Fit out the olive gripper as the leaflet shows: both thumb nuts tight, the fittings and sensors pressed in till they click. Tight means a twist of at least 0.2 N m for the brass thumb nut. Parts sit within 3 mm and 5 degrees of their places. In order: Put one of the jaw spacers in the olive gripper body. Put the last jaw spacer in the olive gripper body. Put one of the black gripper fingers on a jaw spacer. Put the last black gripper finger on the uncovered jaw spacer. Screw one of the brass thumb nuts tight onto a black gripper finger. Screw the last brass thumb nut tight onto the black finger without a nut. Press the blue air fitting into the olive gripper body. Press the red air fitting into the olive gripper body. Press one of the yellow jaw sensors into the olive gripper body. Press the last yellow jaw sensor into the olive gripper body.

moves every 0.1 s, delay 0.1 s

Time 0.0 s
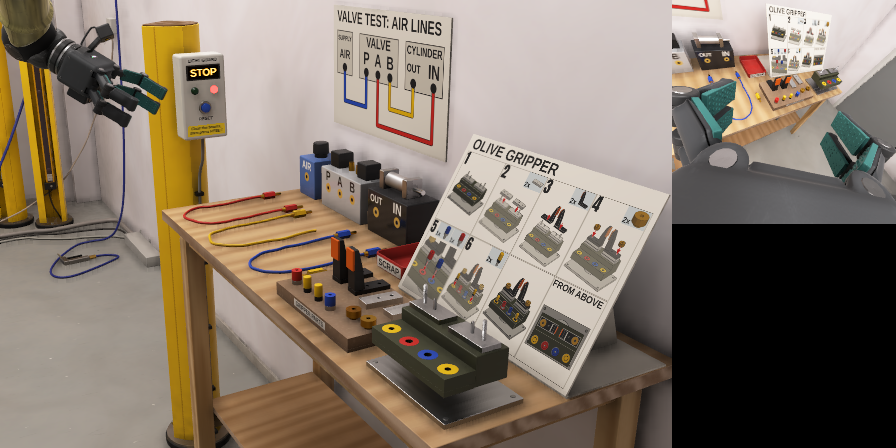C519 R419562583585550484483498402112e399466496

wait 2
R503500500499500502500
R508501501498500504500
R514502501497500506500
R520503501496499509500
R525505500495498512500e524509487
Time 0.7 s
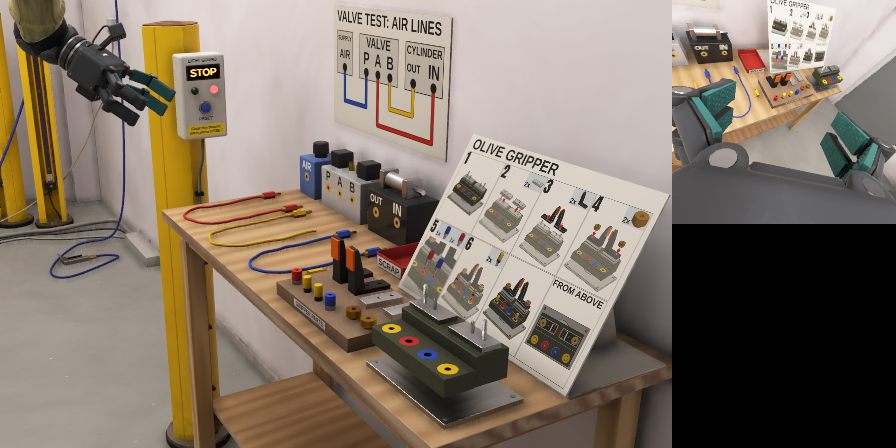C519 R425562584580557482484492402112e405469494

R530506499495498514500e527511485
R534508499494497515500e533515483
R541510498494496517500e537518481
R546514496495495519500e539521478
R549516493496494519500e541524475
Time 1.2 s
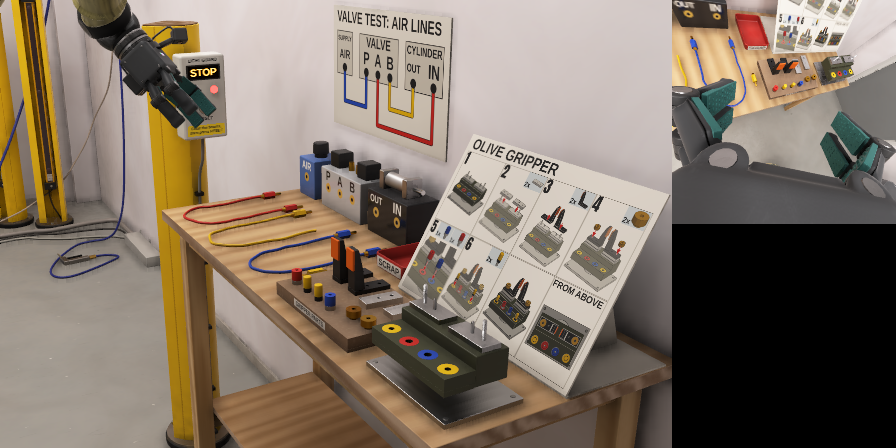C519 R445567583561576479495478403112e423477484

R552519491497493519500e541528474
R555522488498492520500e540530472
R556526485500492520500e538532471
R557528482501492518500e536533471
R556531479502492517500e534535471
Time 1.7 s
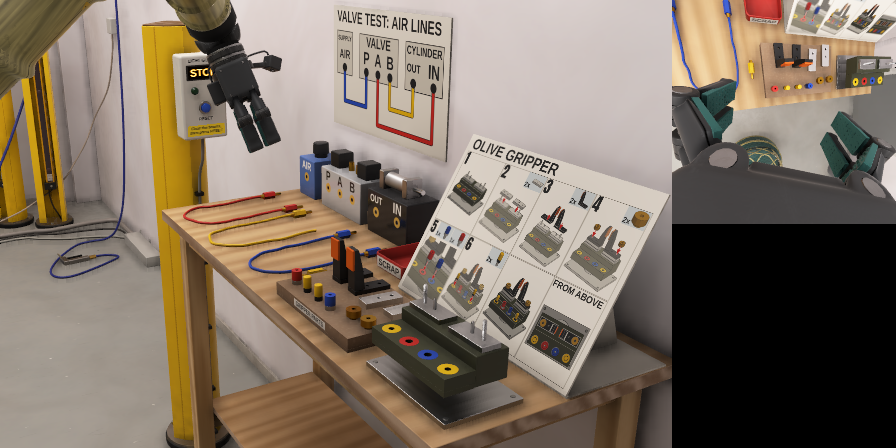C519 R475580575532593483517477404112e444494470

R555534476503492515500e530535470
R552534474504492513500e526534471
R548533473505493512500e523532472
R543533473505494510500e519529474
R538531474504494508500e515526477
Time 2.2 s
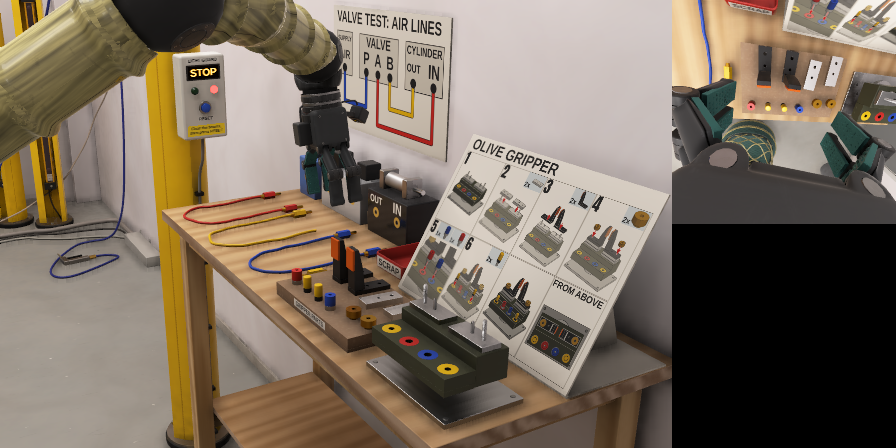C519 R502599561509599493535491407112e458512455

R532527476504495506500e512523480
R526522479504497505500e509519483
R520518483503498503500e506514486
R513513488502498502500e504510491
R507506494
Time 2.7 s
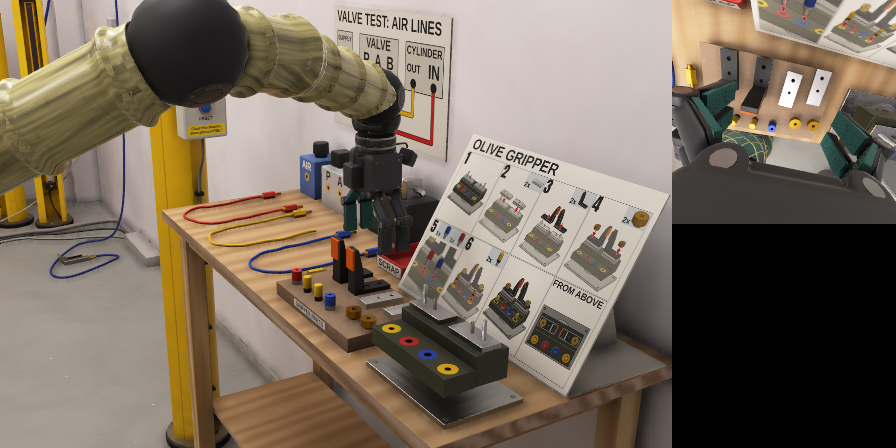C519 R515610551501600500541499409112e462521448

R502502498
hold
hold
R499499501500500500460
R499500500500500500460
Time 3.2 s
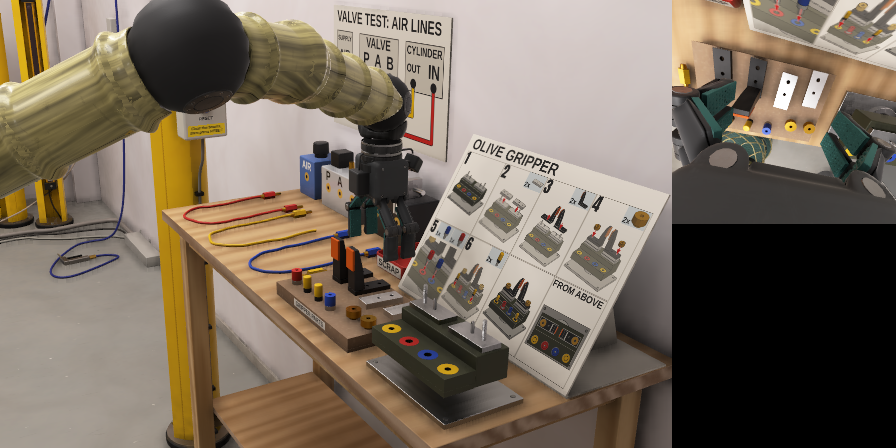C519 R516611550500600500542500409112e463522446

R500500500500500500460
R500501500500500500460
R500501500500500500460
R500501500500500500473
R500501500
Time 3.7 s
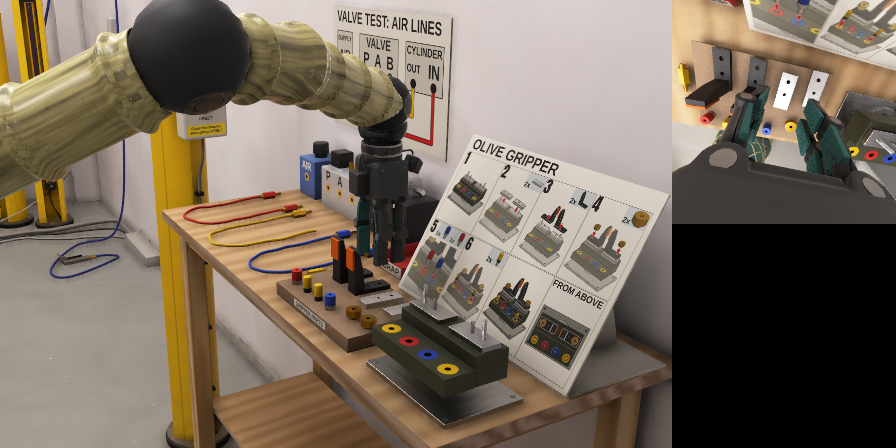C519 R516611550500600500542500409038e463523446

R500501500
R500501500
R500501500
R499502500
hold
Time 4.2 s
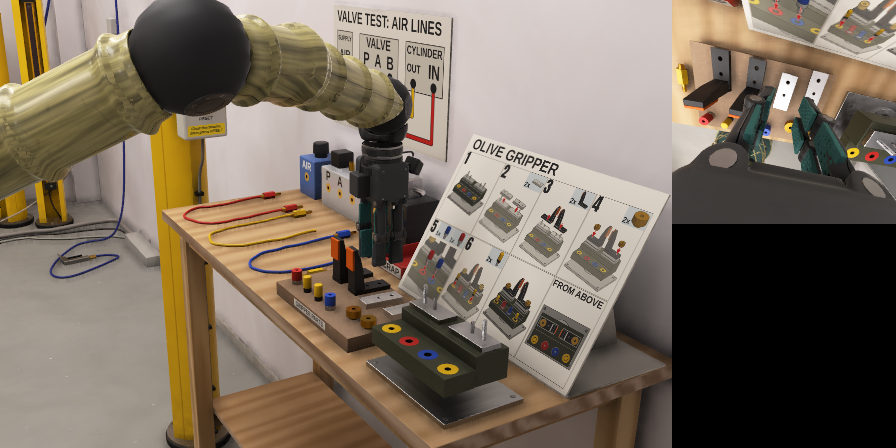C519 R516612550500600500542500409034e463523446

R500501500
R500501500
hold
R500502500
R500505500
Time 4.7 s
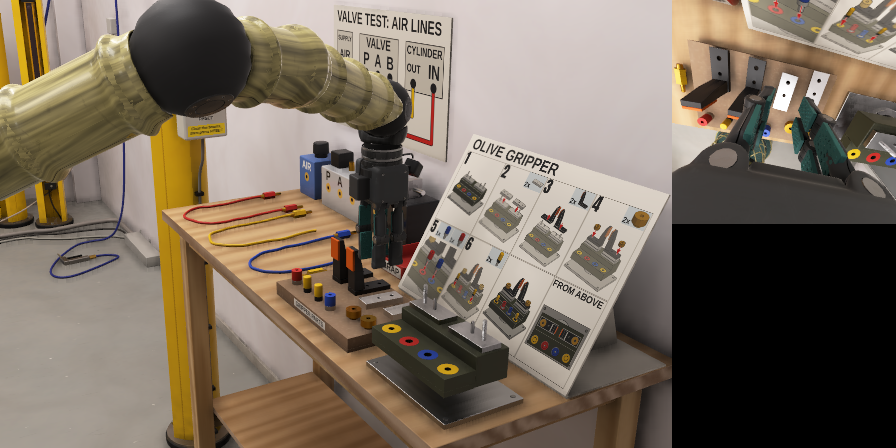C519 R516613550500600500542500409034e463523446

R500516500
R499526500
R499532500
R500532501
R499525501
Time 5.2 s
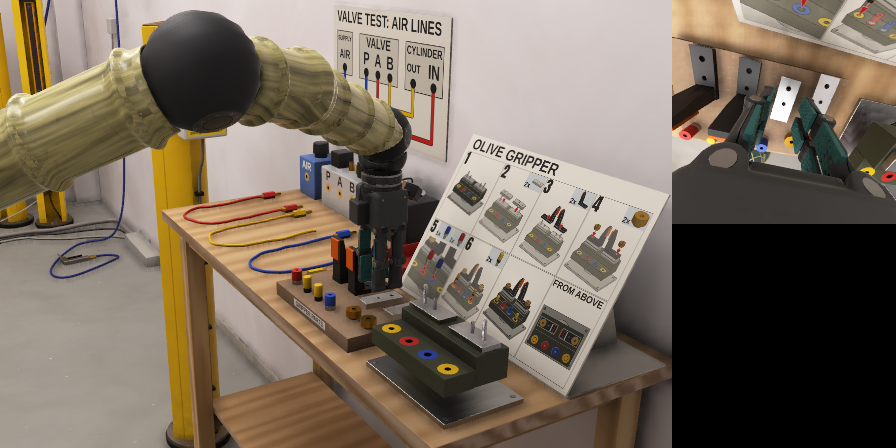C519 R516625550500600500542500409034e465527447

R499515501
R499507500
hold
hold
hold
hold
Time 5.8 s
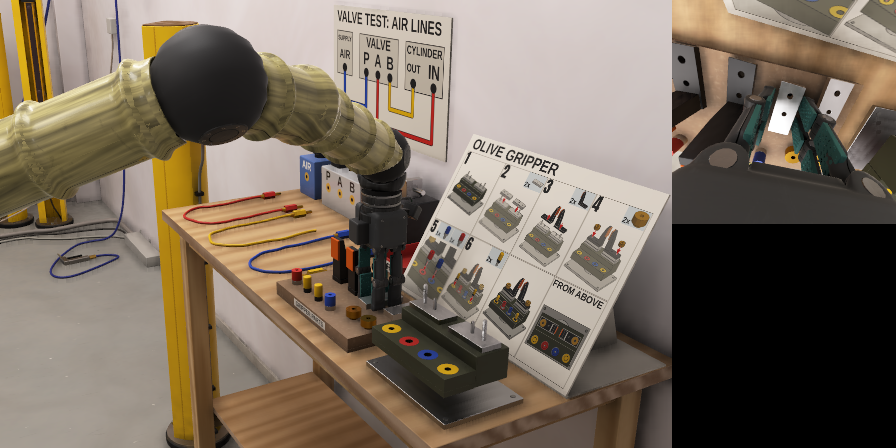C519 R516631550500600500542500409034e467531448

hold
R499499500500500500466
hold
R500500500
hold
R500498500
R500491500
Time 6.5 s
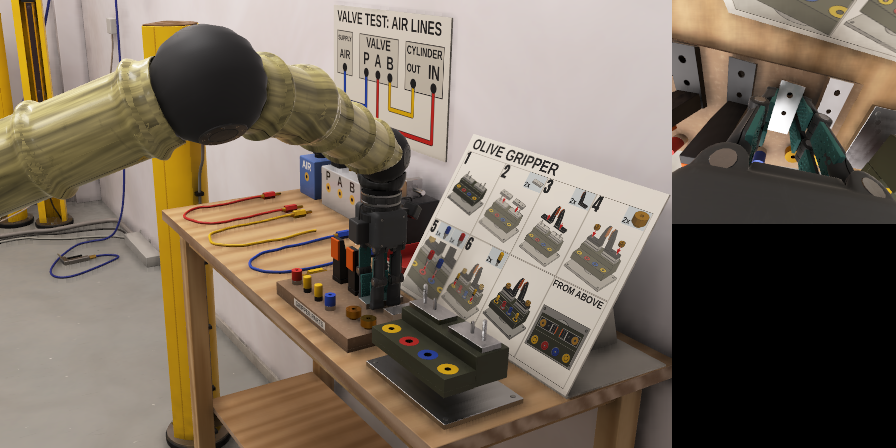C519 R516631550500600500542500409028e467530448

R500482500
R499478501
R499478501
R500483500
R500489500
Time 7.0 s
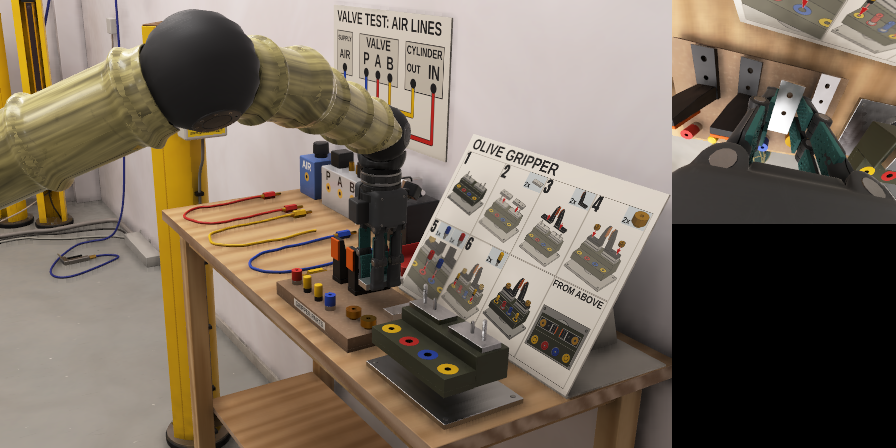C519 R516621550500600500542500409028e465527447

R500495500
hold
hold
hold
R501494497500506500500
R503488494500513500500
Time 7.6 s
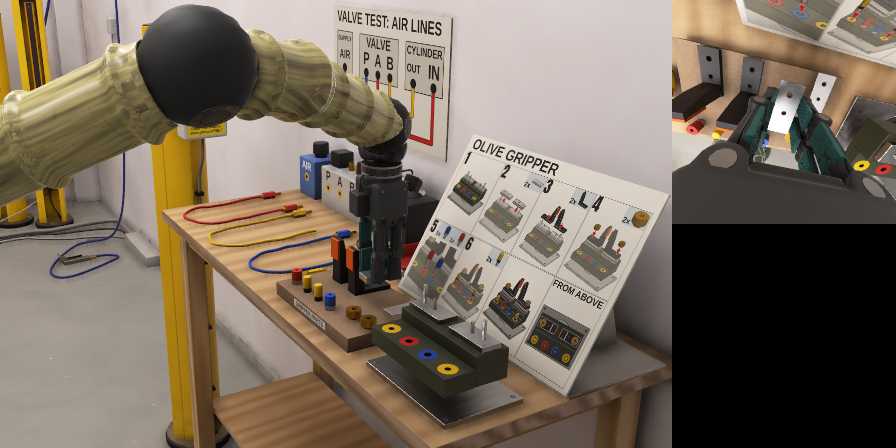C519 R516620550500600500542500409028e465526447

R504484489500516500500
R506484485499517500500
R508485480499518500500
R510485477500518500500
R512485473500518500500
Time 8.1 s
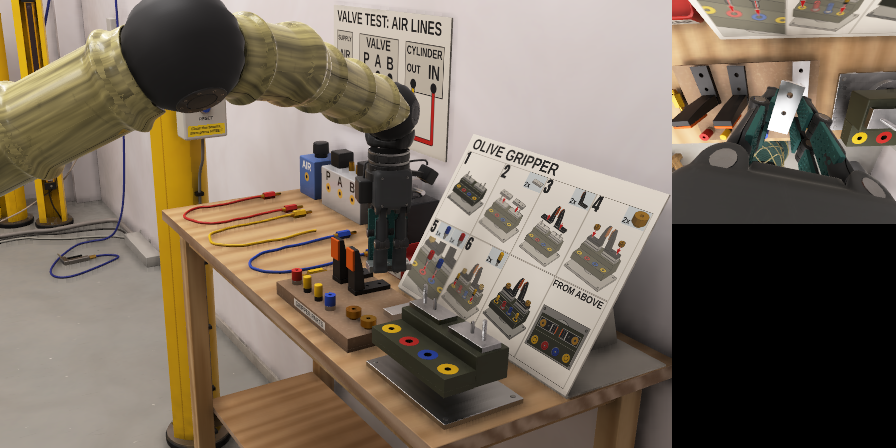C519 R519612543500600500514500401028e462521443

R513485471500518500500
R514486469500518500500
R515486467499518500500
R517487465499518500500
R517489465500518500500
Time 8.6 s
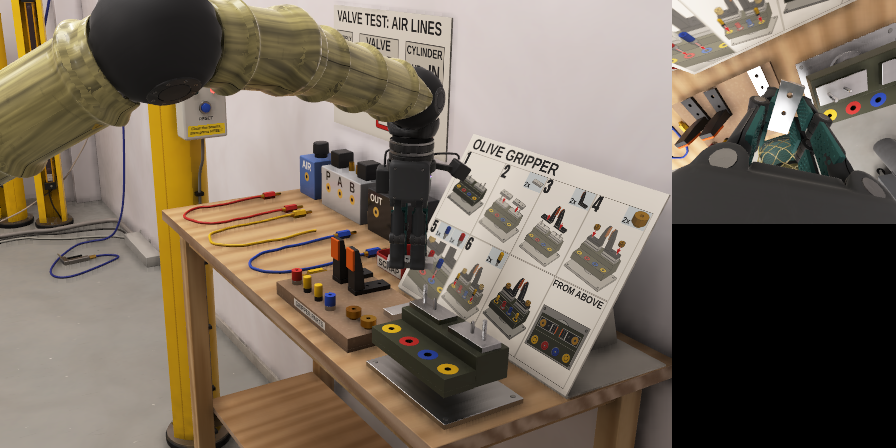C519 R527604525500600500477500403028e457517430

R516490464500518500500
R515491464499518500500
R514493466499518500500
R513495468499518500500
R513496469499518500500
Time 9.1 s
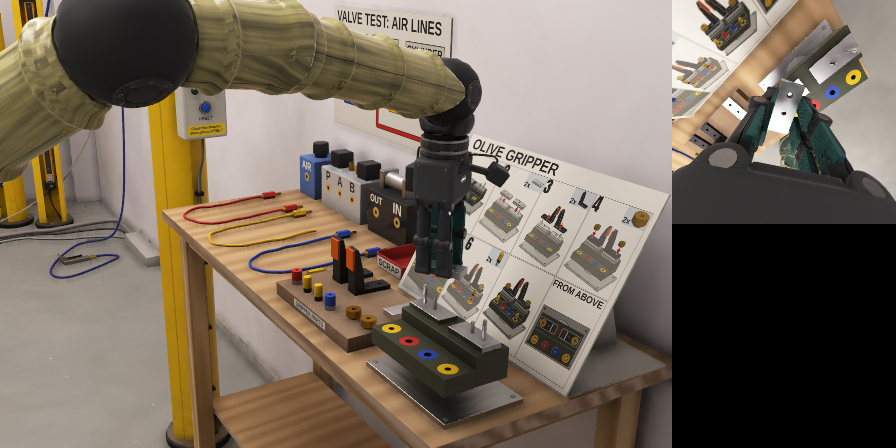C519 R535600505499600500445500416028e454516420

R513497472500518499500
R512500475500518499500
R510502479499518500500
R508505483499518500500
R506507487500517500500
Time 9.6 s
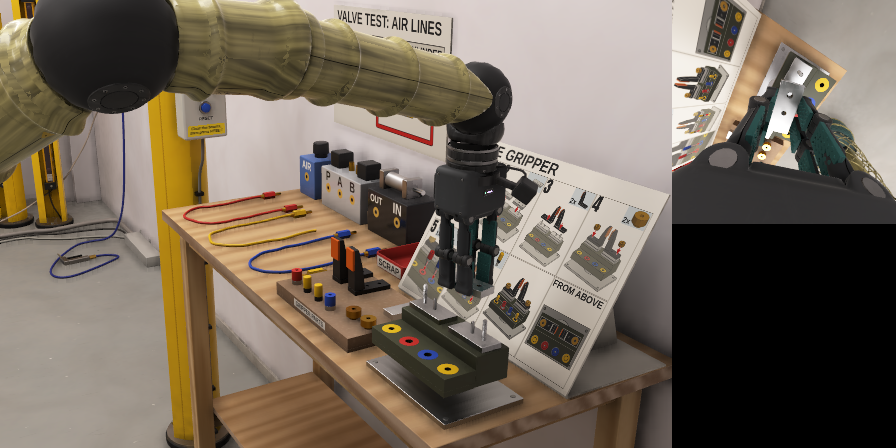C519 R542600492500600500420500439028e452516416

R503509491500511500500
R501510496500505499500
R500507500
hold
hold
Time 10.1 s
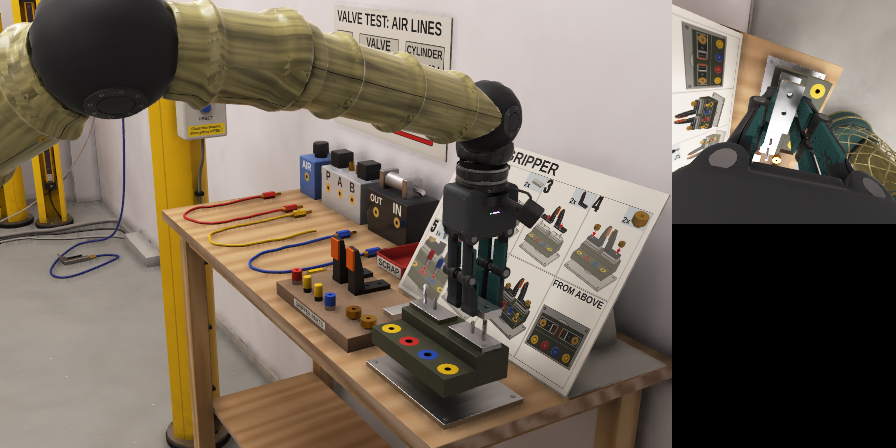C519 R543604488500600500413500451028e452517415

hold
hold
R499501500500501500500
R499503500
R499505501
R500505501
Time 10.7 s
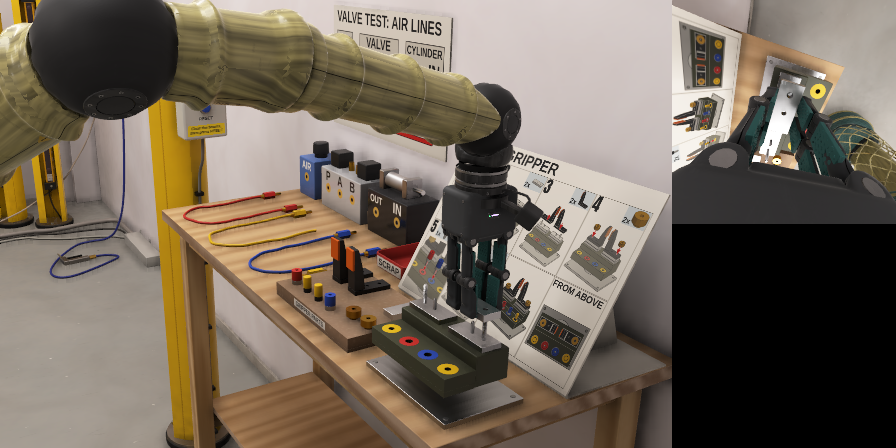C519 R543605488500600500412500452028e452517415

R500505500
R500503500
R499502500
R499500501
hold
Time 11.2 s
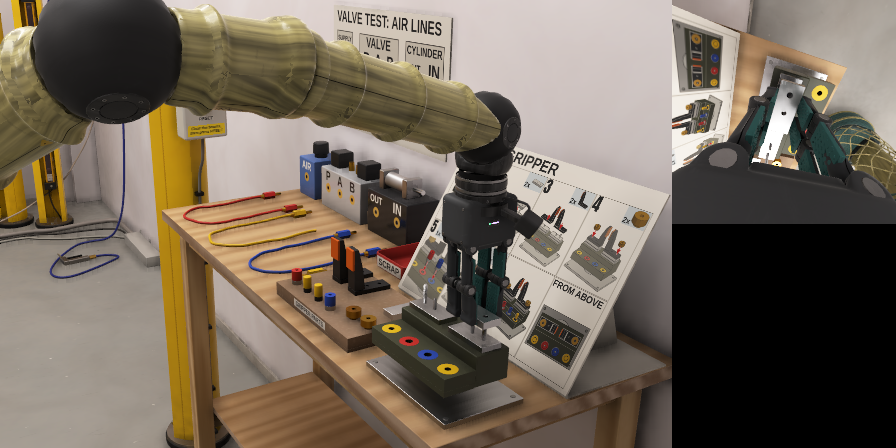C519 R543608488500600500412500452028e453518415

hold
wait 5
R499505501
R499511501
R499514501
R499512501
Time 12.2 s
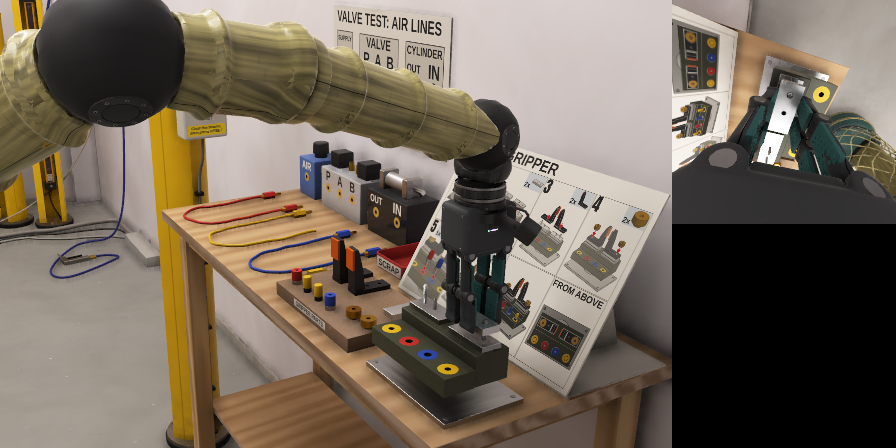C519 R543611488500600500412500452028e453519415

R499506501
hold
hold
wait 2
R499499501500500501515
R499499501500500501507
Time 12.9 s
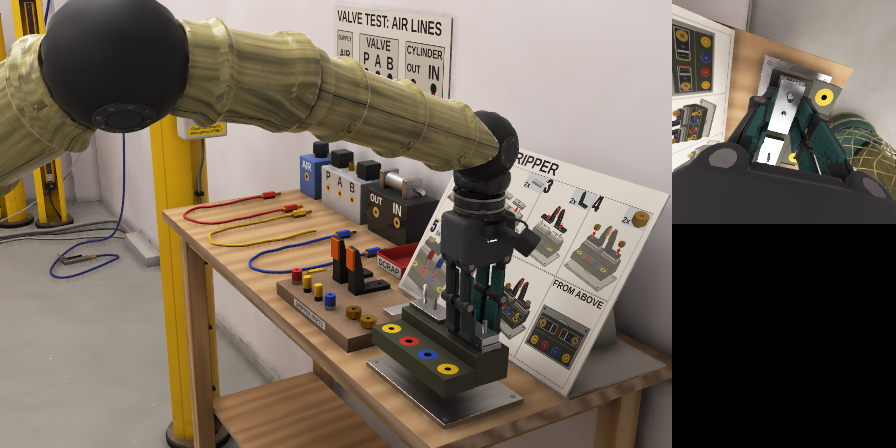C519 R543613488500600500412500452028e454520415

R500500501500500500500
R500500500
R499495500500498500500
R499485501500495500500
R498479504500491500500
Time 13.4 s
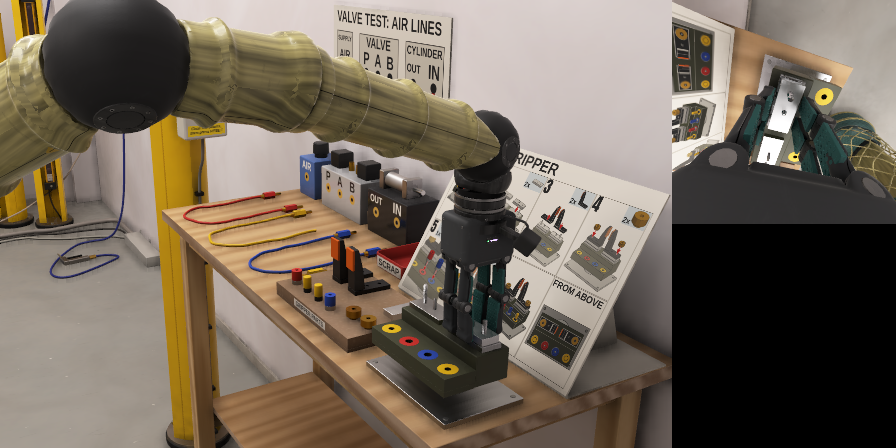C519 R543612488500600500413500450035e454520415

R497479508500486500500
R496482512500483500500
R495484515500481500500
R493487518500481500500
R492490522500482500500
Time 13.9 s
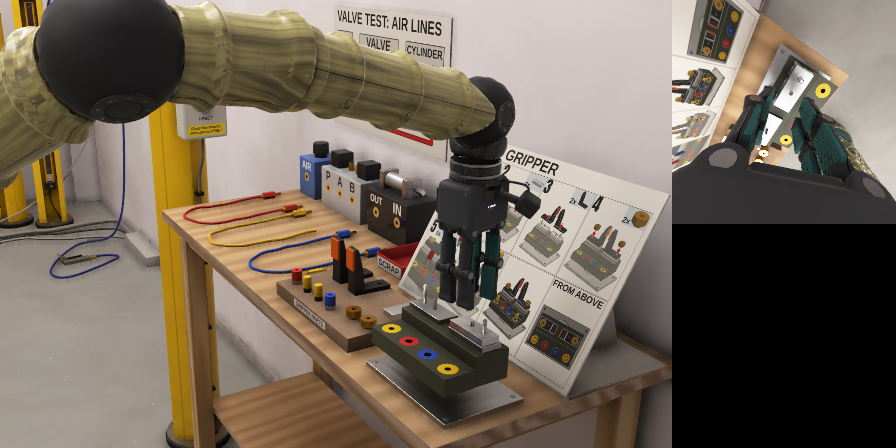C519 R541603493500600500429500430035e453518416

R492493524500482500500
R491494526500481500500
R490496528500482500500
R490499529500482500500
R490502529500482500500
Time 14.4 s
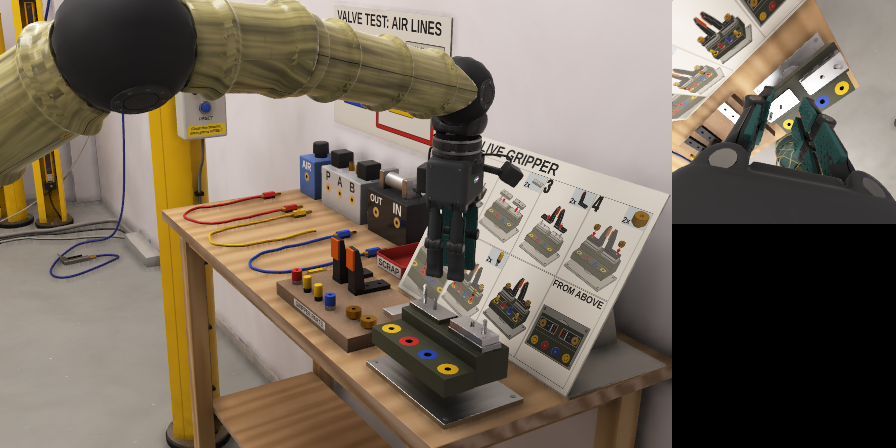C519 R537599506500600500457500410035e455517422

R490504530500481500500
R490506530500482500500
R489509530500482500500
R490511529500481500500
R490513527501481500500
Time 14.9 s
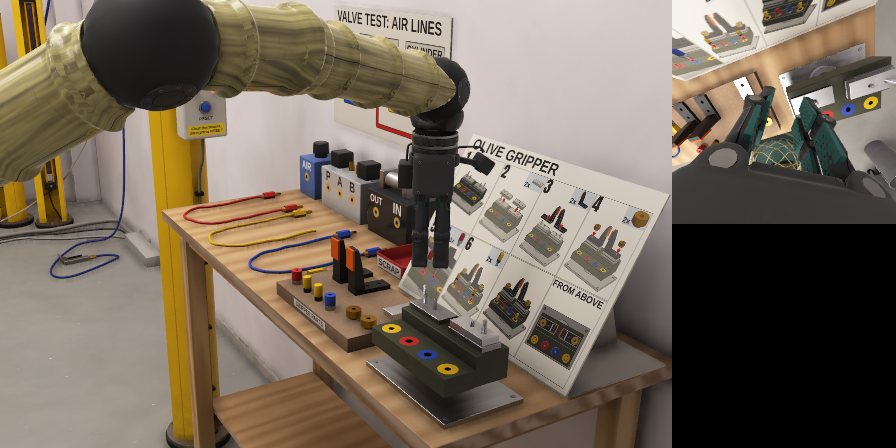C519 R531603524500600499494499400035e459519433

R491515525501482500500
R491516523500482500500
R492519520500482500500
R494521517501482500500
R495524514501482500500
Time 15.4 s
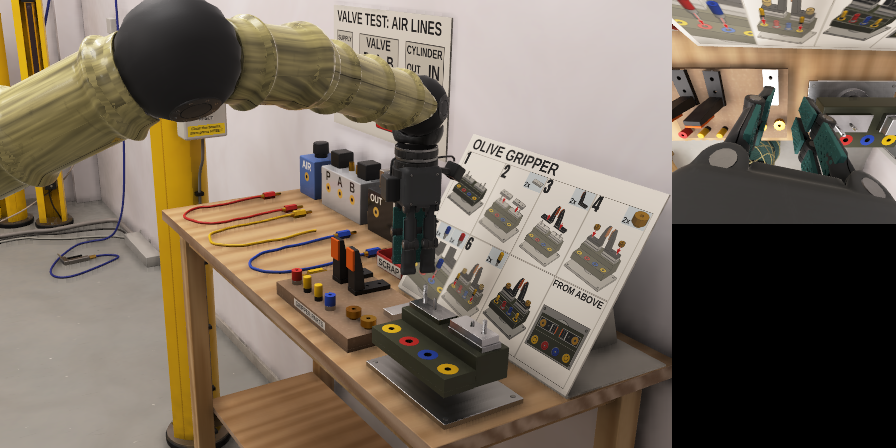C519 R527611535500600499525499403035e462523439

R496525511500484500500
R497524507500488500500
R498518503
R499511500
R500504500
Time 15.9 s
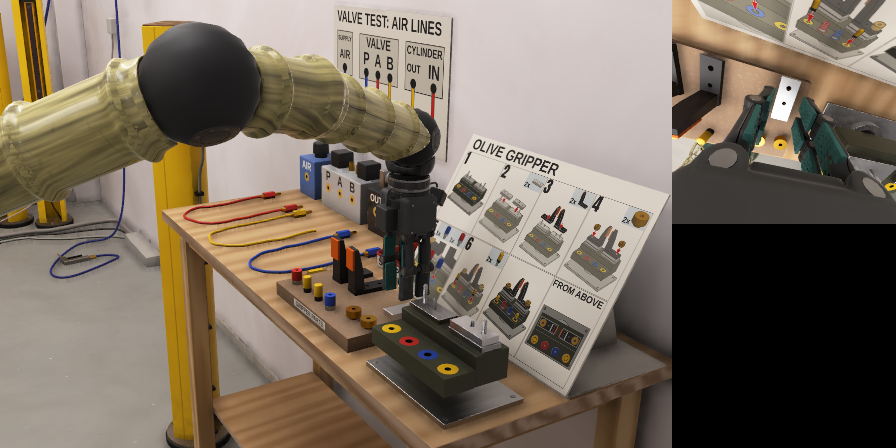C519 R525623540500600500548500412035e466530442

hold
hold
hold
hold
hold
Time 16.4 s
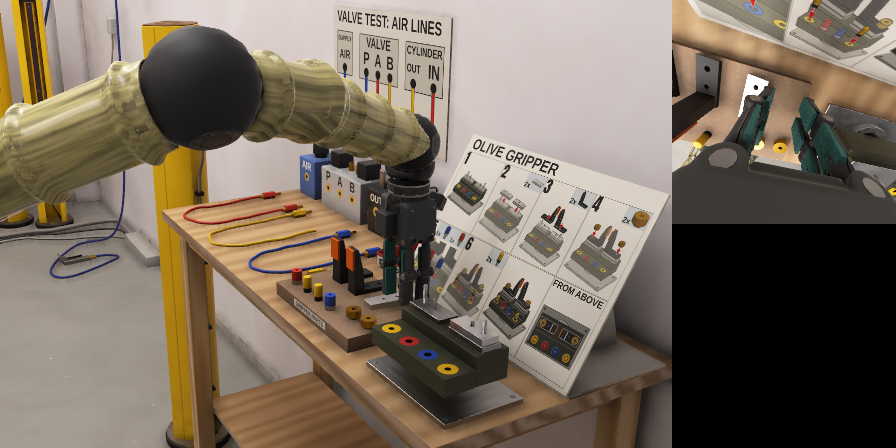C519 R526624540500600500547500412035e466530442

hold
R497491503
R494483506
R487484514500504499500
R481491521500509500500
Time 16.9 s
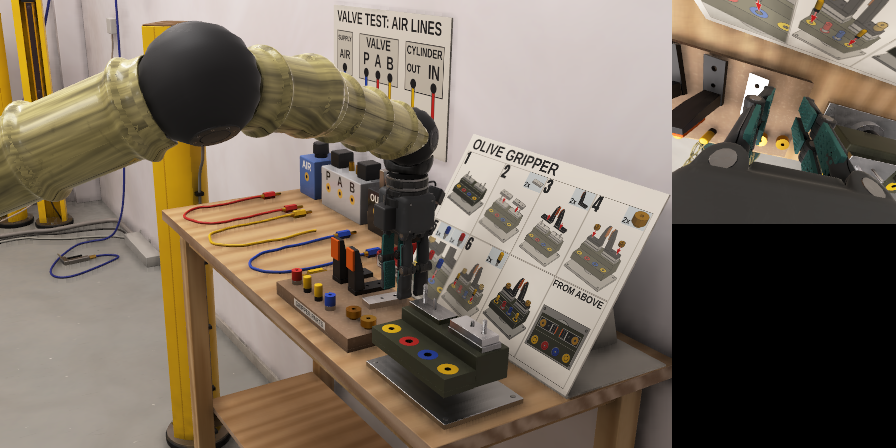C519 R524621541500600500547500412035e465529442

R483504520500508500500
R489512514500505500500
R495514506500503500500
R498510502
R499505501
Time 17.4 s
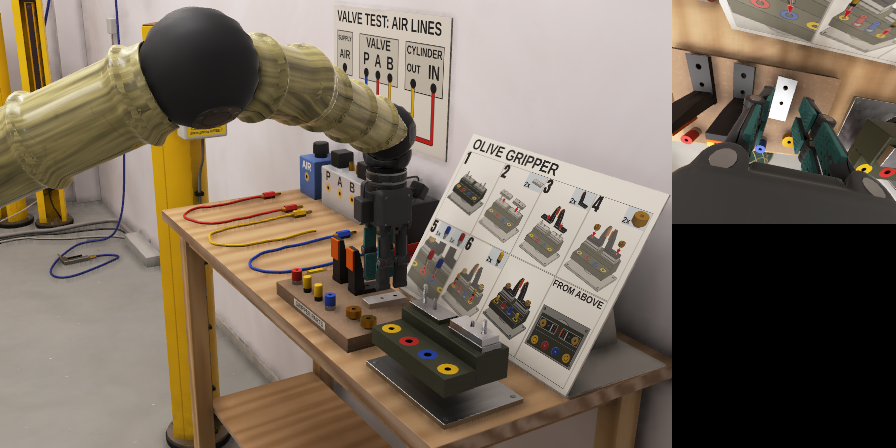C519 R518623549500600500537500407035e465527448

hold
hold
R500500500
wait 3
R499508501500498500500
R499516502500496500500
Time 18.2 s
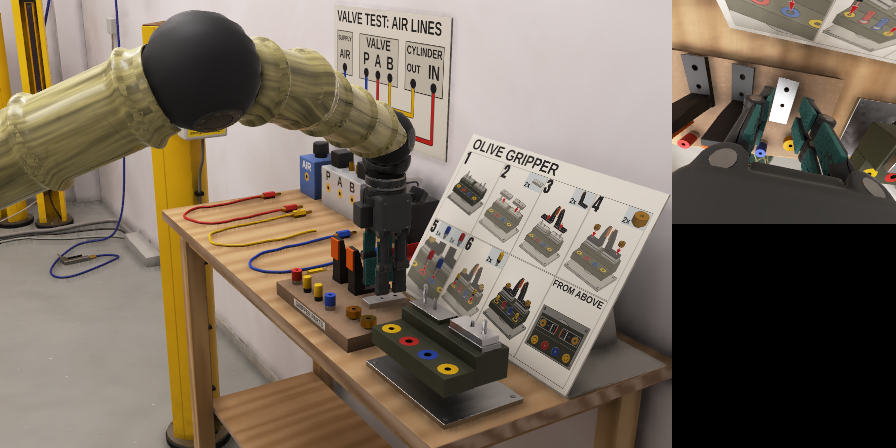C519 R518624549500600500537500407035e465527448

R499518502
R500512501
R500506500
hold
hold
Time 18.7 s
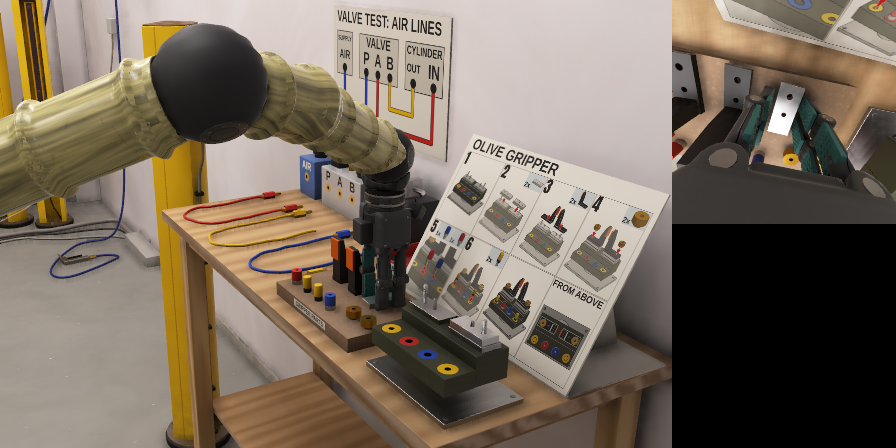C519 R518631550500600500540500408035e467531449

R499499500500500500465
hold
hold
hold
R500498500
R500491500
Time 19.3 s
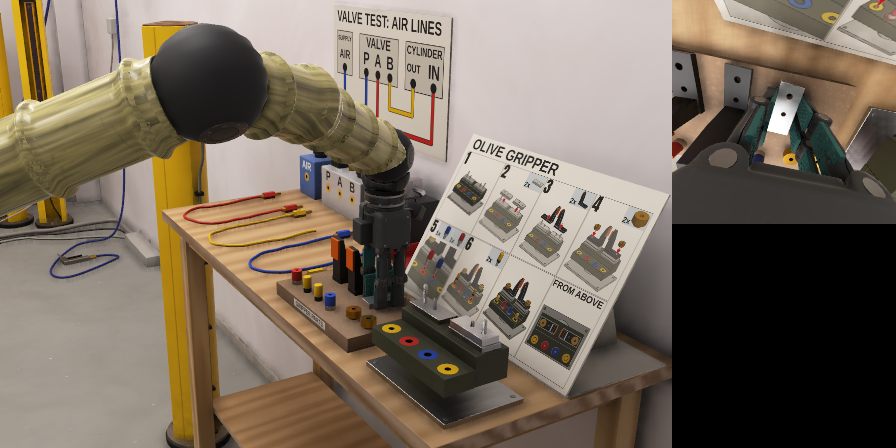C519 R517631550500600500540500408028e467530449

R500483501
R499478501
R499478500
R499483500
R500489501
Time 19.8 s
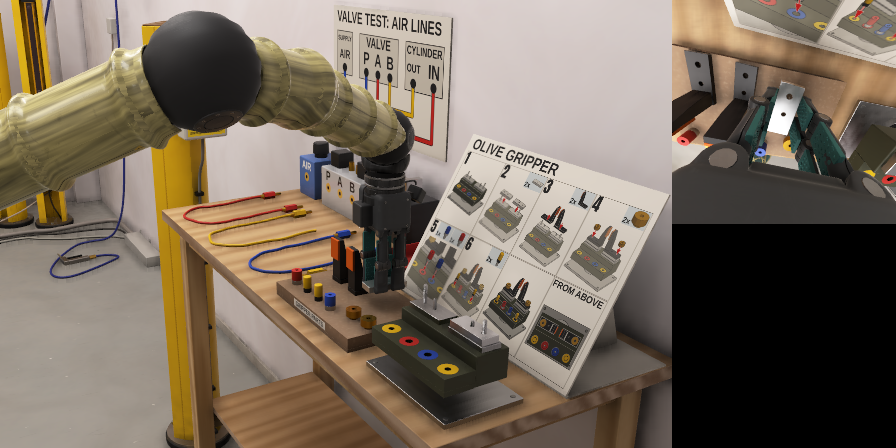C519 R517622550500600500540500408028e465526448

R500495501
hold
hold
R500494498500494500500
R501488496500487500500
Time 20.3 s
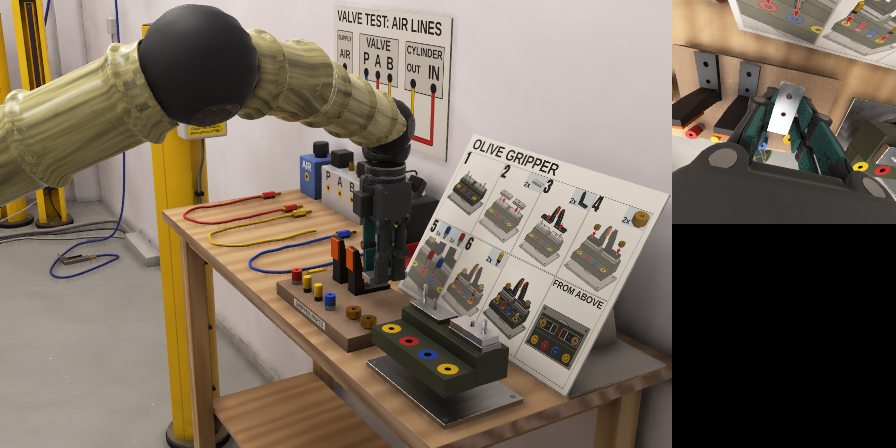C519 R517620550500600500540500408028e465526448

R502485494500484500500
R503486492500483500500
R505486489500482500500
R505486486500481500500
R506486483500481500500
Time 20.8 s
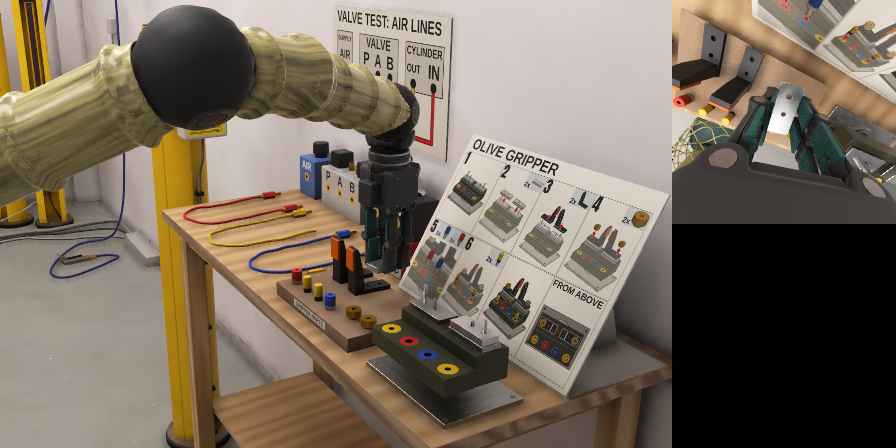C519 R519613546500600500565500424028e464526443

R507486482500482500500
R507487481499482500500
R506488480499482500500
R507488479500482500500
R508489478500482500500
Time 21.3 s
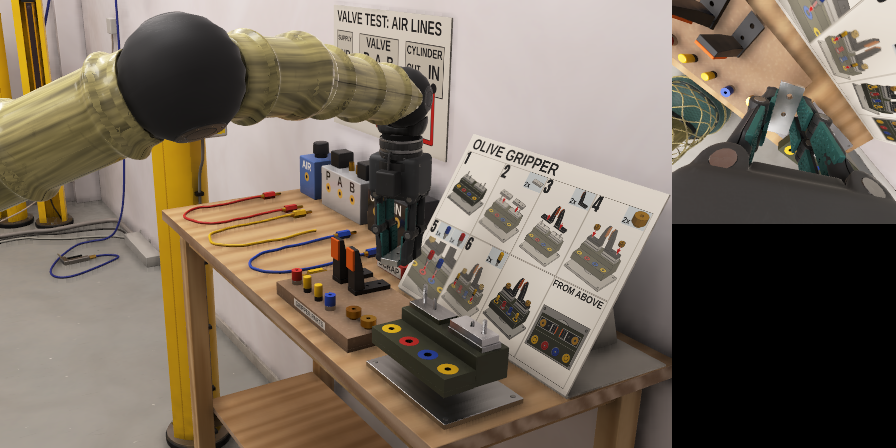C519 R522606536500600500587500451028e463527433

R508490477500482500500
R508491477499482500500
R508492478499481500500
R508493478500481500500
R507494479500482500500
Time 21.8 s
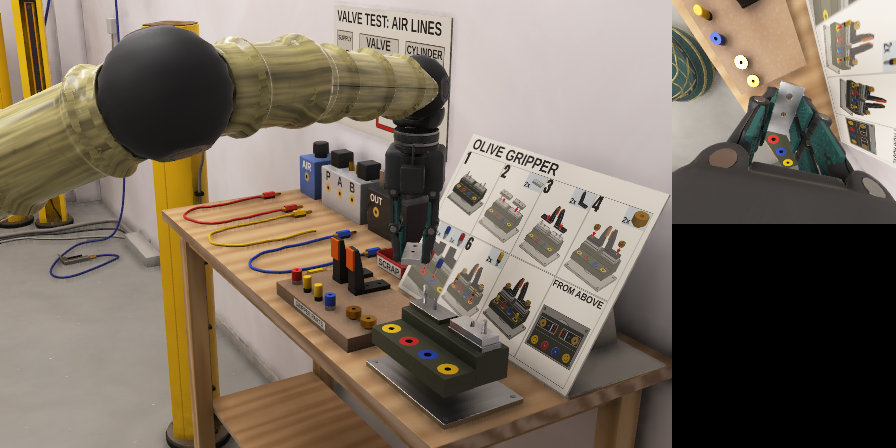C519 R527601523500600500599500484028e461529423

R507495480500482500500
R506497482499482500500
R506499483499482500500
R505501485500482500500
R504503487500482500500
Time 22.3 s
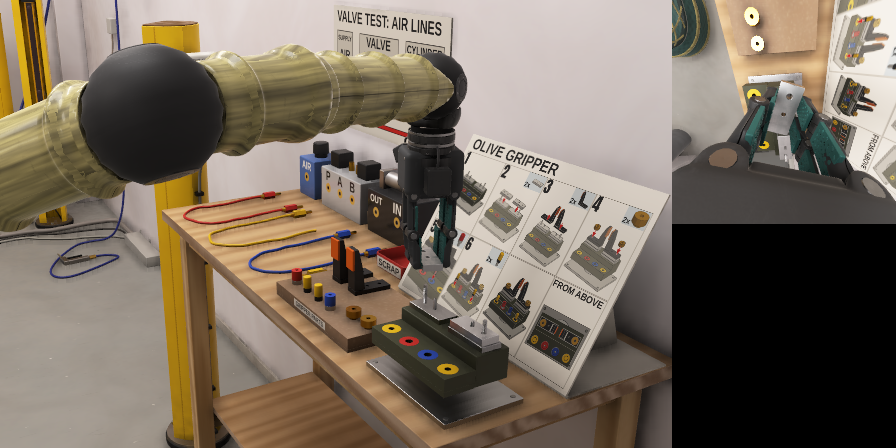C519 R531599512500600500598500521028e460533415

R504506489500482500500
R503507492500483500500
R501509496500488500500
R500510498500494500500
R500507500
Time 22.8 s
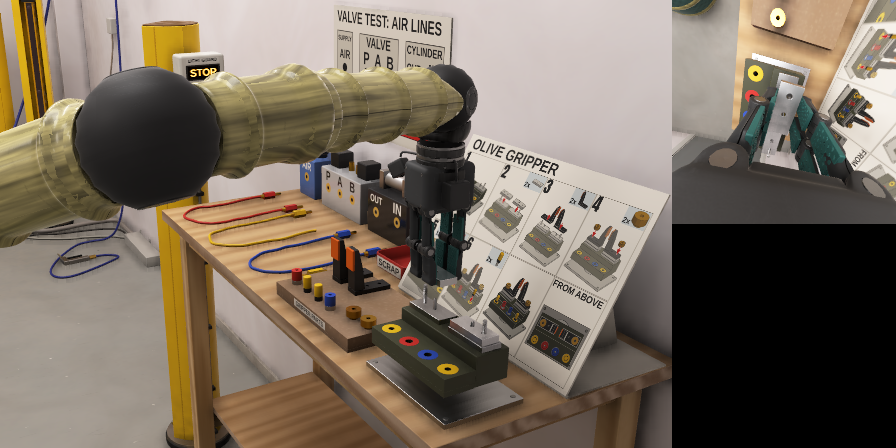C519 R533603507500600500588500547028e460536412

R500502500
hold
hold
hold
R499501501500499500500
R498503501
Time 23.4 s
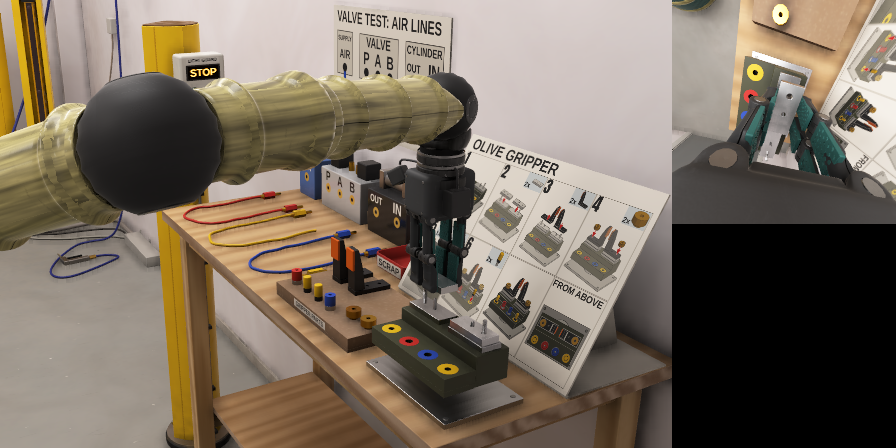C519 R533605507500600500588500548028e460537411

R499504500
R500505500
R500504500
R499503501
R499501501
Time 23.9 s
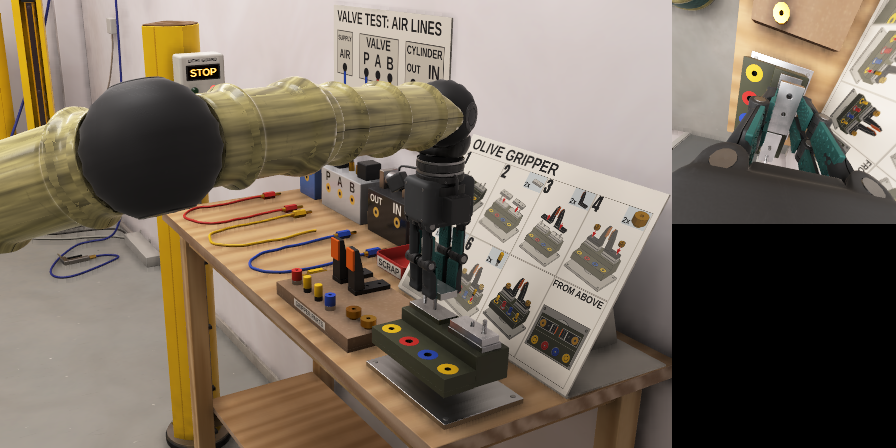C519 R533607507500600500587500549028e460538411

hold
hold
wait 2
R499504500
R499508500
R500511500
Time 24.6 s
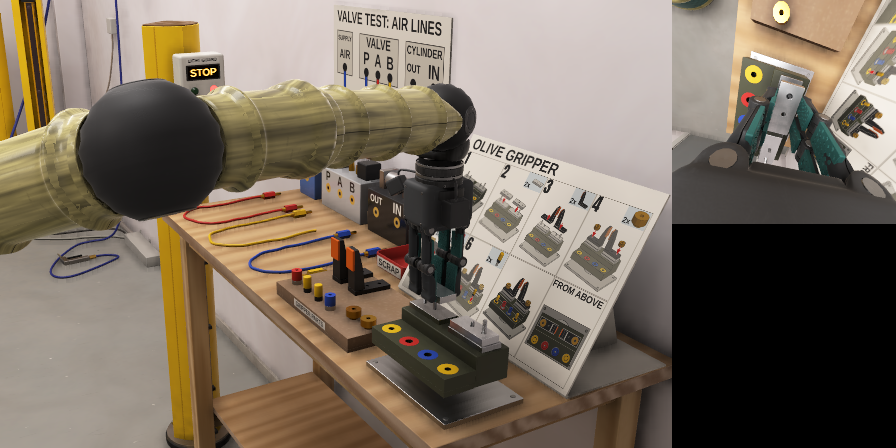C519 R532609507500600500587500549028e461538411

R500510500
R500509500
R499507500
R499504500
hold
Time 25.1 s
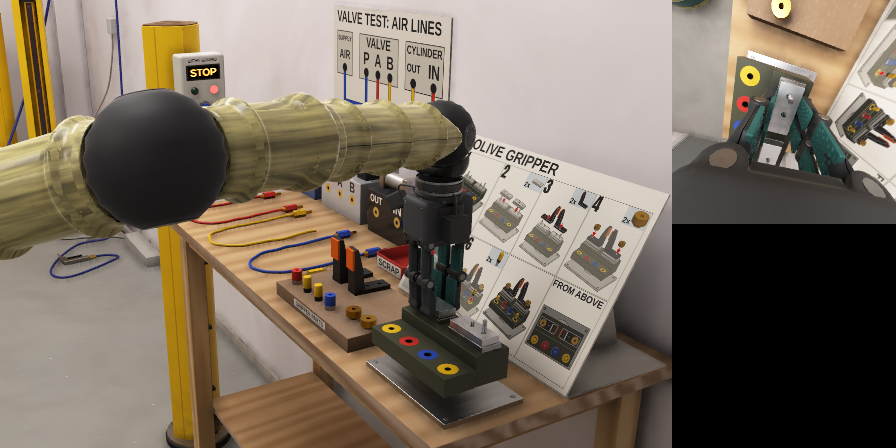C519 R533614507500600500587500549028e461540411

hold
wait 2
R500500500500500500515
R500500500500500500507
hold
hold
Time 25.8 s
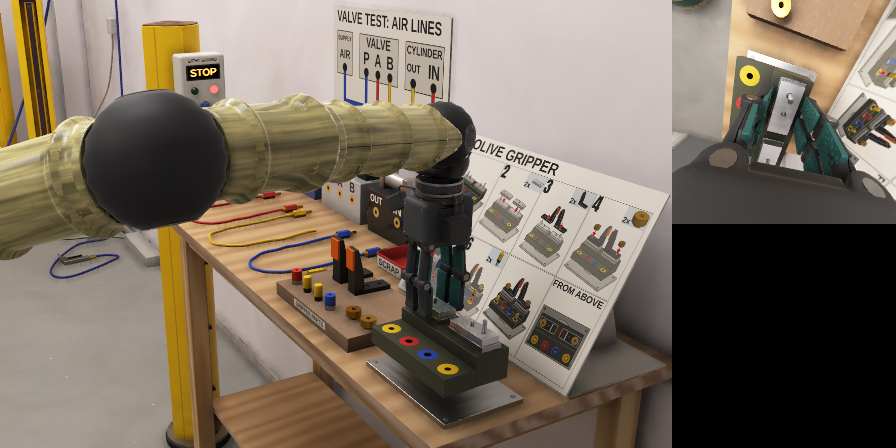C519 R533614507500600500587500549042e461540411

hold
hold
R499494501500502500500
R499485502500504500500
R498479505500509500500
R497479509499514500500
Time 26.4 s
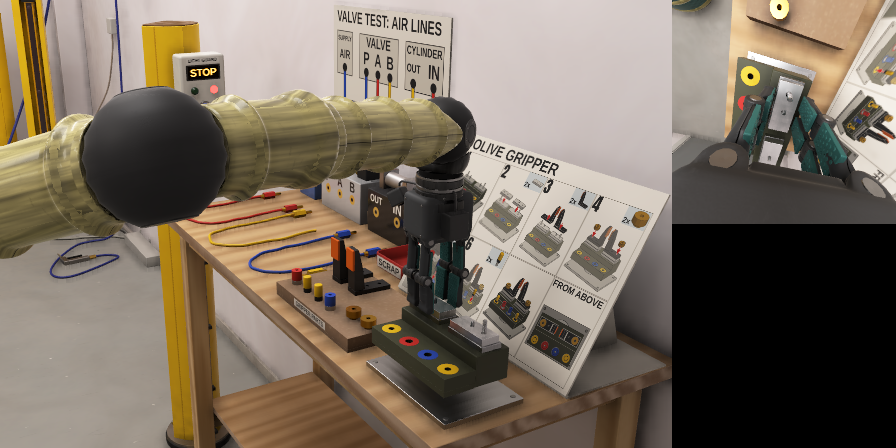C519 R533611507500600501589500546035e461539411

R495481513499518500500
R494484516500519500500
R492486520500519500500
R492488523500518500500
R491490526500518500500
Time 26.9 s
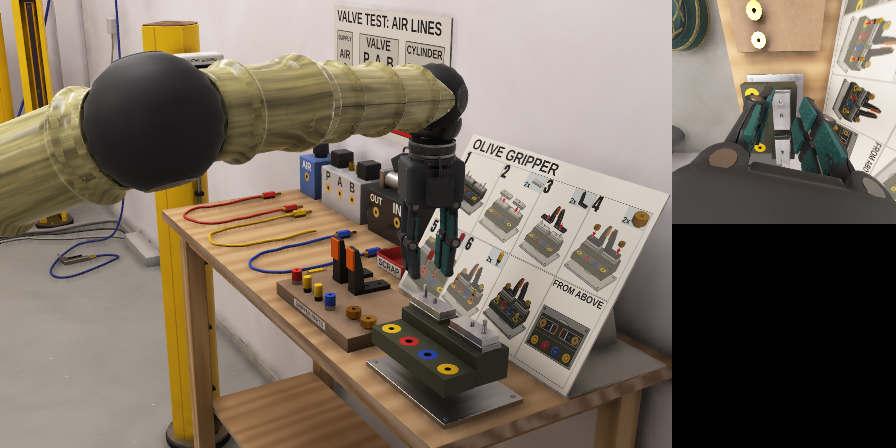C519 R530602514500600500599500516035e461532417

R490492527500518500500
R490494528500518500500
R490495530500519500500
R489497532500519500500
R489499532500518500500
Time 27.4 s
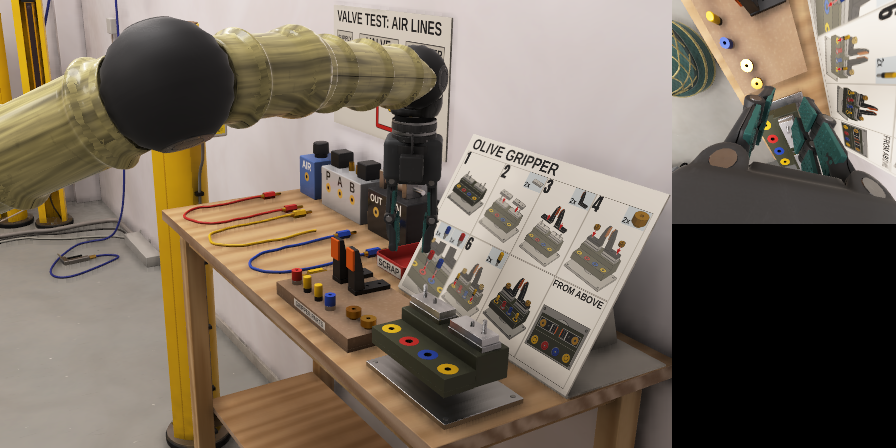C519 R525598531500600500598500478035e462526431

R489500532500518500500
R490502531500518500500
R489504531500518499500
R489505530500518499500
R490505528500518500500
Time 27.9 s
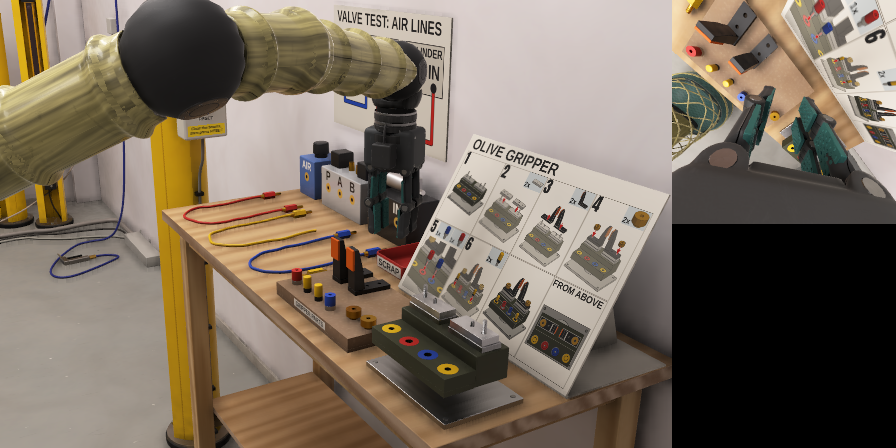C519 R519599548500600499584500446035e462522445

R491506526501518500500
R492509523501519500500
R493510520500519500500
R494511517500518500500
R494511514500518500500
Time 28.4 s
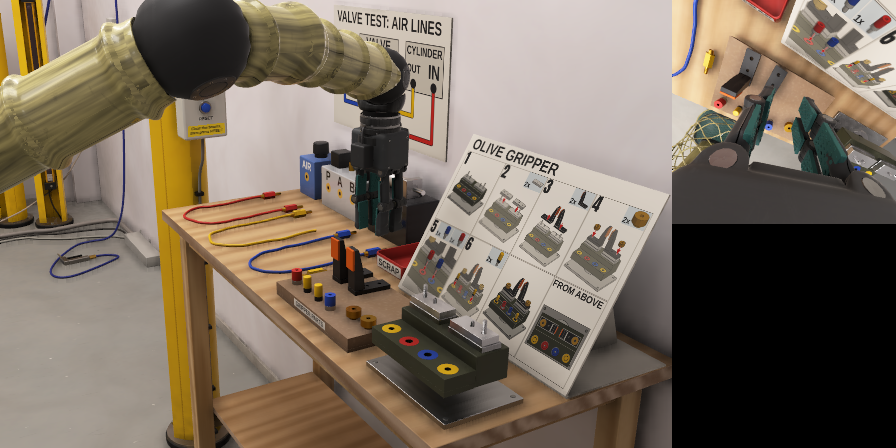C519 R515603560500600499561500420035e462520456

R496512510500515500500
R498512506501509500500
R499510503501504500500
hold
hold
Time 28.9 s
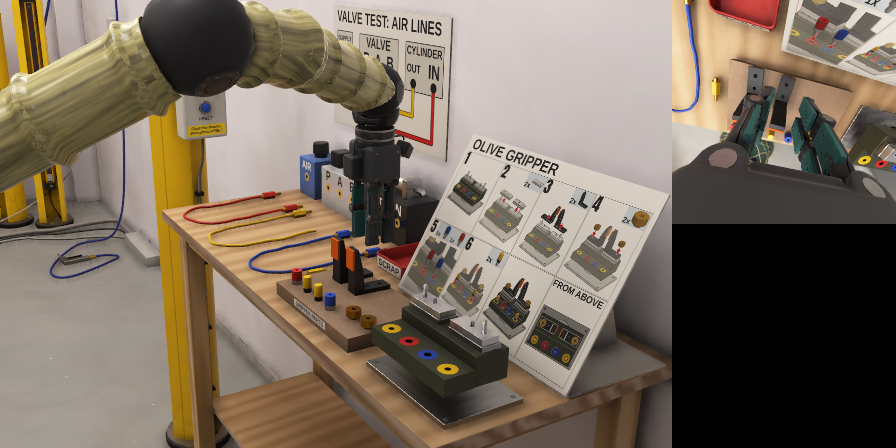C519 R514609564499600500544500410035e463521460

hold
hold
R500500500
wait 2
R500510500
R500522499
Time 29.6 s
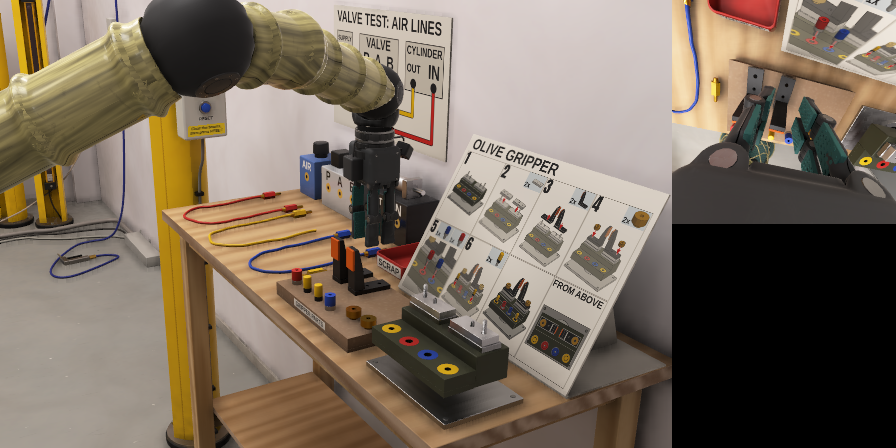C519 R514609564499600500544500410035e463521460

R500531500
R499533500
R499532500500500499500
R500528500
R499520500
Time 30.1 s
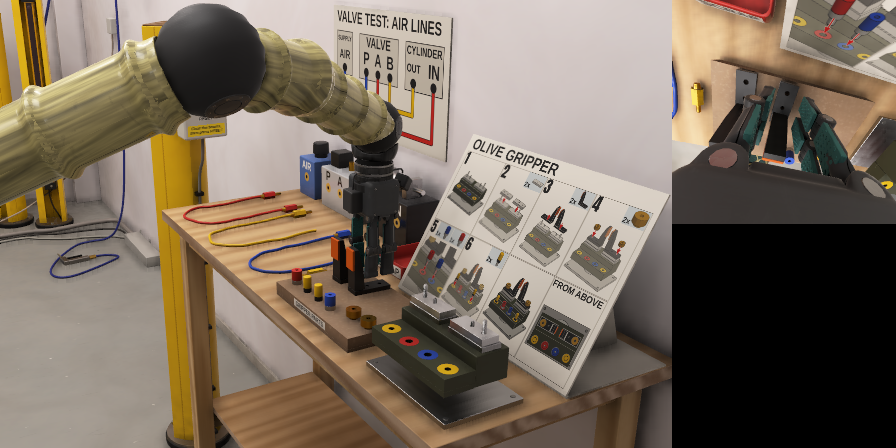C519 R513625564500600500545500410035e466527461

R499512500
R499505500500500500500
hold
R500500500
R500499500500500500465
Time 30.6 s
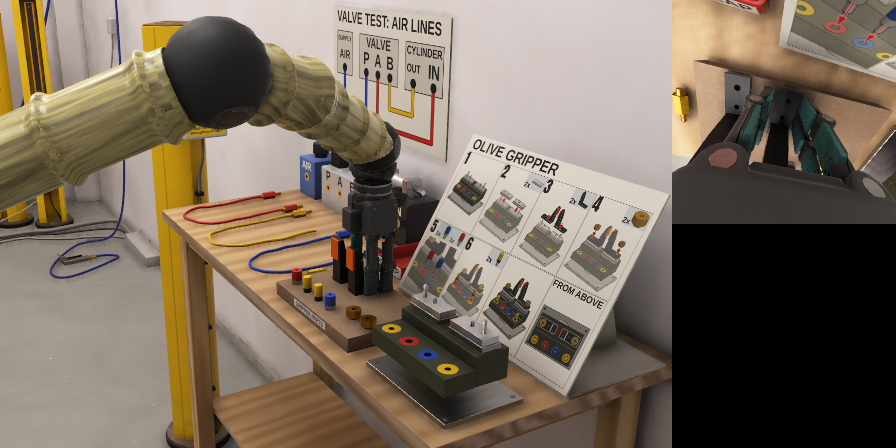C519 R513631564500600500544500410035e467530462

hold
R500500500
hold
R500498500
R500491500
R500483500
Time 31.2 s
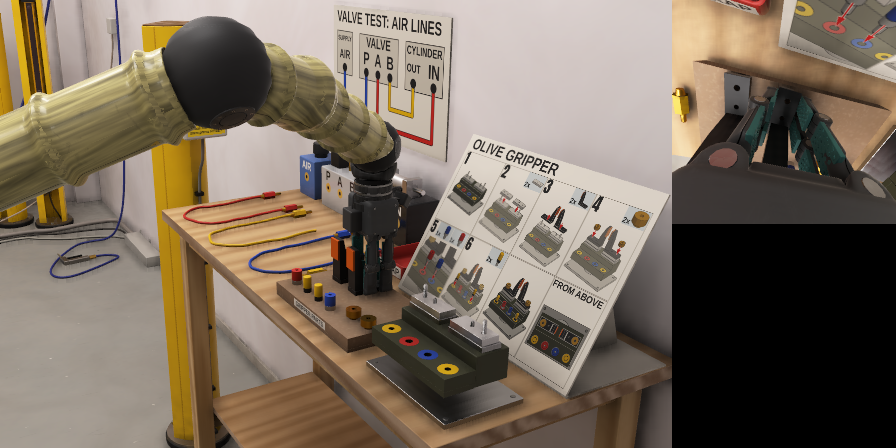C519 R513631564500600500544500410028e467530462

R499477501
R499477501
R499483501
R500489500
hold
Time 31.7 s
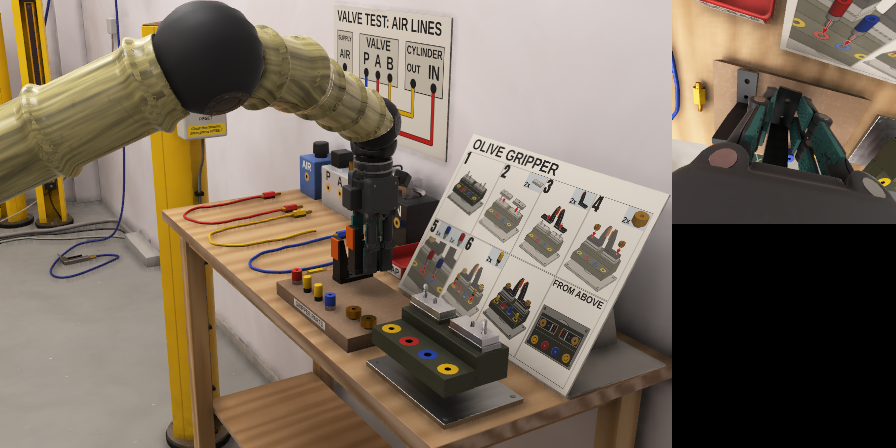C519 R513621564500600500544500410028e465525461

hold
hold
R501493497500506500500
R503486492500513500500
R505483486500516500500
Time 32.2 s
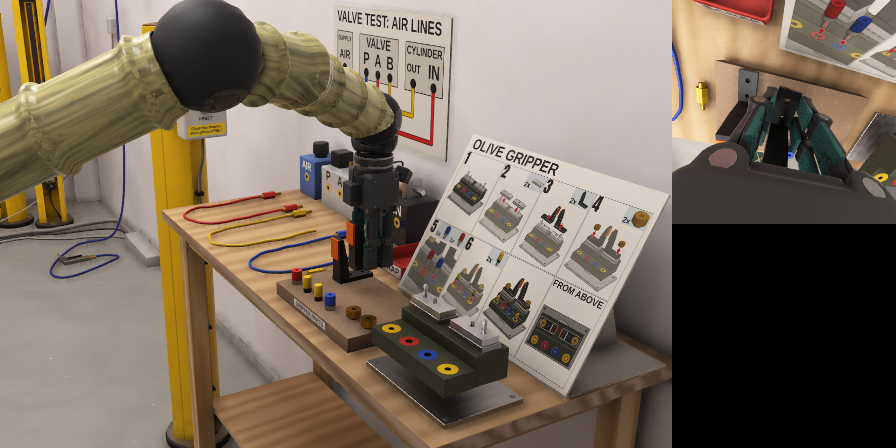C519 R514619564500600500541500409028e465524460

R507485481500518500500
R510485476499518500500
R511486470499518501500
R513486466500518500500
R514486463500518500500
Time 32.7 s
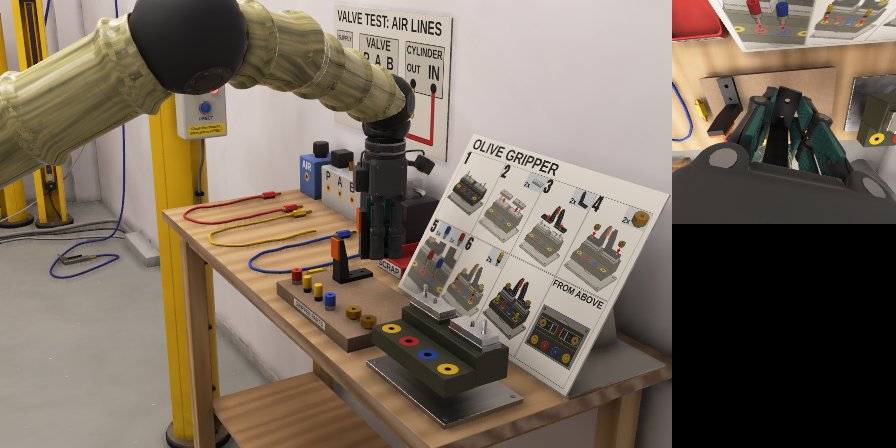C519 R518611552500600500510500400028e461519452

R516486460500519500500
R517486458499519500500
R518487456499518500500
R519489455500518500500
R519490454500519500500
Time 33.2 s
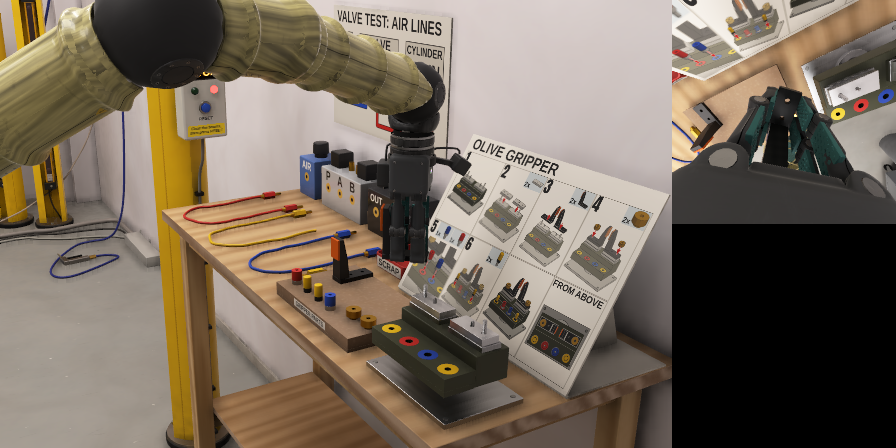C519 R527604530500600500475500403028e457515437

R518491454499519500500
R517492457499518500500
R516493459499518500500
R515496462500518500500
R514497465500518500500
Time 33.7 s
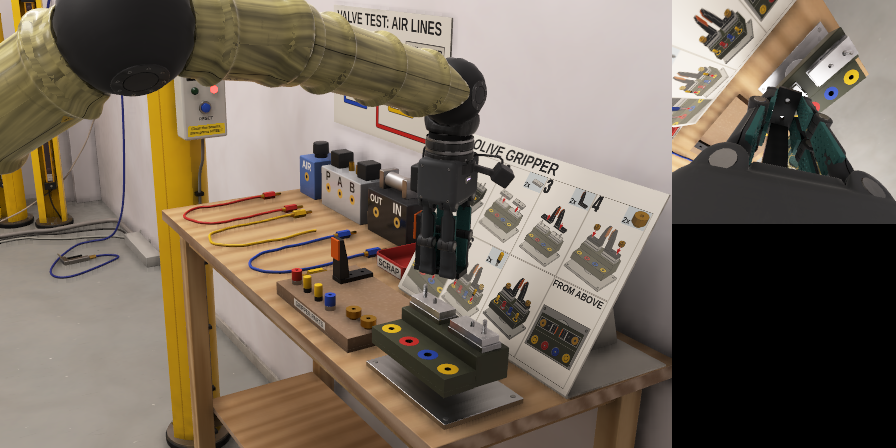C519 R536600506500600500444500417028e453514423

R512500469499518500500
R511501473499518500500
R508504478500518500500
R506507483500517500500
R504510490500512500500
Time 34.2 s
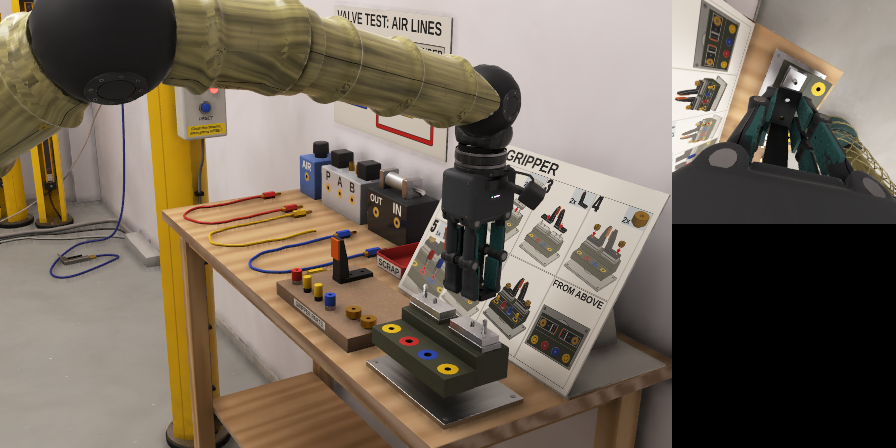C519 R543600490499600500419500441028e451515417

R502510496499506500500
R500506498
hold
hold
R499499501
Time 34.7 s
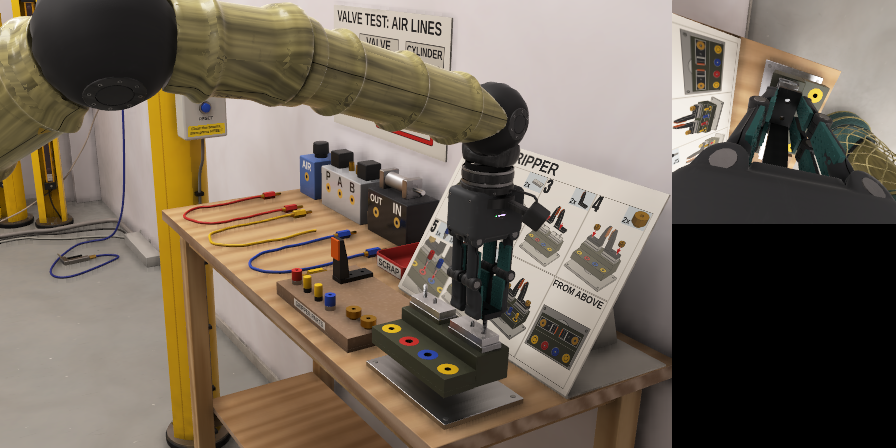C519 R544605486499600500413499451028e452516416

hold
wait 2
R500501501
R500503501501501500500
R500504501
R499504500
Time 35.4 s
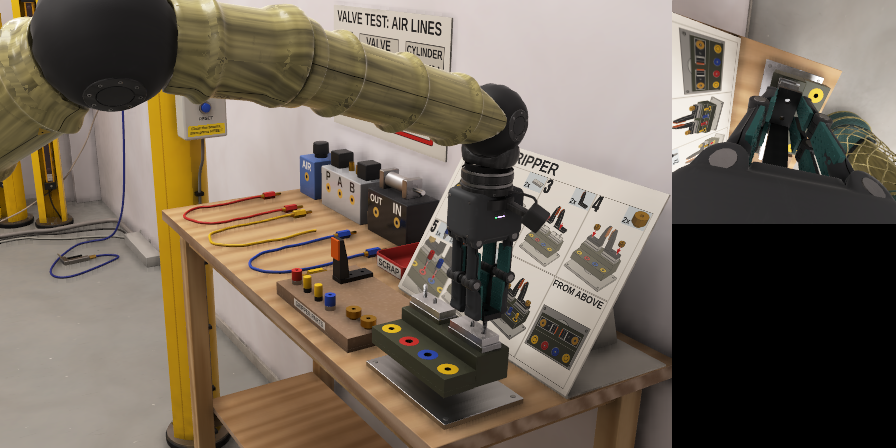C519 R544605487499600500412499452028e452516416

R499504501
R499503501
hold
R499500500
hold
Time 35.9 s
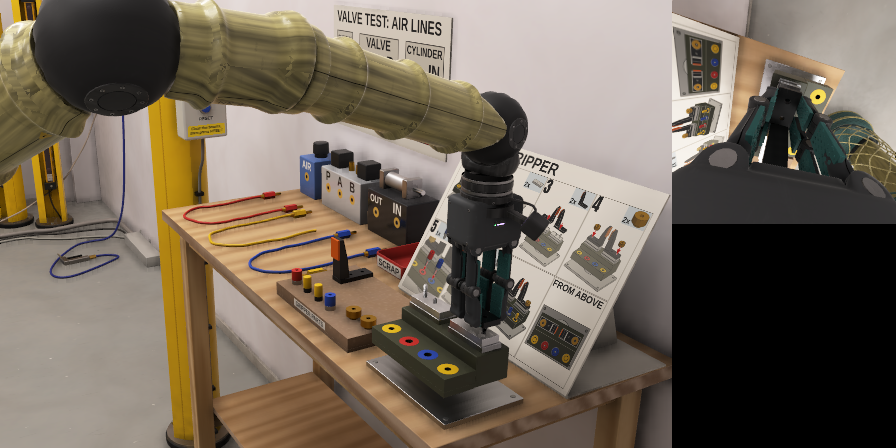C519 R544607487499600501412500452028e452517416

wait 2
R500503500
R499507500
R499508500
R500506500
R500503500
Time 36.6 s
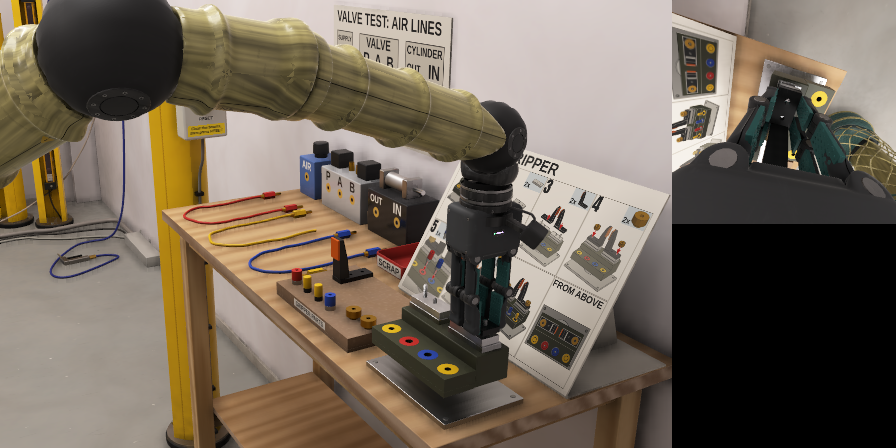C519 R544610486499600500412500452028e453518416

hold
hold
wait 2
R499499501500500500515
R499499501500500500506
hold
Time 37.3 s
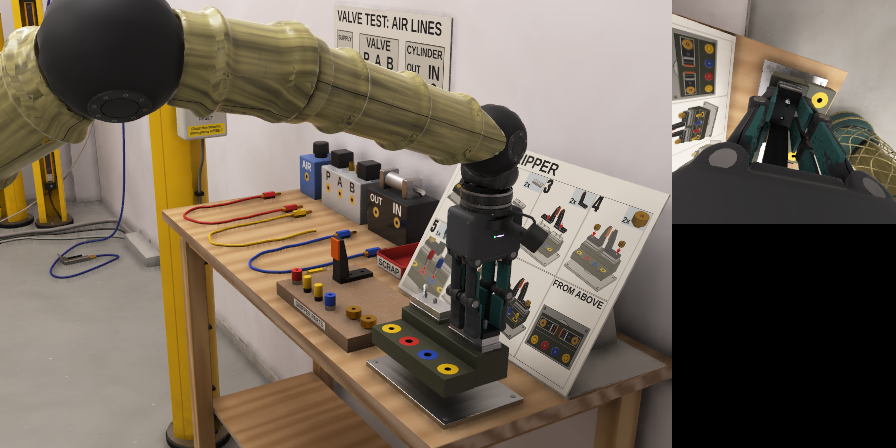C519 R544611486499600500412500452028e453518416

R500500500
R500493500
R499479500
R498468502500497499500
R497464505499493499500
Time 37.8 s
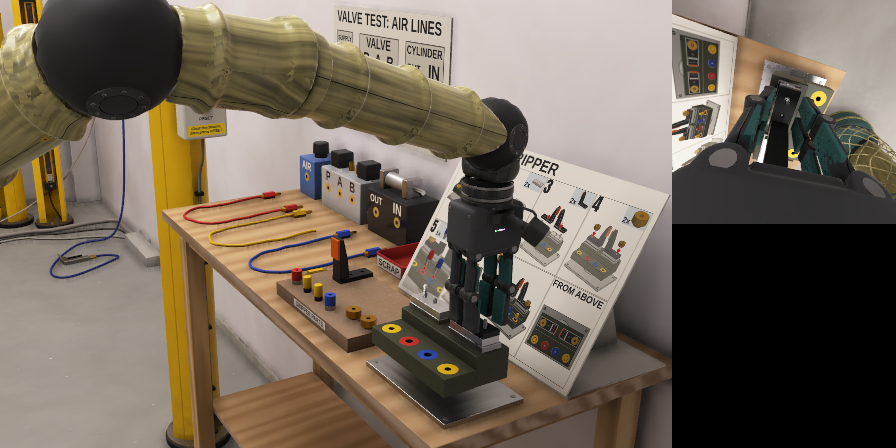C519 R544607486499600501412500452034e452517416

R496466510499488500500
R494471515500484501500
R491476522500482500500
R488479527500482500500
R486482533500481500500
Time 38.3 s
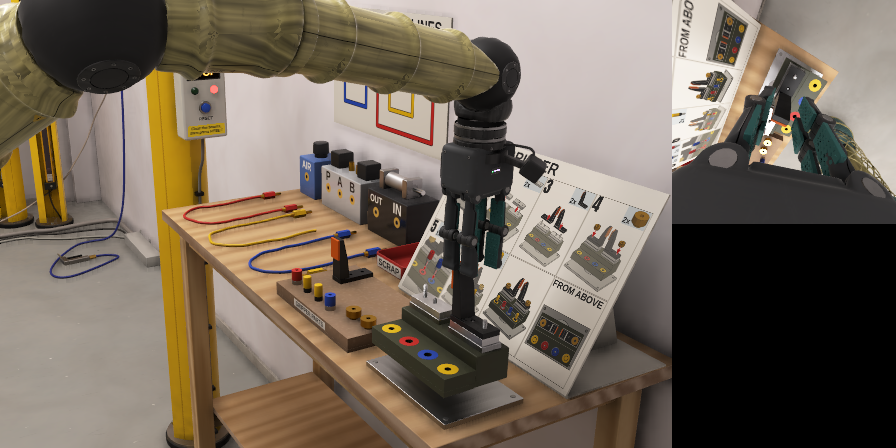C519 R542591492500600500426500433034e450512417

R484486537500481500500
R482490542500482500500
R481493545500482500500
R480496548500481500500
R479499549500481500500
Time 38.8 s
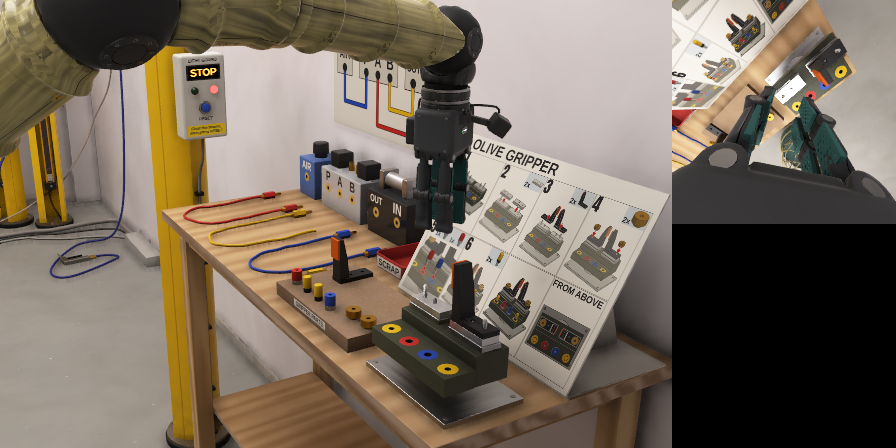C519 R533584513500600500453500411034e451509427

R479502550500482500500
R479505551501482501500
R478508552501482501500
R479510550500482500500
R480512548500481500500
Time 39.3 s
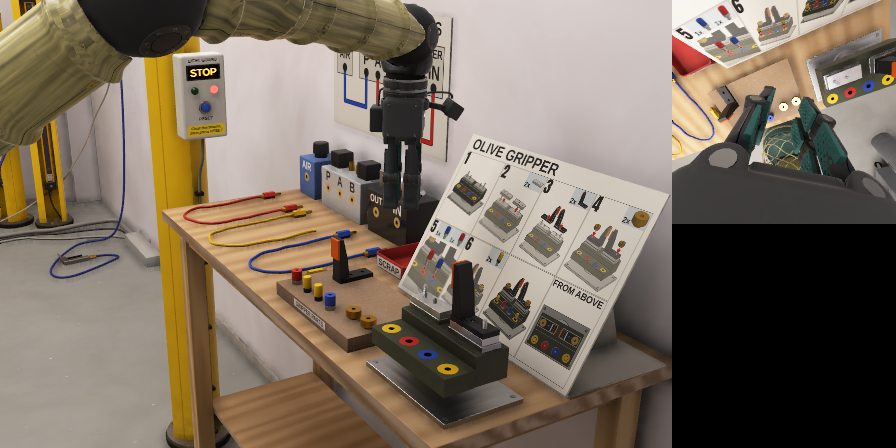C519 R522586540499600500486500401034e454508443

R480514547501481500500
R482516544501482500500
R483518540501482500500
R485520535501482500500
R487522529501482500500
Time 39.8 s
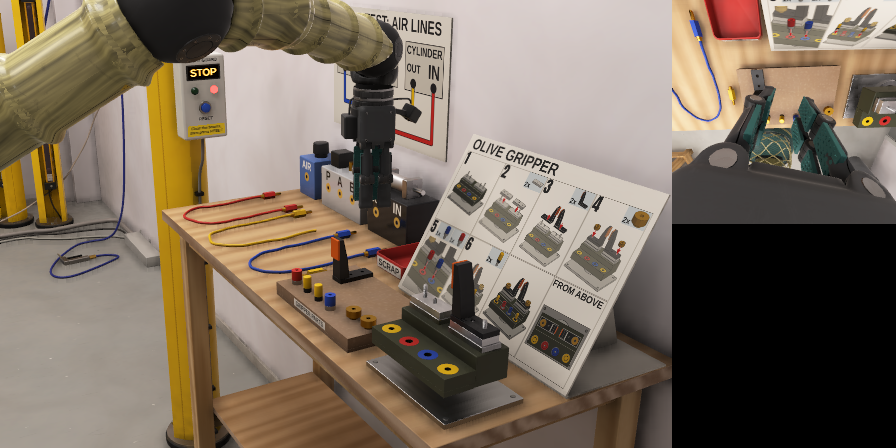C519 R512594565500600500521500402034e458513460

R489523524500482500500
R492524518500483500500
R494522512501487500500
R497519505
R499512502
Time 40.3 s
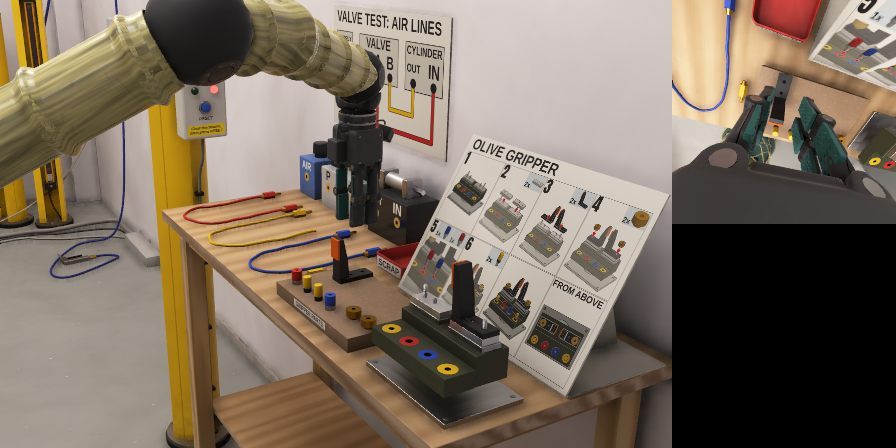C519 R507607577499600500551500414034e462521469

R500505501500500500500
hold
hold
hold
hold
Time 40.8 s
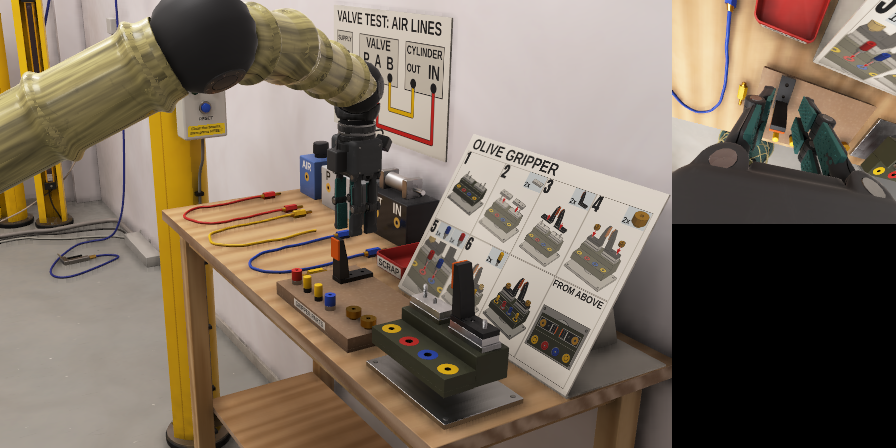C519 R507609577499600500551500414034e463522470

hold
R500510500
R500521499
R501531500
R501533500
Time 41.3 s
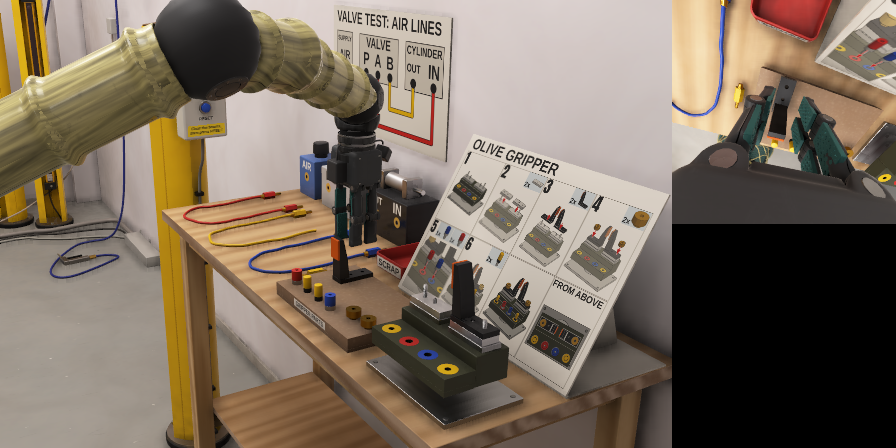C519 R507615577499600500551500414034e464523470

R499532500
R499527500
R499520500
R499513500
R500505500
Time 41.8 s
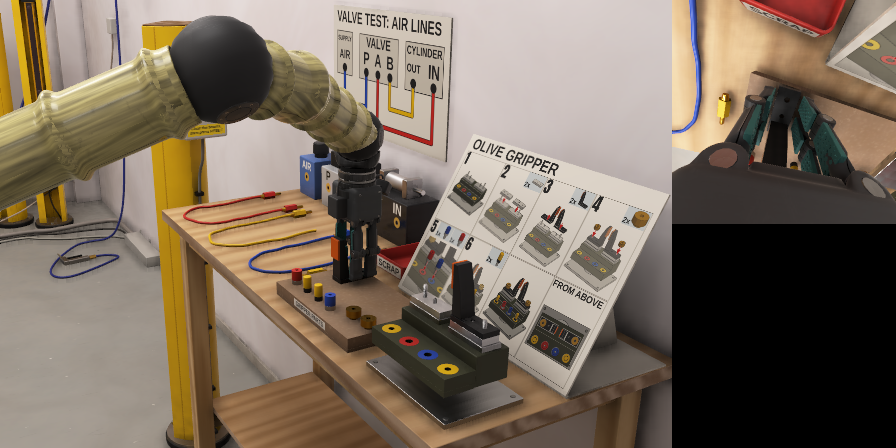C519 R507630577499600500551500414034e467530472

R500501500
R500500500500500499466
hold
hold
hold
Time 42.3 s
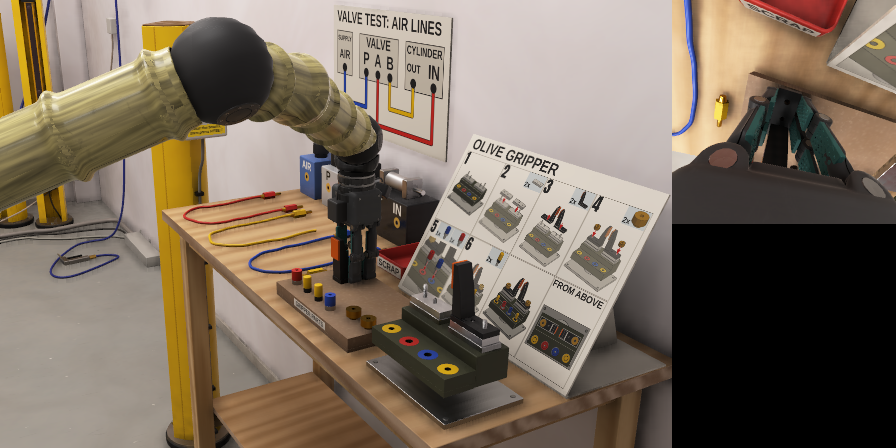C519 R507631577500600500551500414028e467531472

R500498500
R500490500
R500482500
R499477500
R499478500
R499483500
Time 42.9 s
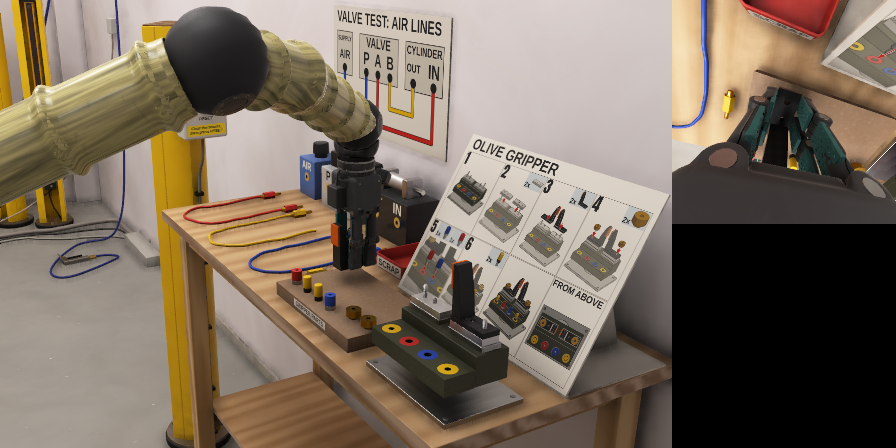C519 R507623577500600500551500414028e466528471

R500489501
R500494501
R500498500
hold
hold
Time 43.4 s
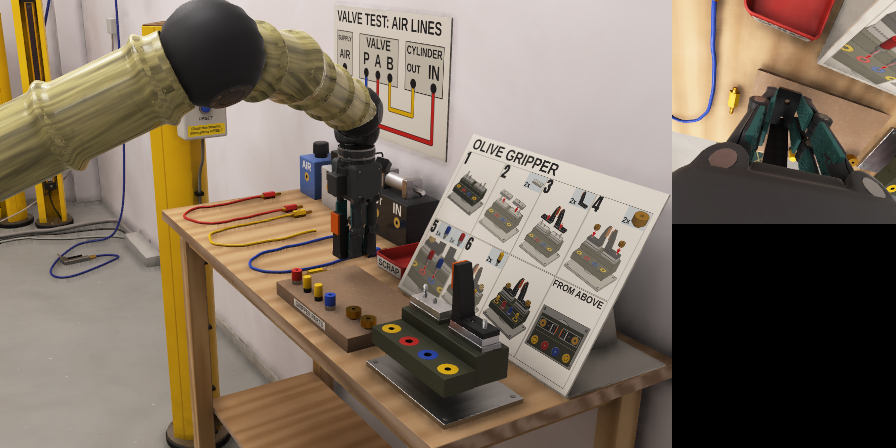C519 R507620577500600500551500414028e465526470

hold
R500494497500494500500
R502487493500487500500
R504484488500483501500
R506485484500482501500
R508486479500482500500
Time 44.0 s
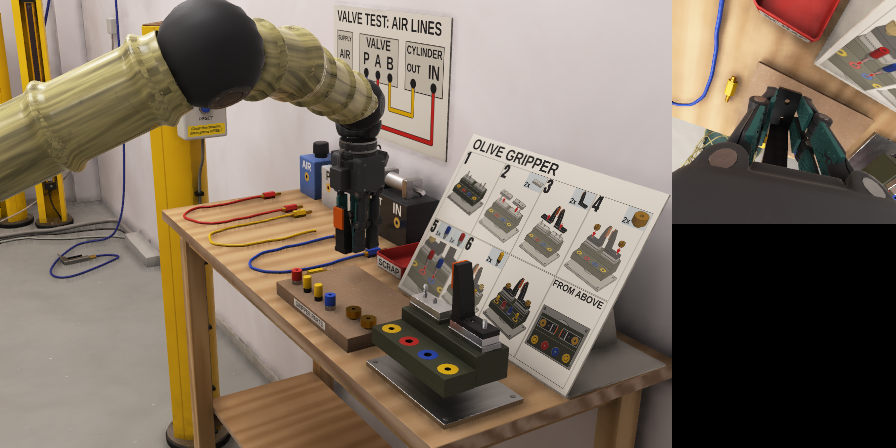C519 R508615573500600500567500426028e465525464

R509485474500482500500
R511485470500482500500
R512486468500482500500
R513486465499481500500
R513486463499481500500
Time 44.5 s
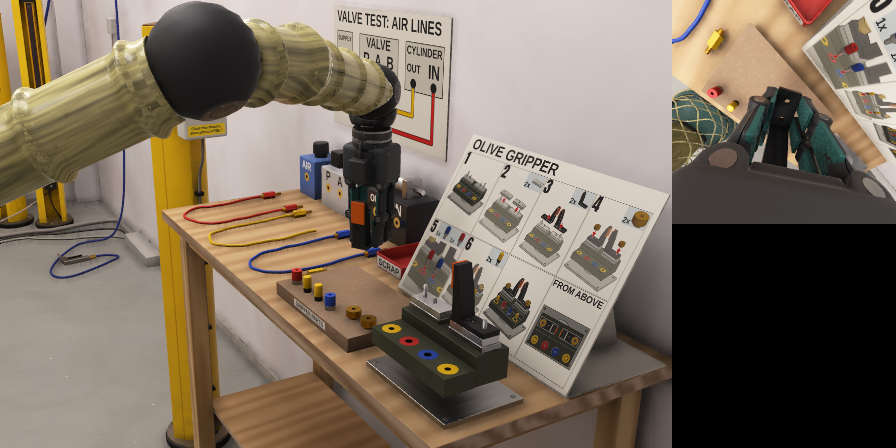C519 R513608559500600501586500450028e465526451

R514487462499482500500
R514489460500482500500
R514491460500481501500
R514491461499481500500
R514492462499482500500
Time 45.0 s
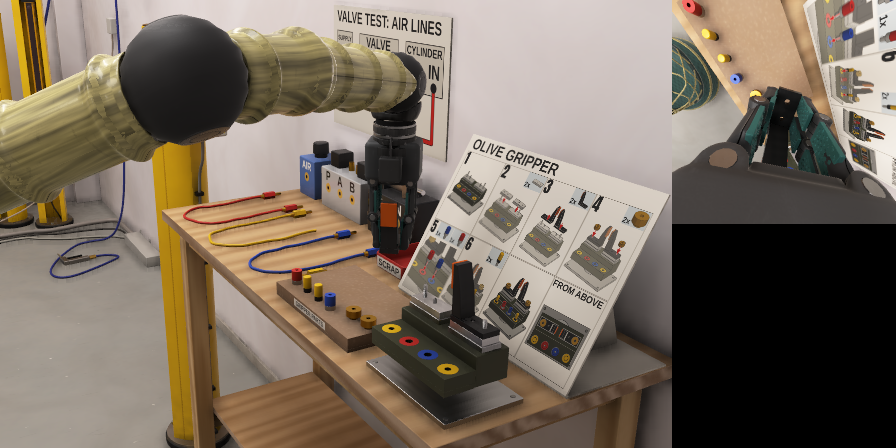C519 R522601536500600501599500487028e463529430

R513493464499482500500
R512496466500482500500
R511498469500482500500
R510500472499482500500
R508502476499482500500
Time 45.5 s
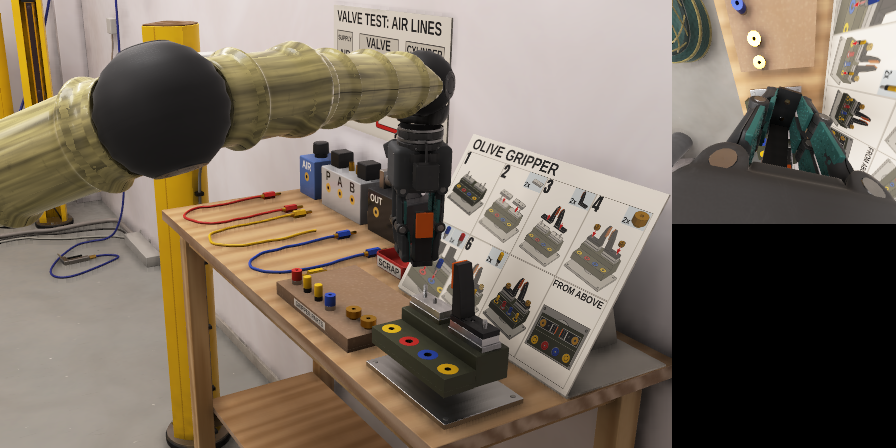C519 R528599519500600501598500518028e461532419

R507505481500481500500
R505507485500482500500
R503510490499488500500
R501511496499494499500
R500507499
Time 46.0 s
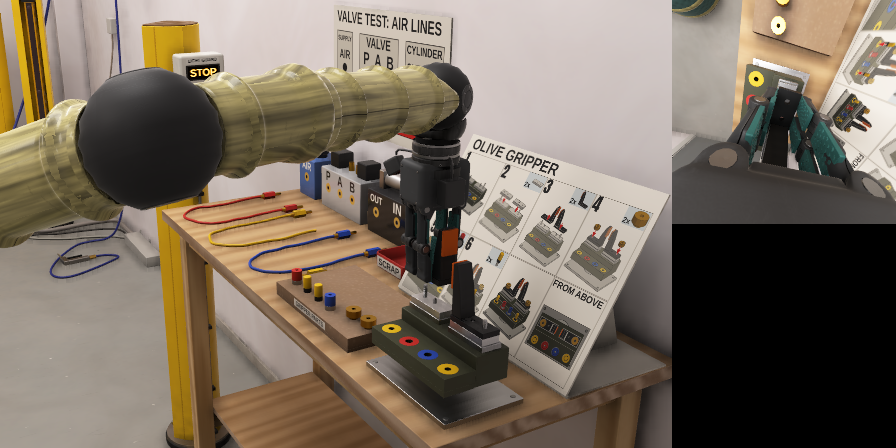C519 R531602509499600500588500547028e460536412

hold
R500499500
hold
hold
hold
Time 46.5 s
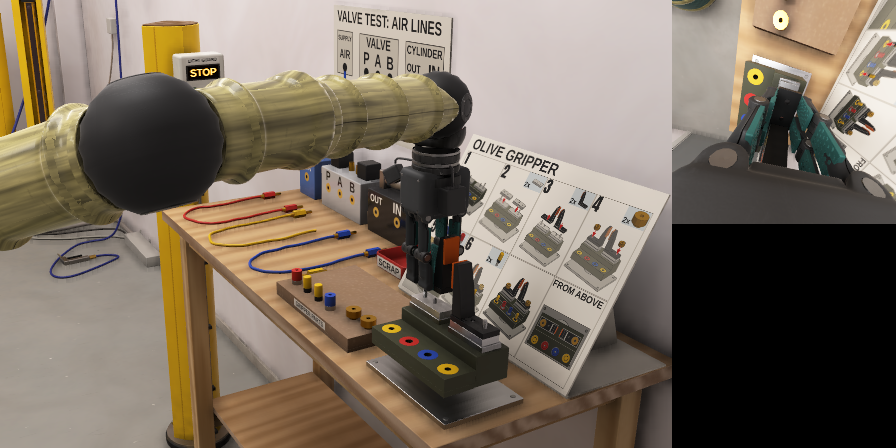C519 R532604509500600500587500549028e460537412

R500501501
R500503502
R500505502
R500504501
R499503500
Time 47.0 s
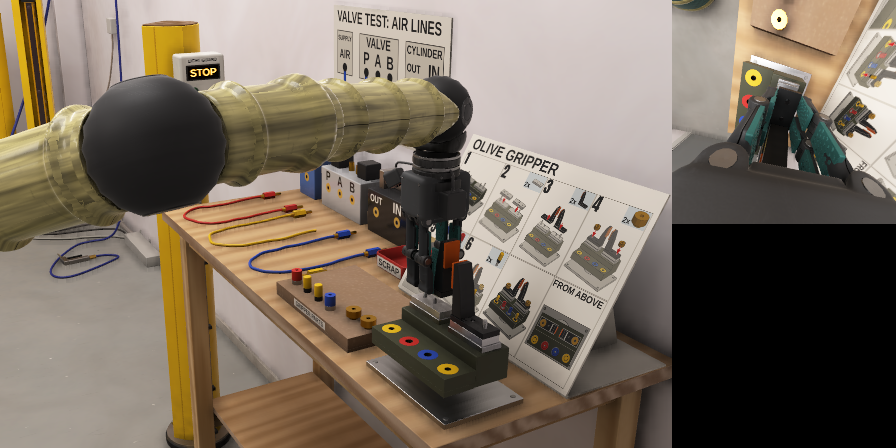C519 R532606509500600500587500548028e461537412

R499503500
hold
hold
hold
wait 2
R500504500
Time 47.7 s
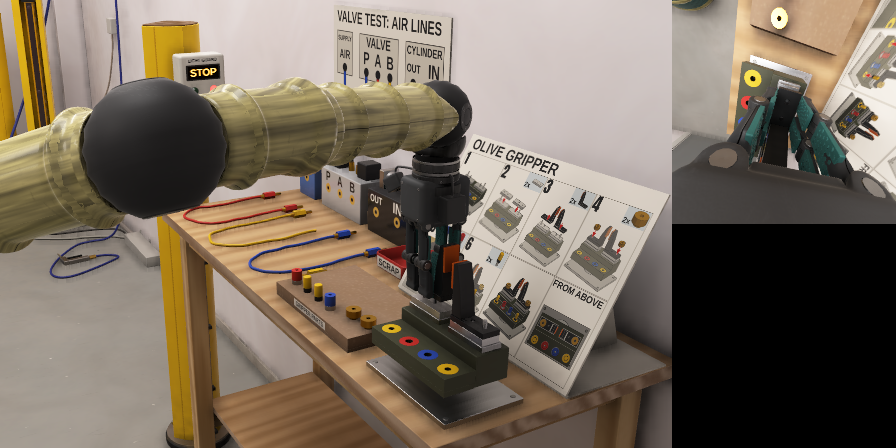C519 R532607509500600500587500548028e461538412

R499508500
R499508501
R499506501
hold
hold
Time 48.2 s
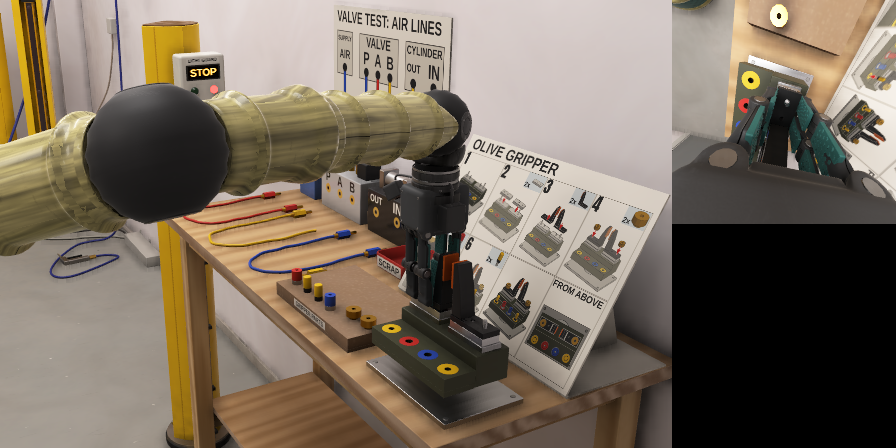C519 R532611509500600500587500548028e461539412

R500499500
hold
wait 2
R499500501500500500514
R499500501500500500506
hold
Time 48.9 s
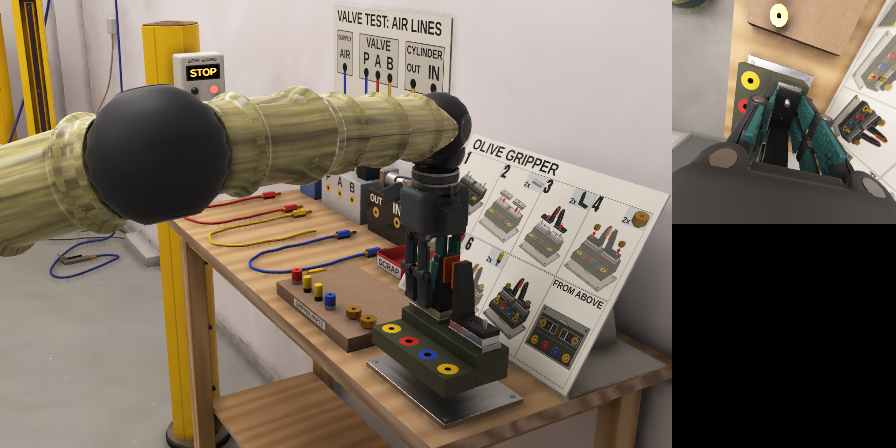C519 R532611509500600500587500548041e461539412

hold
hold
hold
R499493501
R496483503
R488478510500498500500
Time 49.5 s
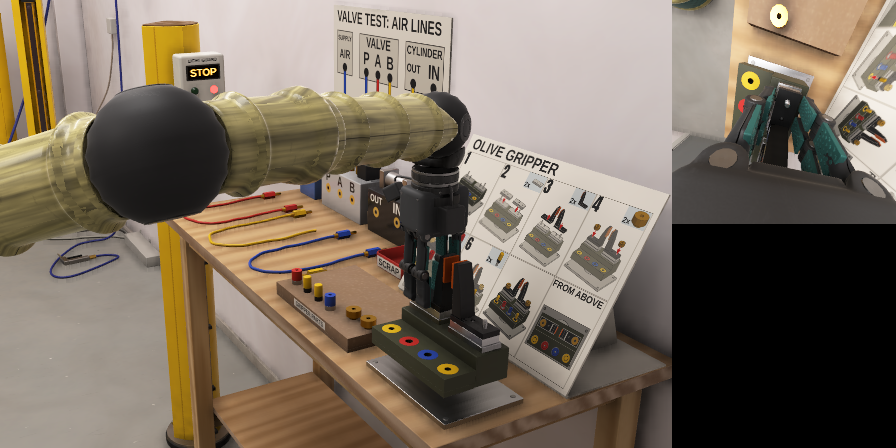C519 R532610509500600500587500548034e461539412

R476481520500495500500
R468491528500492500500
R465503531500491500500
R467516528500492501495
R473527522500493501500
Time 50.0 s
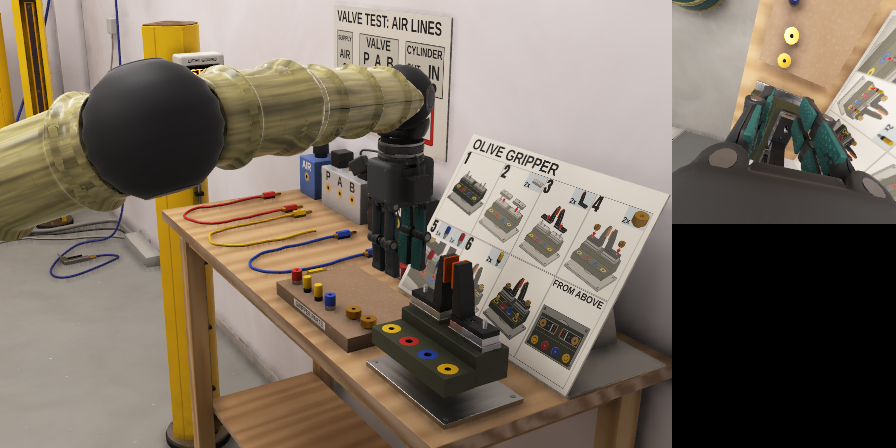C519 R519604520501600500582499557034e461534415

R482533515500495501500
R490533508
R497526503
R499519500
R500510500
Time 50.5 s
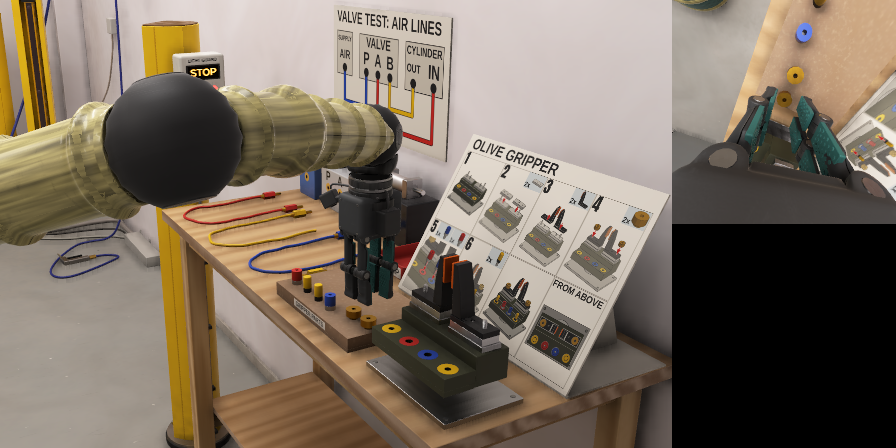C519 R511621527499600500578501563029e464539419

hold
hold
hold
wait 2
R499510501
R499519501500500499500
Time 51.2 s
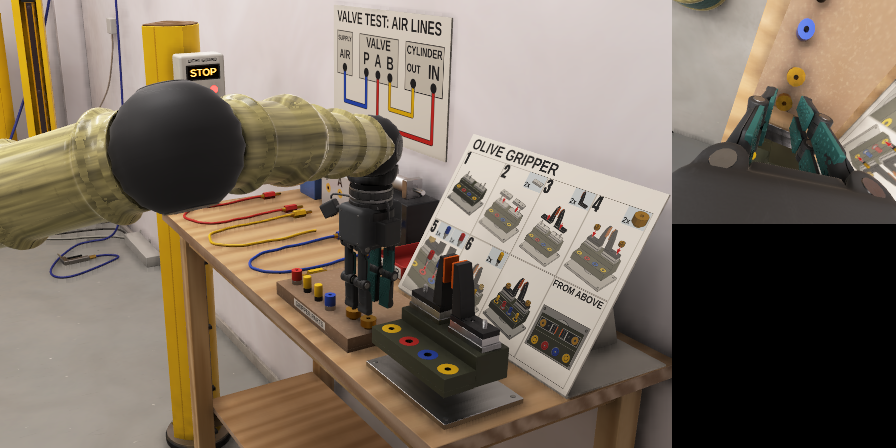C519 R511622527499600500578501563029e464539419

R500520501
R500513500
hold
hold
R500500500
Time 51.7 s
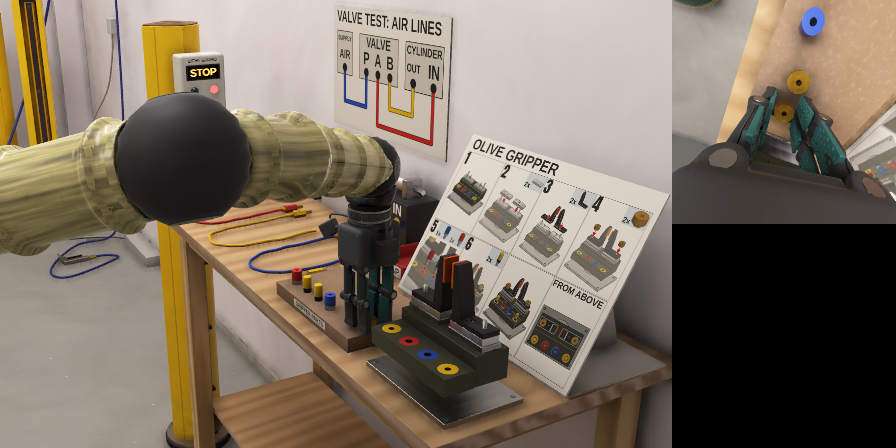C519 R510630527500600500578500563029e465542420

R500500500500500500471
hold
hold
hold
R500495501
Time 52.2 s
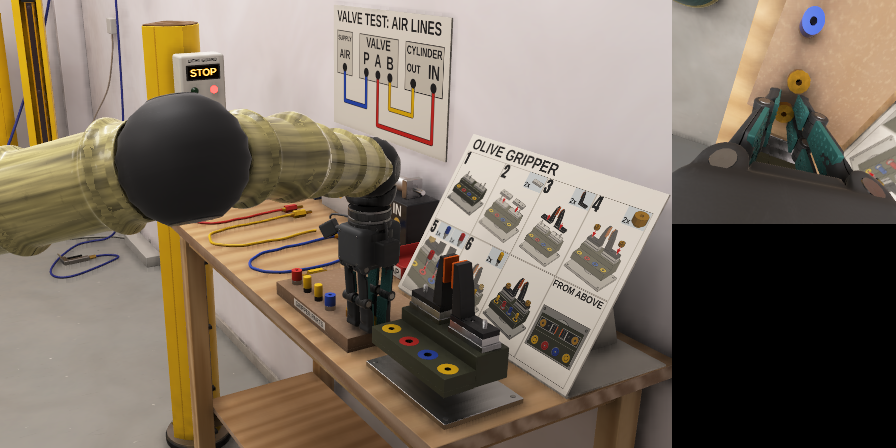C519 R511630527500600500578500563020e465542420

R500487501
R499480500
R499477500
R500480501
R500486501
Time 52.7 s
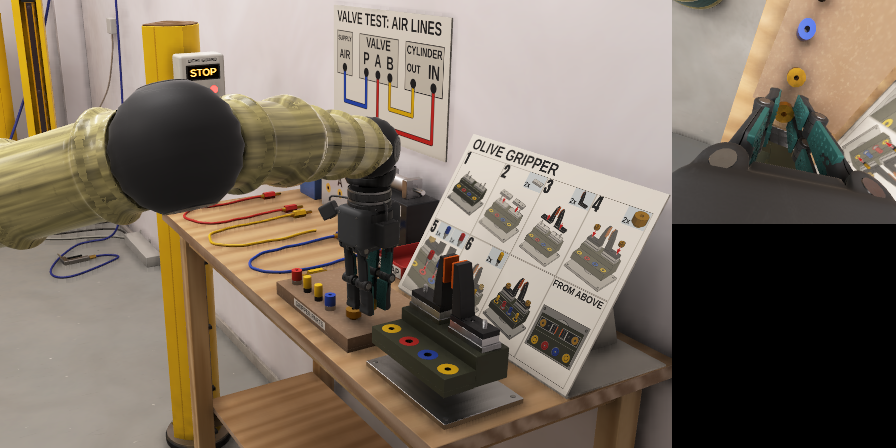C519 R510622527500600500578500563020e464539419

R499492500
R499496500
hold
hold
hold
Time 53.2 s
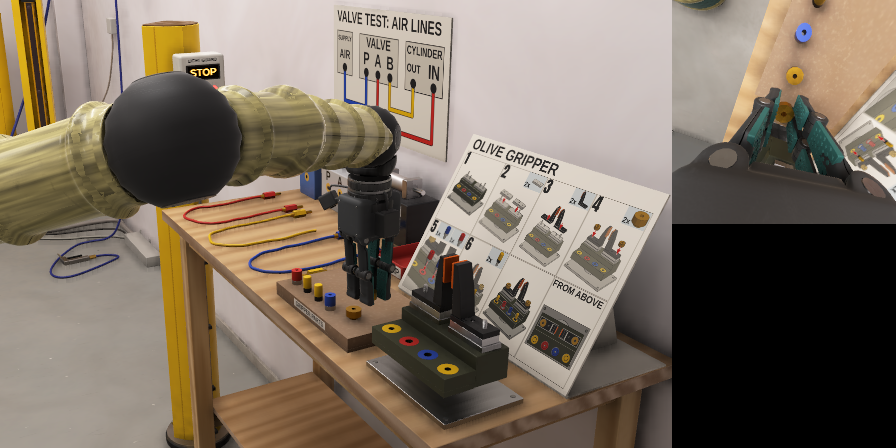C519 R510619527500600500578500563020e463538419

hold
R501487499500495500500
R503474497500490500500
R505466493500486500500e496496492
R508466489500482500500
R513466484500481500500
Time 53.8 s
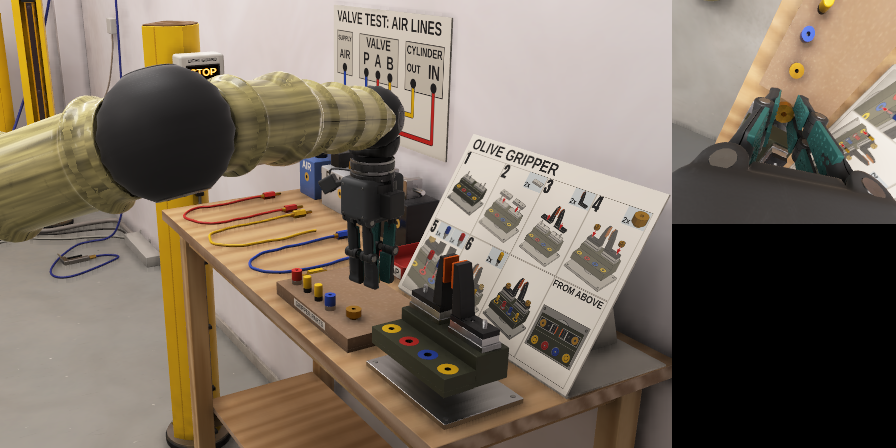C519 R512610526500600500569500572020e462536417

R516467480500481500500
R517469477500481500500
R519472476499481500500
R521475474499481500500
R522477473499481500500
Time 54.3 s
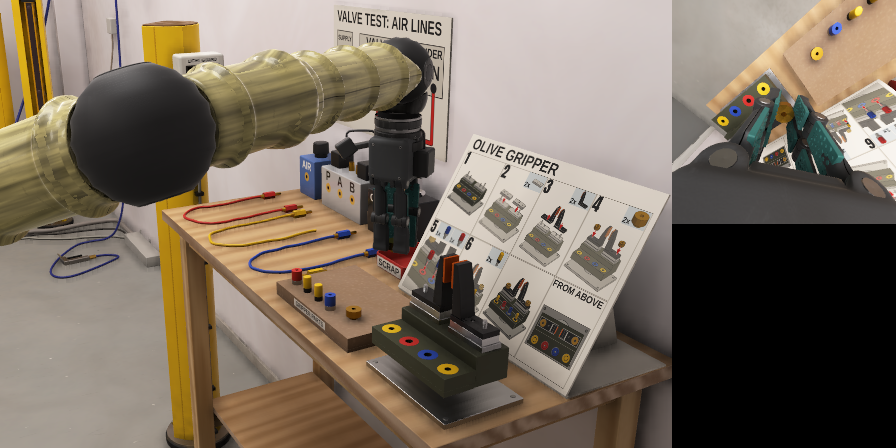C519 R520593515500600501539499592020e459535411

R523480472500481500500
R524484472500481499500
R523489472499482499500
R522493474499482499500
R520498476500481500500
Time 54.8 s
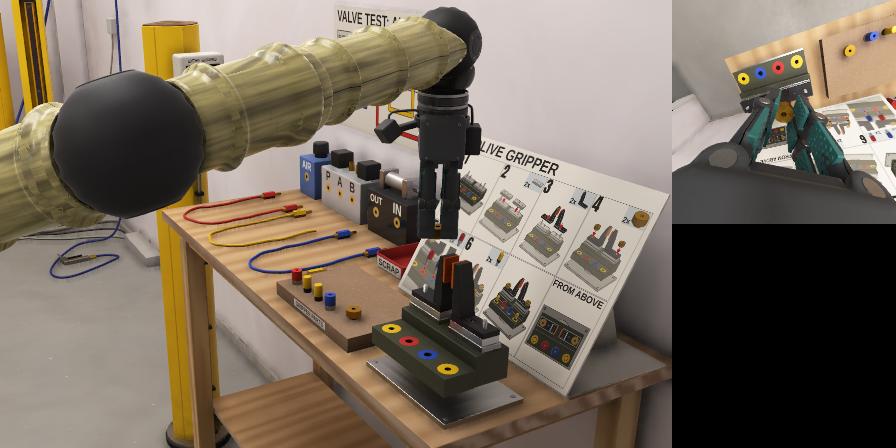C519 R533583499500600501504499600020e457536406

R519503477500481500500
R518508478500481499500
R516513481499481499500
R512520486499481500500
R509525490500482500500
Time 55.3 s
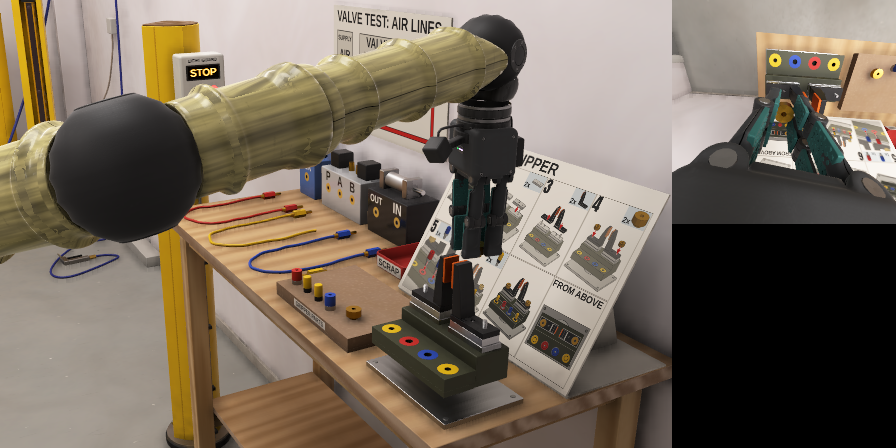C519 R544587486500600500465500594020e458541403

R505530494500488499500
R501532497500495499500
R500526499
R499517500
R499507501500500500500
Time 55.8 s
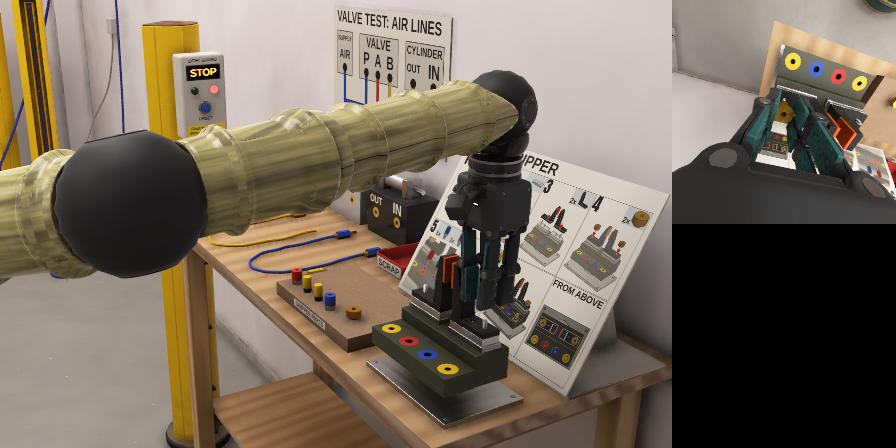C519 R546602483500600500452500588020e458546401

hold
hold
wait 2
R500501500
R500503500
R500505500
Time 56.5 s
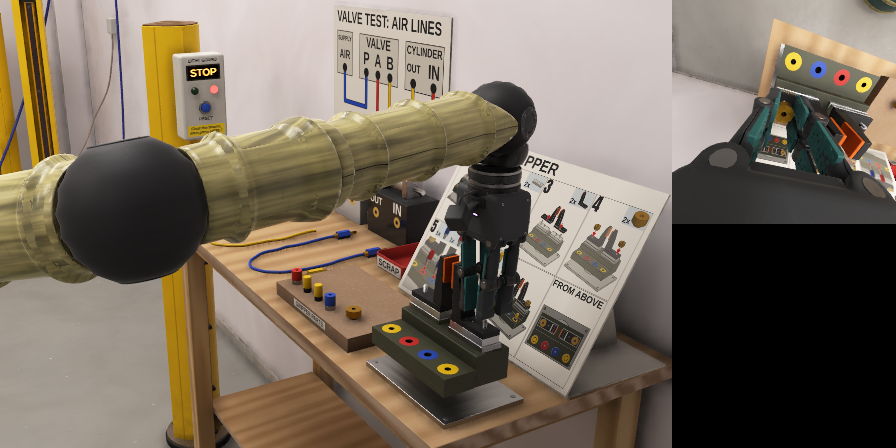C519 R546604483500600500452500588020e459547400

R499505500
R499504500
R499503500
hold
hold
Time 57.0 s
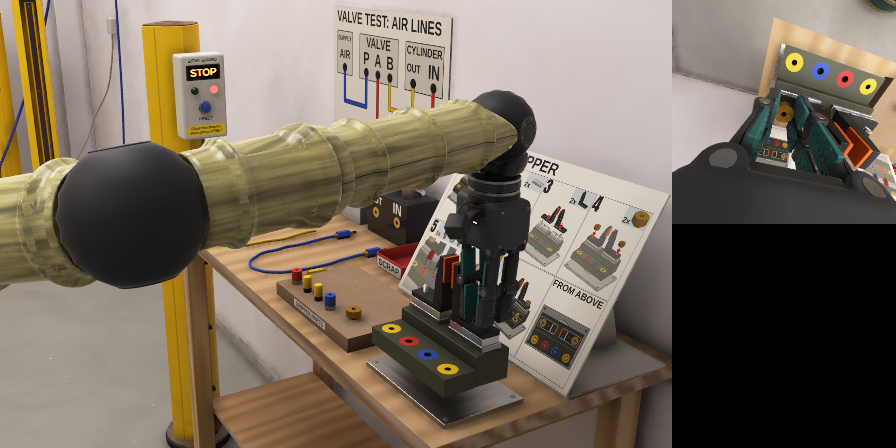C519 R546607483500600500452500588020e459548400

hold
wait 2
R500502501
R499503502500503500500
R499502501500521500500
R500501501500540500500
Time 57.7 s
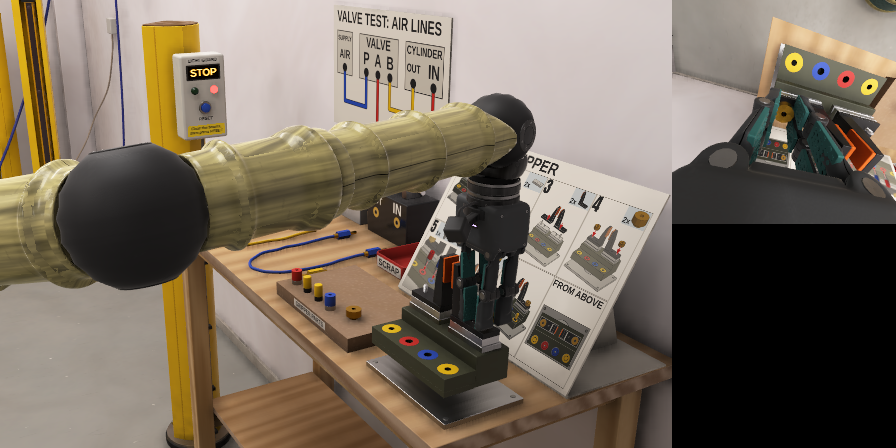C519 R546607483500600500453500589020e459548400

R500501501500549500500e500498501
R500501501500550500500
R500501501500551500500
R500501500500551500500
R500501500500551500500
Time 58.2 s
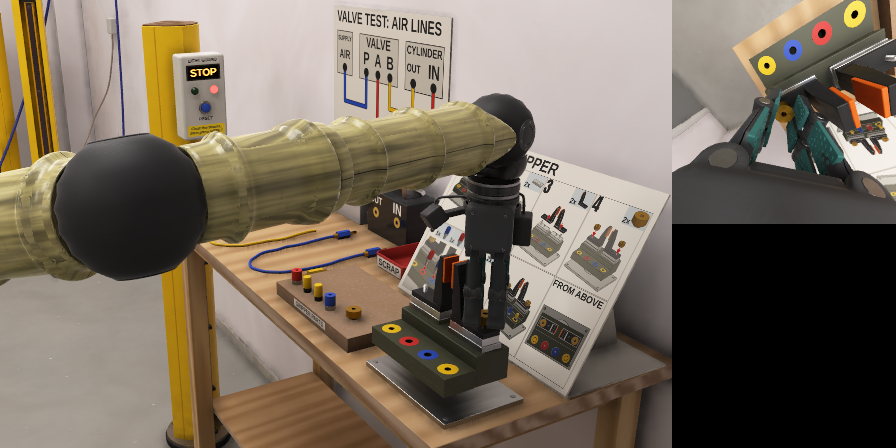C519 R546607483500600500544500590020e458546401

R500501500500551500500
R500501500500551500500
R500501500500551500500
R500501500500550500500e498489503
R499501501500551500500e495471511
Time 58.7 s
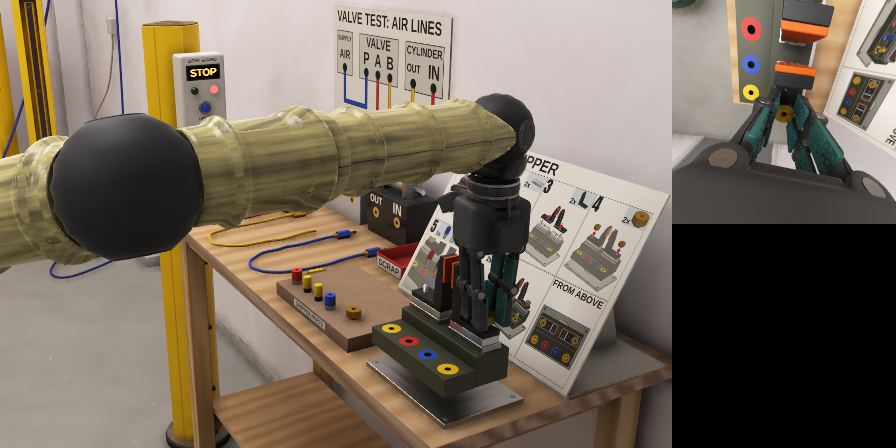C519 R546607483500600500597500525020e458543401

R499501500500553500500e493464514
R499501500499553500500
R499501500499553500500
R499501500500553500500
R499501500500553500500
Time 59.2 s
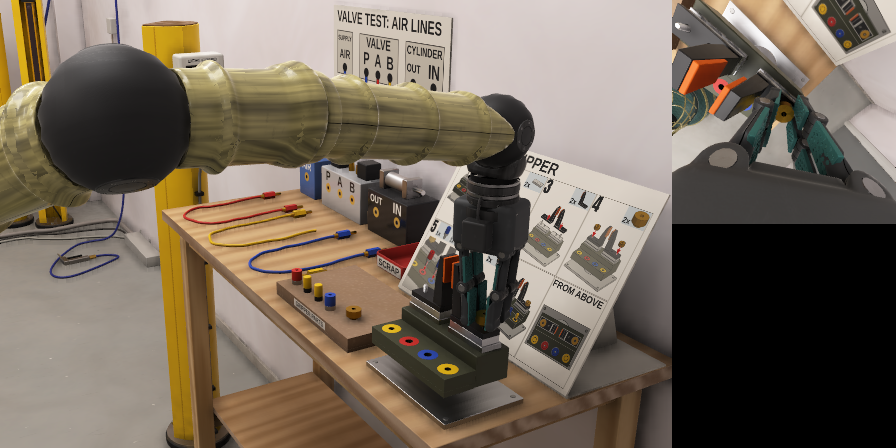C519 R546607483500600500575500434020e455530406

R499501500500553500500
R499501500500553501500
R499501500500553501500
R499501500499553500500
R499501500499553500500
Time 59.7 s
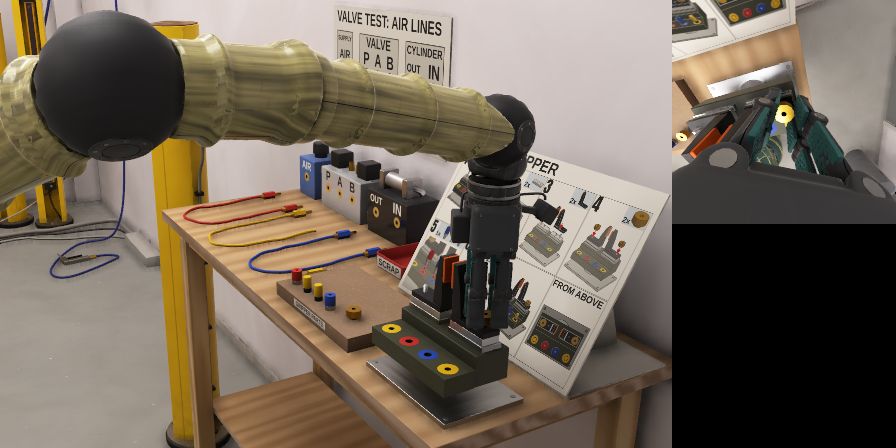C519 R546608483500600500485500401020e454524410

R499501501500553500500e497484513
R499501500500553501500
R499501500500554501500
R499501500499555500500
R499500501499555500500
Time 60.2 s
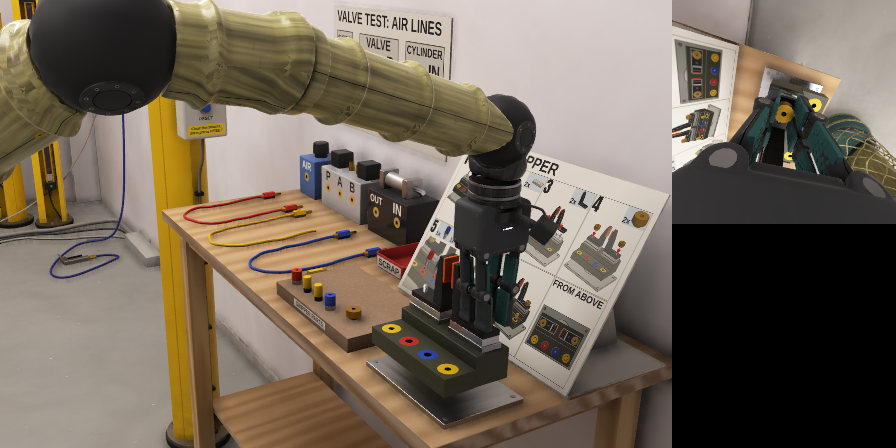C519 R546608483500600501409500459020e452516416

R499500501499556501500
R499500501500556501500
R499500500500545500500
R499500500499524500500
hold
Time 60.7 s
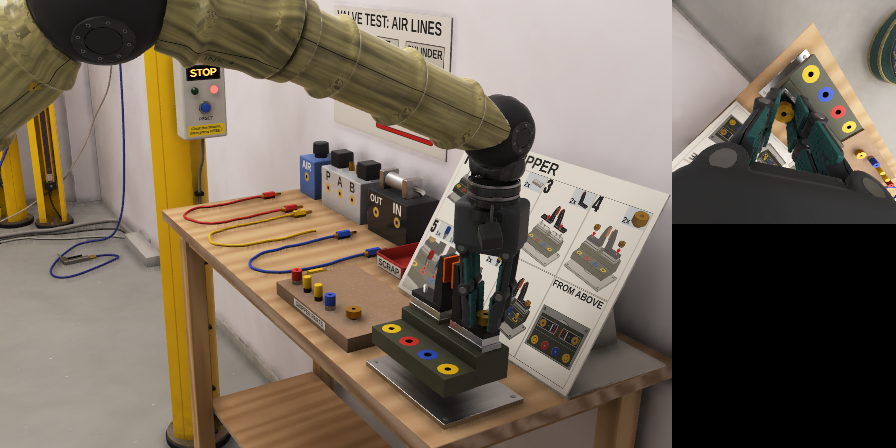C519 R546608483500600501415500553020e449507425

hold
R499500501500477500514
R499500501500454500506
R500500500500445500500
R500500501500444500500
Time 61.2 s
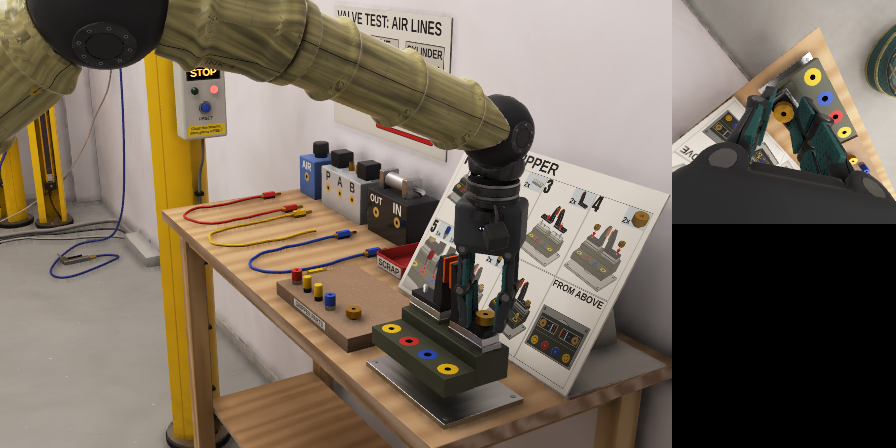C519 R546608483500600500405500530032e450510422

R500499501500445500500
R500499500500446500500
R500500500500445500500
R499500501500445500500
R499500501500446500500
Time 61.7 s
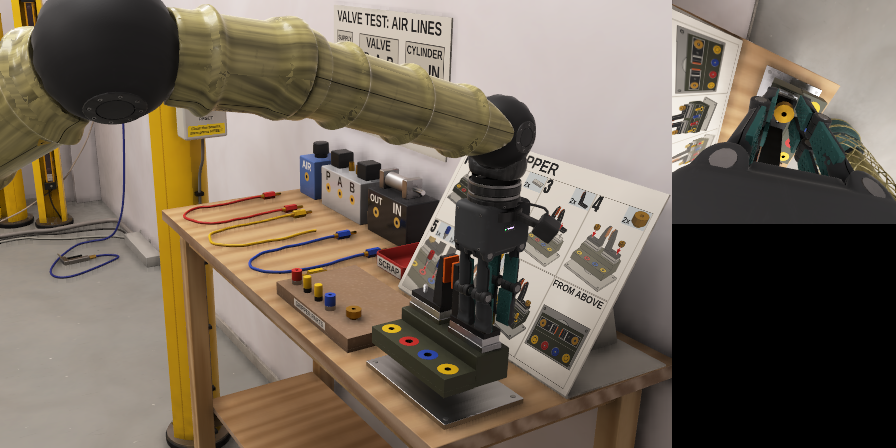C519 R546608483500600500426500433026e453519414

R499499500500445500500
R500500500500445500500
R499500500500446500500
R499500501500447500500
R499499501500447500500
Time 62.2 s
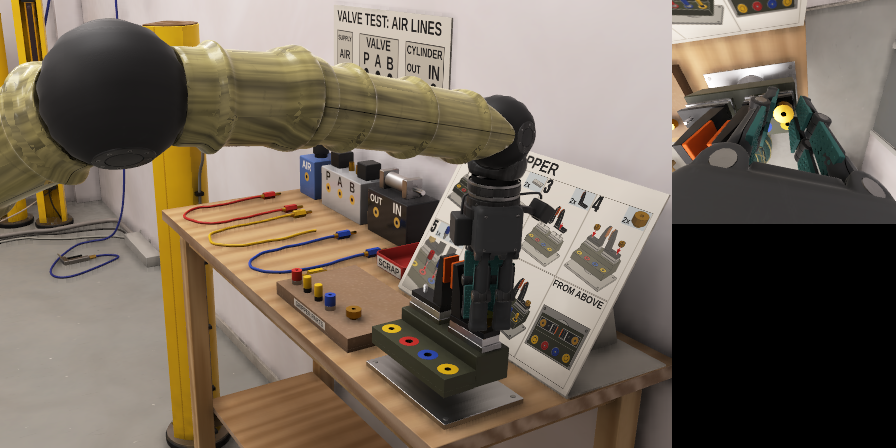C519 R546608483500600500518500402026e455527408

R500499501500448500500
R500500500500448500500
R499500500500448500500
R499500501500448500500
R500500501500449500500
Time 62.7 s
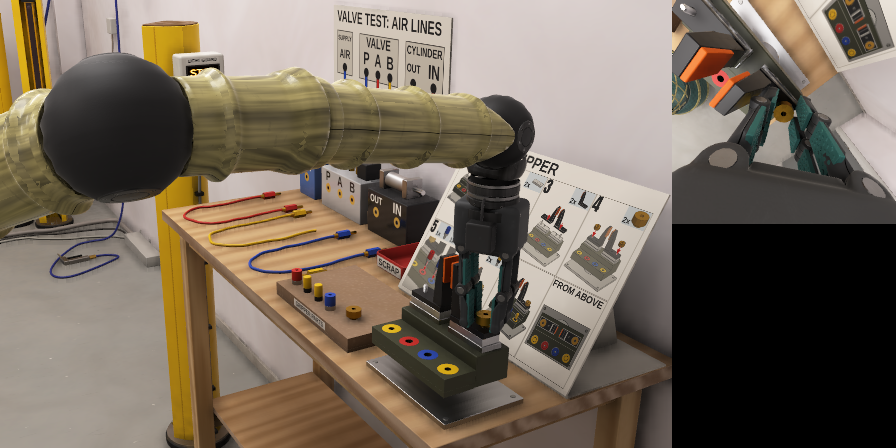C519 R546608483500600500592500461026e456533405

R500499501500448500500
R499499500500448500500
R499499500500448500500
R499500501500448500500
R500500501500448500500
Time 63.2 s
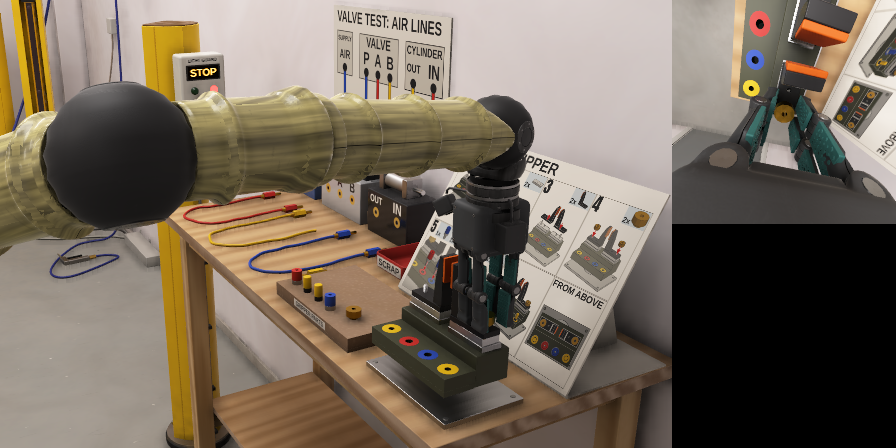C519 R546608483501600500584500554026e457538403

R500500500500448500500
R500499500500449500500
R499499501500448500500
R499500501500448500500
R499499501500455500500
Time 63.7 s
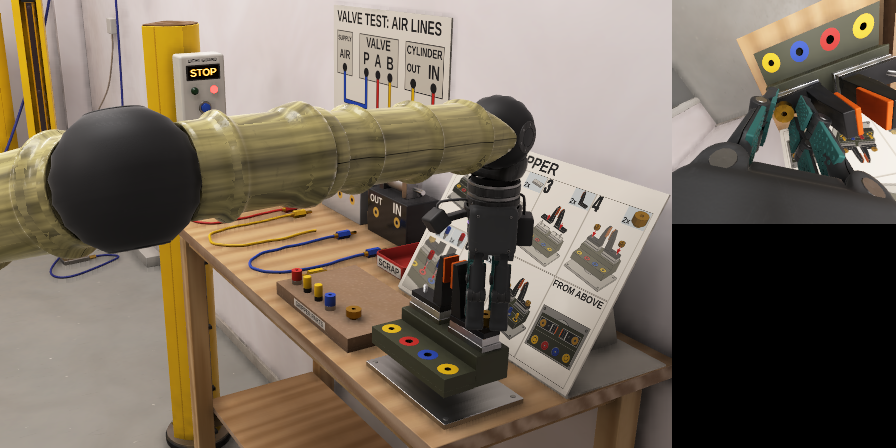C519 R546608483500600501493499600026e458543401

R500499500500474500500
hold
hold
R499500501499521500474
R499500501499542500500e497486504
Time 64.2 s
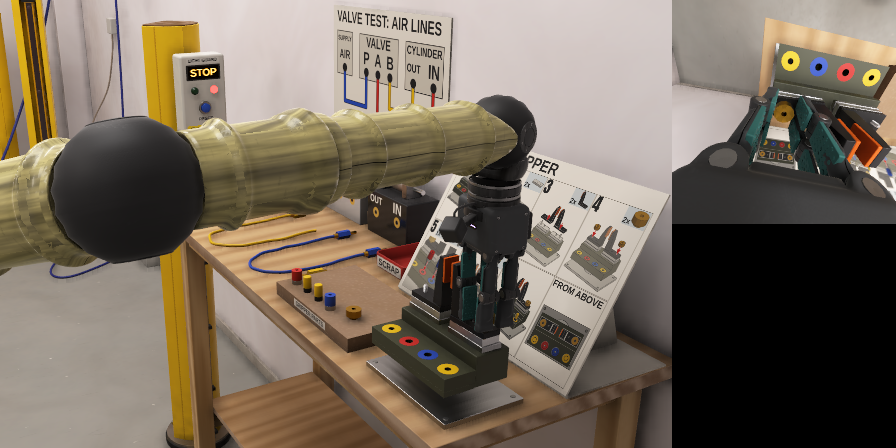C519 R546608483500600501461499592026e458543401

R499499501500551500500
R499499500500551500500
R499499500500551500500
R499499500500553500500
R499499501500554500500
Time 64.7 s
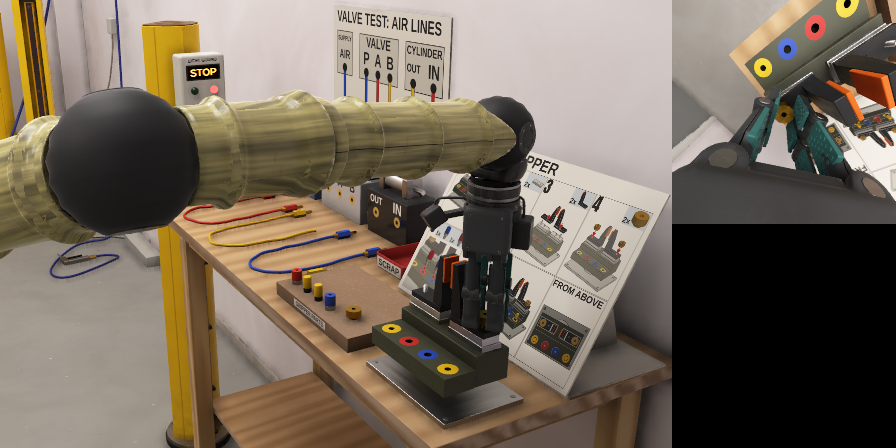C519 R546608483500600501546500589020e457538403

R499499501500553500500
R499499501500553500500
R499499501499553500500
R499499500500553500500
R499499500500553500500
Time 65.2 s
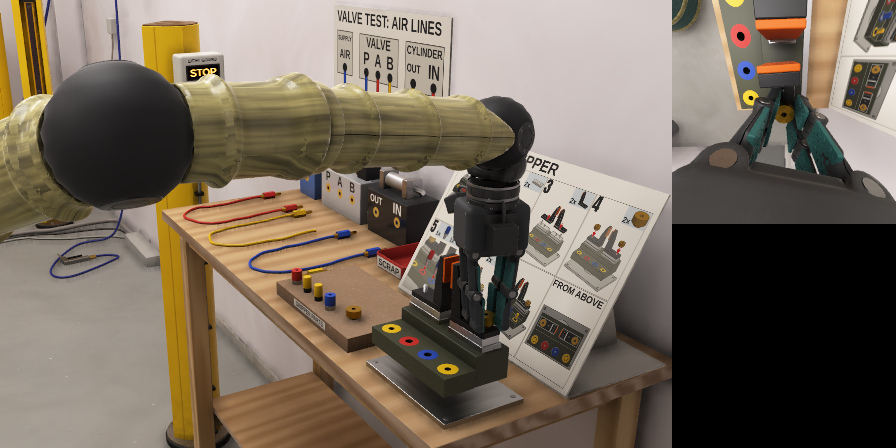C519 R546608483500600500600500509020e456533405

R500499500500554500500
R500499501500553500500
R500499501500553500500
R500499500500553500500e497485510
R499499500500553500500
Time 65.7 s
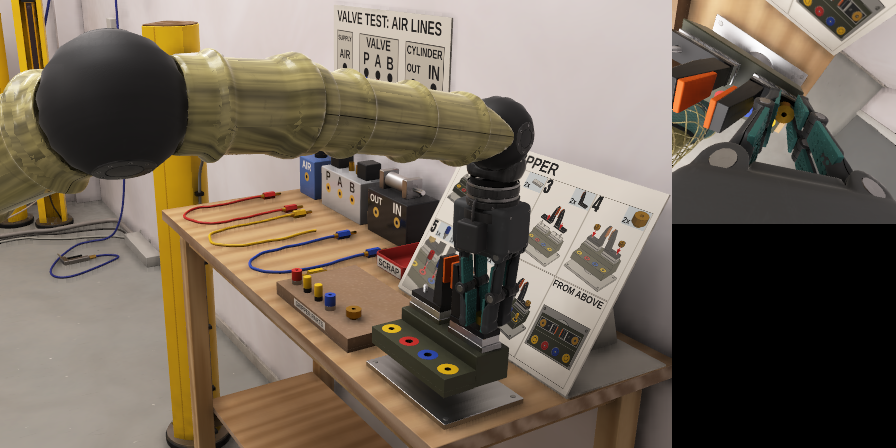C519 R546608483500600500562500421020e455527408

R499499500500553500500
R499499500500553501500
R499499501500554501500
R499499501500553500500
R499499501499554500500
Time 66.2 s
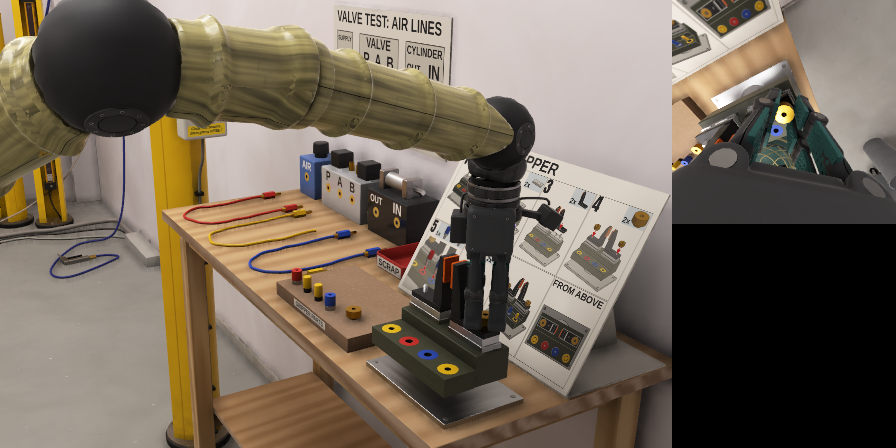C519 R546608483500600500467500405020e453520413

R499499501499556500500
R499499501500556500500
R499499500500555500500e495481520
R499499500500556500500
R500499501500556501500
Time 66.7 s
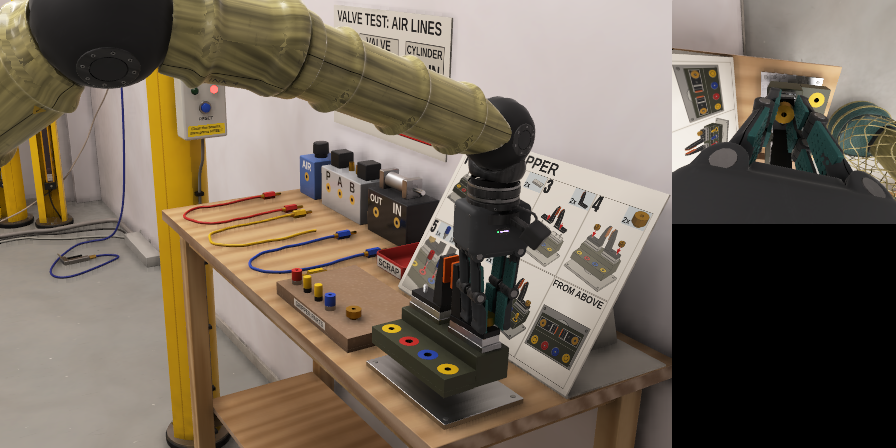C519 R546608483500600500402500479020e450511421

R500499501499556501500
R500499501499555500500
R500499501499537500500
R500499501500515500500
hold
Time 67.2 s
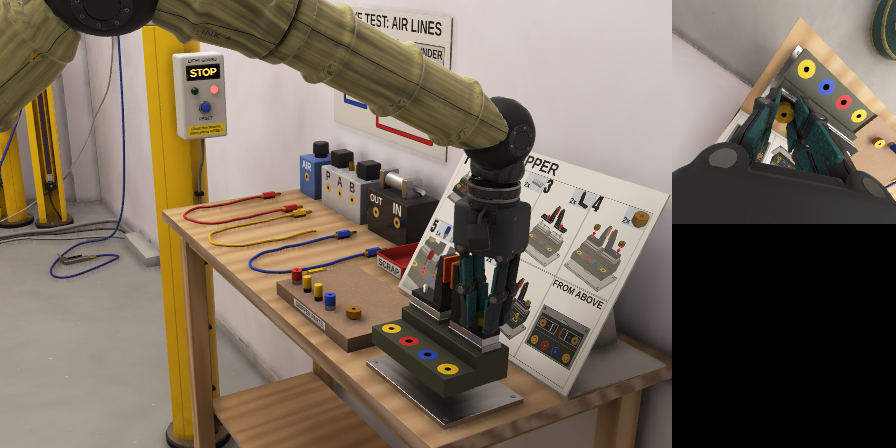C519 R546608483500600500426500567020e448502432

hold
R500499501500476500514
R500499501500453500506
R499499500500444500500
R499500500500444500500
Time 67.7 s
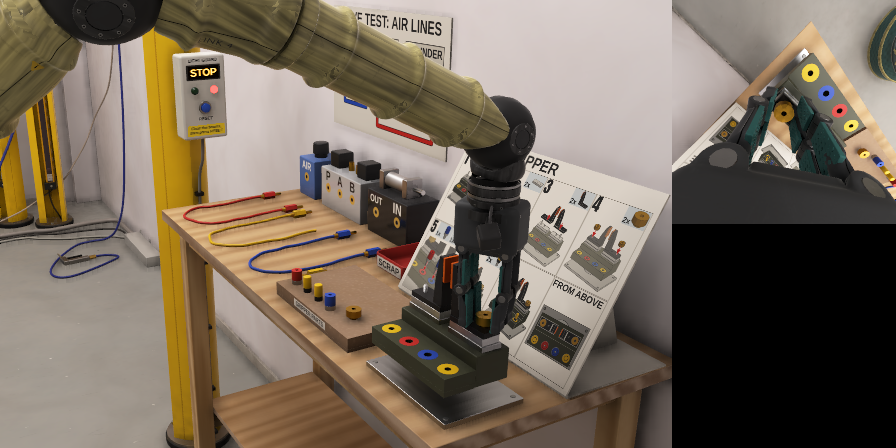C519 R546608483500600500409500541027e449505429

R499499501500445500500
R500500500500445500500
R500500500500445500500
R500500500501445500500e504515485
R499500500500445500500
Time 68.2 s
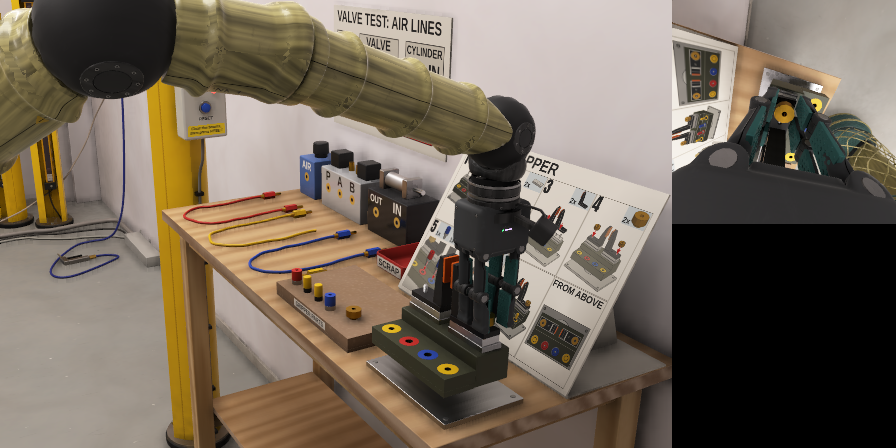C519 R546608483500600499418499443026e452515418

R499499501500445500500
R499500500500445500500
R499500500500447500500
R499499501500448500500
R499499502500448500500
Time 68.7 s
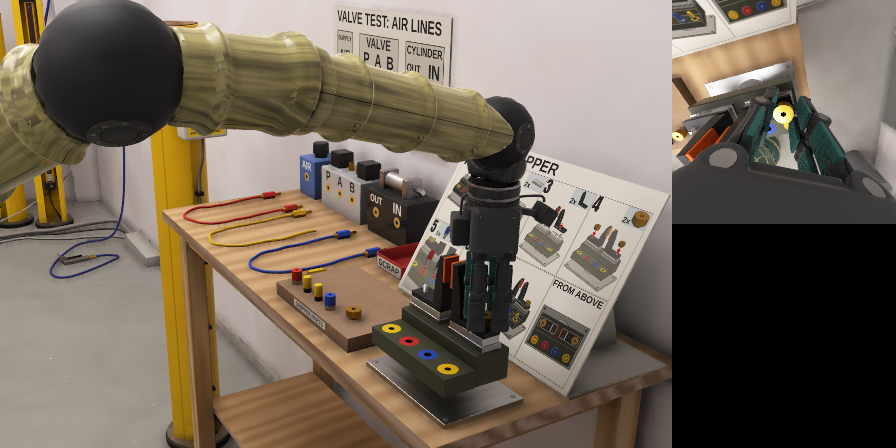C519 R546608483500600499506499400026e454523411

R500500500500448500500
R500500500500447500500
R500500501500447500500
R499500501500448500500
R499500501500448500500
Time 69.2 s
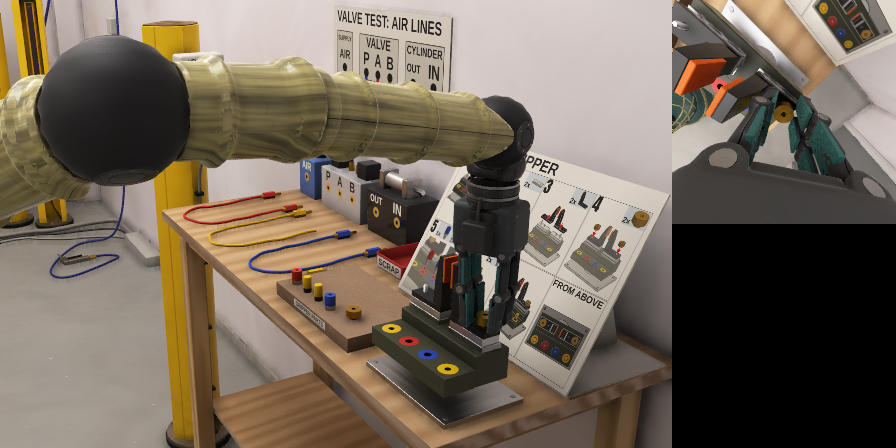C519 R546608483501600500591499459026e455531406

R499499500500448500500
R499500500500448500500
R500500500500447500500
R500499501500447500500
R499500501500447500500
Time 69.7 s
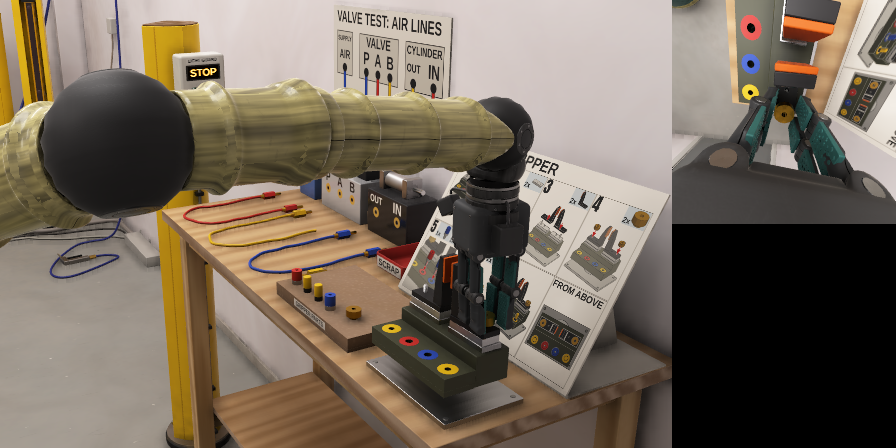C519 R546608483501600500590499544026e456536404

R499499501500447500500
R499499500500448500500
R500500500499454500500
R499500501499473500500
R499499501
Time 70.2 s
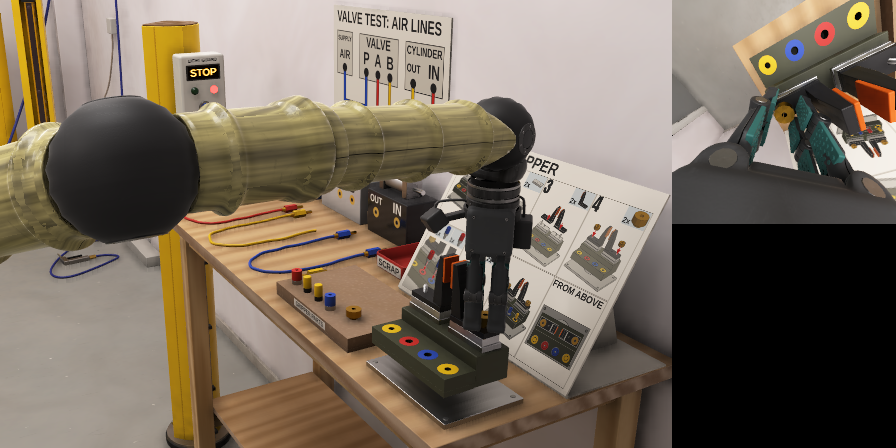C519 R546608483500600500511500599026e457540402

hold
hold
R500500501500522500474e498489504
R500499501500544500500
R499498501500553500500
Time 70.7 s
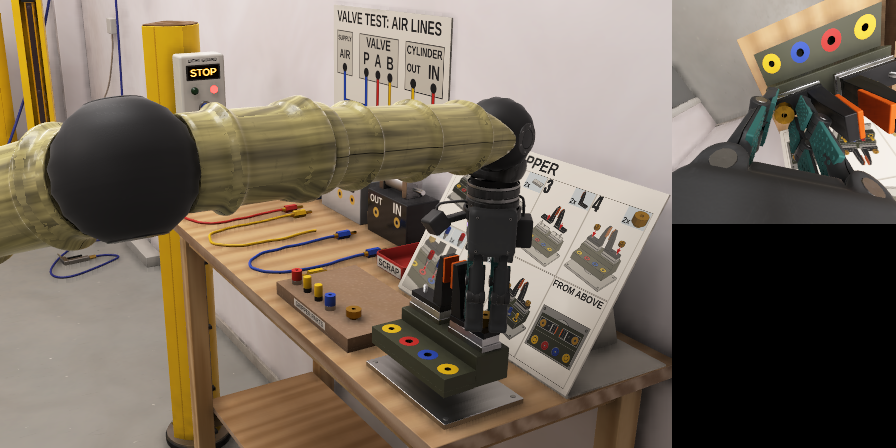C519 R546609483500600500521500598025e457538403

R499498500500553500500
R499498500500553500500
R499498501500553500500
R499498501500553500500
R500498500500554500500
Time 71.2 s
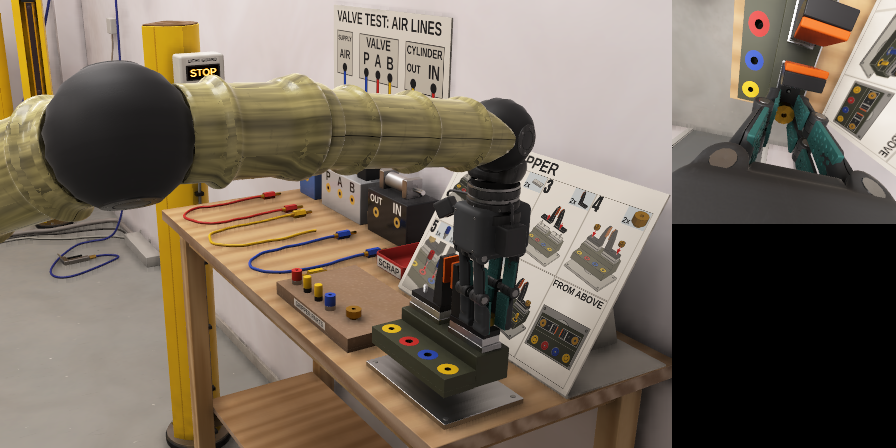C519 R546609483500600500593500536021e456533405

R500498500500553500500
R500498500499553500500e497485509
R500498500499553500500
R500498501499553500500
R500498500500554500500
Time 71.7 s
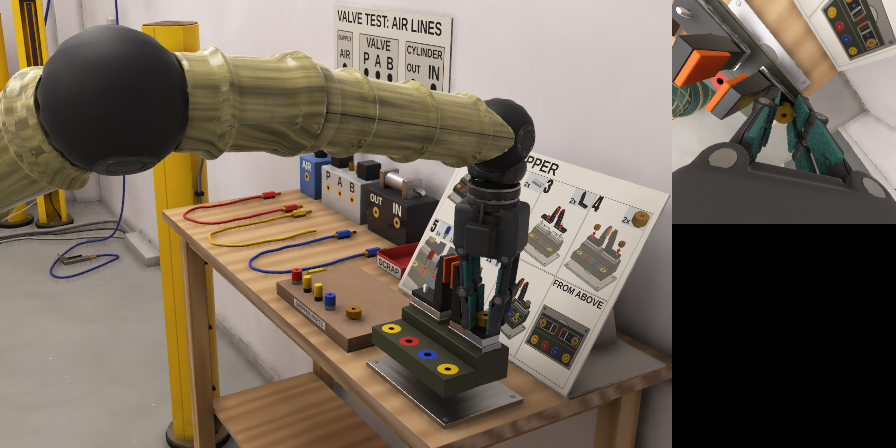C519 R546609483500600500575500433021e454525409

R500498500500553500500
R499498500499553500500
R499498501499553500500
R499498501499553500500e496482515
R499498501499555500500
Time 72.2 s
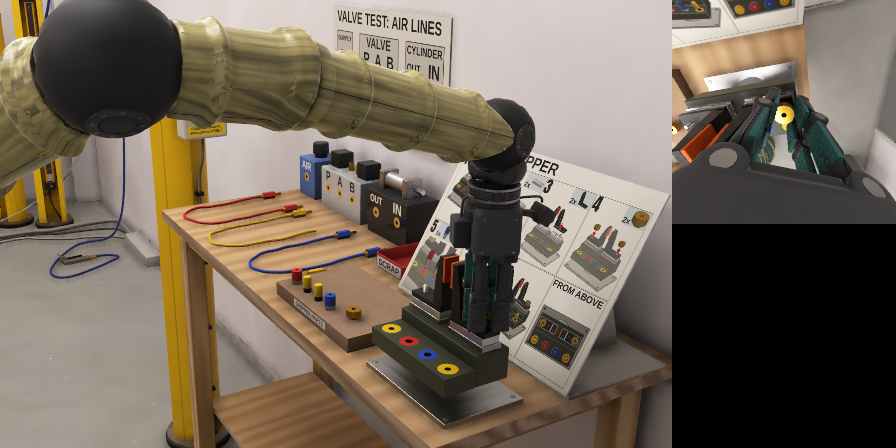C519 R546609483500600500494500400021e453520413

R499498500499556500500
R499498500499555500500
R499498500499556500500
R499498501499556500500
R499498501500556500500e494481524
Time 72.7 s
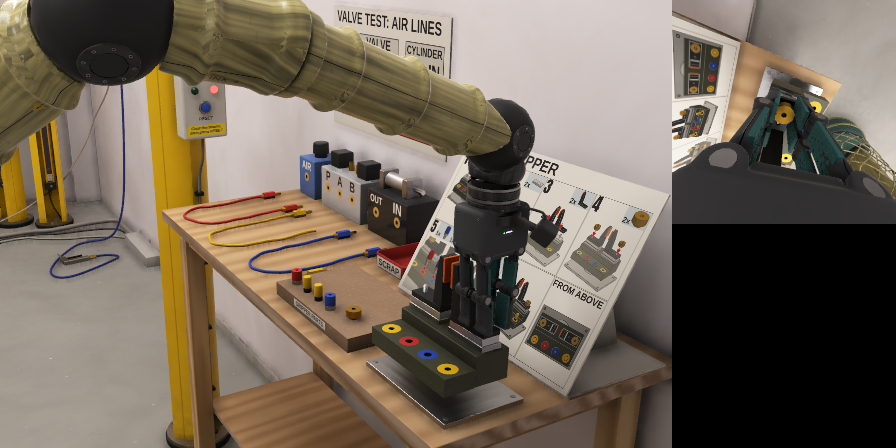C519 R546609483500600500411500454021e451511421

R499498501500555500500
R499498501499555501500
R499498501499556501500
R499498501500549500500
R499498500500528500500
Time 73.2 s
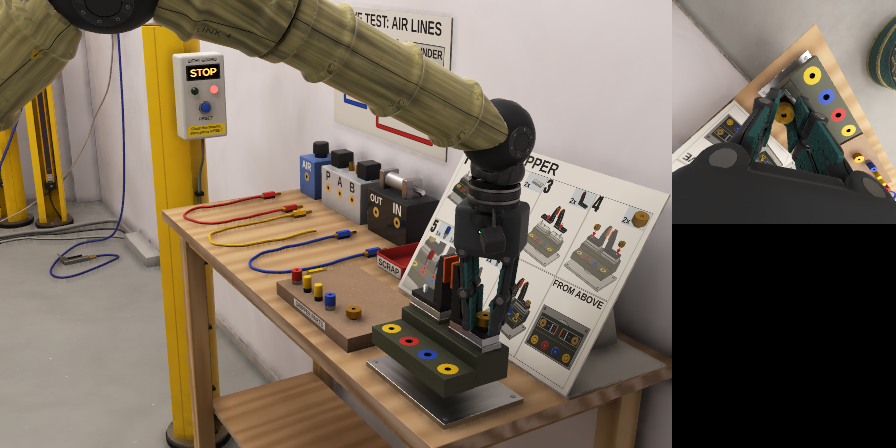C519 R546609483500600500416499554020e448501435

hold
hold
hold
R499498501500500500500
R499498501500493500514
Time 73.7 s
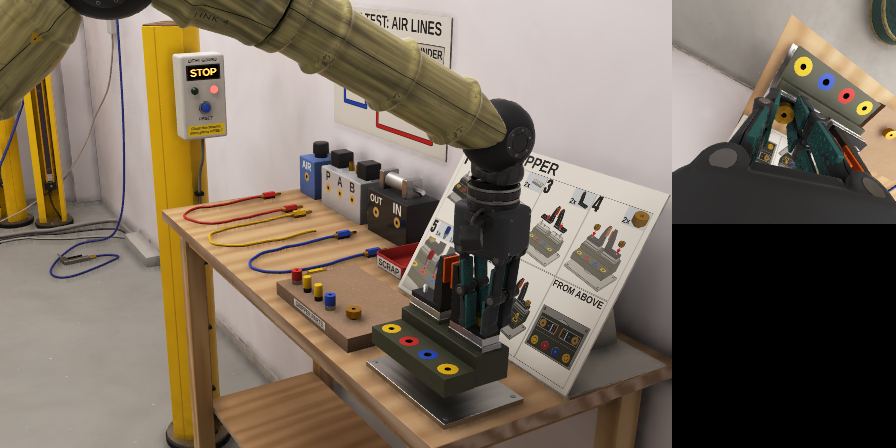C519 R546609483500600501431499573020e447499438

R499498501500473500505
R499498501500454500500e505511480
R500499499500446500500
R500501500500445500500
R499501500500445500500
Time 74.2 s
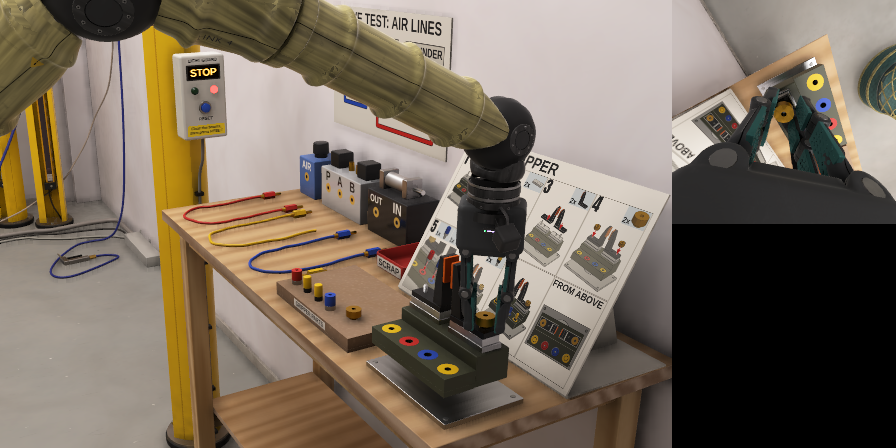C519 R546608483500600500401500513025e449504430

R499499500500445500500
R500499500500445500500
R500500501500445500500
R499500501500445500500
R499500501500445500500
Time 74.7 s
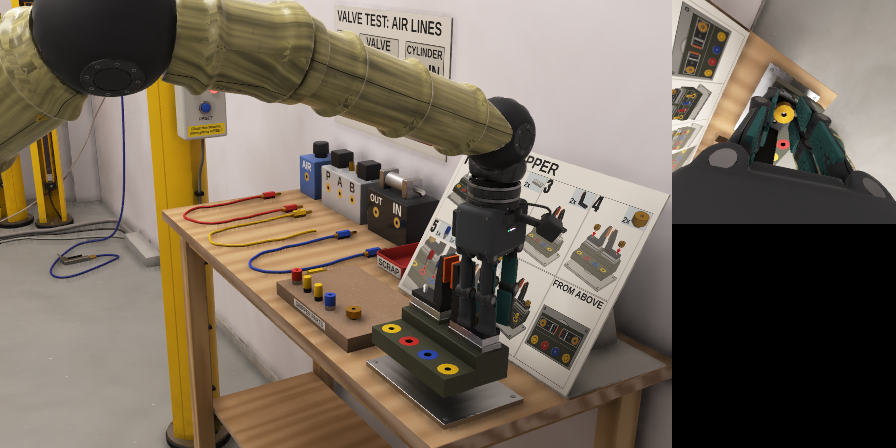C519 R546608483500600500438499422026e452514419

R500500500500445500500e503514487
R500500500500445500500
R499499501500446500500
R499499501501447500500
R499500500500447500500
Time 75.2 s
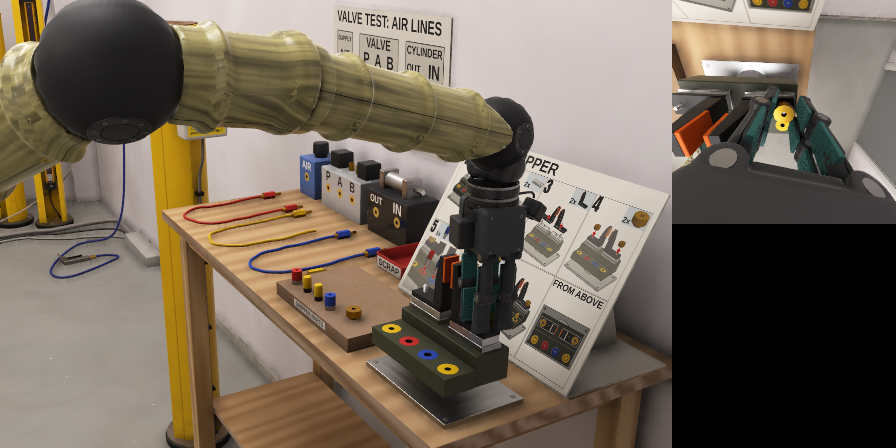C519 R546608483500600499535499406026e454522412

R500500500500448500500
R499499501500448501500
R499500501500447500500
R500500501500447500500
R499500500500448500500
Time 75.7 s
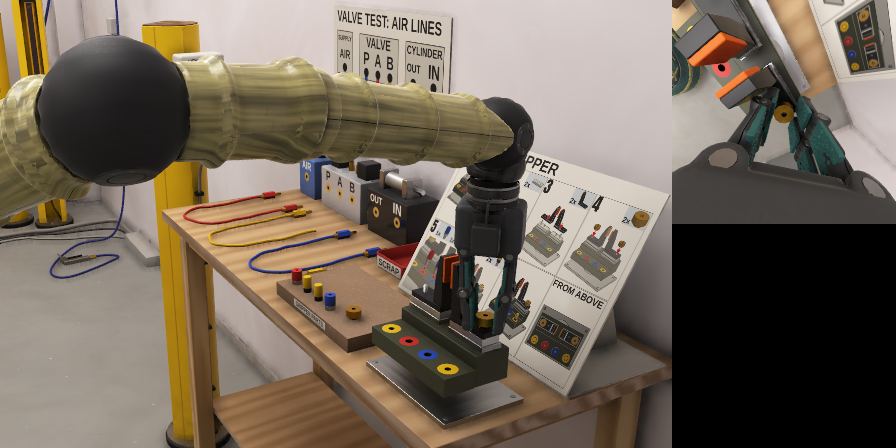C519 R546609483500600500597500477026e455529407

R500499501500448500500
R499499501500448500500
R499500501500447500500
R500500500500447500500
R500499500500447500500
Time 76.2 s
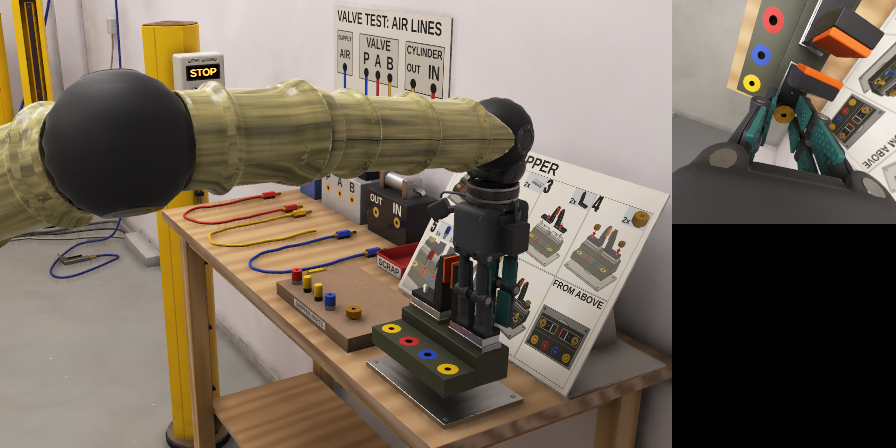C519 R546609483500600500573500568026e456535404

R499499501500447500500
R499499501500460500500
R499500500500481500500
R499500501500495500500
hold
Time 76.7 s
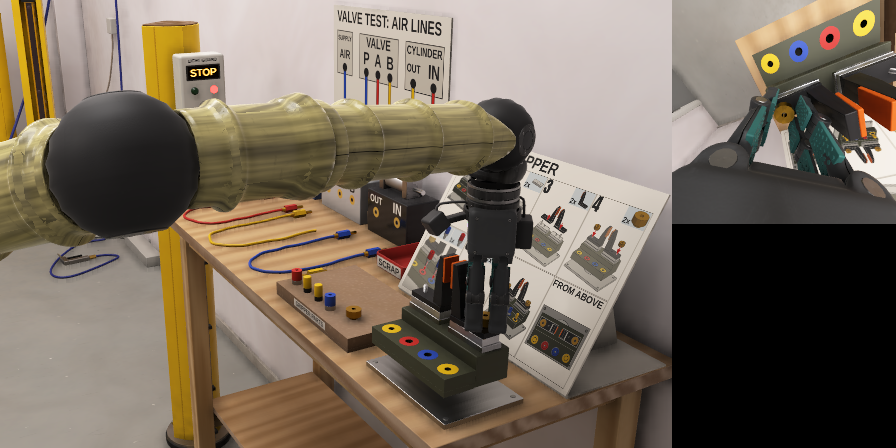C519 R546609483500600501515499599026e457539402

hold
R500499500500522500475e497487505
R500499500500544500500
R499498501500553500500
R499499501500554500500
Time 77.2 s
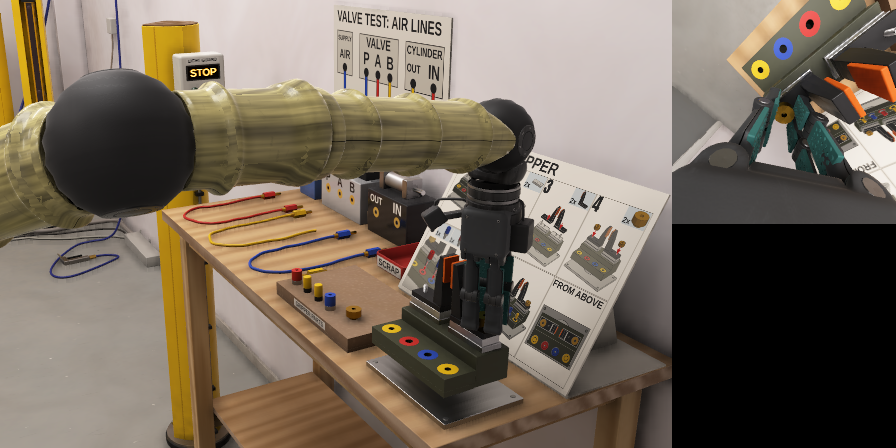C519 R546609483500600501562500578020e456534404

R499499501500553500500
R499498501500553500500
R499498501500553500500
R499498501500553500500
R499498501500554500500
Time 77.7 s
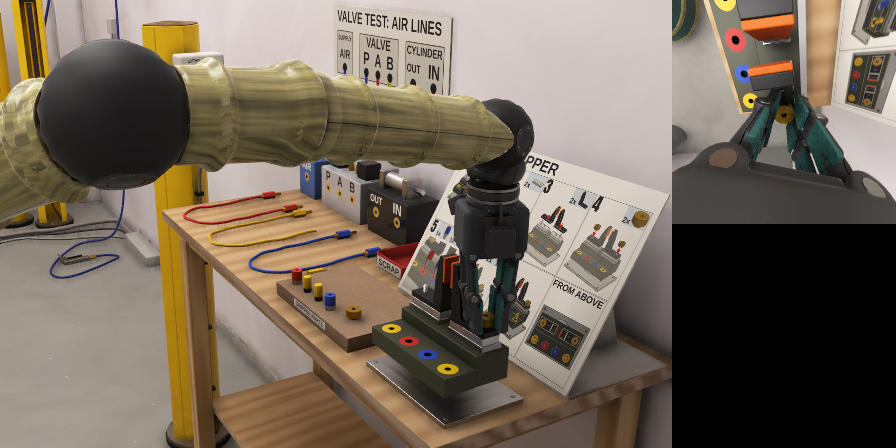C519 R546609483500600500600500501020e455530406

R499498501500553500500
R499498501500553500500e497484511
R499498501500553501500
R499498501500553501500
R499498501500553500500
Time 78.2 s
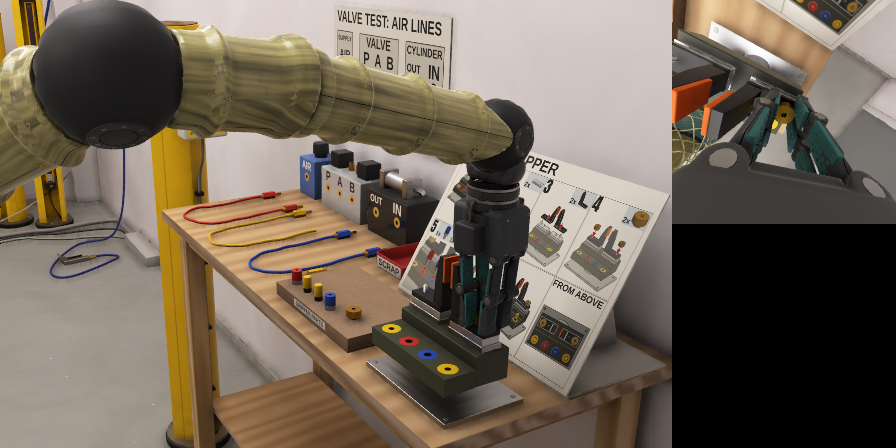C519 R546609483500600500555500416020e453522411

R499499500500554500500
R499499501500554500500
R499498501499555500500e496482517
R499498501500556501500
R499498500500556500500
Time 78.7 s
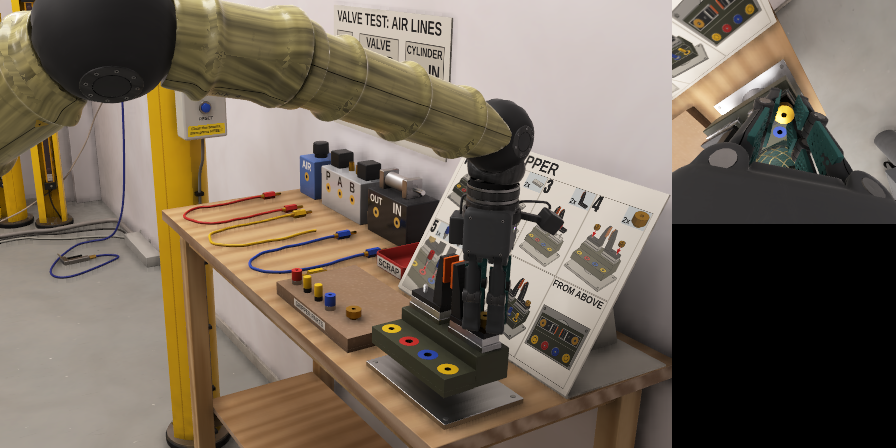C519 R546609483500600500448500415020e451513419

R499498500499555500500e495480522
R499499500499556500500
R499498501499556500500
R499498501499556501500
R499499501500556501500e494483530
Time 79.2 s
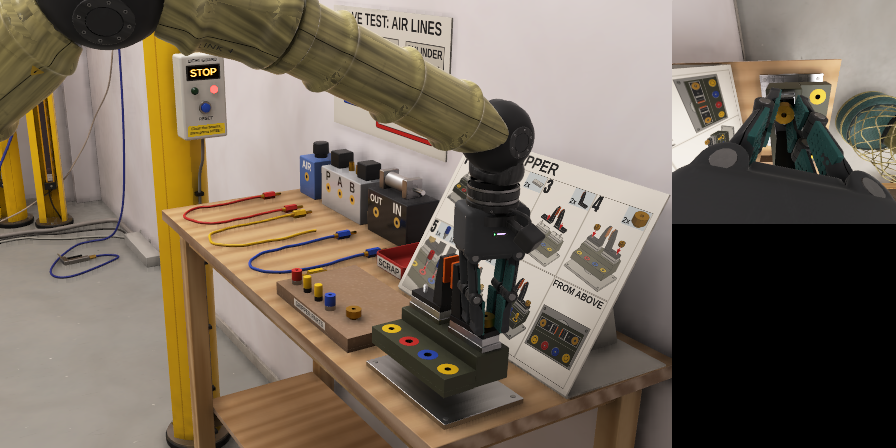C519 R546609483500600501400500492020e449505428

R499499501500555501500
R499499501499555501500
R499499500499547501500
R499498500499526500500
R499498500499508500500
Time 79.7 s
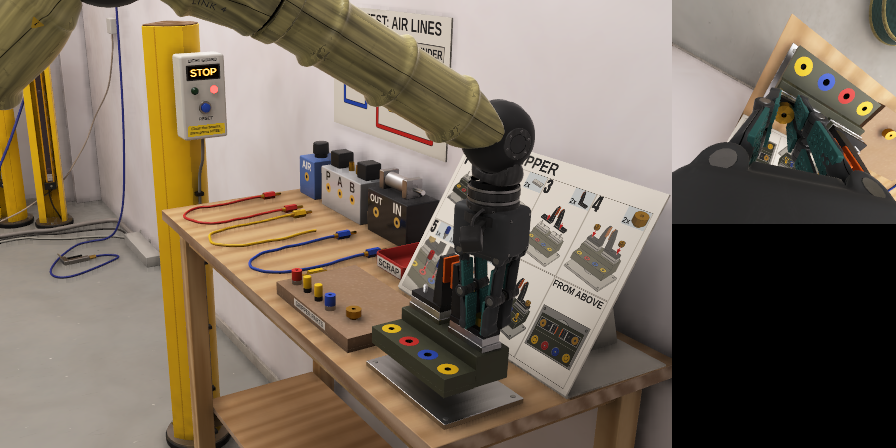C519 R546609483500600501434499575020e446497443

hold
hold
R499499501500478500515
R499499501500456500506
R499499500500448500500
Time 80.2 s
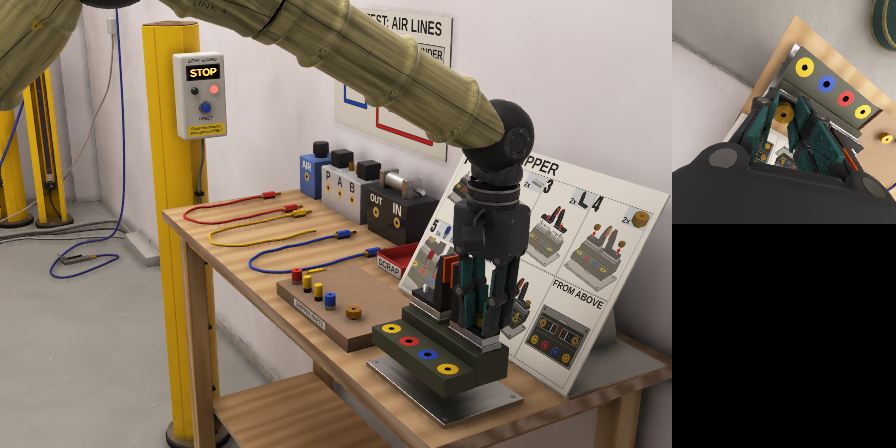C519 R546609483500600501422500562030e446497442

R500500500500447500500
R500500501500448500500e506515478
R499500501500448500500
R499499501500448500500
R500499499500448500500
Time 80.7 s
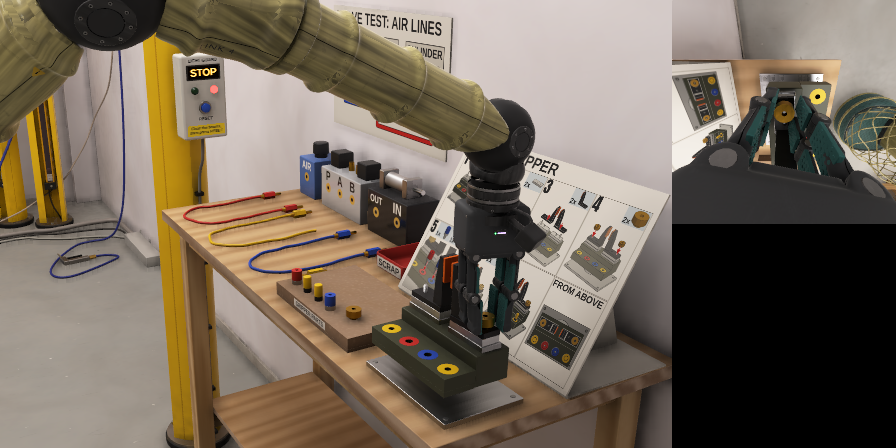C519 R546609483500600500405500470026e449505429

R500500500500448500500
R500501501500448500500
R499500501500448500500
R499499500500448500500e503514485
R499499500500448500500
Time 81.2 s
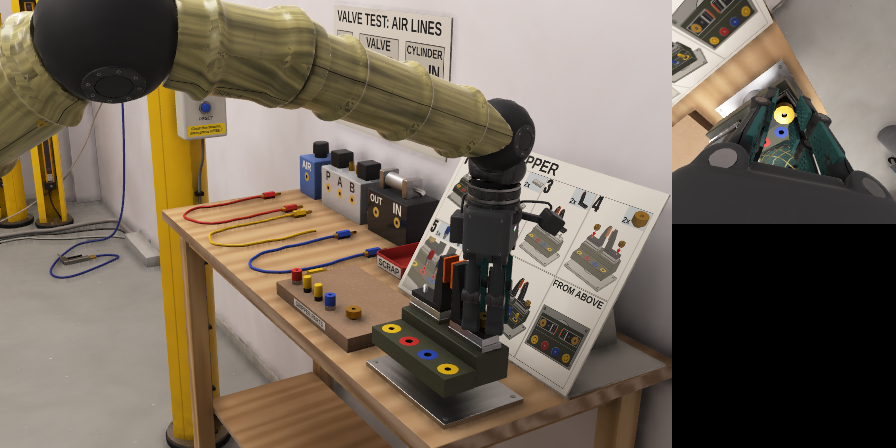C519 R546609483500600499472499404026e452515418

R499499501500448500500
R499500500500449500500
R500500500500448500500
R500500501500448500500
R499500501500448500500
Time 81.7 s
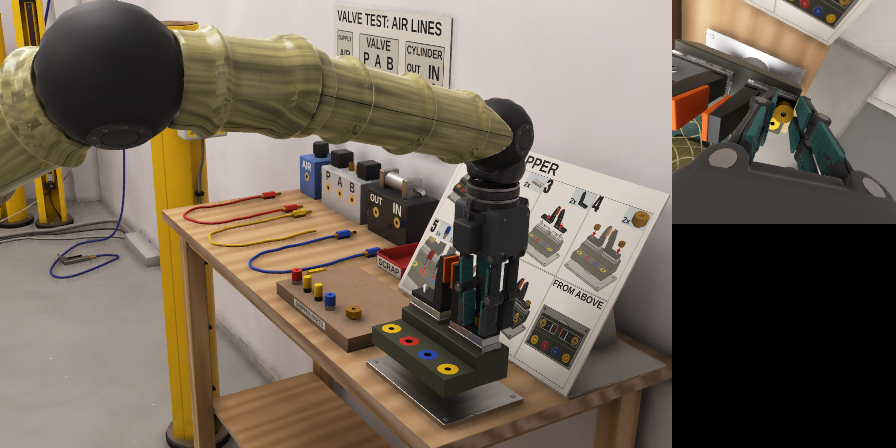C519 R546609483500600499563499423026e454523411

R499499501500448500500
R499500500500448501500e502510494
R500500501500448501500
R500499501500448500500
R499499500500448500500
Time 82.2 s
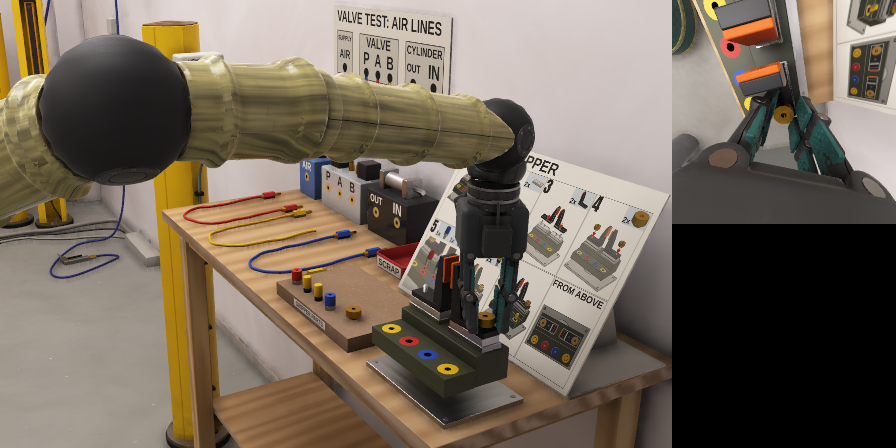C519 R546609483500600500600500509026e455529407

R499500500500448500500
R500500501500448500500
R499500501500448500500
R500499500500449500500
R499499500500452500500
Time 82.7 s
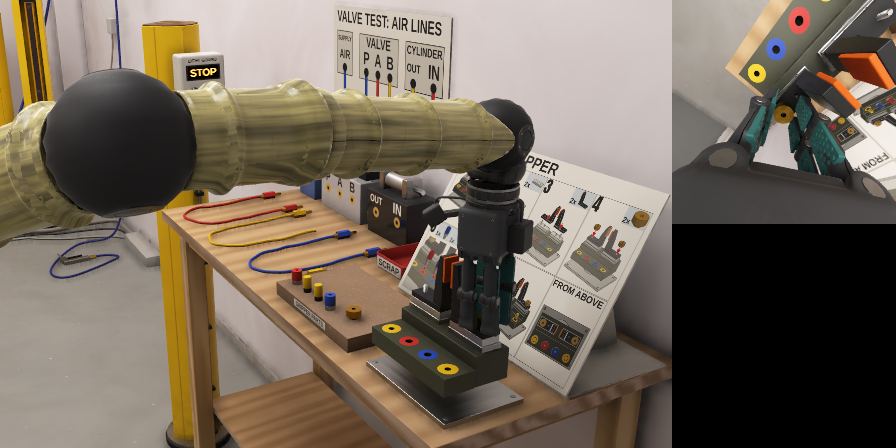C519 R546609483500600500548500588026e456535404

R499500501500470500500
R499500501500489500500
hold
hold
R499499501500521500474
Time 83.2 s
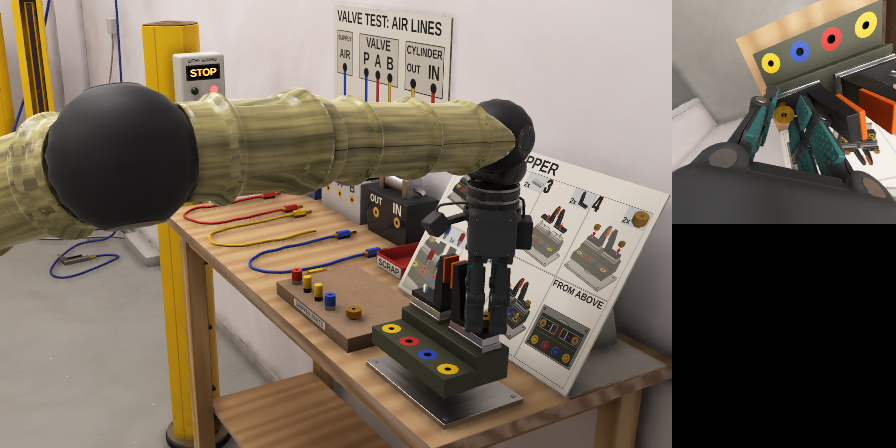C519 R546609483500600500514500599026e457537403

R499499501500542500500
R500499501500549500500
R500499500500550500500
R500499500500551500500
R500499500500551500500e497487506
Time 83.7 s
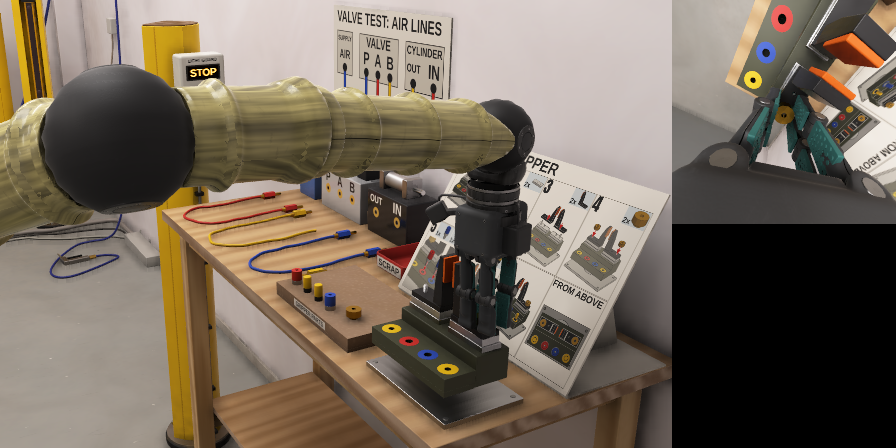C519 R546609483500600500579500562020e456534404

R500499500500550500500
R500499500500550500500
R500499500499551500500
R500499500499550500500
R500499500500550500500
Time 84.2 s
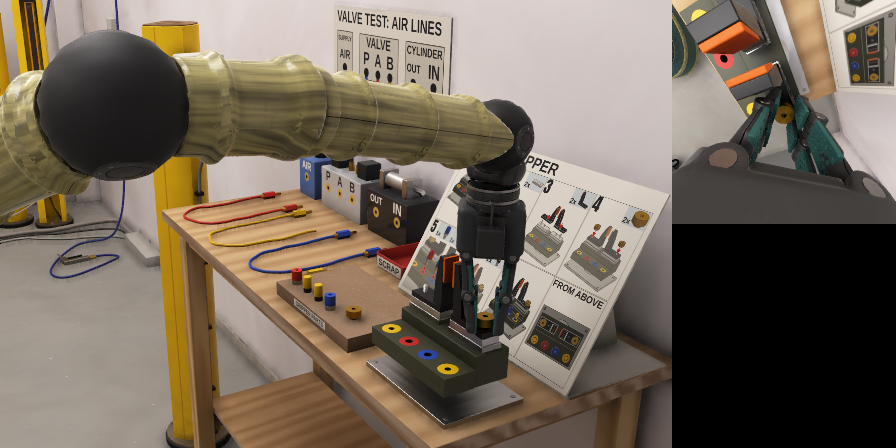C519 R546609483500600500596500472020e455528408

R499499500500551500500
R499499500500551500500
R499499500500550500500
R499499500500550500500e497484512
R500499500500550500500
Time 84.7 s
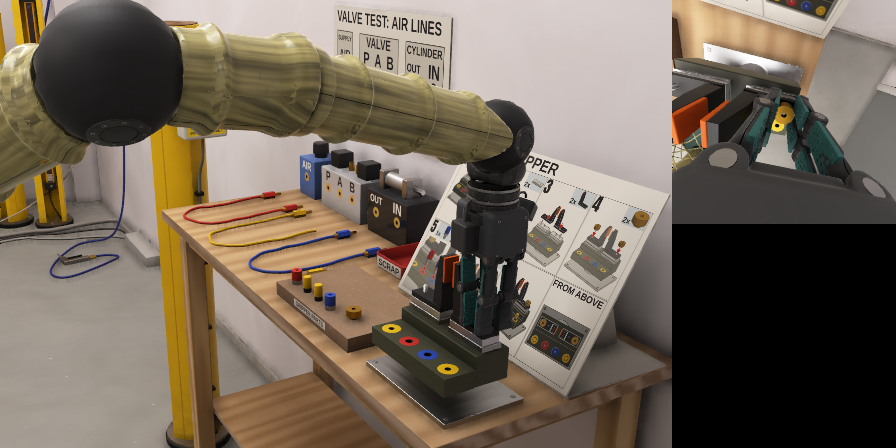C519 R546609483500600500525500403020e453520413

R500499500499550500500
R500499500499551500500
R500499500500551500500
R500499500500547500500
R500499499499530500500
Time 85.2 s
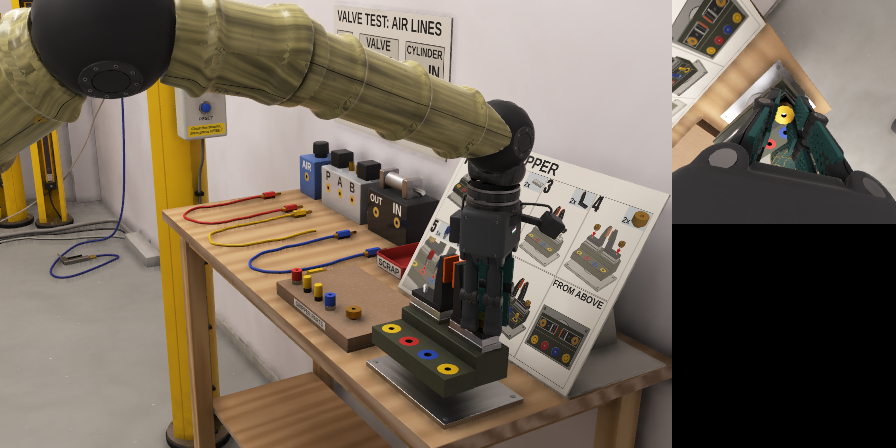C519 R546609483500600500445500417020e452514418

hold
hold
hold
R500499500500516500500
R500499500500530500500
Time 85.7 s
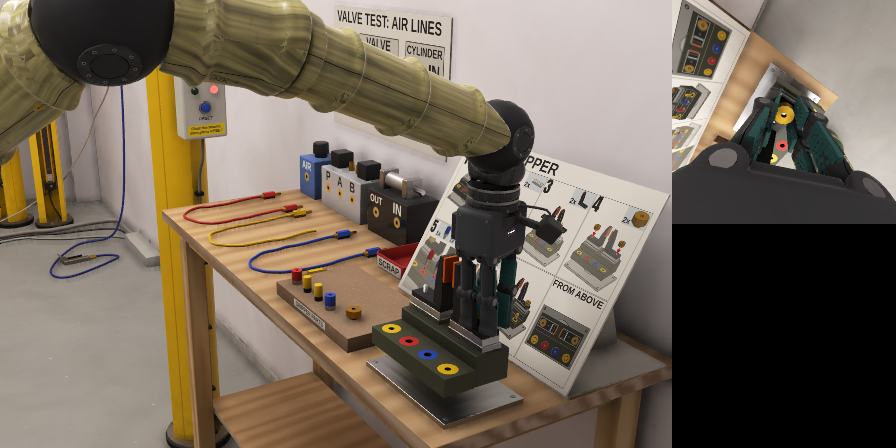C519 R546609483500600500429500429020e451512421

R500499500500523500500
hold
R500499500500503500500
hold
hold
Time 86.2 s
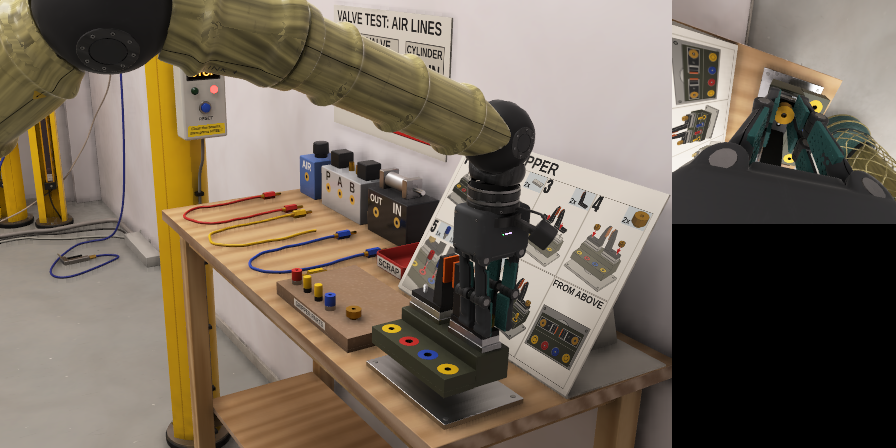C519 R546609483500600500414500450021e450509423

R500499500500501500515
R500499500500501500505
hold
R499499500
R499497500e499496503
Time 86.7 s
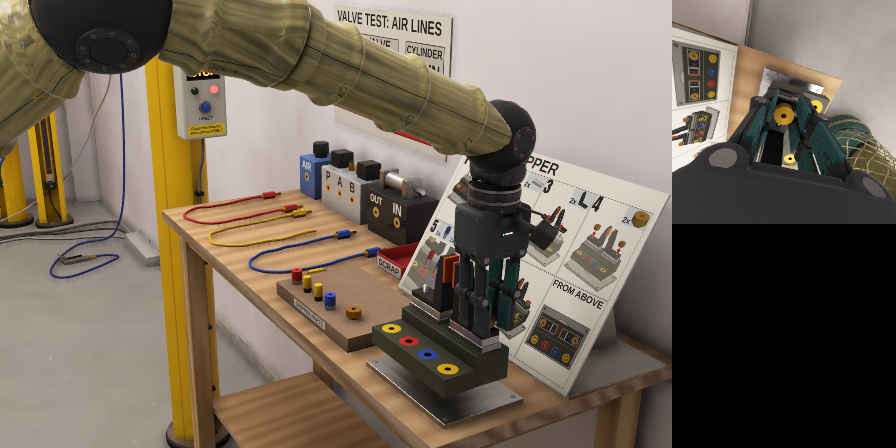C519 R546609483500600500413500451026e450509423

R500486500
R500472501
R499459501500499500500
R497452502500497500500
R492455509499491500500
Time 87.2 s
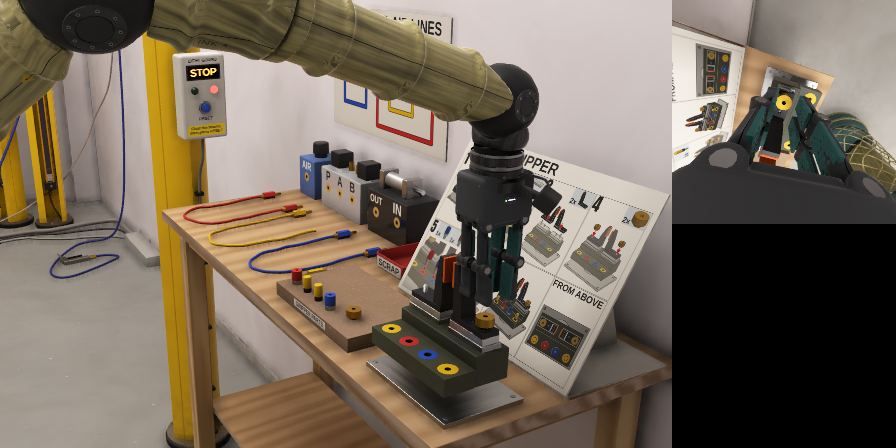C519 R546593483500600501414500449026e446504423

R487463517499485500500
R480477527500482500500
R473489533500482500500
R469502538500482501500
R468511541500483501503
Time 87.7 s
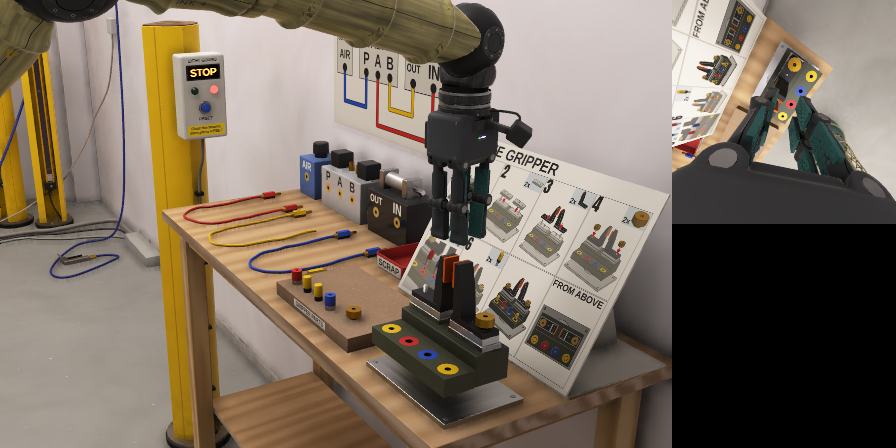C519 R536582495500600500431500427026e443499424

R469518540500485500500
R470522538500486500500
R470526537500486500500
R471529536501486501500
R472531534501486501500e507504517
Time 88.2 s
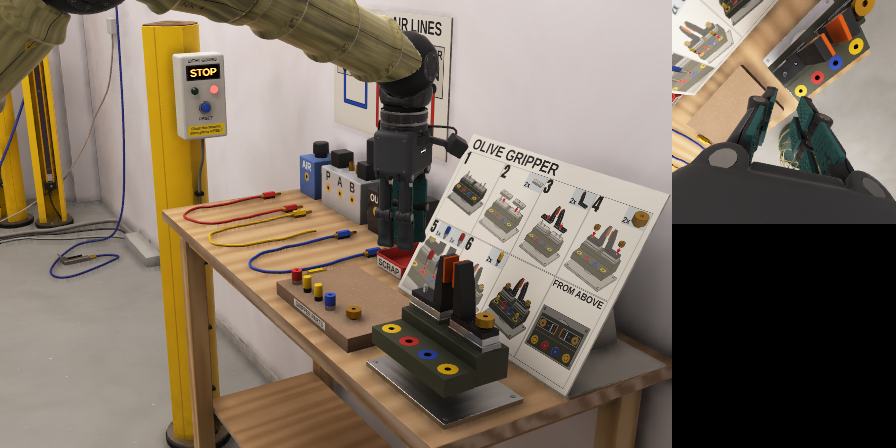C519 R518595518500600499457499410029e445498432

R474534533501486500500
R476536531500486500500
R479538528500485500500
R484537522501485500500
R489532514501487500500
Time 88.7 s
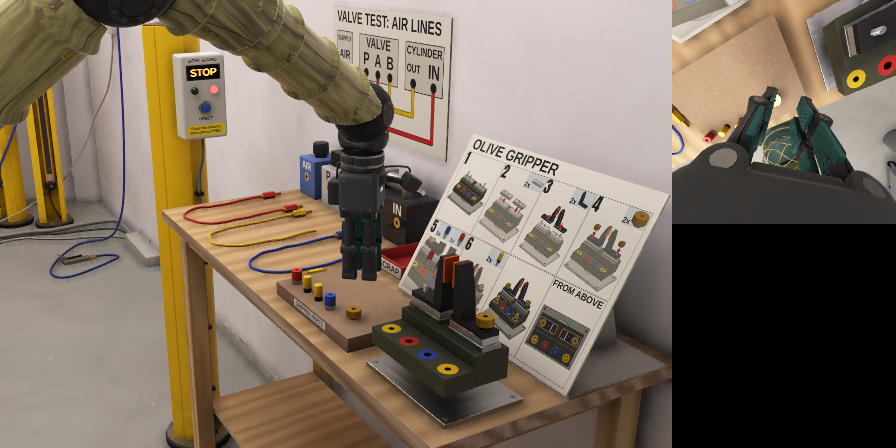C519 R506615534500600499483499401029e451503442

R493524507501493500500
R497516503
R499508500
hold
hold
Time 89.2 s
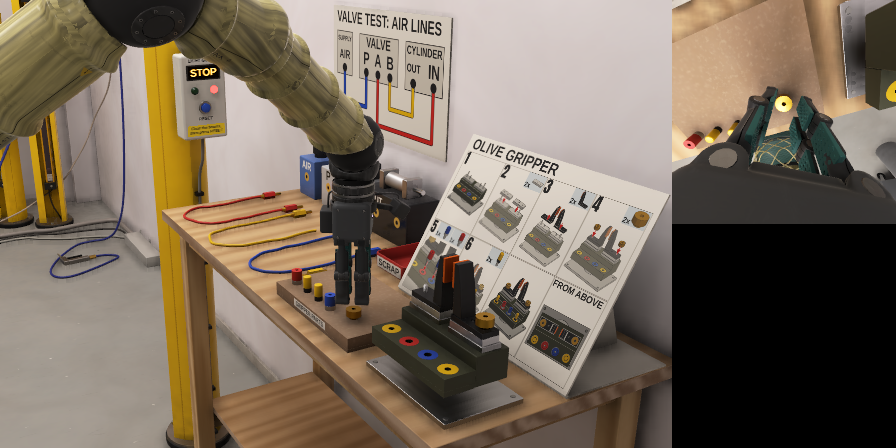C519 R505623536500600500489500401029e453506444

R499499501500499500500
hold
R500500500
hold
hold
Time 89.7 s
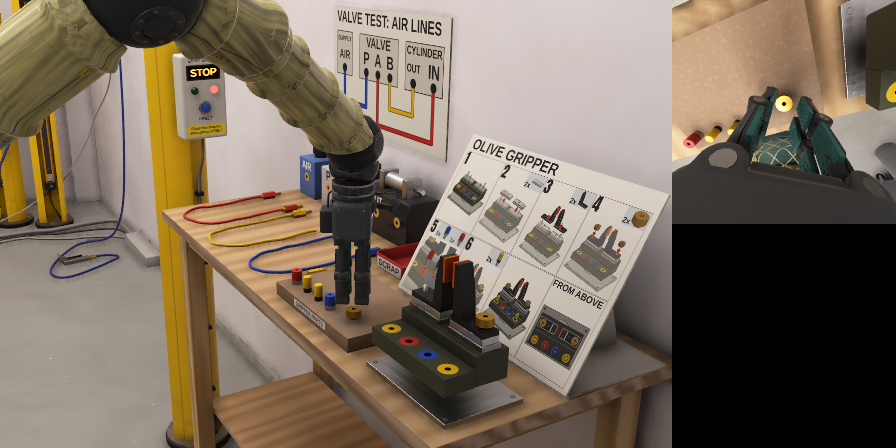C519 R505623536500600500490500400029e453506444

R500509501500501500500
R500517501
R501518500
R501512500
R500506500
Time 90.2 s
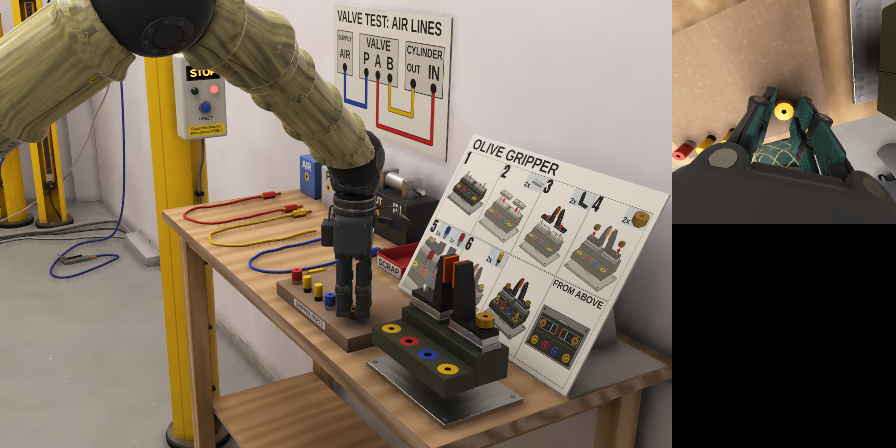C519 R505629536500600500489500401029e455509445

R499502500
hold
hold
R500499500500500500471
hold
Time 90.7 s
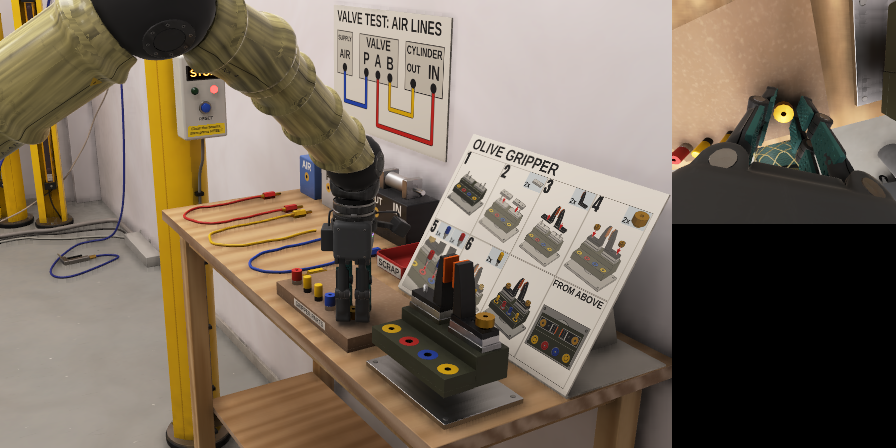C519 R505630536500600500489500401029e456509446

hold
hold
R500498500
R500491500
R499483501
R499478501
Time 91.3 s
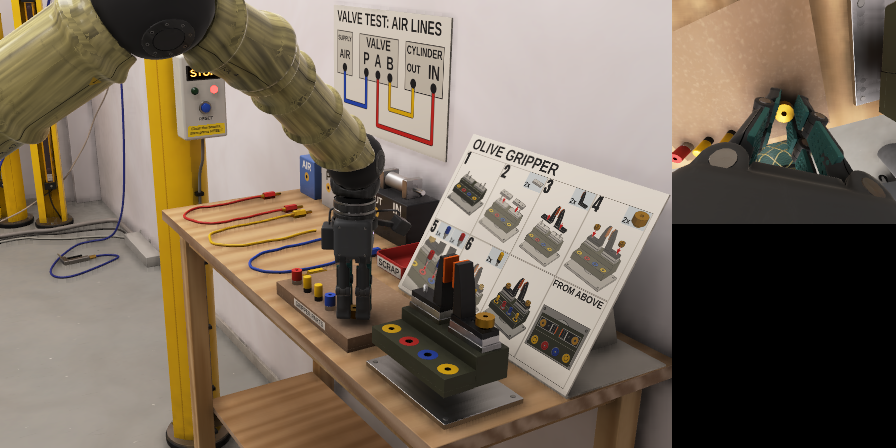C519 R505629535500600500489500401020e455509445

R500478500
R500483500
R500489501
R500495501
hold
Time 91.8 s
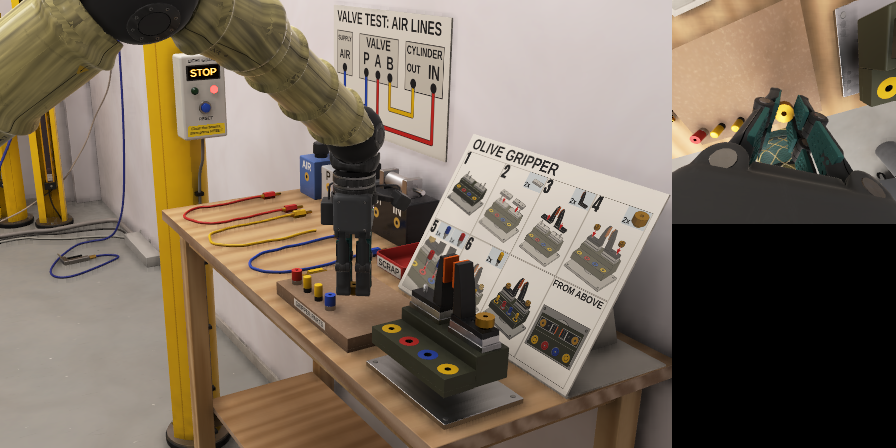C519 R505619536500600500489500401020e452505443

hold
R499498500500477500500
R499498500500454500500
R500499499500445500500
R501498500500444500500
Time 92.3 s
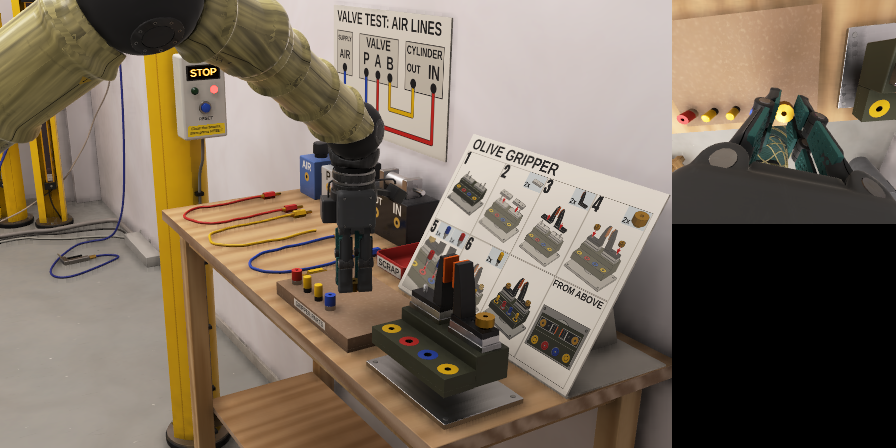C519 R505618536500600500522500403020e454509439

R500497501500446500500e508517488
R500497501500447500500
R499498500500447500500
R500498500500447500500
R500498500500446500500
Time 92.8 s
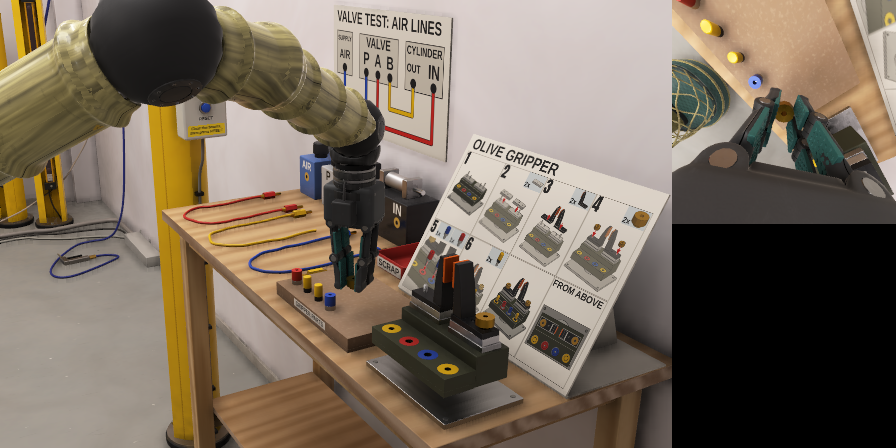C519 R505617536500600500595500468020e459519432

R500498501500447500500
R499498500500447500500
R499498500500447500500
R501495499500457500500
R502489499500472500500
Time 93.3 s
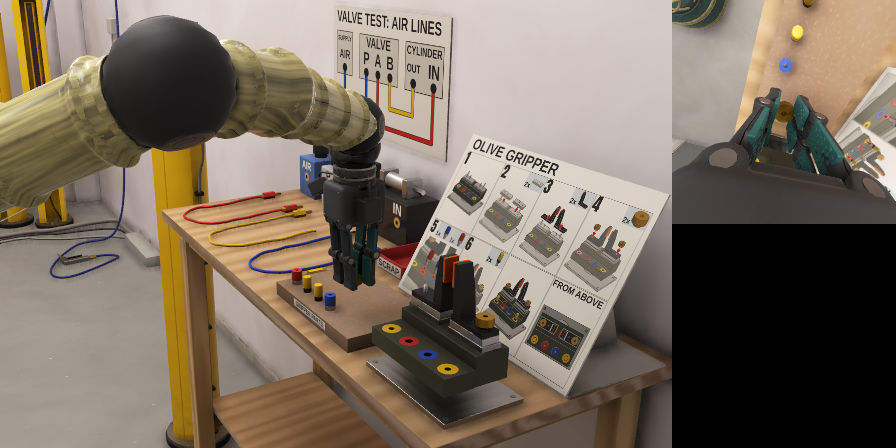C519 R505616536500600500578500562020e462528427

R505485496499481500500
R508483493499483500500
R510484490500482500500
R512485488500482500500
R514485487500482500500
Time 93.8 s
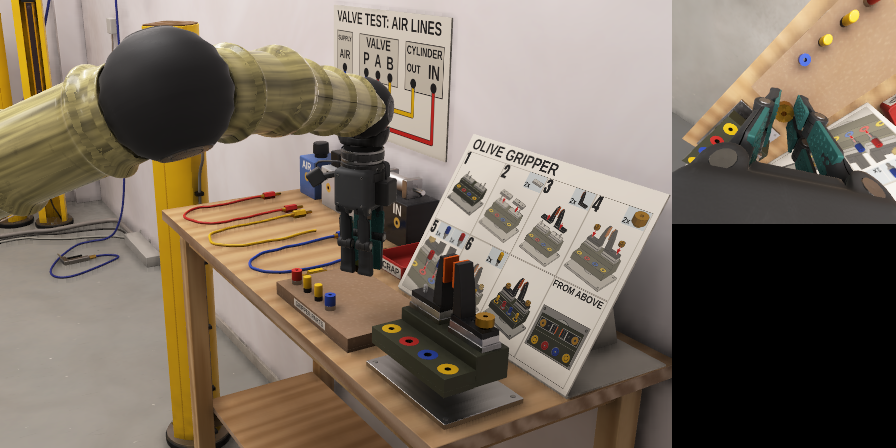C519 R509608532500600500542500591020e461529423

R515485486500482500500
R516487485500482500500
R518487484500482500500
R518490484499482500500
R518491483499482499500
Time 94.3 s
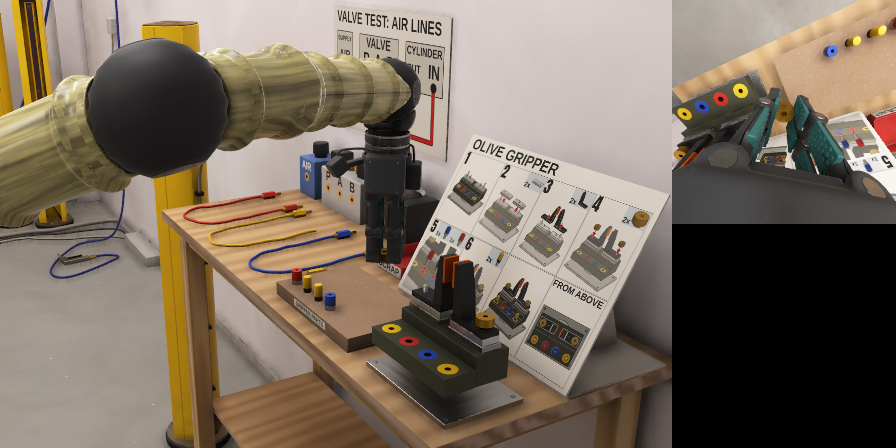C519 R517602524499600501513499599020e461531419

R516493484500481499500
R516494485500481500500
R514498487500482500500
R513501488500482500500
R510504490500482500500
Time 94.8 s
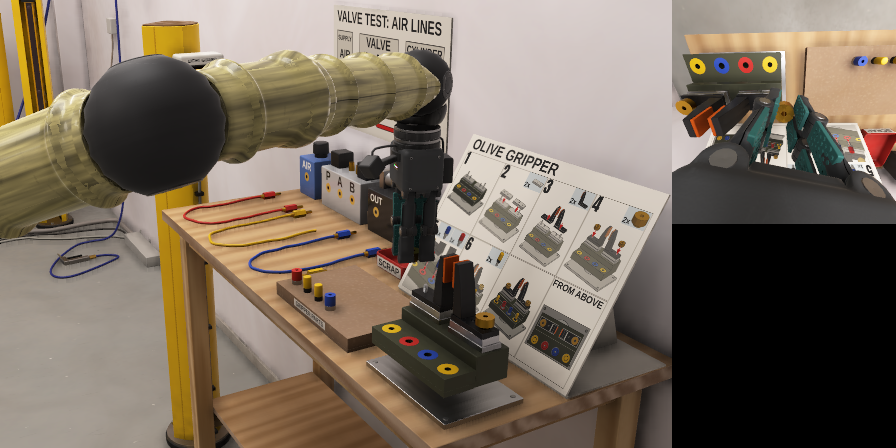C519 R527599515500600500474499597020e461535414

R508507492500482499500
R505510495499486499500
R502511498499492500500
R500508500500497500500
R500504501
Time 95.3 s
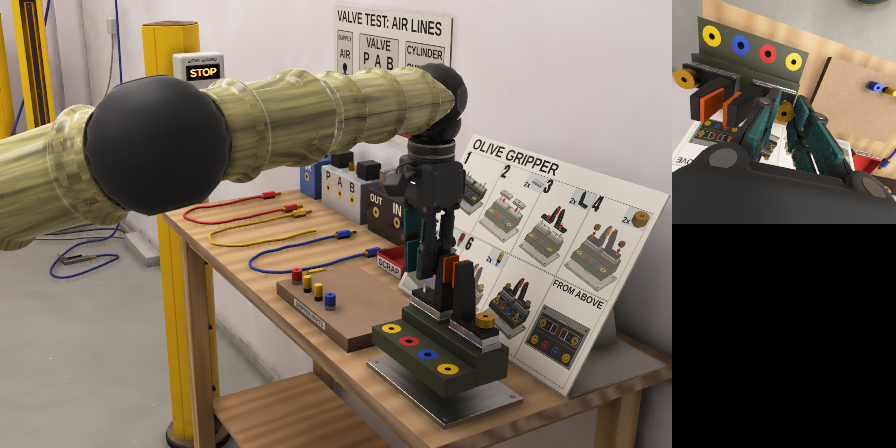C519 R530603512500600500452500588020e462538414

hold
hold
hold
R499501501
R498502501
R499504501
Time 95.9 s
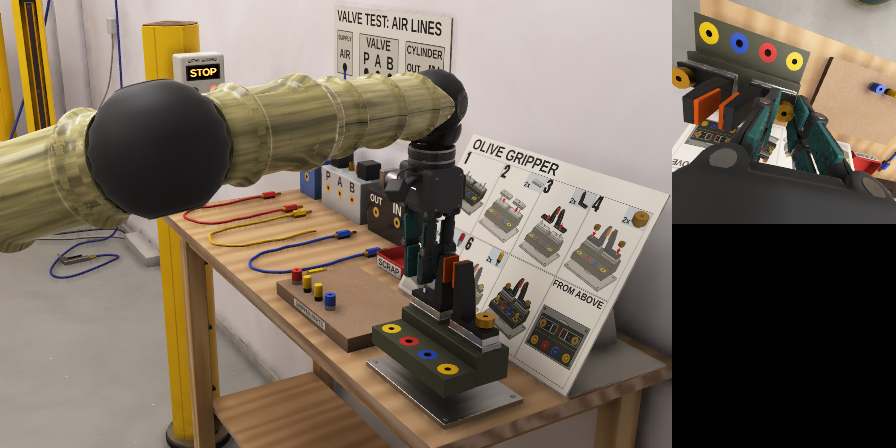C519 R530605512500600500452500588020e462539413

R500504500
R500504500
R499503500
hold
hold
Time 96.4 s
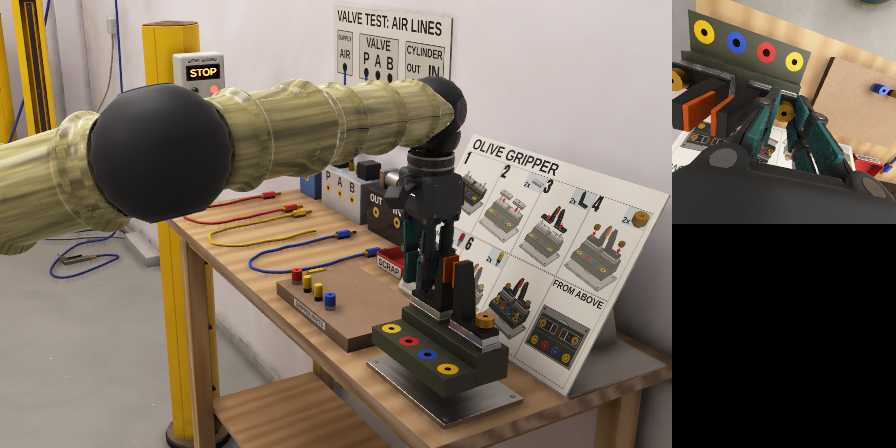C519 R530607512500600500452500588020e462539413

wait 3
R500501500
R500503500500503500500
R499502501500521500500
R500500501500540500500
R500500501500549500500
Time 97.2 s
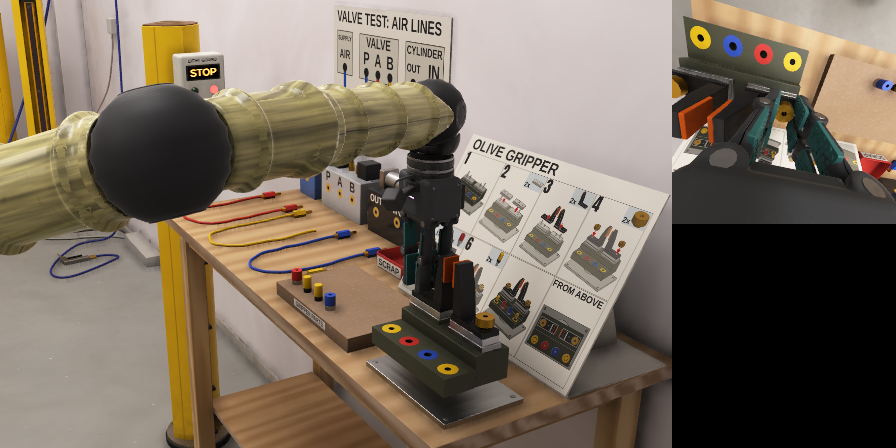C519 R530607512500600500471500596020e462538414

R499500500500551500500
R499500500500551500500
R499500500500551500500
R499500501500552500500
R499500501500554500500
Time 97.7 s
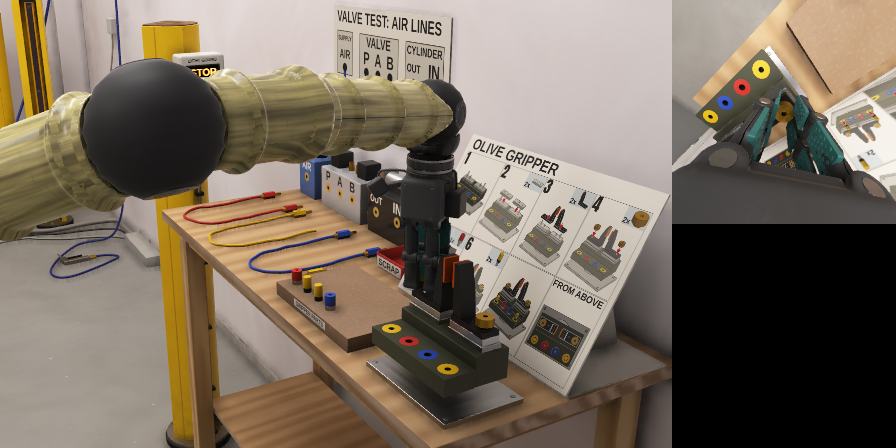C519 R530607512500600500553500585020e461534415

R499500501500554500500
R500500501500553500500
R500500501500553500500
R500500500500554500500
R500500500500554500500
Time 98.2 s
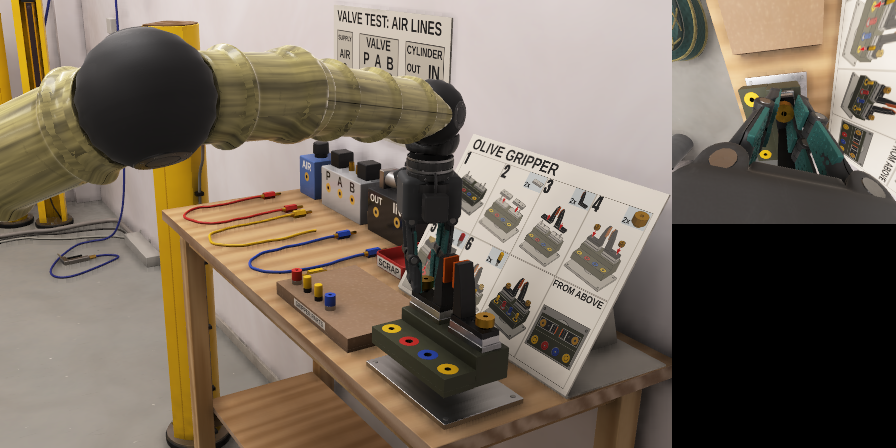C519 R530607512500600500600500501020e459528417

R500500500500554500500
R500500501500554500500
R500500501500554500500
R500500501500554500500
R500500501500553500500
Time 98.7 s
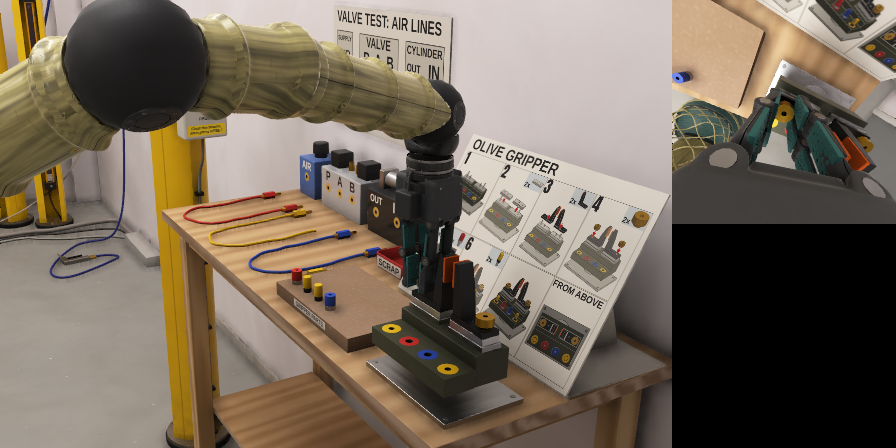C519 R530608512500600500554500416020e456520421

R499500501500553500500
R499500501500554500500
R499500501500554500500e492480516
R500500501500553500500
R500500501500553500500
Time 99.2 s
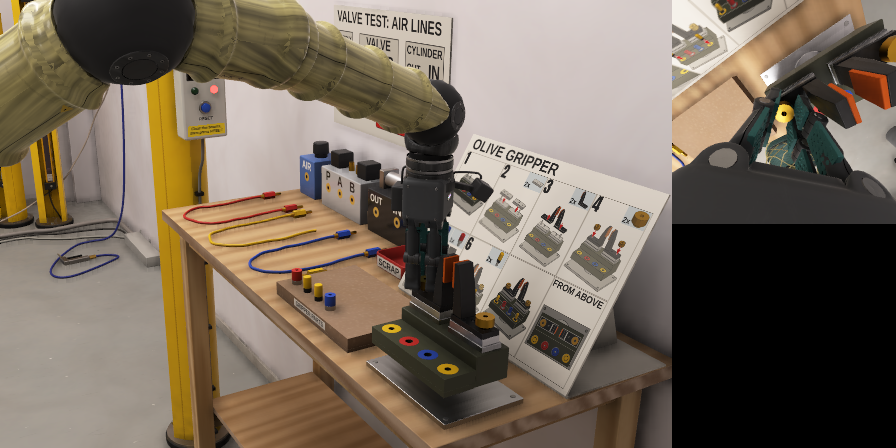C519 R530608512500600500458500409020e453511428

R500500501500553500500
R500500501500554500500
R500500501500554500500
R500500501500553500500
R499500501500553500500e489480528
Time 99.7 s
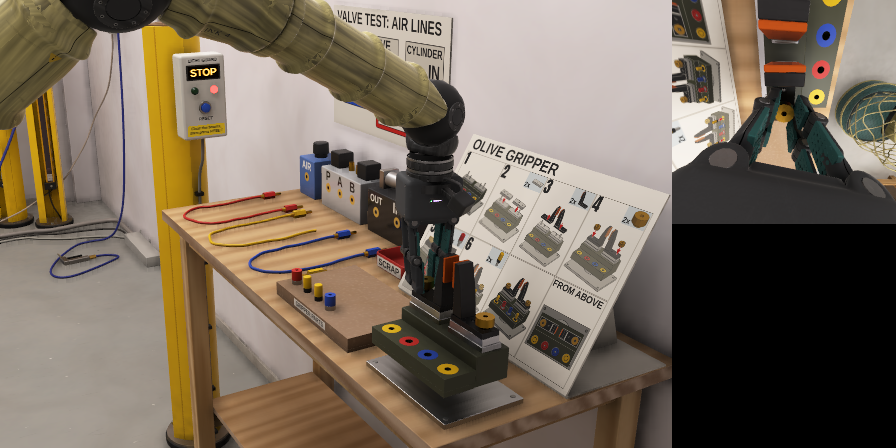C519 R530608512500600500400500497020e447499440

R499499501500538500500
R499499501499516500500
hold
R500499500500500500500
R500500501500499500515
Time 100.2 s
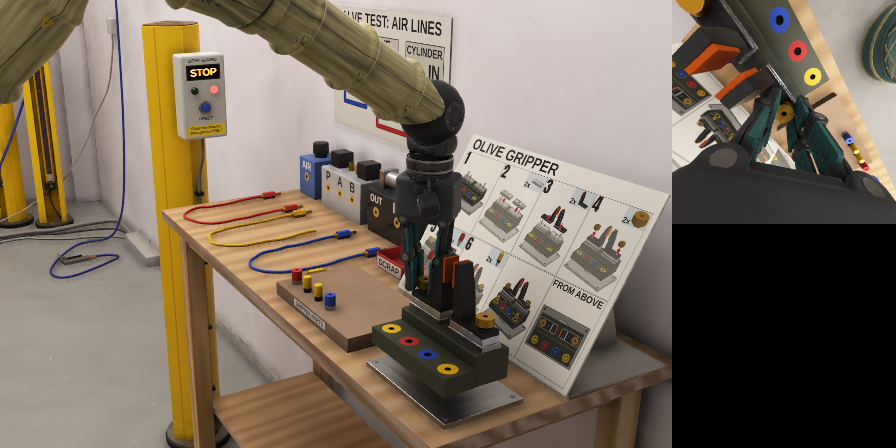C519 R530608512500600500408500540020e445495446

R499500501500484500506
R499500500500463500500
R500500499500450500500
R500500500500446500500
R500500501500446500500
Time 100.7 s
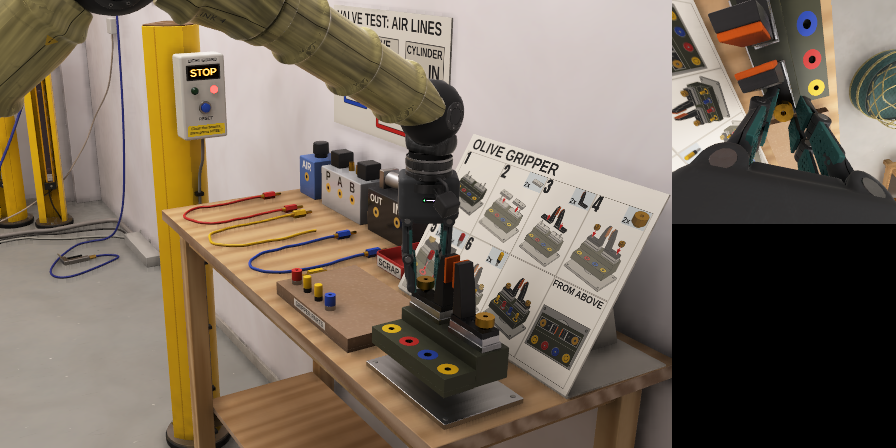C519 R530608512500600500400500495026e448500439

R500499501500446500500
R500500500500447500500
R500500500500447500500
R499500500500446500500
R499500500500446500500
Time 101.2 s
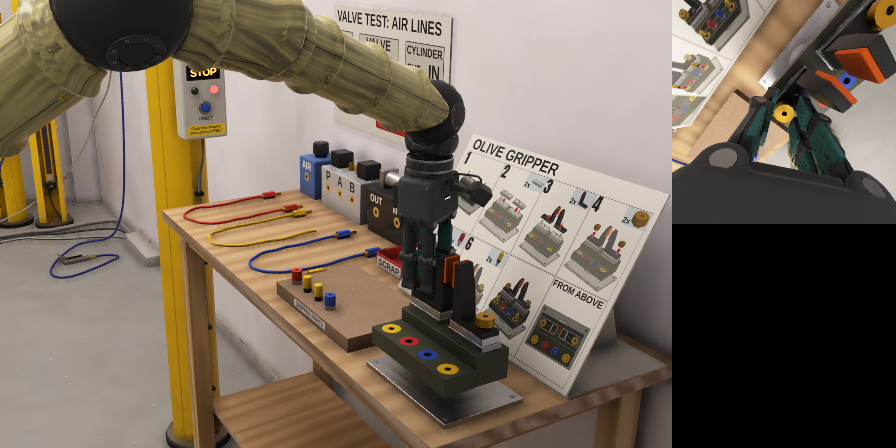C519 R530608512500600500451500413026e453511428

R500500500500446500500
R500500501500447500500
R500500500500447500500
R499500501500446500500
R499500500500446500500
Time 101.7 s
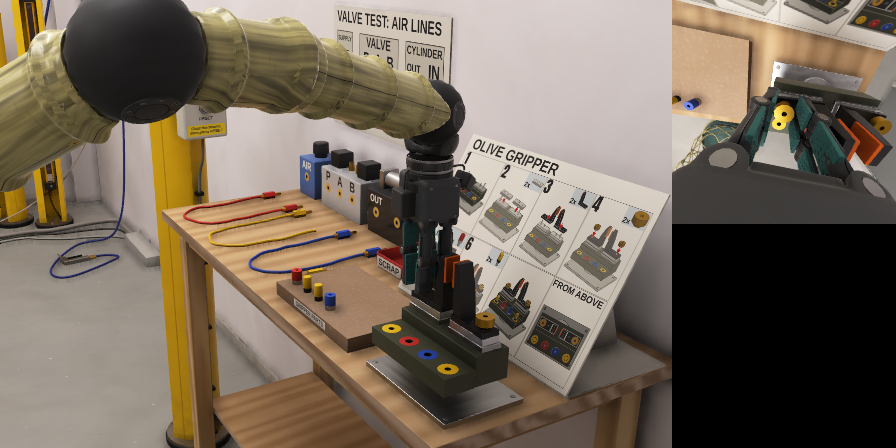C519 R530608512500600500556500417026e457522420

R500500501500446500500
R500500500500446500500
R499500500500446500500
R499500500500447500500
R500499501500447500500
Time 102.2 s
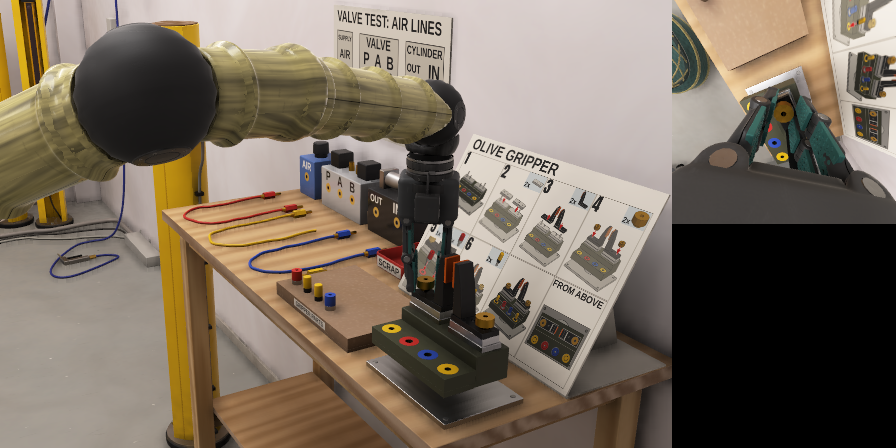C519 R530608512500600500600500494026e459528417

R500500501500447500500
R499500500500448500500
R499500500500449500500
R500500500500449500500
R500500501500449500500
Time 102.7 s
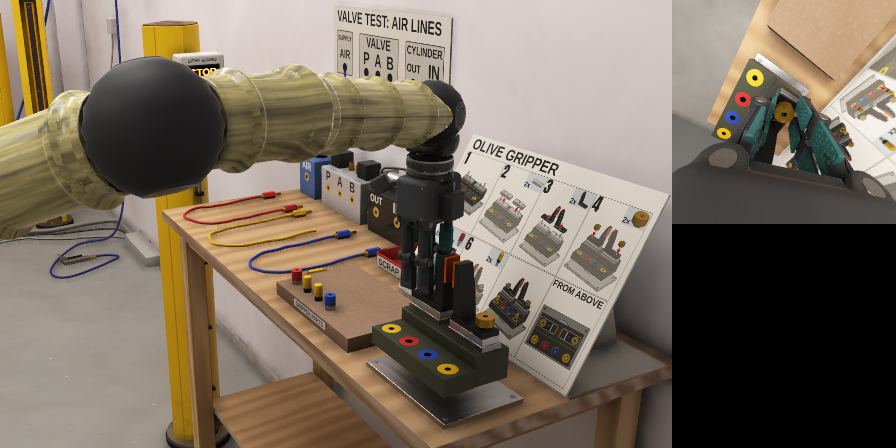C519 R530608512500600501561500579026e461535414

R499500501500449500500
R499499501500448500500
R500499500500448500500
R500500501500457500500
R500500501500477499500
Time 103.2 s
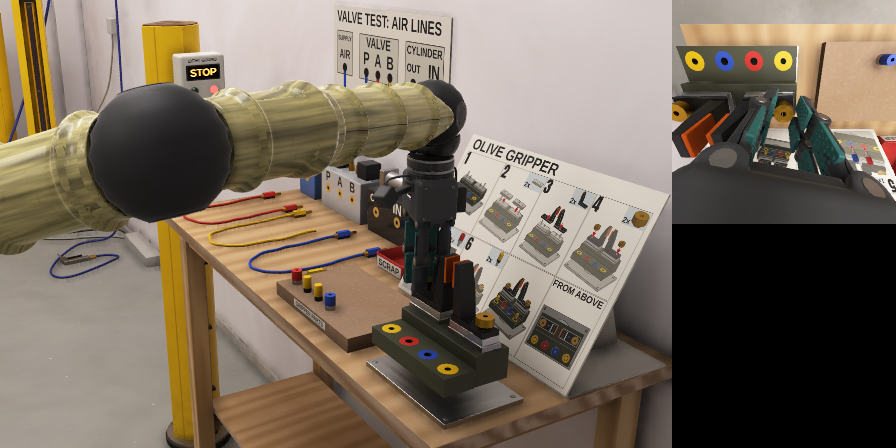C519 R530608512499600500470499595026e462540413

hold
R499499500
hold
R500500500500508500474
R500500500500528500500
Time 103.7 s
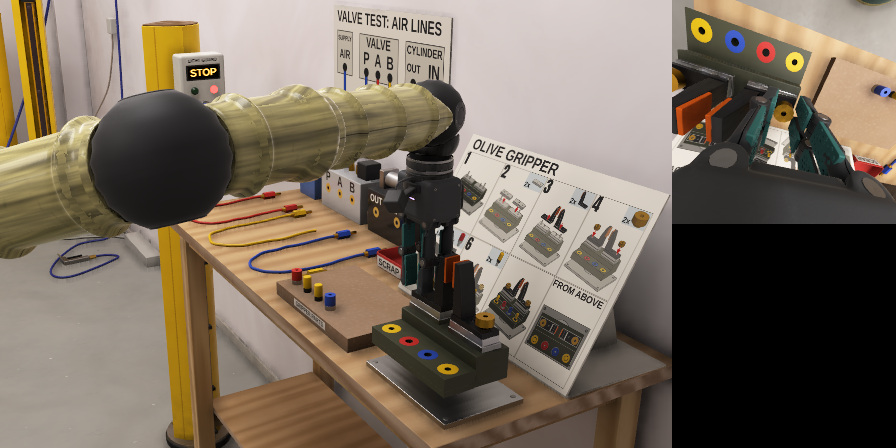C519 R530608512500600500452500588026e462540413

R499499501500546500500
R499499501500553500500
R499499501500554500500
R499499501500553500500
R499499501500553500500
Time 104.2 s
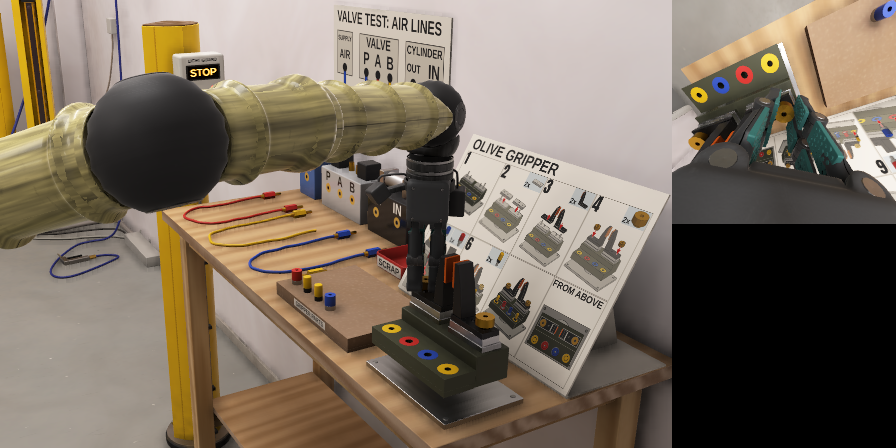C519 R530608512500600500527500596020e461536414

R499499501500553500500
R499499501500553500500
R499499501500554500500e495482507
R499499501500553500500e494479509
R499499501500553500500
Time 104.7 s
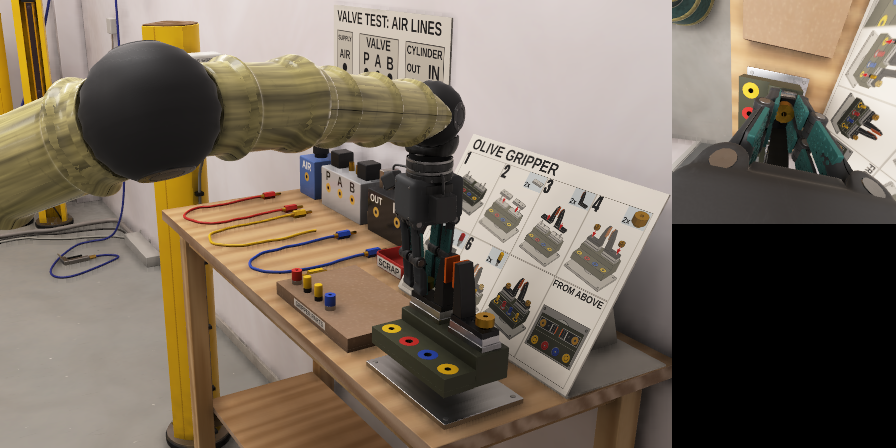C519 R530608512500600500595500530020e459530417

R500499501500553500500
R500499501500553500500
R500499501500553500500
R500499501500553500500
R500499501500553500500e493482511
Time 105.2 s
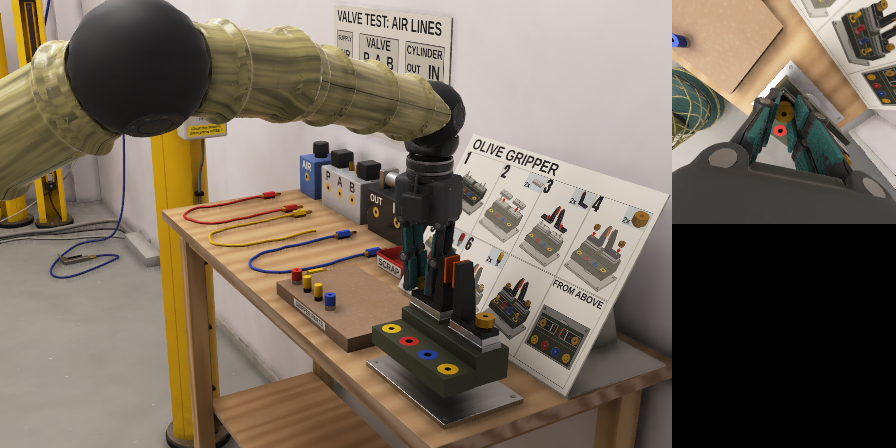C519 R530608512500600500577500437020e457521421

R500499501500554500500
R500499501500555500500
R500499501500556500500
R500499501500556500500
R500499501500555500500
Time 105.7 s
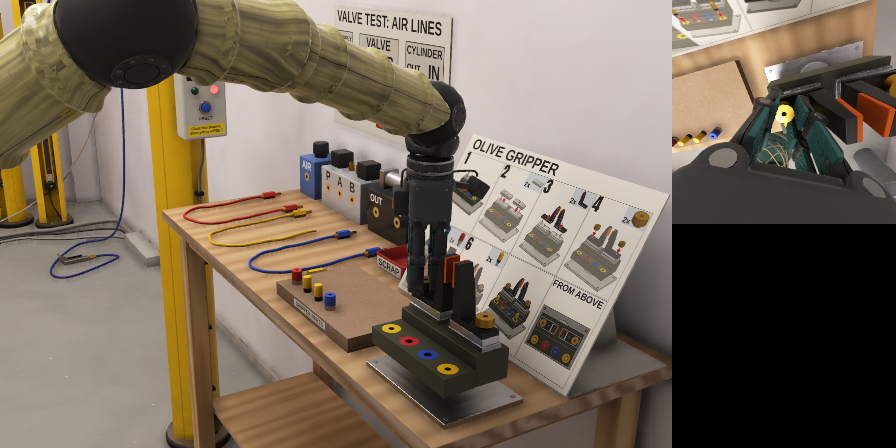C519 R530608512500600500486500401020e454512427

R500499501499556500500
R500499500499556500500e489477523
R499499501499556500500
R499499501499556500500
R499499501499556500500
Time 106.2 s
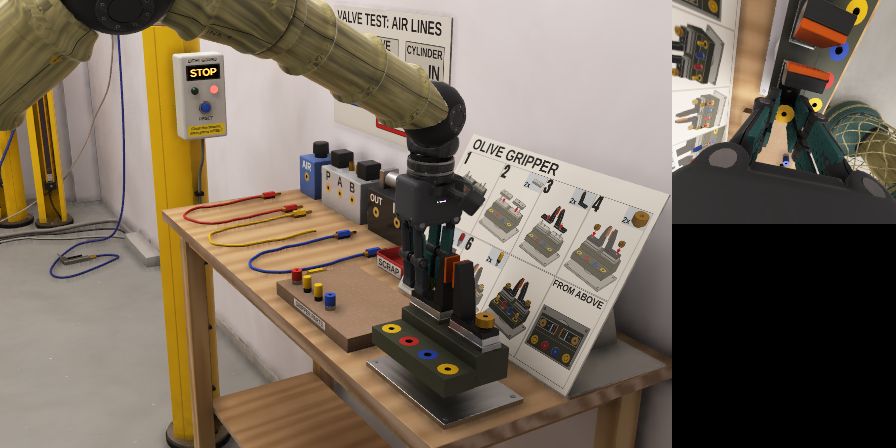C519 R530608512500600500407500462020e449502438

R499499500499555500500
R499499500499556500500
R500499500499543500500
R500499501499521500500
hold
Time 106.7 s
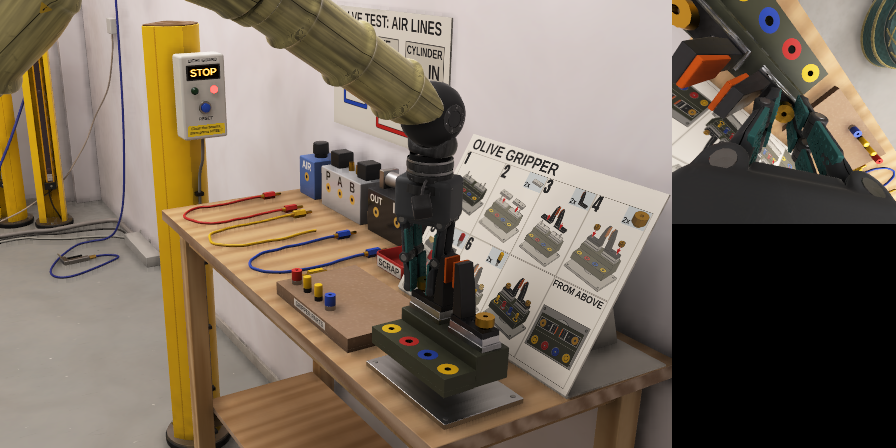C519 R530608512500600500417500556020e443493452

R500499500500501500500
hold
hold
R499499501500476500514
R499499501500453500506
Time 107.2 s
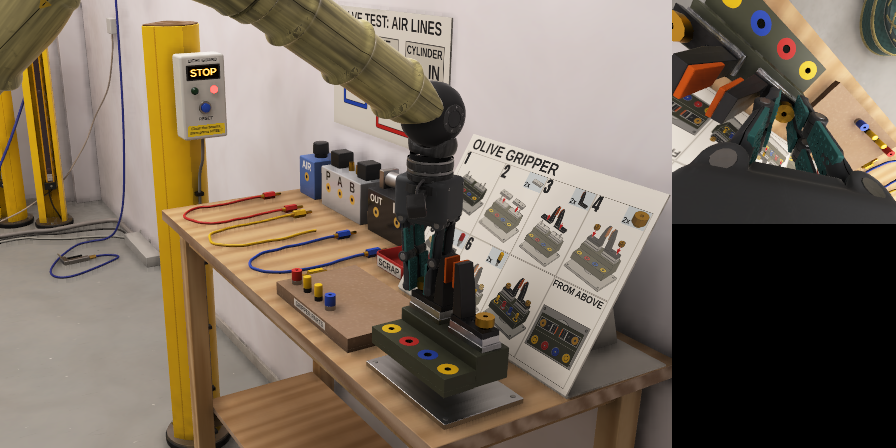C519 R530608512500600500420500560020e443492453

R500499500500445500500e511516472
R500500500500445500500
R500500501500445500500
R499501500500445500500
R500500500500445500500
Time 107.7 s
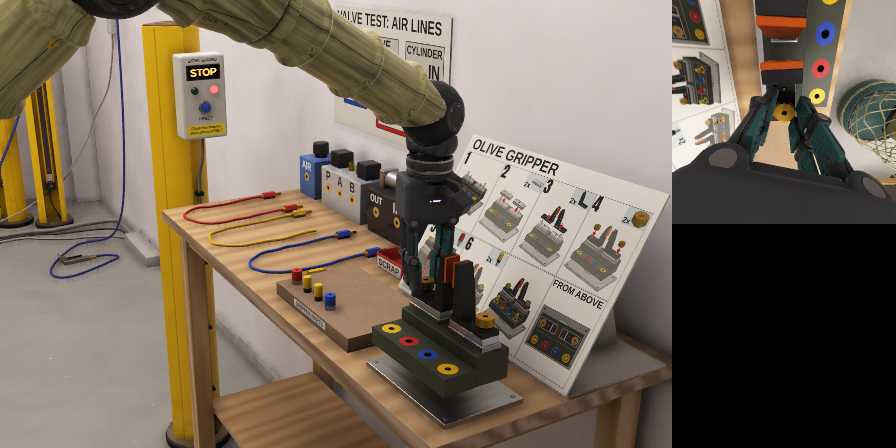C519 R530608512500600500405500469026e449501439

R500500500500445500500
R499500500500445500500
R499500500500445501500
R500500500500445501500
R500500501500445500500e506517487
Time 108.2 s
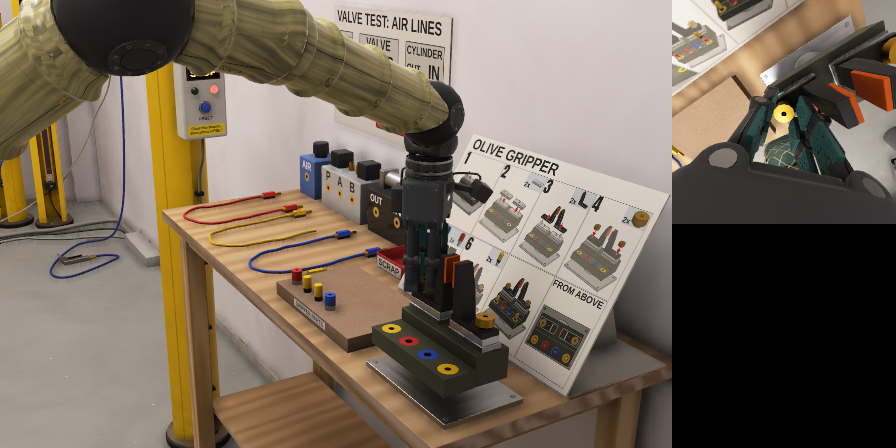C519 R530608512500600499489499401026e454514426

R499500501501445500500
R499499501501445500500
R500500500500446500500
R500500500500446500500
R499500501500447500500
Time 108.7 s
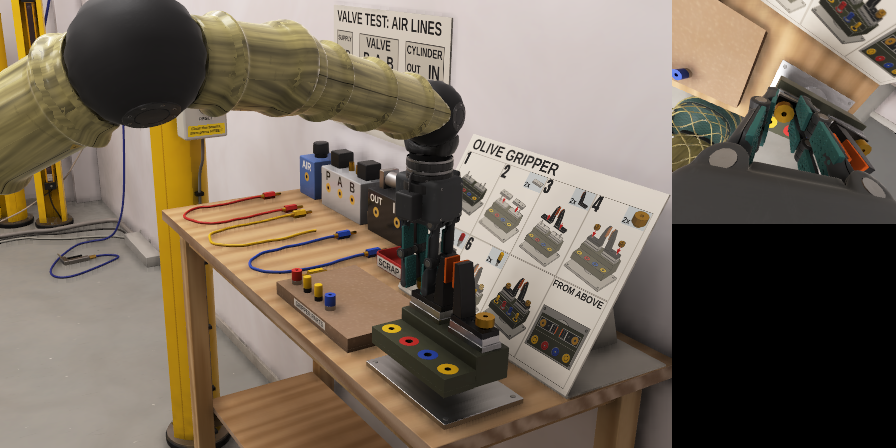C519 R530608512500600500579500438026e457523420

R499499501500448500500
R500500500500448500500
R500500501500447500500
R499500500500447500500
R499499500500448500500
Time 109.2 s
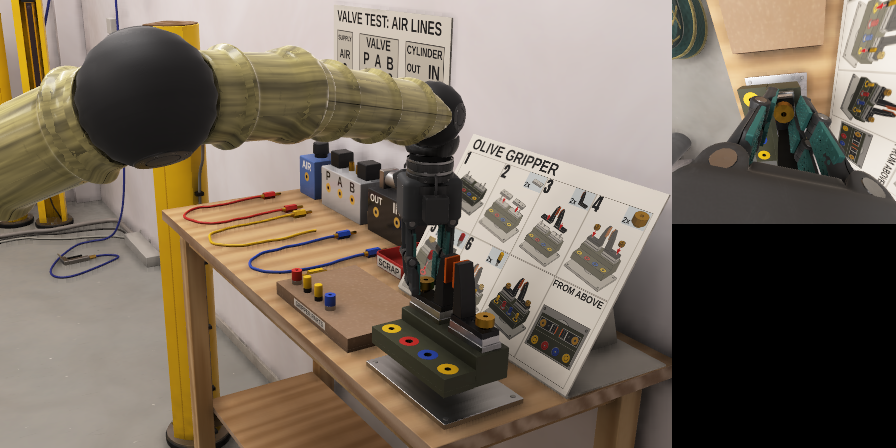C519 R530608512500600500597500522026e459529417

R500500500500448500500
R500500501500447500500
R499500501500447500500
R499499500500448500500
R499500500500448500500
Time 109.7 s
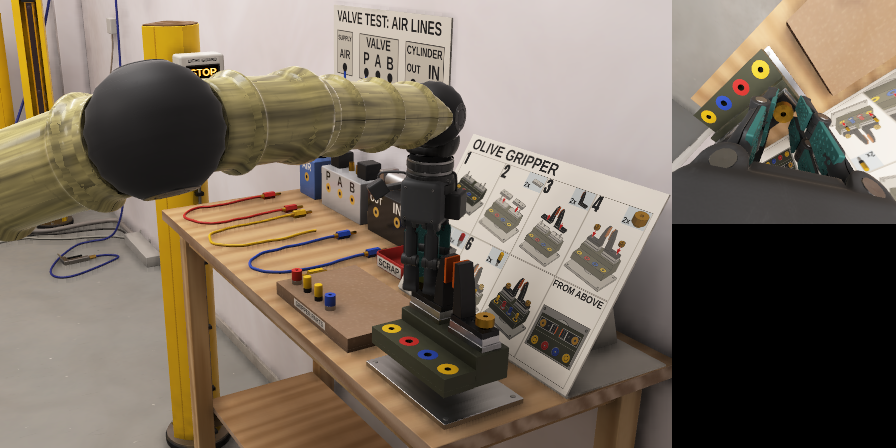C519 R530608512500600500535500594026e461535415

R500500501500448500500
R500499501500455500500
R499500500500475500500
hold
hold
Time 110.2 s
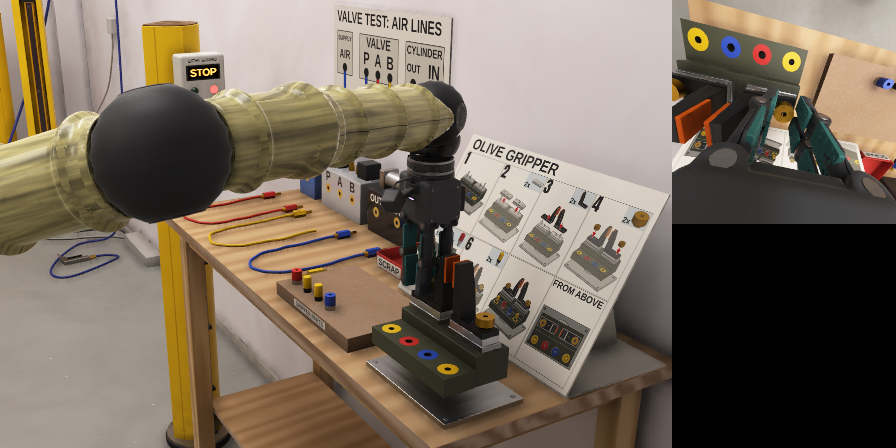C519 R530608512499600500457499590026e462539413

R500499501500523500474
R500499501500545500500
R500499501499553500500
R499499501499553500500
R499499501500553500500
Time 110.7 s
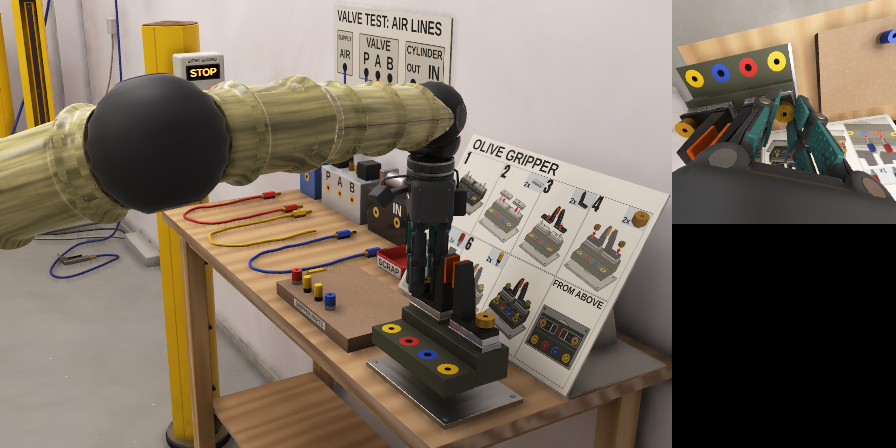C519 R530608512500600500507500600020e461537414

R499499500500553500500
R499499500500554500500
R499499501500554500500e495481508
R499499501500553500500
R499499501499553500500
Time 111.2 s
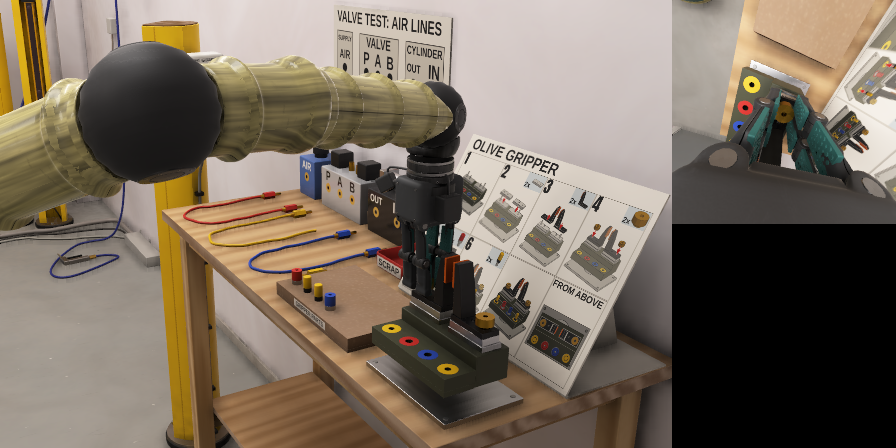C519 R530608512500600501592500539020e459528417

R499499501499553500500
R500500501500553500500e495483510
R500500501500553500500
R500500501500553500500
R500500501500553500500
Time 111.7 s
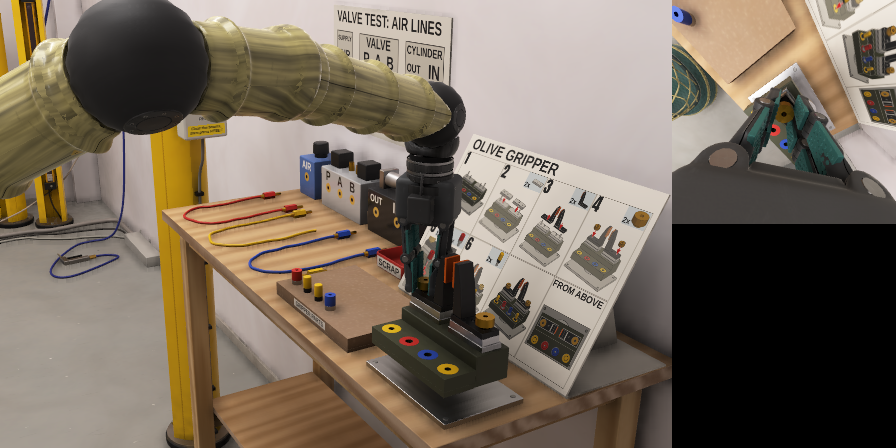C519 R530608512500600500588500453020e457521421

R500500501500554500500
R500500501500554500500
R500500501500554500500
R500500501499555500500
R500500501499556500500e491479520
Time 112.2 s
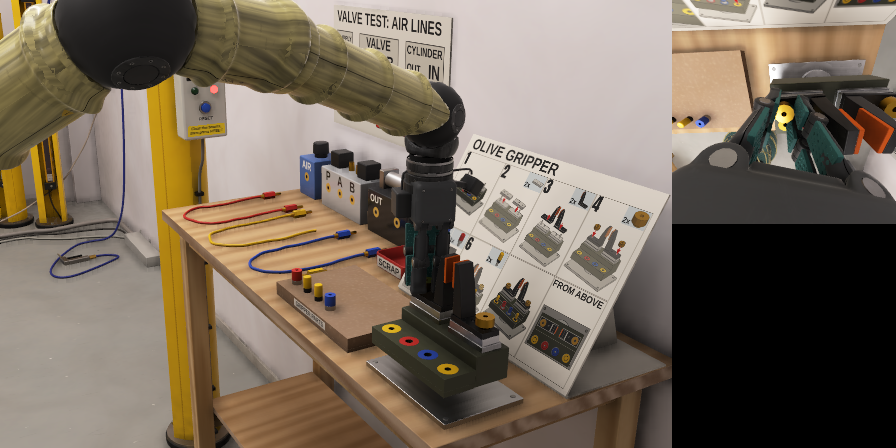C519 R530608512500600500507500400020e454512427

R500500501500556500500
R500500501499556500500
R500500501499555500500
R500500501500555500500e489478527
R500500501500556500500
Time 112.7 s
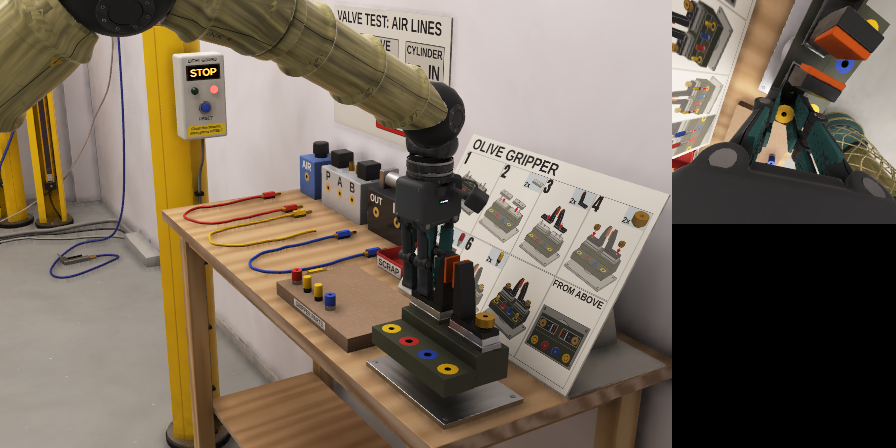C519 R530608512500600500417500444020e449502437

R500500501499556500500
R499500501499556500500
R499500501499556500500
R499499501499549500500
R499499501499527500500
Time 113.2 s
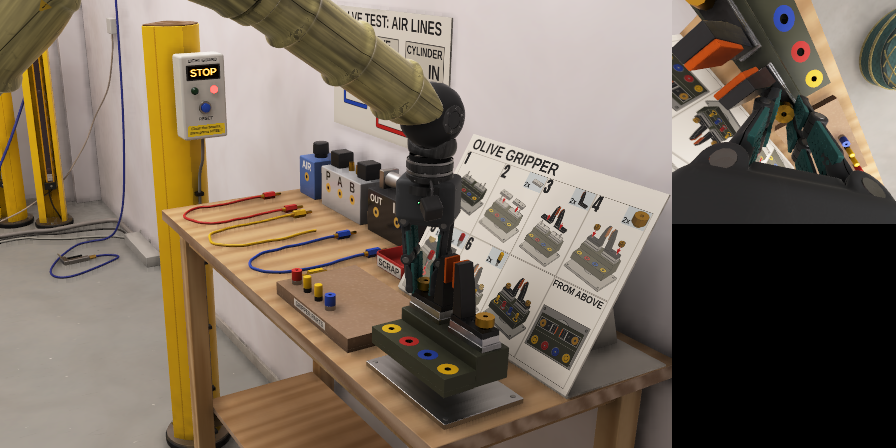C519 R530608512500600501410500544020e443492453

R499499501500508500500
R500499501500501500500
hold
R499499501500493500515
R499499501500472500506
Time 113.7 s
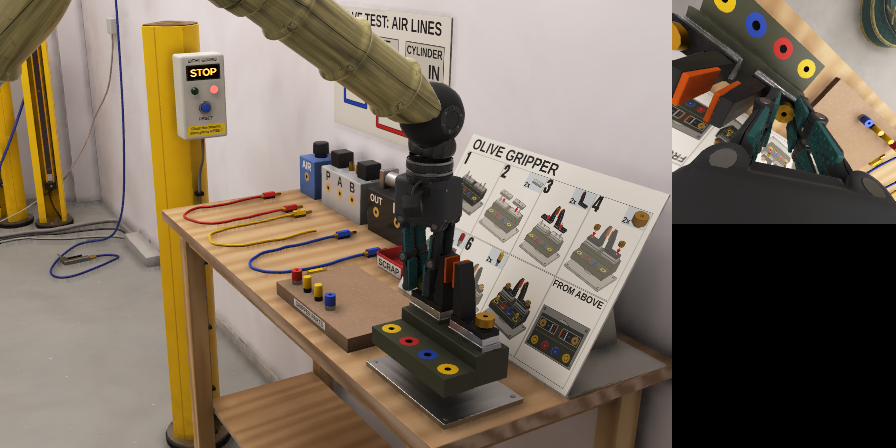C519 R530608512500600500424500565020e441490458

R499499501500453501500
R500500500500445500500e512517470
R501501500500444500500
R500500501500444500500
R500499500500445500500
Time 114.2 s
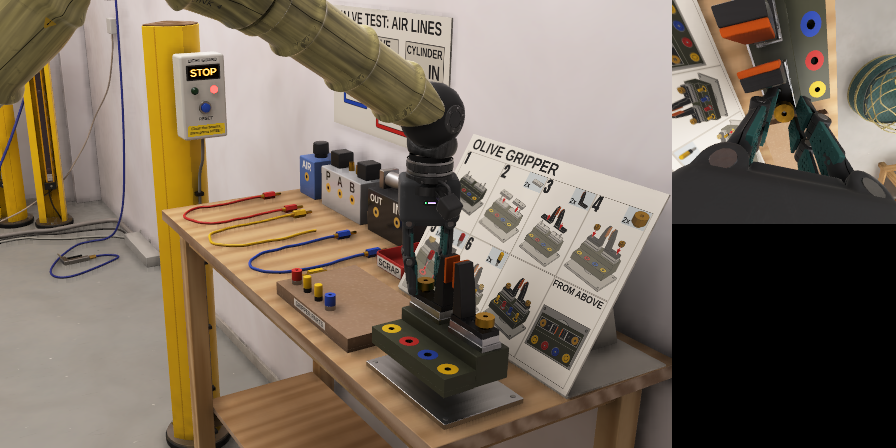C519 R530608512500600500402500481026e447499442

R500500499500445500500
R500500500500445500500
R499500501500445500500e509518481
R499500501500445500500
R499500500500446501500
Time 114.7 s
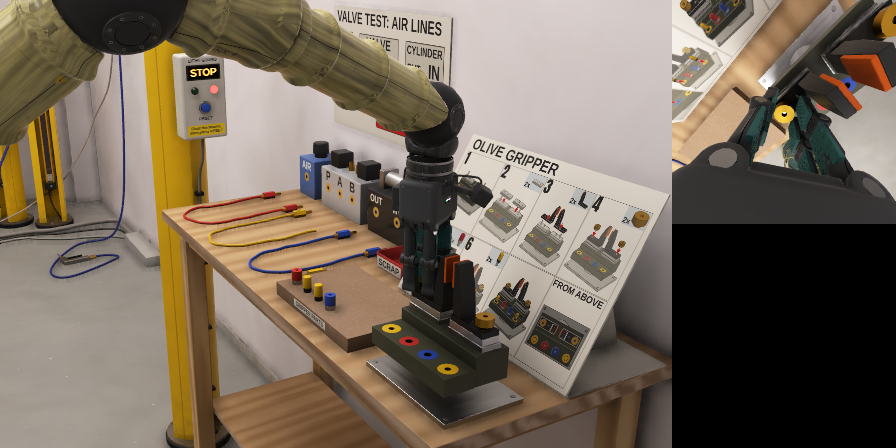C519 R530608512500600500467500406026e452509430

R500501500500445501500
R500500500501445500500
R499500500501445500500
R499499501500446500500
R500500501500447500500
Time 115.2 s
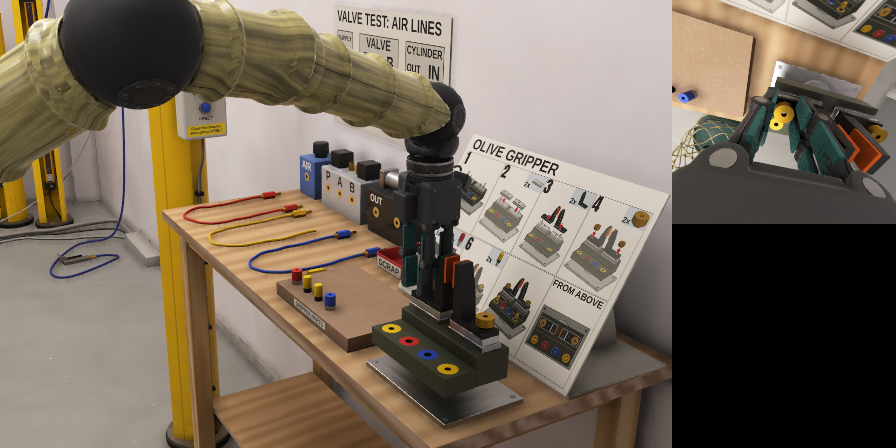C519 R530608512500600500564500423026e456520422

R500500501500448500500
R499499500500447500500
R499499501500447500500e504512494
R500500500500447500500
R500501501500447500500
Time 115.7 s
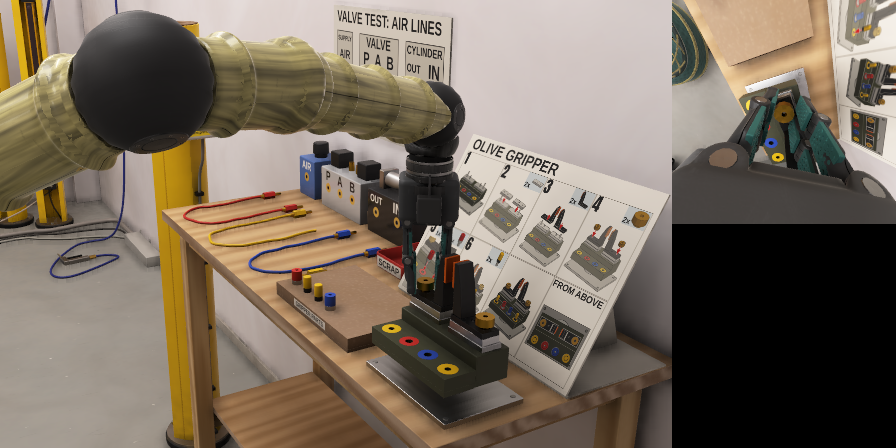C519 R530608512500600500600500501026e458526418

R499501500500448500500
R499500500500448500500
R499499501500448500500
R500499501500447500500
R500500501500447500500
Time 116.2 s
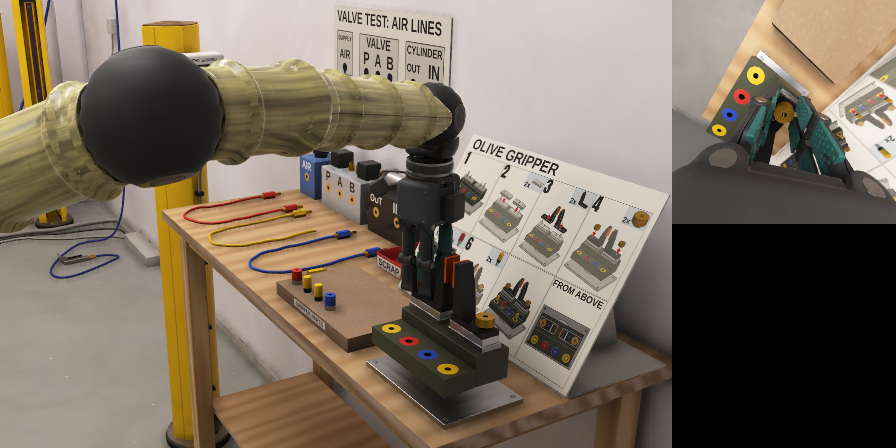C519 R530608512500600500555500584026e460533415

R500500500500461500500
R499500500500483500500
R499499501500496500500
hold
R499500500500501500474
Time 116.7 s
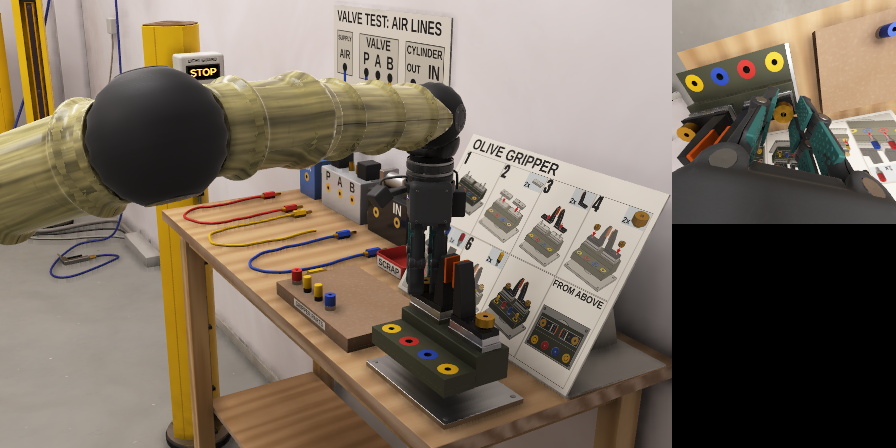C519 R530608512500600500502500600026e461536414

R499500500500514500500
R500500500500535500500
R500500501500549500500
R500500501500553500500
R500500501500554500500e494478510
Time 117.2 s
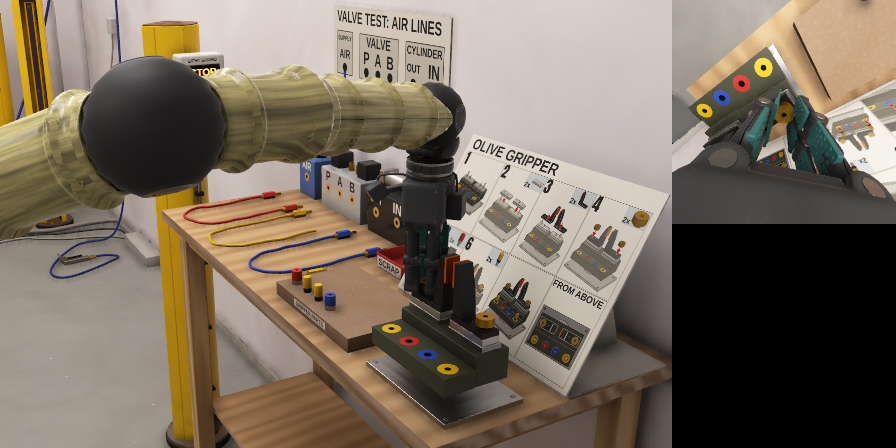C519 R530608512500600501553500585020e460532415

R500500501499553500500
R499500501499553500500
R500500501500554500500
R500500501500553500500
R500500501500553500500
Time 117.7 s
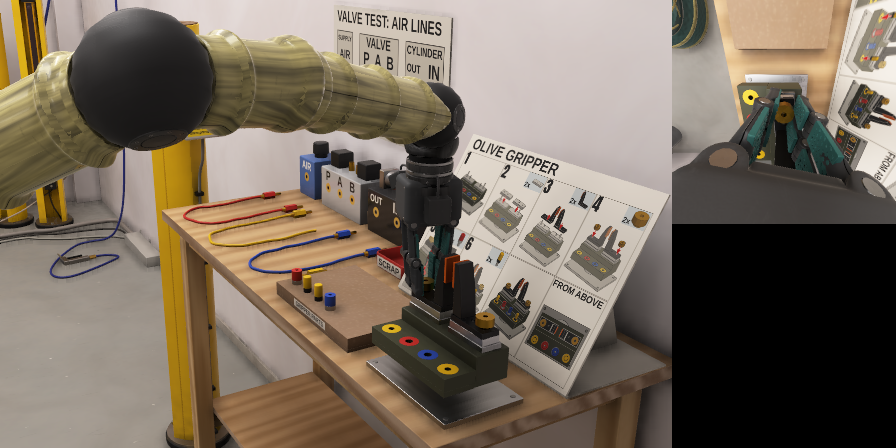C519 R530609512500600500600500501020e457523420

R500500501500553500500
R499500501500553500500
R499500501500554500500
R499500501500555500500e493480514
R500500501500555500500
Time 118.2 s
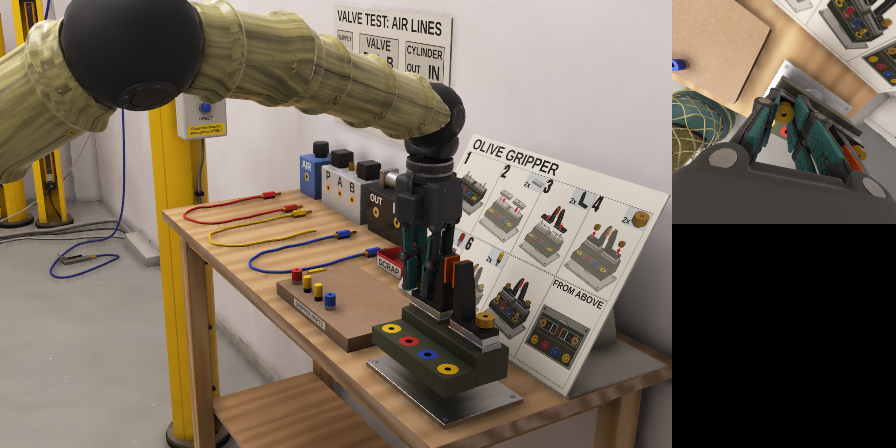C519 R530609512500600500563500422020e455516424

R499500501500555500500
R499500501500556500500
R499500501500556500500
R499500501500555500500e490479523
R500500501500556500500
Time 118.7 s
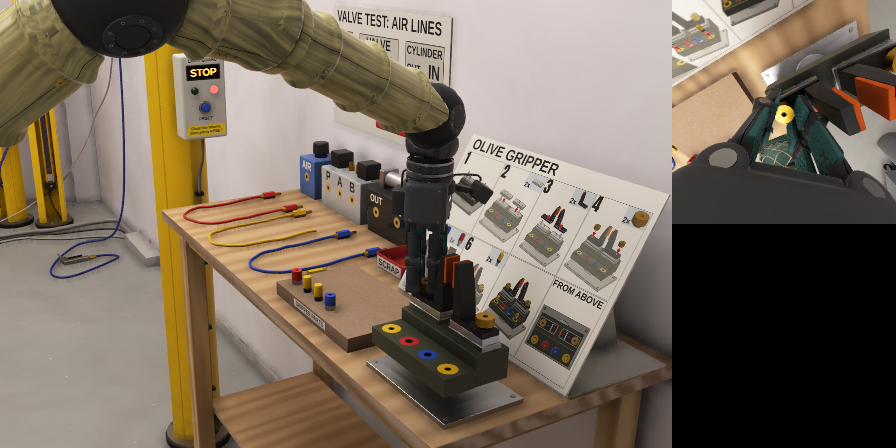C519 R530609512500600500456500410020e450504435

R500500501499556500500
R500500501499556500500
R500500501499556500500
R499500501499556500500e488481533
R499500501499556500500
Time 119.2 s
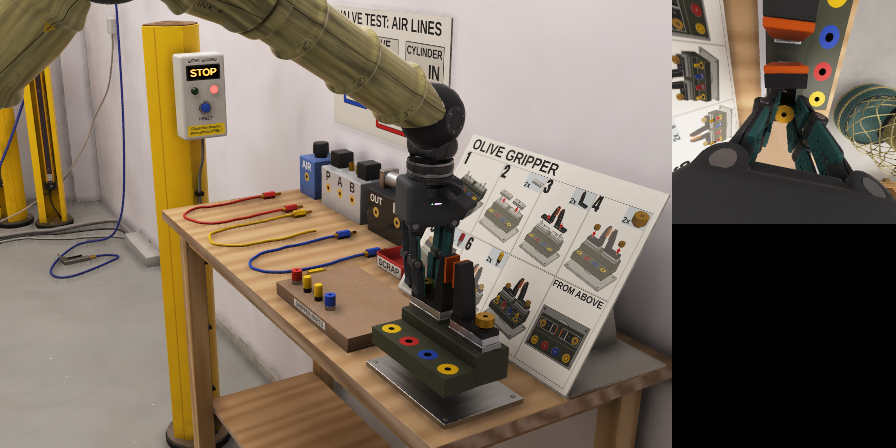C519 R530609512500600500401500484020e445496446

R499500501499555500500
R499500501500552500500e487487536
R500500501500532500500
R500499501499511500500
hold
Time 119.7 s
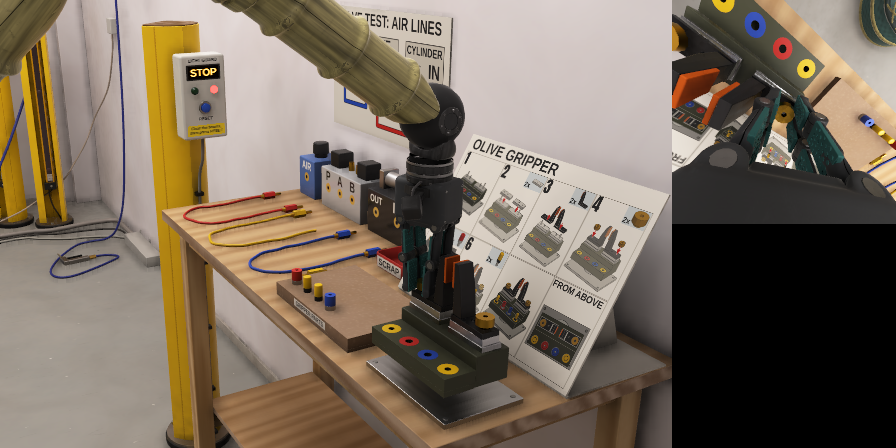C519 R530609512500600501426500567020e440488463

hold
R499500501500477500514
R499500501500454500505
R500500500500445500500
R501500499500445500500
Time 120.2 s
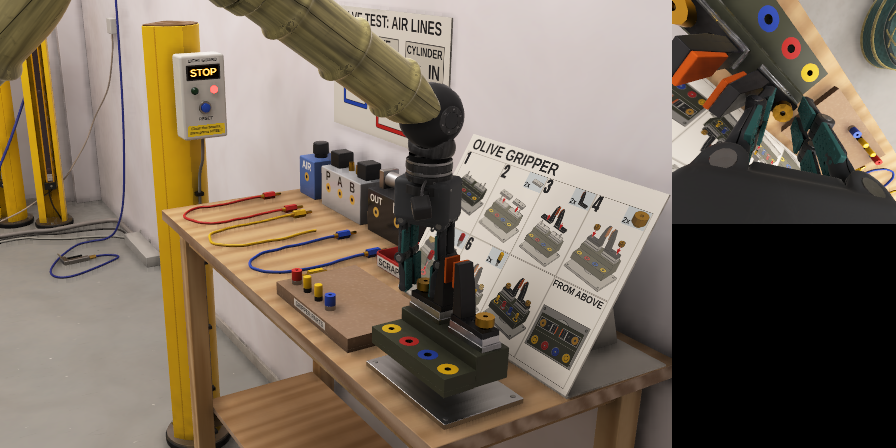C519 R530609512500600500409500541032e442491457

R500500500500445500500
R500499500500446500500e510516473
R500500500500446500500
R500500501500445500500
R499500500500446500500
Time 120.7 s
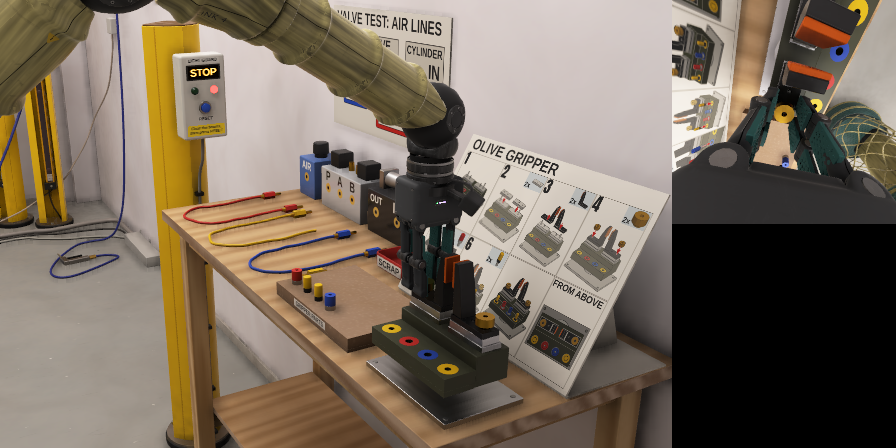C519 R530609512500600500418500443025e448500441

R499499499500446500500
R499500500501446500500
R500500501501446500500e508518483
R500501500500445500500
R500499501500446500500
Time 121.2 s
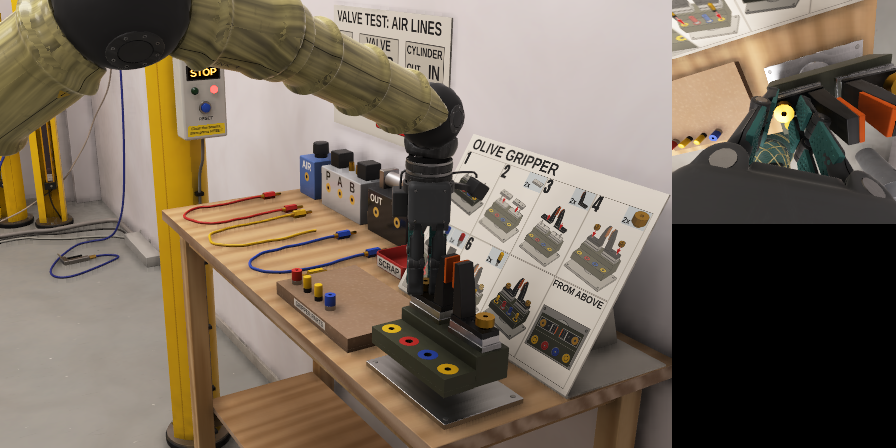C519 R530609512500600500515500401025e453512427

R499500501500446500500
R500500501500446500500
R500500500500445500500
R499499500500446500500
R499500500500447500500
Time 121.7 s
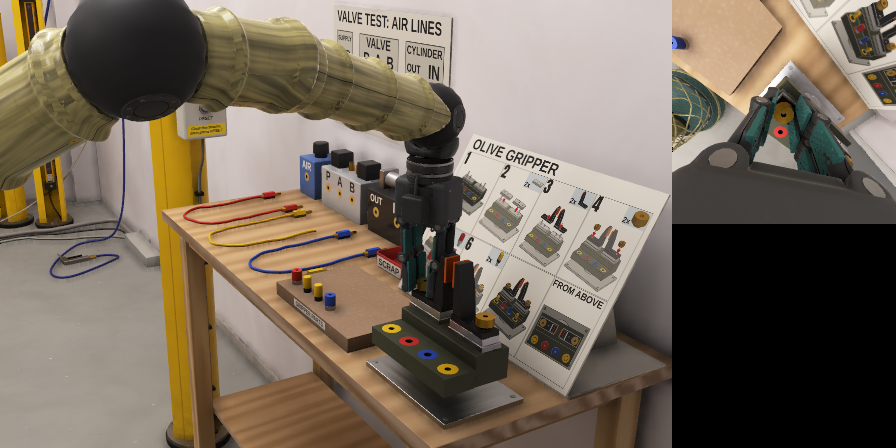C519 R530609512500600500588500453025e456520422

R500500501500447500500
R500501501500448500500
R500500500500448500500
R499499500500448500500
R500499500500448500500
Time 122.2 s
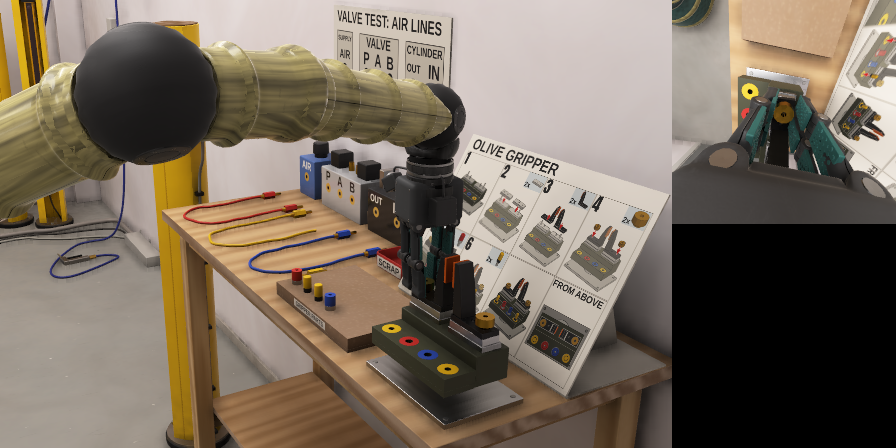C519 R530609512500600500588500547025e459528417

R499500501500448500500
R499500501500449500500
R499500501500449500500
R500500500500448500500
R500500500500459500500
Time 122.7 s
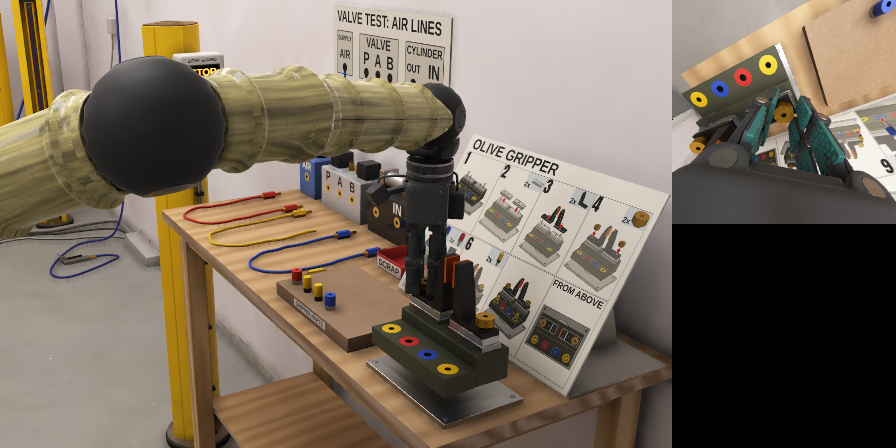C519 R530609512500600500511500599025e461535415

R500500500500480500500
hold
hold
R499499501
hold
R500500501500504500475
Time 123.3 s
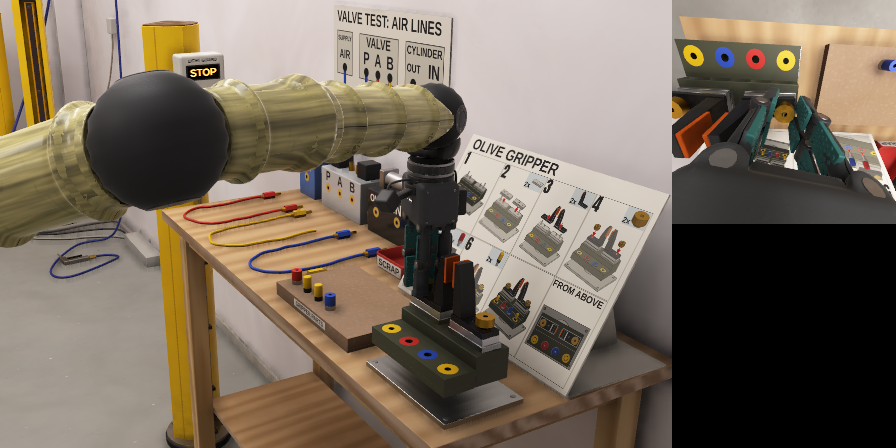C519 R530609512500600500474500597025e461537414

R500500501500522500500
R499499500500541500500
R499499500500551500500
R499499501499553500500e496485506
R499499501499553500500
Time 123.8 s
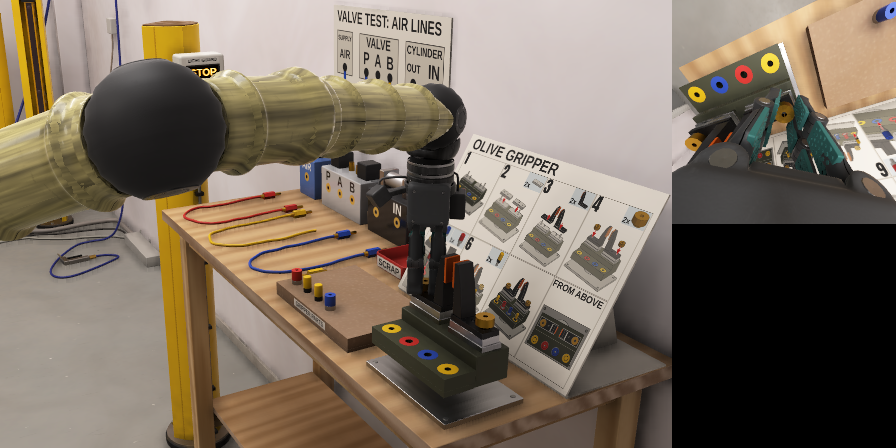C519 R530609512500600501525500597020e461534415

R499499501500553500500
R499499501500553500500
R499499501500552500500
R499499501500553500500
R500499501500553500500
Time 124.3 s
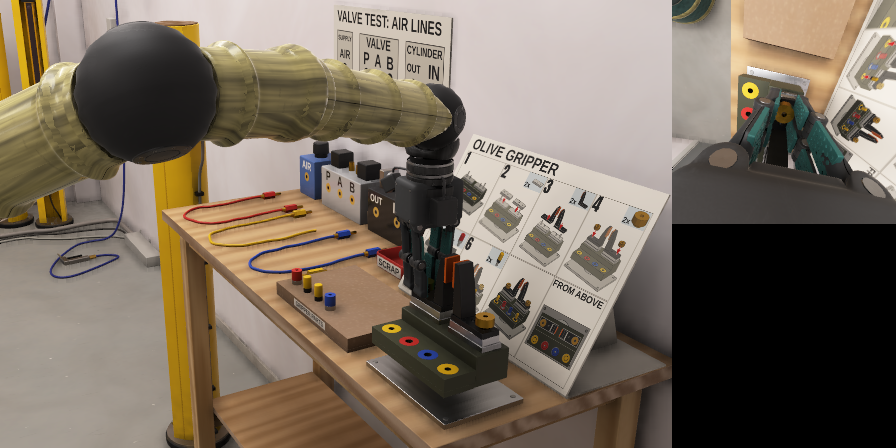C519 R530609512500600500595500532020e459527418

R500499501500552500500
R499499501500553500500
R500499501500553500500e494482512
R500499501500553500500
R500499501500553500500
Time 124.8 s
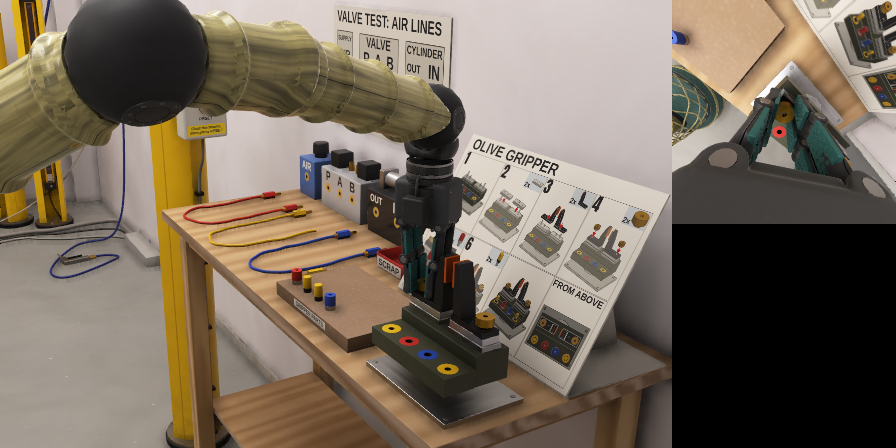C519 R530609512500600500579500439020e456519422

R500499501500552500500
R500499501500553500500
R500499501500550500500
R500499501500532500500
hold
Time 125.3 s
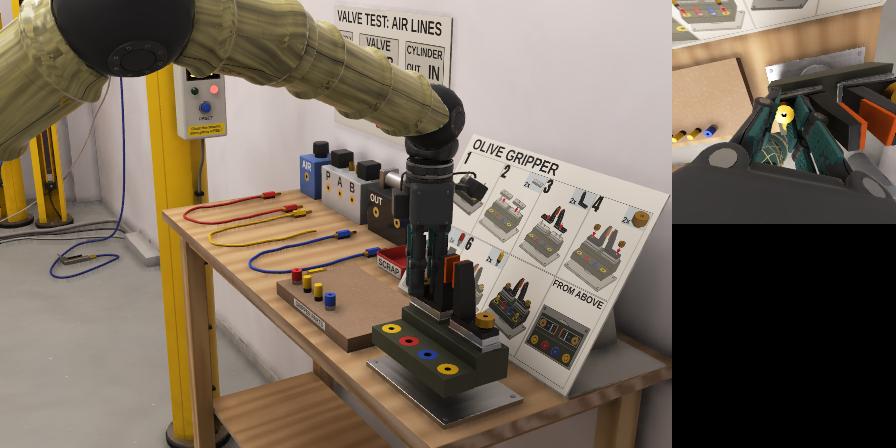C519 R530609512500600500494500400021e453510429

hold
R499499501500501500500
hold
R499499501500504500500
R499499501500520500500
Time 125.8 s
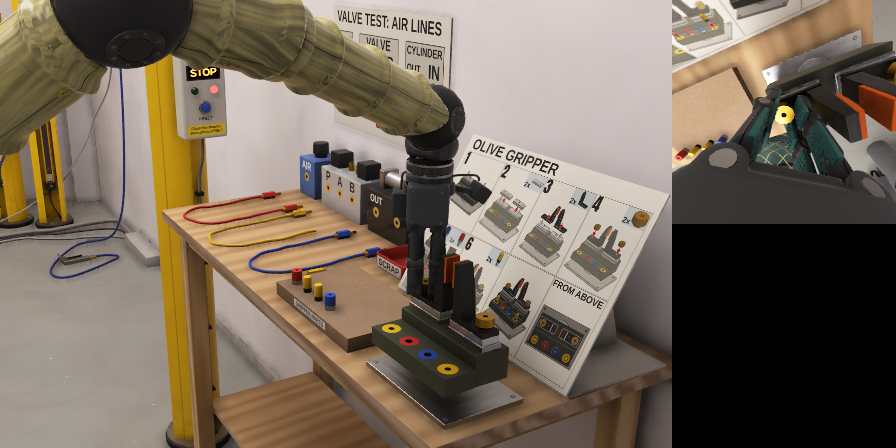C519 R530609512500600500484500401020e452509430

R499499501500534500500e494485515
R499499501500526500500
R500498501499511500500
hold
R500498501500501500500
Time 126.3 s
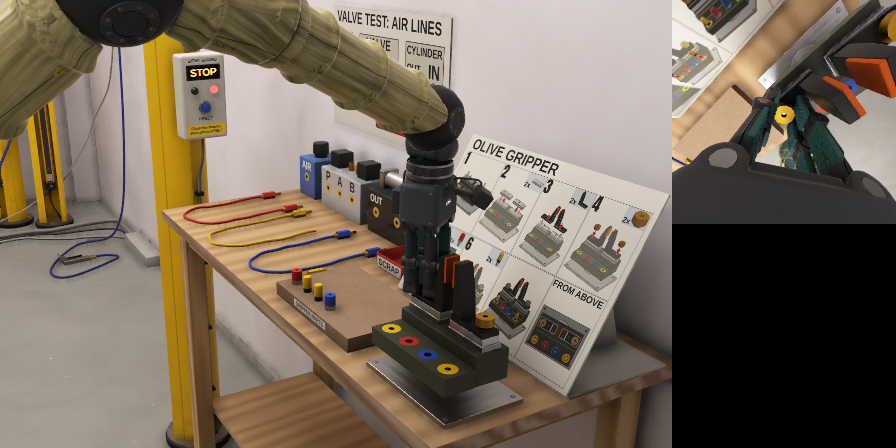C519 R530609512500600500452500412021e451505434

R500498501500503500500
R499498501500516500500
R499498501500531500500
R499498501500538500500
R499498501500537500500
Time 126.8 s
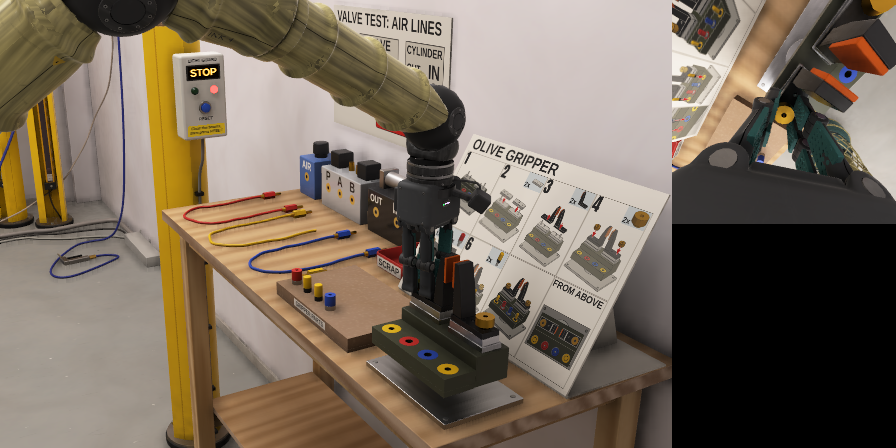C519 R530609512500600500429500430021e450503437

R500498500500525500500
R500498500500512500500
hold
hold
R500498501500503500515
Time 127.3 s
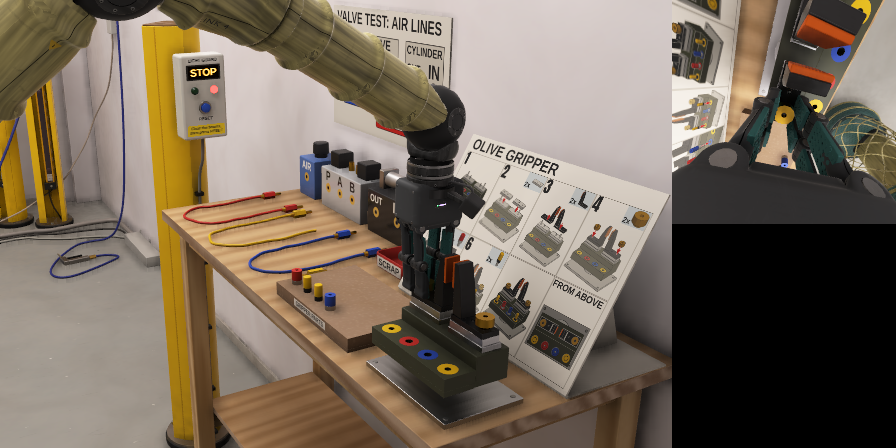C519 R530609512500600500413500451021e448500441

R500498501500502500505
hold
hold
R499499500499501499500
R499492500498499499500
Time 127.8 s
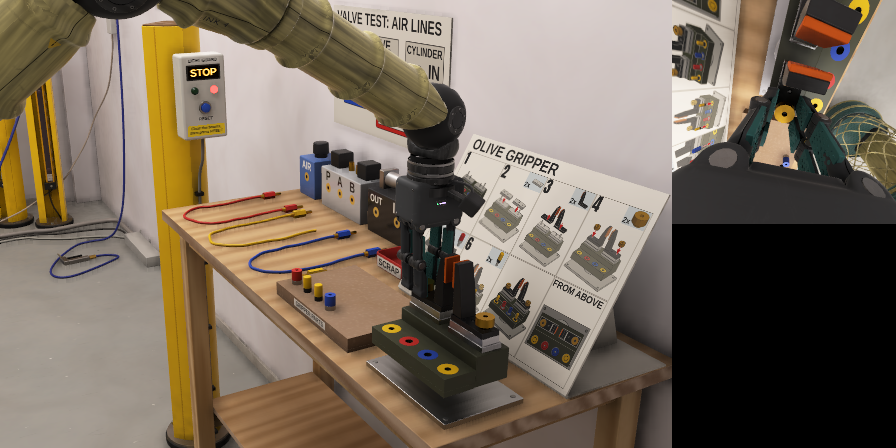C519 R530609512500600500412500453026e448500441

R498485501497495498500
R497486503495490497500
R495491504493486495500
R493494506492485494500
R491494507492485494500
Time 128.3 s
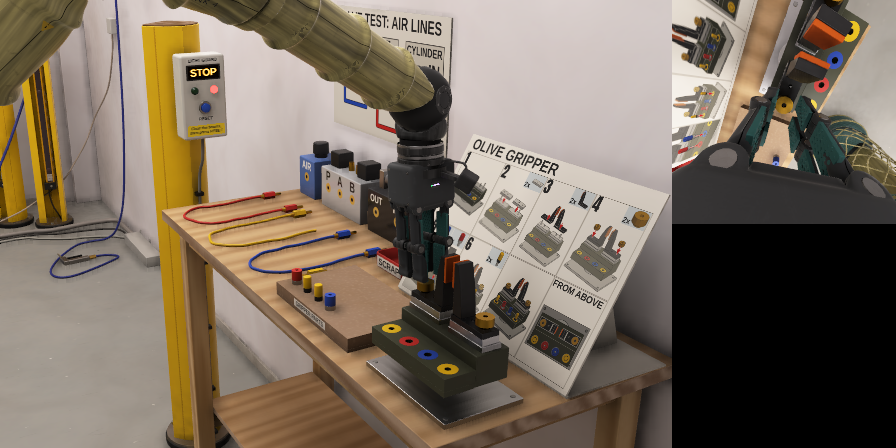C519 R529604513506599492421500439026e445496444

R490496509493484493500
R490498510493484493500
R488498511493485492500
R486499512494485492500
R485500513495484492500
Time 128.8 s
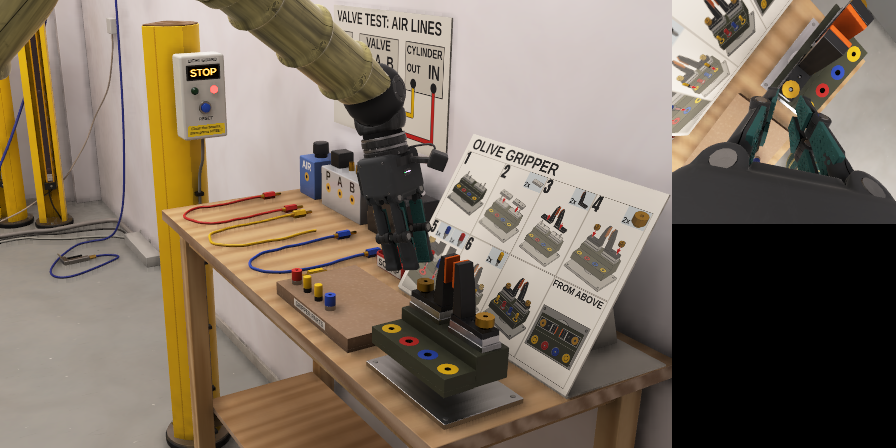C519 R523602518524596483442500419026e439488451

R485501514495484492500e483484516
R485502514496485491500
R484502515496485491500
R484503515497484491500
R484505515497484490500
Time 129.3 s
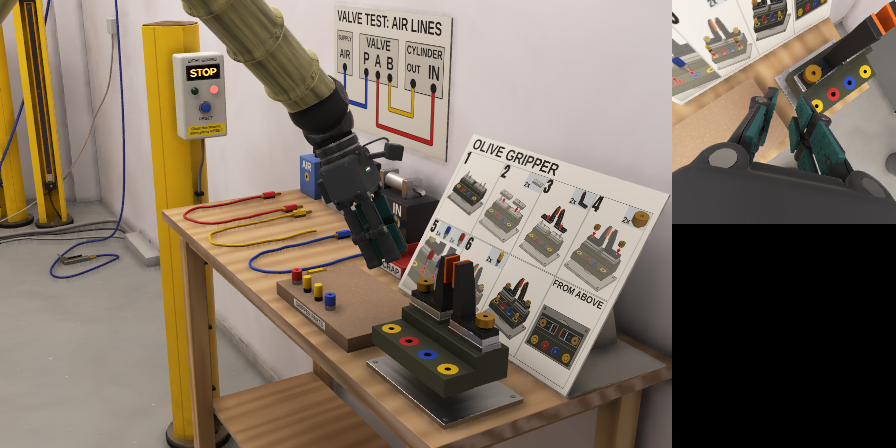C519 R515603526543589485468500405026e430480459

R484506516498485490500
R483506516498485490500
R484506515499484490500
R484507514500484491500
R485508514500485491500
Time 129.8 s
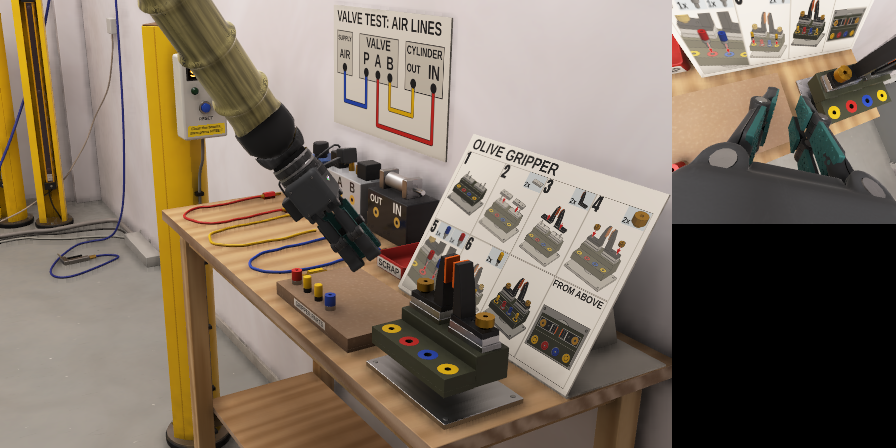C519 R507606534562579498497500400026e420473472

R486509512501485490500
R487510512501484490500
R488510511502484491500
R490510511503484491500
R491510510504484490500e533524463
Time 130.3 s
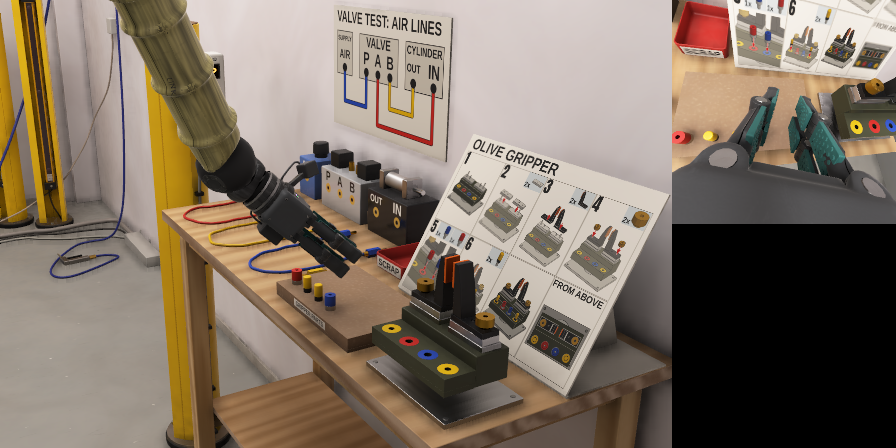C519 R499612541572567518525499403026e423475469

R493510508504484490500e533527463
R495510507504485491500
R497511504503490494500
R498512501502495497500
R499507501
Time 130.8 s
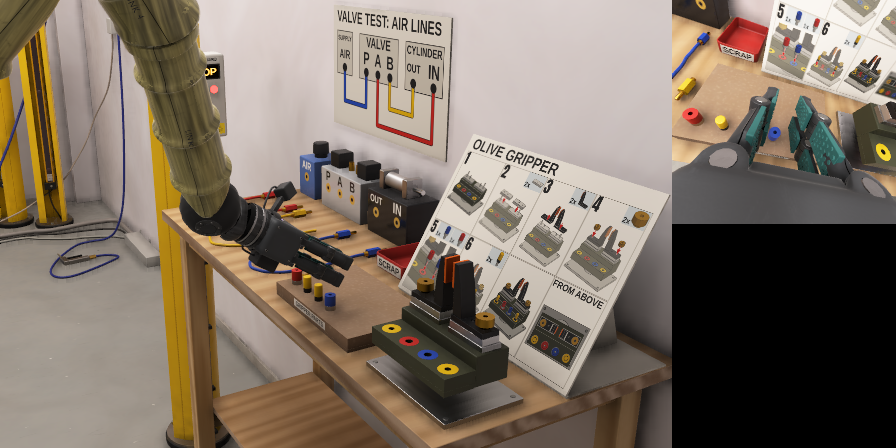C519 R496618544574554540547500412026e440490452

hold
hold
hold
R500500500500499500500
hold
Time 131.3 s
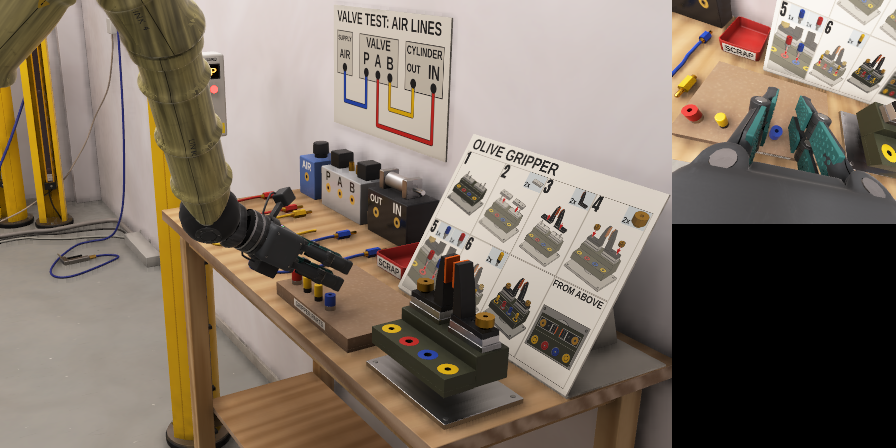C519 R496619545574554540548500412026e441491451

hold
hold
R500511500
R500521500e515516505
R500522500e515517506
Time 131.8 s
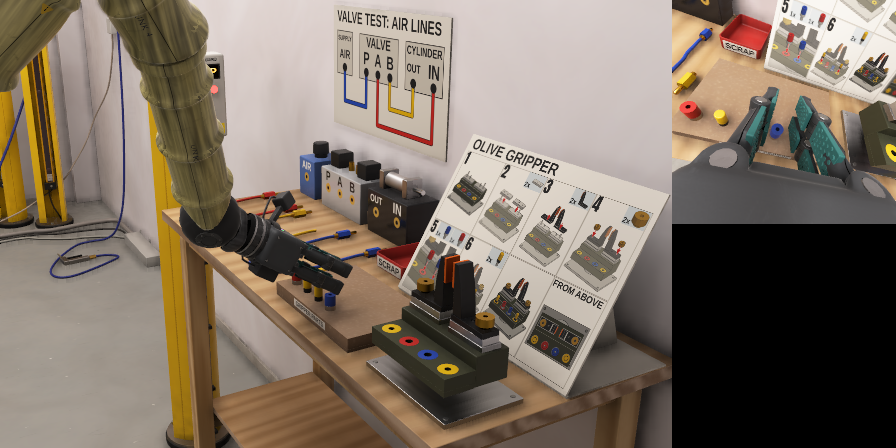C519 R496623544574554541549500413026e445494451

R500516500e511512504
R499508500e506507502
Re502503501
hold
R499499500500500500474
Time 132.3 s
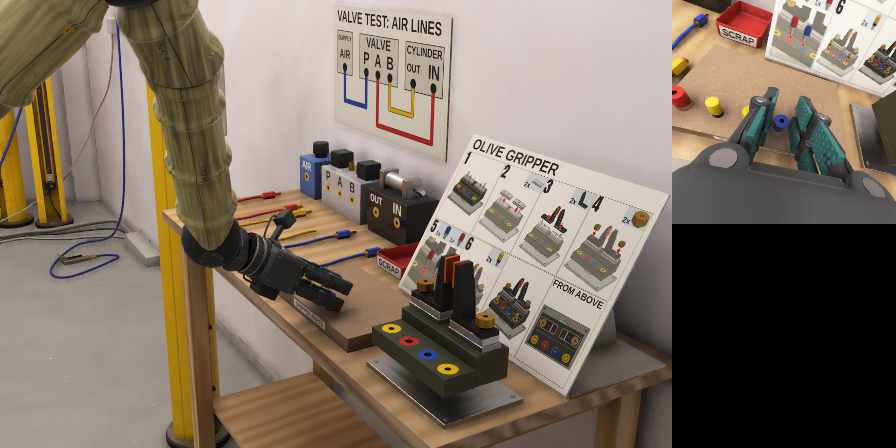C519 R496628544574554541549500413026e448498452

hold
R500500500
hold
R500499500
R500492500
R500483500
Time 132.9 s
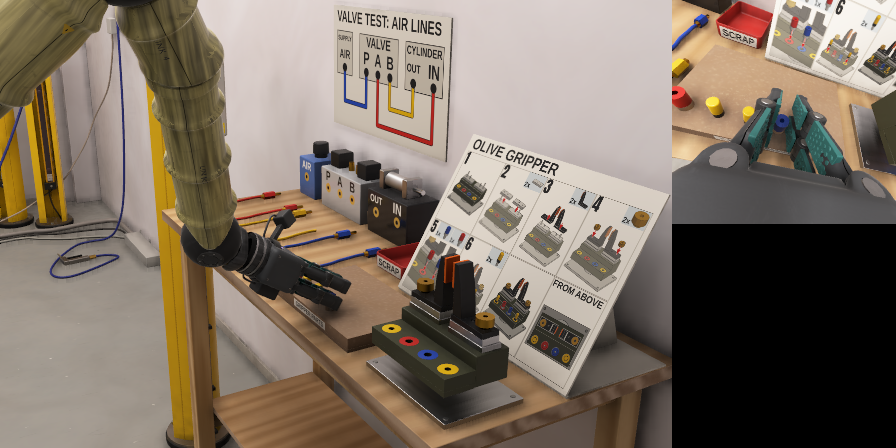C519 R496627544574554541549500413017e447498452

R499477501e485482497
R499478501e484482498
R500483501e487487498
R500489500e491492498
R500494500
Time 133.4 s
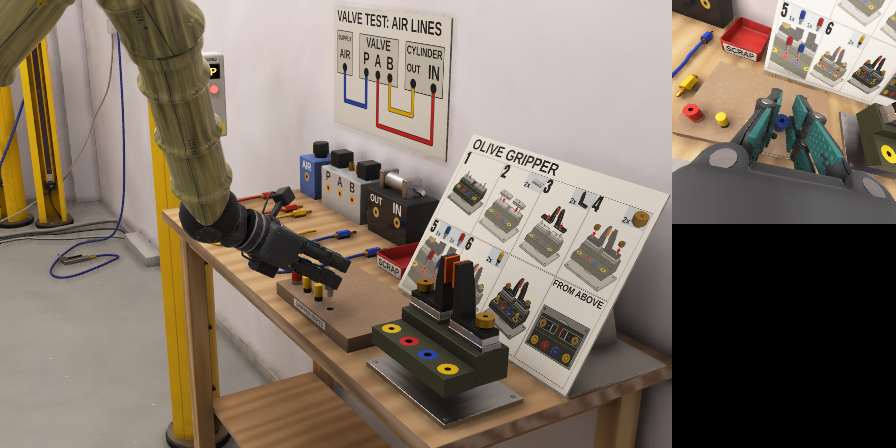C519 R496617544574554541549500413017e440489450

hold
hold
hold
hold
R502492490
R506486478
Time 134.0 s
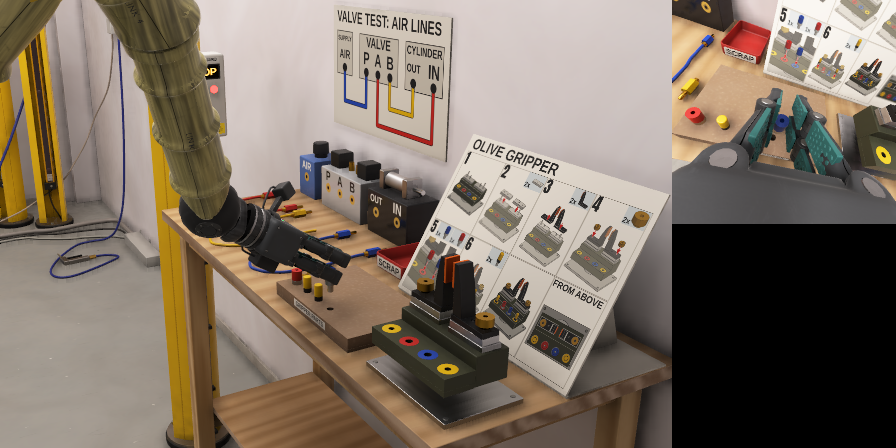C519 R496616544574554541549500413017e439488448

R510483464500502500500e486492463
R514486455500503500500e484493460
R517487452500503500500e482494457
R517488451500503500500e482497458
R518490451500504500500
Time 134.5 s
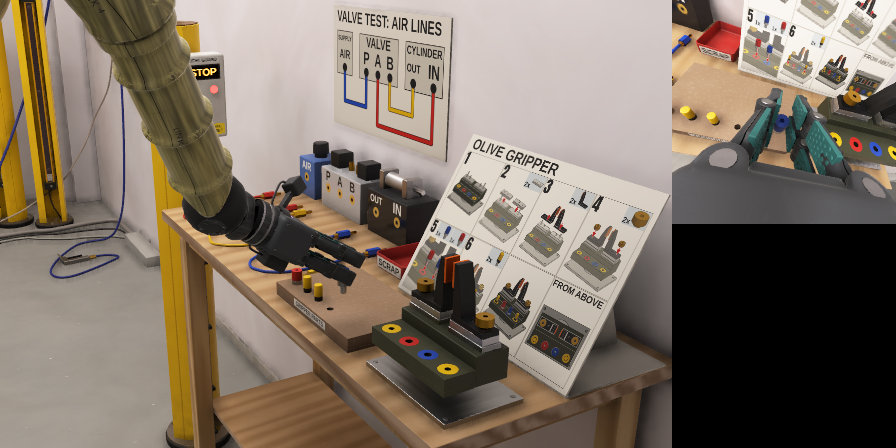C519 R503608522575554539546500411017e430486425

R519492451499504500500
R522495451499504500500e484503465
R524497452500504500500e487505469
R527500455500504500500
R529503461499504500500
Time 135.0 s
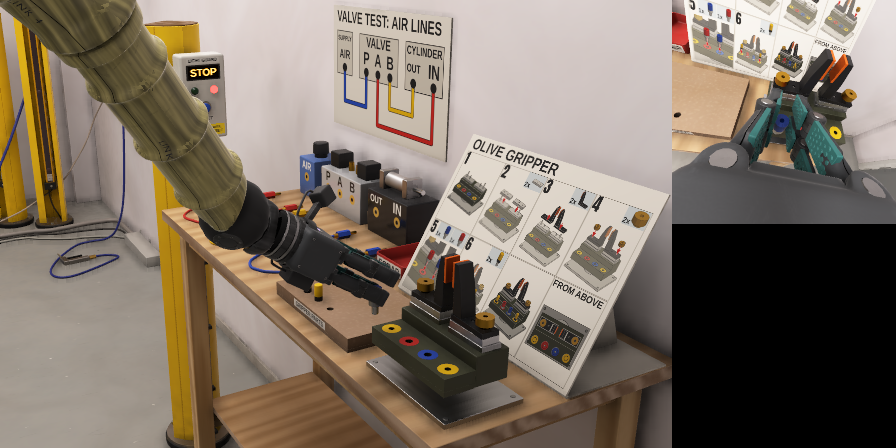C519 R513605498577554534540500409017e423488409

R531508473
R528512486500502500500
R520513495
R510511501e512509503
R503505502
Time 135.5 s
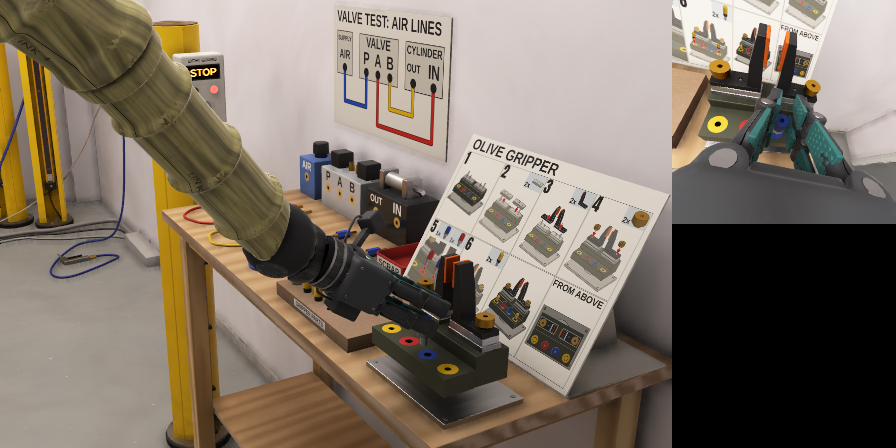C519 R528610485578554531537500407017e427495402

hold
hold
hold
hold
R500501501
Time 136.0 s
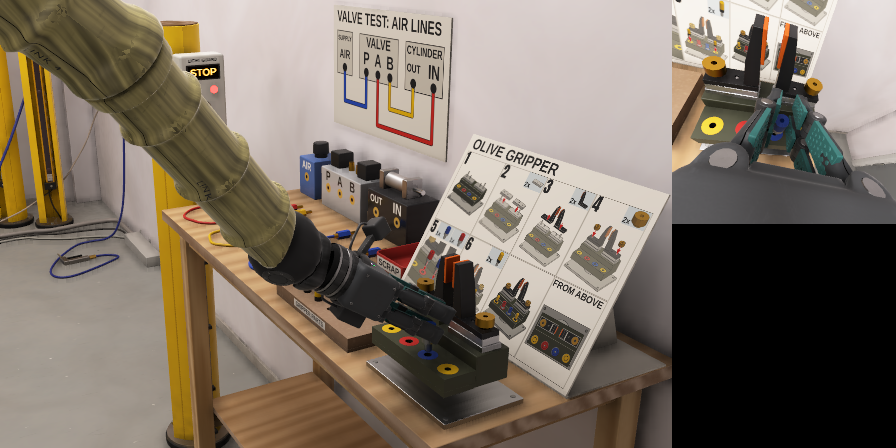C519 R529612486578554531536500407017e429496403

R500502502
R500504501
R499504501
R499504500
R500504500
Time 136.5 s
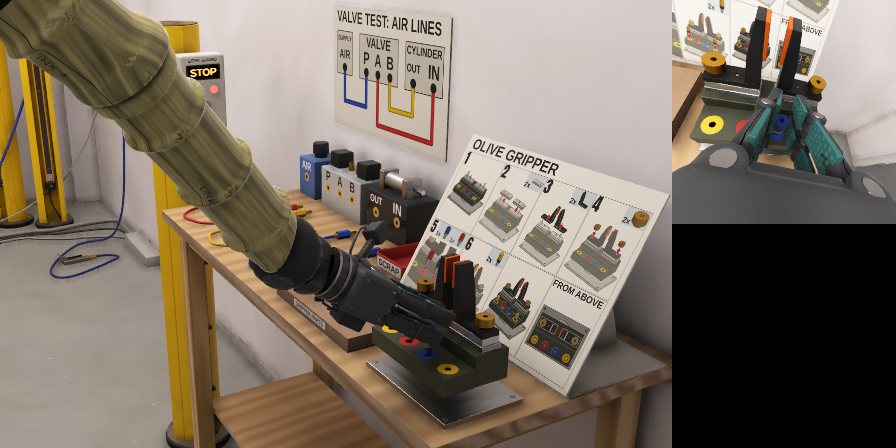C519 R529614486578554531536500407017e430497403

hold
hold
R499499501
hold
hold
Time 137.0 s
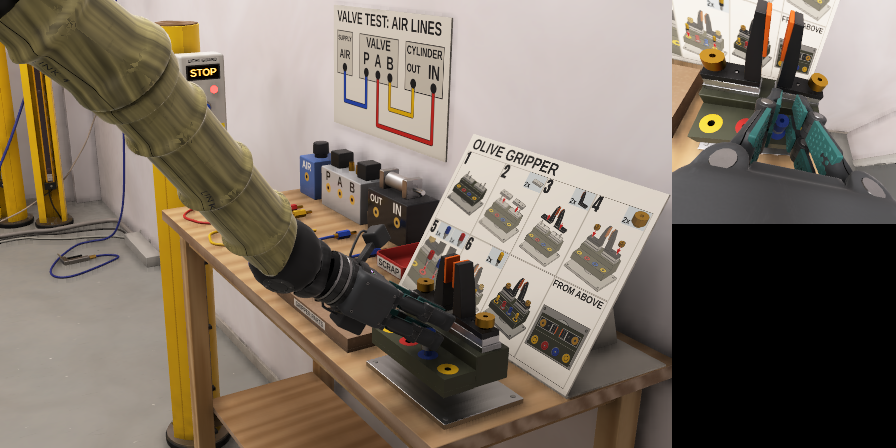C519 R529614486578554531536500407017e431498402

hold
R500503500
R500506501
R500507501
R499505500
R499503500
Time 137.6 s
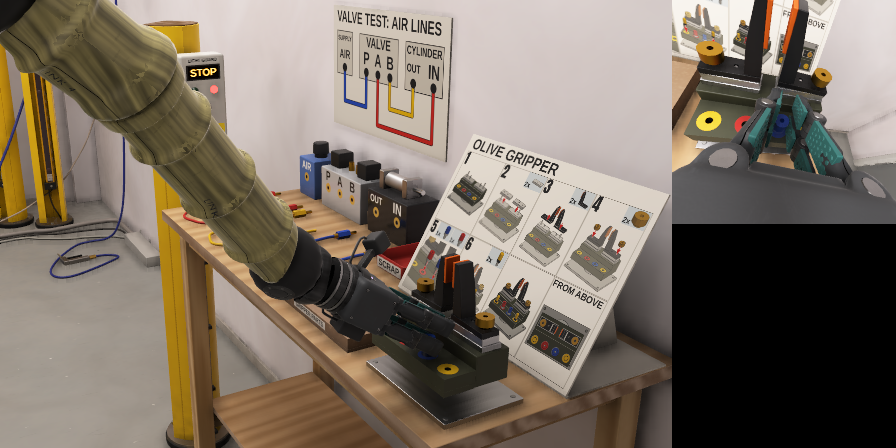C519 R529617486579554531536500407017e432499402

R499504501
hold
hold
R500501500
R500499500
hold
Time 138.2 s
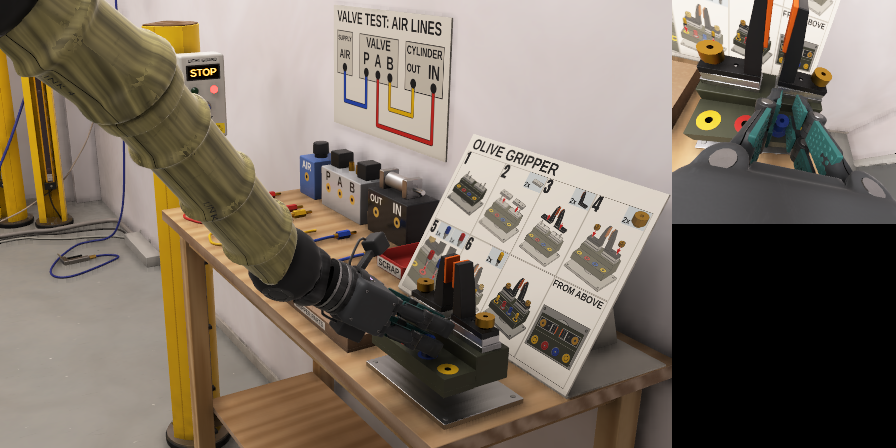C519 R529617486579554531536500407017e432500401

hold
hold
hold
hold
hold
hold
R499498501
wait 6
R499498500500500500515
R499498500500500500508
hold
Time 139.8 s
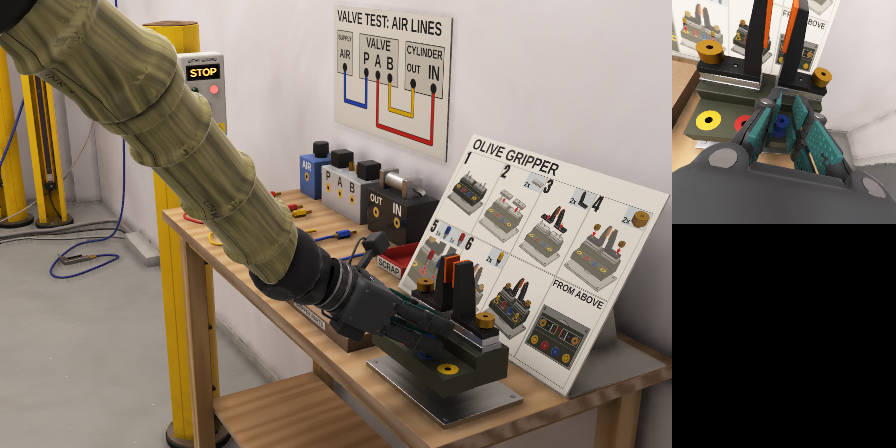C519 R529616486579554531536500407023e432500402

hold
hold
hold
R500492501
R500480501e488484506
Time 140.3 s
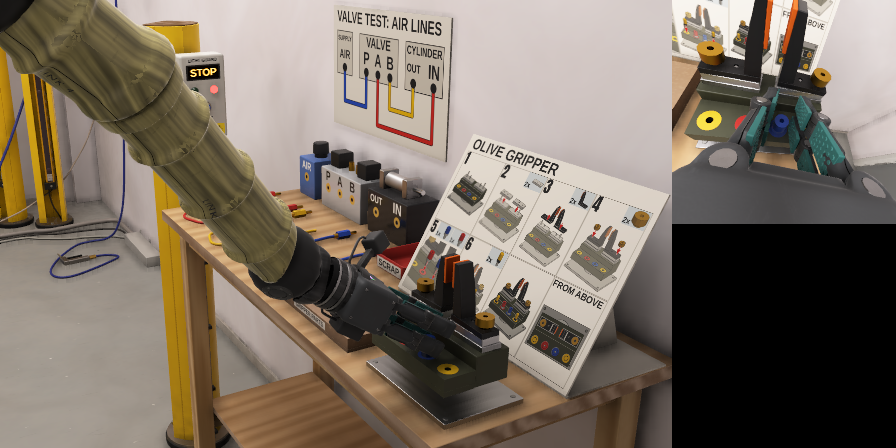C519 R529615486579554531536500407025e431499402

R498467502e480474510
R496458505e473467515
R491463515e477468522
R483477532500499500500e488474530
R477490543499498500500
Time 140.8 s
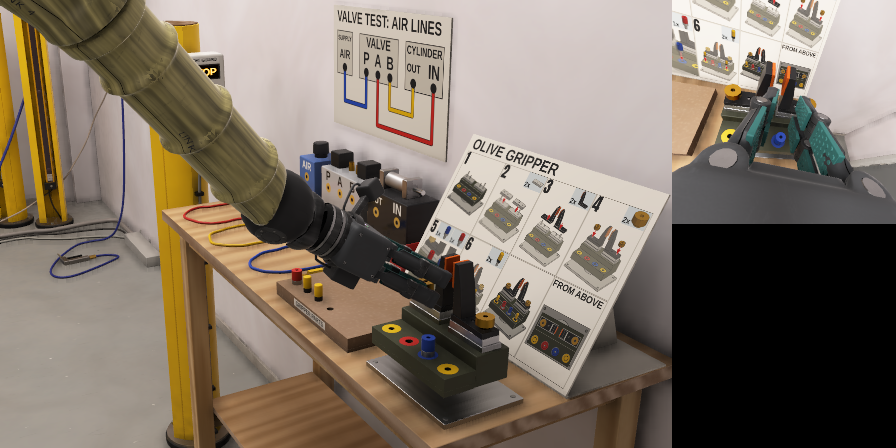C519 R524598493578554531537500407025e421484411

R475498546499497500500
R474501546500496499500
R475502545501496499500e508496526
R475504545501496500500
R474504547500496500500
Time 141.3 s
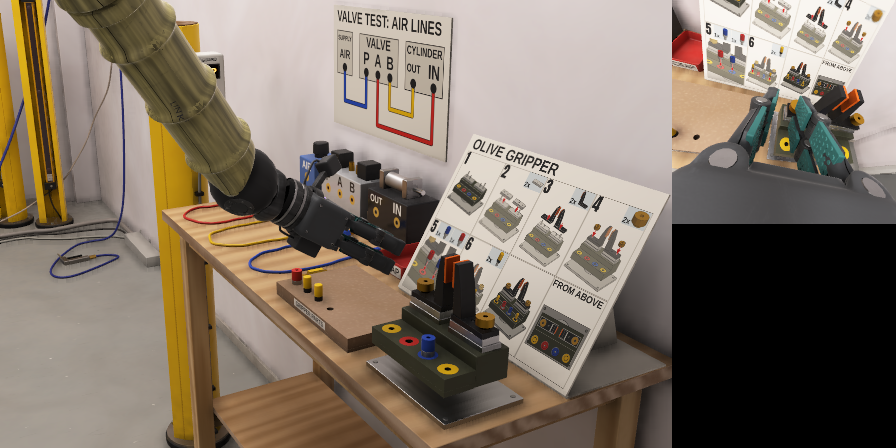C519 R512598515577553535542500409025e423480424

R474506546500496500500e508498532
R474507545500496500500e508499534
R475509545501496500500e509501535
R475509545501496500500e509502535
R475511544500496500500e509503536
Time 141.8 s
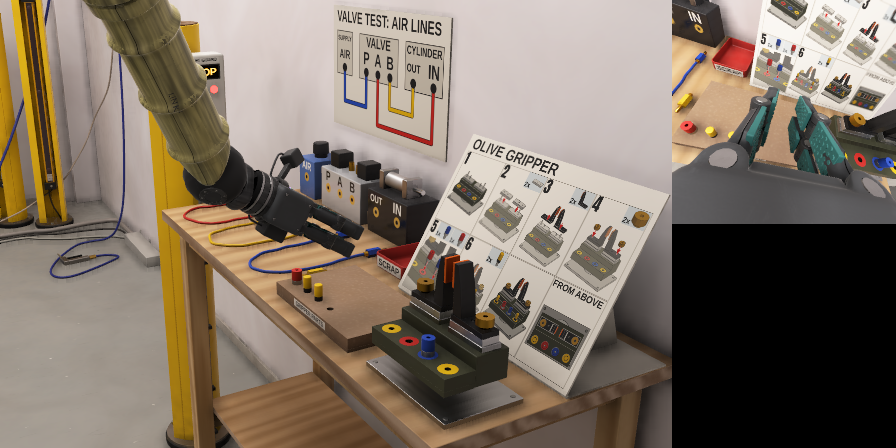C519 R499602540575553540548500412025e427479443

R475511543500495500500e509504537
R475514544500495500500e510507537
R476516543501495500500e512511537
R479519537501496500500
R483519530
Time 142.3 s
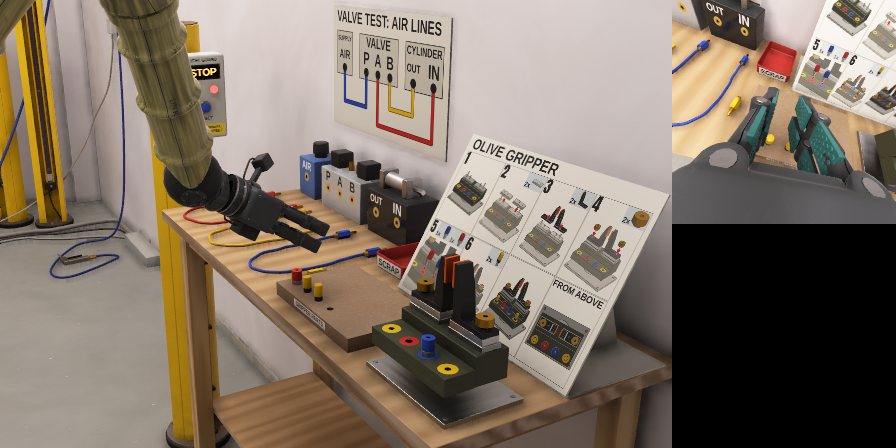C519 R485611565571553547555500416025e434483468

R488519521
R494516510500499500500
R497511503
hold
hold
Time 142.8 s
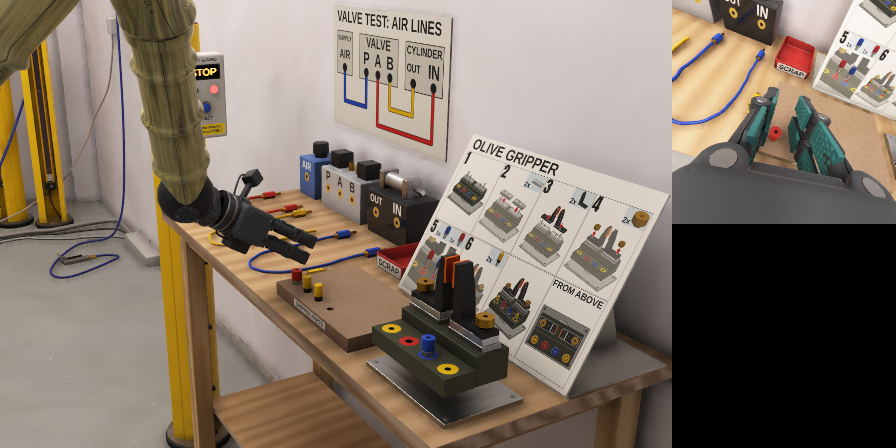C519 R482618571570553547556500417025e438488475

hold
R500500500
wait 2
R500511500e505507507
R500523500
R501524500
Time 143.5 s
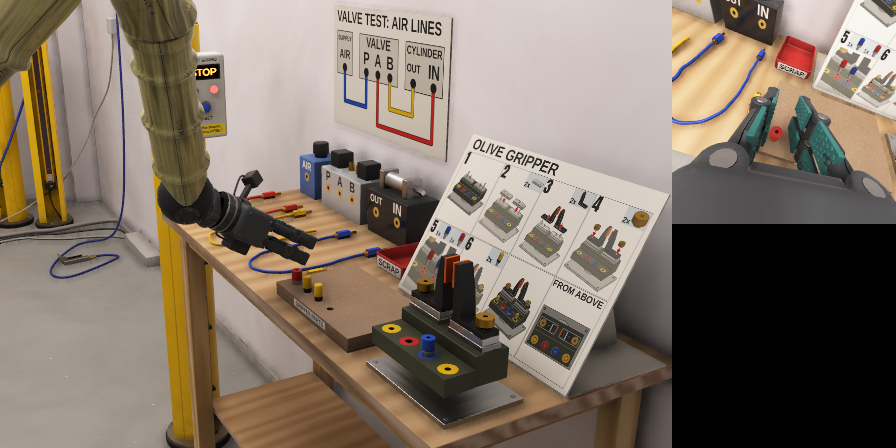C519 R481620571570553548556500417025e439489476

R501517500
R499508500
hold
hold
R500500500500500500475
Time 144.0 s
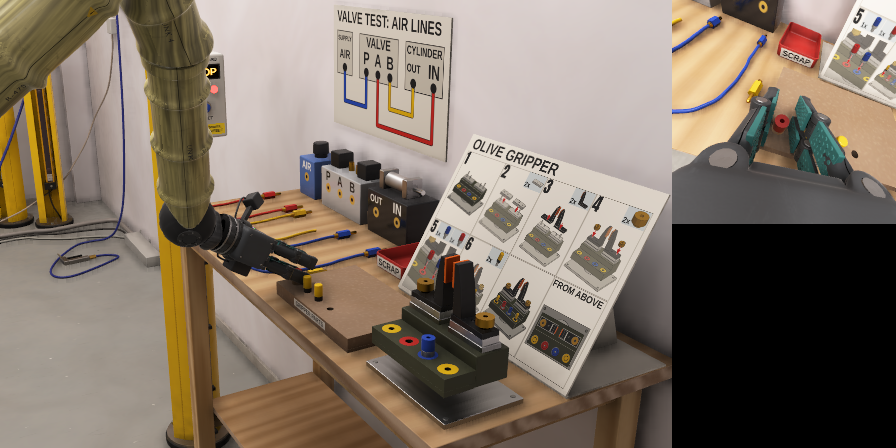C519 R482628571570553547556500417025e444496479

hold
hold
R500499500
R500498500
R500491500
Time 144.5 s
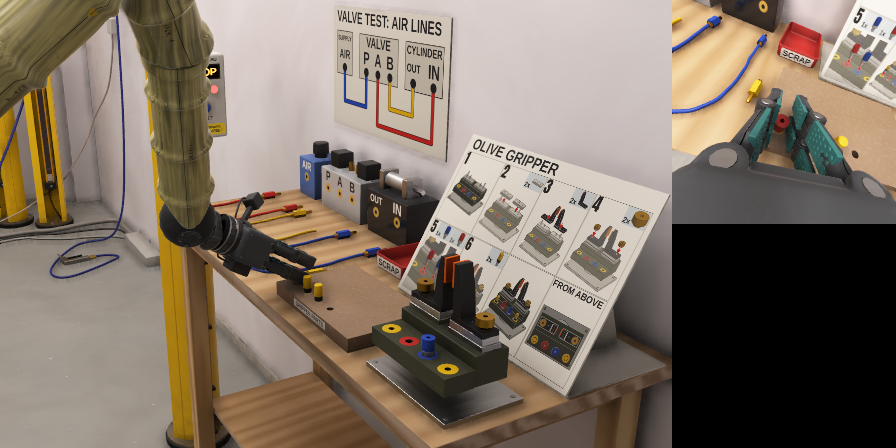C519 R482628571570553547556500417017e444496479

R500483500e488486496
R499478500e484482495
R499478500e485483494
R500484500e489488495
R500489500
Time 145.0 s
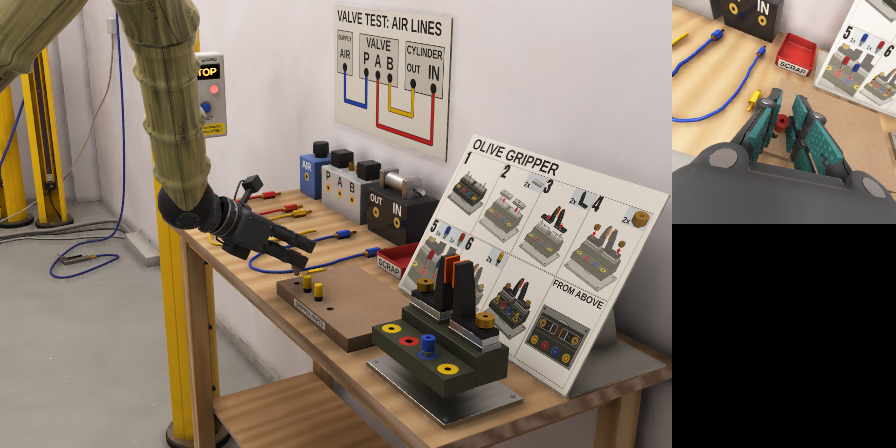C519 R482619571570553548556500417017e439489476

hold
hold
R500499500
hold
hold
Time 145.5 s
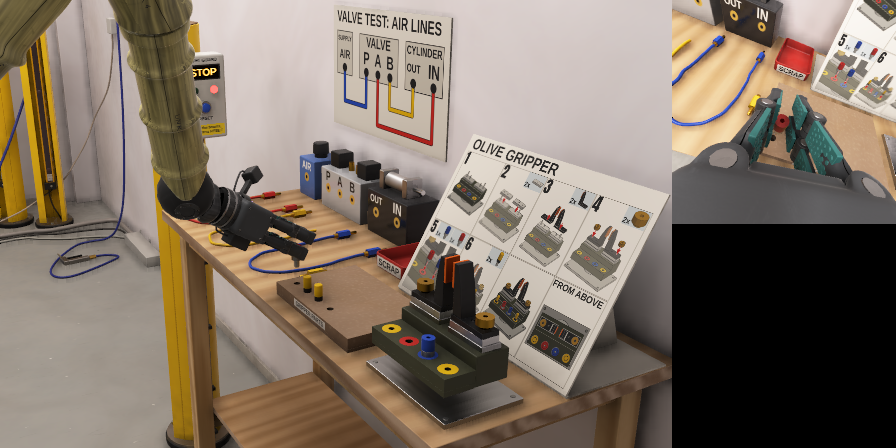C519 R482616571570553547556500417017e437487475

hold
R506494490
R512488478
R519485465500502500500e495491463
R524486456500504500500e492491461
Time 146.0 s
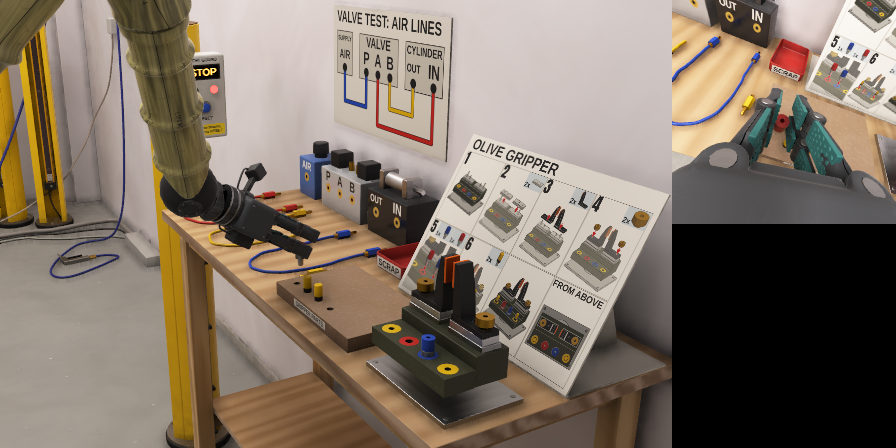C519 R484614566570553547556500417017e436486469

R526488454500505500500e493494459
R526490453500506500500e494496460
R527491452500506500500e493497462
R528492453499506500500
R527492454499506500500
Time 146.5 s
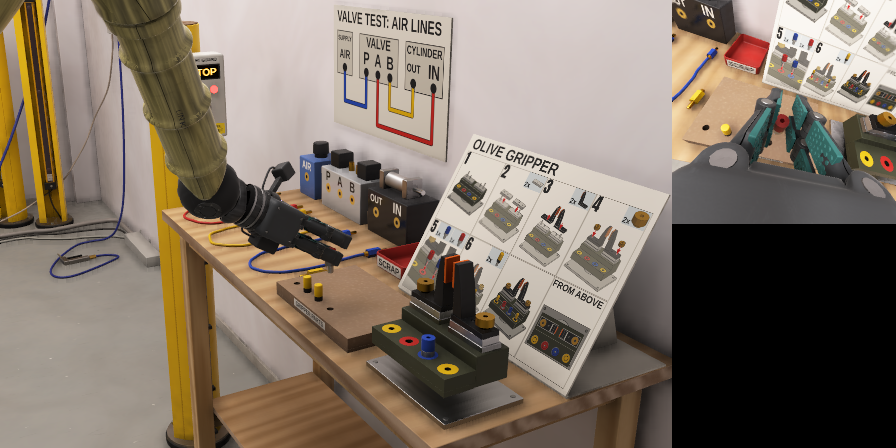C519 R498608541574553541549500413017e433483447

R526494453500505500500e492501465
R526496452500505499500
R527498453500506499500
R527500453500507500500e495505472
R527503454499507500500e496505476
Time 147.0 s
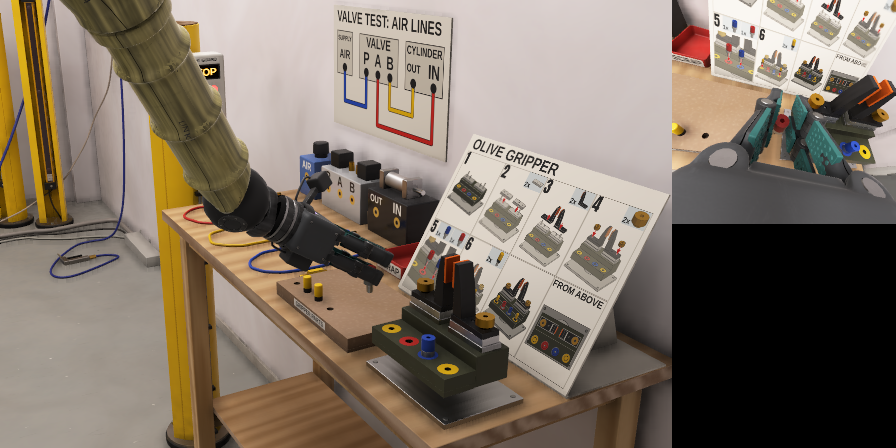C519 R512605515578552534540500408017e429484426

R523507460499505500500e500509478
R518511468500503500500e504512481
R510513481500502500500e507512487
R504512492e508511493
R501507499e506506498
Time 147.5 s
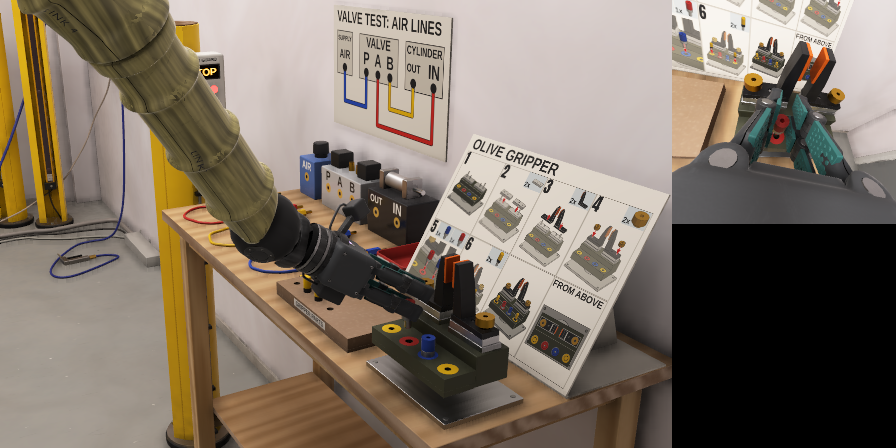C519 R523610496580553528533500406017e430490415

R500502500e502502500
Re500500501
hold
hold
R500501501
R499503501
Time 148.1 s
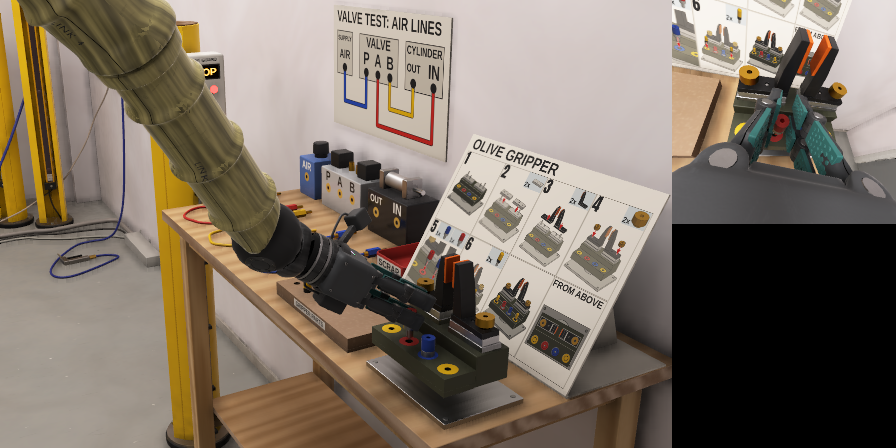C519 R523612495580553527532500405017e431491414

R499505501
R499506501
R500505501
R500504501
hold
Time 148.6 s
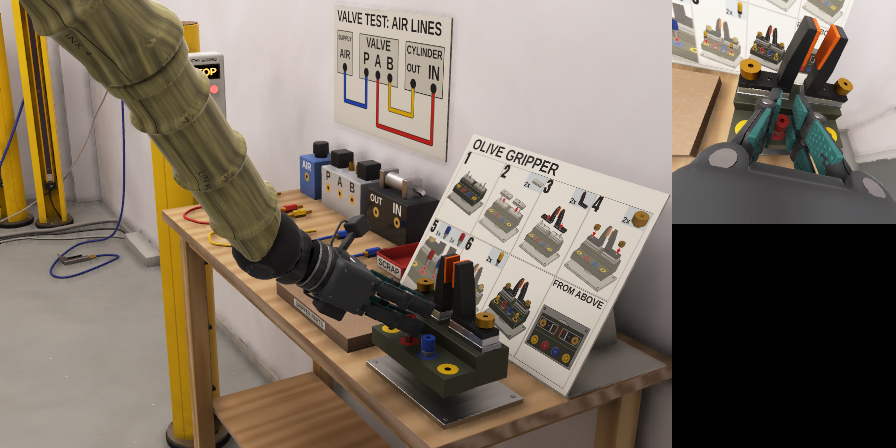C519 R523615496580553527532500405017e433493414

hold
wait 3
R499503500
R499506500
R500506500
R500505500
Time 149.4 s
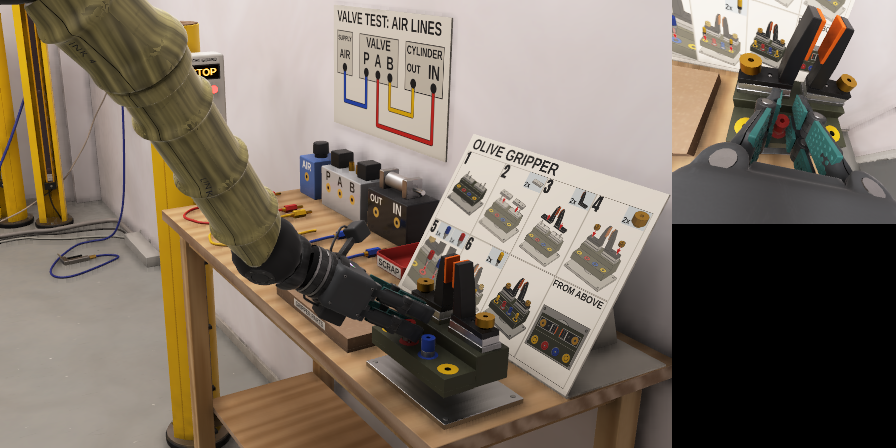C519 R523617496580553527532500405017e434495414

R500503500
R500504500
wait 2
R500501500
R499499500
hold
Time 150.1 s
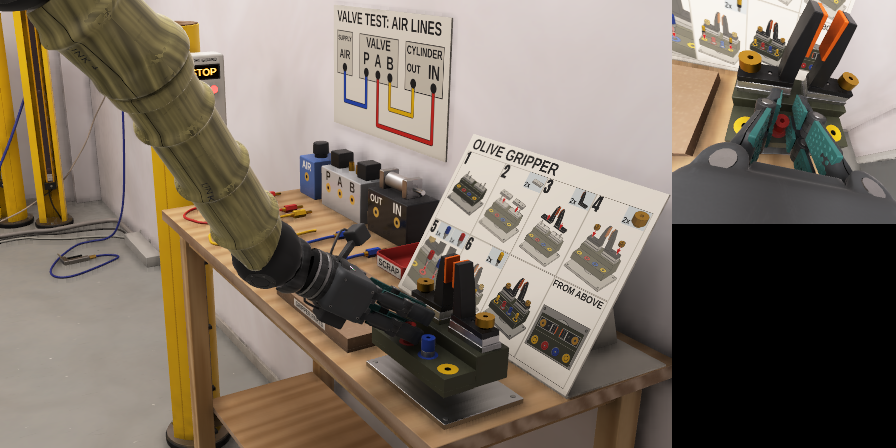C519 R523617496580553528532500405017e435496413

hold
hold
hold
hold
hold
hold
R499498500
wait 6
R499498500500500500514
R499498500500500500508
hold
hold
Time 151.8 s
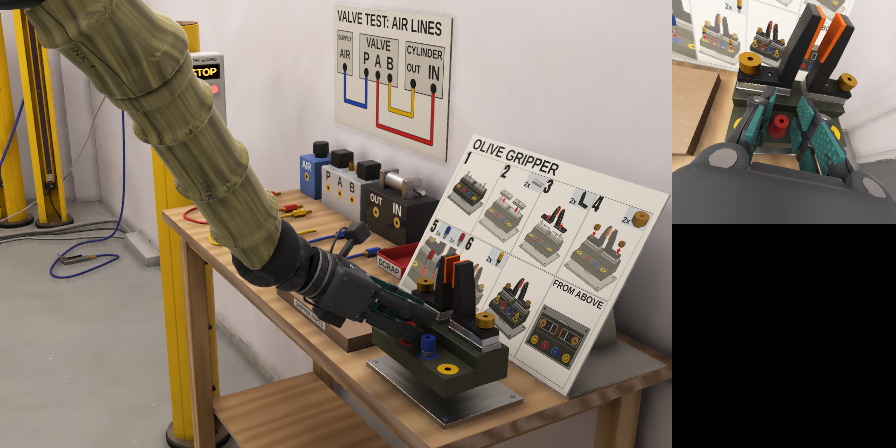C519 R523617496580553528533500405026e435496413

R500493501
R500481501e487484506
R496471507e481475513
R489467518
R483473530500499500500
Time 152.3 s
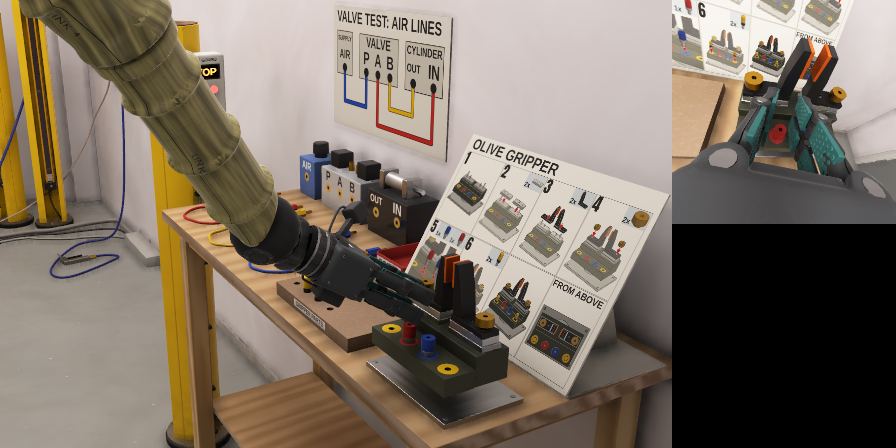C519 R522608498580553528533500405025e430490415

R478484539500497500500e491481530
R475494544500496500500
R474499545499496500500
R474502544500495500496e504494532
R475504545500495500500e506497532
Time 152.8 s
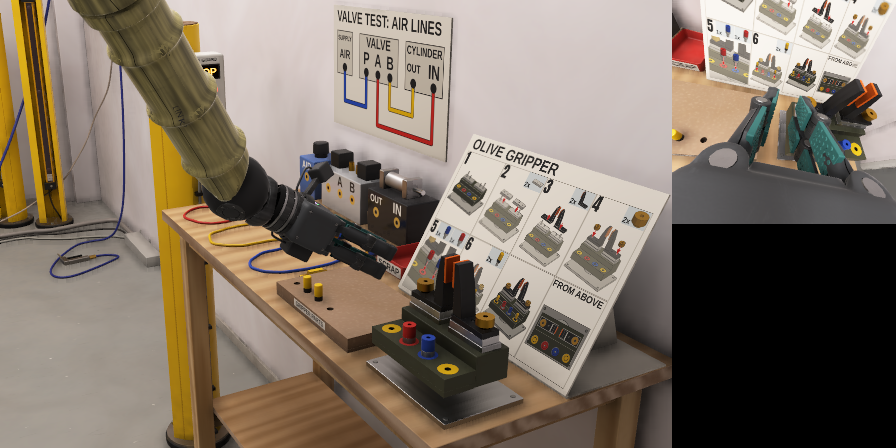C519 R508602522578553533539500408024e426480435

R476506545500496500500e508500533
R476509544500496501500e508501534
R475512543500495501500e510504533
R476516541500494500500e513509532
R480520535e516513530
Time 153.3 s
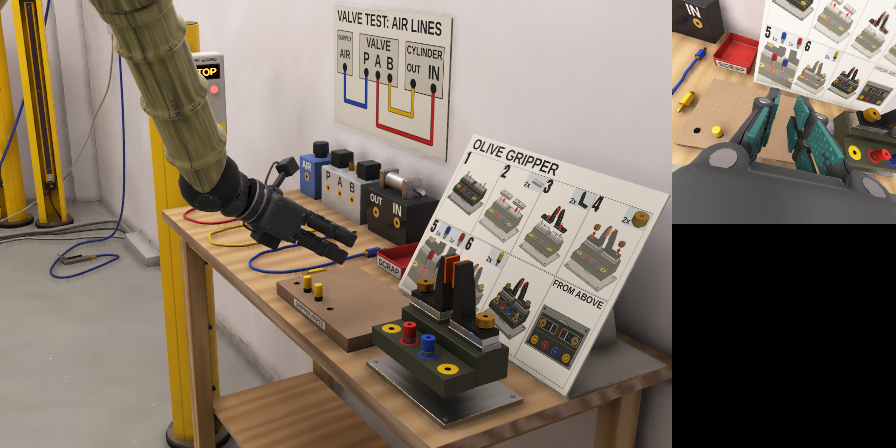C519 R497607543575553538545500411021e430480450

R484523526501497500500e517515526
R490522517e517515518
R495518507e514514510
R499511502e509509503
Re504504500
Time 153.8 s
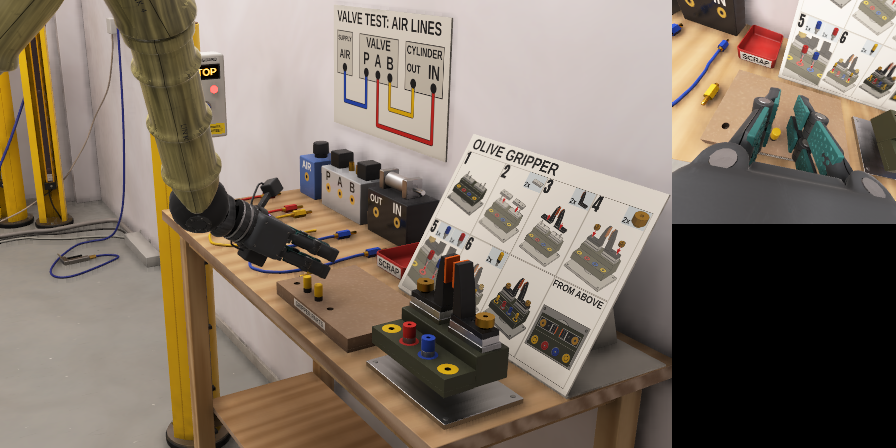C519 R491618553574553541548500412021e439488463

R500500500
hold
hold
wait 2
R500511500
R501522500
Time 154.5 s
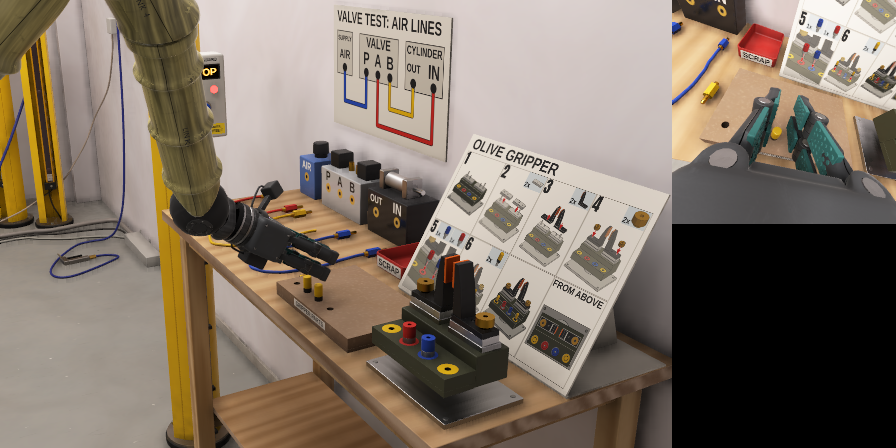C519 R491619553574553541549500413021e439488463

R501524500
R500517500
R499507500
R500502500
hold
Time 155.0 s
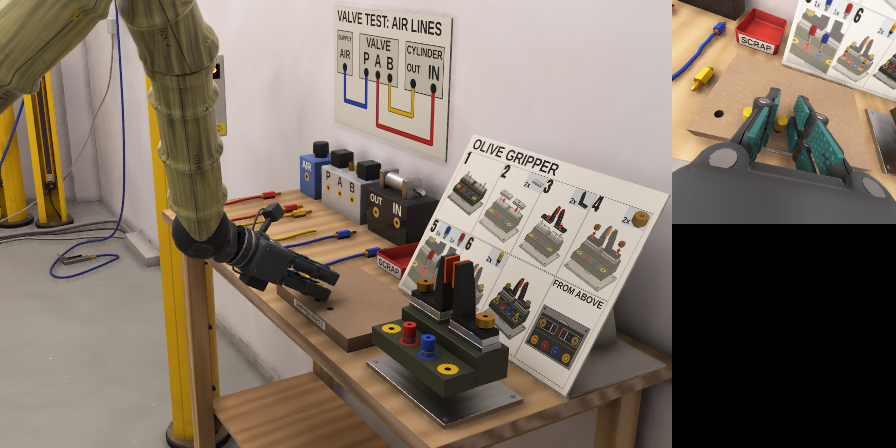C519 R491627553574553541549500413021e446495465

R500500500499500500479
hold
hold
hold
R500498500
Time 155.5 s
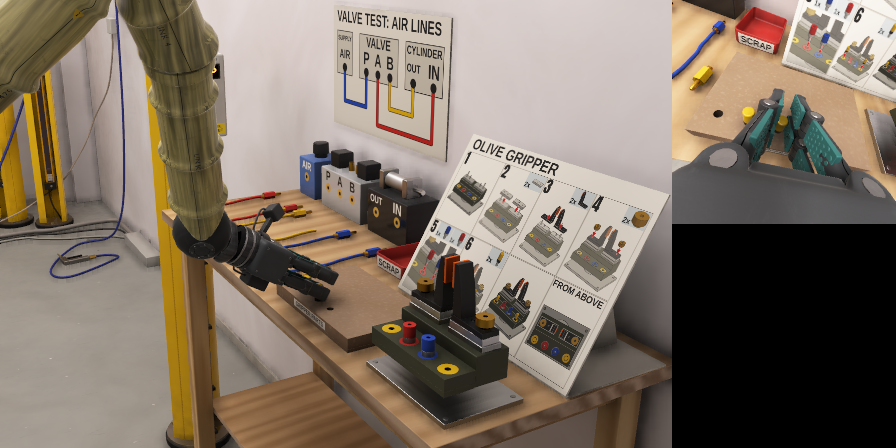C519 R491628553574553541549499413013e446495465

R499491500
R499483500e487486496
R500478500e484482495
R500477500e484482494
R500483500e487487496
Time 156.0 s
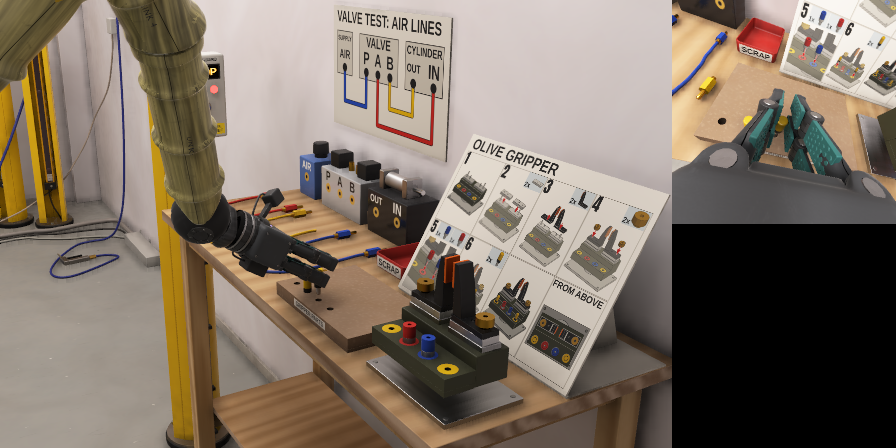C519 R491619553574553541549499413013e440488463

R500489500e491492498
hold
hold
hold
hold
R504489493
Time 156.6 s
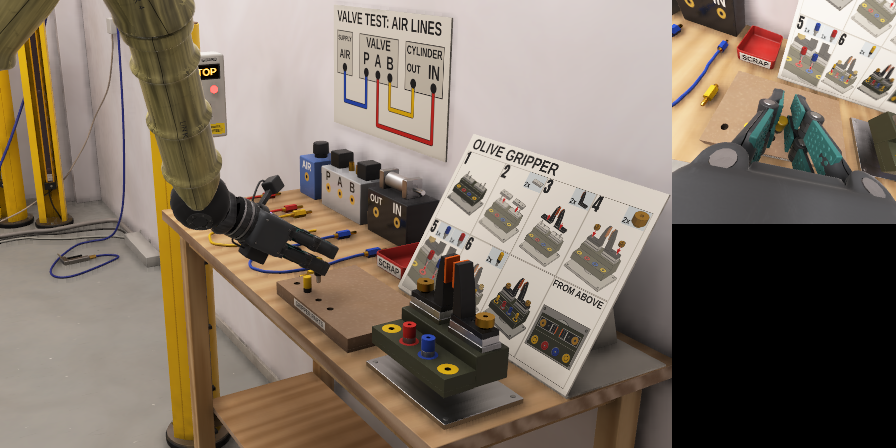C519 R491616553574553541549499413013e437486462

R509478484
R515474471500501500500e483485466
R521476461500503500500e483487462
R525480457500504500500e484490460
R526483454500505500500e484493462
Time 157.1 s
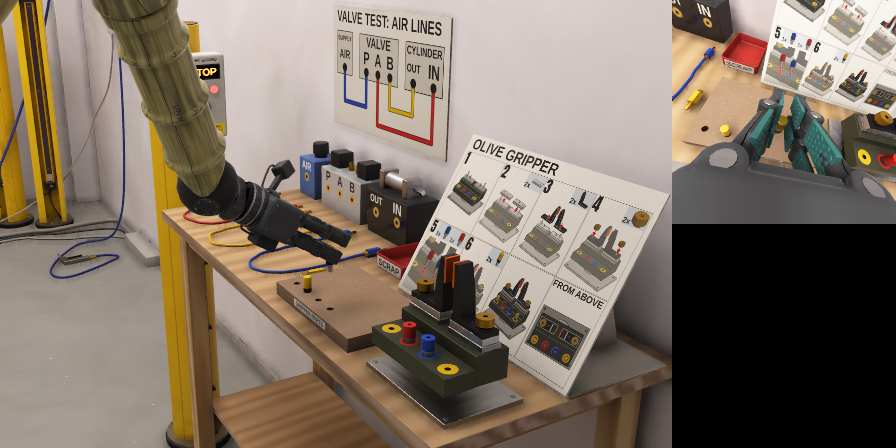C519 R498607542575553540547500412013e431481449

R526484453500505500500e485494464
R526485453500504500500e485495466
R527487452499504500500
R527490451499505500500
R527492452500505500500
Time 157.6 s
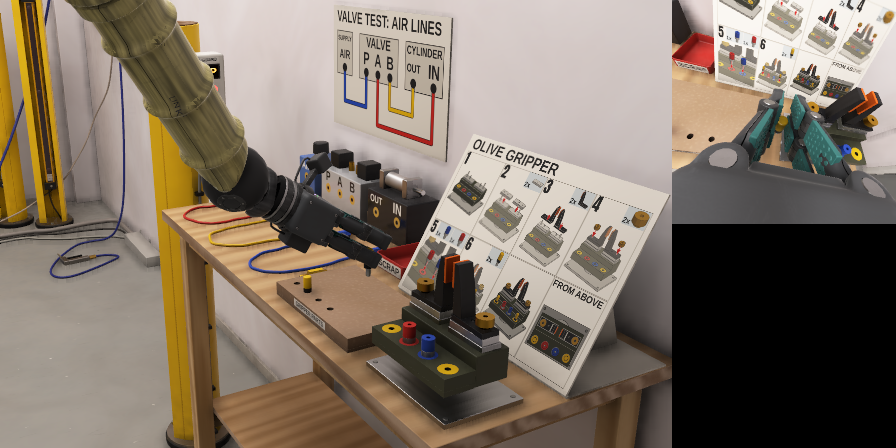C519 R512599516577553534541500409013e423479428

R527494452500505500500e492504473
R527498452499505500500e494505478
R527502453499505499500e497508478
R526509455500505499500e503513478
R524516458500505500500e509518477
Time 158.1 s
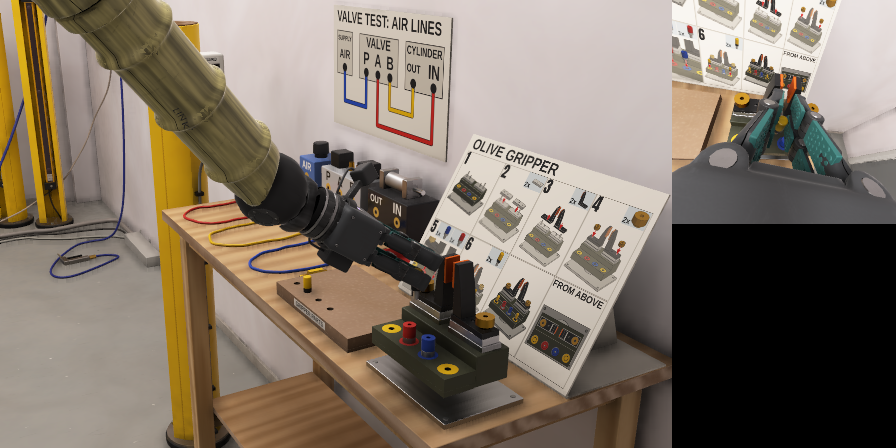C519 R528597487580553527532499405013e420484410

R516526472e515523479
R509531485e519526483
R503527495e517522489
R500517500e512514494
R498508501e506507498
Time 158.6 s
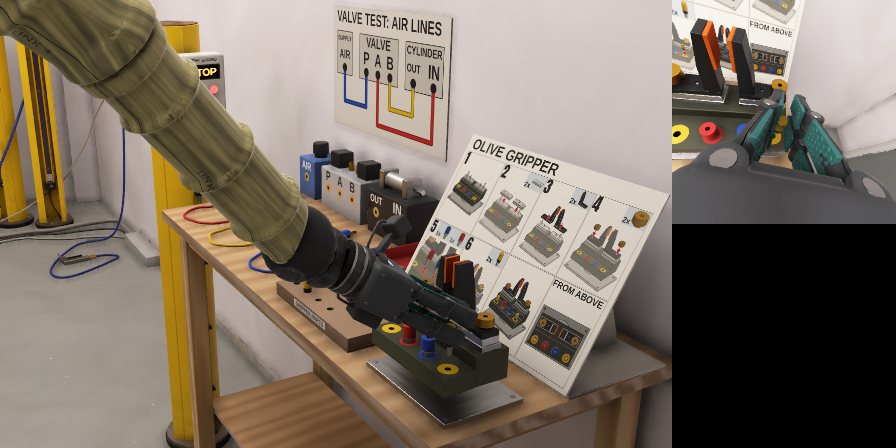C519 R534610476581554524528499404013e427494403

hold
hold
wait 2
R500501501
R501503502
R501504501
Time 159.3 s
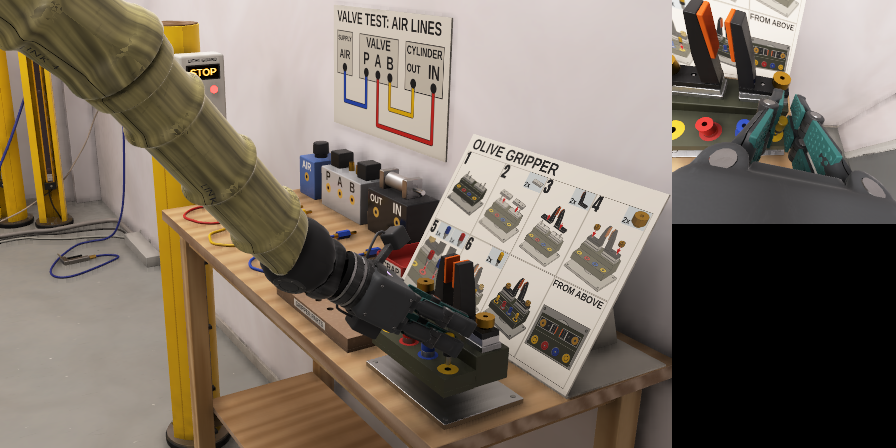C519 R534612476581554524528499404013e428495402

R500504501
R499503500
R499503500
hold
R500501501
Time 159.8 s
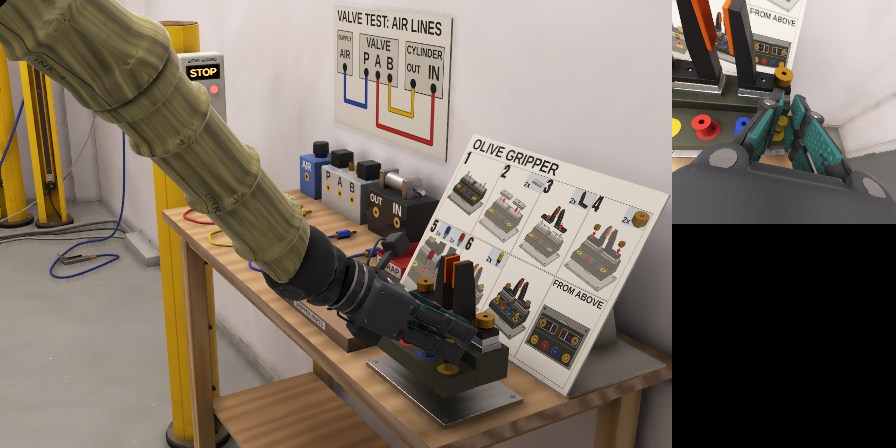C519 R534614477581554524528499404013e430497402

hold
hold
hold
R499503500
R499506501
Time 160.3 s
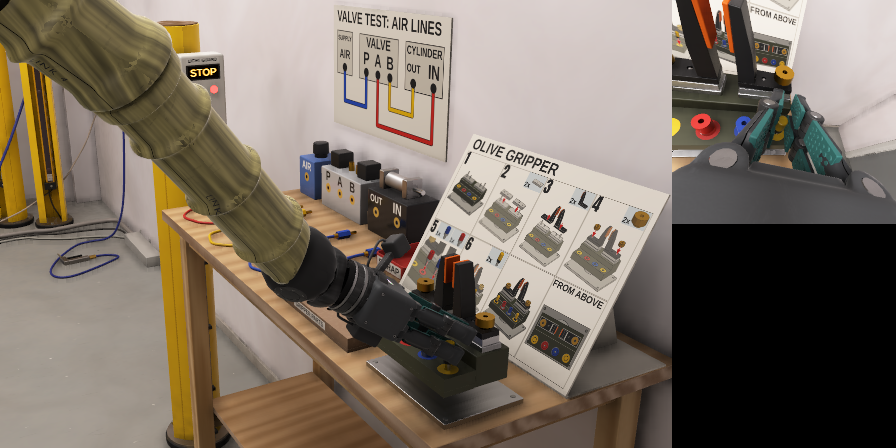C519 R534615477581554524528499404013e430498402

R500507501
R500506500
R500503500
R500503501
R500503501
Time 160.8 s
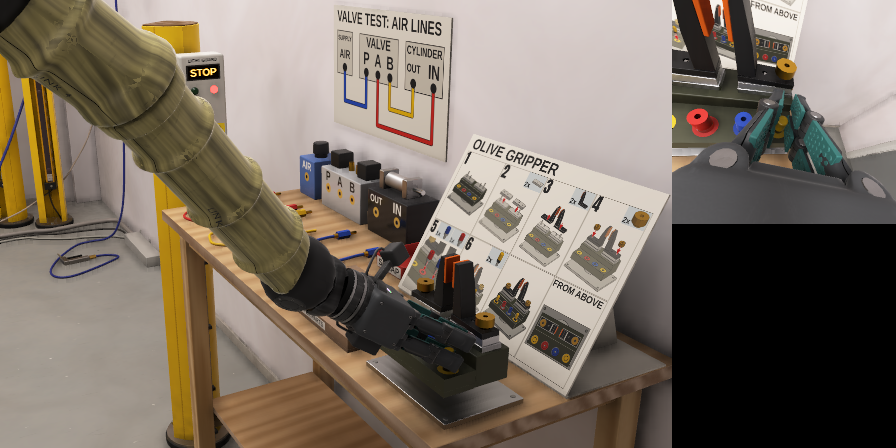C519 R534617477581553524528499404013e432500401

R500503501500500500500
R500501501
R500499501
hold
hold
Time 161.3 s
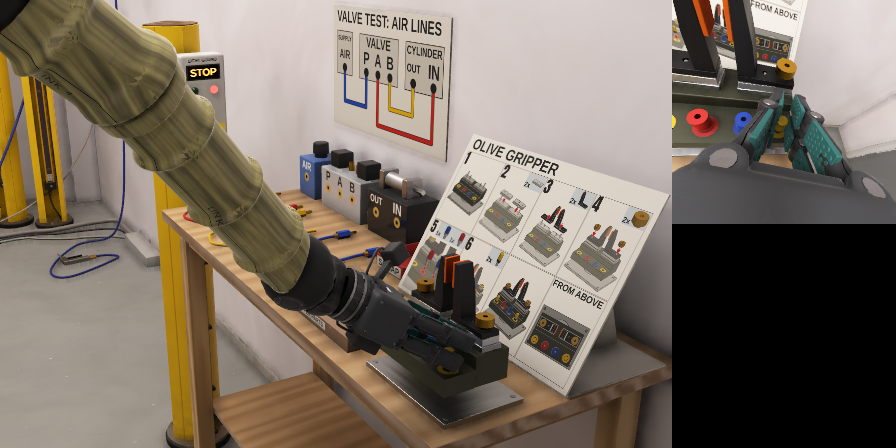C519 R534617477581553524528499404013e431500401

hold
hold
hold
hold
hold
R500498501
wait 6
R500498501500500500514
R500498501500500500508
hold
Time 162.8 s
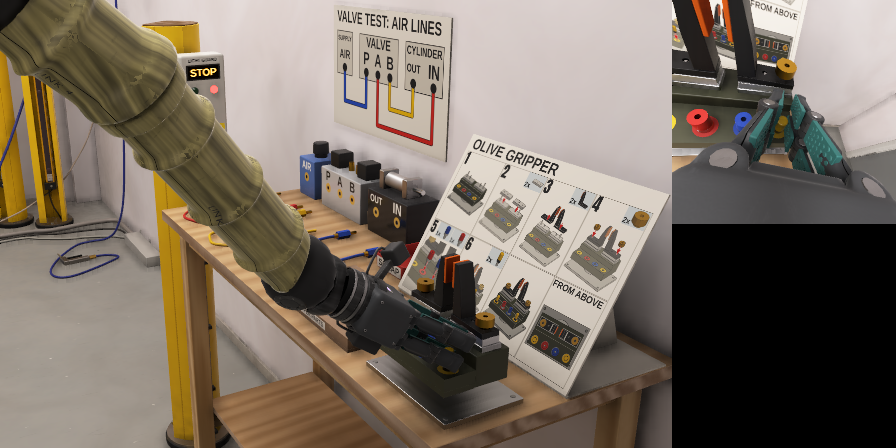C519 R534617477581553524528499404018e431499401

hold
R500493500
R499480500e488484506
R497467504e480473512
R494457510e475466519
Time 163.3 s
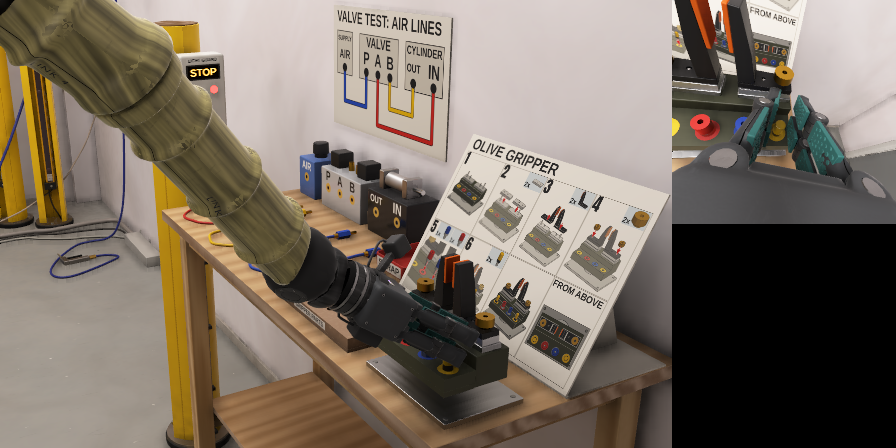C519 R534613476581553524528499404021e429497402

R489458519e475464526
R482467531500499500500e480468531
R477479541500497500500
R476488545500495500500
R475496545500495500500
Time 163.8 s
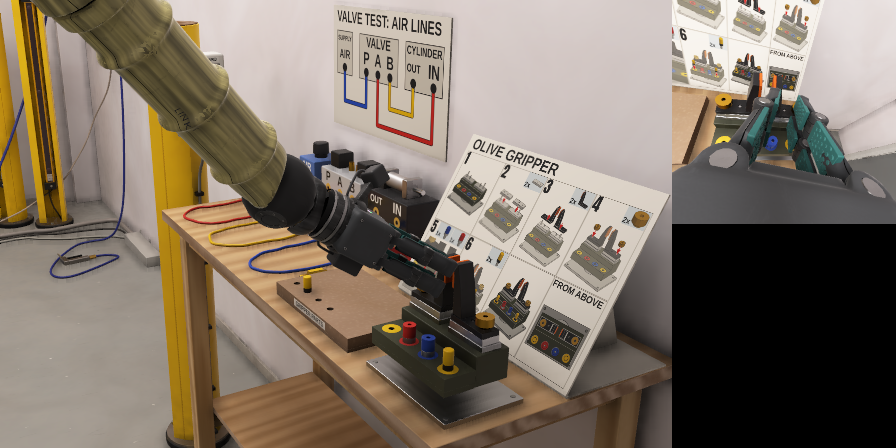C519 R527595489581553526530499405021e418480415

R475500546500495500500e503493524
R474503547500494500500e506495526
R474505547500494500500e508498525
R474509546501495500500e511501525
R475511545501495500500
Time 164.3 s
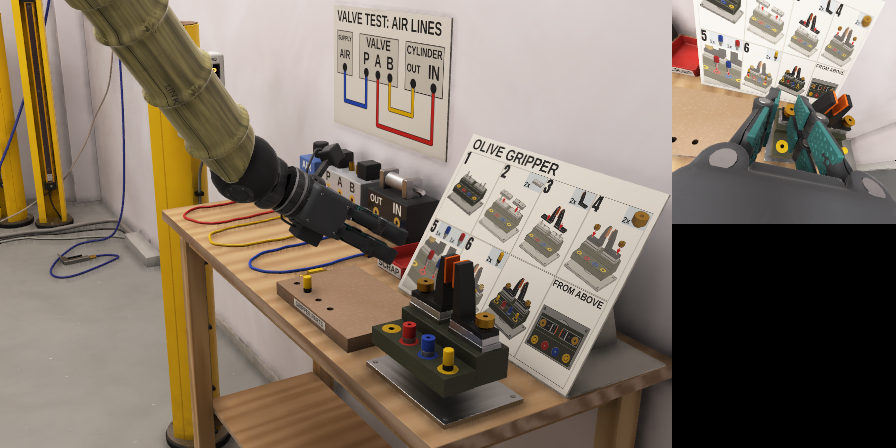C519 R513595514578553533539499408021e420477428

R474512545500494500500
R474513544500494500500e514504529
R474515544500495500500e515506531
R474518544500495500500e517509531
R475520542501494500500e517511531
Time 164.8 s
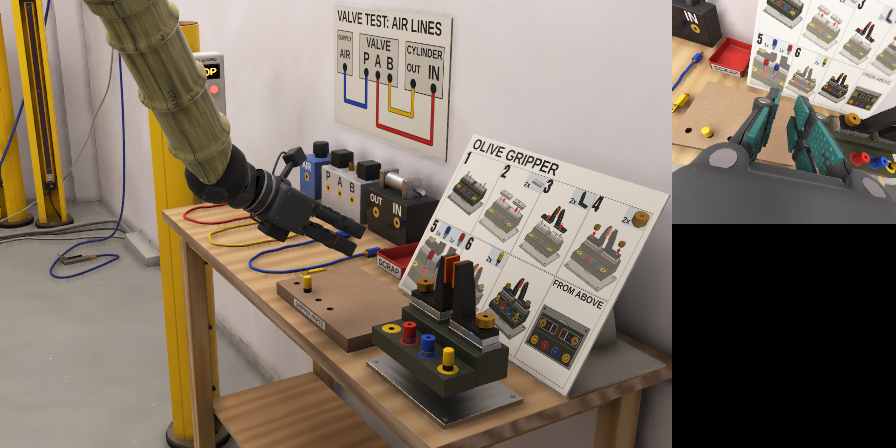C519 R500602538575553540547499412021e427478445

R476521540501493500500
R479521537500494500500
R483521531
R488519522501498500500e513513524
R494515512e511511514
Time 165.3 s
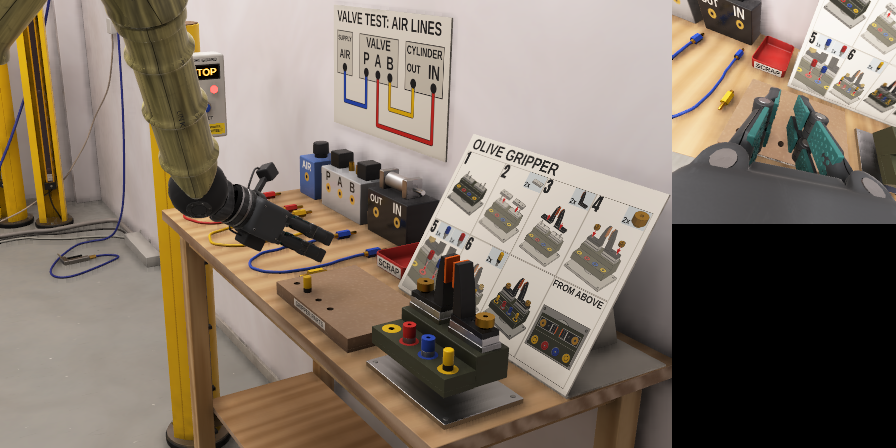C519 R488613559571553546555499416021e436485462

R498510504e508508506
Re504504501
hold
hold
R500500500
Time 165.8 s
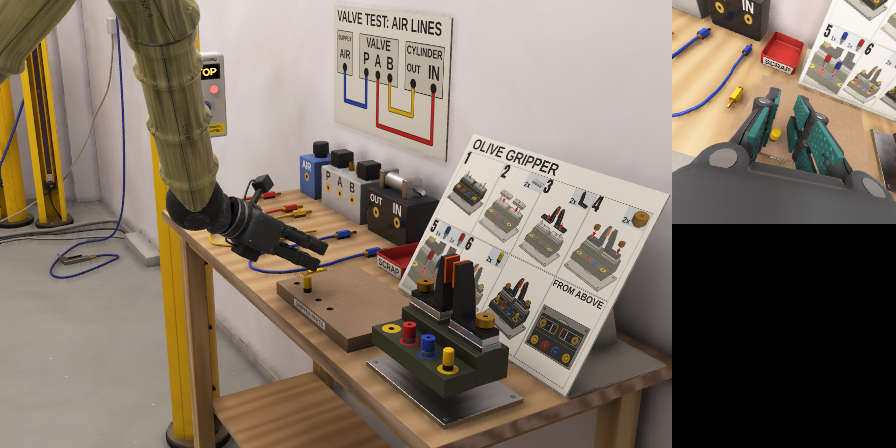C519 R486618562570553548556500417021e439488467

hold
hold
hold
R500512500
R500523500
R501524500
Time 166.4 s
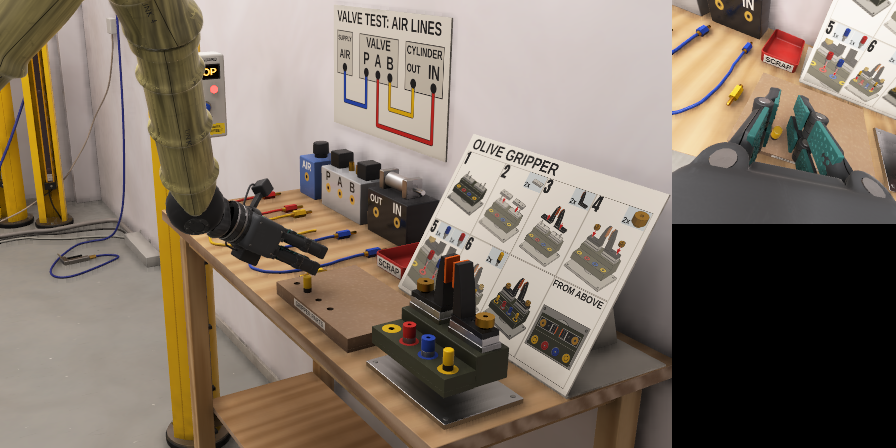C519 R486621562570553548556500417021e441490467

R500517500
R498509499
hold
hold
R500499500499500501479
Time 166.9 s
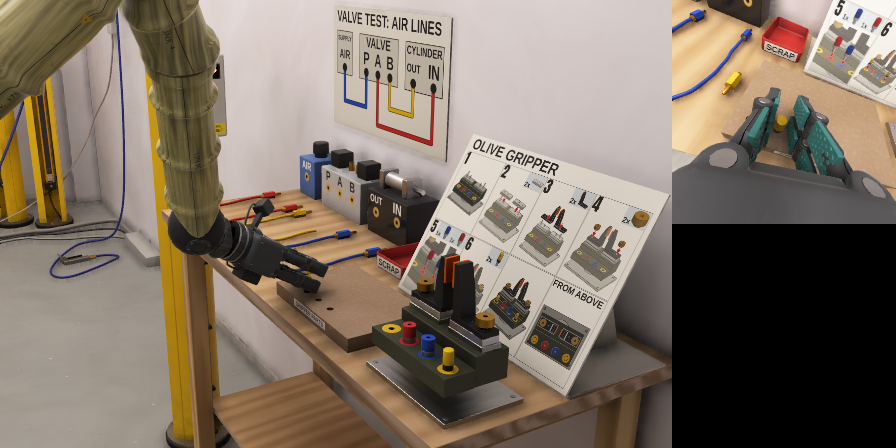C519 R487628562570553548556500417021e447497468

hold
R500500501500500500500
hold
R499499500
R499491500e493492500
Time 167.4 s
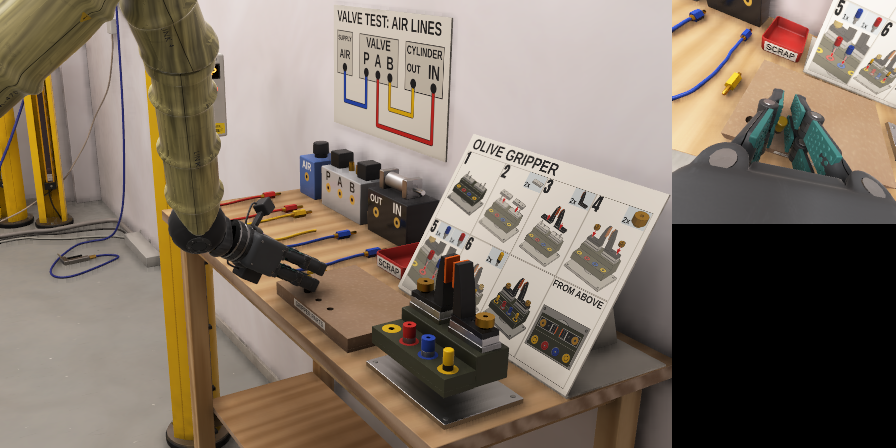C519 R487627562570553547556500417013e446496469

R500482501e487485498
R500478501e484482495
R500479500
R500483500
R500488500
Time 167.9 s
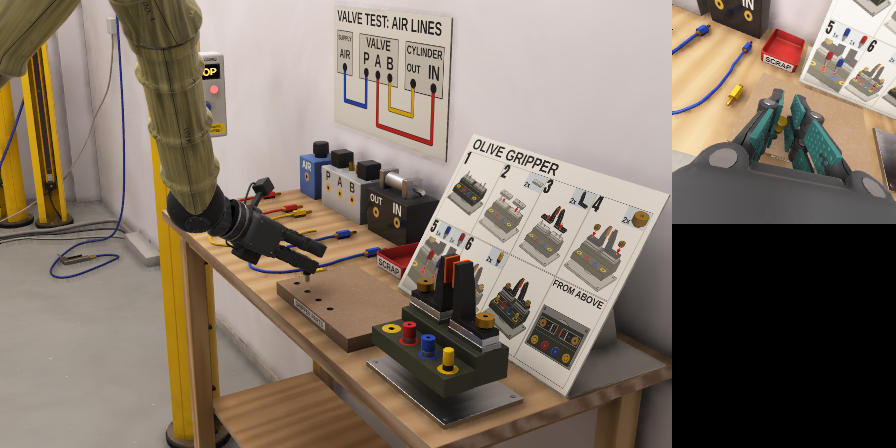C519 R487618562570553547556500417013e440489467

R500494500
hold
R500500500
hold
hold
R504493492
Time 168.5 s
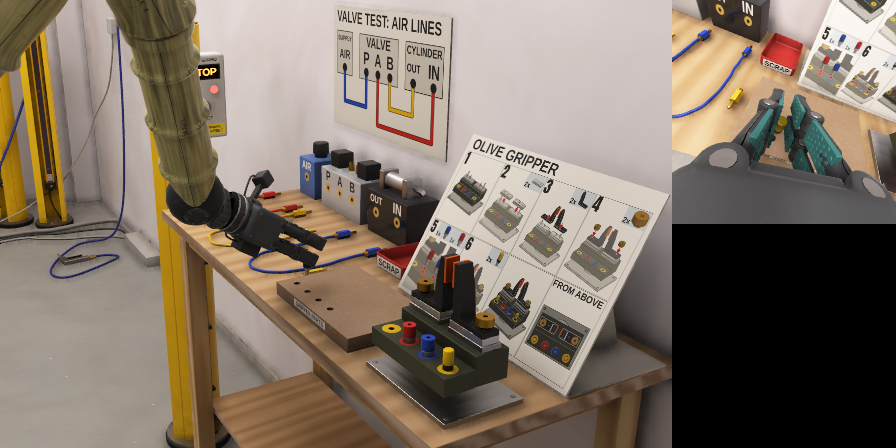C519 R487616562570553547556500417013e438487465

R510486482
R517483470500502500500e490490470
R521486463500504500500e489490469
R523488460500506500500e490493467
R524489458500506500500e490495467
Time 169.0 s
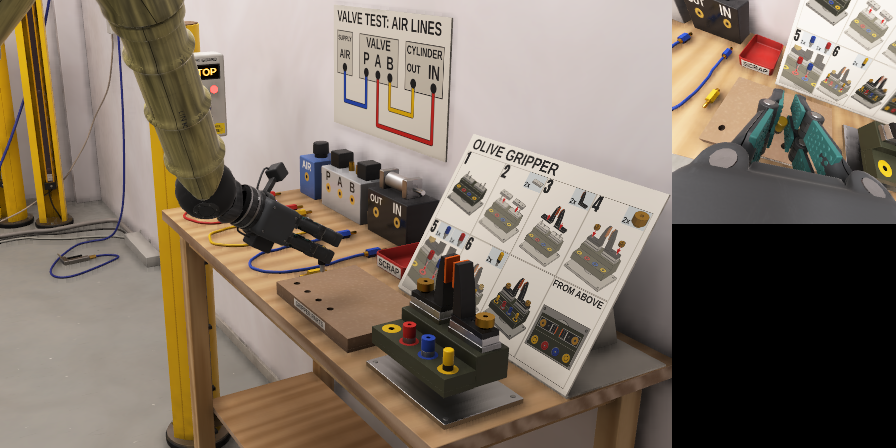C519 R494610548572553545553500415013e434484453

R525491457500506500500e491496468
R524492457500506500500e492497468
R524494457499506500500e492499469
R524496456499505500500e492500471
R525499457500506500500e494502474
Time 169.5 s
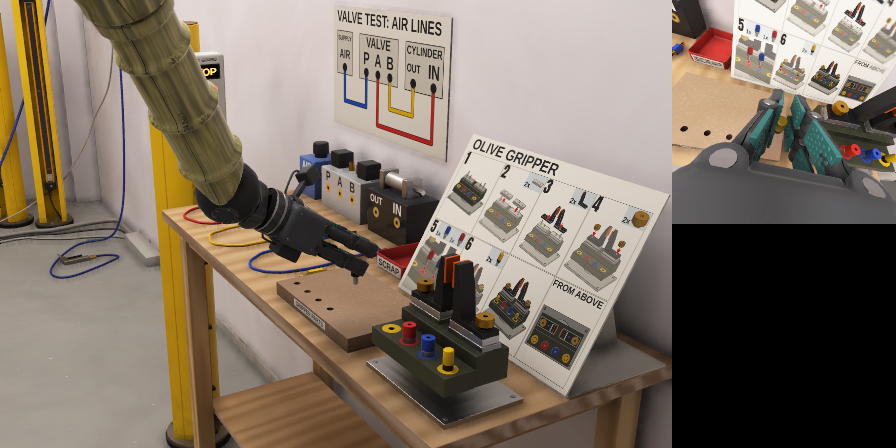C519 R509605522576553537543500410013e429483431

R523502459500506500500e497505477
R519507466499505500500
R515511474499503500500
R509513485500502500500
R503512494
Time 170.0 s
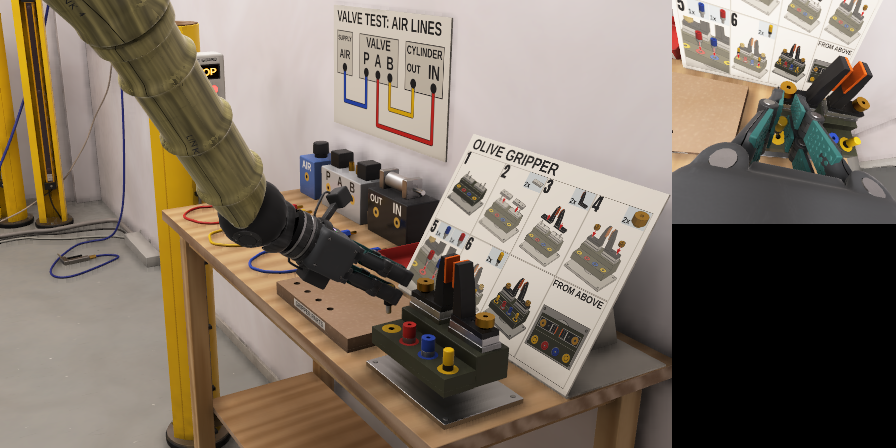C519 R518610506578554531537500407013e431488421

R500507499
hold
hold
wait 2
R500501501
R500503501
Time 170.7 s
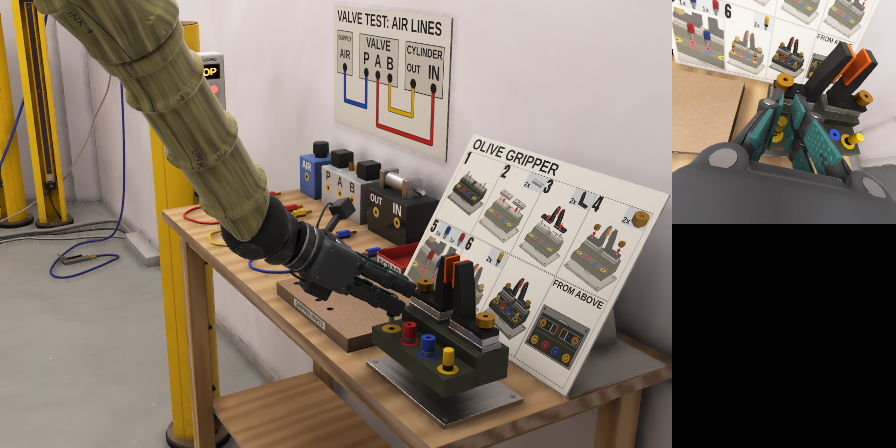C519 R518611505578554531536500407013e432489420

R500504500
R500504500
R500504500
R500504501
hold
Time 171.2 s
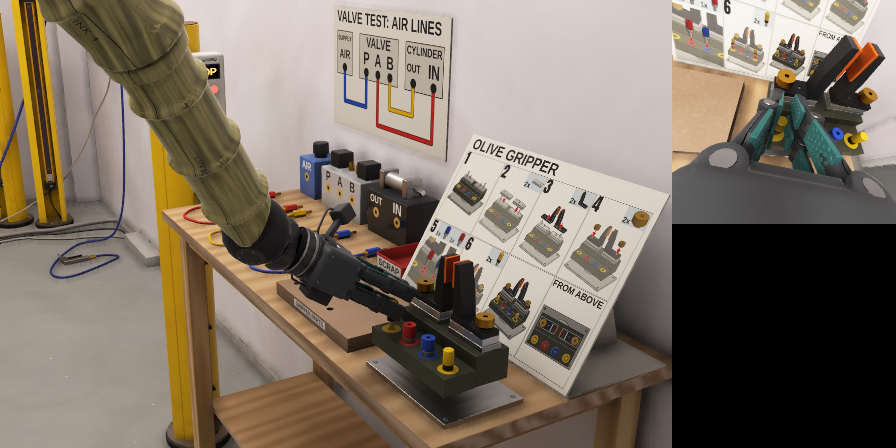C519 R518614505578554531536500407013e434491420

hold
hold
R500500500
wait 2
R500503500
R500507500
R500507500
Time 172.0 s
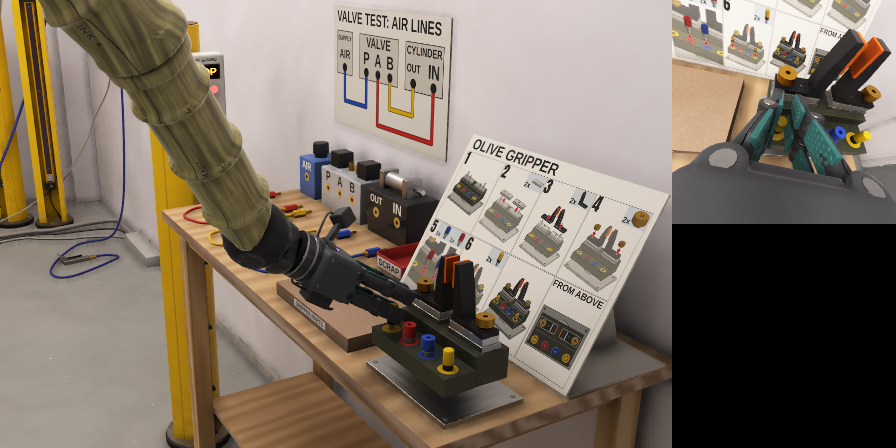C519 R518615505578554531536500407013e434492420

R500505500
R500503500e503501503
R500504500
hold
R501503500500500500500
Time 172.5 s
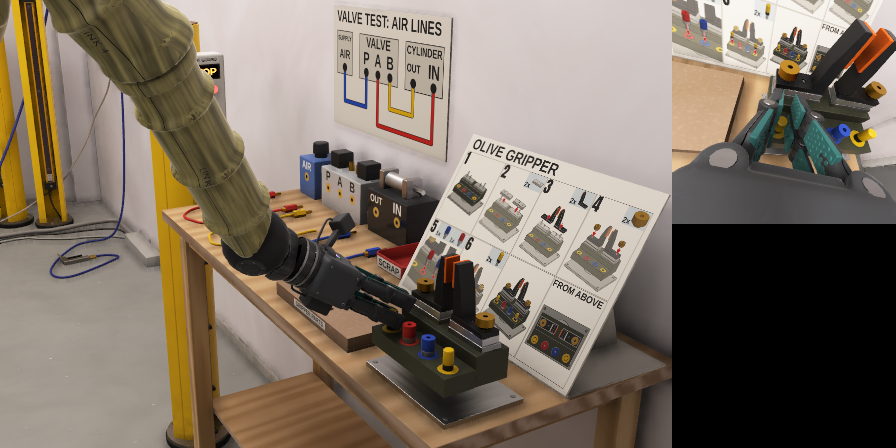C519 R518617505579553531536500407013e436493420

R500501500
R500499500
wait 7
R500499500500500500514
R500499500500500500508
hold
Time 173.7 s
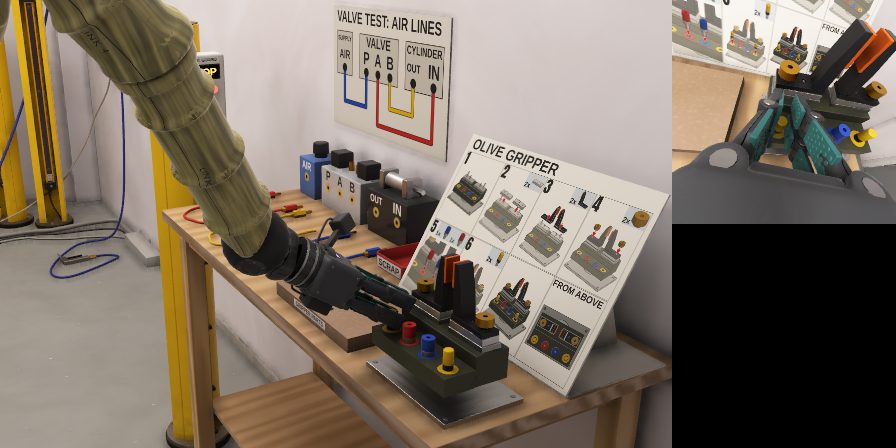C519 R518617505579554531537500407014e436493420

hold
R500493501
R500481501
R493470506
R481465515e472469517
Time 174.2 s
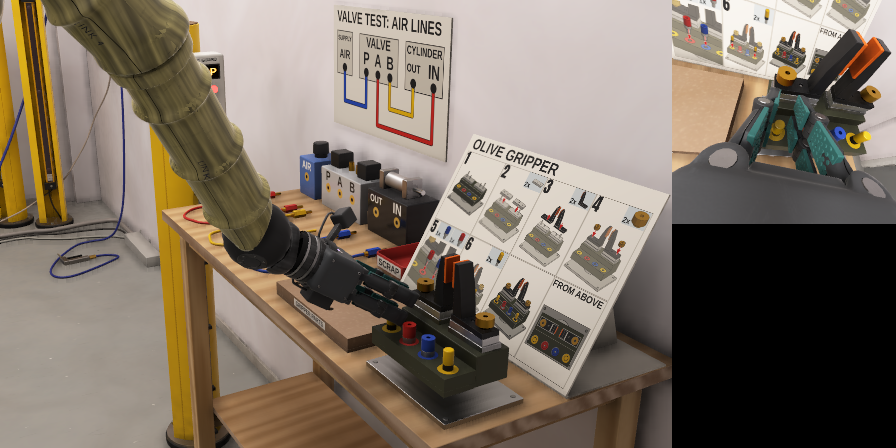C519 R518611505579554531537500407021e431488421

R472466523e470466525
R468470528e471468529
R467474529500500500540e472472530
R467476530500500500540
R469478529500500500540
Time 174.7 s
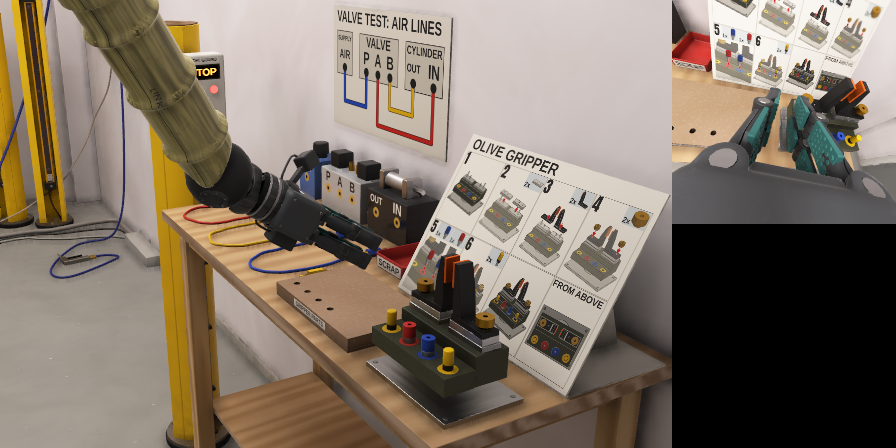C519 R504596517579554531537500407023e418474432

R473481525500500500540
R480485518500500500540
R486490511500500500536
R491494507e488493510
Re494496506
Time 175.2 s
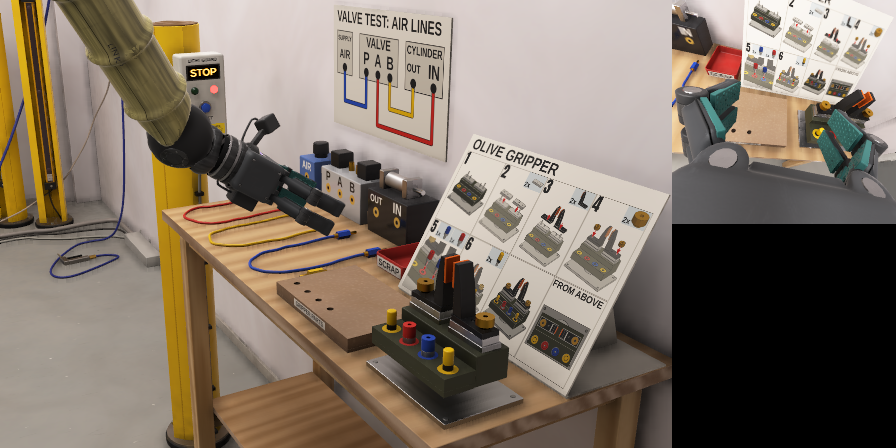C519 R492587528579553531536500407111e406465443

hold
hold
hold
hold
hold
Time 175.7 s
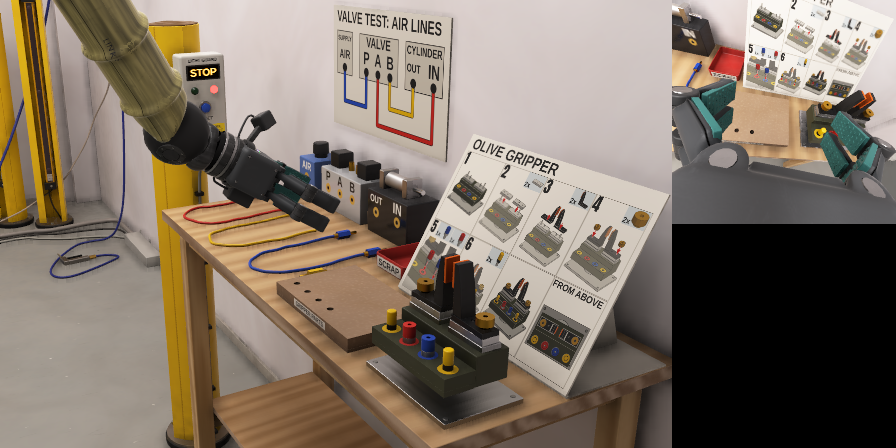C519 R491587529579553531536500407112e405464445

hold
hold
hold
hold
hold
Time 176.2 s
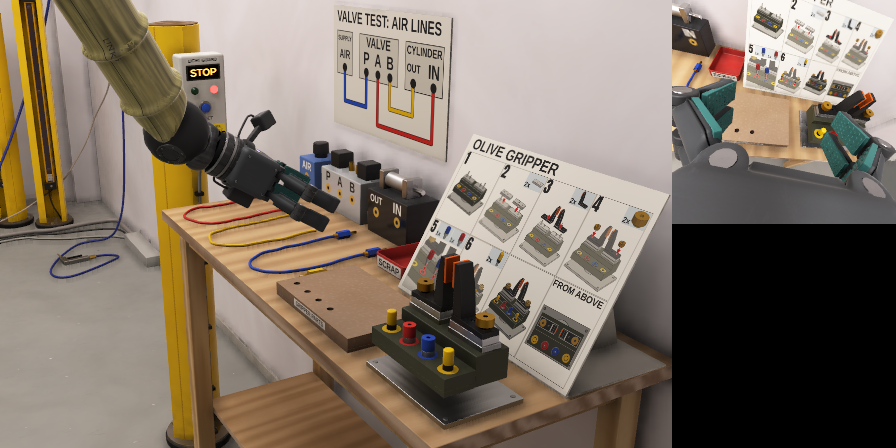C519 R491587529579553531536500407112e405464445

hold
hold
hold
hold
hold
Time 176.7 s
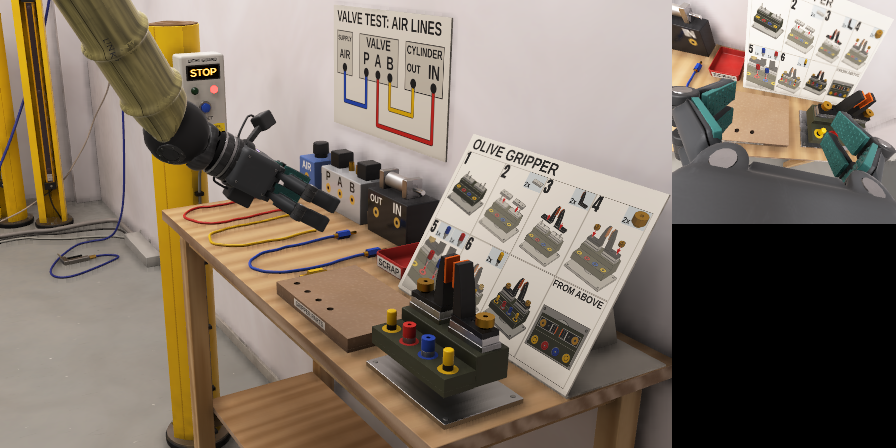C519 R491587529579553531536500407112e405464445

done
